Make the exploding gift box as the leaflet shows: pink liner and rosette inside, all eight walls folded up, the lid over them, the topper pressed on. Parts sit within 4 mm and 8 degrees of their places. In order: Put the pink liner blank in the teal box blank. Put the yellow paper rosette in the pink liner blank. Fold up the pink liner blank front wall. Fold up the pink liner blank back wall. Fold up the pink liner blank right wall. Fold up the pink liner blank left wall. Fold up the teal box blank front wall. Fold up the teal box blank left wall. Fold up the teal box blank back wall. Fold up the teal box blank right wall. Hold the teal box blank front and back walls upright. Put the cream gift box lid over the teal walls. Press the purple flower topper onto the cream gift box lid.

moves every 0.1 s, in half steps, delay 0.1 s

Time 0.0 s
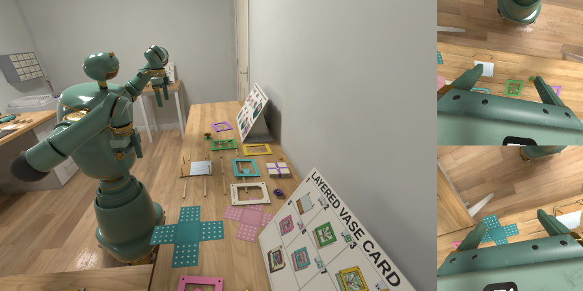C528 R418600407500600500505500600110e359575377 L429573507501600500505500600110e416527578

hold
B501499499
B503497498
R500500500 L500500500 B505493496
B508490493
R499500497 L499500497 B511487491
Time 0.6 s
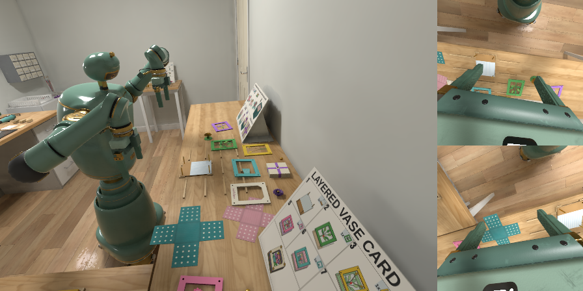C528 R419600404500600500506500600110e360575375 L430573504500600500506500600110e418527575

B513484489
B515481487
B518478485
B520476483
B521474482
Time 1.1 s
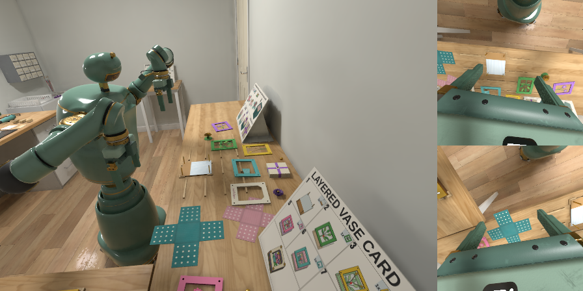C528 R421600388500600500511500599110e360575364 L437573488501600500511500599110e428527561

B522471481
B523470480
B525469479
B526468479
B525468479
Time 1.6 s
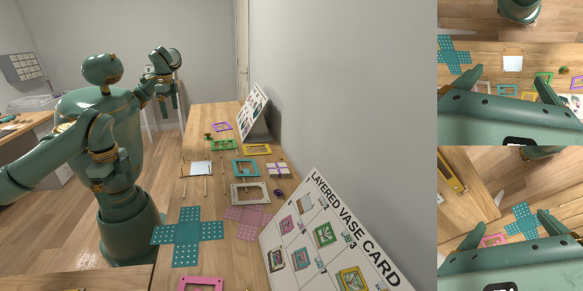C528 R423600362500600500519500598110e360575341 L447573460500600500519500598110e445527531

B525468478
B525468478
B525469479
B524470480
B523471480
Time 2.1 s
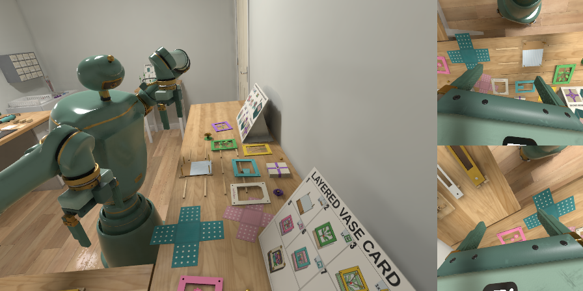C528 R422600336499600500527500596110e358575321 L455573432500600500527500596110e458527504

B522473481
B520475483
B518477485
B516480487
B514483488
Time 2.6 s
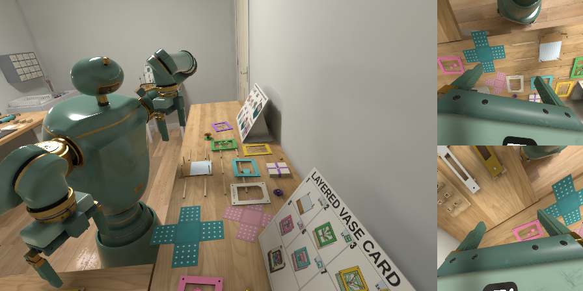C528 R421600318500600500533500594110e356575307 L459573412500600500533500594110e466527485

B512486490
B509489492
B506492495
B504495497
hold
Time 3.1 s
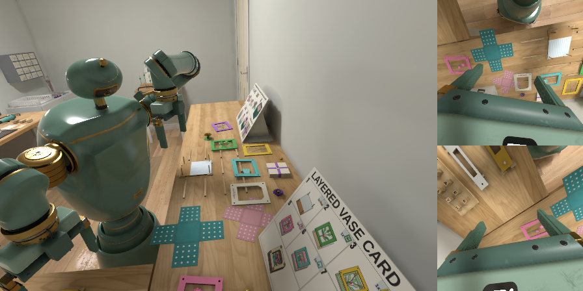C528 R419600309500600500536500593110e354575299 L460573401500600500536500593110e470527473

hold
hold
hold
hold
R513502511500494500470 L501504520500494500470
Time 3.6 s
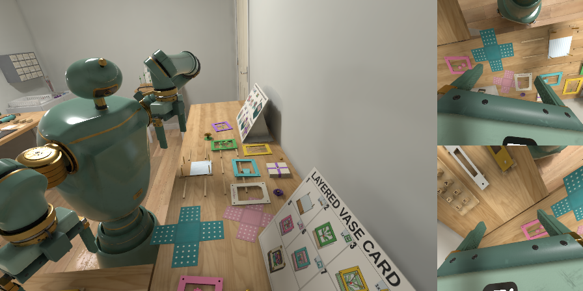C528 R419600308500600500536500593110e354575298 L460573401500600500536500593110e470527472

R527504524500488500500 L502508544500486500500
R540506535500482500500e545502494 L508512566500480500500
R550506541500478500500 L510516577500476500500
R553506545500476500500e560494496 L508518583500474500500
R553508545500476500500 L505520586500472500500
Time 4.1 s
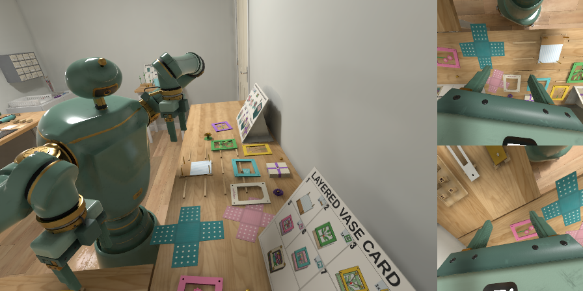C528 R429602317499600500521500598080e364576297 L462576416501600500520500598080e474529484

R554508543499476497500e557488503 L505518586502472501500
R553508545501476498500 L507516587502474501500
R551506544501476498500e557486508 L506516588502474501500
R554508543501476498500 L508520587502472501500
R556506544501476498500 L508520587500472500500
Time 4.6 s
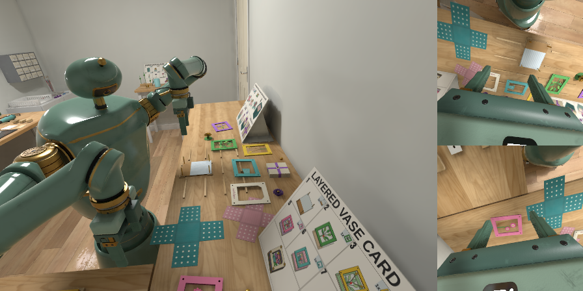C528 R444604328499600500498500600080e381573298 L464582439500600500494500600080e475535508

R554508547500476500500 L505518586500472500500
R552506547498476499500 L503518585502472501500
R553506545501476498500e560500522 L505518586502474501500
R553508545501476498500 L507518587502474501500
R552508542501476498500 L507518585503472499500
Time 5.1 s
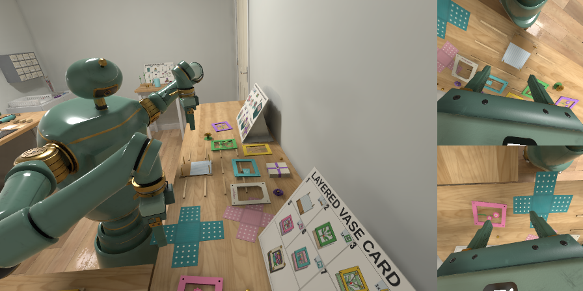C528 R461607342499600500473500596080e403573305 L466588465500600499466501594080e466547536

R553510540501476498500 L507518587503472499500
R551514535501476498500 L507518587502474501500
R548518532499474497500 L508522587500474500500
R547522527499474497500 L507526585500472500500
R546524525500474500500 L505528584503472499500
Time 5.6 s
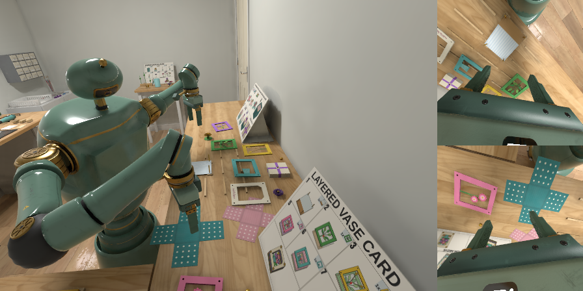C528 R473610351500600500453500588080e414577312 L468593486500600499445501584080e455560552

R546526525500476500500 L506530582503474499500
R546526525501476498500 L507532580502474501500
R546526525499474497500 L506532582502472501500e431552528
R546526525499474497500 L504532581503472499500e419532526
R544524526501476498500 L504532583503472499500e416516522
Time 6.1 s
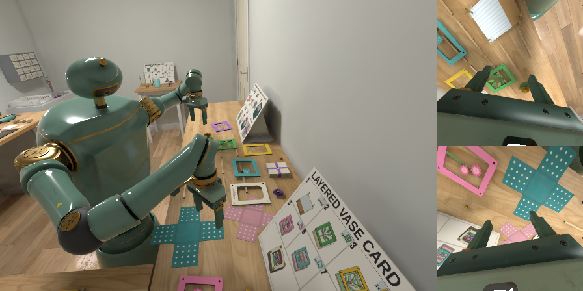C528 R488618359500600500431500572080e427585326 L470603510500600499424501565080e432581564

R544526524501476498500 L505532584502472501500e418506517
R549528524499474497500e535532546 L508530583502472501500e422496512
R549526524499474497500 L508530583503474499500e428488508
R547526523498476499500 L508530583503474499500
R545520522499476497500 L507530585503472499500
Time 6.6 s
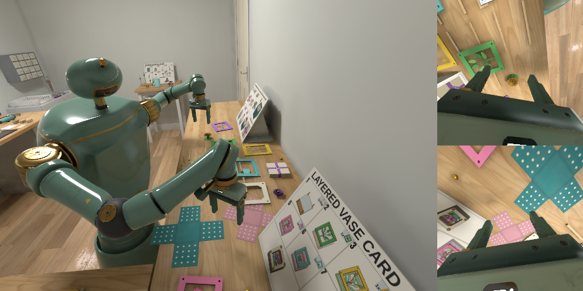C528 R501626366499600500416500554080e437591341 L471612533500600500410500543080e412581567

R542524523499476497500 L505532584503472499500
R541522521501478498500 L507528574501476498500
R535518516501480498500 L506524561501480498500e482512497
R523512511499486497500 L504516545502486501500
R517508507499492497500 L503510529502490501500
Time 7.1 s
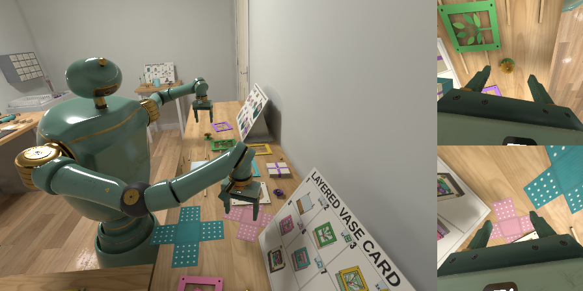C528 R511631371499600500407499537080e442592355 L473619551500600500403500524080e405582566

R507502503499496497500 L500504515
hold
hold
hold
R504508501
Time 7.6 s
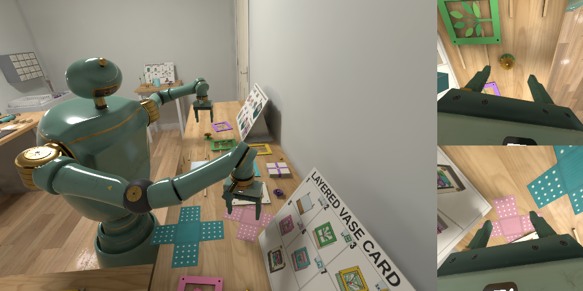C528 R512632372500600500406501535080e443592356 L473620553500600501402499522080e404582566

R507518505
R508528507
R508536507
R510540508
R509538510
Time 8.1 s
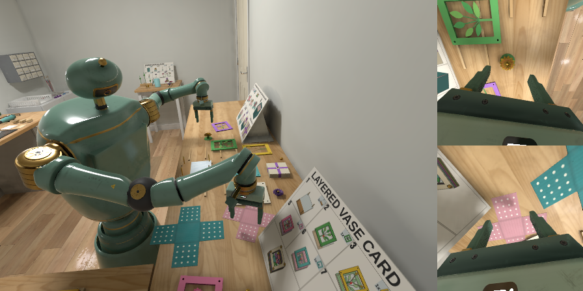C528 R514639373500600500406500535080e443593359 L473620553500600501402499522080e404582566

R507534509
R508528507 L498500499
R505520504
R503512503
R501506503
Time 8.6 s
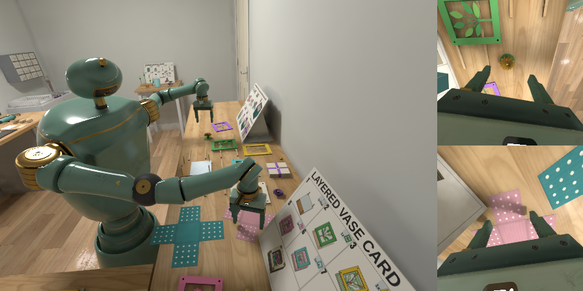C528 R516647375500600500406500535080e444593365 L473620553500600501402499522080e404582566

hold
hold
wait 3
R500502500
R500506500
R500508500
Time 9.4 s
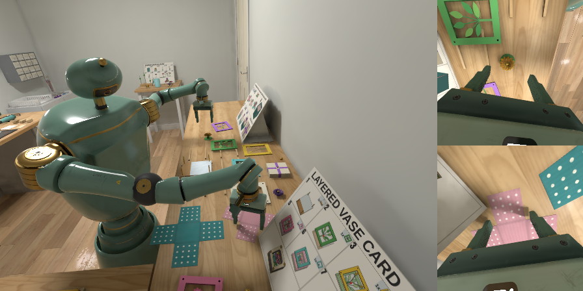C528 R516648376500600500406501535080e444593365 L473620553500600501402499522080e404582566

R500508500
R497504501
hold
hold
R500500500
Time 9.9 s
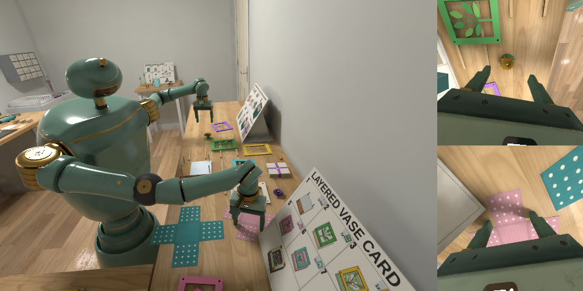C528 R516650376501600500406501535080e444594366 L473620553500600501402499522080e404582566

hold
hold
R500500500
R500502500
R497502501
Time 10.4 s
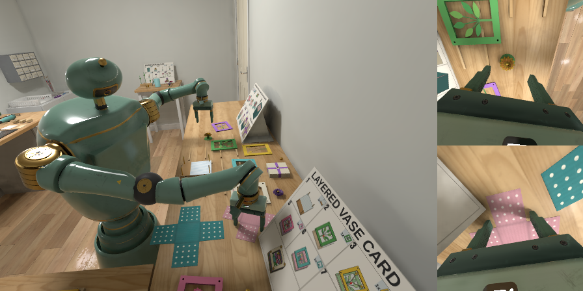C528 R516650376501600500406501535080e444594366 L473620553500600501402499522080e404582566

hold
hold
hold
hold
R501502498
R503502499
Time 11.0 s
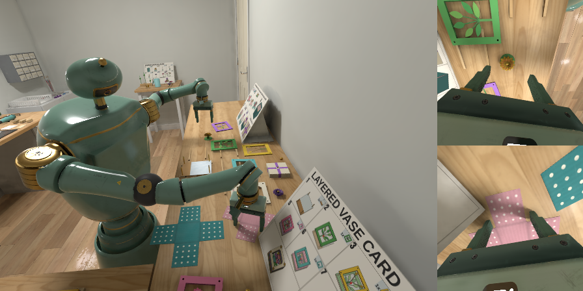C528 R516650376501600500406501535080e444594366 L473620553500600501402499522080e404582566

R503502499
hold
R501502498500500500500
hold
hold
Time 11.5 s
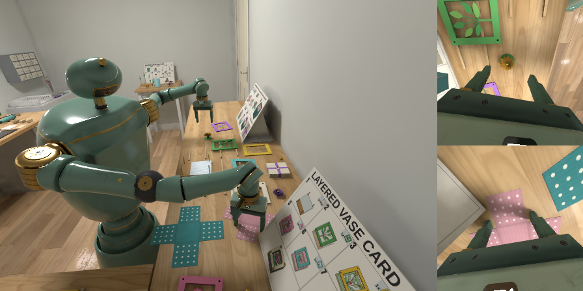C528 R516651376500600500406500535079e444593367 L473620553500600501402499522080e404582566

R500502500500500500497
hold
R500502500500500500497
hold
R498502499500500500497
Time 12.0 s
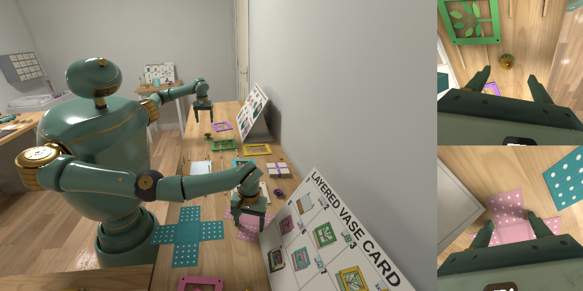C528 R516651376500600500406500535073e445593368 L473620553500600501402499522080e404582566

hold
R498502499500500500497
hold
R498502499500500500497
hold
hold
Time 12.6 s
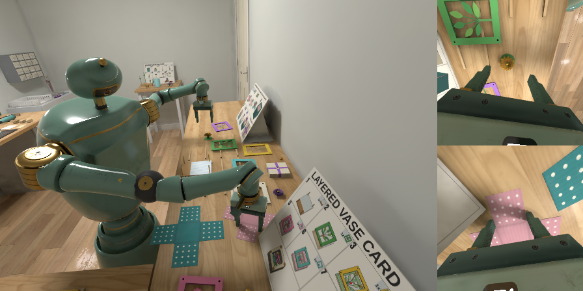C528 R516651376500600500406500535067e444593367 L473620553500600501402499522080e404582566

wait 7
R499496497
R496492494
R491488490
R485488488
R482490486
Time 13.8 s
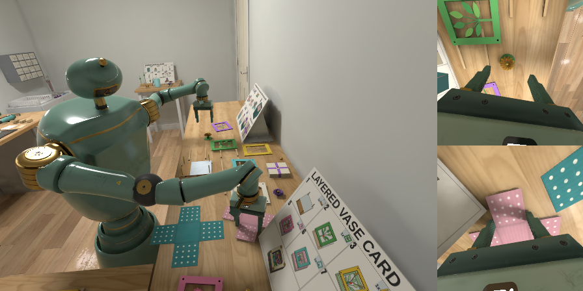C528 R515649375500600499406500535066e444595364 L473620553500600501402499522080e404582566

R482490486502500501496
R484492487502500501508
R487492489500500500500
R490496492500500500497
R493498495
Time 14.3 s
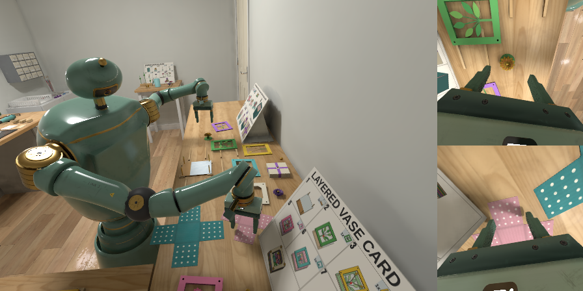C528 R511647371501600500406501535065e441599356 L473620553500600501402499522080e404582566

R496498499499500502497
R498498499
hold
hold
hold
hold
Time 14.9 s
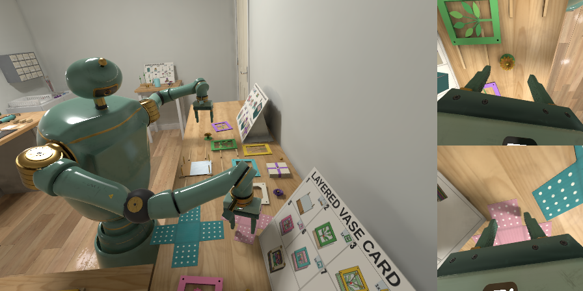C528 R510647370500600500406500535057e440600355 L473620552500600501402499522080e404582566

R498500493500500500515
R498500482
R500502474
R499504470
R499508476
R500510485
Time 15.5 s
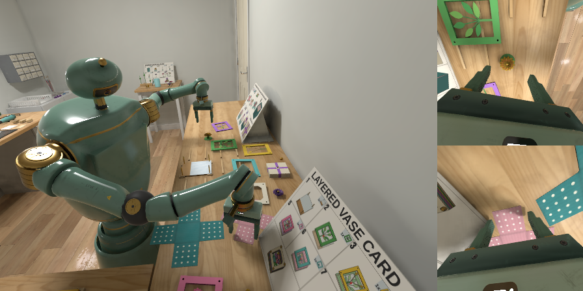C528 R510647364500600500406500535072e439600353 L473620553500600501402499522080e404582566

R500510494
R498508499
R497506501
hold
R500498500
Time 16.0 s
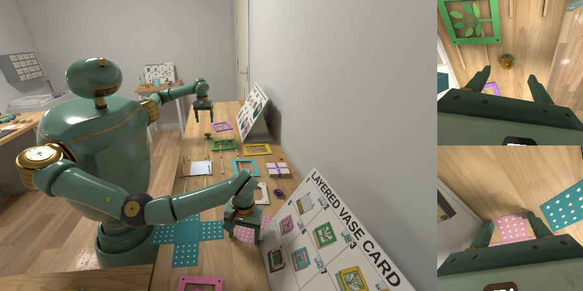C528 R510650363500600500406500535072e439601353 L473620553500600501402499522080e404582566

hold
hold
R500504500
R500508500
hold
hold
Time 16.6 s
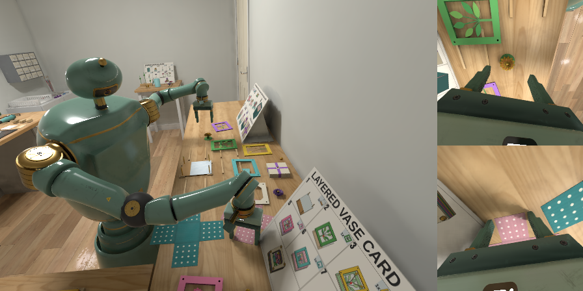C528 R510651363500600500406500535072e439601353 L473620553500600501402499522080e404582566

R498504499
hold
R498506499
hold
hold
R498506499500500500497
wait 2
R498506499500500500497
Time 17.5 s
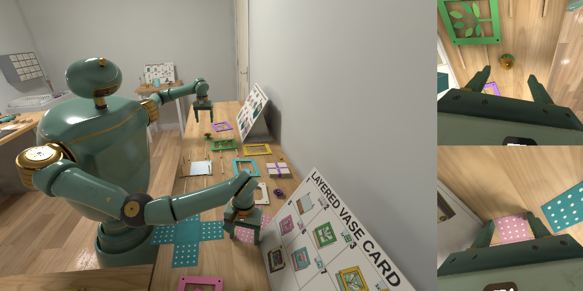C528 R510651363500600500406500535069e439601353 L473620553500600501402500522080e404582566

hold
R498506499500500500497
hold
hold
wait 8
R500504500504500500500
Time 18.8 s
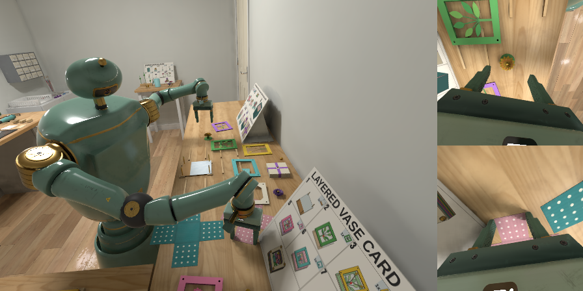C528 R510651363500600500406500535064e439601353 L473620553500600501402500522080e404582566

R500502500508500497500
R500500500515500495500
R498496499520500493500
R498494499521500491500
R499490502521500491500
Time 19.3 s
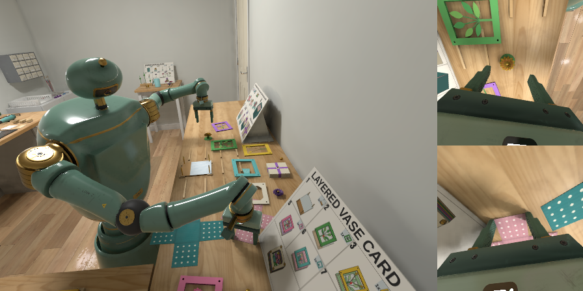C528 R510650363506599514406501535064e436604348 L473620552500600501402499522080e404582566

R500490504518500492500
R501490503515500495500
R501490503510500497500
R499492502505500498500
R499496502503500499500
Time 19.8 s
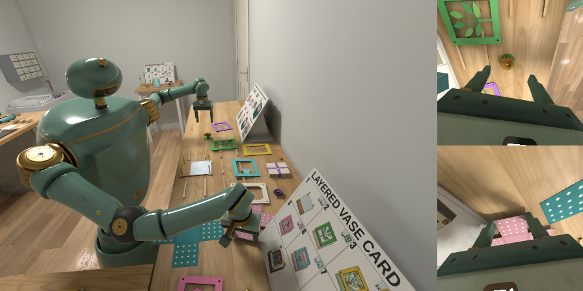C528 R511647364510596525406501535064e434606345 L473620553500600501402499522080e404582566

hold
hold
R499490502
R499482502
R500474500
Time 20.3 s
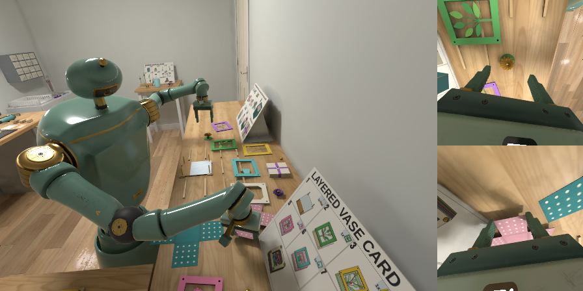C528 R511646364510596525406501535064e434605345 L473620553500600501402499522080e404582566

R498466499
R498464499
R496464499497500501500
R493468495492502503500
R490470494492504503500
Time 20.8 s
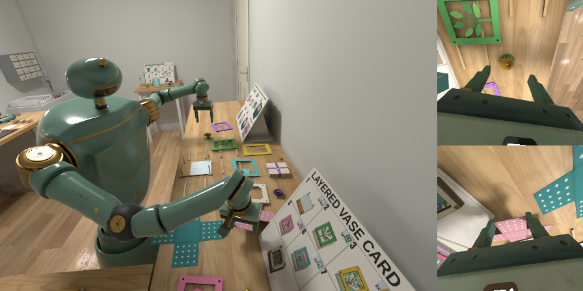C528 R510636364509597523407501535064e435601343 L473620552500600501402499522080e404582566

R487470495492504503500
R487472495492504503500
R493482497495502502500
hold
hold
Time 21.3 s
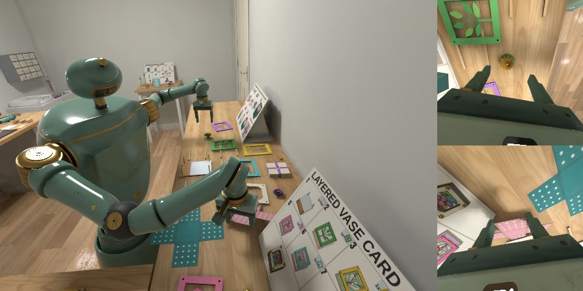C528 R508631363508598517407501538064e435598341 L473620553500600501402499522080e404582566

R490492498497504503500
R483482495494508504500
R482484491494506504500
R485490490495504502500
R485496488497504501500
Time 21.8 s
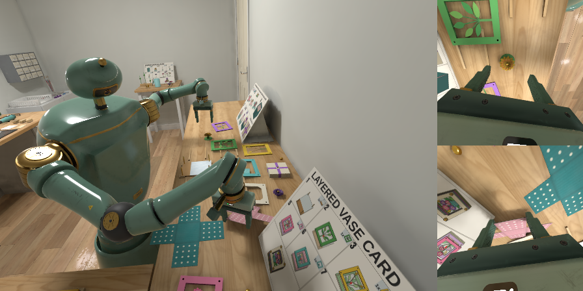C528 R505628361506599513409500542064e434597338 L473620553500600501402499522080e404582566

R485498488500504500500
R486500486500504500500
R486500486
R491498490
hold
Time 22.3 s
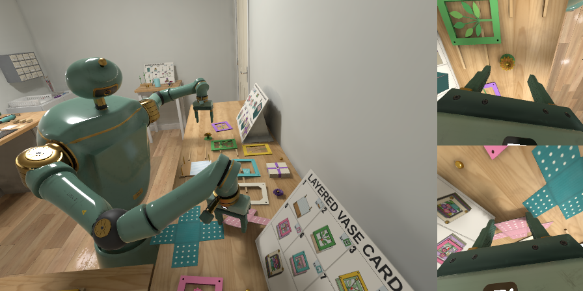C528 R501628358506599512410500544064e432597335 L473620553500600501402499522080e404582566

R500498500
hold
hold
R500490506495498502495
R502480512490496504500
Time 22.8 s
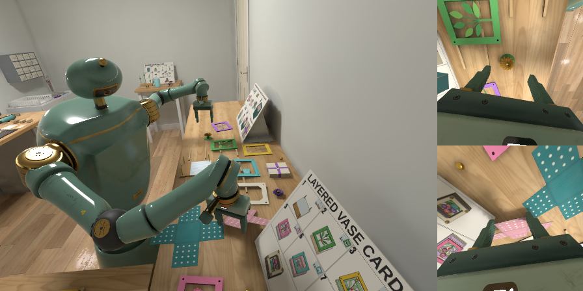C528 R501628358506599512410500544064e432597334 L473620552500600501402499522080e404582566

R505474515486498507500
R505474515484500509505
R503476514484498507500
R500480511487498506500
R496482505490498504500
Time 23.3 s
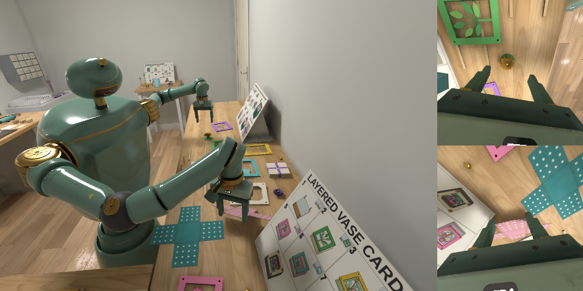C528 R502621362499600497409500542063e438587341 L473620553500600501402499522080e404582566

R492482499492496503500
R485482494495492502500e494476483
R478484491499490502500
R473484492503490499500e481478462
R470484490504488500500
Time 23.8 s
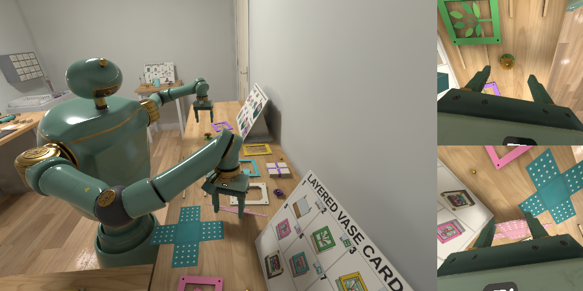C528 R499618361498600493407500536063e437583338 L473620553500600501402499522080e404583566

R472486489504486500500
R478490491504488500500
R483496493504490500500
R488500493504494500500
R494502498
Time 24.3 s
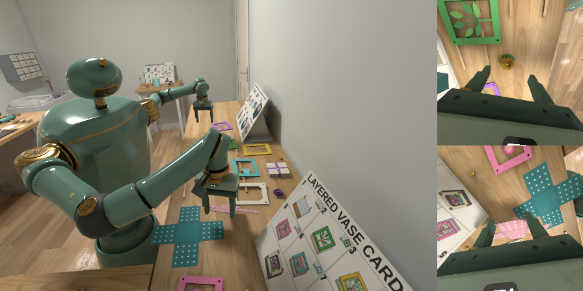C528 R493615358500600497403500526063e432581329 L473620553500600501402499522080e404582566

R498502499
hold
hold
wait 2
R488502497504496500500
R475506497507492498500
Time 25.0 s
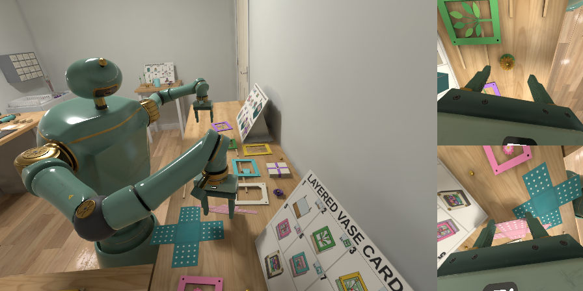C528 R492616358499600498403500526063e431582329 L473620552500600501402499522080e404582566

R464512494509488499500
R455516493511486500500
R453516494513486499500
R453518494513486499500
R452518492511484500500
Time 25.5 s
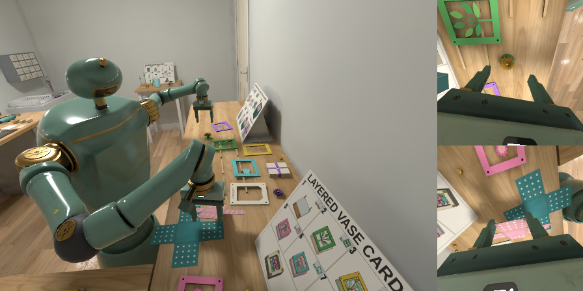C528 R483619357501600507401500515063e422588320 L473620553500600501402499522080e404582566

R454518492513486501500
R457524494514488501500
R464532492517490500500e461546484
R469538492517492500500
R471538493517494500500
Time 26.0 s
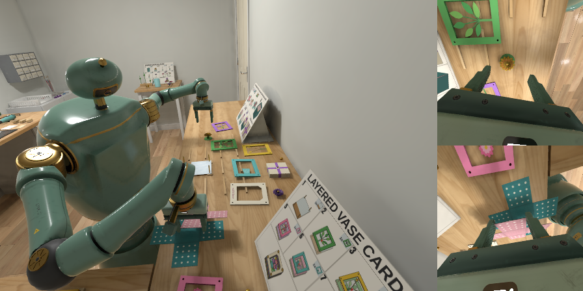C528 R470627354500598522400500502063e409600313 L473620553500600501402500522080e404583566

R473534492515494500500
R477528493513496501500
R483520495510498502500
R488514497506498500500
hold
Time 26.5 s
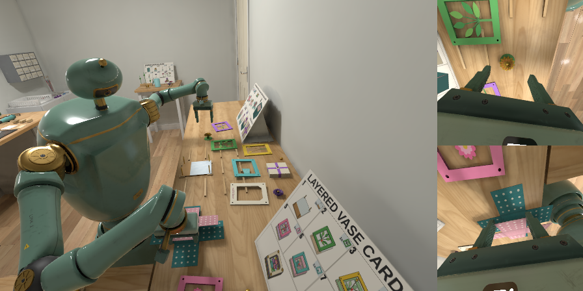C528 R464635353498594533400499498063e401607311 L473620552500600501402499522080e404583566

R498502499
hold
hold
R499508497504498500500
R500518496509498499500
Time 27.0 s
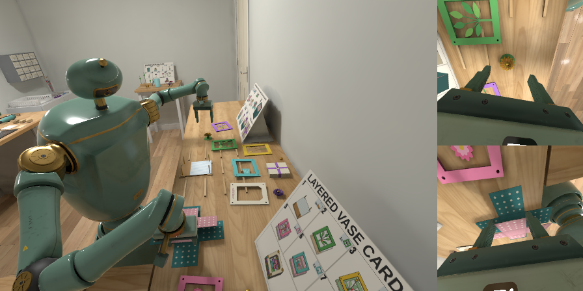C528 R464635352498594534400499497063e401607311 L473620552500600501402499522080e404583566

R500524496511500500500
R499526497511500500500
R501522496e491524512
R500518496503502499500
R499518497
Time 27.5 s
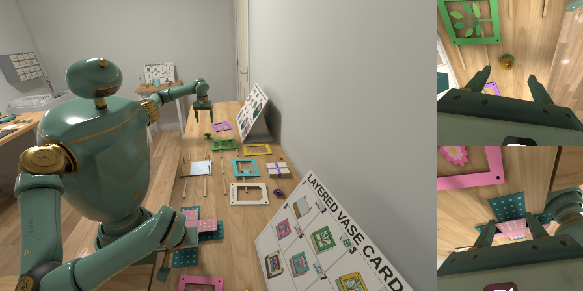C528 R464642351498591542400500496063e397614313 L473620552500600501402499522080e404582566

R499518497500500500500
R500518500
R500518500
R498514499
R498510499
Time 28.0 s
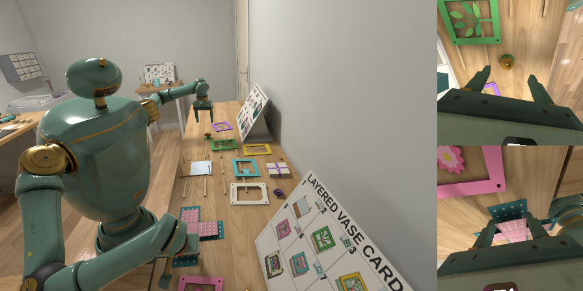C528 R464647351498591542400500497063e397616314 L473620552500600501402499522080e404582566

R500508500
R500504500
hold
hold
L501506503496498499492
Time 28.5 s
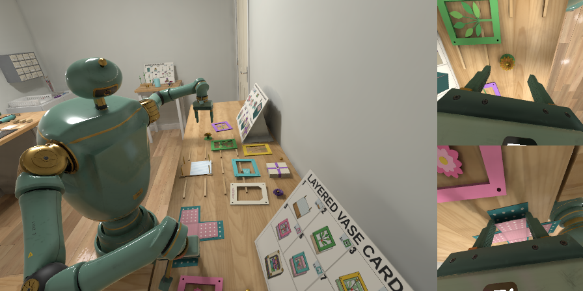C528 R464648351498591542400500497063e396617315 L473620552500600501402499522080e404582566

L503516508491494501500
L504524512487492501500
L503528514485490500500
L503530514483488500500e497526497
L503532514482488502500
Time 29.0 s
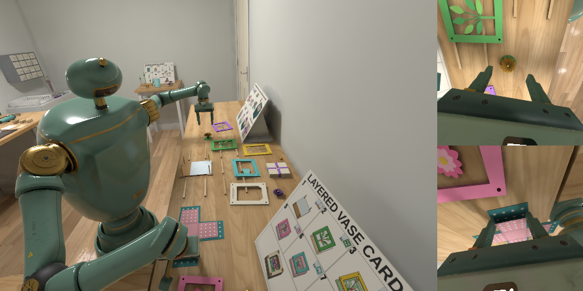C528 R464648351498591542400500497063e396617315 L474626555499599490401501515072e404585566

L503532514484488502500
L503532514484488502500
L502532512485490500500
L502534507485490500500e502526494
L502540494489492500500
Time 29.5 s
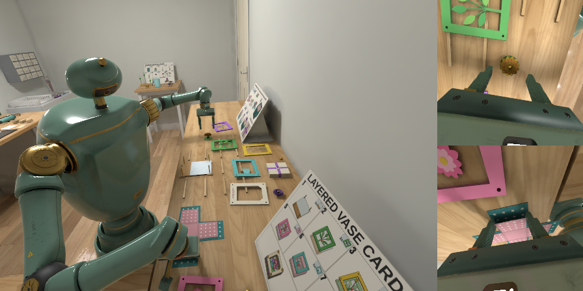C528 R464648351498591542400500497063e396617315 L475636559500596473400500503072e404592565

L502546484492494499500
L501544481494494500500
L500538485494494500500e497528492
L500528489
L500518494496498499500
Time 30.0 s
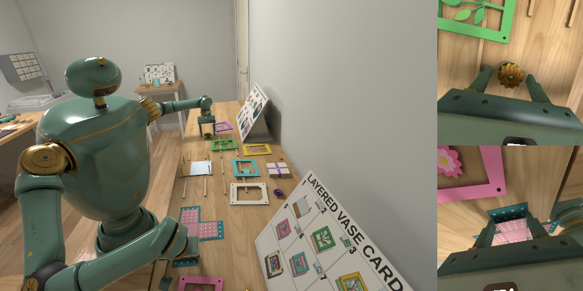C528 R464649351499591542400500497063e396617315 L475647555501594467400500498072e403598563

L500508496
hold
hold
hold
L498498499500500500497
L498498499500500500508
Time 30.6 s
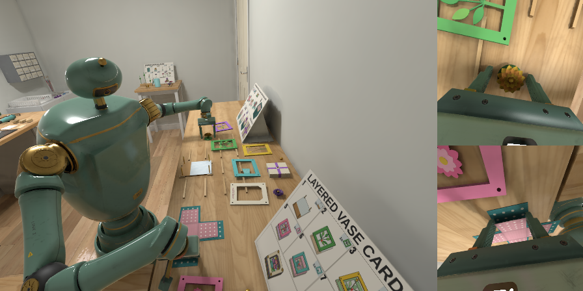C528 R464648351498591542400500497063e396617315 L476649554502594466400501497070e403600563

L499498502500500500497
hold
L500500500500500500497
hold
L500498500500500500497
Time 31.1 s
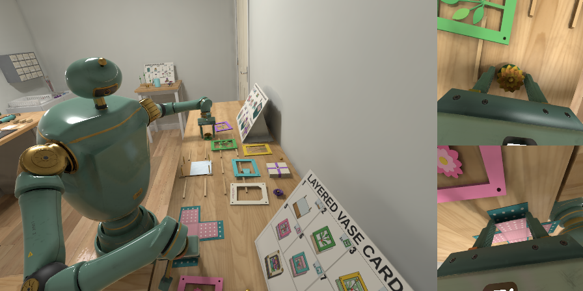C528 R464648351498591542400500497063e396617315 L476648554502594466400501497063e403600563

hold
L498500499500500500497
hold
L500500500500500500497
hold
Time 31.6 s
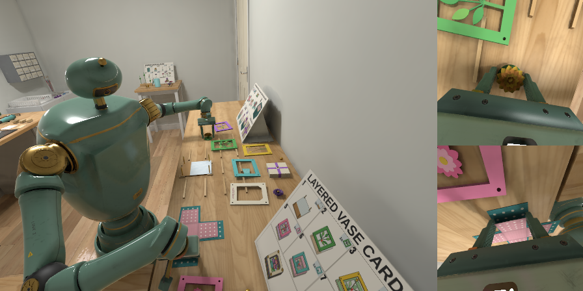C528 R464648351498591542400500497063e396617315 L476648554502594466400501497057e403600563

L500498500500500500497
hold
L497498501500500500497
hold
L500500500
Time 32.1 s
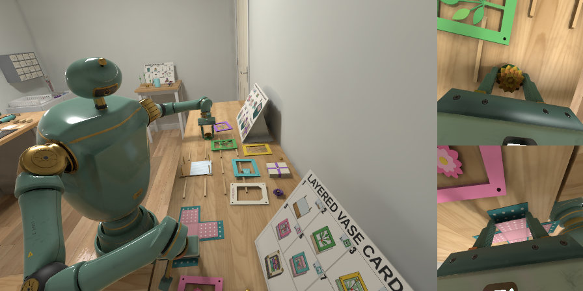C528 R464648351498591542400500497063e396617315 L476648554501594466400501497051e403600563

hold
hold
hold
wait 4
L498478493
L498456484e497490503
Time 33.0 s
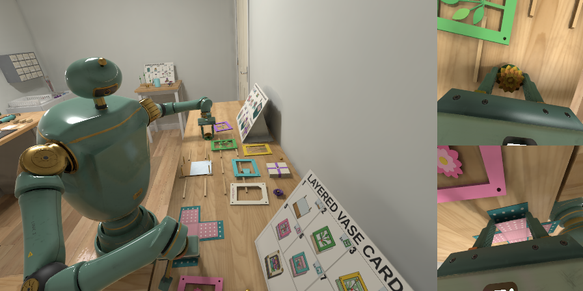C528 R464648351498591542400500497063e396617315 L476648554501594466400500497051e403600563

L495440470
L497434454e501490503
L497440436
L496452423
L495462416e515510500
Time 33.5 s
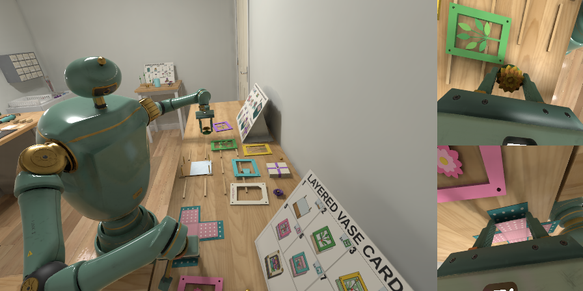C528 R464648351499591542400500497063e396617315 L475632542502594466400501497051e403597563

R500500500 L495468416
L493480413e525518497
R498498499500500500500 L492492411
L493498409e535518494
L493498409
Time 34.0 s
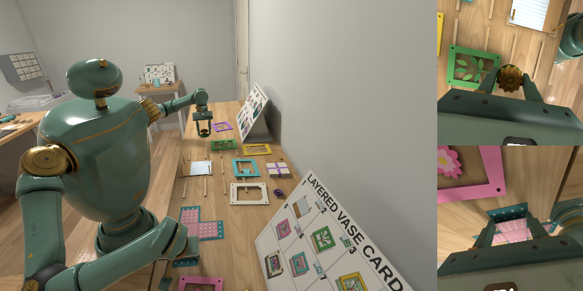C528 R464648351498591542400500497063e396617315 L473627516501594466400501497051e411601563

L491498408
L492498406
L492498406e559464504
L491498408e564438506
L494500424
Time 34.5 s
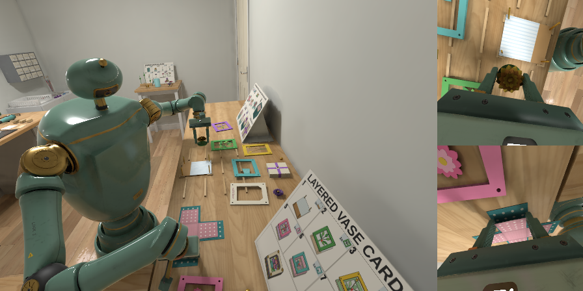C528 R464649351498591542400500497063e396617315 L471627493501594467400500497051e422597563

L497500460
L500498489
hold
hold
hold
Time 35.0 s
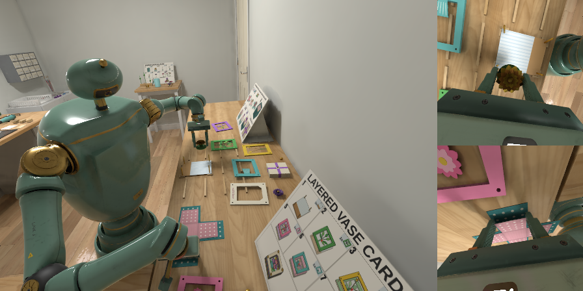C528 R464648351498591542400500497063e396617315 L471627485501594466400501497051e430590563

L509500482e525470497
L519500462
L527500442
R500500500 L533500429
L529500421
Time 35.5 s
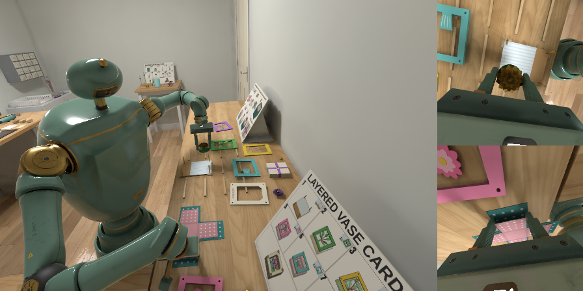C528 R464649351498591542400500497063e396617315 L476627474501594466400500497051e446576559

L521500416e593440440
Re499500504 L511500412
L508498410e579464426
Re499496504 L501498412
L496502412e566484421
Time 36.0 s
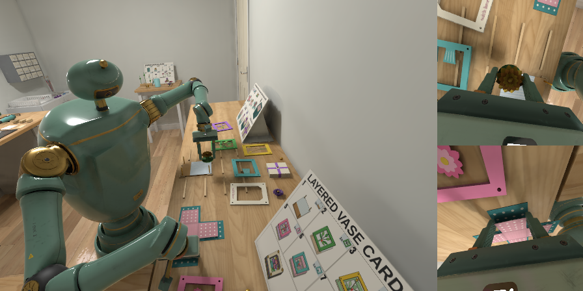C528 R464649351498591542400500497063e397618314 L480628453501594467400500497051e466563544

Re498494506 L490496412
L483502414e551492415
L479498412
L476502415
L480500415
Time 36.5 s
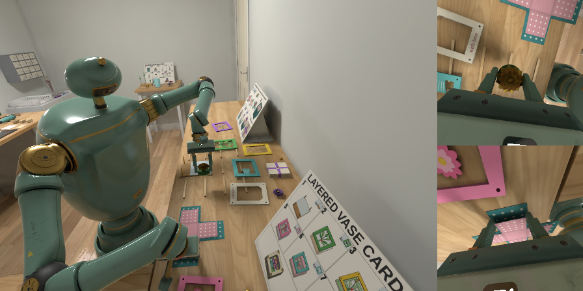C528 R464649351498591542400499497063e396617315 L475628426501594466400500497051e483558515

L481500413
L478504414
L478510414e514502406
L480514415
L479518416
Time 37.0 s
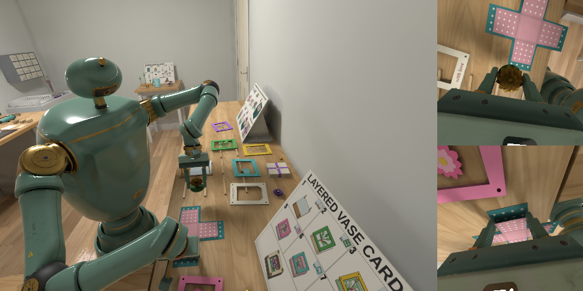C528 R464649351498591542400500497063e396617315 L471629405501594466400500497051e488559494

L479518416
L479516416
L482522420
L485530425
L486536437
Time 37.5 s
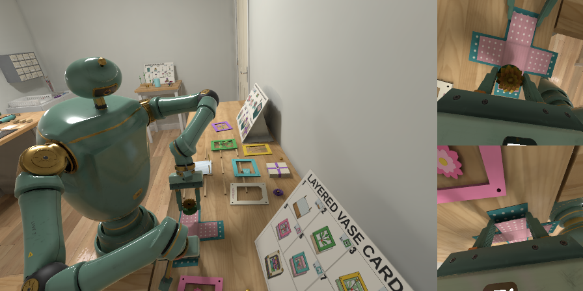C528 R464649351498591542400500497063e396617315 L465636383501594466400500497051e486563470

L489538451
L494530465
L496520477
hold
L499502497
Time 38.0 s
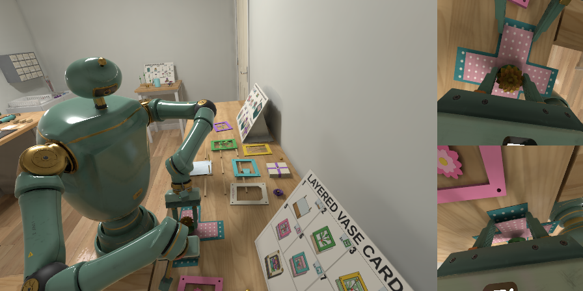C528 R464649351498591542400500497063e396617315 L463644372501594466400500497051e483570458

hold
hold
L500502500
L500506500
L499510502
L499514502
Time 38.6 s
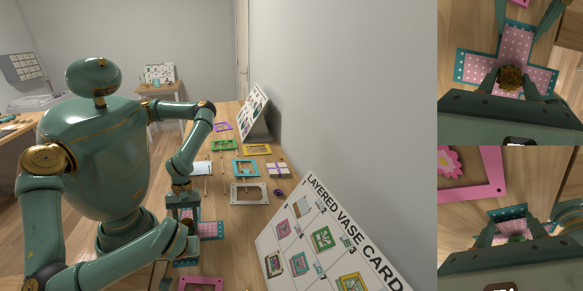C528 R464649351498591542400500497063e396617315 L464644372501594466400501497051e483571457

L497512501
L498510499
L500506500
L500504500
hold
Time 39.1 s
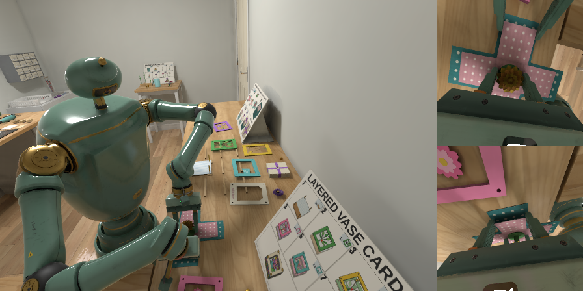C528 R464649351498591542400500497063e396617315 L463648372501594466400501497051e483573457

hold
hold
L500500500500500500517
Le500494496
hold
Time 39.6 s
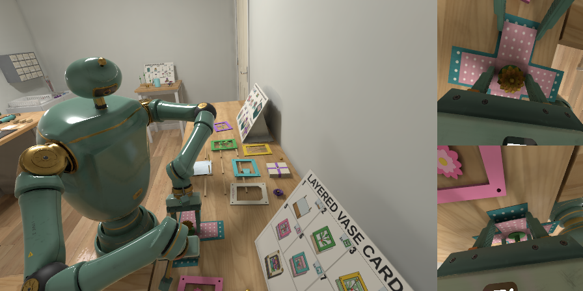C528 R464649351498591542400500497063e396617315 L464648372502594466400501497068e483573456

L497498501
hold
hold
hold
hold
L499480508500500500508
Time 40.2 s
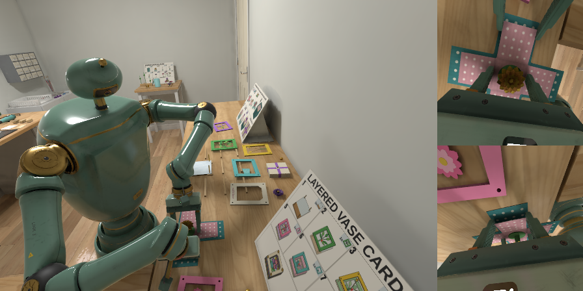C528 R464649351498591542400500497063e396617315 L463648372501594466400501497068e483572456

L498458516
L499440525
L503434536
L513446555
L522462569
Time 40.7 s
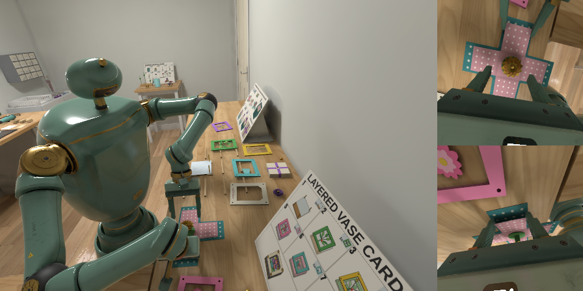C528 R464649351498591542400500497063e396617315 L464635379502594465400501497076e485565463

L527470578
L529472578
L527474578
L525476579
L521484582
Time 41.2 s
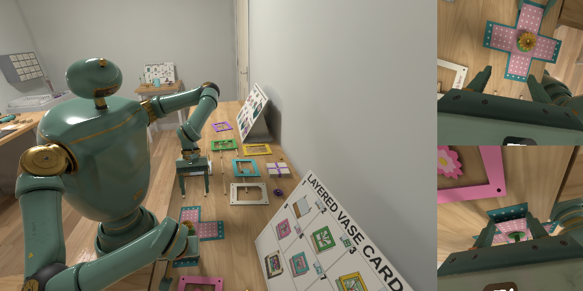C528 R464649351498591542400500497063e396617315 L471627400502594465400501497076e488559485

L518494585
L518496585e485494587
L518496585
L518496585
L520496585
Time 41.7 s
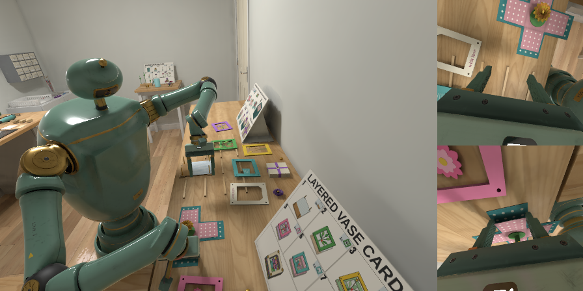C528 R464649351498591542400500497063e396618315 L477625422502594465400501497076e485557510

L520496585
L519496583
L516496573
L514496562
L510498545
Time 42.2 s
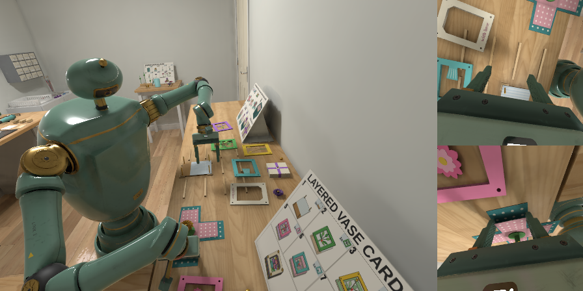C528 R464649351498591542400500497063e396618315 L482623443502594465400501497076e474561533

L507498531502500501500e480500522
L502500516
L500500506
hold
hold
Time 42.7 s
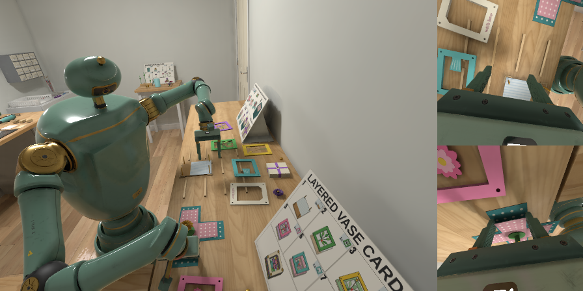C528 R464649351498591542400500497063e396617316 L483623449501594466400500497076e470562539

hold
hold
L498498499
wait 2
R500496500496500499500
R500494500492500499500 L500498500
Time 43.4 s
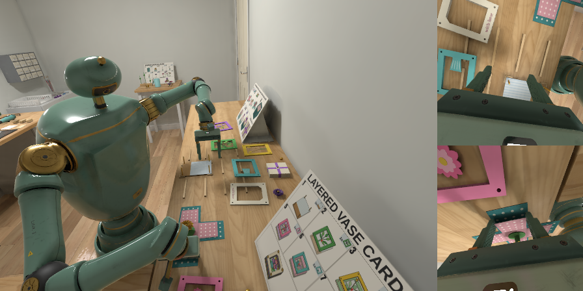C528 R464649351498591542400500497063e396617316 L483623449501594466400500497076e470562539

R500492500487500499500
R499492502483500500500
R499490502478500500500
R499488502477500499500
R499488504477500499500
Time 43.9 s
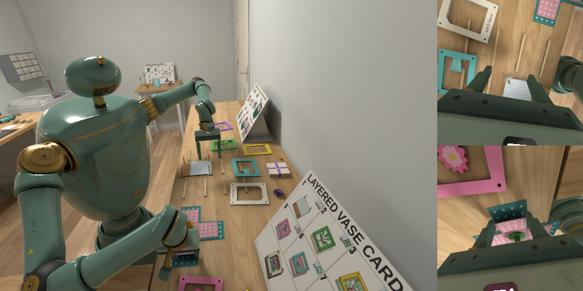C528 R464646351499596527400500497063e399613315 L483623449501594466400500497076e470562539

R500486504474500500500
R500486504472500500500
R500486506472500500500
R500488506472500500500
R500488506472500500500
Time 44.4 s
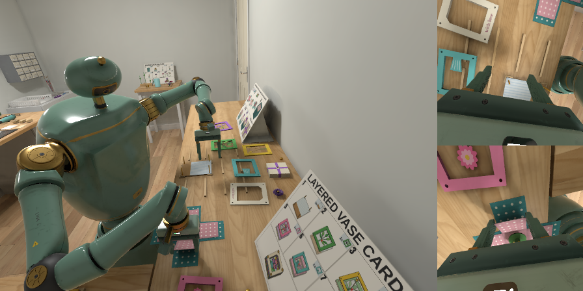C528 R464643352499600502400499497063e406606314 L483623449501594466400500497076e470562539

R500486506474500500500
R499486508475500499500
R498488510473500498500
R498490510472498500500e537454510
R498490510474498500500
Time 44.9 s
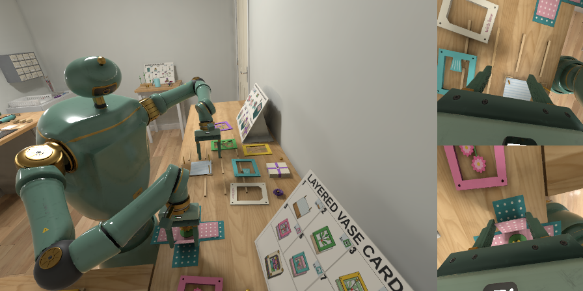C528 R464640354501597476400500497063e415595316 L483623449501594466400500497076e470562539

R499490508478500500500
R499492508483500500500e528458516
R500494506485500500500
R499496504489500500500
R499498504
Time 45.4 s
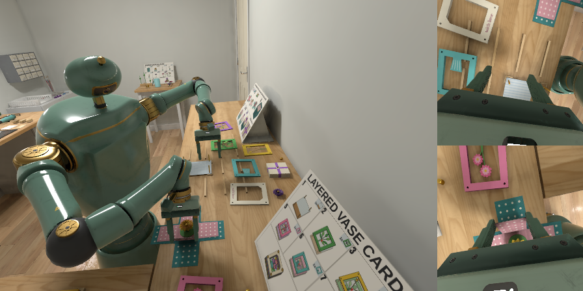C528 R464638356501591459400499497063e422586320 L483623449501594466400500497076e470562539

hold
hold
R500498500498500499500
hold
hold
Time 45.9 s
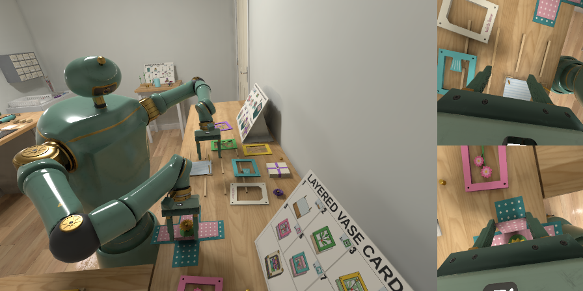C528 R464638357501591458400500497063e422586320 L483623449501594466400500497076e470562539

hold
R497498501496500500500
R499498504491500501500e513476510
R500496506487500499500
R499494508483500500500
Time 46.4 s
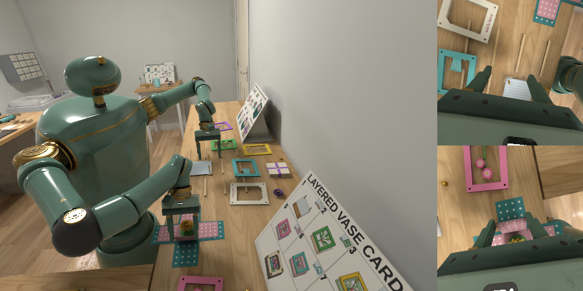C528 R464638357501588452400500497063e425582323 L483623449501594466400500497076e470562539

R498492510478500500500e534458535
R499492513476500501500
R499492513474500500500e539448554
R497492512473500498500
R497494512473500498500
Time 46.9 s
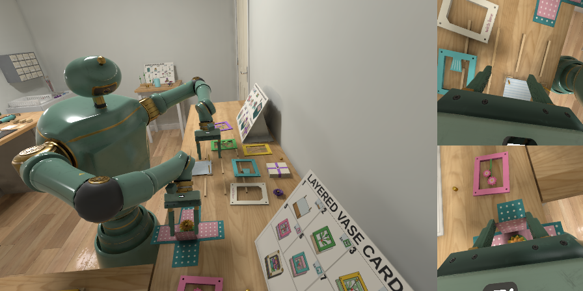C528 R464636360501576435400499497063e433572332 L483623449501594466400500497076e470562539

R499496514472500500500
R500494515472500500500
R499494514474500500500
R499496513475500499500
R499498513473500498500
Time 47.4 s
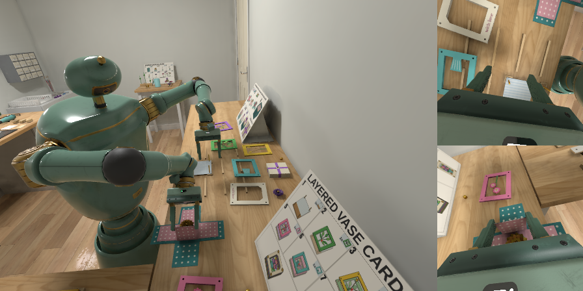C528 R464635363502557418400499497063e441564350 L483623449501594466400500497076e470562539

R499498514475500499500
R499498514477500499500
R498498510481500499500
R499498508487500499500
R498500506491500501500
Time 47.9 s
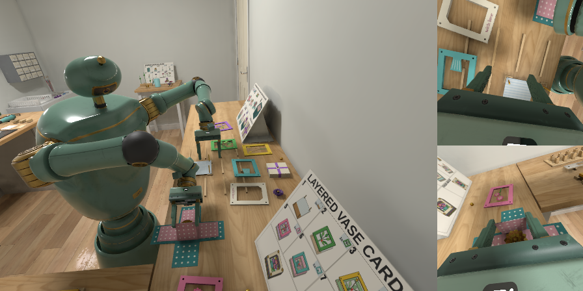C528 R464635366502538407400500497063e445563368 L483623449501594466400500497076e470562539

R499500504494500500500
hold
hold
R498500499
hold
hold
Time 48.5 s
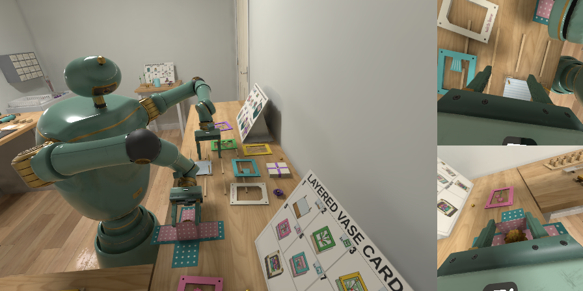C528 R464635367502534406400500498063e445563372 L483623449501594466400500497076e470562539

hold
R500500500499500502514
hold
R498498499500500500505
R497498501500500500495
hold
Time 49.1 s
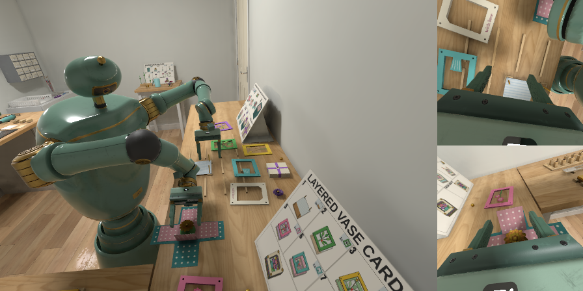C528 R464635367502534406400499498068e445563372 L483623449501594466400500497076e470562539

R500500500500500500496
hold
hold
R498498499500500500504
hold
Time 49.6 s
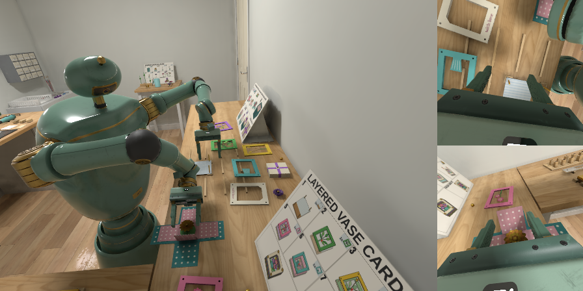C528 R464635367502534406400499498068e445563372 L483623449501594466400500497076e470562539

hold
hold
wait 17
R499500497507500498505
R500502496515500500500e497502454
R499502491523500501500
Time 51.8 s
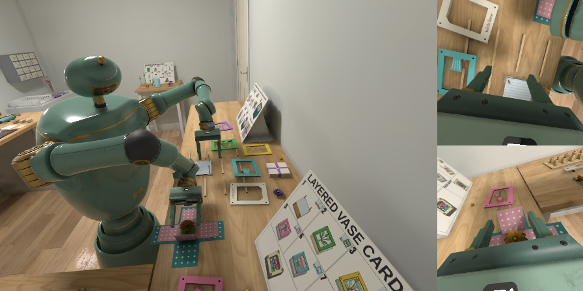C528 R464635367502538407400500498072e445563371 L483623449501594466400500497076e470562539

R499502487528500500500
R499502487530500499505
R498504488532500500497
R500502489532500500500
R500502489532500500500
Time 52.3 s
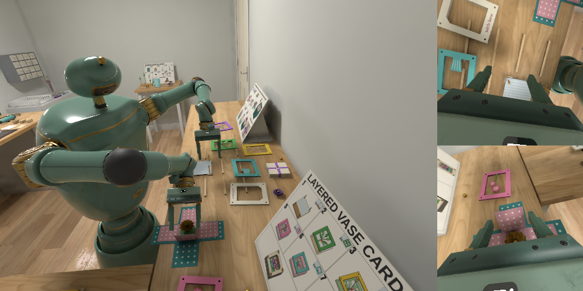C528 R464636364502562422400500497074e441565351 L483623449501594466400500497076e470562539

R500502489530500499500e467532427
R500504489530498499500
R498506488530498501500
R498508488532500502500
R500508489532500502500
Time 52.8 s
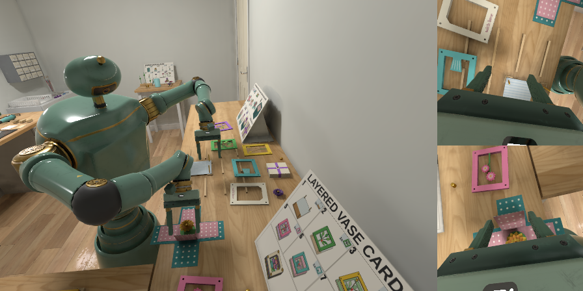C528 R464637361502582443400500497074e432573331 L483623449501594466400500497076e470562539

R500506489530500501500
R499504491526500500500
R499504491522500500500
R500502496517500500500
R499502497511500500500
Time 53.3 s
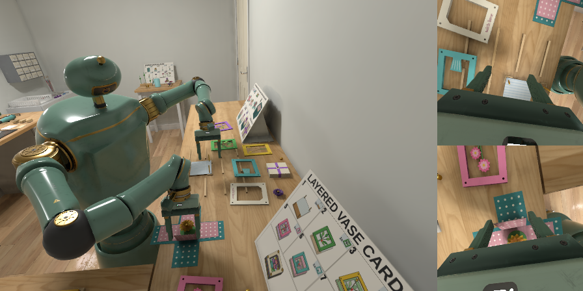C528 R464639358502594466400500497074e422582319 L483623449501594466400500497076e470562539

R499500497504500500500
R498500499503500499500
hold
hold
R499498502500500500494
hold
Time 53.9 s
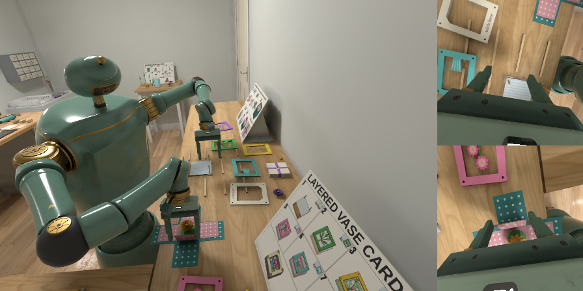C528 R464639358502595469400501497074e419584317 L483623449501594466400500497076e470562539

hold
R500500500500500500494
hold
R498498499500500500494
hold
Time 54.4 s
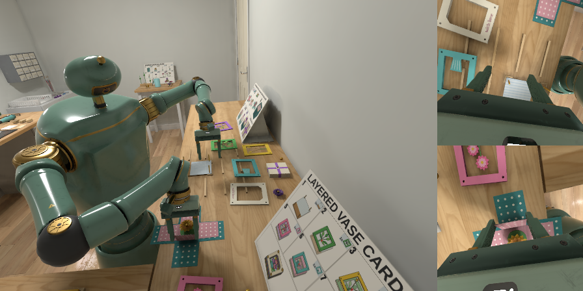C528 R464639358502595470400501497064e419584317 L483623449501594466400500497076e470562539

hold
R500500500
hold
hold
hold
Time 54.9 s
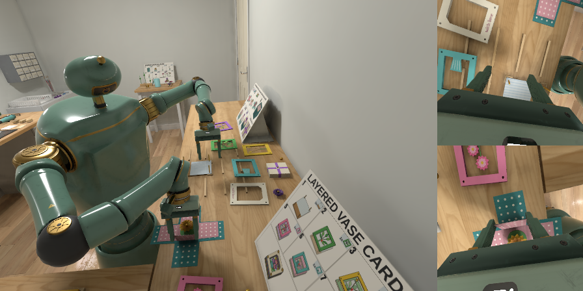C528 R464639358502595469400501497063e419584317 L483623449501594466400500497076e470562539

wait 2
R499498502496500500500
R499496504491500501500
R498494506485500500500
R499494508479500498500
R498494510477500499500
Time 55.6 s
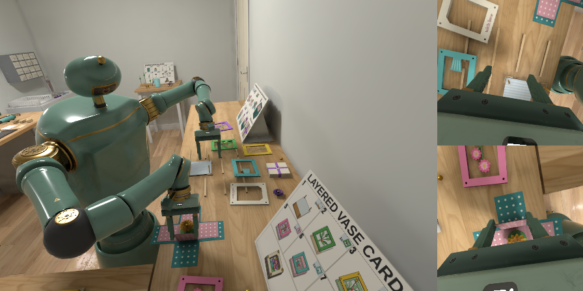C528 R464638359502591459400501497063e424580321 L483623449501594466400500497076e470562539

R497492512474500500500
R499494513472500500500e540472546
R500494511472500500500
R500494511472500500500
R499494513473500498500
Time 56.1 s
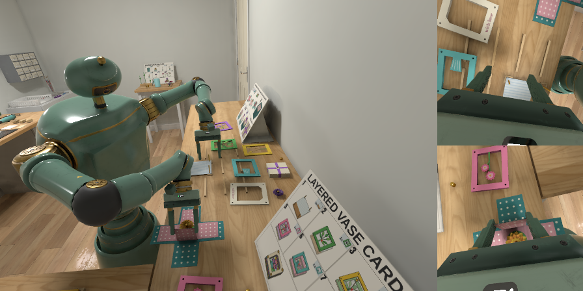C528 R464637362502579439400500497063e432573331 L483623449501594466400500497076e470562539

R499496514473500498500
R499496514474500500500
R499498513474500500500
R497498512475500499500
R497498512475500499500
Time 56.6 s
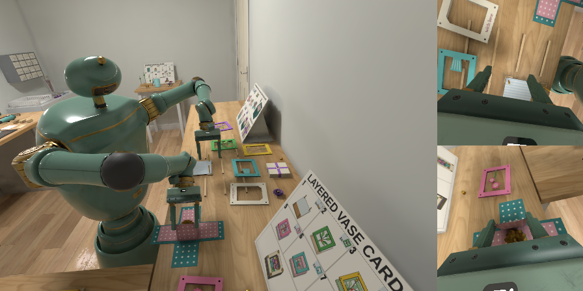C528 R464636365503561421400500496063e441566348 L483623449501594466400500497076e470562539

R499498513477500499500
R500500511481500499500
R499500508486500499500
R499500504491500501500
R499500504496500500500
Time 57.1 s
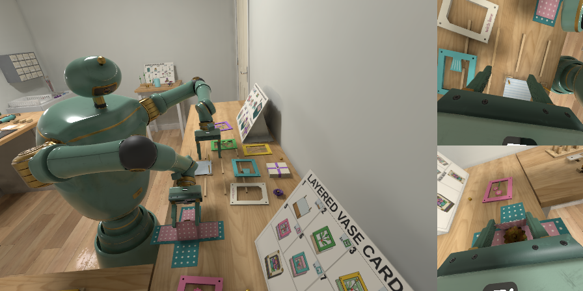C528 R464636368503545411400500497063e445564364 L483623449501594466400500497076e470562539

hold
hold
hold
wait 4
R499498497502500501500e499504487
R498498495508500501500
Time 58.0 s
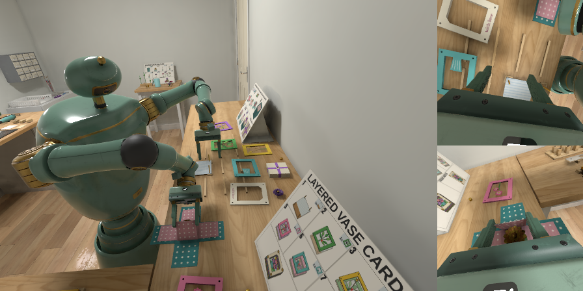C528 R464636368503544410400500497063e445564366 L483623449501594466400500497076e470562539

R498498493515500500500e493494463
R499498491520500499500
R498498488523500501500e485494445
R499500487525500501500
R499500487525500501500
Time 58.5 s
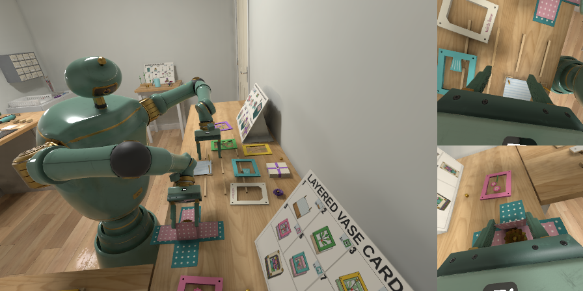C528 R464636366503557418400500497063e442563355 L483623449501594466400500497076e470562539

R498500488523500501500
R499500491520500499500
R500500494515500500500
R500500496508500501500
R499500497504500500500
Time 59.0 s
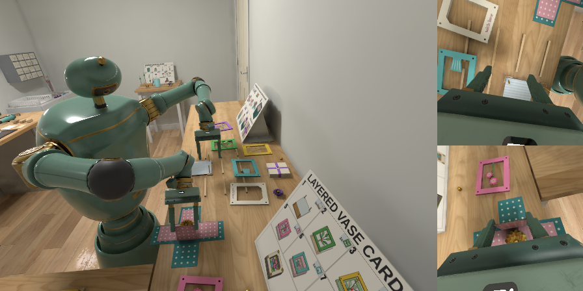C528 R464636363503573432400501496063e437566340 L483623449501594466400500497076e470562539

hold
hold
R498498499
R498496499
R499496497
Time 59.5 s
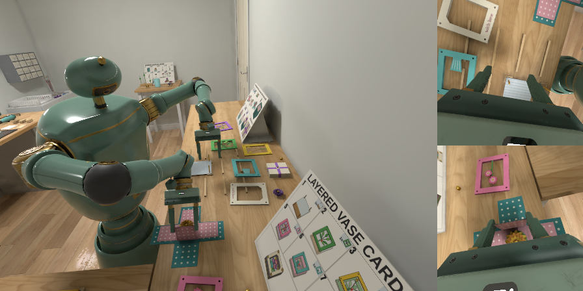C528 R464636363503574433400501496063e436566338 L483623449501594466400500497076e470562539

R500498496
R500502496
R499504497
hold
hold
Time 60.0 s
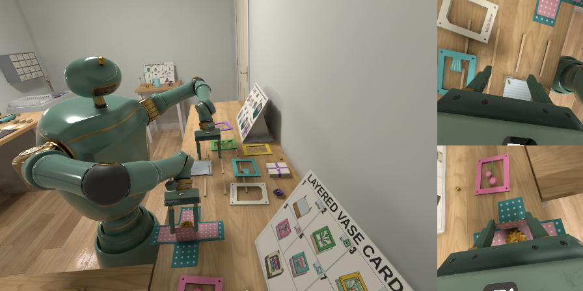C528 R464636362503574433400501496063e436566338 L483623449501594466400500497076e470562539

hold
R499500502500500500514
hold
R498498499500500500494
R498498499
hold
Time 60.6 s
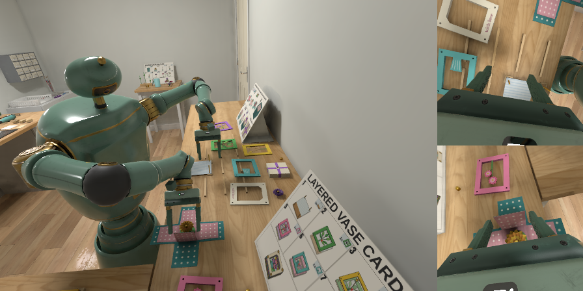C528 R464636362503574433400501496070e436566338 L483623449501594466400500497076e470562539

hold
R500500500500500500504
hold
hold
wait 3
R499496508508502501503
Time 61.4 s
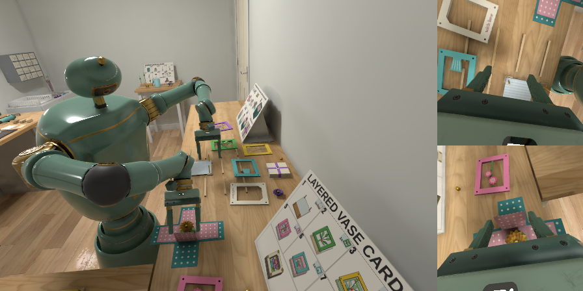C528 R464637362503574433400501496074e436567338 L483623449501594466400500497076e470562539

R499492519516502502500
R499490525523500501494
R499488534528500500500e486516475
R499494540530502501500
R498506549530502501500
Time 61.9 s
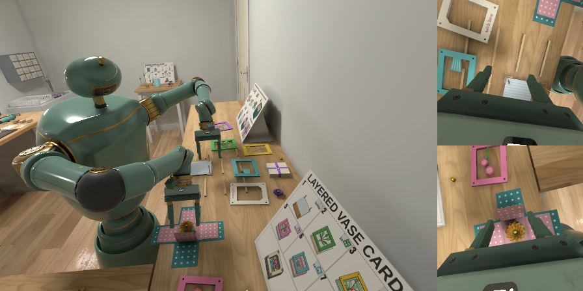C528 R464635368502584446400500497071e434568334 L483623449501594466400500497076e470562539

R498512553530500499500
R497512557532500500500
R494512558532500502500
R494514558530500501500
R495520556530500499500e494554498
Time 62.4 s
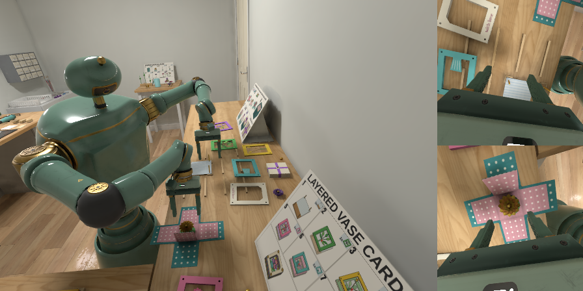C528 R463637382500596473400500498071e433577332 L483623449501594466400500497076e470562539

R496526552530500499500
R499536540523500501500
R499542530517500500500
R498536521513500499500
R499524513509500499500
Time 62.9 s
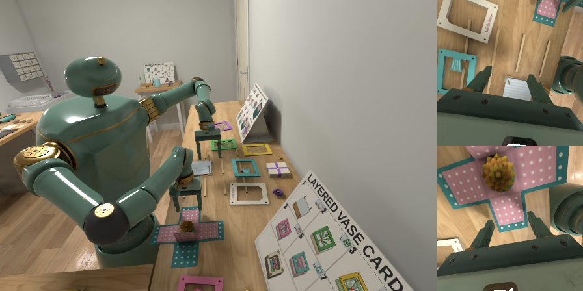C528 R463646395500600496400500498071e431591332 L483623449501594466400500497076e470562539

R500510506
R499502504
hold
hold
hold
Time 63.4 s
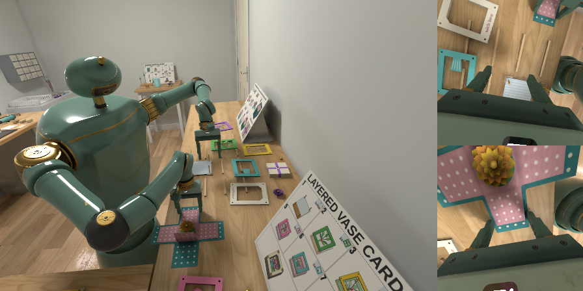C528 R463649397500600500400500498071e430595332 L483623449501594466400500497076e470562539

hold
R500504500
R502508501
R500506500
R500502500
hold
R497502501
hold
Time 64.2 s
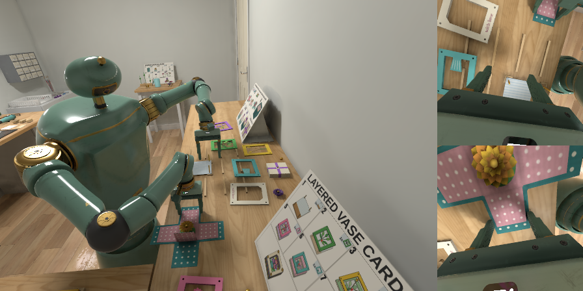C528 R463650397500600500400500498071e430596332 L483623449501594466400500497076e470562539

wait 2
R498502499500500500497
hold
R500502500500500500497
hold
R500502500500500500497
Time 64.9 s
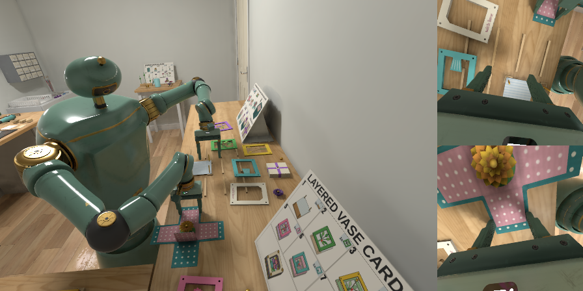C528 R463650397500600500400500498066e430596332 L483623449501594466400500497076e470562539

hold
hold
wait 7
R497500501496500500500
R497498501492500499500
R499496502487500499500
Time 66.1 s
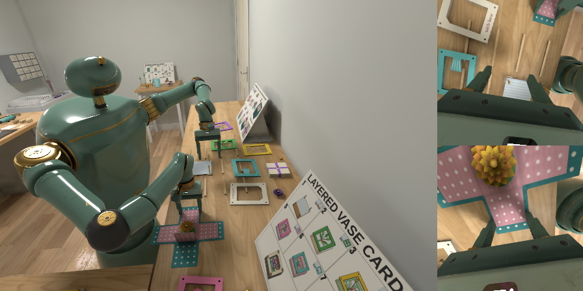C528 R463650397500600498400500498064e430595333 L483623449501594466400500497076e470562539

R500494500483500500500
R500494500481500499500
R498494499483500500500e518482524
R499494497485500500500
R498496499489500500500
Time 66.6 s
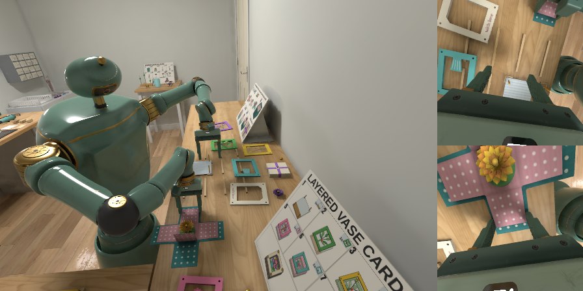C528 R463649397501598482400500498064e436589340 L483623449501594466400500497076e470562539

hold
R500498500
hold
hold
hold
R498498499489500500500
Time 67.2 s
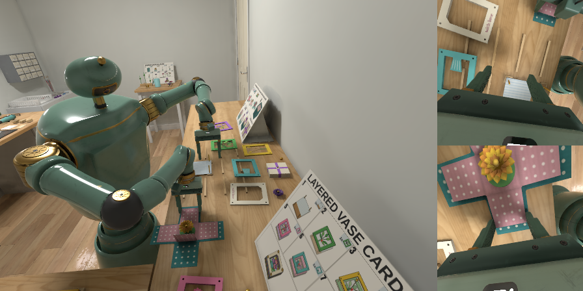C528 R463649397501598479400500498064e437588341 L483623449501594466400500497076e470562539

R498498499478498500500
R499496502472498500500
R498496499470500499500
R499494497468500498500
R498494499468500498500
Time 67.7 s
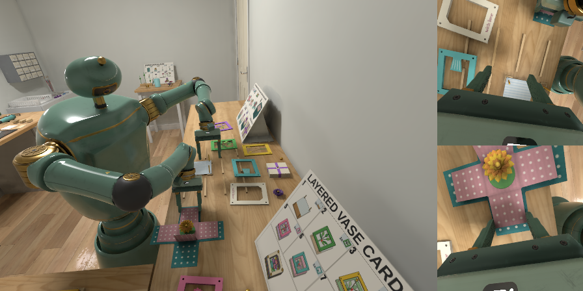C528 R463648396501591458400500498064e443580354 L483623449501594466400500497076e470562539

R498496499472500500500
R501496498477500499500
R501496498483500500500
R498498499489500500500
hold
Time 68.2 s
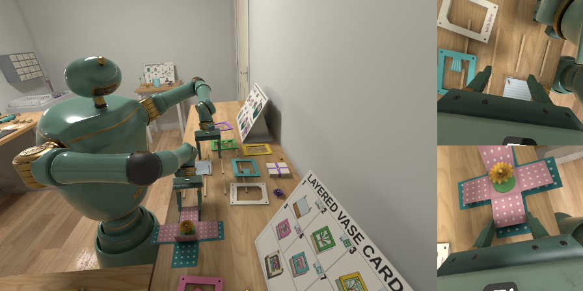C528 R463647396502579439400500498064e446575365 L483623449501594466400500497076e470562539

hold
R500498500500500500494
hold
hold
hold
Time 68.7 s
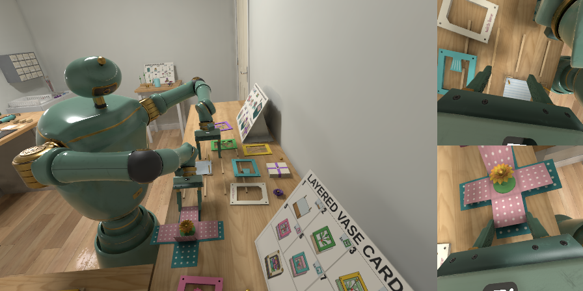C528 R463647396502579438400500498063e446574366 L483623449501594466400500497076e470562539

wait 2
R498500499506500500504
R500498500513500501500e495512470
R500494500520502499500
R498494499526502500500
R498492499527500502500
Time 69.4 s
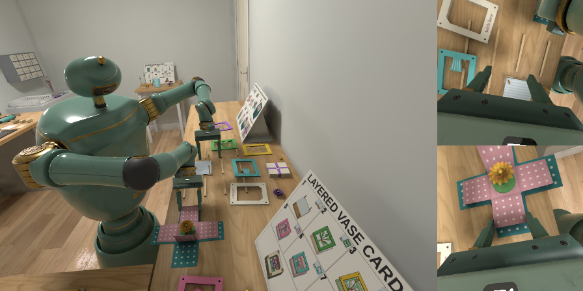C528 R463646396501587450400501498063e444577357 L483623449501594466400500497076e470562539

R499492497527500502500
R499490497528500500500
R500490496530500501500
R500490496530502501500e473532444
R498488495528502500500
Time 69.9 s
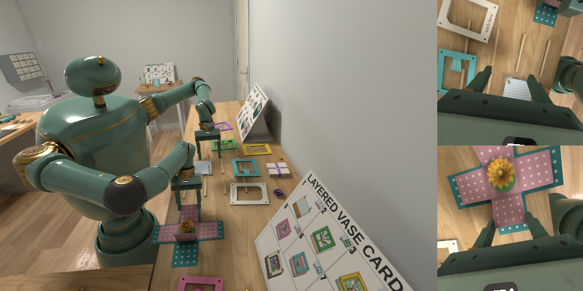C528 R463644395500596472400500498063e439581344 L483623449501594466400500497076e470562539

R498488493528500500500
R500488494528500500500
R498490493528500500500
R499490491528500500500
R499490491530500501500
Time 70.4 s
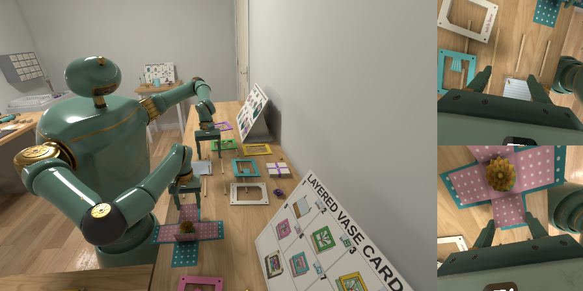C528 R463641393500600499400500499063e431589331 L483623449501594466400500497076e470562539

R499490491530500501500
R499490491528500500500
R497490490528500500500
R497492490528500500500
R498492488528500500500e459534479
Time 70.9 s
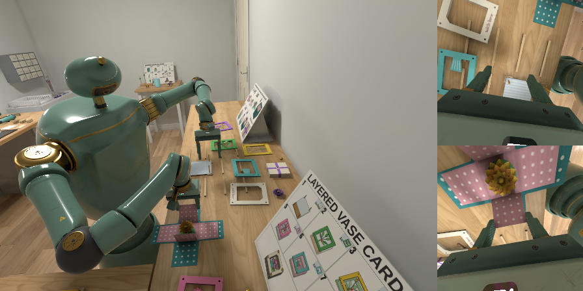C528 R463638390500596528400501498063e418598320 L483623449501594466400500497076e470562539

R500494489530500501500
R500494489530500501500
R499494487528502500500
R499494487528502500500
R498496488528500500500
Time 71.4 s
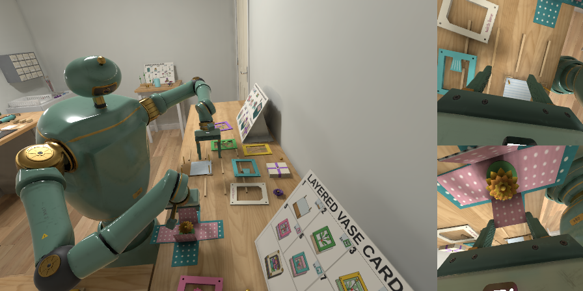C528 R463636387500586551400500499063e409604316 L483623449501594466400500497076e470562539

R499496487528500500500
R501496487528500500500
R501496487528500500500
R500498489525500501500
R499500491521500502500
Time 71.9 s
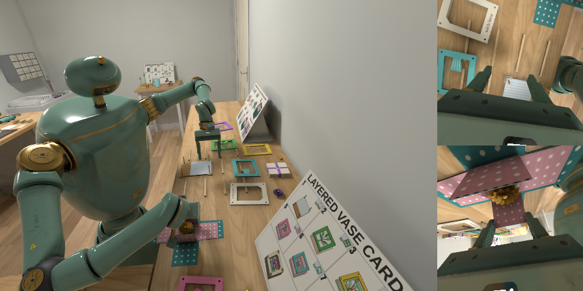C528 R463636384499570571400500499063e400610314 L483623449501594466400500497076e470562539

R498500493515500500500
R498498495509500499500
R499498497504500500500
hold
R499500502
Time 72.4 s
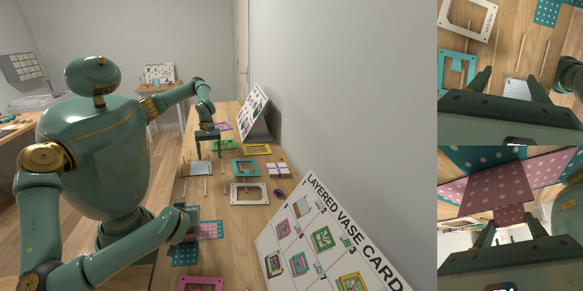C528 R463636382499562578400500499063e397613314 L483623449501594466400500497076e470562539

hold
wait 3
R499500502497500501500
R500500506489500500500
R499500508483500500500
R499498508483500500500
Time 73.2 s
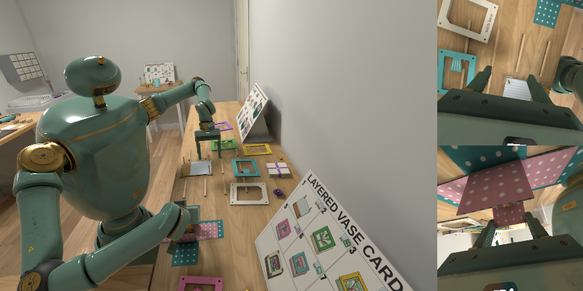C528 R463636383499566575400500499063e398612314 L483623449501594466400500497076e470562539

R498500510483500500500
R498500510481500499500
R499500508480500501500
R499500508480500501500
R499502508481500499500
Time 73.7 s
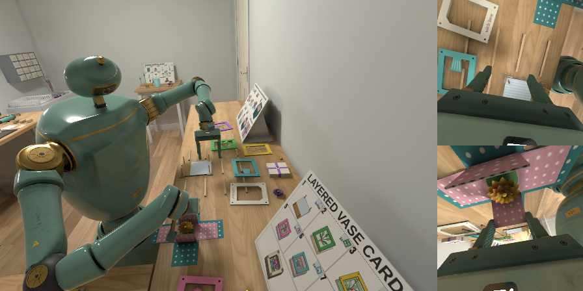C528 R463636385499578562400500499063e403608314 L483623449501594466400500497076e470562539

R499502508481500499500
R499502508481500499500
R499502508483500500500
R500500506487500499500
R499500504491498501500
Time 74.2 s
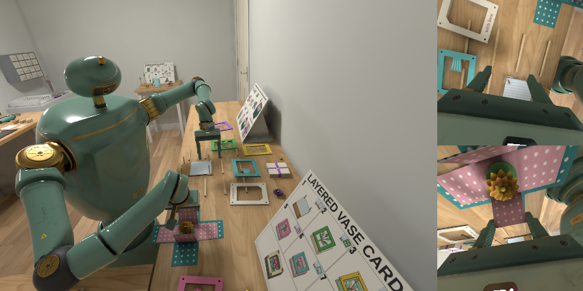C528 R463637388500588548400500499063e409604316 L483623449501594466400500497076e470562539

R499500504494498500500
hold
R499500502498500499500
R500500500
hold
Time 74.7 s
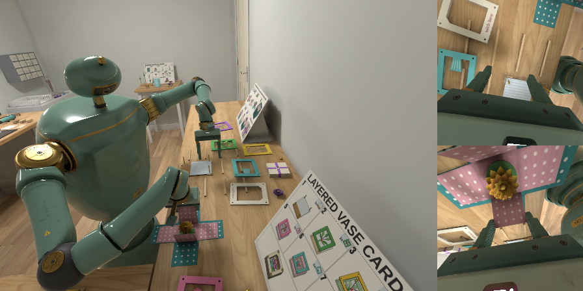C528 R463637388499590544400500498063e411603317 L483623449501594466400500497076e470562539

hold
R498498499
R499496502
R497496507
R496498511
R497500507
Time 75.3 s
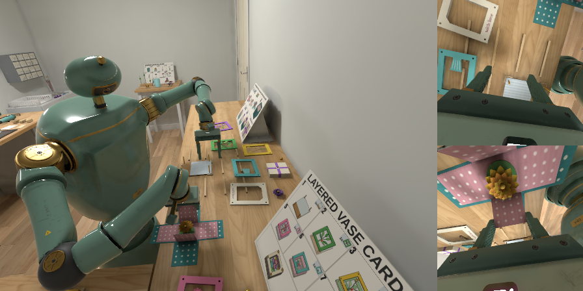C528 R463637390500590544400500498063e412603317 L483623449501594466400500497076e470562539

R499502502
hold
hold
R499500502
hold
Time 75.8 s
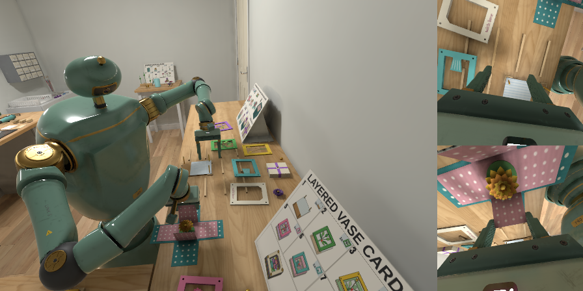C528 R463637390500590544400500498063e412603317 L483623449501594466400500497076e470562539

hold
hold
R498500499500500500514
R498500499500500500505
hold
R500498500500500500494
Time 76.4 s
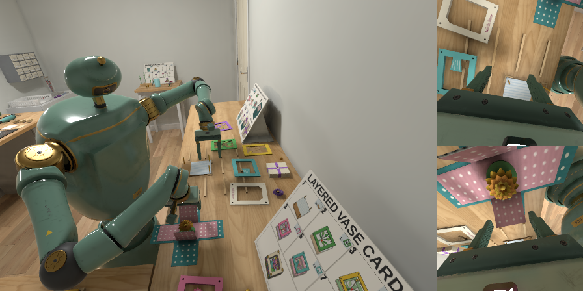C528 R463637390499590544400500498068e412603317 L483623449501594466400500497076e470562539

hold
hold
R497500501500500500504
hold
hold
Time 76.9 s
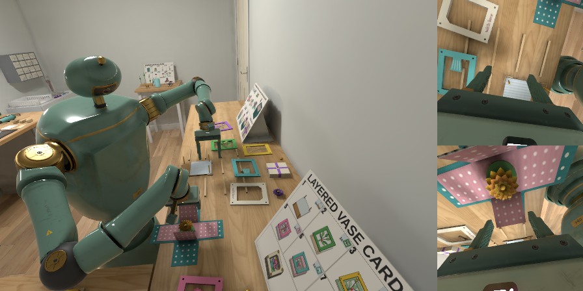C528 R463637390499590544400500498074e412603317 L483623449501594466400500497076e470562539

R500498500
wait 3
R499482491500500500503
R500466485500498500500
R503470482496488499497
R509482484493478497500
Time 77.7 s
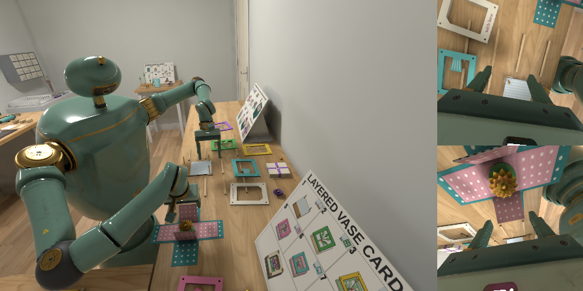C528 R463632387498590543400501495074e412599316 L483623449501594466400500497076e470562539

R511490487489470496500
R511494487489468496500
R511494489489468496500
R513494490489468496500
R513496488489466496500
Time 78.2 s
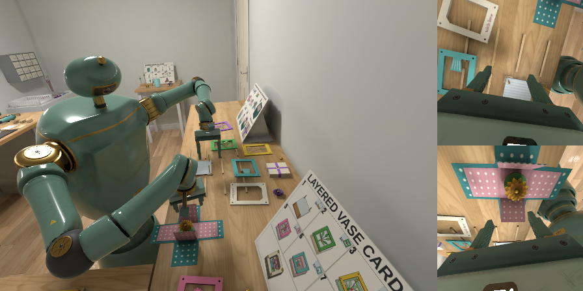C528 R466631384491594533405502468072e417595319 L483623449501594466400500497076e470562539

R513496488489468496500
R513494488487468495500
R513494488487468495500
R514496491490468494500
R517500490491468494500e517504517
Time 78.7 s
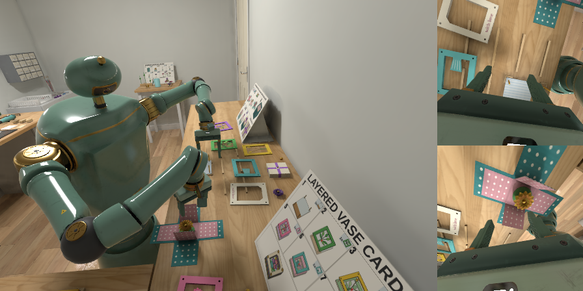C528 R470630380487597519420501440072e424591323 L483623449501594466400500497076e470562539

R519504490492468493500
R520508493495468491500
R520508493495466491500
R520508493496466490500
R521508491496468490500
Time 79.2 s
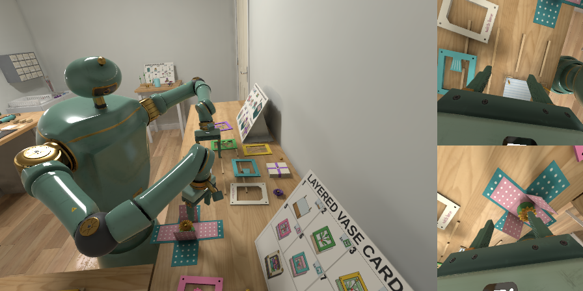C528 R476631378489599510443502418072e427593328 L483623449501594466400500497076e470562539

R520510493495468491500
R520510493495466491500
R522508494496468490500
R522508494496468490500
R519510495496466490500
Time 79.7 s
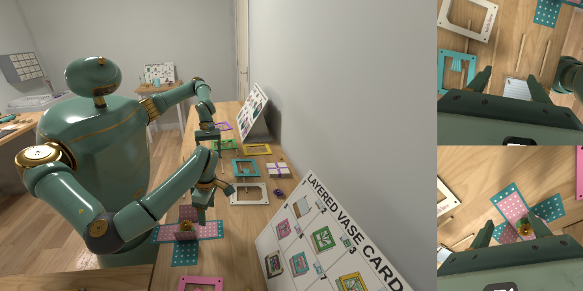C528 R482634376496600503472502404072e429597332 L483623449501594466400500497076e470562539

R517526496497466492500
R514540497498468495500
R509550499499474497500e491538516
R504550500499482497500
R502540501
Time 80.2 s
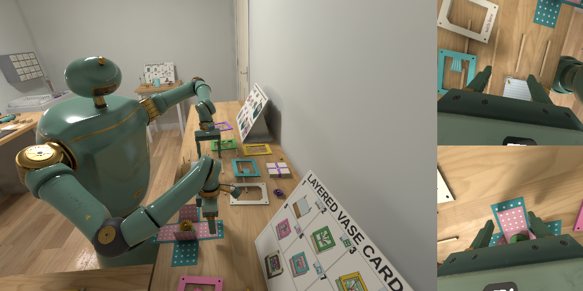C528 R486645375500600500501500400072e428608337 L483623449501594466400500497076e470562539

R499528502500498500500
R498514499
hold
hold
hold
hold
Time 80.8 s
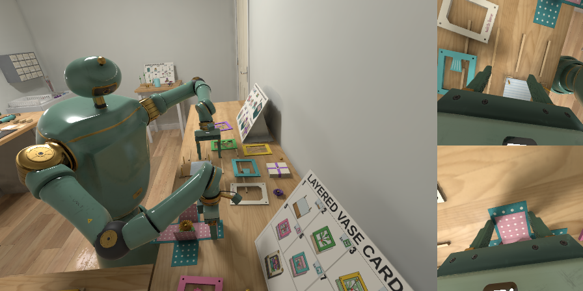C528 R486649375500600500502500400072e427611338 L483623449501594466400500497076e470562539

R500502500
R500506500499502497500
R500506500
R500504500500500500500
hold
hold
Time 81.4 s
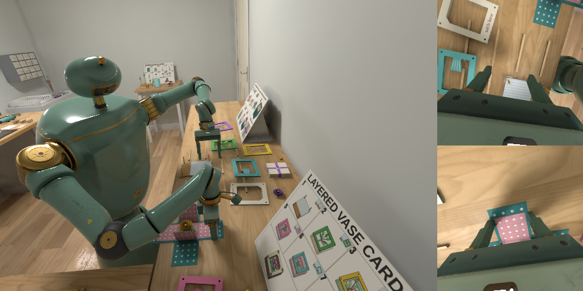C528 R486650375501600500502500400072e426612338 L483623449501594466400500497076e470562539

R500502500500500500497
hold
hold
R498500499500500500497
hold
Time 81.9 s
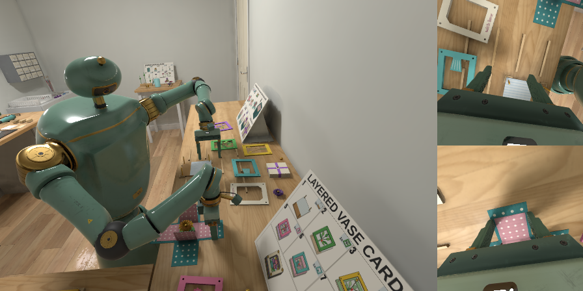C528 R487650375501600500502500400069e426612338 L483623449501594466400500497076e470562539

R500502500500500500497
hold
hold
hold
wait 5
R499498502499500502500
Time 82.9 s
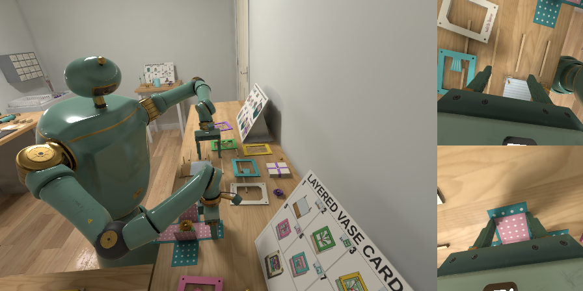C528 R487650375500600500502500400064e426612338 L483623449501594466400500497076e470562539

R500496500499500508500
R500496500499500513500
R498494499500500517500
R497492501501500520500
R498492499500500522500
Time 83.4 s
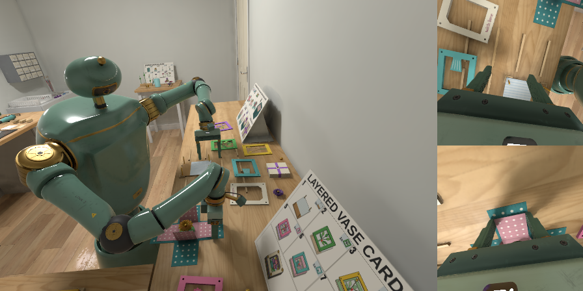C528 R486649375489599500502500400064e430608340 L483623449501594466400500497076e470562539

R499494502499500523500
R499496502499500525500
R497496501498500527500e531458536
R498494499500500528500
R498494499499500523500
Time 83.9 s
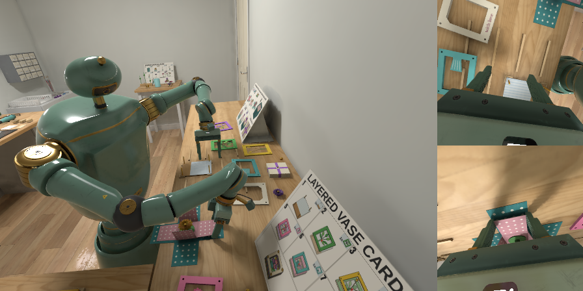C528 R486648375465594499502500400064e437599348 L483623449501594466400500497076e470562539

R497498501500500517500
R498498499499500513500
R498496499499500508500
hold
R500500500499500502500
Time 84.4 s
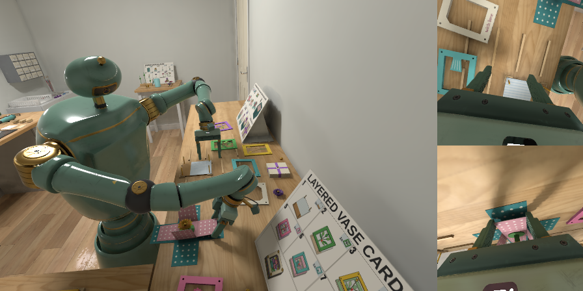C528 R486648375453588499502500400064e442593358 L483623449501594466400500497076e470562539

hold
hold
R498498499
R498498499500500500494
hold
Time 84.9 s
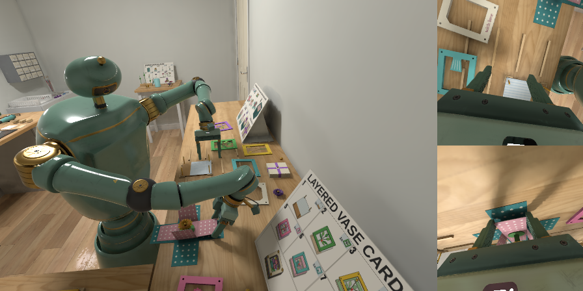C528 R486648375452588499502500400064e442593359 L483623449501594466400500497076e470562539

hold
hold
hold
hold
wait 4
R497498501501500496500
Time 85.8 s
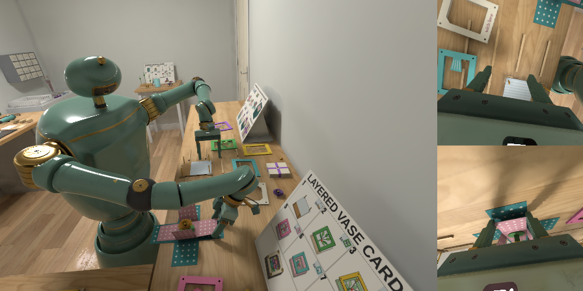C528 R486648375452588499502500400063e442593359 L483623449501594466400500497076e470562539

R497498501500500494500
R500498500502500490500
R500496500501500487500
R499494502502502484500e485504457
R497494501503500482500
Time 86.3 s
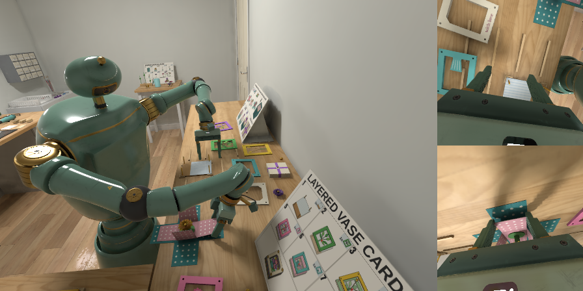C528 R486647375460592500502500400063e440595353 L483623449501594466400500497076e470562539

R497492501502500479500
R497492501502500479500
R496492499502500479500
R496492499501500477500
R496490500501500477500
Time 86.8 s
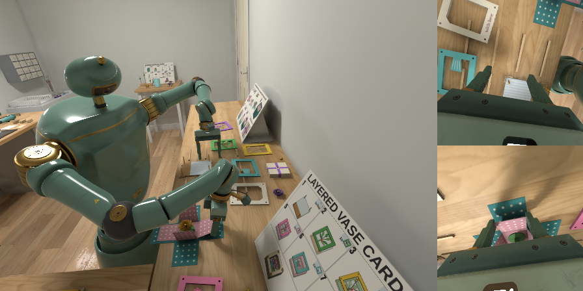C528 R485645375482598501502501400063e433599339 L483623449501594466400500497076e470562539

R496488500500500478500
R493490502502500479500
R494490500503500477500
R494490500501500477500
R494490500500500478500
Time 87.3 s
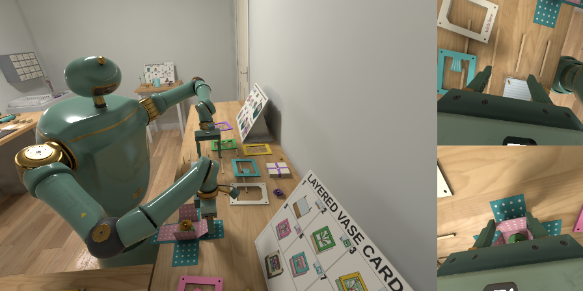C528 R484642375504600501502501400063e426603332 L483623449501594466400500497076e470562539

R493490502500500478500
R494490500501500477500
R492492499501500477500
R491492501500500478500
R491490501500500478500
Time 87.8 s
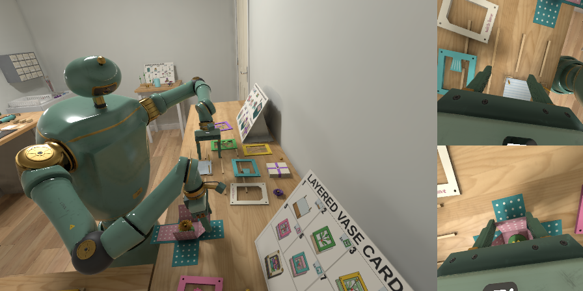C528 R482640375525597502502501400063e419608326 L483623449501594466400500497076e470562539

R491492501501500477500
R491492501501500477500
R491492501501500477500
R491492501501500477500
R489494500500500478500e466528493
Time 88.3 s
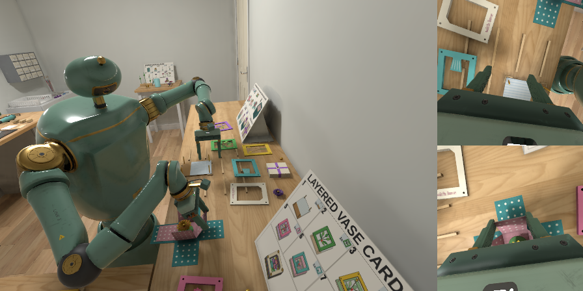C528 R480638375544590502503501400063e412613323 L483623449501594466400500497076e470562539

R489494500500500478500
R489494500501500477500
R489494500501500477500
R490496498501500477500
R490496498501500477500
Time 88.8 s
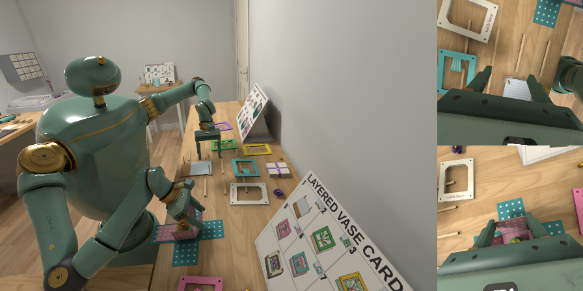C528 R478636375562578502503501400063e403619321 L483623449501594466400500497076e470562539

R489496500501500477500
R487496499501500477494
R487498499500500478500
R488498502501500477500
R489498500501500477500
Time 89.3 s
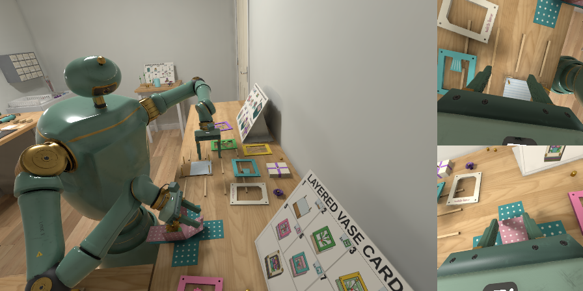C528 R475636375577563503503501400052e392624319 L483623449501594466400500497076e470562539

R489498500502500479500
R489498500500500483500
R491498501500500485503
R494498500500500489500
R496500500501500492495
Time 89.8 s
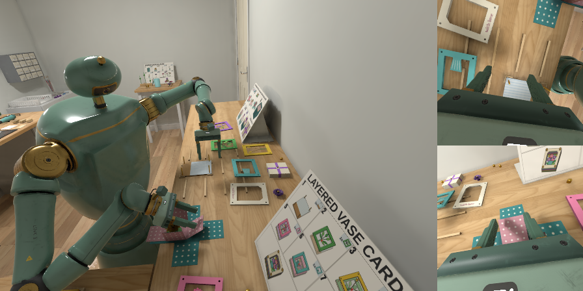C528 R472635375587549503503501400055e382626318 L483623449501594466400500497076e470562539

R497500501500500494500
R498500499
hold
hold
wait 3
R500498500499500508525
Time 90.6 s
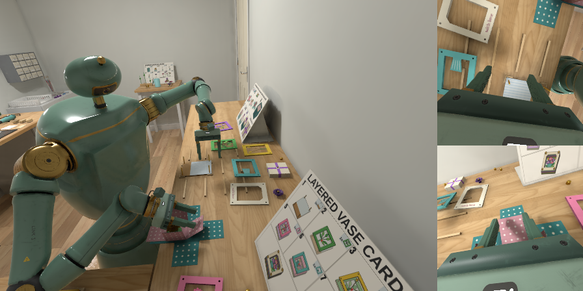C528 R472636375589546503503501400050e380626318 L483623449501594466400500497076e470562539

R500498500500500517500
R499496502501500524500
R497496501499500530500
R498496499498500532500
R498496499499500534500e554488511
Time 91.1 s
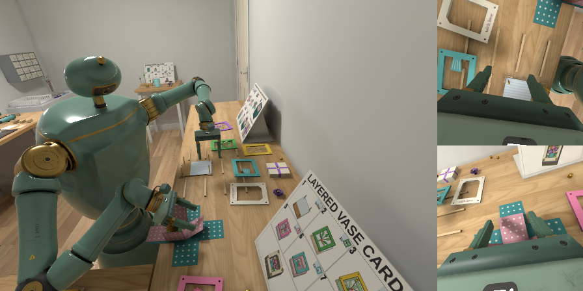C528 R472635375578563503503501400075e390624318 L483623449501594466400500497076e470562539

R500500500499500534500
R504506501499500534500
R506508502499500534500
R504508501499500534500
R504506501497500533500
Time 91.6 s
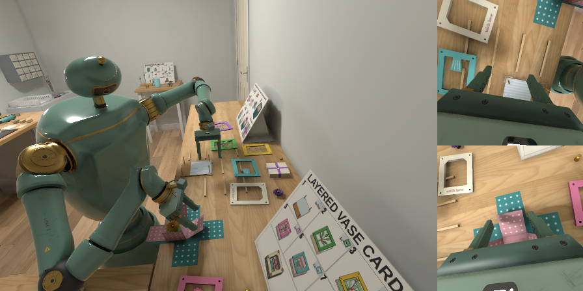C528 R473636375554584502503501400075e404618321 L483623449501594466400500497076e470562539

R504506501498500532500
R504506501500500532500
R502506501499500534500
R502504501499500534500
R502506501500500532500
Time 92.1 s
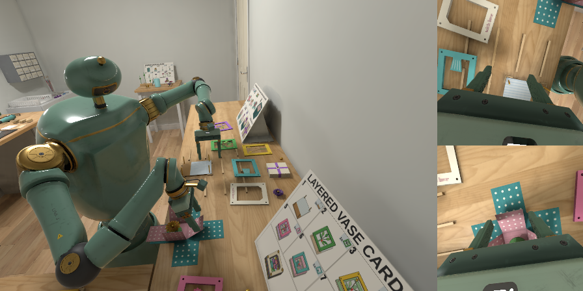C528 R474638375528596501502501400075e414610323 L483623449501594466400500497076e470562539

R501508503498500532500
R502512501498500532500
R502514501500500532500
R502514501500500532500
R503514499498500532500
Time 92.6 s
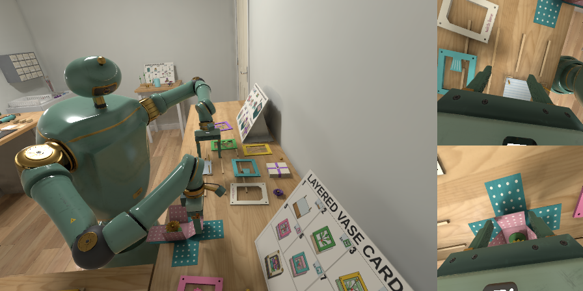C528 R474641375497600501502501400075e424601327 L483623449501594466400500497076e470562539

R502512501498500532500
R502510501500500528500
R502508501499500523500
R500506500500500517500
R500502500500500511500
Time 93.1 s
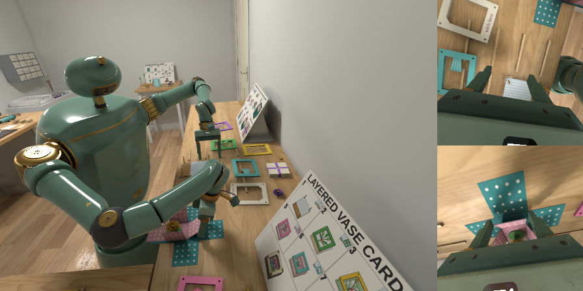C528 R475645375468595500502501400075e433595337 L483623449501594466400500497076e470562539

hold
R500500500
hold
hold
hold
R499498502500500500473
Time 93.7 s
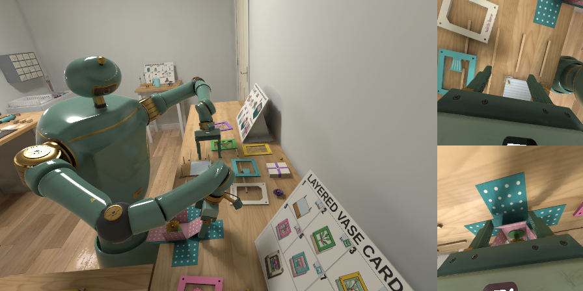C528 R475645375465594500502501400075e433595338 L483623449501594466400500497076e470562539

hold
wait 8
R500498500
R503496499
R506496500
R511496500
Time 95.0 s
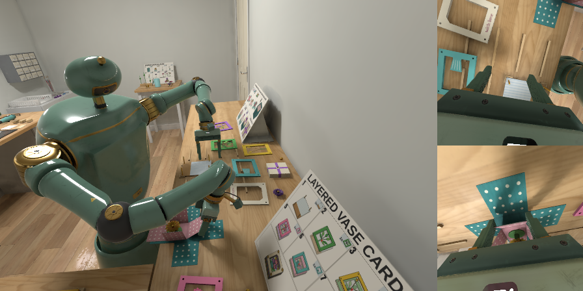C528 R476645375465594500502501400063e434595338 L483623449501594466400500497076e470562539

R518498498
R522498498e512490518
R524498499
R523498501
R519500501
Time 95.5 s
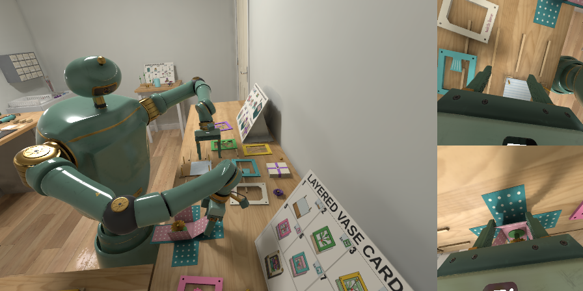C528 R482645375464593500502501400063e437593344 L483623449501594466400500497076e470562539

R513500499
R509500499
hold
R500498500499500497500
R497496501500500494500
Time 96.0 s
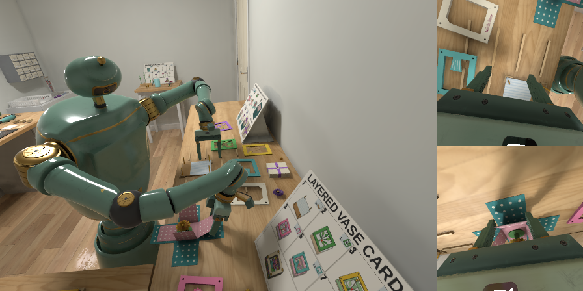C528 R485645375465594500502501400063e438593345 L483623449501594466400500497076e470562539

R496496500502500490500
R496494499501500487500
R496492500500500485500
R496492500500500483500
R496490500501500481500
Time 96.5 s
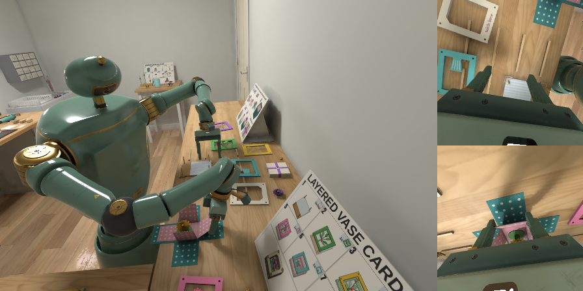C528 R484644375474597500502500400063e435594340 L483623449501594466400500497076e470562539

R494490500502500479500
R492490499502500479500
R494490500502500479500
R493492502500500478500
R491492501500500478500
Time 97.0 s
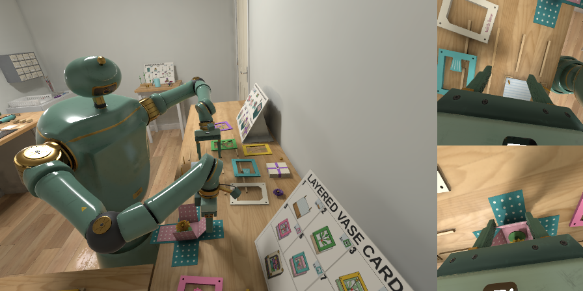C528 R483641375494600501502501400063e429598332 L483623449501594466400500497076e470562539

R491494501501500481500
R494494500500500483500
R494496500500500485500
R496496500501500487500
hold
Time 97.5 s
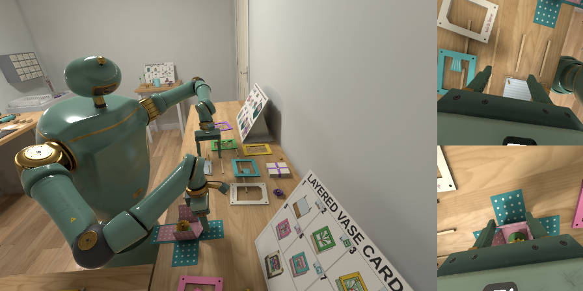C528 R481640375512599501502501400063e423602327 L483623449501594466400500497076e470562539

R498498499500500496500
hold
hold
hold
R497498501501500498500
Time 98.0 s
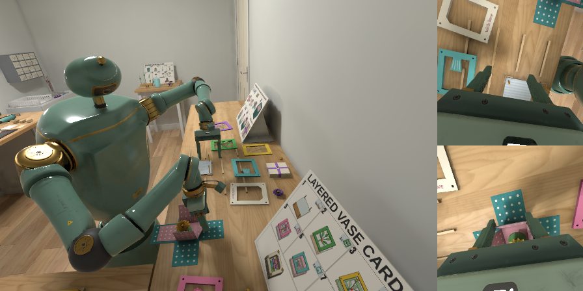C528 R481639375516599501502501400063e421603326 L483623449501594466400500497076e470562539

R497496501500500494500
R496496500500500489500
R494496500501500486500
R492496499502500484500
R491494501503500482500
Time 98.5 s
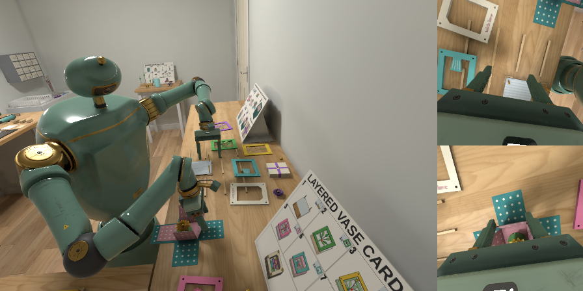C528 R479638375527596502502501400063e417605323 L483623449501594466400500497076e470562539

R491494501501500481500
R491496501501500481500
R493496502501498486500
R494496500500500489500
R496498499501500492500
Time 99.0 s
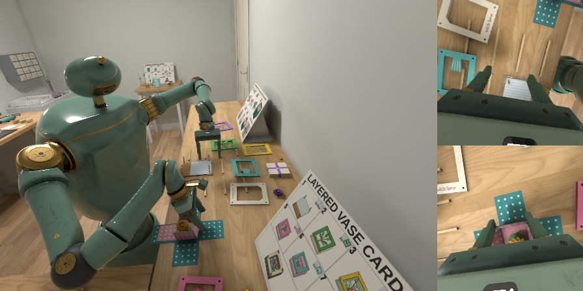C528 R478637375540592503503502400063e412609321 L483623449501594466400500497076e470562539

R496500500500500494500
hold
hold
R500498500
hold
hold
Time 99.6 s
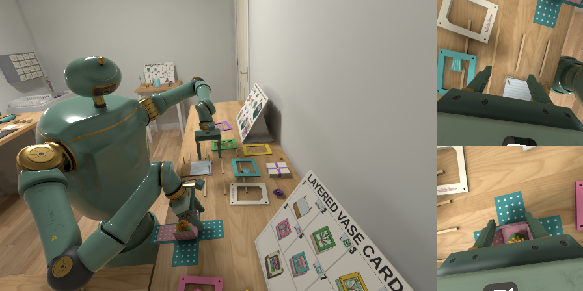C528 R477637375543590503503502400063e410610320 L483623449501594466400500497076e470562539

hold
R498498499501500496500
R497498501500500494500
R494498500499500491500
R494498500501500487500
R492496499502500484500
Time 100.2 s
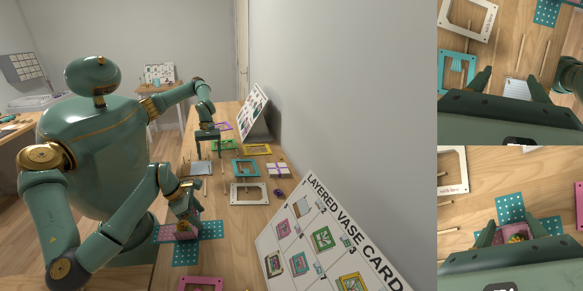C528 R477637375548588503503502400063e407612319 L483623449501594466400500497076e470562539

R491496501501500481500
R489496500501500481500
R489498500500500478500
R490500498499500480500e465524497
R491498501500500483500
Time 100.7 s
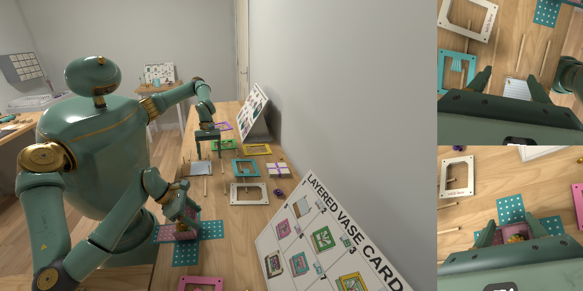C528 R474636375562578504503502400063e400616317 L483623449501594466400500497076e470562539

R494498500501500486500
R496498500500500489500
R496498500501500492500
R496500500
R498500499499500497500
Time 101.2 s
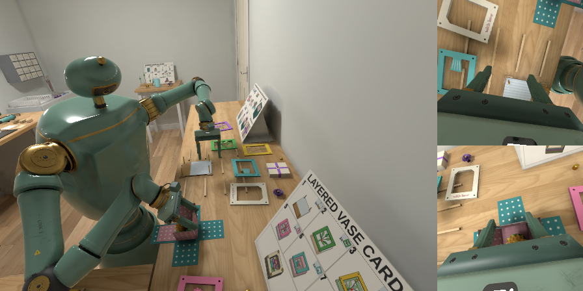C528 R473636375571570504504502400063e394620317 L483623449501594466400500497076e470562539

hold
hold
hold
R502500501500500504500
R504500501501500509500
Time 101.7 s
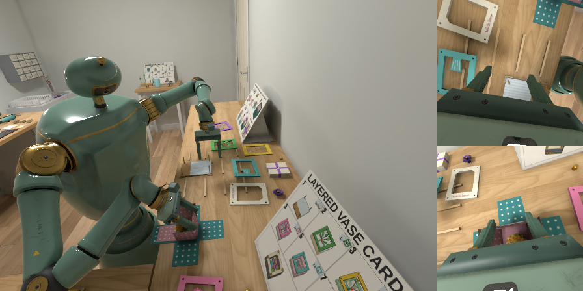C528 R473636374571570504504502400063e393620317 L483623449501594466400500497076e470562539

R506500500501500513500
R506500500502500516500
R509502499503500520500
R511504500500500526500
R513504501500500528500
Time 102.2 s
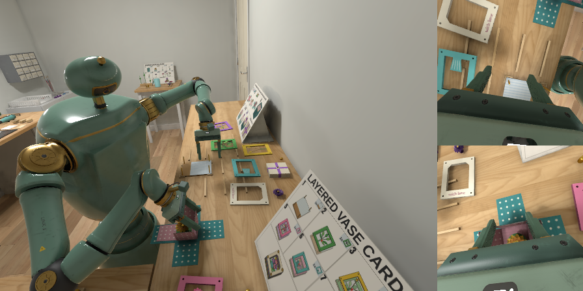C528 R475637374557582505503504400063e402615318 L483623449501594466400500497076e470562539

R513506501502500529500
R511504500500500526500
R508504501499500523500
R508504501501500520500
R506504500500500515500
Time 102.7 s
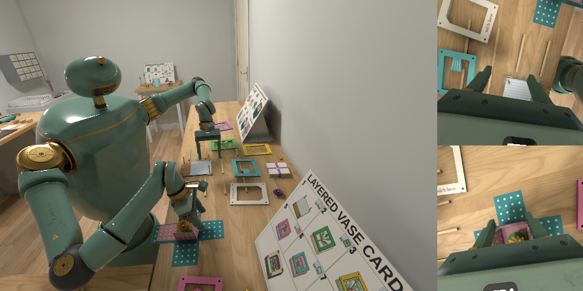C528 R478638374537593505502504400063e411610320 L483623449501594466400500497076e470562539

R504502500501500509500
R503502499500500504514
R502500501499500502513
hold
hold
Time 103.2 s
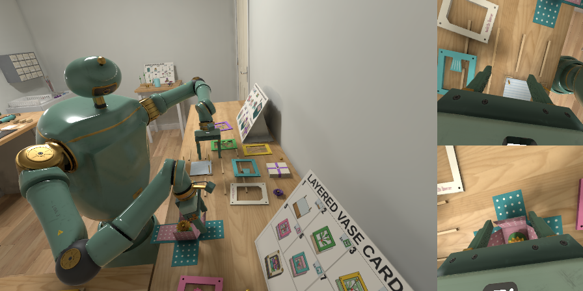C528 R479638375530595505502504400076e415607322 L483623449501594466400500497076e470562539

R498500499
hold
hold
hold
R496484500499500504500
R489470500496498509500
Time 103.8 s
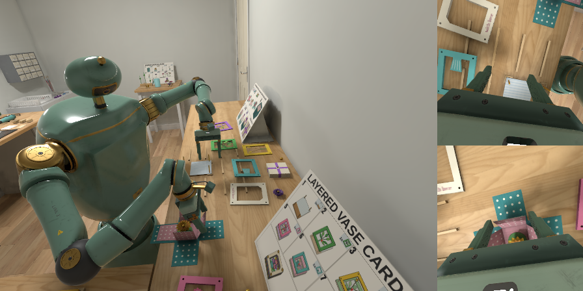C528 R479638374530595505502504400076e416606322 L483623449501594466400500497076e470562539

R479464498494498515500
R467466497494498519500
R451484500496498520500
R437502501499500519460e491484486
R431510501499500519460
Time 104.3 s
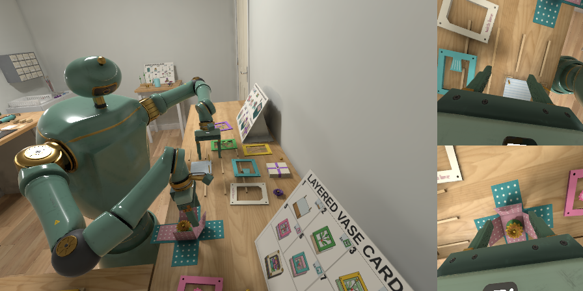C528 R470632374516599501503500400074e418596319 L483623449501594466400500497076e470562539

R429514500499500519460
R432518499500500517471
R438522499500500515500
R453530499
R470536499
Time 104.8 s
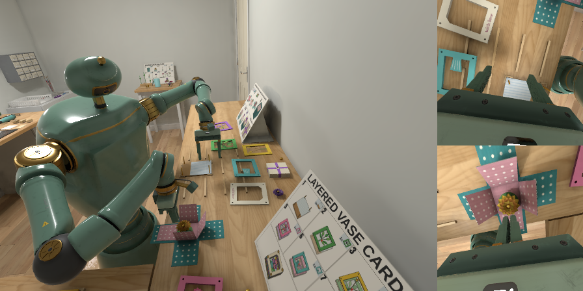C528 R454636374502600501503500400004e413595315 L483623449501594466400500497076e470562539

R482530497
R487520499
hold
hold
hold
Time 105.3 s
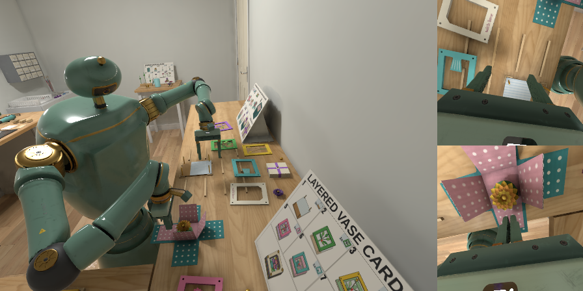C528 R449643374501600501503501400004e410599314 L483623449501594466400500497076e470562539

R500512500499502502500
R503524499499504502500
R504526500
R504522501
R504514501
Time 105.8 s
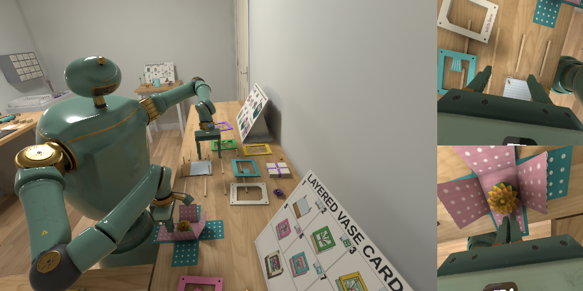C528 R450647373500600500501500400004e409602315 L483623449501594466400500497076e470562539

R506506502
R507502503
R506500500
R506500500
R506500500
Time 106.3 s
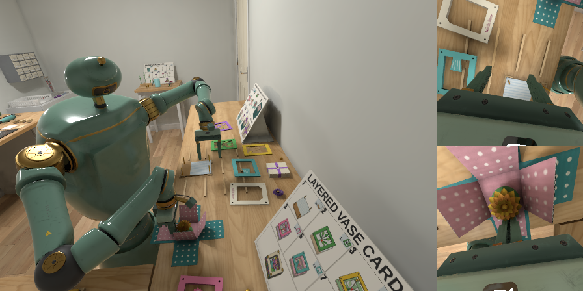C528 R451649374500600500501500400004e410604316 L483623449501594466400500497076e470562539

R506498500
R506498502
R506500502
R504500500
R504498500
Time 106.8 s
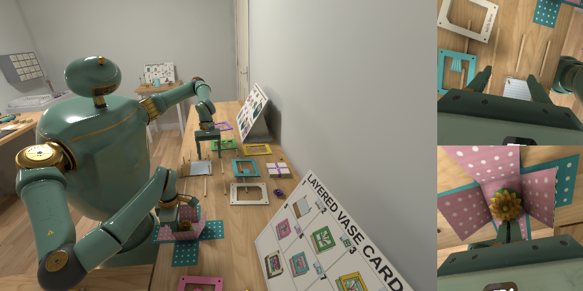C528 R453649374500600500501500400004e411604317 L483623449501594466400500497076e470562539

Re500508504
R502500501
hold
hold
hold
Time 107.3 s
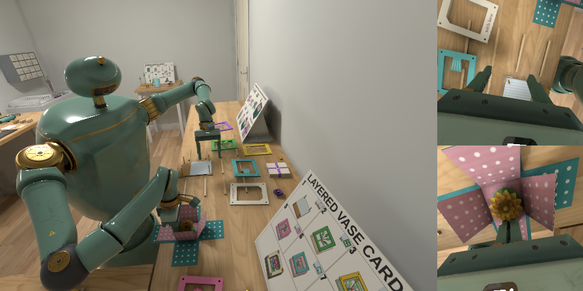C528 R454649374500600500501500400004e411605317 L483623449501594466400500497076e470562539

hold
R502500501500502500500
hold
R502500501
hold
R496500500
R487498499
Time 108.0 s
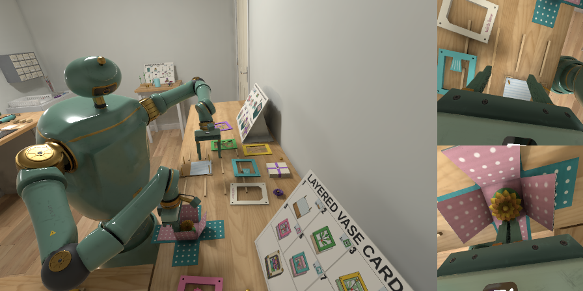C528 R454649374500600500500500400004e411605318 L483623449501594466400500497076e470562539

R477494499
R468490500498500499536
R458490503
R456490502500500500540
R461492502502500501534
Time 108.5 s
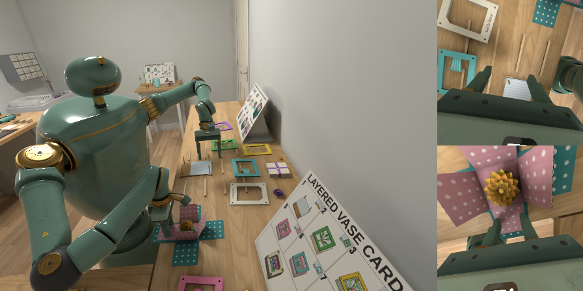C528 R445647374501600500500500400061e407603314 L483623449501594466400500497076e470562539

R468494500
R478496502
R487498501
hold
hold
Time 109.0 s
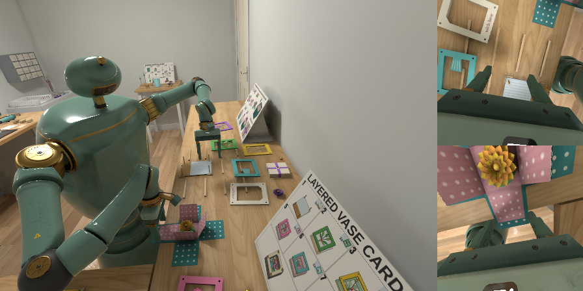C528 R440646375500600500500500400074e405602312 L483623449501594466400500497076e470562539

hold
R500500500 L499498502
L497494503
Re491500505 L497488503e498508506
Re486498507 L499480502e497506503
R497502501e484494509 L499476502e497496501
Re484494509 L498474499e496490500
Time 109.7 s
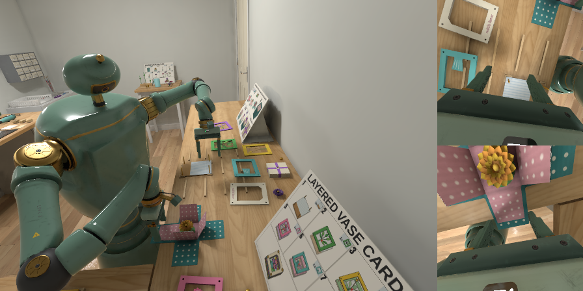C528 R440646374500600500500500400074e404602313 L483620449501594466400500497076e469563540

Re481492510 L498470499e496484500
Re478490513 L498466499e494478500
Re475486514 L500462500e492474499
Re475484514 L499460502e492472499
Re477484515 L497458501e492470499
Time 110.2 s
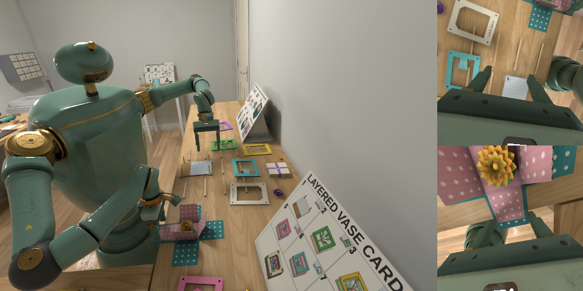C528 R440647375500600500500500400074e397598317 L483610449501594466400500497076e467556539

Re479484515 L498458499e492470499
Re479482515 L500458500e494470500
Re479480515 L500458500e492470499
Re479480515 L500460500e492470499
R498498499e481480516 L500462500e494470500
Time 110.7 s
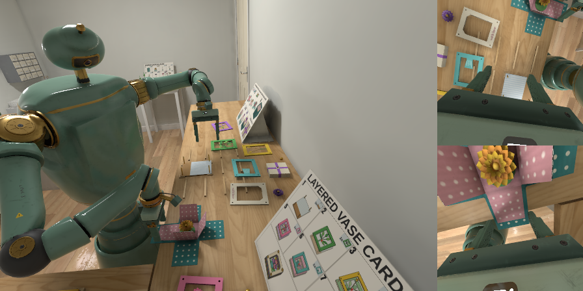C528 R440647375500600500500500400074e393594320 L483600449501594466400500497076e466549539

Re483480515 L498464499e494472500
R500498500e487480512 L498468499e494476498
Re489484511 L500472500e496482499
Re491486507 L500478500e496488499
Re493488506 L500482500e498492499
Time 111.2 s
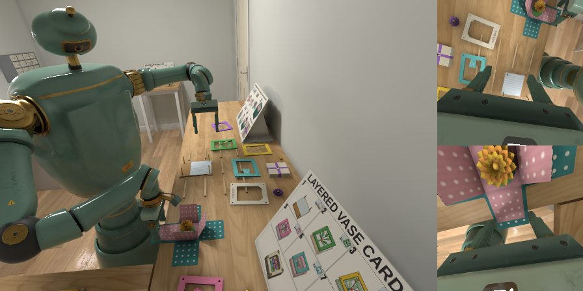C528 R440647375500600500500500400074e389588324 L483591449501594466400500497076e464542539

R499496502 L500488500
R500496500 L500494500
hold
hold
hold
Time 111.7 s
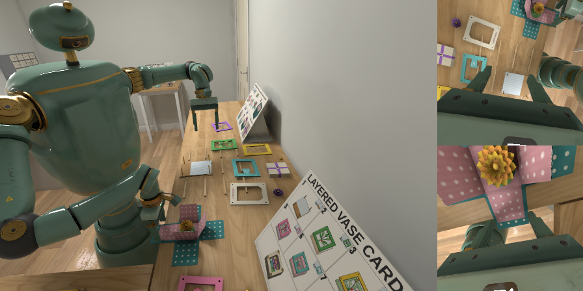C528 R440646374500600500500500400074e388587325 L483588449501594466400500497076e464541538

R498500499 L504516501
R500502500 L512536503
R500504500 L518554503
R500504500 L521566502
R500504500 L523572503
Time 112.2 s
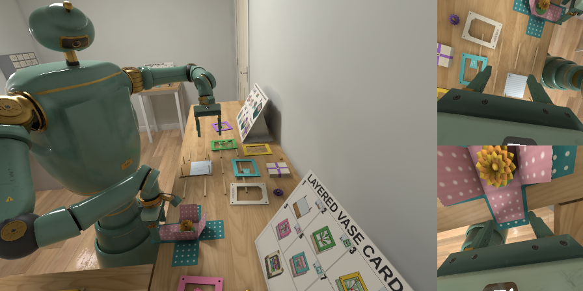C528 R440647374500600500500500400074e388587325 L486598450501594466400500497076e464544538

R500504500 L523572501
R499506502 L523572501
R499506502 L523572503
R498504499 L520564504
R498502499 L518552503
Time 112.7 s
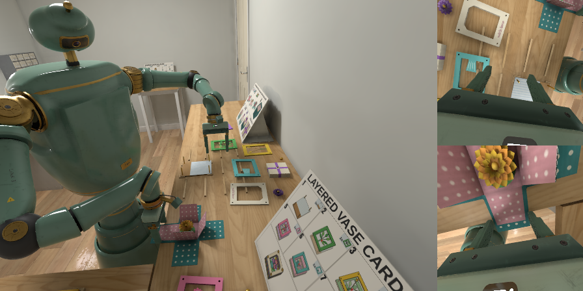C528 R440649374500600500500500400074e387588325 L493619450501594466400500498076e465554535

R500502500 L513538501
R500502500 L508524501
L504510501
R498498499498500499500 L500502500
hold
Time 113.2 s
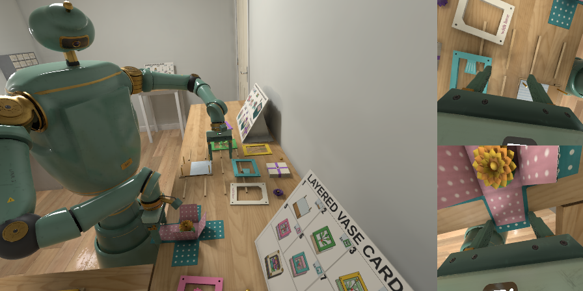C528 R440649374500600500500500400074e387588326 L495626450501594466400500497076e465557533

hold
hold
Le494512500
Le488532502
Le484544502
R500500500 Le483548500
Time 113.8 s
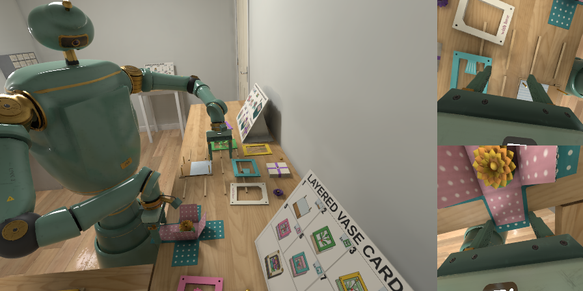C528 R440649374500600500500500400074e387588326 L495626450501594466400500497076e463563533

Le482546497
Le481548494
Le480550492
Le479550487
Le478550485
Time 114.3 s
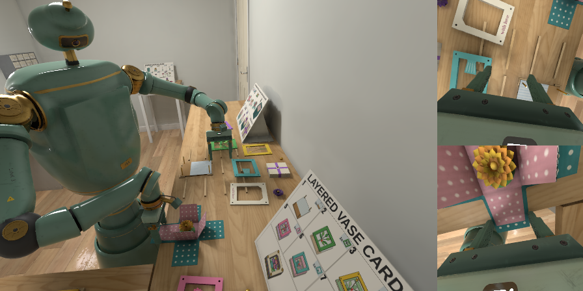C528 R440649374500600500500500400074e387588326 L495626450501594466400500497076e458576532

Le478550480
Le480544481
hold
hold
hold
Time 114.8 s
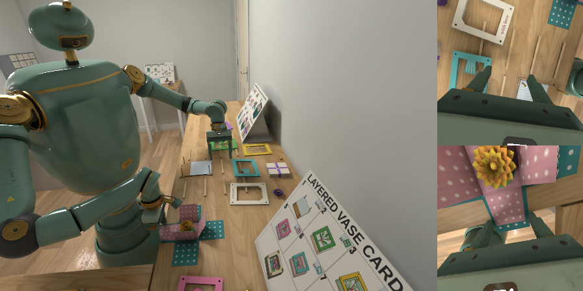C528 R440649374501600500500500400074e387588326 L495626450501594466400500497076e454584528

R499502502499500502500
R499504502
R499504502
hold
R498502499
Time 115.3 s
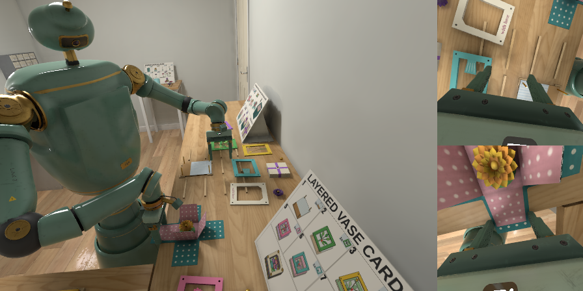C528 R440650375500600499500499400074e388588326 L495626450501594466400500497076e454584528

hold
hold
R498500499499500502497
R498500499499500502509
R500502500498500499497
R500502500498500499496
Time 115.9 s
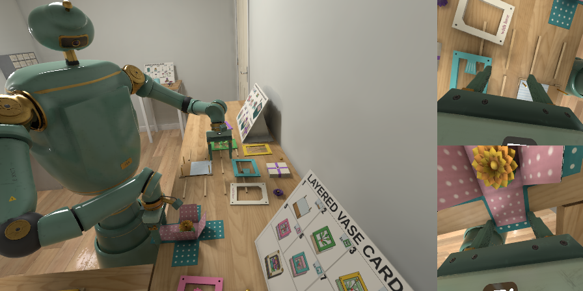C528 R440650375500600499500499400070e388588326 L495626450501594466400500497076e454584528

hold
R498502499500500500497
hold
R499500497499500502497
hold
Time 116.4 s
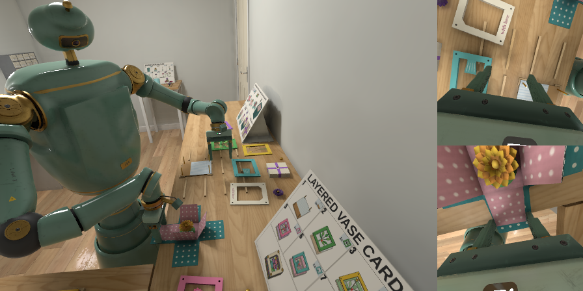C528 R440650375500600500500500400064e388588326 L495626450501594466400500497076e454584528

hold
R500502500
hold
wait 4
R500500500500500496500
R500498500499500491500
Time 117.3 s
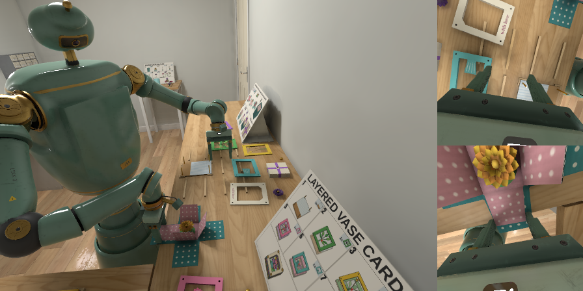C528 R440650375500600500500500400064e387588326 L495626450501594466400500497076e454584528

R500496500499500487500
R500494500500500483500
R500494500501500481500
R501494498499498480500
R500496500500498483500
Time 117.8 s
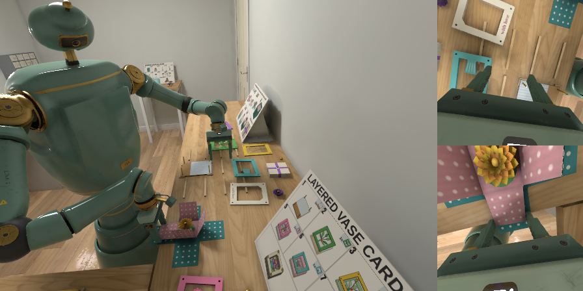C528 R440649374514599499500499400064e383589324 L495626450501594466400500497076e454584528

R500498500501500487500
R500498500498500493500
R498498499499500497500
hold
hold
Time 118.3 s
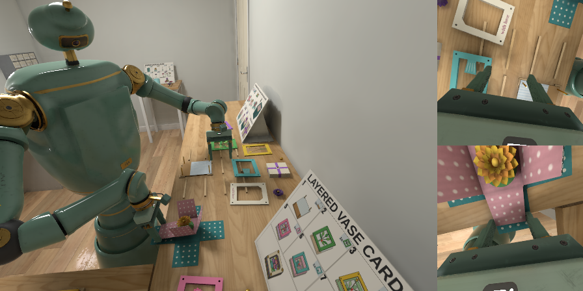C528 R440649374522598499501499400064e379589323 L495626450501594466400500497076e454584528

R500500500502500505500
R500498500503498510500
R501498498501498513500
R499500497500498515500
R499500497500498517500
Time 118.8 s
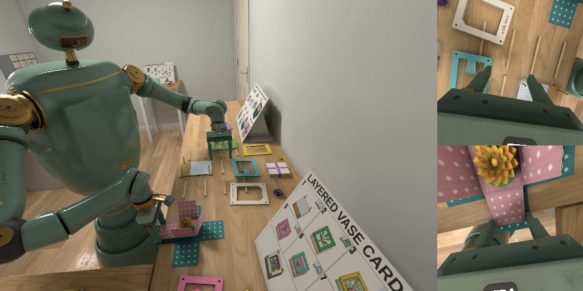C528 R440649374512599501502500400064e382588324 L495626450501594466400500497076e454584528

R499500497500500517500
R500498500500500511500
R500498500500498506500
hold
hold
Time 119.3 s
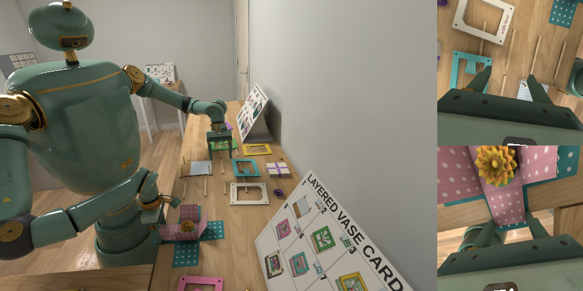C528 R440649373503600500503500400064e386587325 L495626450501594466400500497076e454584528

hold
R497500501500500500496
R497500501500500500509
R500500500501500498500
R500500500500500494500
R498498499500500489500
R500498500501502487500
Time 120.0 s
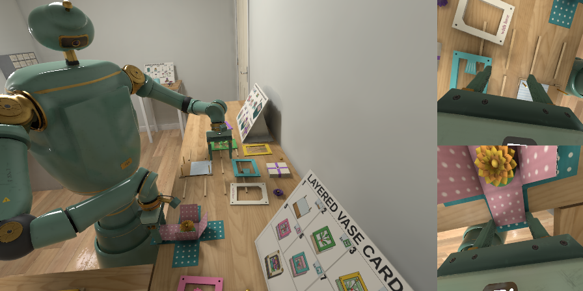C528 R440649374505600501503500400064e385587324 L495626450501594466400500497076e454584528

R500500500501500486500
R500500500501500486500
R500498500501500487500
R500498500499500491500
hold
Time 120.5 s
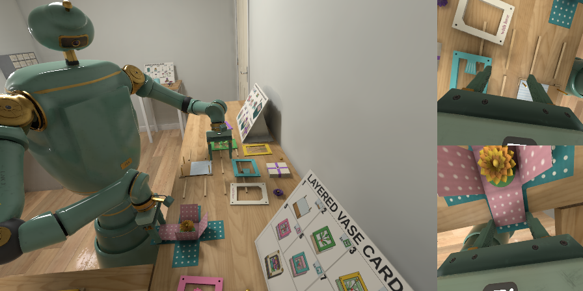C528 R440649373517599501503501400064e380588323 L495626450501594466400500497076e454584528

R498500499501500498500
hold
hold
hold
R502500501498500493500
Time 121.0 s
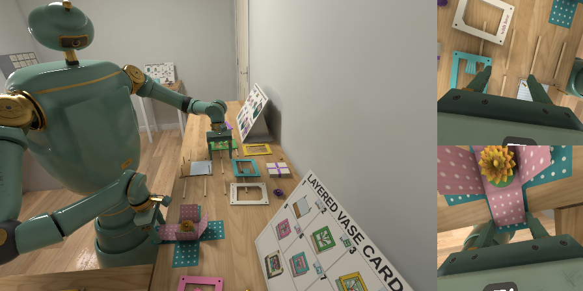C528 R440649373519598501503501400064e379588322 L495626450501594466400500497076e454584528

R503498499500500485500
R501498498501498477500
R501498498502500473500
R500498500501500470500
R500496500500500468500
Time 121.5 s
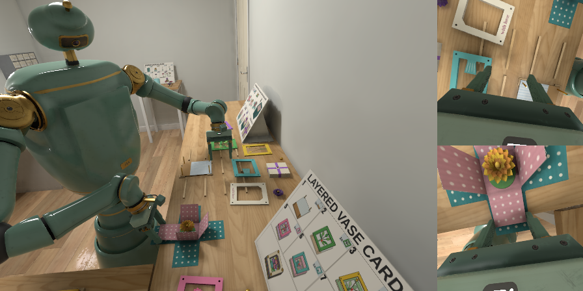C528 R441648373537593502503501400064e370589320 L495626450501594466400500497076e454584528

R502496501502500468500
R502496501502500468500
R500496500501500470500
R499496502501498475500
R500498500501500481500
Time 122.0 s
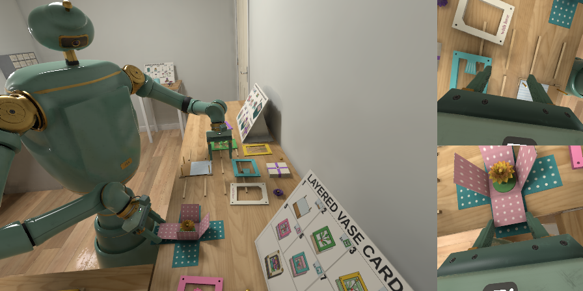C528 R441648373560580502503500400064e361590320 L495626450501594466400500497076e454584528

R502498501501500487500
R500498500500500494500
hold
hold
hold
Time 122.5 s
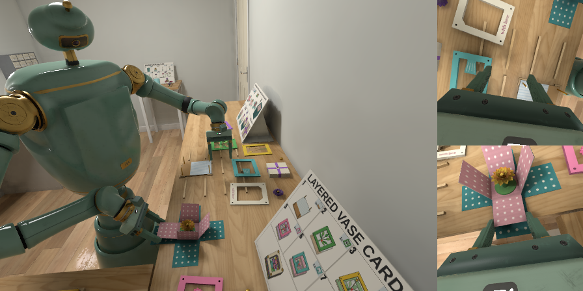C528 R441647373568574503504501400064e357590320 L495626450501594466400500497076e454584528

R500500500500500500490
hold
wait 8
R500498500499500502500
R500498500500500506500
R500496500500500511500
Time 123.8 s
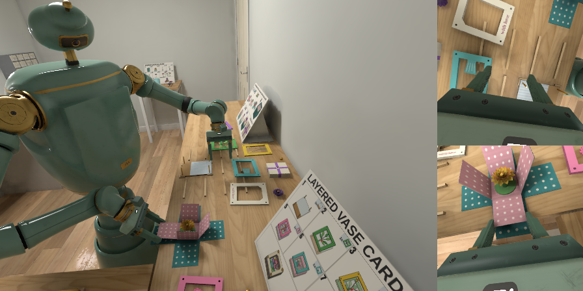C528 R442647373567574503504500400063e357590320 L495626450501594466400500497076e454584528

R499496502500500515500
R499494502499500519500
R500494500500500522500
R501494498499502523500
R502492501499502525500
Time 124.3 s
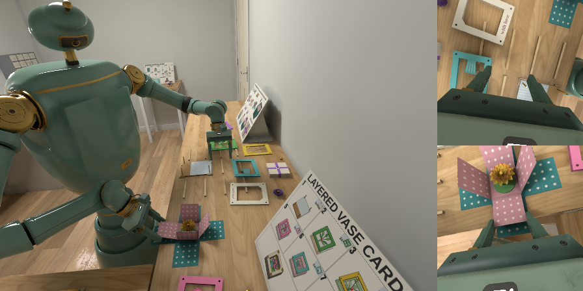C528 R442646373555583503504501400063e363589319 L495626450501594466400500497076e454584528

R502490501500500526500
R503490499500500526500
R504490501500500526500
R504490501500500526500e541498510
R506488500499500525500
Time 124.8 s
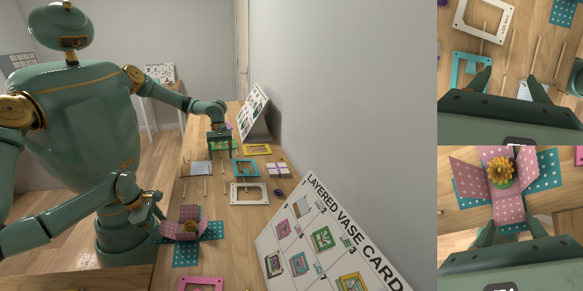C528 R442644373532595502503502400063e376587321 L495626450501594466400500497076e454584528

R506488500499500525500
R506490500499500525500
R506490500500500526500
R506490500500500528500
R506490500499500525500
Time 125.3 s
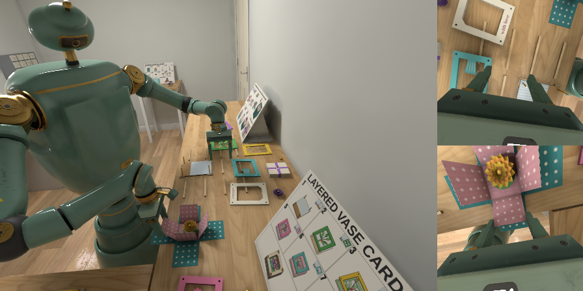C528 R444641373511599502502502400063e386585323 L495626450501594466400500497076e454584528

R506490500497500523500
R506492500499500519500
R506494500500500515500
R504496500499500513500
R503496499501500509500
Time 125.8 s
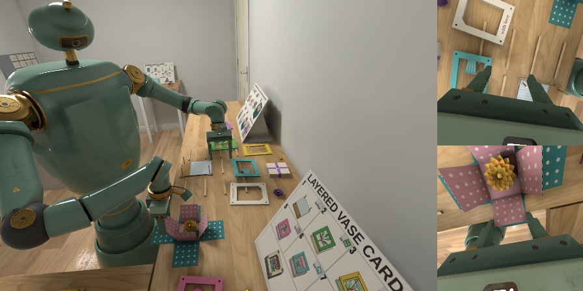C528 R446639373489599501502501400063e398581327 L495626450501594466400500497076e454584528

R502498501500500506500
hold
hold
hold
R500498500501500503500
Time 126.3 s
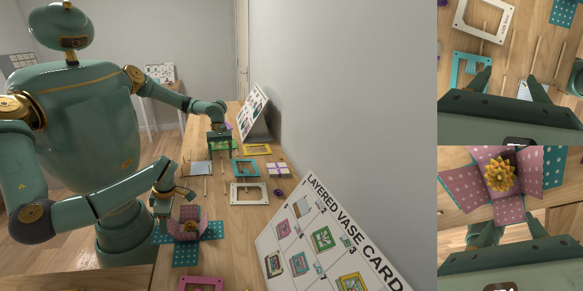C528 R447638373485599501502501400063e399580327 L495626450501594466400500497076e454584528

R500498500500500504500
R503496499499500508500
R504496501500500511500
R504496500499500513500
R504496500500500517500
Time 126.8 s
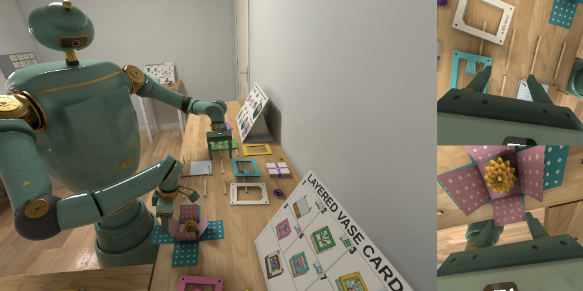C528 R447638373478598501502501400063e402579329 L495626450501594466400500497076e454584528

R506496500499500519500
R508494501499500519500
R508494501499498519500
R508494501500498517500
R508496501500500517500
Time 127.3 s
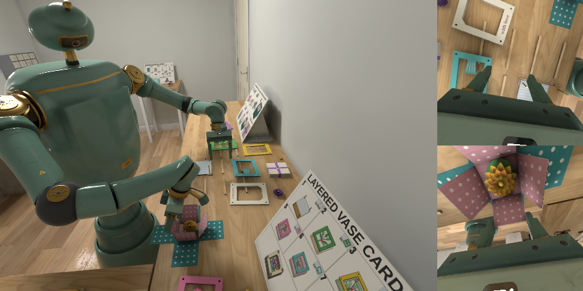C528 R449637373461592500503501400063e410575334 L495626450501594466400500497076e454584528

R506496500499500519500
R509496499499500519500
R509496499499500519500
R509496499499500519500
R509496499499500519500
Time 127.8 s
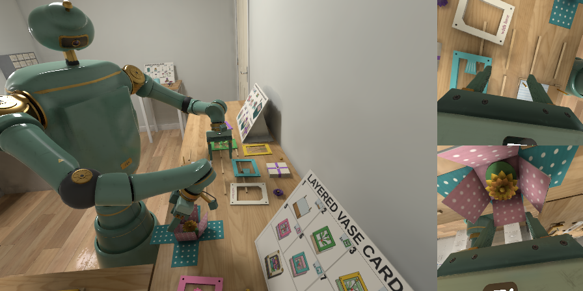C528 R452636373443582500502501400063e420572345 L495626450501594466400500497076e454584528

R508498501499500519500
R508498501499500519500
R508500501500498517500
R506500500499498513500
R504500500498500510500
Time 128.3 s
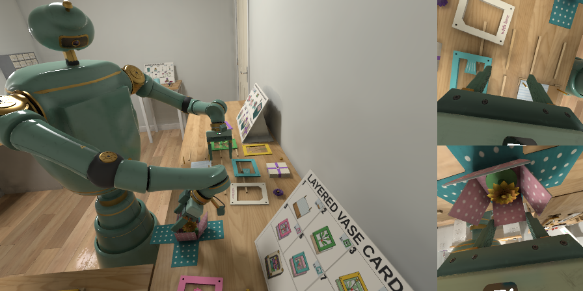C528 R454636373431572499502501400063e426571358 L495626450501594466400500497076e454584528

R506498500499500508500
R506498500
R500498500499500504500e509496575
R496500499499500504500
R495500502499498502500e503500525
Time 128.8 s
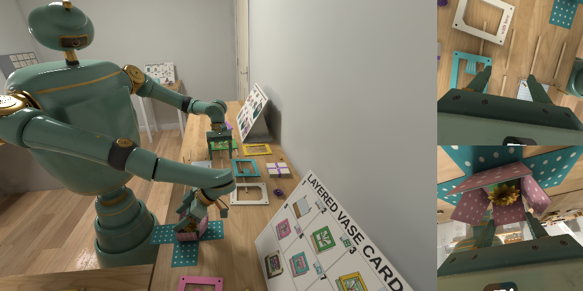C528 R455635373426568500501501400063e429570375 L496626450501594466400500497076e454584528

hold
hold
hold
R497502503e491512451
R496500500500500494500
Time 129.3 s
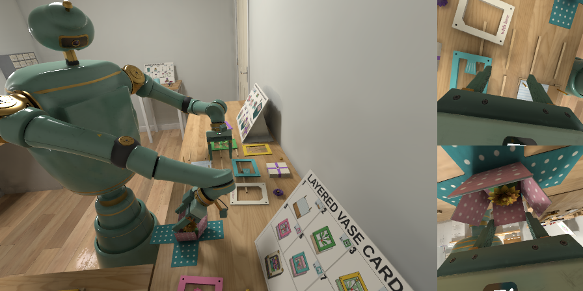C528 R455635374426567499502501400063e429570378 L495626450501594466400500497076e454584528

R498498495501502487500e474522404
R493498497502502484500
R489498500503500482500
R485500500501500481500e469508432
R486500499502502479500
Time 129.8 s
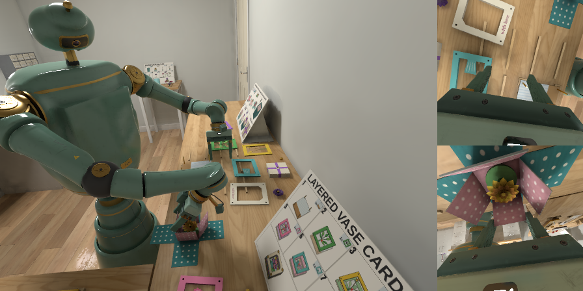C528 R453635373438579499503501400063e421576351 L495626450501594466400500497076e454584528

R487502499503500475500e465504441
R487502501501500475500
R487502501501500475500e465508454
R487504499501500475500
R487506499501500475500
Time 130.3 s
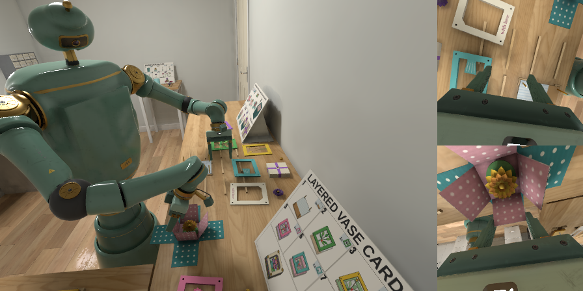C528 R450636373459591500503501400063e410578337 L495626450501594466400500497076e454584528

R487506499501502477500
R487504499501502477500
R489504500503500477500
R489504500501500481500
R491504501500500485500
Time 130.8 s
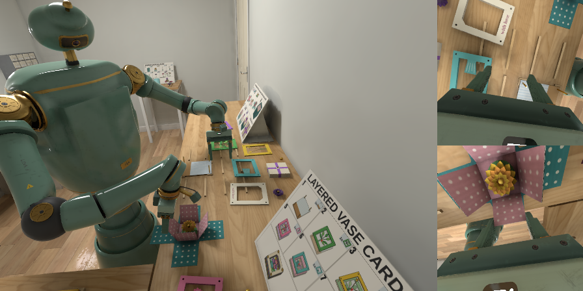C528 R447638373478598501503502400063e401582331 L495626450501594466400500497076e454584528

R494504500501500487500
R496502500501500492500
R497500501500500494500
R497500501
R497500501
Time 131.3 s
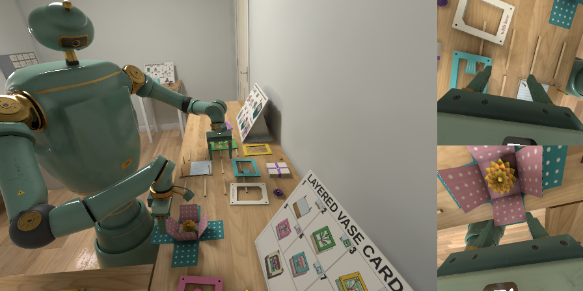C528 R446638373488599501503502400063e396585329 L495626450501594466400500497076e454584528

R497500503
hold
R497500501499500504500
R500498500500500506500
R502498501502500507500
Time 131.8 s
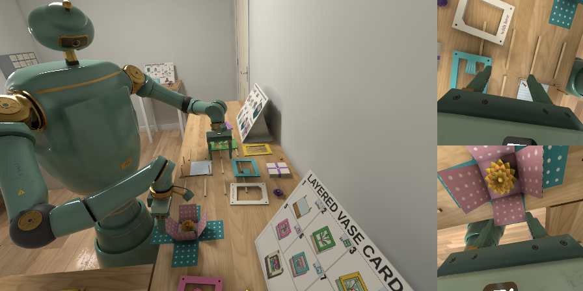C528 R446638373485599501503501400063e397585329 L495626450501594466400500497076e454584528

R502498501501500509500
hold
hold
R500500500
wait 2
R497500501498500493500
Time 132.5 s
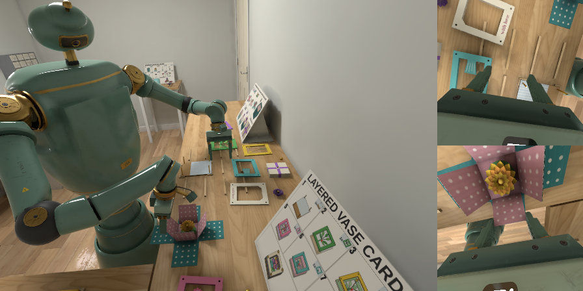C528 R446638374481598501502502400063e398584330 L495626450501594466400500497076e454584528

R496500500498500488500
R496500499499500491500
hold
R503500499500500506500
R504498500500500511500
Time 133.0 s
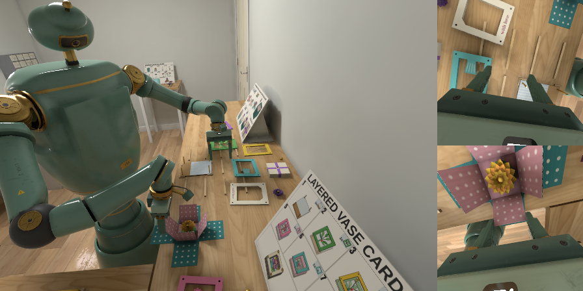C528 R445639373486599500503501400063e397585329 L495626450501594466400500497076e454584528

R504498501499500508500
R500498500499500504514
R500498500499500502512
hold
R499500502
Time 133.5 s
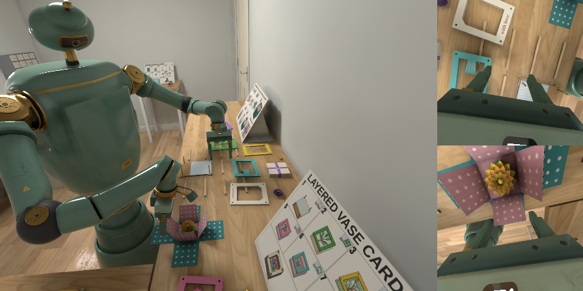C528 R446638373481598500503500400075e399583330 L495626450501594466400500497076e454584528

hold
hold
hold
R492500499501500492500 L496498490502494501485
R483498500501500486500 L492496477505484504500
R477498499500502478500 L486492464506476507500
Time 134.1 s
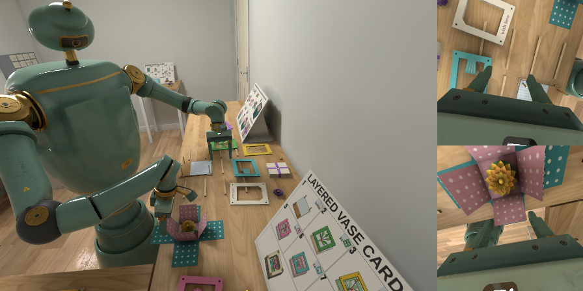C528 R445639374485599500503500400075e396585329 L495626449502594467400499494061e455585526

R472498500500502472500 L483492457507472509500e523496464
R470496499501500470500 L482492454509470510500e528488462
R472498500501500470500 L484492455510470508500e529486460
R477506499500500472500 L484492455508470507500e528486457
R480510501500500472475 L482492454507470509500e527486455
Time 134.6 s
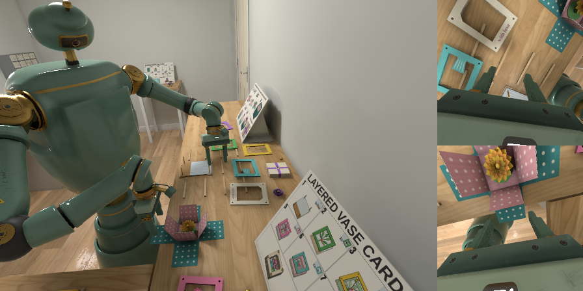C528 R438638373511599501502500400075e379589323 L491624437502597475406493467061e462582515

R483512500501500470500 L482492452507470509500e526484452
R481514499501500470500 L484492453509470510500
R481512499501500470500 L484492455509470510500e521482448
R483512500499500470500 L483492457508470507500e522478451
R485512500499500470500 L483492457508472507500e517480451
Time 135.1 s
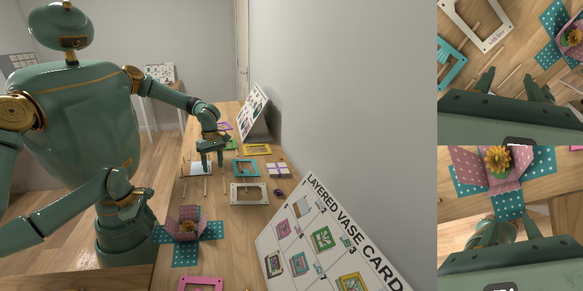C528 R433642373538593501502500400050e361590320 L486622424499599483421489440061e468577502

R483512500501500470500 L481492456509470510500e514482448
R483514500501500470500 L481492456509470510500e512480447
R483520500500500468500 L482492454507470509500e510480448
R481526499500500468500 L482494454507470509500e506480447
R483530500500500472500 L480500453508470507500e503482443
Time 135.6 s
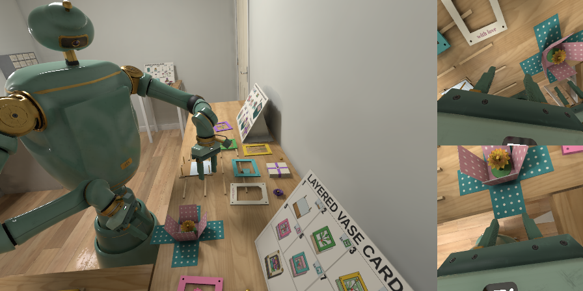C528 R429646373560580501502500400050e349589320 L482620413495599489440488421061e471573490

R497532501501500481500 L477506450508470507500e499482442
R515532500 L477510450507470509500e497482443
R523526501 L477512450507470509500
R523520501 L477512450508470507500
R517514500 L473512448507472509500
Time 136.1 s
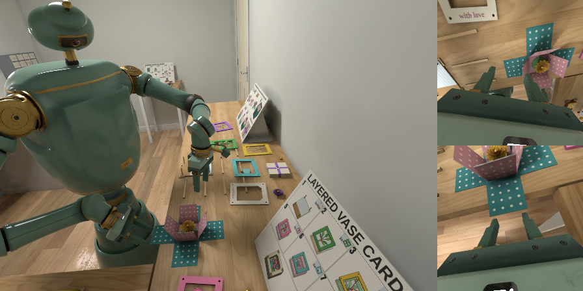C528 R431654373571571501502500400050e346592323 L476623398488599496469492405061e469569470

R511510500 L473512448507472509500e479492438
R506504500 L475512449508470507500
L478512448508470507500
L479522451506476507500
L481532456505484504500
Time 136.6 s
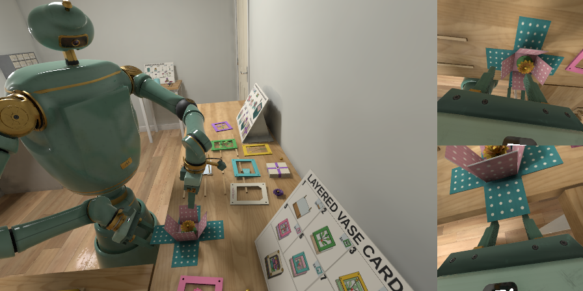C528 R433656373571571501502500400050e347593324 L470626385481598499494498400061e463568456

L484538464502492501500
L488538471
R499500502 L493532480498500499500
L494522487
L498510493
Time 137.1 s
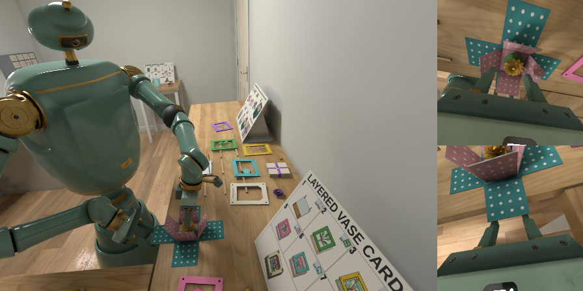C528 R433656373571571501502500400050e347593324 L466636375478598500502500400061e452569443

L501502498
hold
hold
L498504499
L498512499
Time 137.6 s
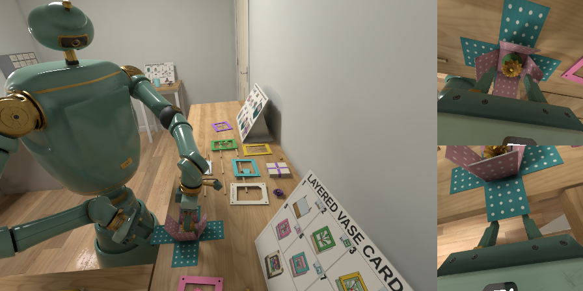C528 R433656373571571501502500400050e347593324 L465637375479598499502500400061e451569441

L496518500
L496522500
L496522499
L496518499501500498500
L496512499
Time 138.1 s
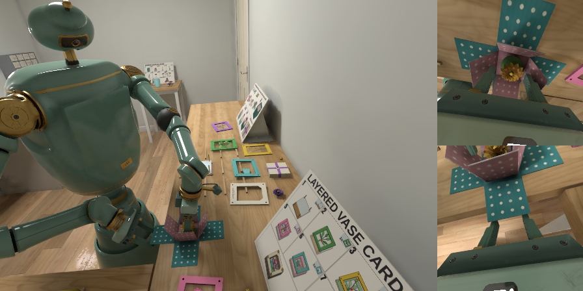C528 R433656373571571501502500400050e347593324 L464643374479598499502500400061e447571439

L498508499
L500504500
hold
hold
L500500500500500500496
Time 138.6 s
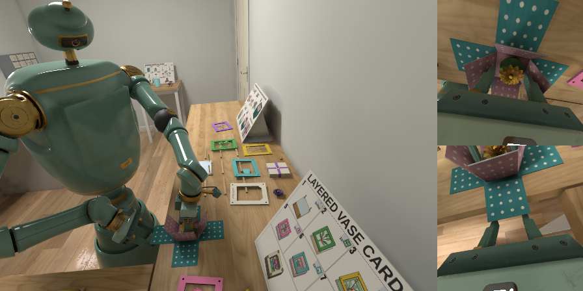C528 R433656373571571501502500400050e347593324 L464644374479598500502500400061e446571438

hold
L498498499500500500496
hold
L499498502500500500496
hold
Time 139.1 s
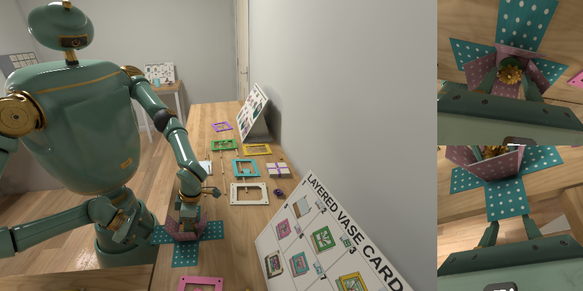C528 R433656373571571501502500400050e347593324 L464644374479598500502500400051e446571438

L500500500500500500496
L500500500
hold
hold
L501500498
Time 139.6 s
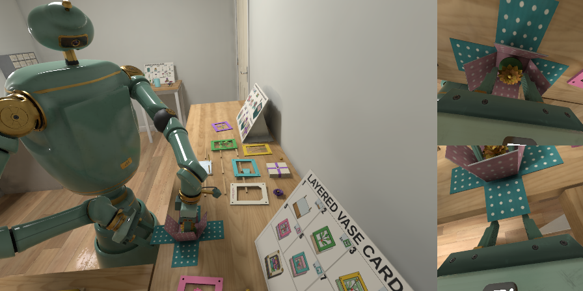C528 R433656373571571501502500400050e347593324 L464644374479598500502500400050e446571438

hold
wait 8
L500498500500500500504
hold
L497498501
L495498502
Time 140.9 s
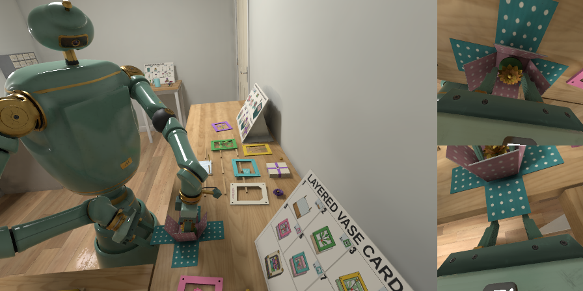C528 R433656373571571501502500400050e347593324 L464644374479598500502500400050e446570437

hold
L497500501
L498502499
L498504499
L498504499
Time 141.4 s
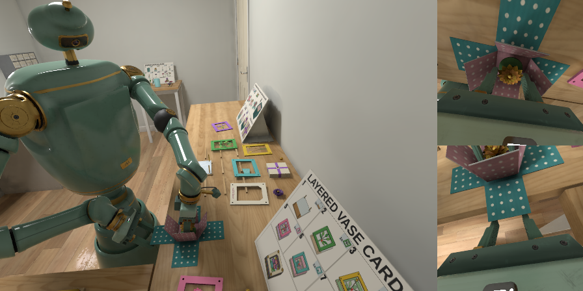C528 R433656373571571501502500400050e347593324 L464644374479598500502500400050e446571437

hold
L500506500
hold
hold
hold
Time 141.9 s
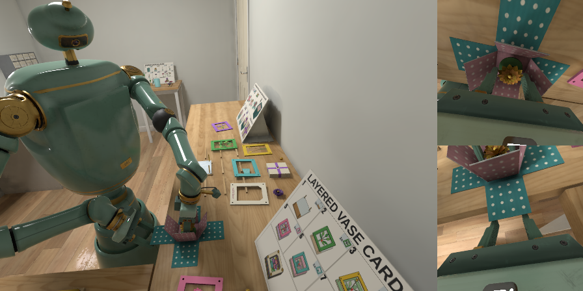C528 R433656373571571501502500400050e347593324 L464644374479598500502500400050e445570437

R503496497501498498500
R506492496501496498500
R505490498
R503488499
R503484499
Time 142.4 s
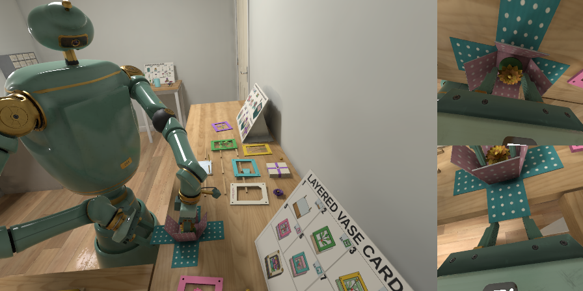C528 R434654373571570503503501400050e347592323 L464644374479598500502500400050e445570437

R503482499
R504480500
R506478500
R506478500
R509480499
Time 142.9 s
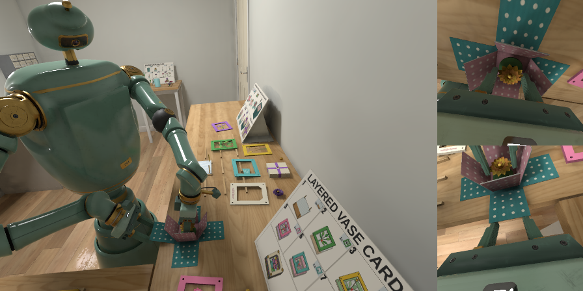C528 R435649373571570503503501400050e348591321 L464644374479598500502500400050e445570437

R509480499
R511480500
R513482499
R513480499
R513480501
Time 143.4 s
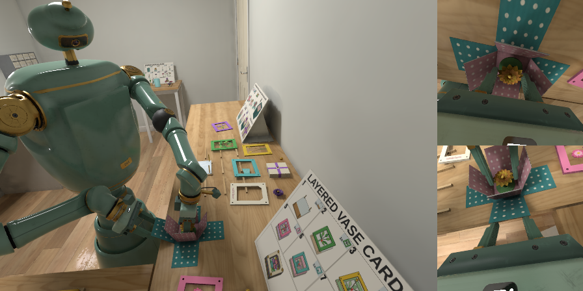C528 R438644373571570503503500400050e350590321 L464644374479598500502500400050e445570437

R514482501
R515484500
R515486500
R514488501
R514490501
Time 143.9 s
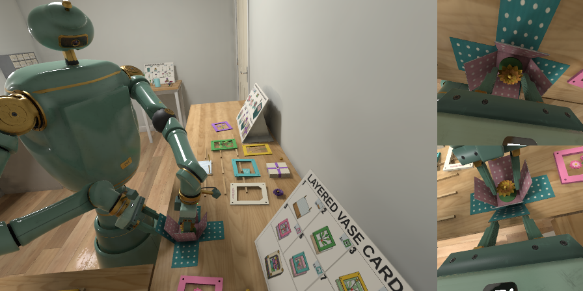C528 R442640373571570503503500400050e353590320 L464644374479598500502500400050e445570437

R515492500
R516492498
R515492500
R513494501
R511496500
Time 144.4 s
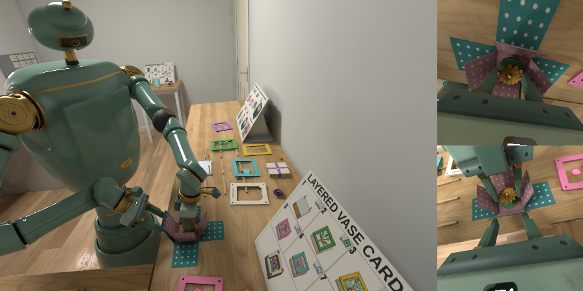C528 R445637373571570503503501400050e356590320 L464644374479598500502500400050e445570437

R509496499
hold
R504500500
hold
hold
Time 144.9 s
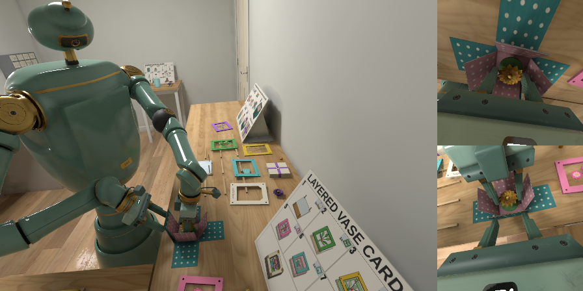C528 R447637373571570503503501400050e358591321 L464644374479598500502500400050e445570437

hold
R503498499
R505498498
R507498498
R509498499
R511498500
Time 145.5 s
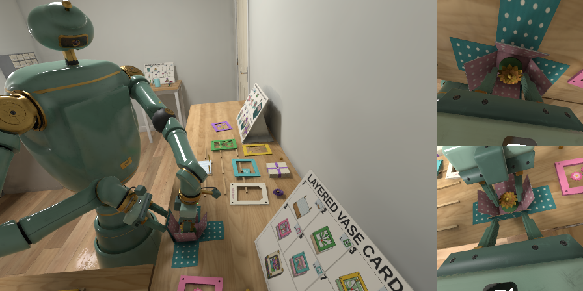C528 R448637373571570503503501400050e359591321 L464644374479598500502500400050e445570437

R513498501
R515498500
R515500500
R515500500
R515500500
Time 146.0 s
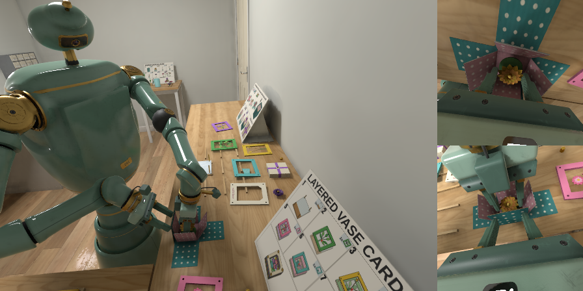C528 R452636373571570503503501400050e362591322 L464644374479598500502500400050e445570437

R515500500
R513502501
R510502502
R508502501
hold
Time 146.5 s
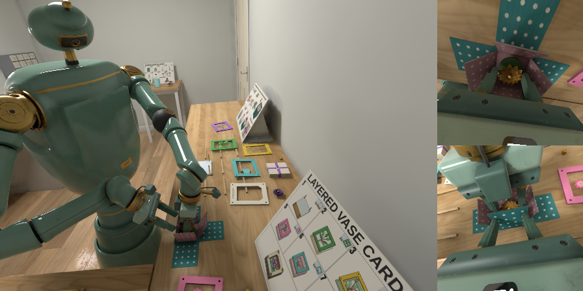C528 R455637373571570503503501400050e364592322 L464644374479598500502500400050e445570437

R504500500
R503500499
hold
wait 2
R498500499
R494498500
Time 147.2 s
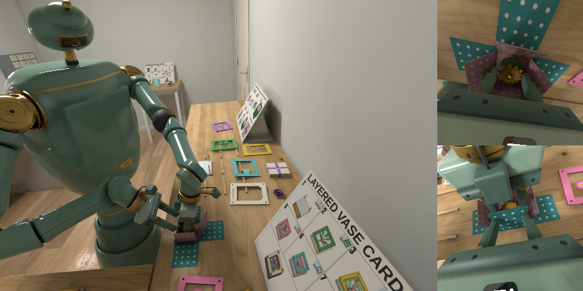C528 R456637373571570503503501400050e365592323 L464644374479598500502500400050e445570437

R491498501
R489498500
R486498499
R483498500
R485500500
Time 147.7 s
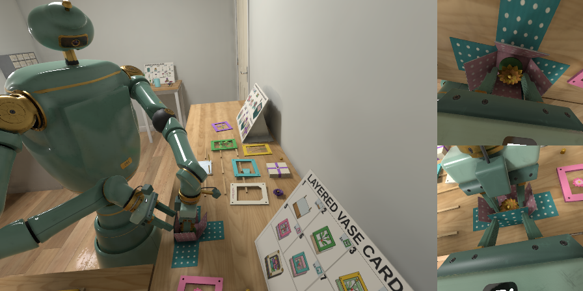C528 R452636373571570503503501400050e362591321 L464644374479598500502500400050e445570437

R487500499
R487500499
R489502500500500500540
R494502500500500500540
R496500499500500500540
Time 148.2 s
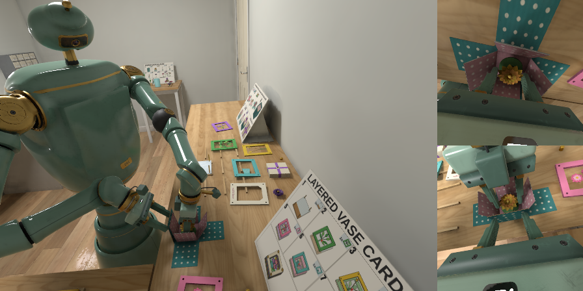C528 R449636373571570503503500400082e359591321 L464644374479598500502500400050e445570437

hold
R500500500
hold
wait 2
R500500500500500500497 L497502501498500499507
L497500501498500499515
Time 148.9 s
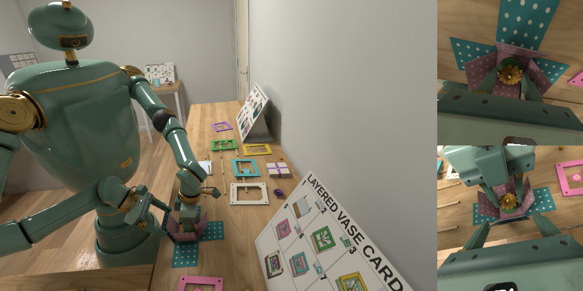C528 R449636373571570503503500400090e359591321 L464644374479598500502500400050e445570437

R500498500500500500497 L500500500500500500507
L500498500500500500497
R500500500501500498497 L498498499
L499500502500500500497
R499500502500500500497 L499498502
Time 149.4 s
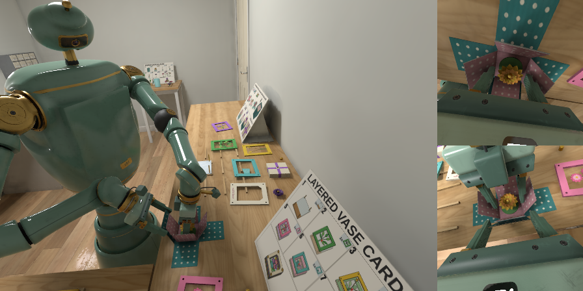C528 R449637373572570503503501400082e359591321 L464644374480598499502500400062e446571438

L500492500
R500498500500500500497 L502486501
L506480502
L506478500
L504480500500500500503
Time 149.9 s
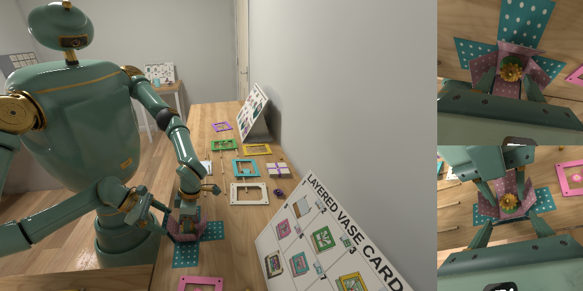C528 R449636373572570503503501400078e359591321 L465641374480598499502500400060e448571439

R497500501e513488488 L502488501
Re531470476 L499496502500500500497
Re539460472
Re542458476 L500500500499500502497
Re543458478
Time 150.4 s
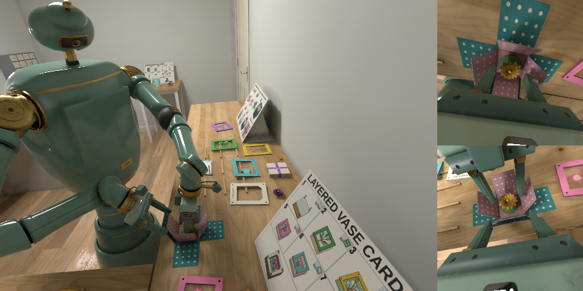C528 R449636373572570503503501400078e364585317 L465639374480598499502500400057e450570440

Re544458481 L499498502500500500500
Re545458485 L499498502
Re546456488
Re547456491
Re547456495
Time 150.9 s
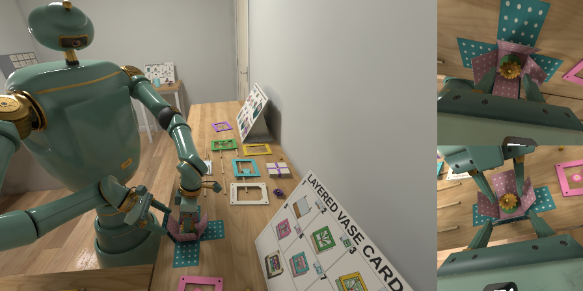C528 R449636373572569503503501400078e376574312 L465639374479598499502500400057e450570440

Re550454498 L500500500
R501498498499496502500
R501500496499492502500e510476496
R500500496500488500500
R500498494500482500500
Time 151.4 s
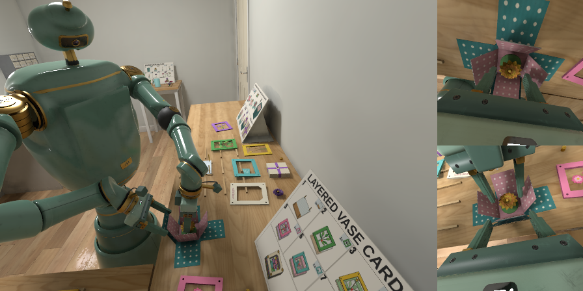C528 R449636372571570506507501400078e385564311 L465639374479598499502500400057e449570440

R500498489500476500500
R501498486500474500500
R501500486500470500500
R504500484500468500500
R507498483500466500500
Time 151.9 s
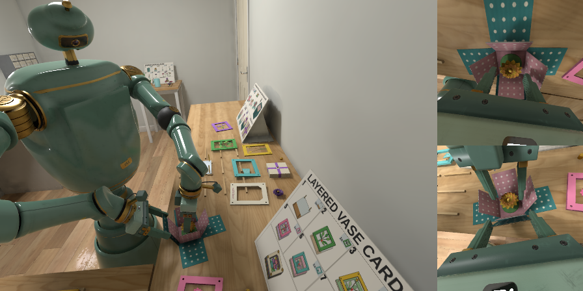C528 R450636369568570523531500405078e382556307 L465639374479598499502500400057e449569440

R508498486500466500500
R508500486500466500500
R508500486502466501500
R510500487501468503500
R511500487499468502500
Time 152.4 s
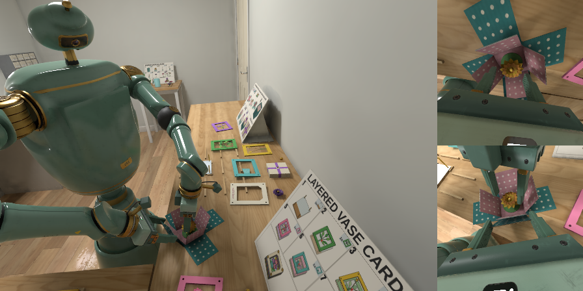C528 R452636365557570544560501420078e382548306 L465639374479598499502500400057e449569440

R511500489500466500500
R511498489500466500500
R511498489500466500500
R513500490500466500500
R514500493500466500500
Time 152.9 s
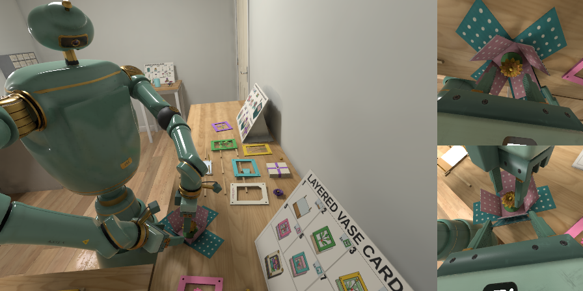C528 R455636361540570559582501443078e388544308 L465639374479598499502500400057e449569440

R514498493500468500500
R515498495500468500500e526516515
R517500496500466500500
R515500495500466500500e531524521
R517500496500468500500e530526523
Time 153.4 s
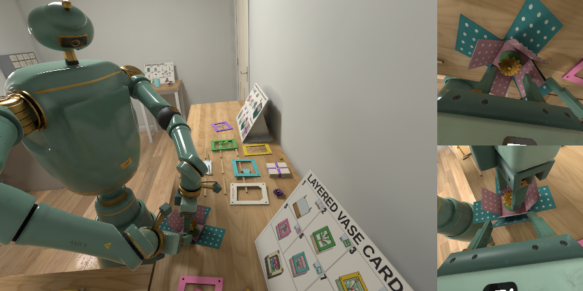C528 R460636359517570570597500476078e397549313 L465639374479598499502500400057e449569440

R516500498500470500500e532526523
R513498501500472500500
R511500500500478500500
R509500499498484499500
R506500502498488499500
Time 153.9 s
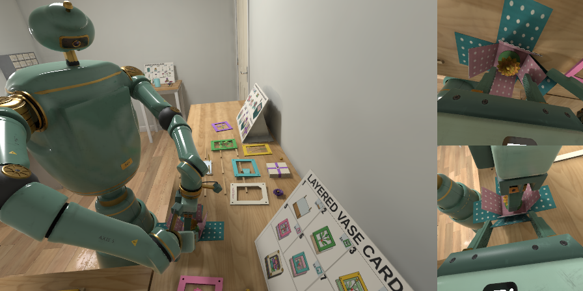C528 R463636359501569572600501498078e404553319 L465639374479598499502500400057e450570440

R504500501500490500500
hold
R502500501
hold
hold
L505500504
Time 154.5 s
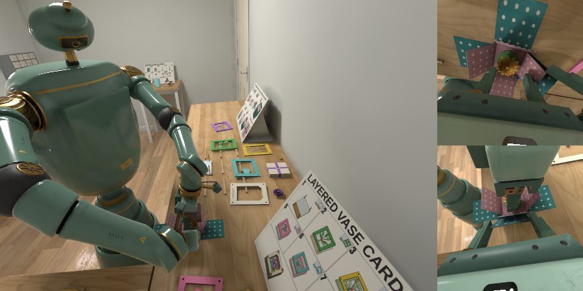C528 R464637359497570572600501504078e408554322 L465639374479598499502500400057e450570440

L508504507502500501500
L509506510
L507508509
L502512505
L497514501
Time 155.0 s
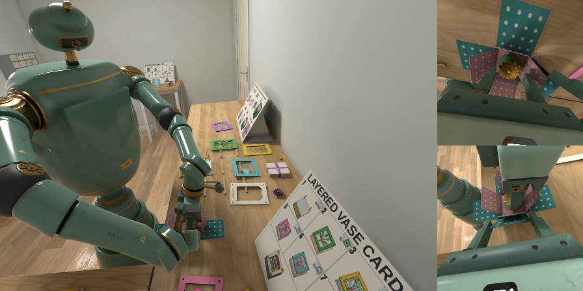C528 R464637359497570572600501504078e408554322 L467640375479598500502501400057e450570440

L496514500
L497512501
L497510501
hold
L498500499
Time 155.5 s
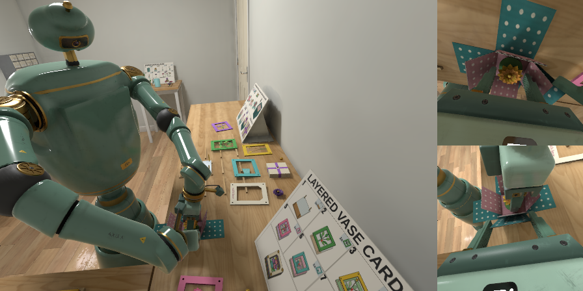C528 R464637359497570572600501504078e408554322 L466644376479598500502501400057e448571439

L500500500500500500495
hold
L500498500498500499495
hold
L499500502500500500500
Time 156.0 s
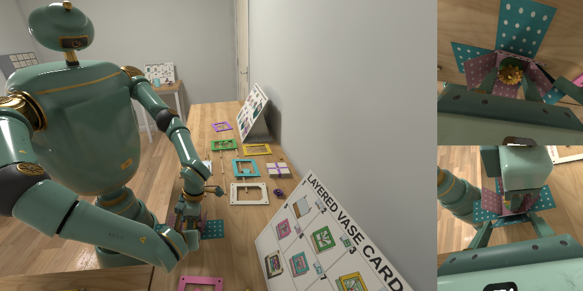C528 R464637359497570572600501504078e408554322 L466644376479598500502500400051e448571439

hold
L498498499500500500495
hold
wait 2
L499498502
L497498503
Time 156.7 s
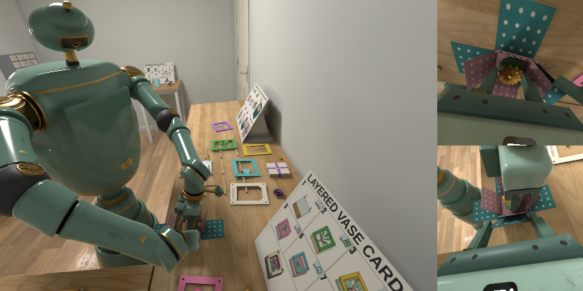C528 R464637359497570572600501504078e408554322 L466644376479598500502500400051e448571439

L494498504
L492498503
L490500503
L490500504
L490498503
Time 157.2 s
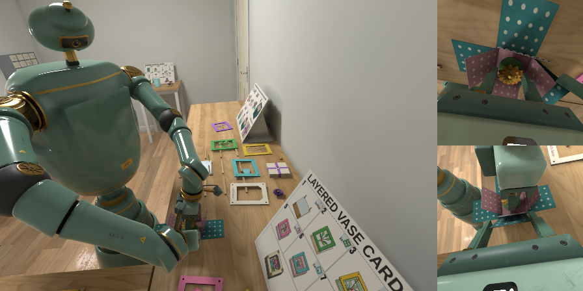C528 R464637359497570572600501504078e408554322 L464644376479598500502500400051e450573442

L491498501
L491500501
L491500501
L494500500
L496498500
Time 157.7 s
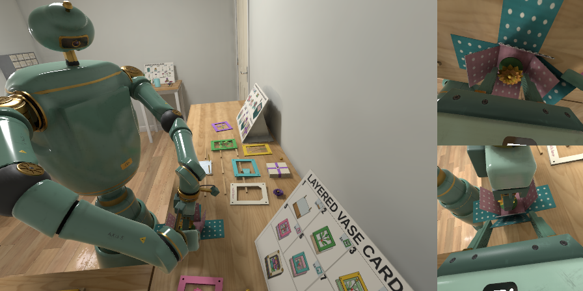C528 R464637359497570572600501504078e408554322 L462644376479598500502500400051e451574443

L496498500
L496498500
hold
hold
hold
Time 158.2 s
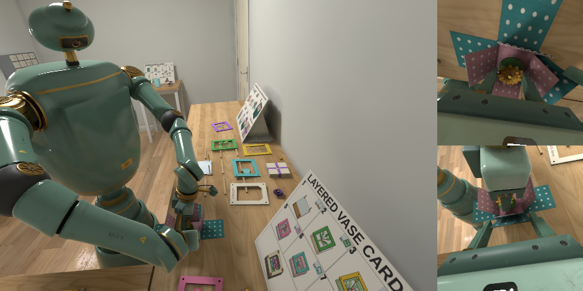C528 R464637359497570572600501504078e408554322 L461644376479598500502500400051e451574444

R500498500500500500493 L498500499500500500504
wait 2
L498498499
L500498500
L504498500
L507498498
L509498499
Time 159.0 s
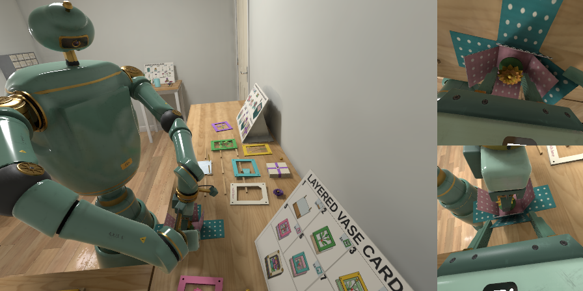C528 R464637359497570572600501504077e408554322 L462644376479598500502500400051e450574443

L509500499
L507500498
hold
R497500501500500500514 L500500500
hold
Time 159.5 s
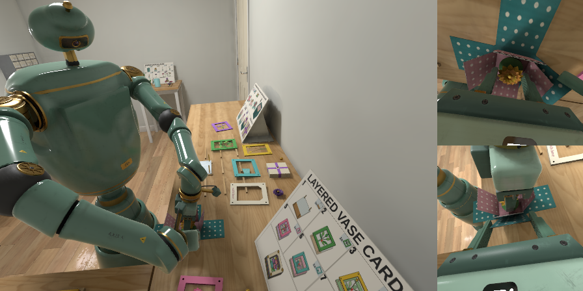C528 R464637359497570572600501504077e408554322 L464644376479598500502500400051e449573441

L497502501
L497504501
R500498500 L500504500
R501490492
R500482483
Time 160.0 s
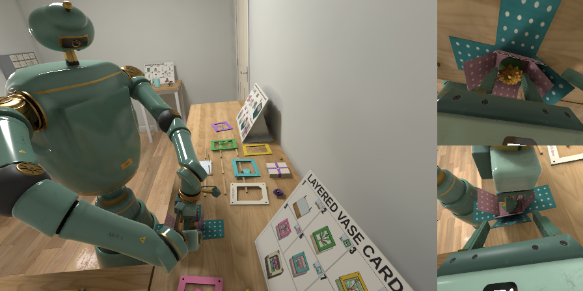C528 R464636359497570572600501504091e407554321 L464645376479598500502500400051e449573441

R500474474
R497470471500504500500e478490480
R488480476498516499500
R478494485498526499500
R475496488500530500500
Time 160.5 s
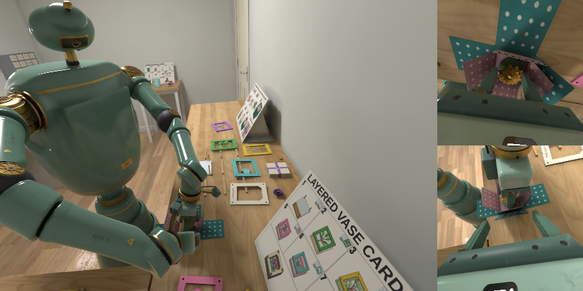C528 R463631353501570571600500498091e402551317 L464645376479598500502500400051e449573441

R474496490500530500493
R473500493500530500500
R470504495500530500493
R469506496500530500500
R470506501500530500493
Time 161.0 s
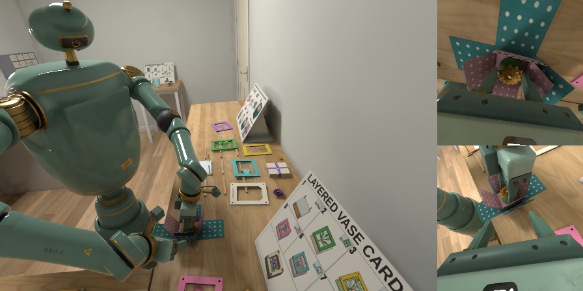C528 R455631350523571567594500467077e383548306 L464645376479598500502500400051e449573440

R468506505500530500500
R467508506500530500493
R468510509500530500500
R470510512500530500493
R471510514500530500500
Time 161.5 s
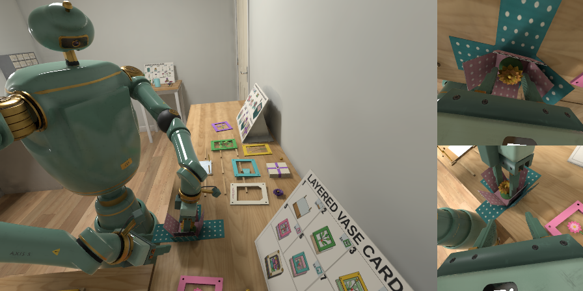C528 R447633351540571558583500444063e373547303 L464645376479598500502500400051e449573440

R471510514500530500494
R469512518500530500500
R470512520503530499500
R472512521501532498500e496508500
R474514522500532500500
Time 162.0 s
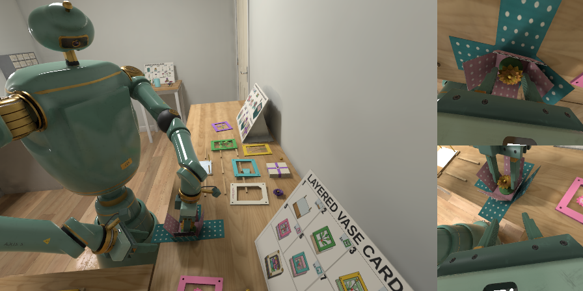C528 R438637356557570544560500420050e369544303 L464645376479598500502500400051e449572440

R473518524499530502500e488532502
R476518527500530500500
R474516526500530500500e487550506
R476516529500530500500e488556508
R479522531498530499500e497564514
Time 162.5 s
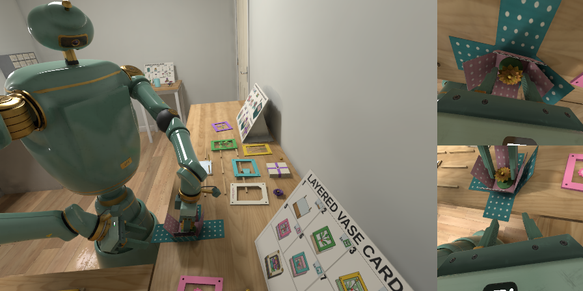C528 R432641362566570527537501407050e367553303 L464645375479598500502500400051e448572440

R482524534498528499500e503570520
R486528535500528500500
R489528534501528498500
R502530527501522498500
R517532517500514500500
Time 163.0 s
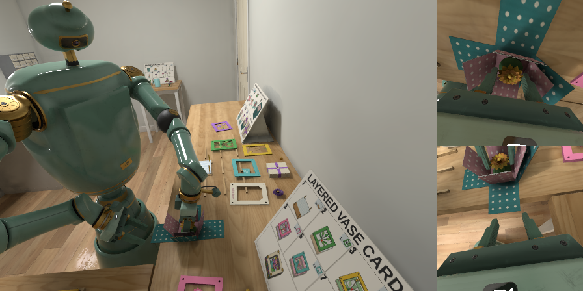C528 R427649372571570507509501400050e370574311 L464645375479598500502500400051e449572440

R524532510500508500500
R525528508498504499500
R517520505
R512512503500502500500
hold
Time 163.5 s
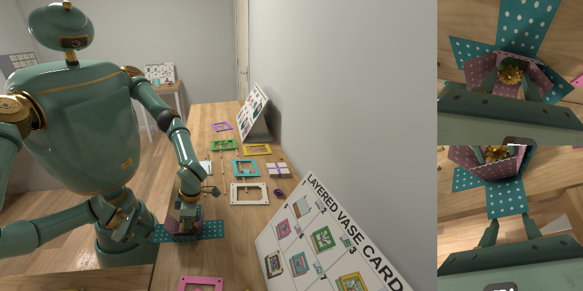C528 R433656374571570502503500400050e375580315 L464645375479598500502500400051e449572440

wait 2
R500500500
hold
R504494501 L499504502
R506490500
R504488500 L499506502
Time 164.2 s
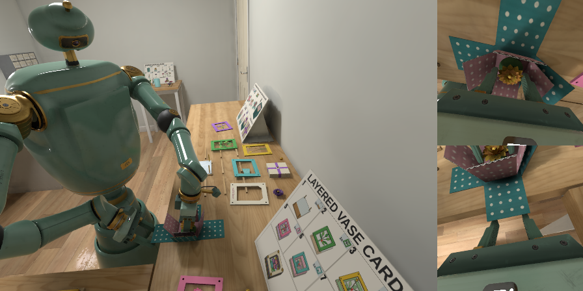C528 R434656375571570502502500400050e376580315 L464645375479598500502500400051e449573441

R502486501
R502482501
R502480501
R504480500
R505478498
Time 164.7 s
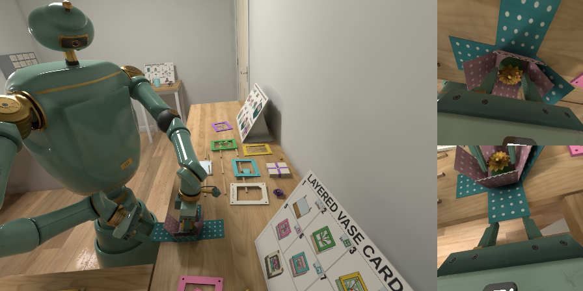C528 R435652375571570502502500400050e375578314 L464645375479598500502500400051e449572440

R507476498
R508478501
R510478502
R511480500
R511480500
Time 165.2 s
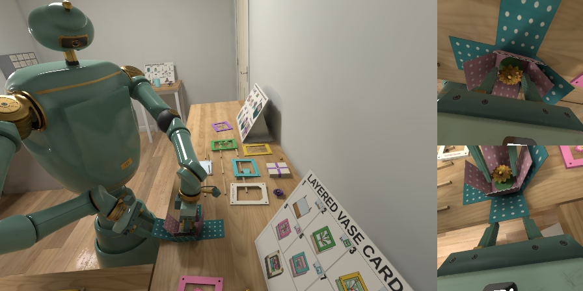C528 R436646375571570502502500400050e376576313 L464645375479598500502500400051e449572440

R513480501
R514480501
R514482501
R514486501
R514488501
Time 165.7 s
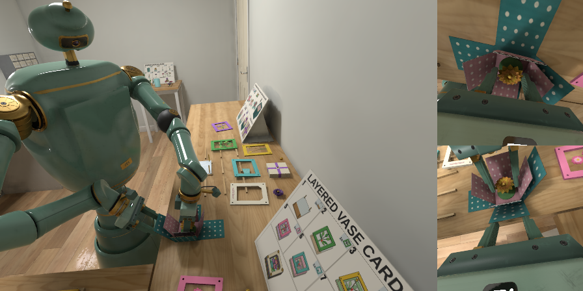C528 R440641375571570502502500400050e378573312 L464645375479598500502500400051e449572440

R515488500
R515488500
R515490500
R517490500
R517492500
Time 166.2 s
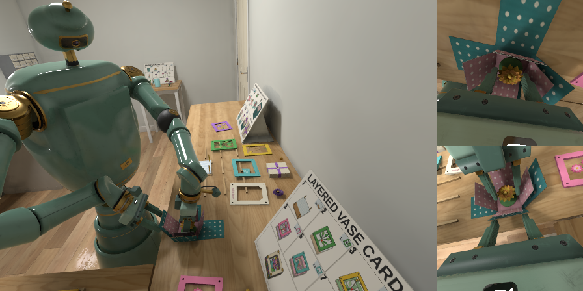C528 R445638375571570502502500400050e381571312 L464645375479598500502500400051e449572441

R517494500
R517494500
R517494500
R517496500
R517498500
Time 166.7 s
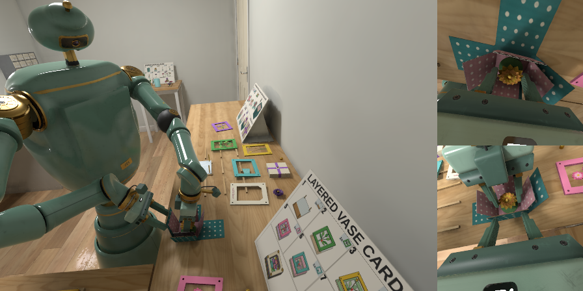C528 R449636375571570502502500400050e383571313 L464645375479598500502500400051e449572441

R519498501
R519500501
R517500500
R513500501
R511500500
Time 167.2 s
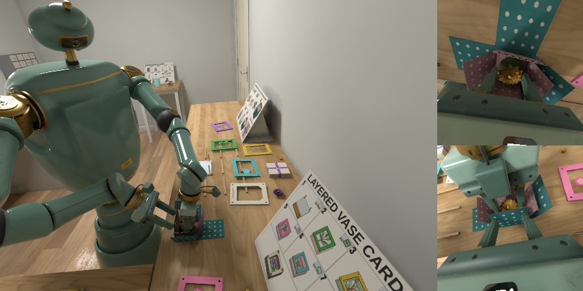C528 R454636375571570502502500400050e386570314 L464645375479598500502500400051e449572441

R508502501
hold
R504500501
hold
hold
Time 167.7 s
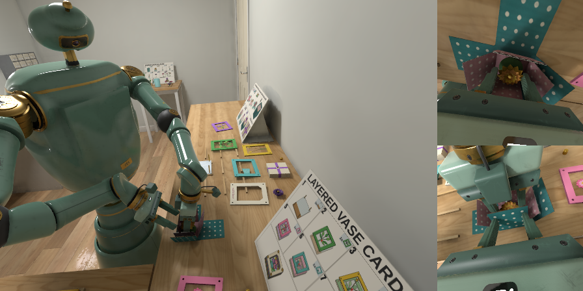C528 R456637375571570502502500400050e387570314 L464645375479598500502500400051e449572441

hold
R503500499
hold
R503500499
hold
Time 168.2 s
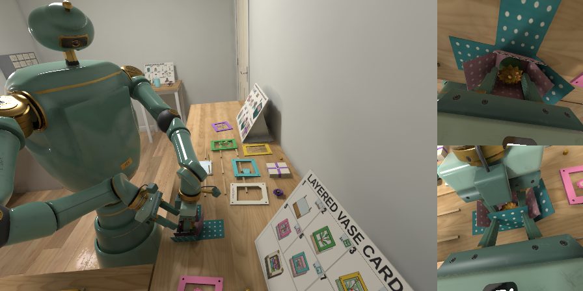C528 R456637375571570502502500400050e387570314 L464645375479598500502500400051e449572441

R500500500
R496498500
R491498501
R491498501
R488498502
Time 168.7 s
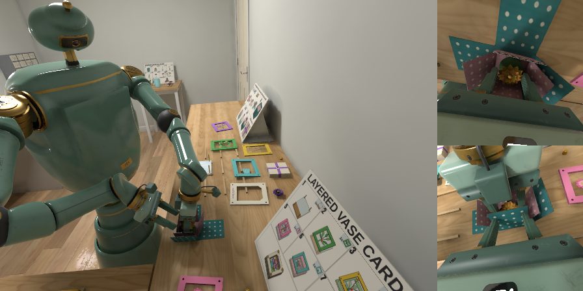C528 R455636375571570502502500400050e387570314 L464645375479598500502500400051e449572441

R485498500
R483498500
R483500500
R485500500
R487500499
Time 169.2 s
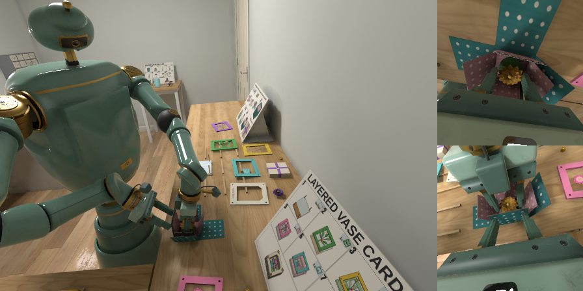C528 R451636375571570502502500400050e384571313 L464645375479598500502500400051e449572441

R489502500
R491502501500500500540
R493500502500500500540
R496500500500500500538
hold
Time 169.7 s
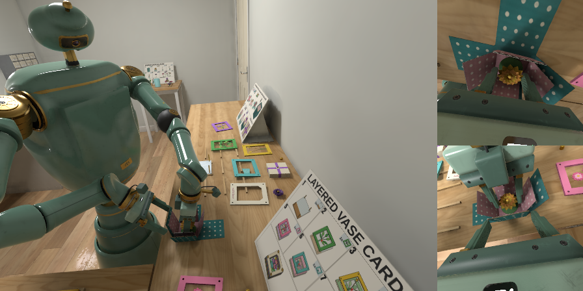C528 R449636375571570502502500400092e383571313 L464645375479598500502500400051e449572441

hold
hold
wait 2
R499500502500500500497 L499504502500500500507
hold
R500498500500500500497 L499500502
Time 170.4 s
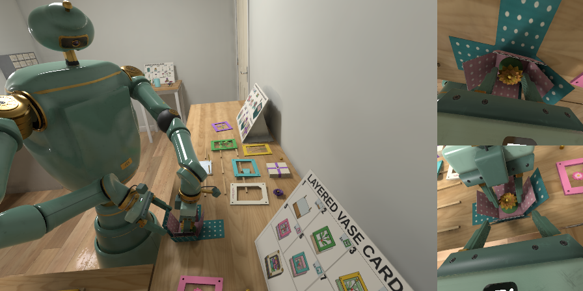C528 R449637375571570502502500400089e382571313 L464645375479598500502500400051e449572441

L499496502
R500500500500500500497 L499490502
L499484502
R497500501500500500497 L500480500
L502478501
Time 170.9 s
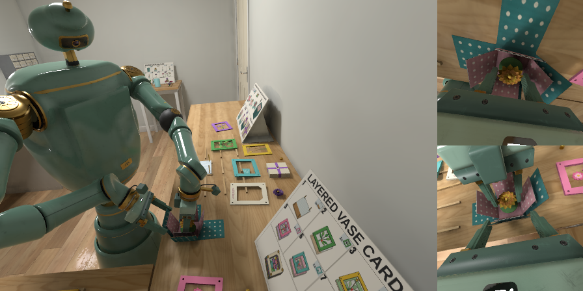C528 R449637375571570502502500400080e382571313 L464642376479598500502500400051e451572442

R500498500500498500497 L499480502
R501498498500494500500 L497484501
R500498496500492500497 L500490500
R500496494500490500500
R500496494500488500497
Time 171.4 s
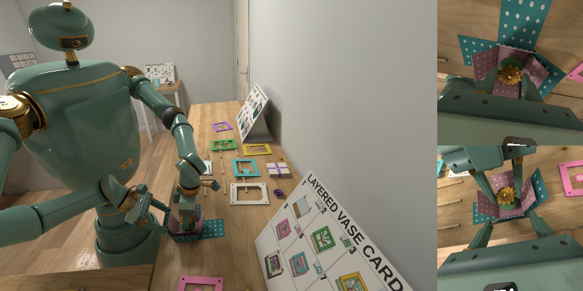C528 R449636374571570506508500400078e381569311 L464638376479598500502500400051e452571443

R500498494500484500500
R501500492500482500497
R501500492500482500500e496472490
R501500492500482500500
R502500490500482500500
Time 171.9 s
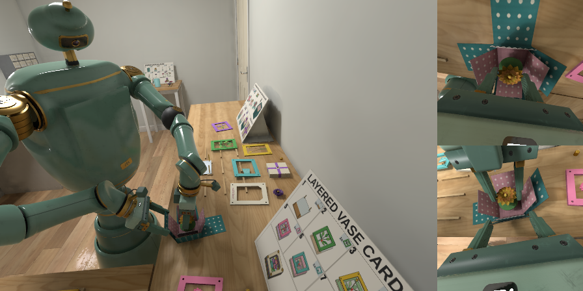C528 R449636372569570516522500403077e379564309 L464638376479598500502500400051e452571443

R502498490500482500500
R502498490500482500500
R504500491500482500500
R503500493500482500500
R504500491500482500500
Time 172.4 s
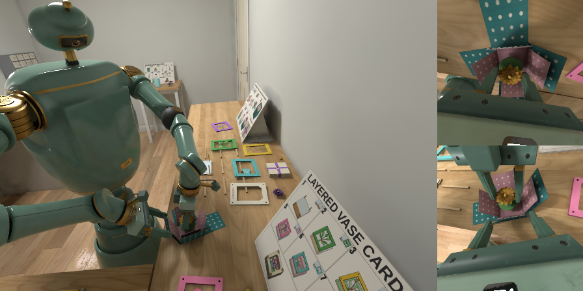C528 R450636369566570528539500408077e378558306 L464638376479598500502500400051e452571443

R504500491500482500500
R504500491500482500500
R504500491499482502500
R506498491499482502500
R507500494500482500500
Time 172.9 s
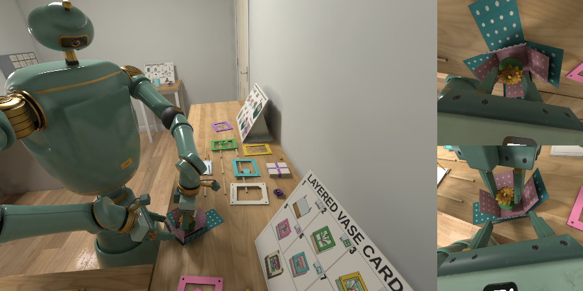C528 R451636366559570540556500417077e380550306 L464638376479598500502500400051e452571443

R507500494500482500500
R506498491500482500500
R505500493500484500500
R503500497500486500500
R503498497499488502500
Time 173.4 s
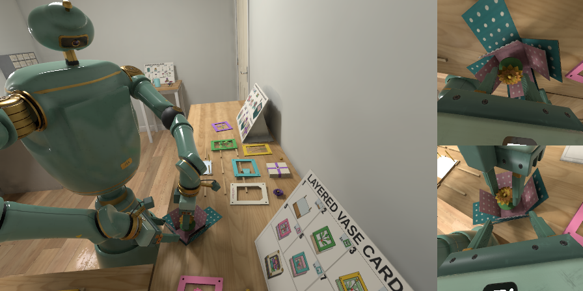C528 R453636365553570548567500426077e383546306 L464638376479598500502500400051e452571443

R503498497499492502500
R503500499500494500500
R501500498
R500500500500498500500
hold
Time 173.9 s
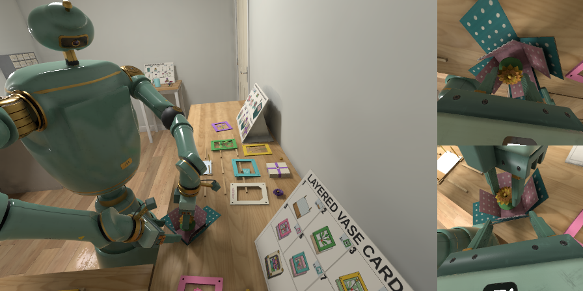C528 R454636364549570552572501431077e386544307 L464638376479598500502500400051e452571443

hold
R500498500500498500500
R501498498500494500500
R503500497500492500500
R503500497500490500500
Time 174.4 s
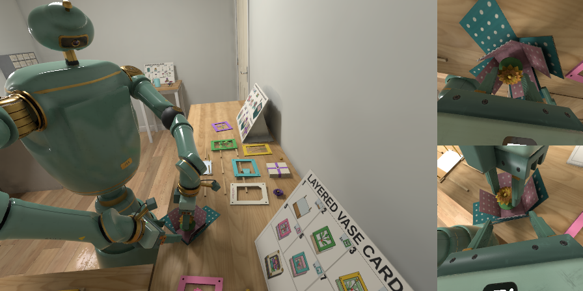C528 R454636364547570553574501433077e387544307 L464638376479598500502500400051e452571443

R503498497500486500500
R506498496500484500500
R508500497500484500500
R509500495500484500500
R507498494498482499500
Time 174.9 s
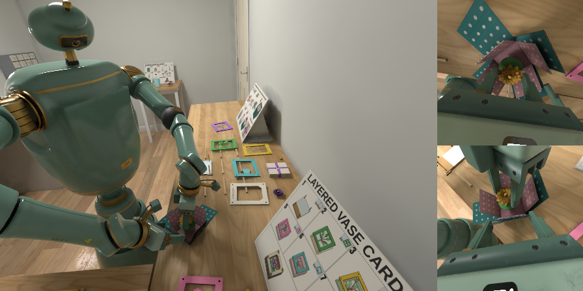C528 R456636363540570559583500444077e391542309 L464638376479598500502500400051e452571443

R506498496500480500500
R508500497500482500500e512508507
R508500497500482500500
R509498495500482500500e509514506
R510498497500482500500
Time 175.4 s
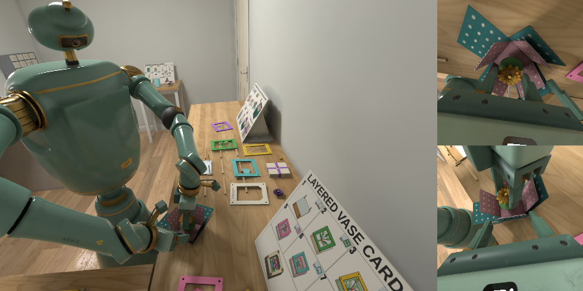C528 R458636361528570566592500461077e396544312 L464638376479598500502500400051e452571443

R508500497500482500500e509518506
R510498497500482500500
R508500497500482500500e510518508
R509498499498482499500e510520508
R507500498500482500500
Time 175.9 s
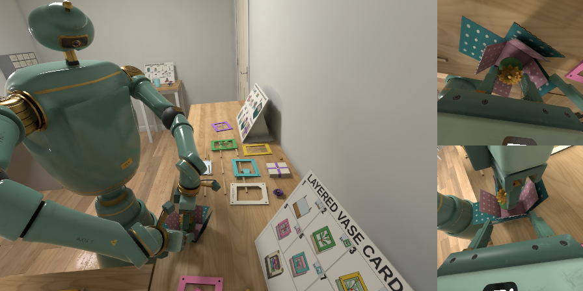C528 R461636360516570569598500478077e399548314 L464638376479598500502500400051e452571443

R509500499500482500500e515520512
R509500499500482500500
R509500499500482500500
R509498499500484500500
R506500500498486499500
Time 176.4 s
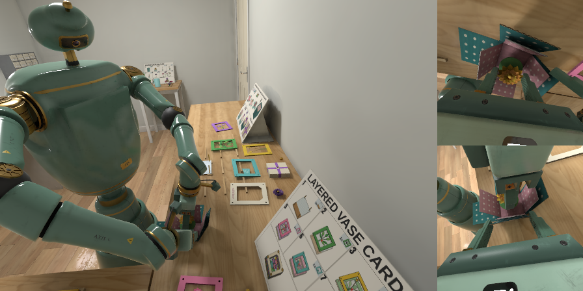C528 R463636360505570571600500493077e403552317 L464638376479598500502500400051e452571443

R504500501498488499500
R504500501500492500500
R504502501500494500500e503514508
R502502501500496500500
hold
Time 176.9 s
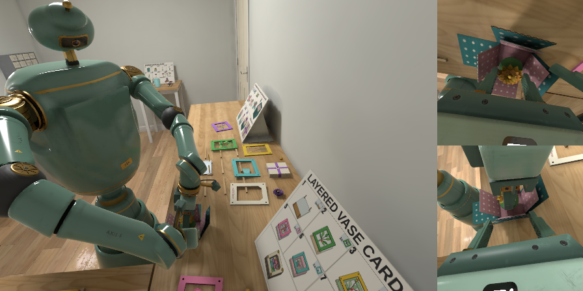C528 R464636360498570571600500502077e406554321 L464638376479598500502500400051e452571443

hold
hold
L499506502500500500504
L499512502
L497516501
L497518501
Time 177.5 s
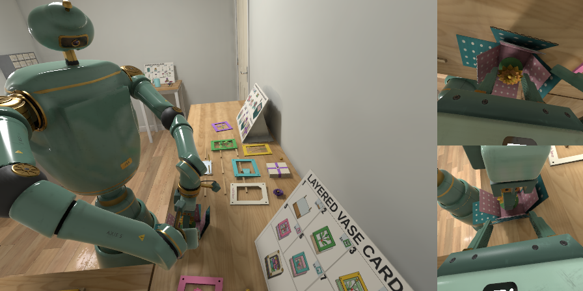C528 R464636360498570571600500503077e407554321 L464640376479598500502500400051e452571443

L497518503
L496514505
L496508505
L495504502
L493500502
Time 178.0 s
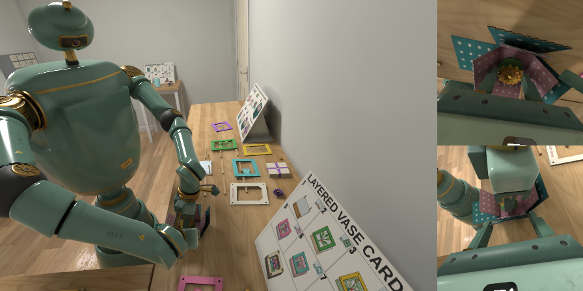C528 R464636360498570571600500503077e407554321 L463644377479598500502500400051e450573443

L491498501
L493500502
L496500500
hold
L498498499
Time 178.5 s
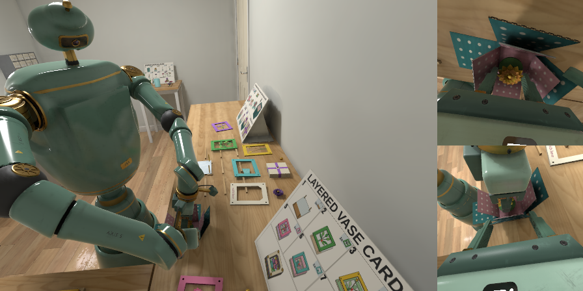C528 R464636360498570571600500503077e407554321 L461644377479598500502500400051e451574444

L500498500
L503498499
L507498498
L510498497
L510498497
L507500498
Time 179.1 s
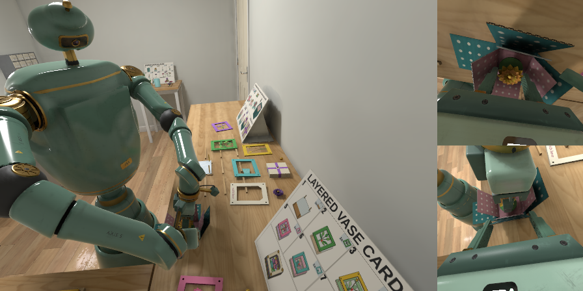C528 R464636360498570571600500503077e407554321 L463644376479598500502500400051e450573442

hold
L501500498
L501502498
L500504500
L499504502
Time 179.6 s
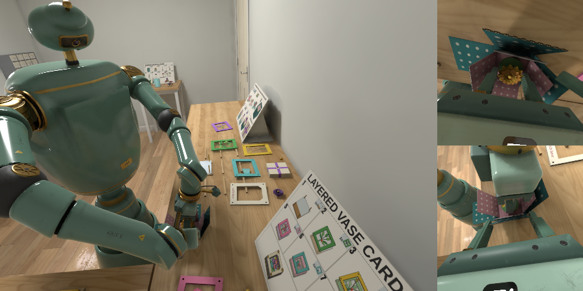C528 R464636360498570571600500502077e407554321 L464645376479598500502500400051e449572441

L499504502
hold
hold
R499500502500500500514
hold
R500500500
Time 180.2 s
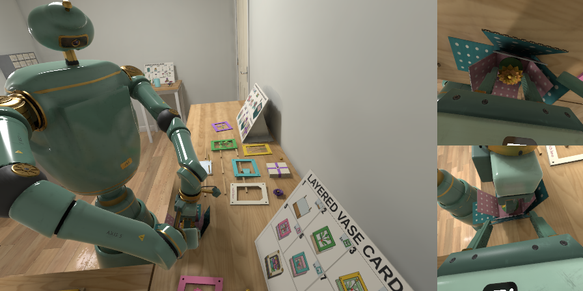C528 R464636360498570571600500503092e407555321 L464645376479598500502500400051e449572441

hold
R500494496
R500486489
R498478478
R497470471
R492474471500508500500
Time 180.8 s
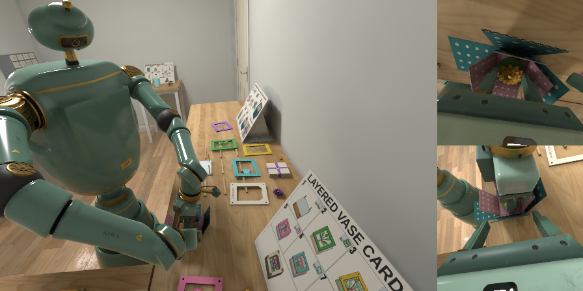C528 R464633356498570571600500502091e405552319 L464645376479598500502500400051e449572441

R483486478500520500500
R476494484500528500500
R473498487500530500500
R472500489500530500493
R473504493500530500500
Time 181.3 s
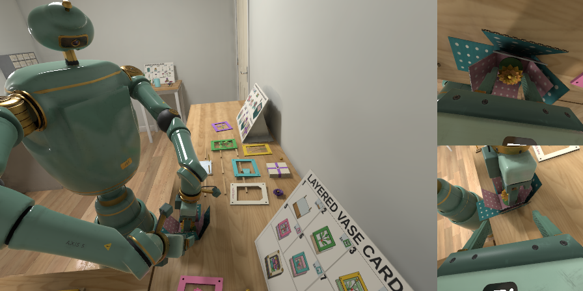C528 R458630351514571570598500481089e391548310 L464645376479598500502500400051e449572441

R470506499500532500493
R470506501500530500500
R469506503500530500493
R468508505500530500500
R467510506500530500493
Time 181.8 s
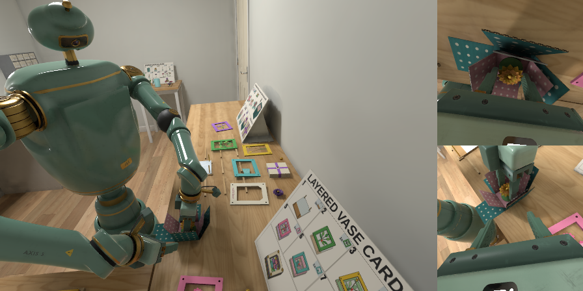C528 R451632351531571563590500456070e379547305 L464645376479598500502500400051e449572441

R468510509500530500500
R470510512500530500493
R471510514500530500500
R472510517502530501494
R473512519503530499500
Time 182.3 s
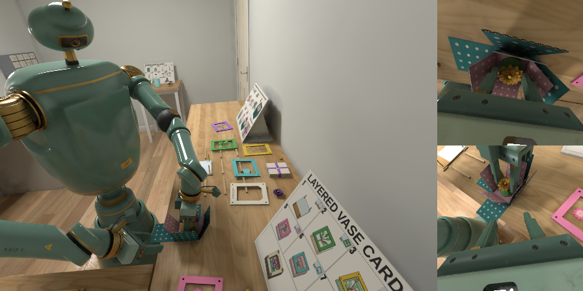C528 R443635353548571552573500432056e370545303 L464645376479598500502500400051e449572441

R472512521501530498500e502500501
R472514521500530500500e494512500
R472516521499530502500e489528500
R475518525498530499500
R477518530498530499500e490548504
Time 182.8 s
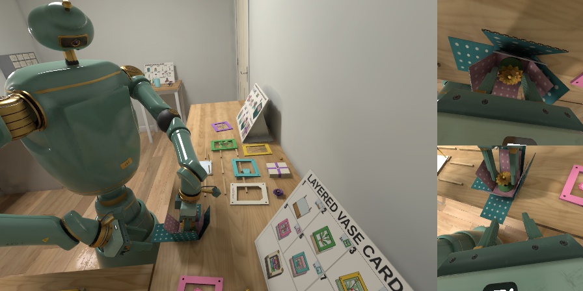C528 R435639359561570536550501414050e368547303 L464645376479598500502500400051e449572441

R477516530500530500500
R476520529500530500500e493558512 L500506500
R481522531500530500500
R485526533500528500500
R489528534501528498500
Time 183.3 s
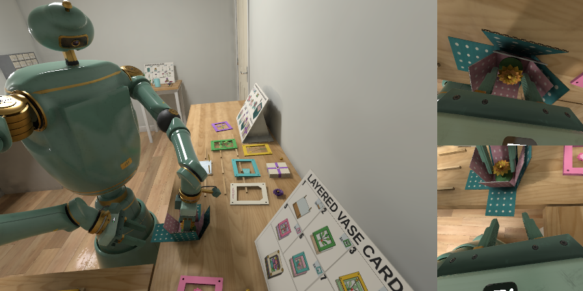C528 R428645368569571515521500402050e369565307 L464645376479598500502500400051e448572440

R496530531499524497500
R509532521498518499500
R521532513500510500500
R525528508500506500500
R522522504
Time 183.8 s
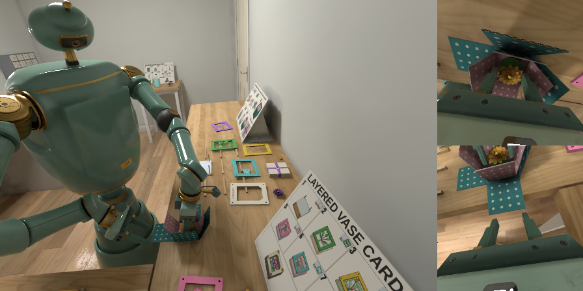C528 R430653374571570503505500400050e374577313 L464645376479598500502500400051e449572440

R514516503500502500500
R508508501
hold
hold
R500500500
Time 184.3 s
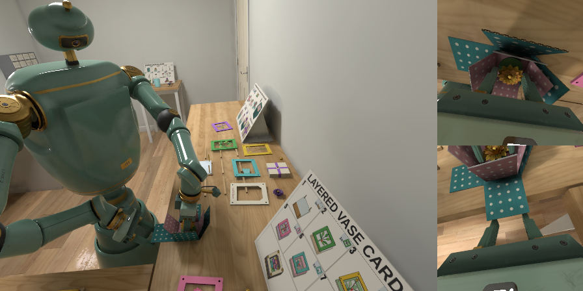C528 R433657375571570502503500400050e377579315 L464645376479598500502500400051e449572440

hold
R502498501
R506494500
R508490501
R504488501
R502486501
R503482499
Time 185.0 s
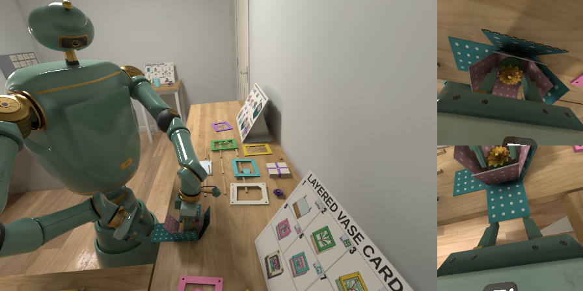C528 R434654375571570502503500400050e377579315 L464645376479598500502500400051e448572440

R503480499
R503480499
R506478500
R509478499
R509478499
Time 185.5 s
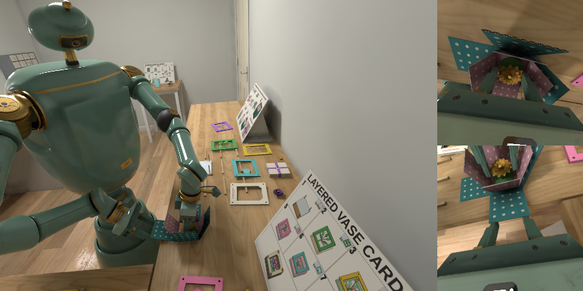C528 R435649375571570502503500400050e377576314 L464645376479598500502500400051e448572440

R509480499
R511482500
R513482501
R513482499
R513482499
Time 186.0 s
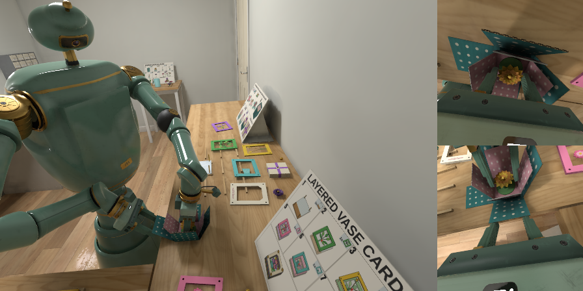C528 R438644375571570502503500400050e378574312 L464645376479598500502500400051e448572440

R513484501
R514486501
R514486501
R514488501
R515490500
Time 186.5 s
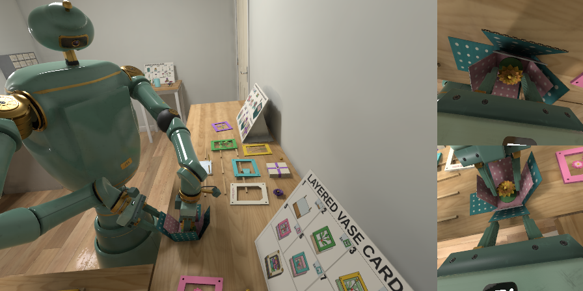C528 R442639375571570502503500400050e380572312 L464645376479598500502500400051e448572440

R515490500
R515492500
R515492500
R517494500
R517494500
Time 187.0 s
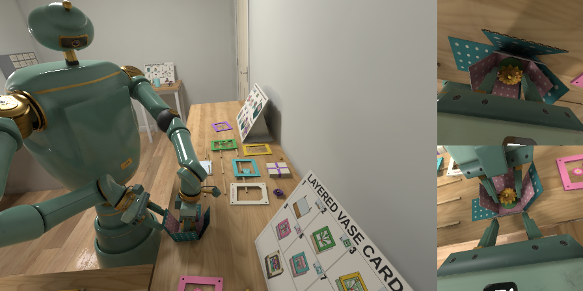C528 R446637375571570502503500400050e383570312 L464645376479598500502500400051e448572440

R517494500
R515496500
R518498498
R518498498
R517498500
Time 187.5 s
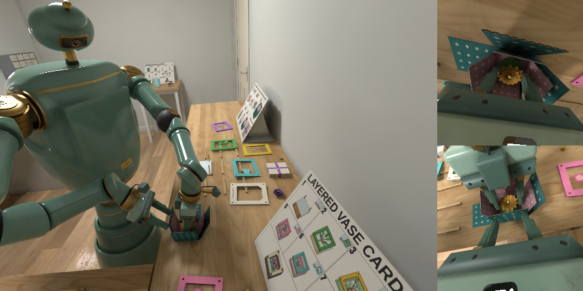C528 R450636375571570502503500400050e385569313 L464645376479598500502500400051e448572440

R517498500
R517500500e517492505
R515502500
R513502501
R508502501
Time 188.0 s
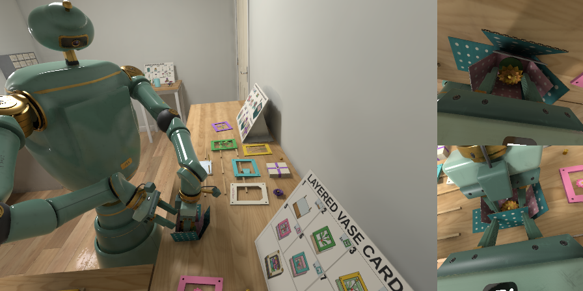C528 R455636375571570502503500400050e389568314 L464645376479598500502500400051e448572440

R506502500
R506502500
hold
hold
R498500499
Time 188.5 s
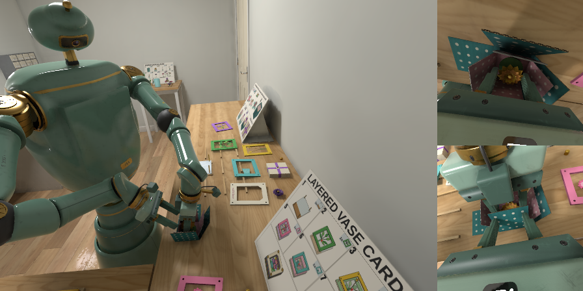C528 R456637375571570502503500400050e390568315 L464645376479598500502500400051e448572440

R496500499
R492498499
R489498500
R487498499
R485498500
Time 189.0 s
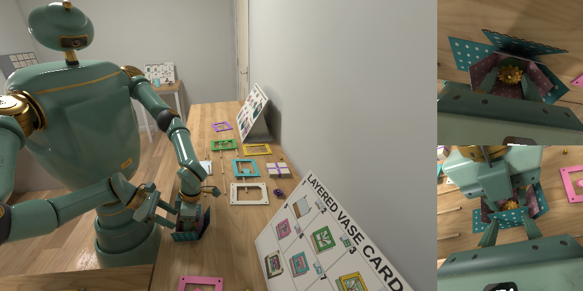C528 R454636375571570502503500400050e388568314 L464645376479598500502500400051e448572440

R483498500
R483498500
R486500499
R487502499
R489502500500500500540
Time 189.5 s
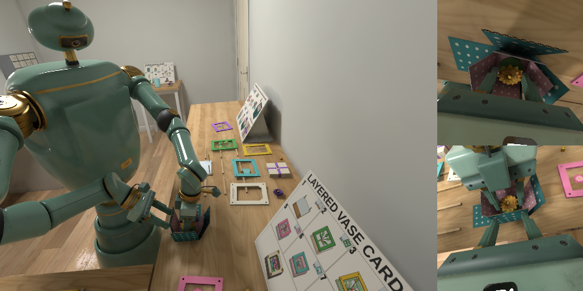C528 R450636375571570502503500400050e386569313 L464645376479598500502500400051e448572440

R494502500500500500540
R498502499500500500525
hold
hold
hold
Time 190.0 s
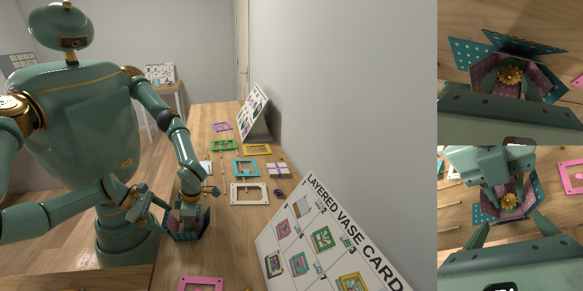C528 R449637375571570502503500400092e385569313 L464645376479598500502500400051e448572440

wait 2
R500498500500500500497 L499504502501500498507
L499502502
R500500500500500500497 L499500502500500500500
L499496502
R498500499500500500497 L499490502
L500484500
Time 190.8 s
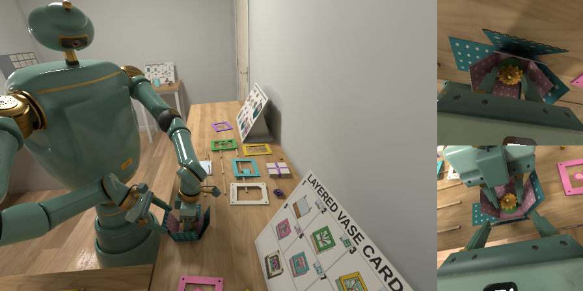C528 R449636375571570502503500400086e385569313 L464644376479598500502500400051e449572441

R499498502500500500497 L500480500
L499478502
R500498500500498500497 L499480502
R499498497500494500500 L498484499
R500498496500490500497 L498490499
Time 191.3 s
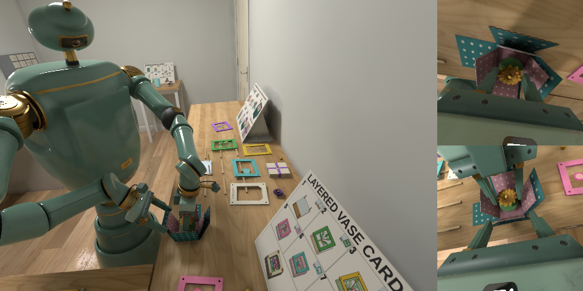C528 R449636375571570502503500400078e385569313 L464639376479598500502500400051e452571443

R500498494500488500500
R501500492500486500497
R499500491500482500500
R500498489500480500497
R500500489500480500500
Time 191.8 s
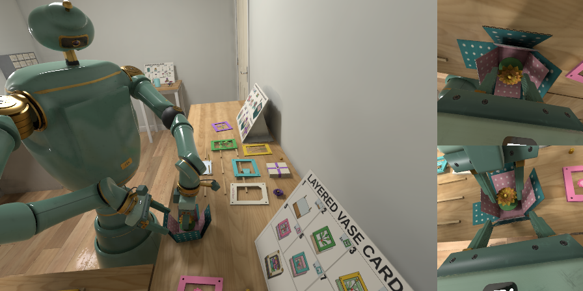C528 R449636373570570511516500401078e382564310 L464638376479598500502500400051e452571443

R502498490500480500500
R502498490499478502500
R504500491500478500500
R504500489500478500500
R504500489502480501500
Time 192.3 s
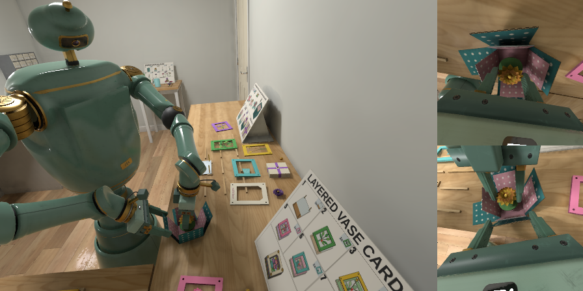C528 R450636370566570527537500407077e379556306 L464638376479598500502500400051e452571443

R506498490500480500500
R506498491500478500500
R506500491500478500500
R504500491500478500500
R506498491500478500500
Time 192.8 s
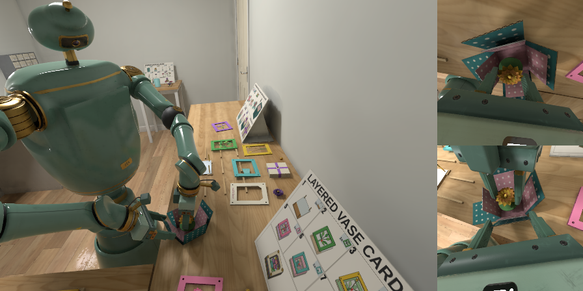C528 R451636367560570539554500416077e380551306 L464638376479598500502500400051e452571443

R506498491499480502500
R506500491499480502500
R507500492500478500500
R507500492500478500500
R507500492500480500500
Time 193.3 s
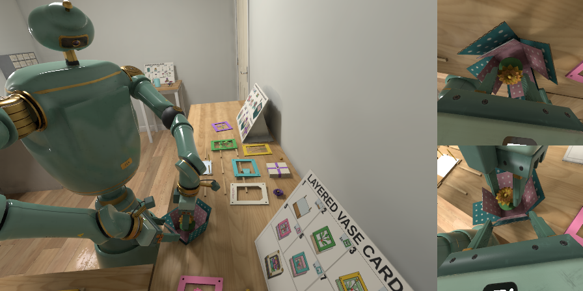C528 R453636365550570551571500430077e387544307 L464638376479598500502500400051e452571443

R509500493500480500500
R509500495500478500500
R509500495500478500500
R509498495500478500500
R509498495498480499500e516502509
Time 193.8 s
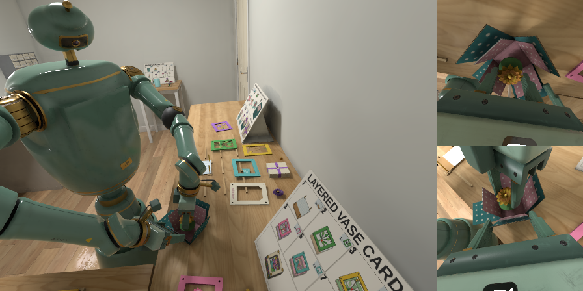C528 R456636363538570560584500446077e392543310 L464638376479598500502500400051e452571443

R510498496498480499500
R509500495500480500500e512512507
R510500497500478500500e510518506
R510500497500478500500
R510498497500480500500e513518510
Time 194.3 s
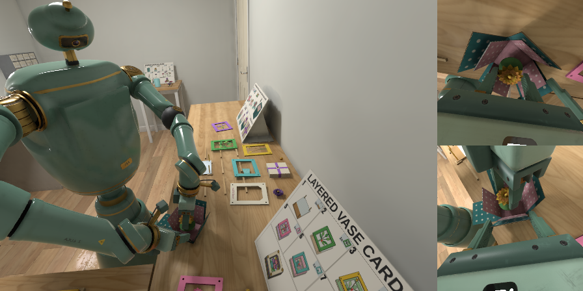C528 R458636362527570566593500462077e395545311 L463638376479598500502500400051e452571443

R510498497500480500500
R510500497500480500500e515520512
R512500498500478500500
R510500497500478500500e522518515
R509498499500480500500
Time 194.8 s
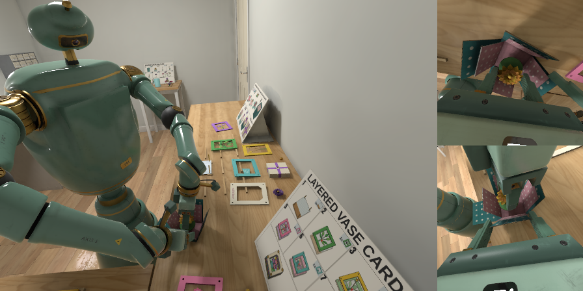C528 R461636361513570570598500482077e400550315 L464638376479598500502500400051e452570443

R509500499498482499500
R511500500498484499500
R506500500500486500500
R504500501500490500500
R504500501500494500500e505512509
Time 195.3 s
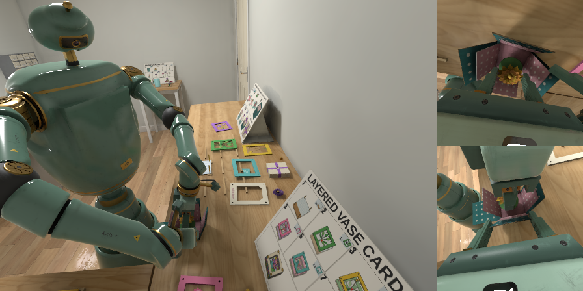C528 R464636360501570571600500499077e406552320 L464638376479598500502500400051e453571443

R502502501500494500500
hold
hold
hold
L499506502500500500504
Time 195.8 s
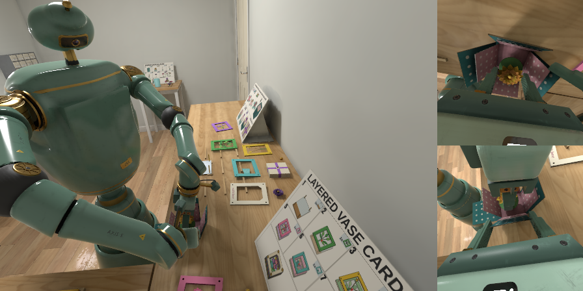C528 R464636360498570571600500503077e407554321 L464638376479598500502500400051e452570443

L500512504
L499518504
L499518504
L497516503
L496512500
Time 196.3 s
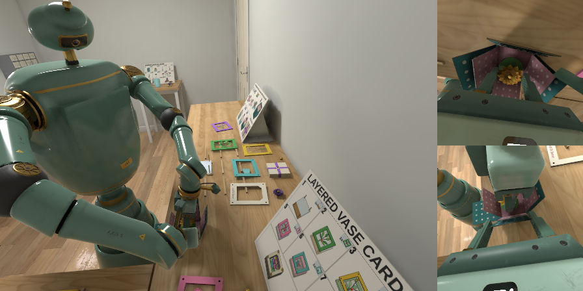C528 R464636360498570571600500503077e407554321 L463642376479598500502501400051e451572443

L494508500
L493504502
L493502502
L493500502
hold
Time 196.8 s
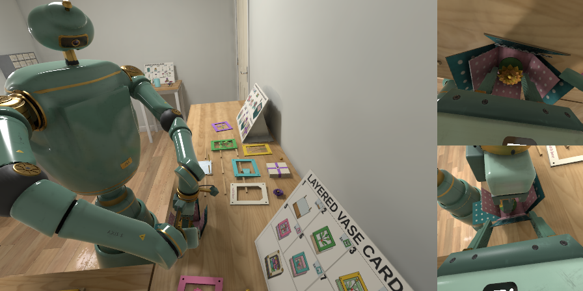C528 R464636360498570571600500503077e407554321 L462644376479598500502500400051e450573443

L497498501
L497498501
hold
L500500500
L503500499
L505498498
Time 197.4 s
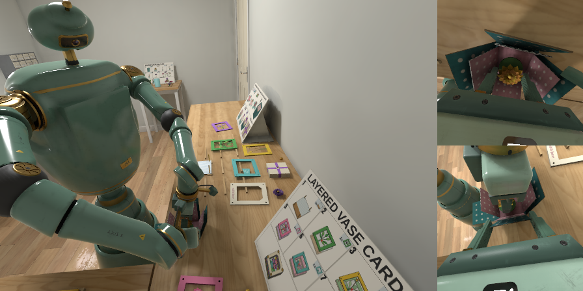C528 R464636360498570571600500503077e407554321 L461644377479598500502501400051e451573444

L509498499
L508498501
L506498500
L504500500
hold
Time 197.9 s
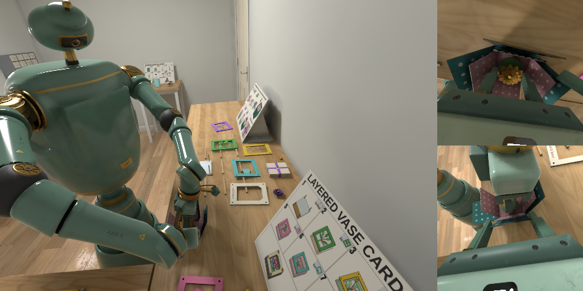C528 R464636360498570571600500503077e407554321 L463644376479598500502501400051e450572442

L500502500
L500504500
L500504500
L498506499
hold
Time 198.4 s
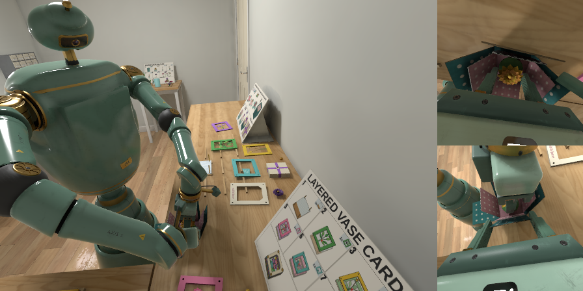C528 R464636360498570571600500503077e407554321 L464645376479598500502500400051e449572441

hold
R500500500500500500514
hold
hold
R500500500
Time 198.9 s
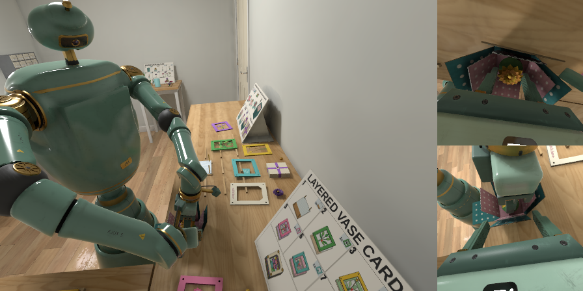C528 R464636360498570571600500503091e407554321 L464645376479598500502500400051e449572441

R500498500
R501492492
R501482481
R500474474500502500500
R497470469500504500500
R487480473500514500500
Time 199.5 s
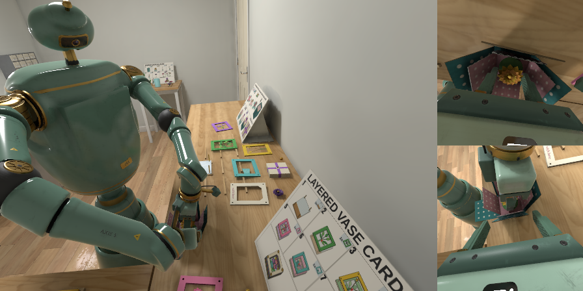C528 R464632356499570571600500502091e406552320 L464645376479598500502500400051e449572441

R478494480500524500500
R472498483500530500500
R472498484500530500493
R471500491500530500500
R471504497500530500493
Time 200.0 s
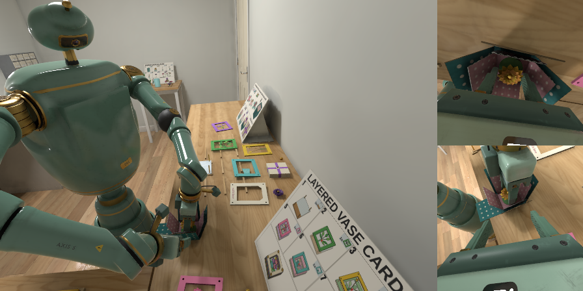C528 R457630351518571568597500475084e389547309 L464645376479598500502500400051e449572441

R470508499500530500500
R470508499502530501493
R470508501502530501500
R468510505500530500493e448502486
R468510509500530500500
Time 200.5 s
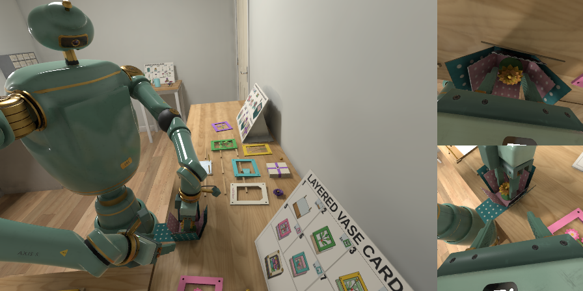C528 R449633351537571561585500448063e375547304 L464645376479598500502501400051e449572441

R470510510500530500493
R471510512500530500500
R471510514500530500494
R472512517500530500500
R473512519501530498500
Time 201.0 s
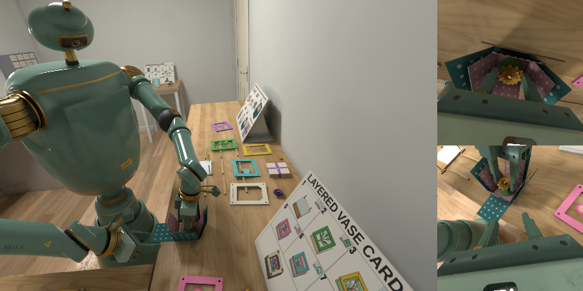C528 R440636355553570547567500426050e370544303 L464645376479598500502501400051e449572441

R474512522501530498500e497508501
R474514522500530500500e487524499
R471518523499530502500
R475518525499530502500e486542503
R478516528500530500500
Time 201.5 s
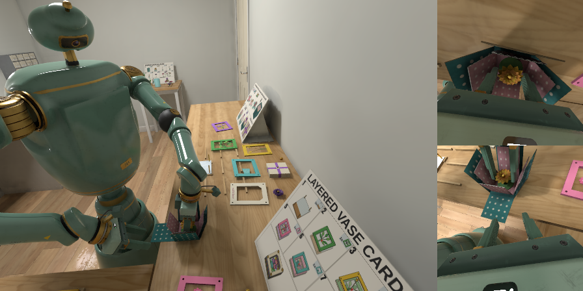C528 R434640361563570532545500411050e369548303 L464645376479598500502501400051e450573441

R476518529500530500500e490556509
R479522531501528498500
R483526532500528500500
R487526533500530500500
R489528534498528499500
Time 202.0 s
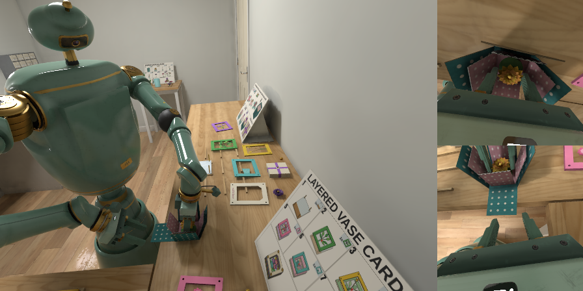C528 R428646369569571514519501402050e368563306 L464645376479598500502501400051e449572441

R502532527499520497500
R519532516501512498500
R526530510500508500500
R523526507
R518520503500502500500
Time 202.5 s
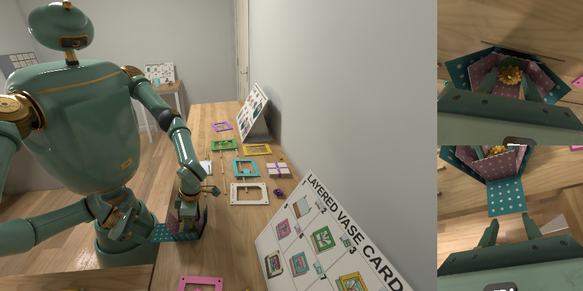C528 R431654375571570503504500400050e375577313 L464645376479598500502501400051e449572441

R512514503500502500500
hold
hold
hold
R501500498
hold
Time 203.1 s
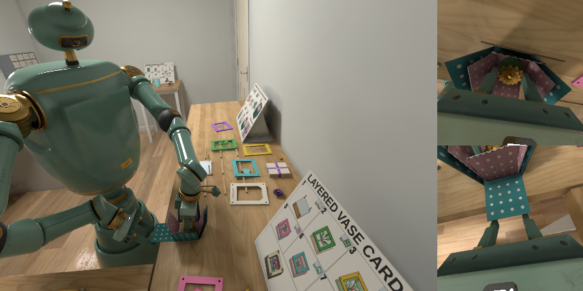C528 R433657375571570502503500400050e377579315 L464645376479598500502501400051e449572441

R504494500
R506490500
R504488500
R502486501
R502484501
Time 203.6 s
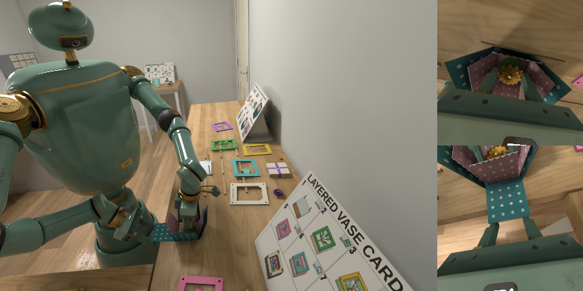C528 R434655375571570502503500400050e378578315 L464645376479598500502501400051e449572441

R503482499
R503480499
R504478500
R506478500
R508480501
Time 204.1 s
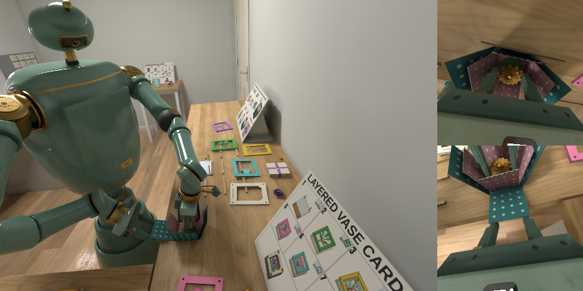C528 R435649375571570502503500400050e377576314 L464645376479598500502501400051e449572441

R509480499
R509480499
R511480500
R513480501
R515482500
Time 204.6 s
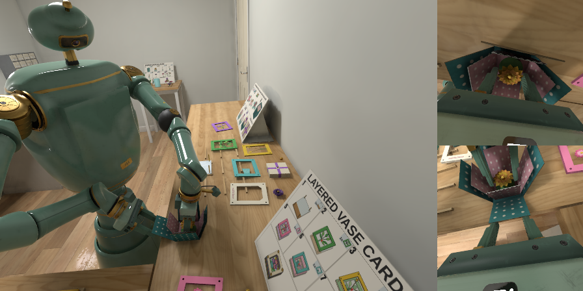C528 R438644375571570502503500400050e378574312 L464645376479598500502501400051e449572441

R515484500
R514484501
R513486501
R513488501
R515490500
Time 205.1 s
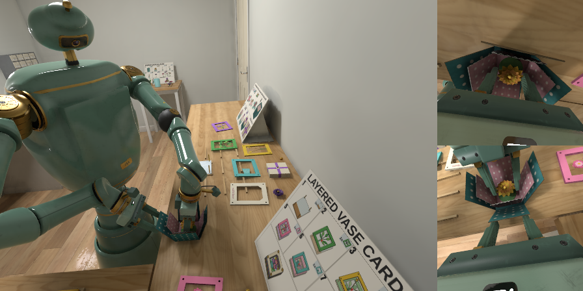C528 R442639375571570502503500400050e380571312 L464645376479598500502501400051e449572441

R517490500
R515492500
R515492500
R517492500
R519492501
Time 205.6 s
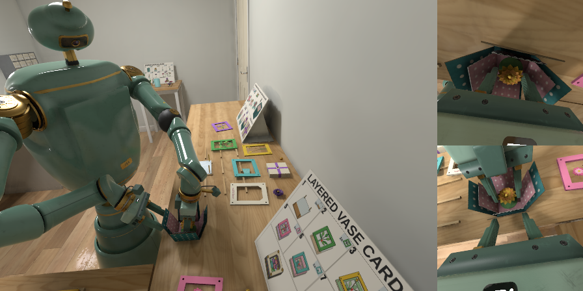C528 R446637375571570502503500400050e383570312 L464645376479598500502501400051e449572441

R517494500
R515496500
R517498500
R519498501
R517498500
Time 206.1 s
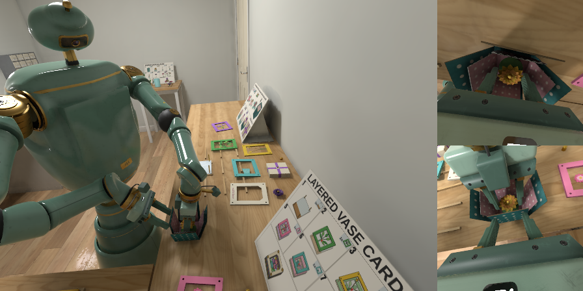C528 R450636375571570502503500400050e385569313 L464645376479598500502501400051e449572441

R517500500
R517502500
R515502500
R513502499
R511502500
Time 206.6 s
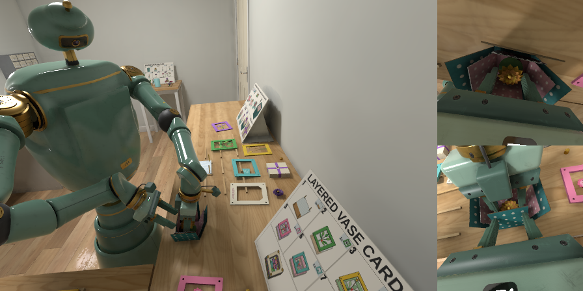C528 R455637376571570502503500400050e389569314 L464645376479598500502501400051e449572441

R508502501
R506500500
R504500500
hold
hold
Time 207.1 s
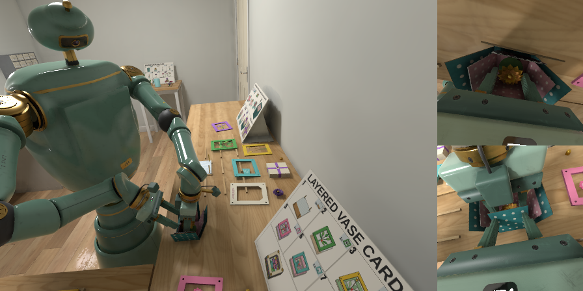C528 R457637376571570502503500400050e390569315 L464645376479598500502501400051e449572441

R498500499
R496498499
R492498499
R489498500
R487498499
R487498499
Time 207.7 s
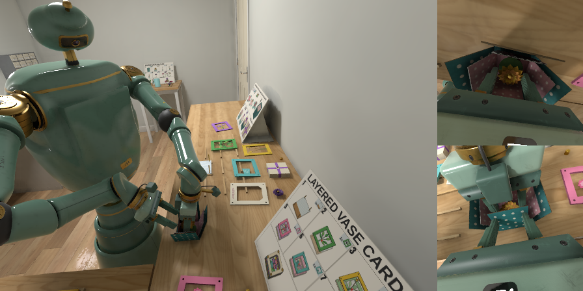C528 R455636376571570502503500400050e389569314 L464645376479598500502501400051e449572441

R485498500
R483498500e495496496
R485500500
R489500500
R489502500
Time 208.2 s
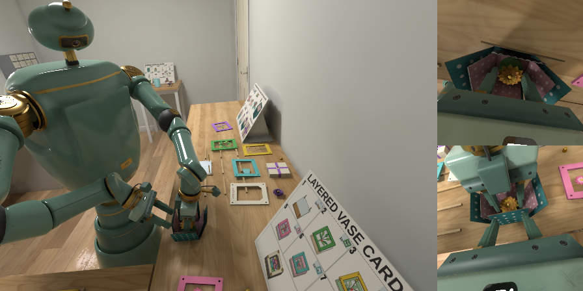C528 R451636376571570502503500400050e387568313 L464645376479598500502501400051e449572441

R489502500500500500540
R494500500500500500540
R496500499500500500531
R498500499
hold
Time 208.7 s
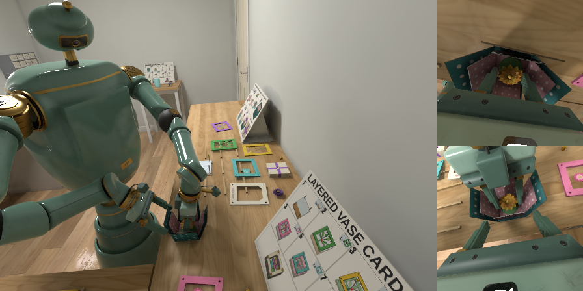C528 R449636375571570502503500400092e385569313 L464645376479598500502501400051e449572441

hold
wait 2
R500500500500500500497 L499504502500500500507
L499502502
R500500500500500500497 L499500502
L499496502
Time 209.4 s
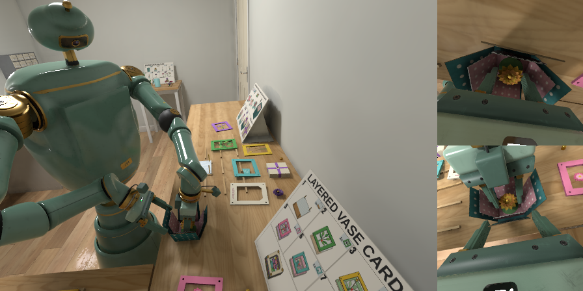C528 R449636375571570502503500400089e385569313 L464645376479598500502501400051e450573442

R500498500500500500497 L499490502
L500484500
R499500502500500500497 L500480500
R499500502 L497478501
R500498500500498500497 L497480501
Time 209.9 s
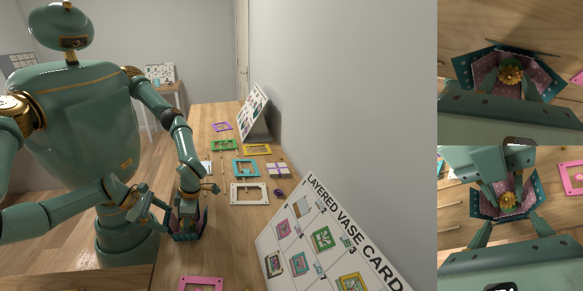C528 R449636375571570502503500400080e385569313 L464641376479598500502501400051e452571443

R499498497500494500500 L499484502
R500498496500490500497
R500498494500488500500 L500496500
R501498492500486500497
R501498492500482500500
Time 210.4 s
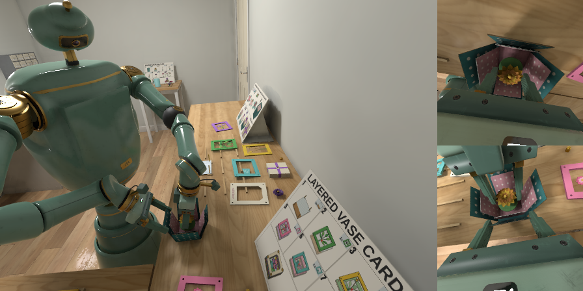C528 R449636374571570507510500400078e384566311 L464638376479598500502501400051e453571444

R502498490500480500500
R500500489500480500497
R500500489500480500500
R502498490500478500500
R504498491500478500500
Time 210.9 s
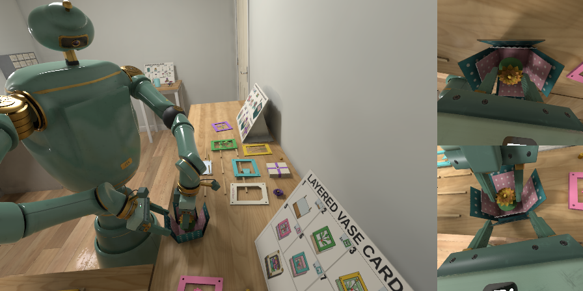C528 R450636372569570520528500404077e381560308 L464638376479598500502501400051e453571444

R504500491500478500500
R502500490500478500500
R504498489500480500500
R506498490500480500500
R505500493499478502500
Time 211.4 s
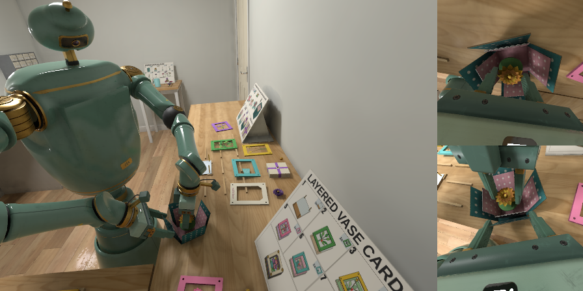C528 R451636368562570535549500413077e380552306 L464638376479598500502501400051e453571444

R506500491499478502500
R506498491500478500500
R505498493500478500500
R506500491500480500500
R507500492500480500500
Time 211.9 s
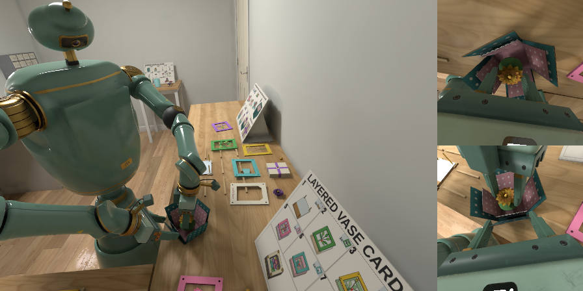C528 R452636366554570546564500424077e384547306 L464638376479598500502501400051e453571444

R507498494500478500500
R507498492500478500500
R509500493500480500500
R509500495500480500500
R509500495500478500500
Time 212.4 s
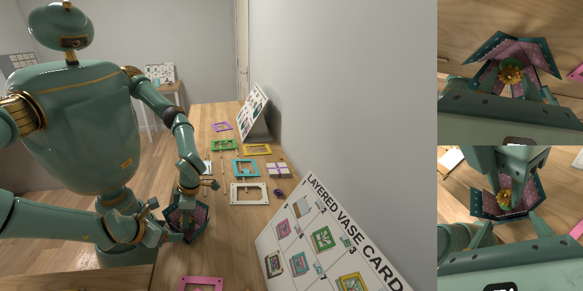C528 R455636364544570556578500438077e389543308 L464638376479598500502501400051e453571444

R509498495500478500500
R509498495500480500500e516502509
R509500495500480500500e512510507
R508500497500478500500e512514507
R510500497500478500500
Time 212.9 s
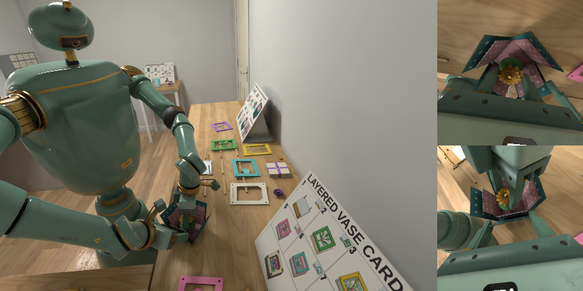C528 R458636363531570565590500457077e395544311 L464638376479598500502501400051e453571444

R510498497500480500500e513514510
R510498497500480500500e512518509
R510498497498478499500e513520510
R510500497498478499500
R512498498500480500500e518520514
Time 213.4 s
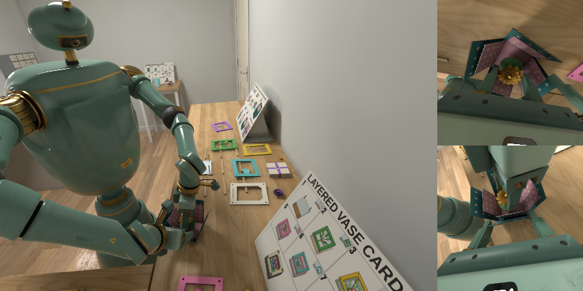C528 R460636362518570569597500475077e398548313 L463638376479598500502501400051e453571444

R512500498500480500500
R510500497500480500500
R508500501500480500500
R508500501500482500500
R506500500500488500500
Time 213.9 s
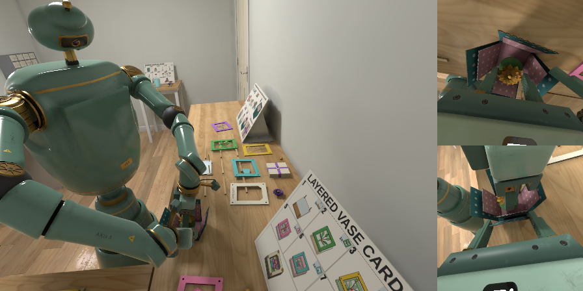C528 R463636361503570571600500496077e405552319 L464638376479598500502501400051e453571444

R504500501500490500500
R502500501500492500500e506512507
R502502501
R500502500498498499500
hold
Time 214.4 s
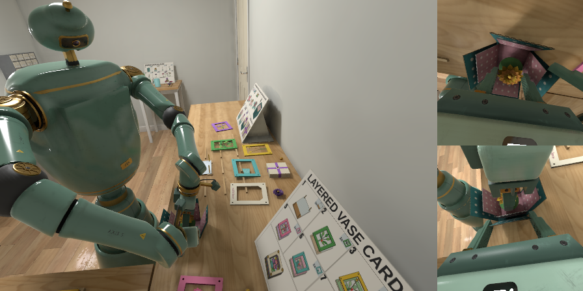C528 R464636361498570572600500503077e407554321 L464638376479598500502501400051e453571444

R499500502
hold
hold
R499500502500500500532
hold
hold
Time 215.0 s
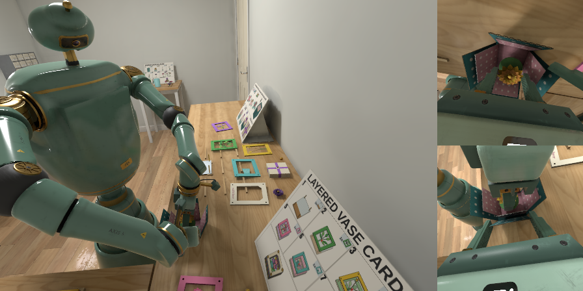C528 R464636361497570571600500504094e407554321 L464638376479598500502501400051e453571444

hold
R500500500502500501500
R500504500506500500500
R499510502511500500500
R499514502513500501500
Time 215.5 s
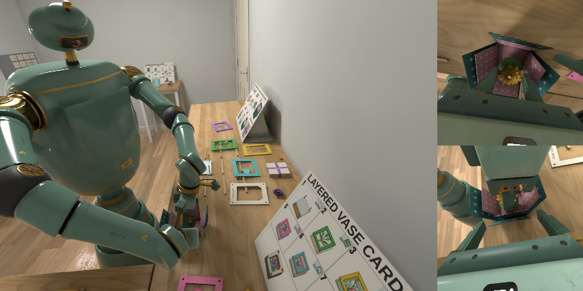C528 R464638361497567574600500504109e408557322 L464638376479598500502501400051e453571444

R499514502515500500500
R499516502517500500500
R499514502517500500500
R499512502513500501500
R499510502509500499500
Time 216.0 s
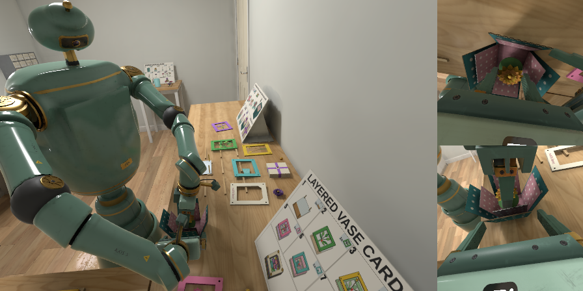C528 R464642362496556583600500504109e409567328 L464638376479598500502501400051e453571444

R499506502506500500500
R499502502504500500500
R500500500
hold
hold
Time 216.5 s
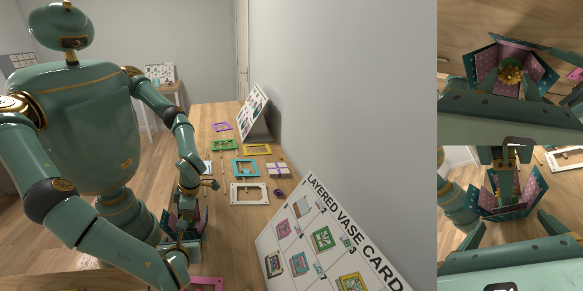C528 R464643362497553585600500504109e410570330 L464638376479598500502501400051e453571444

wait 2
Re497500490 Le507508505
R498496499e495498481 Le512514507
Re493498474 L500496500e518516509
R500496500e493500474 Le520516508
Re494502472 Le522520509
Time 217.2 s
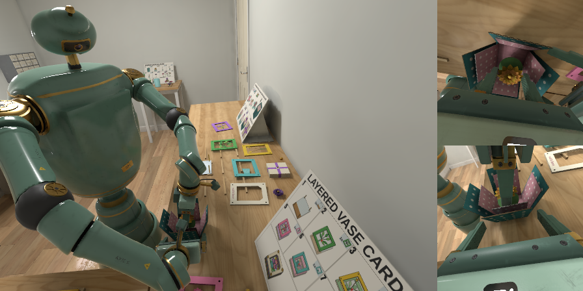C528 R464643362497553585600500504109e409570325 L464638376479598500502500400051e457574446

Re492502471 Le524524510
Re493504469 Le525524508
Re493508469 Le527526508
Re492510471 Le527528507
Re492510471 Le527526507
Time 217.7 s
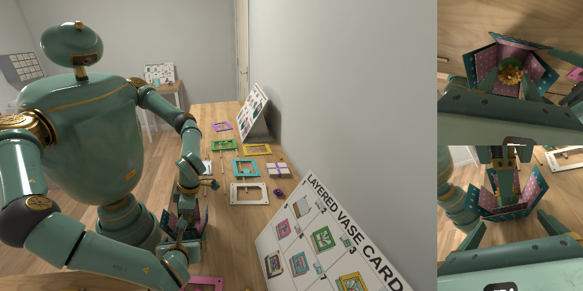C528 R464643362497553585600500504109e407571318 L464638376479598500502500400051e462580448

Re491512473 Le526526504
Re493514476 Le526526504
Re492514477 Le525524503
Re493516480 Le523524501
Re494516483 L497500501e522522500
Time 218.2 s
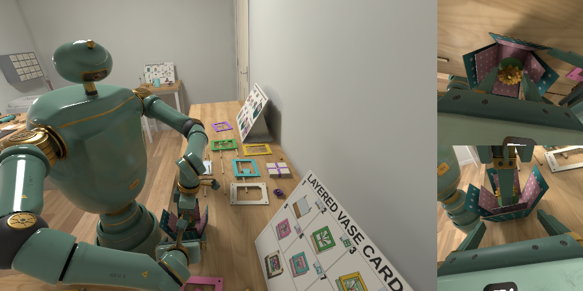C528 R464642362497553585600500504109e405574311 L464638376479598500502500400051e469587449

Re495514485 Le519520501
Re496514488 Le515518500
R499500502e497512490 Le513516499
Re499510491 Le511512500
R498502499 L500502500
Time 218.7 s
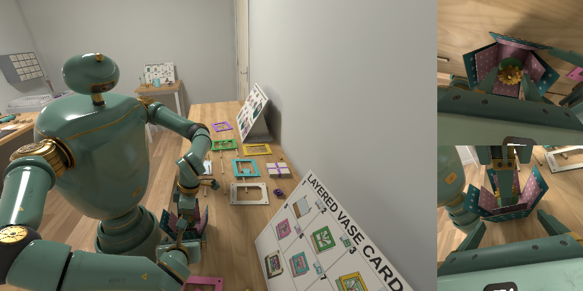C528 R464642362497553585600500504109e403578307 L464638376479598500502500400051e474592448

Re499506497 Le504506500
hold
hold
hold
R499500502 L497500501
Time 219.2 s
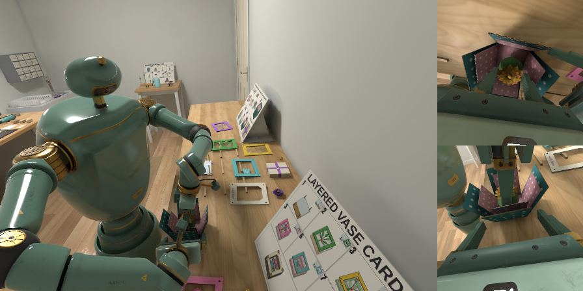C528 R464643361497553585600500504109e403579306 L464638376479598500502501400051e476593448

R499500502
hold
L497506503
R499502502 L496514505
R499504502 L498518506
R499504504 L499518504
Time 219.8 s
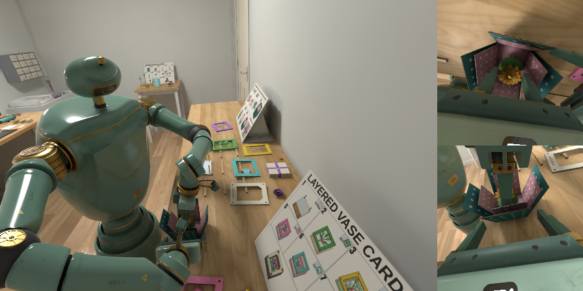C528 R464643362497553585600500504109e403579306 L463640377479598500502501400051e475595449

R499504504 L497516503
R499504504 L496512500
R499504502 L496508500
R499504502 L493504502
R499504504 L493502502
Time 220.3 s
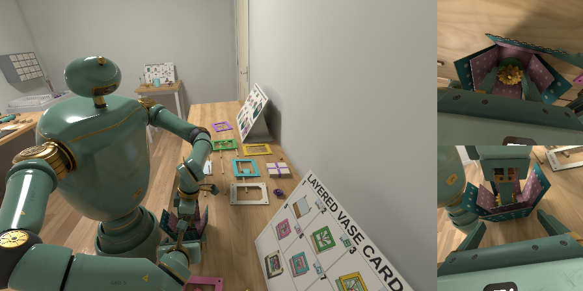C528 R464644362497553585600500504109e403580306 L462644377479598500502501400051e475597449

R499504504 L493500502
L493500502
R499502502
R500504504
R500506504
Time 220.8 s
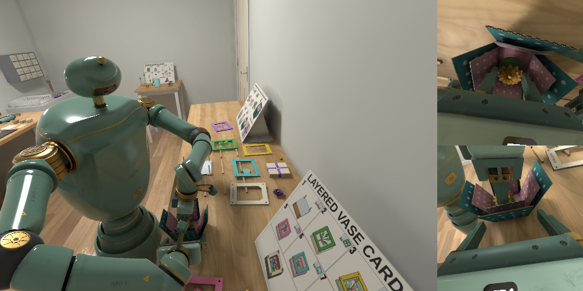C528 R464646363497553585600500504109e404580306 L461644377479598500502501400051e475598449

R499504502 L500498500
R497504501 L503498499
R499504504 L505498498
R499504504501500503500 L507498498
R499504502 L506498500
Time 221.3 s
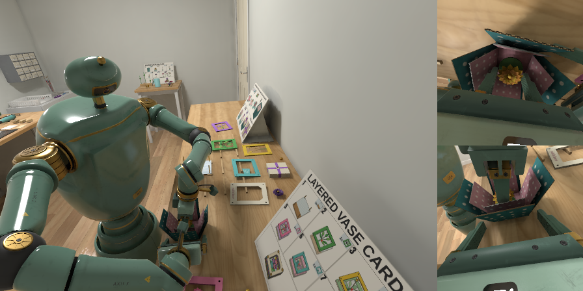C528 R464647364497553585600500504109e404581306 L462644377479598500502501400051e475597449

R499502502500500500500 L506498500
R499500502
R499500502 L500502500
hold
L499504502
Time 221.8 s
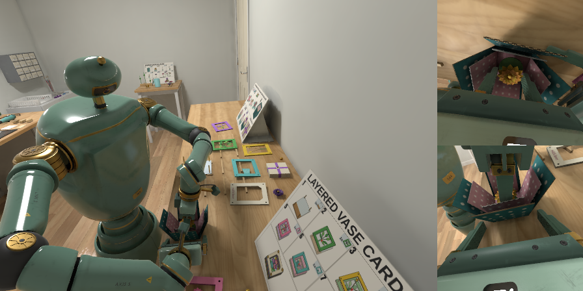C528 R464648364496552585600501504109e404582307 L463644377479598500502501400051e475597449

L499504502
L499506502
hold
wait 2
R499500504498502499500
R497500507
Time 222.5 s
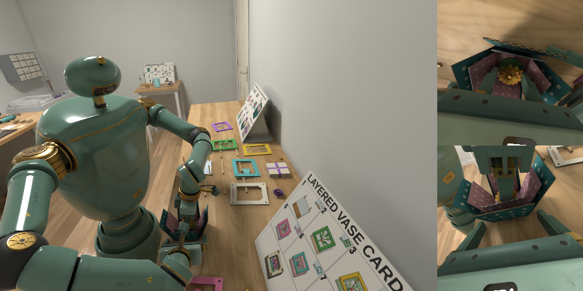C528 R464648364496552585600501504109e404582307 L463645377479598500502500400051e475597449

R497498507
R499498508
R499498508
R499500508500500500497
R500500506500500500507
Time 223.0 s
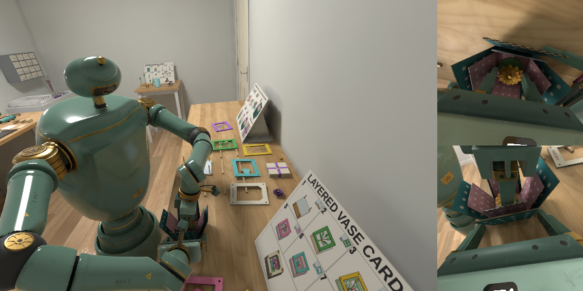C528 R464648366497553585600500503109e404582306 L463645377479598500502500400051e475597449

R499498504500500500497
R500496504
R500496504503500499497
R500494506504500500500
R500492506506500500496
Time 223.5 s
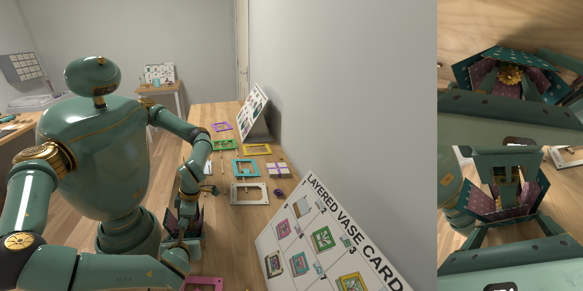C528 R464647367497552585600500503100e404582306 L463645377479598500502500400051e475597449

R502490507508500501500
R502488507511500500497
R500488506511500500500
R500486506513500501497
R500486506514500501500
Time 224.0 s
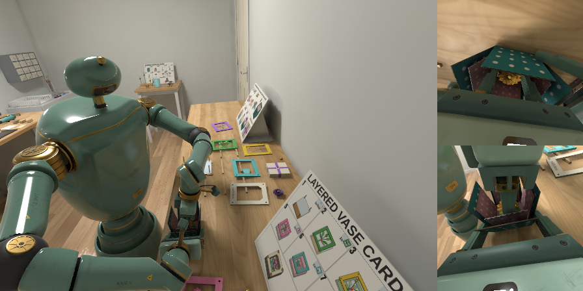C528 R464645369497546589600500503094e404584307 L463645377479598500502500400051e475597449

R500488506513500499496
R500488506513500499500
R499490504514500501500
R499492504513500501500
R499494502508500501500
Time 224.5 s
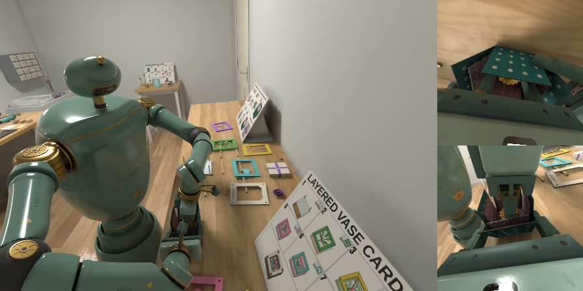C528 R464642370497533594600500503087e404587307 L463645377479598500502500400051e475597449

R499498502504500500500
hold
hold
R501500503502502501500
R502500505502504501500
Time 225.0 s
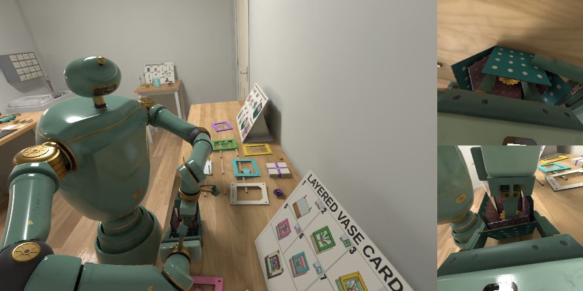C528 R464641371497529596600500503087e404588307 L463645377479598500502500400051e475597449

R502500505500506500500
R503498503500508500500
R503498503500510500500
R503498503500512500500
R504500501500512500500e486494492
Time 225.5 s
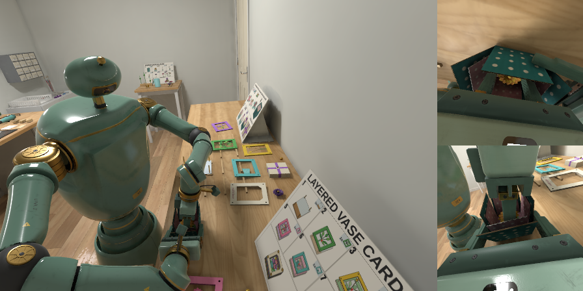C528 R465641372504529596600500496087e400589306 L463645377479598500502500400051e475597449

R506500502500514500500
R506500502500512500500
R504498501500510500500
R502498501500508500500
hold
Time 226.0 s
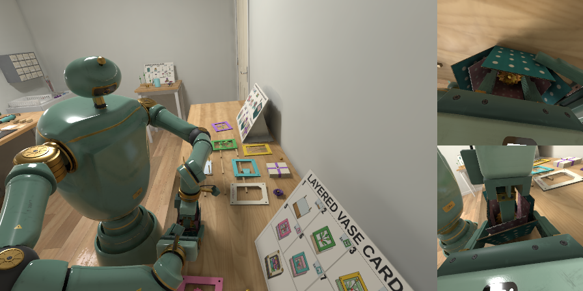C528 R466641372513529595599500486087e398588304 L463645377479598500502500400051e475597449

hold
R502500501
hold
R500500500
hold
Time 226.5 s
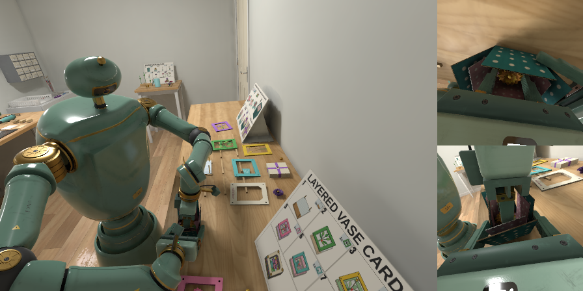C528 R466641372515529595599500485087e397588304 L463645377479598500502500400051e475597449

hold
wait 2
R498500499500496500500
R496500500501490498500
R496498500503488499500
R496498500502486501500
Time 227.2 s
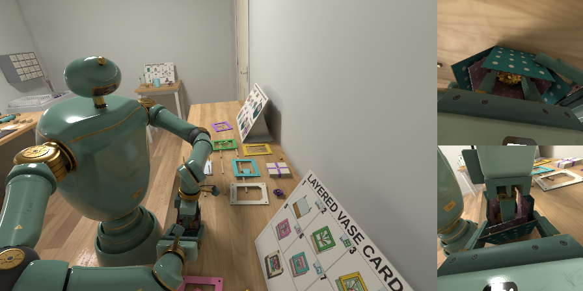C528 R465641372510528595599500489087e398589305 L463645377479598500502500400051e475597449

R494500498503486499500
R494500498503488499500
R496500499502490501500
R496498499502492501500 L499504502
R496498499502494501500 L499502502
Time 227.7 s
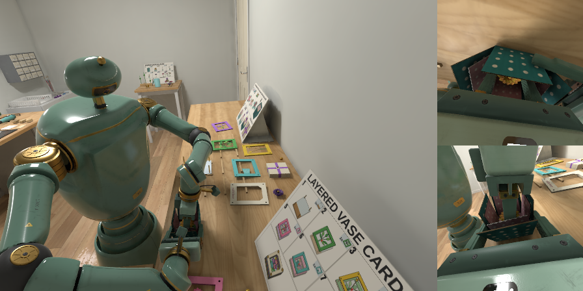C528 R464641371499526597600500501087e403590307 L463645377479598500502500400051e475597449

R498498499500496500500 L500500500
L500498500500500500514
L499498502500500500507
hold
hold
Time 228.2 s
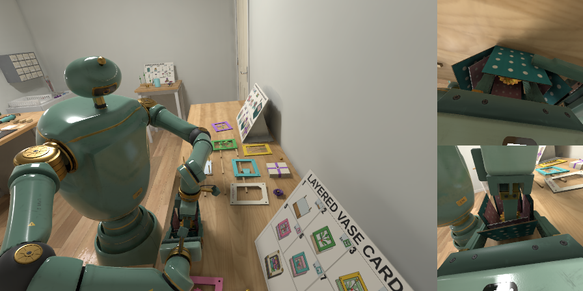C528 R464641371497526597600500503087e404590307 L463645377479598500502500400058e475597449

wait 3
L498496499
L498494499
L500488500
L500482500
L499476502
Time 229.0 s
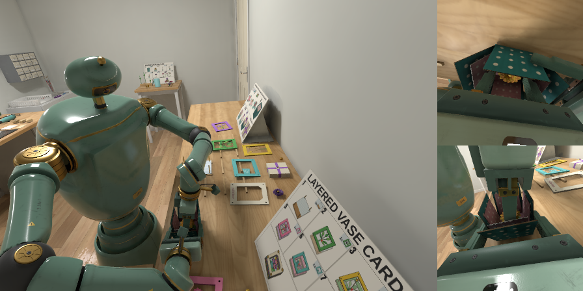C528 R464641371498526597600500502087e404590307 L463643377479598500502500400058e475596449

L497470501
L497466501
L498464499501500498508
L499464502500498494500
L499464502500498489522
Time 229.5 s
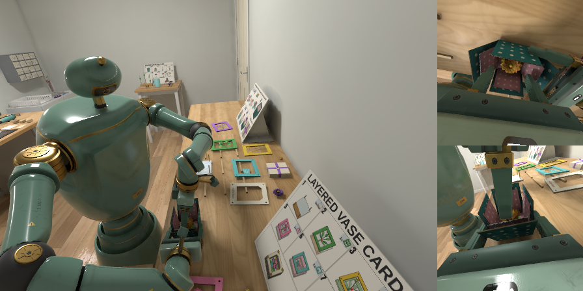C528 R464641371498525597600500502087e404590307 L463633377481598500502500400066e477590449

L502472501503500482500
L501478496505500476519
L499486491507500473500
L500492489505500472500e486462475
L500496485504502474503
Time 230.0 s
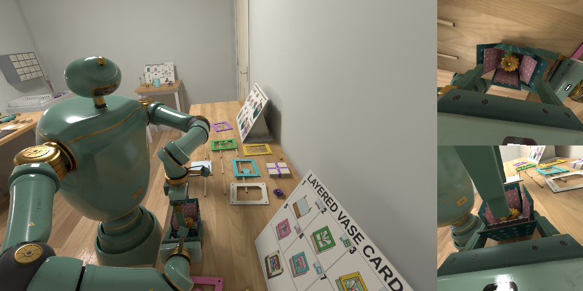C528 R464641371498525597600500502087e404589307 L463628375503600504503504400107e475581444

L500498483504502474500e480466470
L500502485505502476500
L501502487504500478500
L499500491501500486500
L498500493499502491500
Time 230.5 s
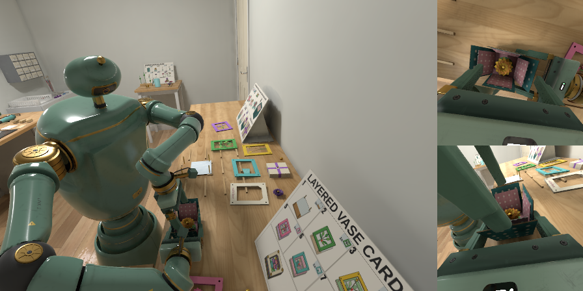C528 R464641371497525597600500502087e404589308 L463628371523597508503507400110e470575437

hold
hold
hold
L500504500501500498500
L501508498
L499510497
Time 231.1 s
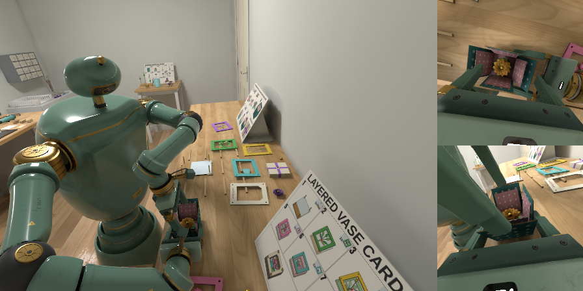C528 R464641371498526597600500502087e404589308 L464629371526596507503507400110e469575436

L500512500
L499510504
L500504506
L499500513
L500498517
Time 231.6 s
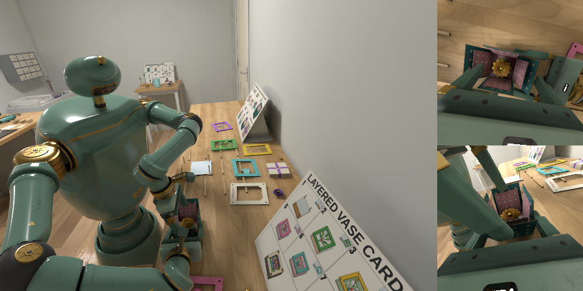C528 R464641371498526597600500502087e404589308 L464632371526596507503507400110e470576437

L498496521
L497494523
L499494523
L499494523
L498496521
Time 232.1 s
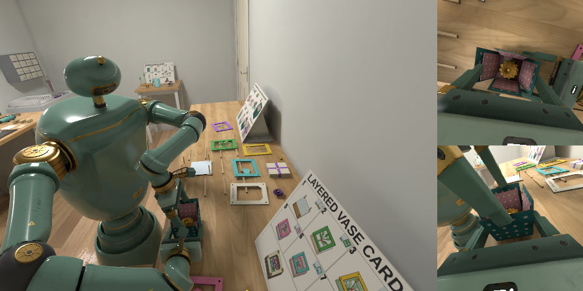C528 R464641371498526597600500502087e404589308 L464631376526596507502507400110e473576441

L499498519
L498500516
L499500513
L500500506498500499500e506492507
L499502504494500500500
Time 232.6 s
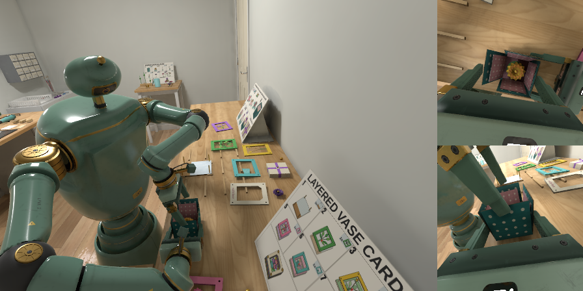C528 R464641371498526597600500502087e404589308 L463631381526596507502507400110e476576444

L499504502491500501500e509498514
L499504502489500500500
L497504501490500498500
L498502499494500500500
L498500499497500501500
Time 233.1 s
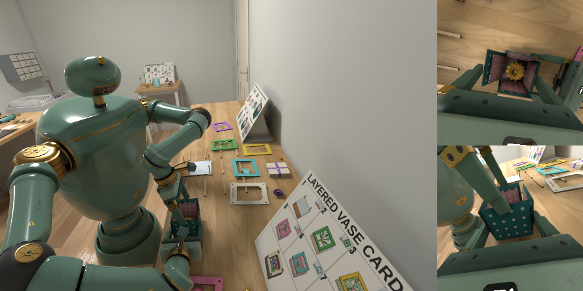C528 R464641371498526597600500502087e404590307 L463632381527596499502498400110e478576448

L498500499
hold
hold
L500500500
L499500497500500500497
L500498496
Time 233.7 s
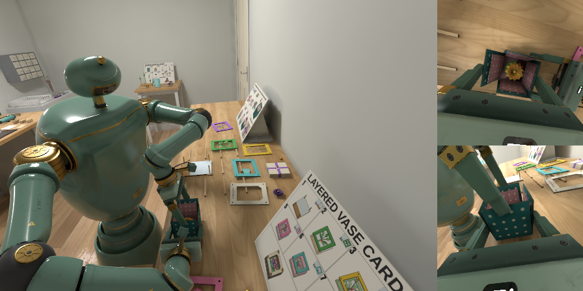C528 R464641371498526597600500502087e404590307 L463632381526596498503497400110e478576448

R497500501 L500498496500500500497
L500498496
L498500495502500501497
L498500493
L500500496500500500497
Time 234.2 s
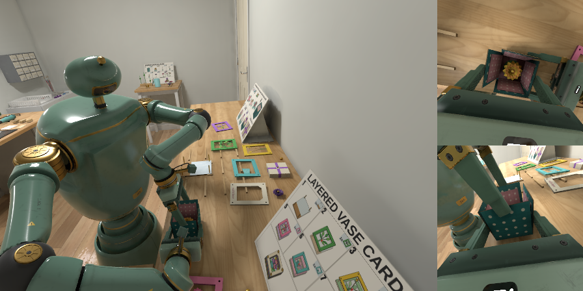C528 R464641371498526597600500502087e403590307 L463632379526597499503498400102e477576447

L500498496
L500498494501500498497
L500498494
L500500496500502500497
L500500496
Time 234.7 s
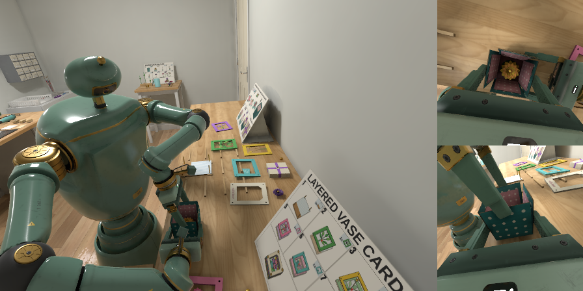C528 R464641371498526597600500502087e403590307 L464632378526596499502499400093e476576445

L500498496502500501497
L498498495
L498500495500500500497
L499500497
L500500500500500500497
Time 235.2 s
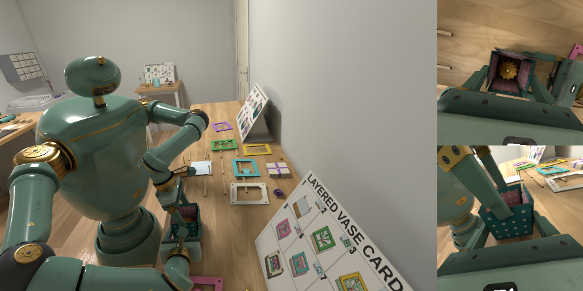C528 R464641371498526597600500502087e403590307 L463632376526597500502500400087e475576444

hold
L500498500500500500497
hold
L497498501500500500497
hold
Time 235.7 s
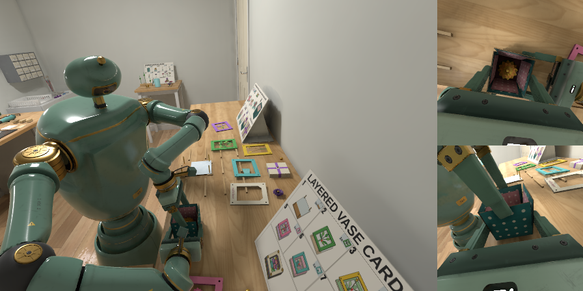C528 R464641371498526597600500502087e403590307 L464632376526597500502500400078e475576444

L497500501500500500497
L500500500
L500498500500500500497
hold
L499498502500500500497
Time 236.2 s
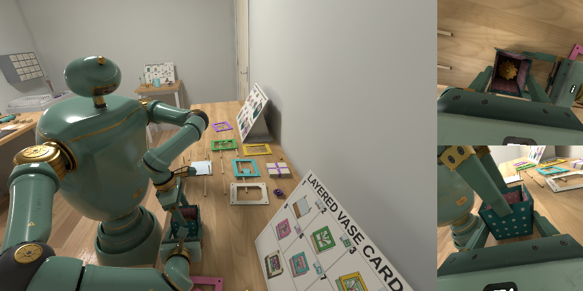C528 R464641371498526597600500502087e403590307 L464632376526597500502500400073e475576444

hold
L500500500500500500497
L498500499
hold
hold
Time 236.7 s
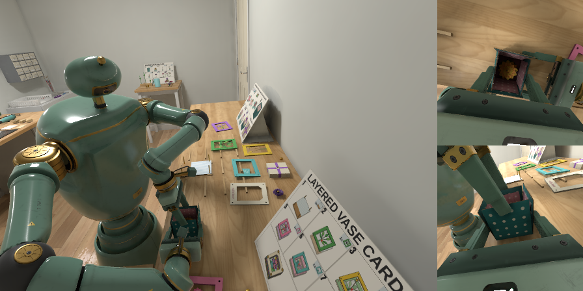C528 R464641371497526597600500503087e403590307 L464632376526597501502500400067e475576444

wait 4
R497498501500500500496
hold
hold
R499500502500500500496
hold
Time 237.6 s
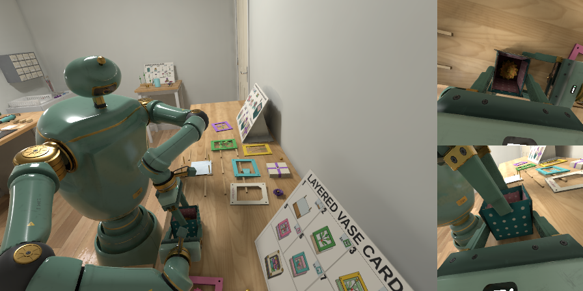C528 R464641371497526597600500503085e403589307 L463632376526597501502500400067e475576444

R499498502500500500496
hold
R499498502501500498496
hold
hold
L500500500498500499509
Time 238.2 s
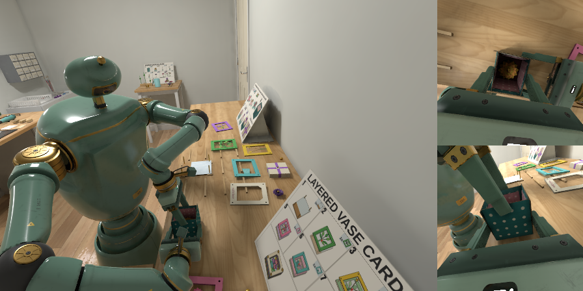C528 R464641371498525597600500503083e403590307 L463632376526597501502500400067e475576443

hold
R500500500 L499498502
hold
hold
L500498500
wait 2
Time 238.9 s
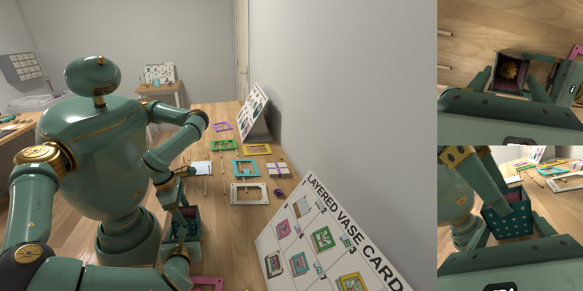C528 R464641371498525597600500503083e403590307 L464632376526597500502499400076e475576444

L497498501
hold
hold
L499482502
L500462504501500498500
L509448514501500496500
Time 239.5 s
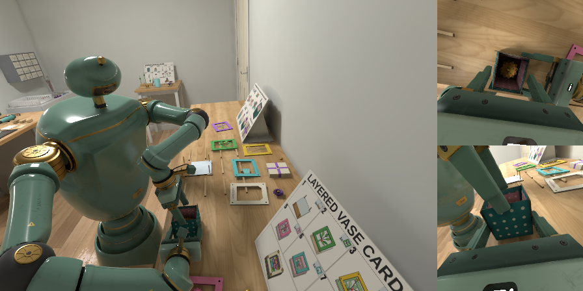C528 R464641371498525597600500503083e403590307 L463629377526597500502499400076e475575444

L522446526500500494509
L539460537
L551478544501500496515
L557490546501500496500
R499500502500500500500 L556492548499500497510
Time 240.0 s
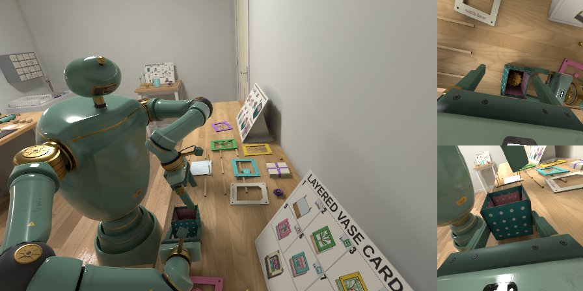C528 R464641371497525597600500503083e403590307 L473619385530595500502500400100e480566452

L556490548499502497500
L557490546501502496500
L555492546
L557492546501500496500
L559490547
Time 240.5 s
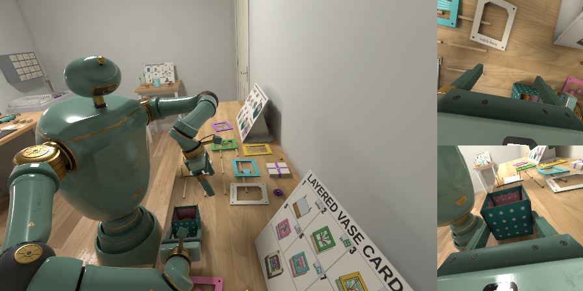C528 R464641371497525597600500503083e403590307 L489617398532595500501500400110e486564468

L557490546499502497500
L557490546500502496500
L556492548
L557498546501500498500
L557504546501502498500
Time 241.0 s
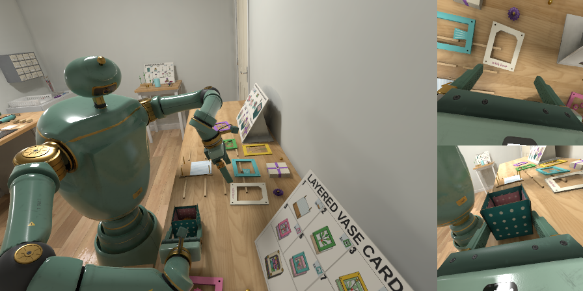C528 R464641371497525597600500503083e403590307 L507615412535594499499500400110e488563485

L554508547
L554512547501500498500
L554512547499500497500
L554512547499502497500
L554512547
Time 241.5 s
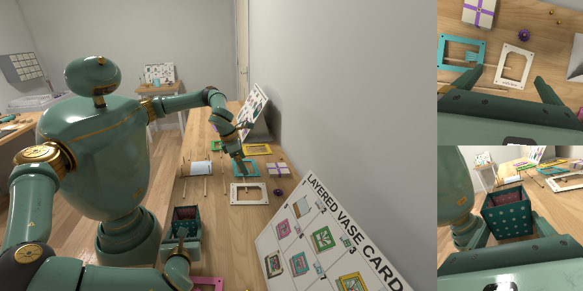C528 R464641371497525597600500503083e403590307 L521618424536593499498499400110e489566495

L554512547501500498500
L555514546
L553514545499502497500
L552512547500502496500
L554510547
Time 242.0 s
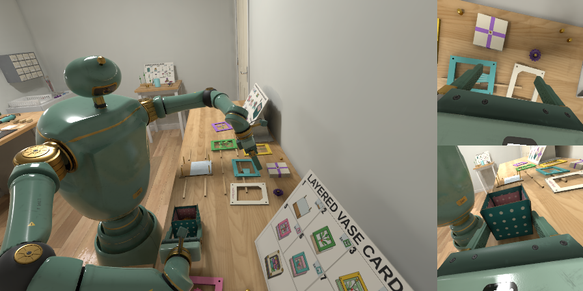C528 R464641371497525597600500503083e403590307 L536622437537593498496499400110e488569504

L555512546
L553514545501502498500
L549526539
L545538533
L536540527
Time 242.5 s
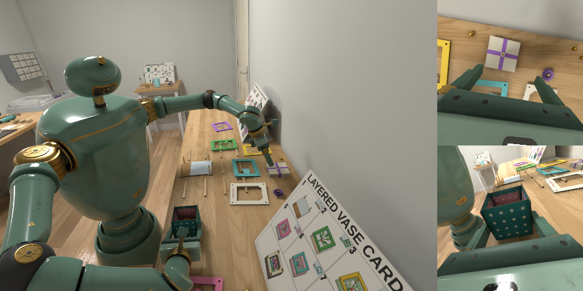C528 R464641371497525597600500503083e403590307 L550628448538592498495500400110e487573508

L530534523
L521526517
L515516512
L507508505
hold
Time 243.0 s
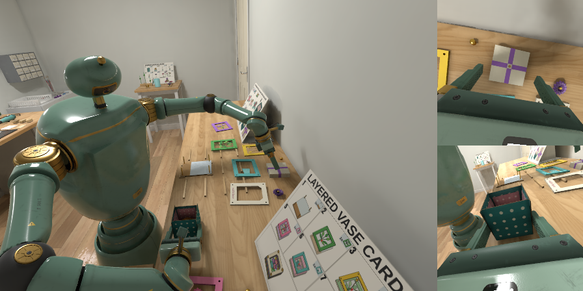C528 R464641371497525597600500503083e403590307 L557636453538592498495500400110e487578508

hold
hold
L499498502
L499500502
L502506501
L504514500
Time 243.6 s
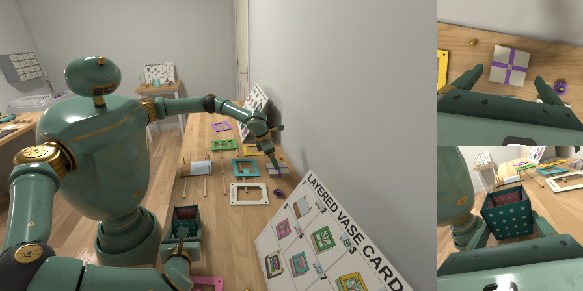C528 R464641371497525597600500503083e403590307 L557636453539592498495500400110e487578508

L506524500
L508530501500498500500
L506532500
L504530501
L502528501
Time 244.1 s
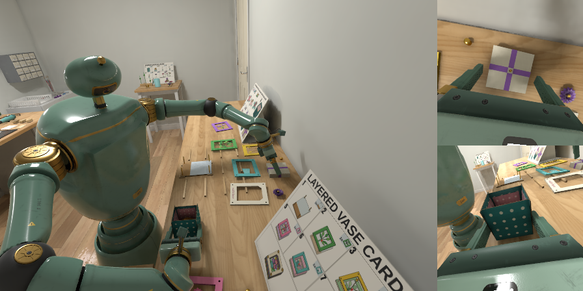C528 R464641371497525597600500503083e403590307 L559644453538592499496500400110e487582505

L502524501498500499494
L500518500
L500510500
L500504500
hold
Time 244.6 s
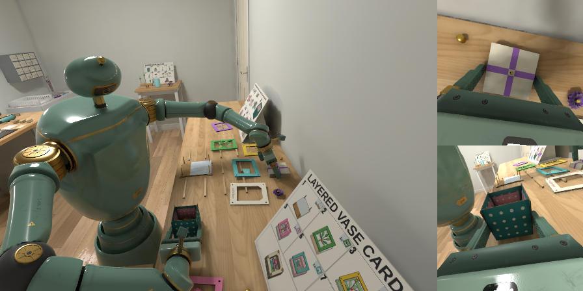C528 R464641371497525597600500503083e403590307 L560649453539592498496499400104e487585504

hold
L500498500500500500496
hold
hold
hold
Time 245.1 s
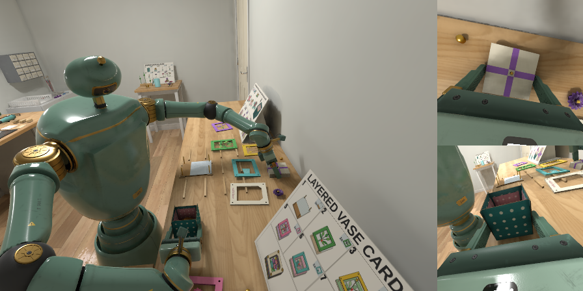C528 R464641371497525597600500503083e403590307 L560649453539592498496499400100e487586504

L497500501500500500494
hold
L500500500500500500494
L500498500
L498498499500500500494
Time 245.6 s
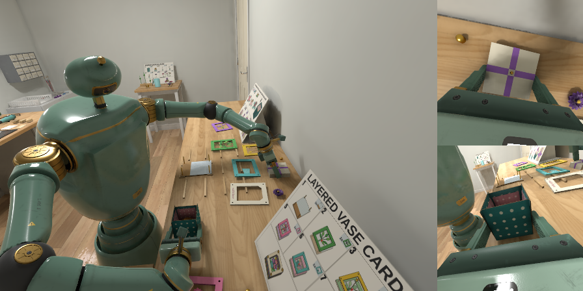C528 R464641371497525597600500503083e403590307 L560649453539592498496499400091e487586504

hold
hold
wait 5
L498482499
L495466496
L488452493
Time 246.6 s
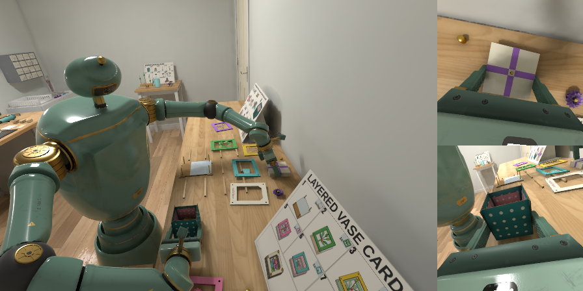C528 R464641371497525597600500503083e403590307 L560646453539592498496499400091e487585504

L479444487
L474440483
L471442480
L469444479
L468446477
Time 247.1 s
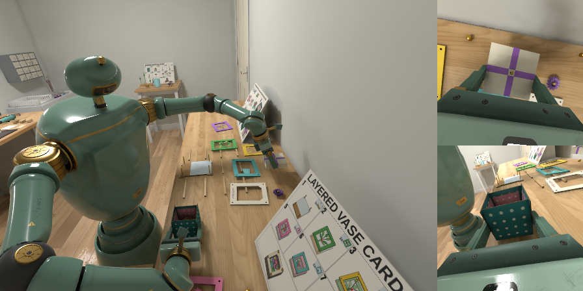C528 R464641371497525597600500503083e403590307 L553632449539592498496499400091e487577507

L462460472499498502500
L456474465
L451484461
L450484459500500500500
L449486460
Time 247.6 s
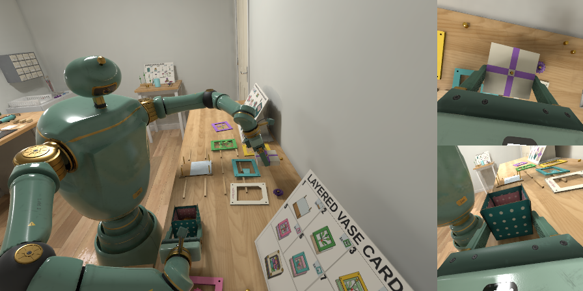C528 R464641371497525597600500503083e403590307 L542623440539592498497499400091e487572506

L449486460
L449484460500498500500
L451484461
L451484461
L450484459
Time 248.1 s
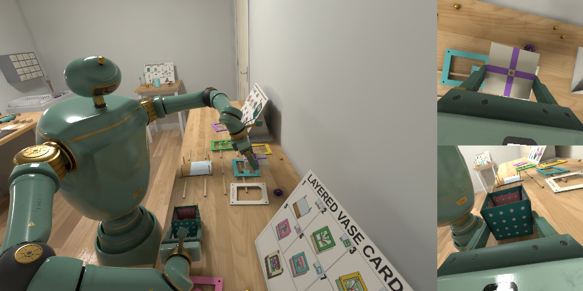C528 R464641371497525597600500503083e403590307 L527619428539592498498499400091e488568499

L450486459
L449486460
L449486460
L447486460500498500500
L447490460
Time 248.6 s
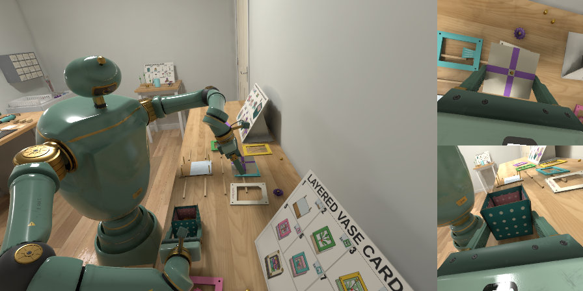C528 R464641371497525597600500503083e403590307 L514615418539592498499499400091e489565492

L449494460
L449498460
L449502460
L447504460499498502500
L447502460
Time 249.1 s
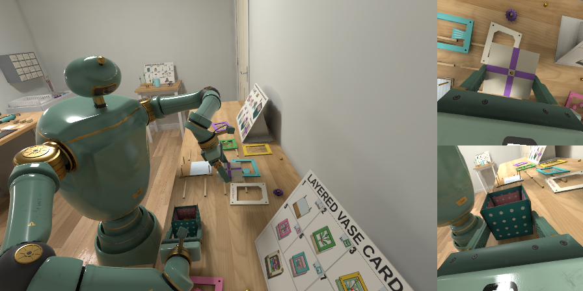C528 R464641371497525597600500503083e403590307 L499615405539592499500499400091e488563478

L447502460
L447504460500500500500
L447504460
L447502460
L447502460500498500500
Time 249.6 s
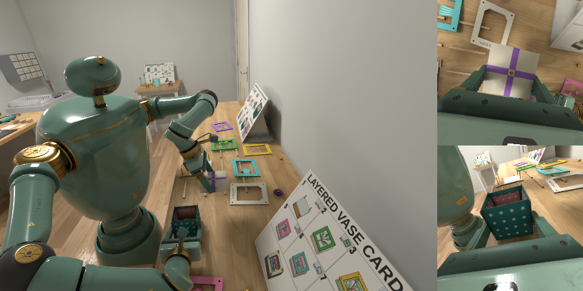C528 R464641371497525597600500503083e403590307 L486616395539592499500499400091e485563467

L448502458
L448502458
L448504462
L450512463
L452522464
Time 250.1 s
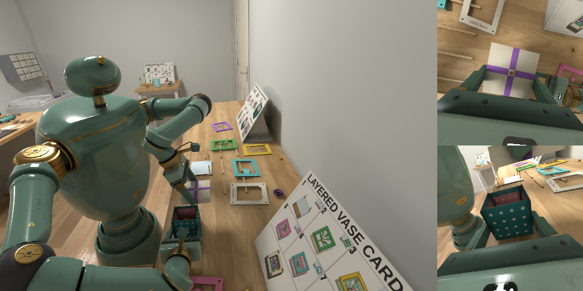C528 R464641371497525597600500503083e403590307 L470618383539592500502499400091e478563449

L458524470
L466522478498498499500
L476518484
L483512489
L491506494
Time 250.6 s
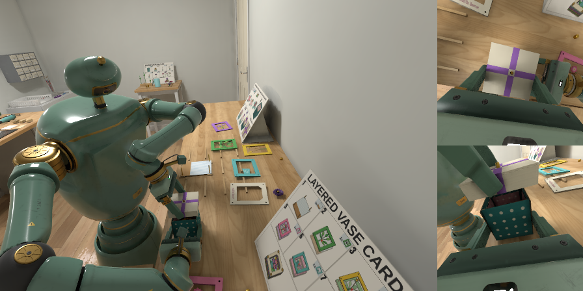C528 R464641371497525597600500503083e403590307 L463623377539592500503499400091e473566442

hold
L500498500
hold
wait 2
L500502500502500501500
L500506500
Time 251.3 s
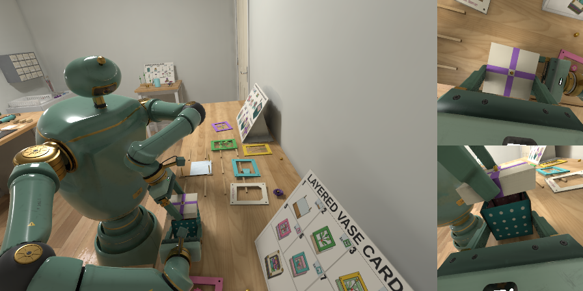C528 R464641371497525597600500503083e403590307 L462624377539592500503499400091e473567441

L500508500
L500508500
L500510500
L500512500
L499514502e500502500
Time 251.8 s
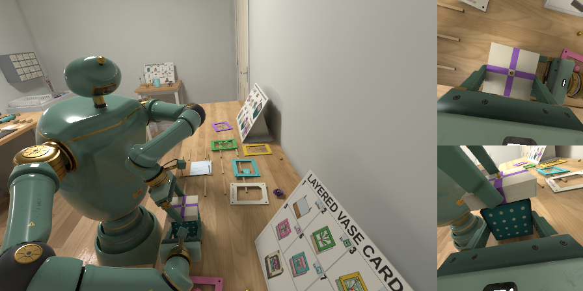C528 R464641371497525597600500503083e403590307 L462626376539592501502500400091e473568441

L499514502
L500512500
L500512500
L497510501
L497510501
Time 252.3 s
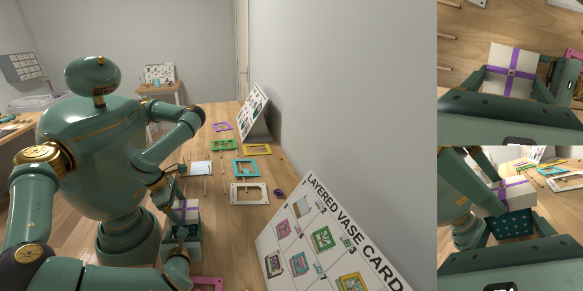C528 R464641371497525597600500503083e403590307 L462631377539592501503500400091e473570441

L500508500
L500506500
hold
hold
hold
L500502500
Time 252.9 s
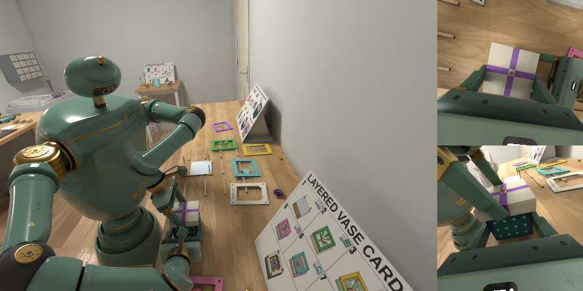C528 R464641371497525597600500503083e403590307 L462632376539592501502500400091e473571440

L500504500
L499504502
L499504502
L500504500
L500504500
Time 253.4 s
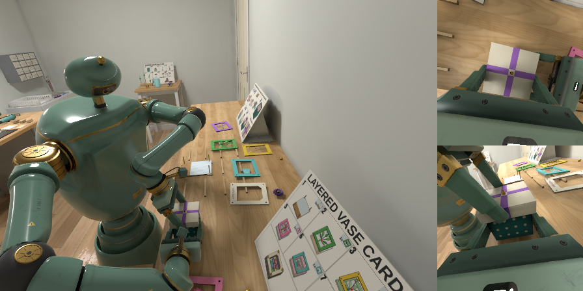C528 R464641371497525597600500503083e403590307 L462633377539592501503500400091e473572440

hold
R500498500500500500514
R500498500500500500504
hold
R500498500500500500496
R500500500500500500507
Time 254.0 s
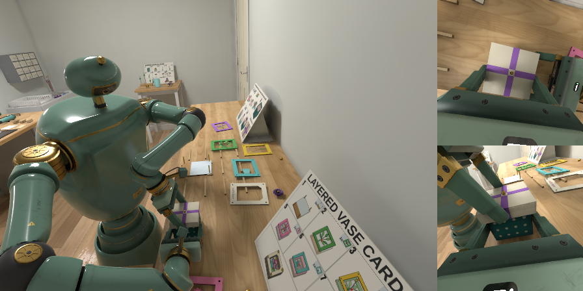C528 R464641371498525597600500502087e403590307 L462633377539592500503499400091e473572440

hold
R497498501500500500506
hold
R500500500
R500500500 L500504500
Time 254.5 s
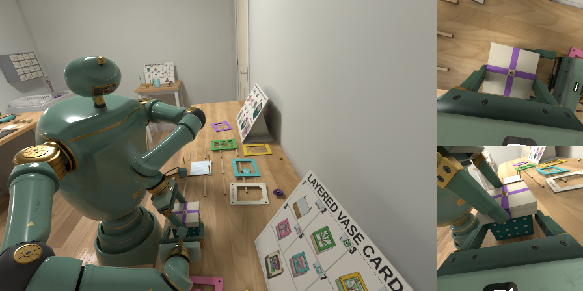C528 R464641371498525597600500502100e403590307 L462633377539592500503499400091e473572440

L500506500
hold
L500508500
L500510500
hold
L499512502
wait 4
L500510500
L500508500
L500506500
L500504500
L499502502
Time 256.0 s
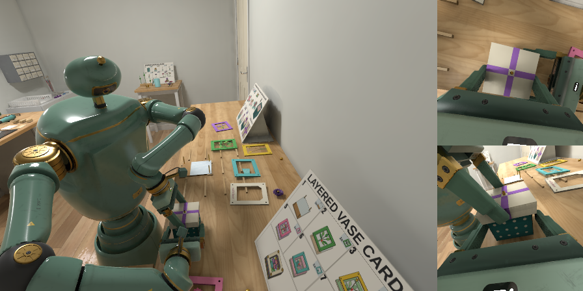C528 R464641371498525597600500502100e403590307 L462633376539592500503499400091e472572440

L499500502
hold
hold
hold
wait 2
L498500499500500500514
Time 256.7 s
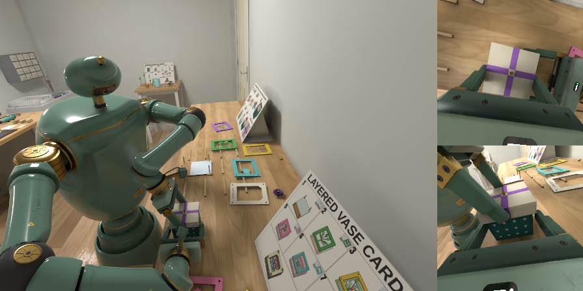C528 R464641371498525597600500502100e403590307 L462633376539592500502499400091e473572440

L498500499500500500513
L500500500
hold
hold
hold
L499490502
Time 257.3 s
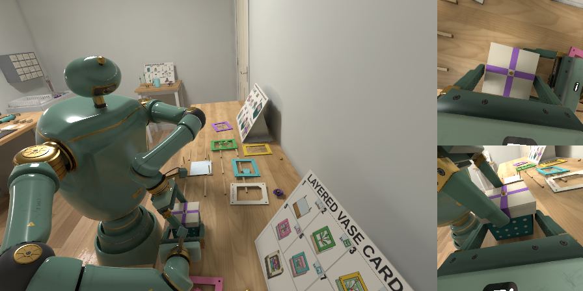C528 R464641371498525597600500502100e403590307 L462634376539592500502499400104e473572440

L499476502
L507462505
L520452510
L535454516
L547468523501502503500
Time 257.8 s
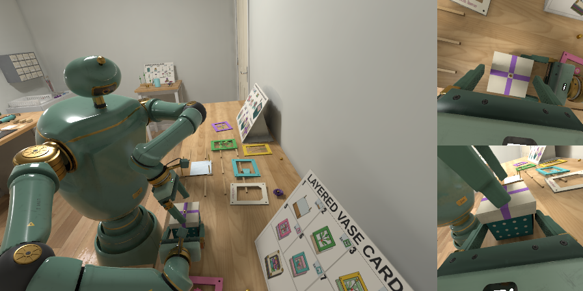C528 R464641371498525597600500502100e403590307 L467624378539592500502499400104e475565444

L556482527
L561490526
L560494528499500502500
L561496531
L561496531499502502494
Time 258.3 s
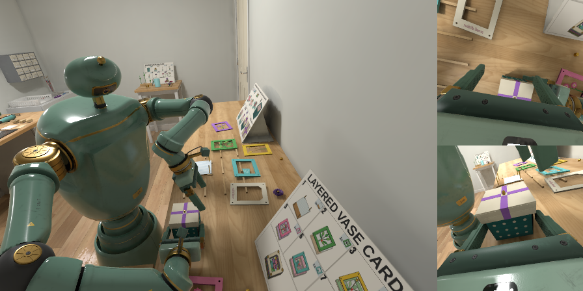C528 R464641371498525597600500502100e403590307 L481621385537593500501499400104e480564453

L562496529
L560496528502502501494
L560496528
L562494529499500502494
L562494529499500502500
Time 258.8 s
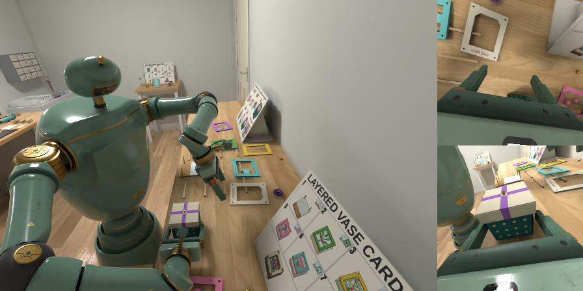C528 R464641371498525597600500502100e403590307 L500620394535594500500500400086e485564466

L562498529499502502494
L560502528
L558508527499502502494
L558514527
L561518526500500500494
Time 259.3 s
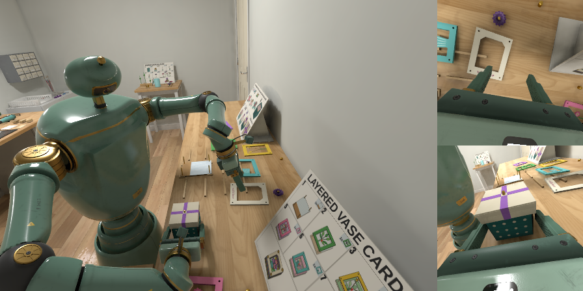C528 R464641371498525597600500502100e403590307 L517622401533594499498499400074e487567473

L559518525500502500500
L559518525499502502500
L561518526499502502500
L559518525
L559516525500502500500
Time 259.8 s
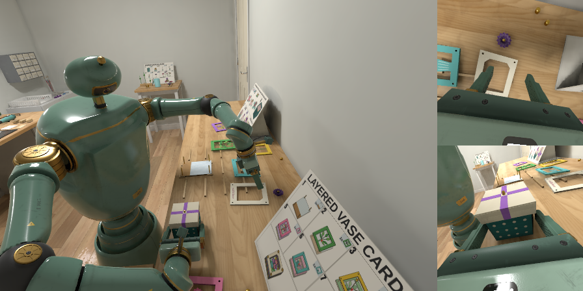C528 R464641371498525597600500502100e403590307 L534627408531595498497499400068e488571476

L555522524500502500503
L550532520
L543536515500500500495
L534536511
L525532508
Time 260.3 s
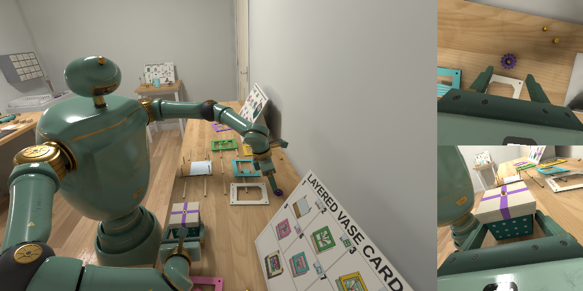C528 R464641371498525597600500502100e403590307 L547635413530595498496500400066e488576473

L516522504
L510512502
L504504501
hold
hold
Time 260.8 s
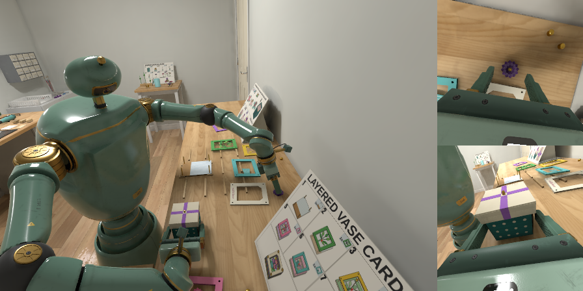C528 R464641371498525597600500502100e403590307 L550639414530595498496500400066e487580470

L503502499500500500494
L506508500500502500500
L509514499
L511520500500502500500
L506522500
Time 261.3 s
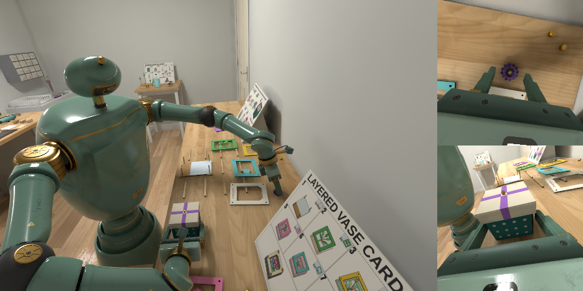C528 R464641371498525597600500502100e403590307 L552643414530595498494500400060e486582468

L503522499
L500520500
L499518502
L500512500
L500506500
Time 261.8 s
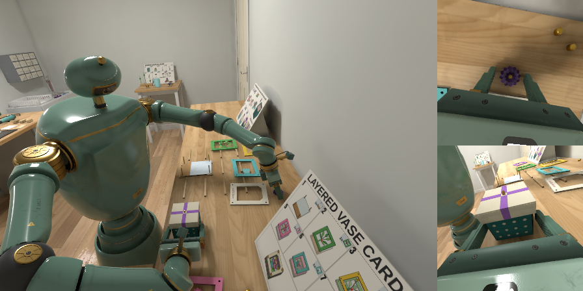C528 R464641371498525597600500502100e403590307 L553648414530595498494500400060e485585466

L500502500
hold
hold
L497498501501500498493
hold
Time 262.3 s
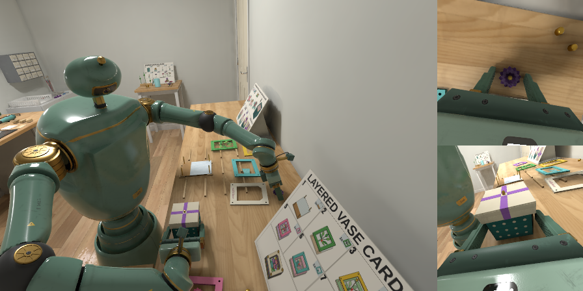C528 R464641371498525597600500502100e403590307 L553649414530595498494500400054e485585466

L500498500
hold
hold
hold
L499498502500500500492
hold
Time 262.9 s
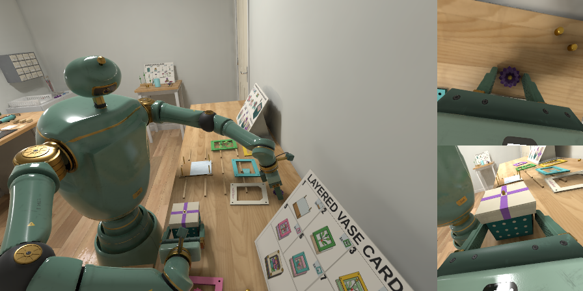C528 R464641371498525597600500502100e403590307 L553649414531595498494500400053e485585466

L499498502500500500492
hold
L498500499500500500492
hold
L500498500498500499492
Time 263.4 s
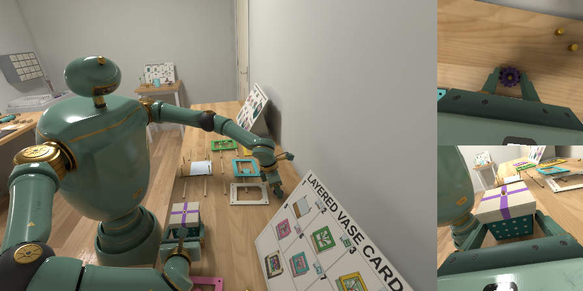C528 R464641371498525597600500502100e403590307 L553649414531595498494500400043e485585466

hold
L499498502500500500500
hold
hold
L498484499
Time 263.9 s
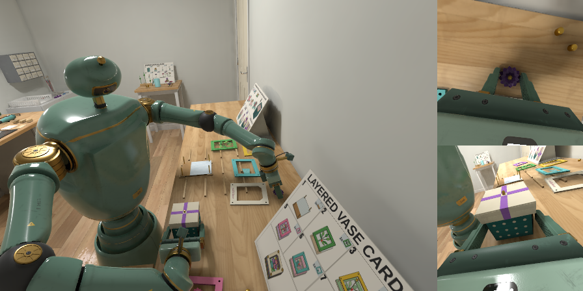C528 R464641371498525597600500502100e403590307 L553649414531595498494500400043e485585466

L496466499
L489450496
L481442494
L474442490500502500500
L468444487
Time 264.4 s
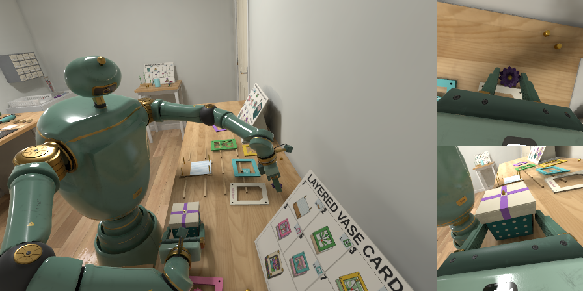C528 R464641371498525597600500502100e403590307 L550637412531595498494500400043e487579469

L463450485
L457456483499502502500
L450468480499504502500
L442478477
L439482476500504500500
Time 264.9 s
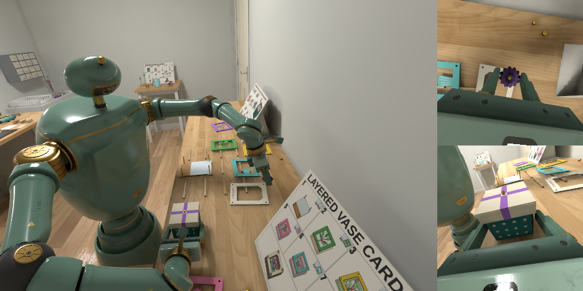C528 R464641371497525597600500502100e403590307 L538626407531595497491499400043e488571474

L439484476
L441482476502502501500
L441482476501504503500
L441484476499504502500
L441484476500504500500
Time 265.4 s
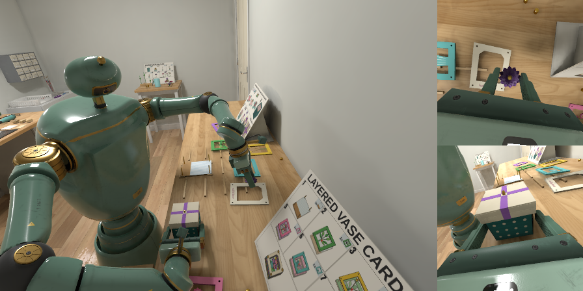C528 R464641371497525597600500502100e403590307 L522622401531595496488500401043e487567474

L439482476
L439484474500504500500
L441490475
L439496474499504502500
L439498474
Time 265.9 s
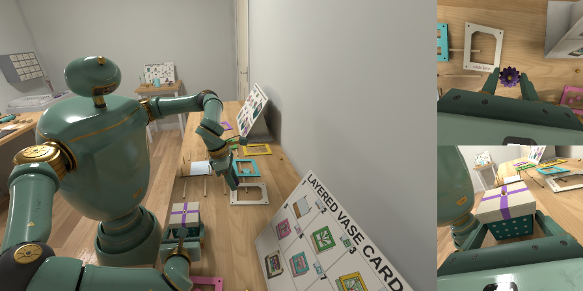C528 R464641371497525597600500502100e403590307 L506618394531595495485499401043e486564470

L439498474500504500500
L439500476
L439500476500504500500
L439500476e491506468
L437500475499504502500
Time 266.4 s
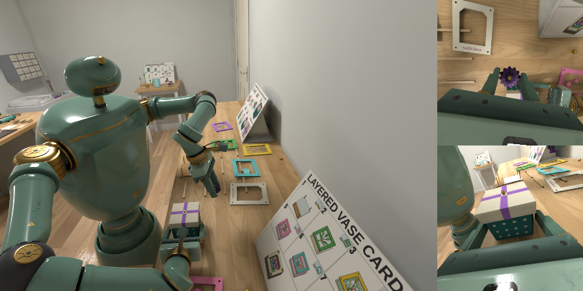C528 R464641371497525597600500502100e403590307 L489618387531595494482499402043e484563462

L438500473
L439500474500504500500
L439506474
L443512475500504500500
L452518481
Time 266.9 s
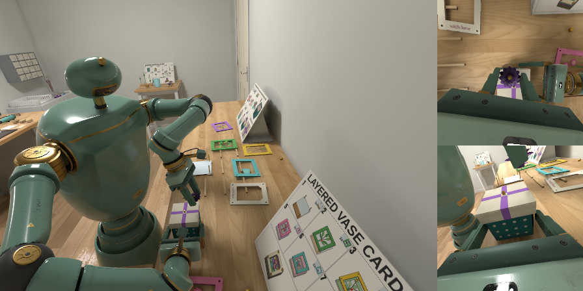C528 R464641371498525597600500502100e403590307 L472619379531595493479499402043e480564453

L459520488500502500500
L471518493500502500500
L481512494
L491504496
hold
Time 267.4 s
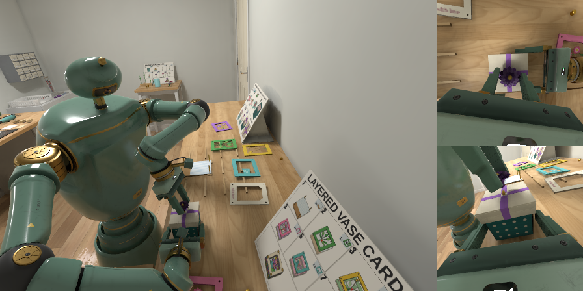C528 R464641371498525597600500502100e403590307 L464624376530595492477500403043e476566446

hold
L499502502
L500506500
L500506500502500501500
L498504499
L497504501
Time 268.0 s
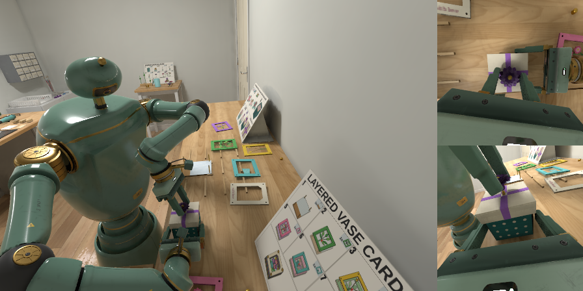C528 R464641371498525597600500502100e403590307 L464625376530595493477500403043e476567446

L499504502
hold
L500500500
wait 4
L502500501
hold
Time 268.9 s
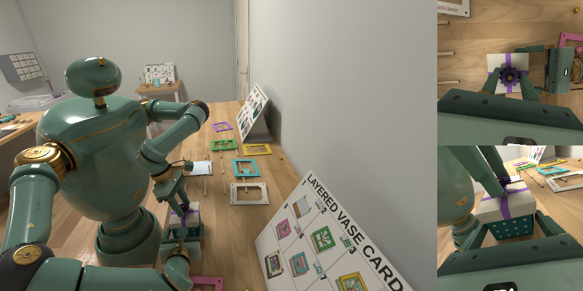C528 R464641371498525597600500502100e403590307 L464626376530595493477500403043e476567446

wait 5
L499498502
hold
hold
L500496500
hold
hold
L497500501
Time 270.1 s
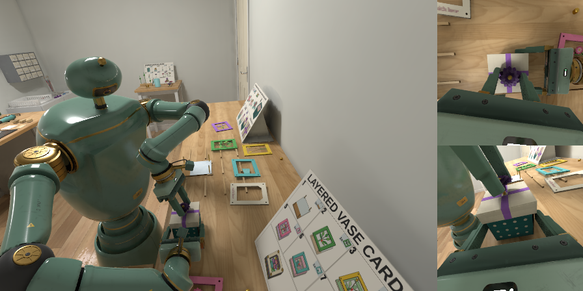C528 R464641371498525597600500502100e403590307 L464625376530595493477500403043e476567446

hold
hold
L500500500
L502500501
hold
hold
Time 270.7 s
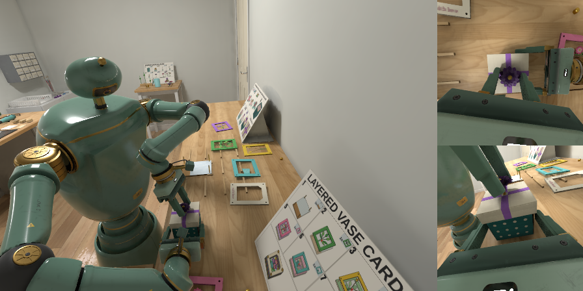C528 R464641371498525597600500502100e403590307 L465626376530595493477500403043e477567446

L499500502
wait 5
L500502500
hold
L497502501
L497502501
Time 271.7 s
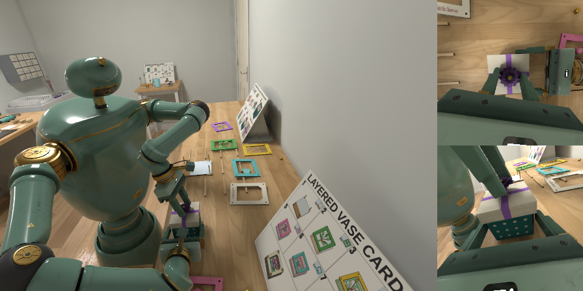C528 R464641371498525597600500502100e403590307 L465626376530595493477500403043e477568446

hold
hold
hold
hold
L500500500
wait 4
L499500502
L499502502
L499504502
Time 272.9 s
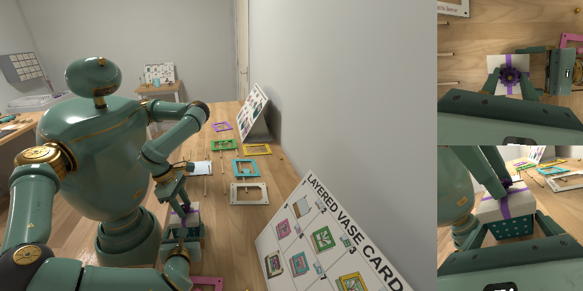C528 R464641371498525597600500502100e403590307 L465627376530595493477500403043e477568446

hold
L500502500
L500502500
L500504500
L500506500
L500508500
hold
L499510502
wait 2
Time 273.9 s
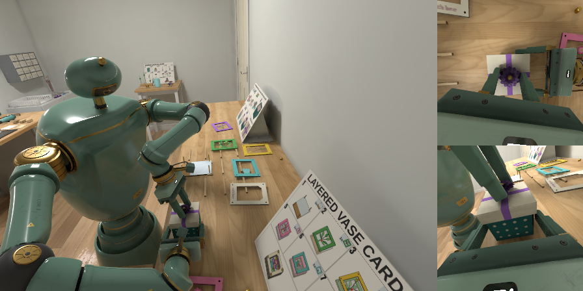C528 R464641371498525597600500502100e403590307 L465628376530595493477500403043e477569446

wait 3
L500508500
L500504500
L499502502
L497500501
L497498501500500500500
L499498502
hold
L499498502
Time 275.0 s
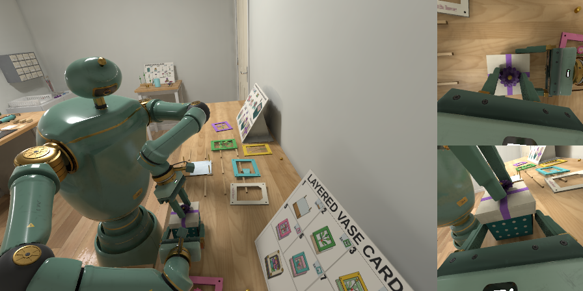C528 R464641371498525597600500502100e403590307 L465627376530595493477500403043e477568446

hold
hold
L500498500
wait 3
L497496501
hold
L500496500
L500498500
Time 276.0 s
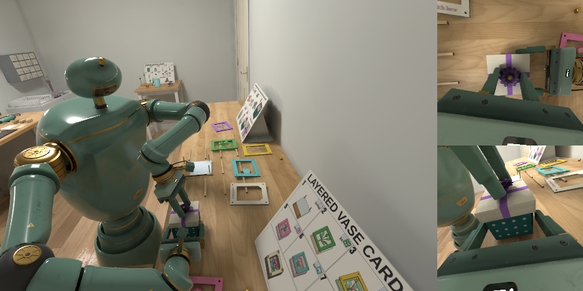C528 R464641371498525597600500502100e403590307 L464627376530595493477500403043e477568446

hold
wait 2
L499500502
L500502500
L500502500
L497502501
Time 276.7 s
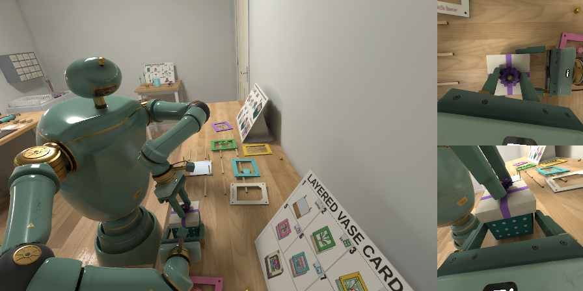C528 R464641371498525597600500502100e403590307 L465627376530595493477500403043e477568446

L497502501
hold
hold
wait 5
L499500502500500500517
hold
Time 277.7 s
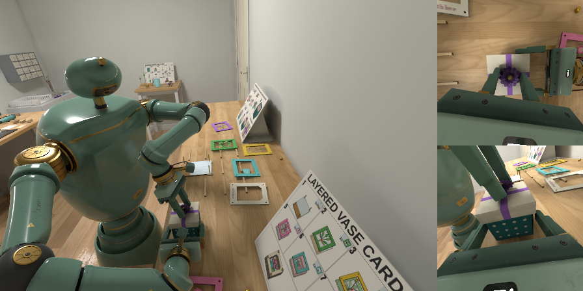C528 R464641371498525597600500502100e403590307 L465627376530595492477499403046e477568447

hold
hold
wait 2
L500494500500500500506
L500486500
L497476501500500500514
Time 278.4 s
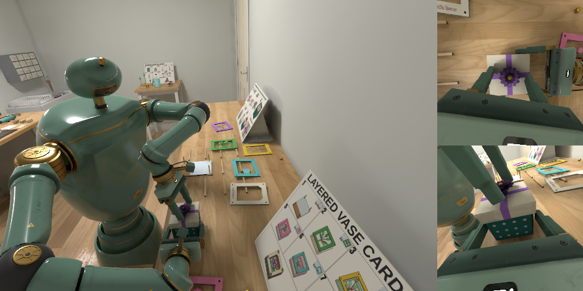C528 R464641371498525597600500502100e403590307 L465626376530595493477500403066e477568447

L497468501
L499464502500500500520
L499464504
L496464505500500500510
L496464505
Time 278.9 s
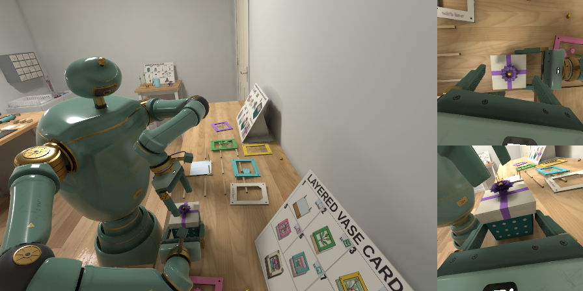C528 R464641371498525597600500502100e403590307 L464618377530595493477500403110e476563447

L498468506
L498472506
L497478503
L497484501
L497490501
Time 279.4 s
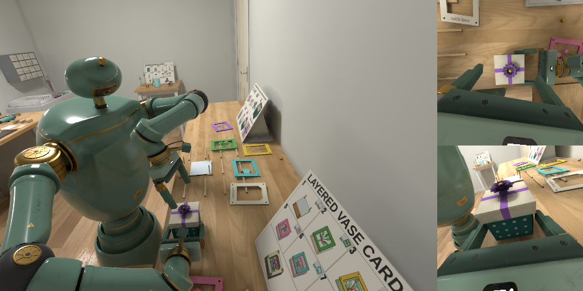C528 R464641371498525597600500502100e403590307 L464610378530595492477499403110e476557448

hold
hold
hold
R500496489500500500510e502492501
R500492478
R500490468
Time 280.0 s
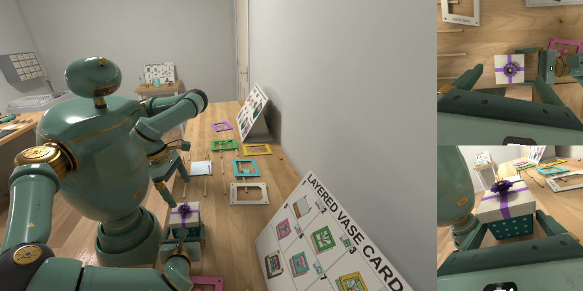C528 R464641369497525597600500502110e403589307 L464610378530595492477499403110e476557448

R501488460
R501482460
R498478462
R497474464 L499498502
R499470465
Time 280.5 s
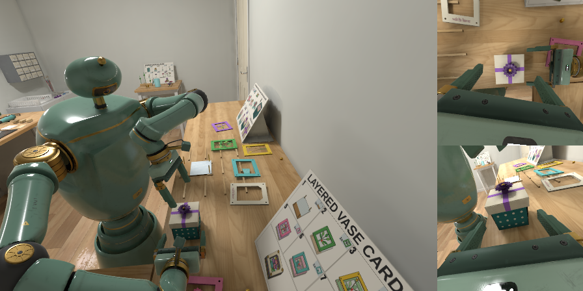C528 R464636359498525597600500502110e401586305 L464610378530595493477499403110e476557448

R503468467
R501468470
R500472472
R501476477
R500482483
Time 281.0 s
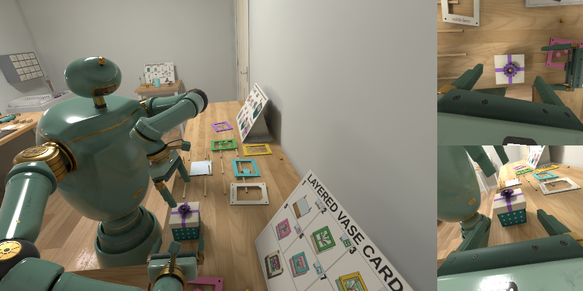C528 R464629351498525597600500502110e400584305 L464610378530595493477500403110e476557449

R499488491e502490501
R499494497
hold
hold
R500498500
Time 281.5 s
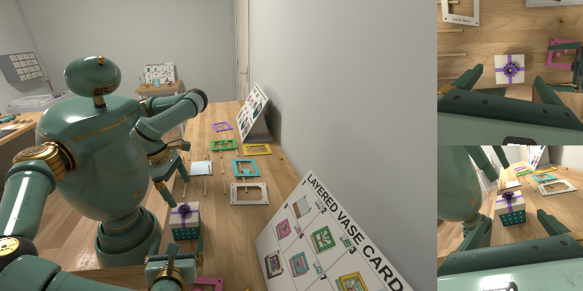C528 R464626348498525597600500502110e400582305 L464610378530595493477500403110e476557449

hold
hold
hold
hold
hold
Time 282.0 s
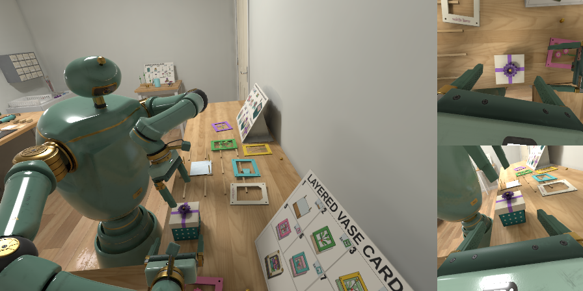C528 R464626348497525597600500502110e400582305 L464610378530595493477500403110e476557449

hold
hold
hold
hold
hold
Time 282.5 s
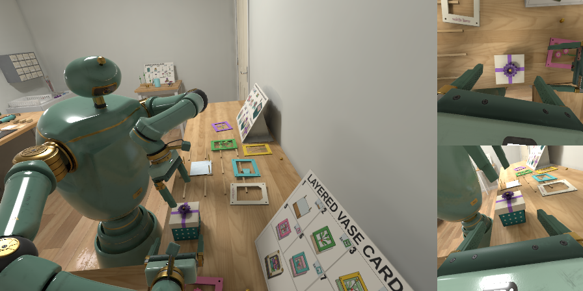C528 R464626348497525597600500502110e400582305 L464610378530595493477500403110e476557449

done
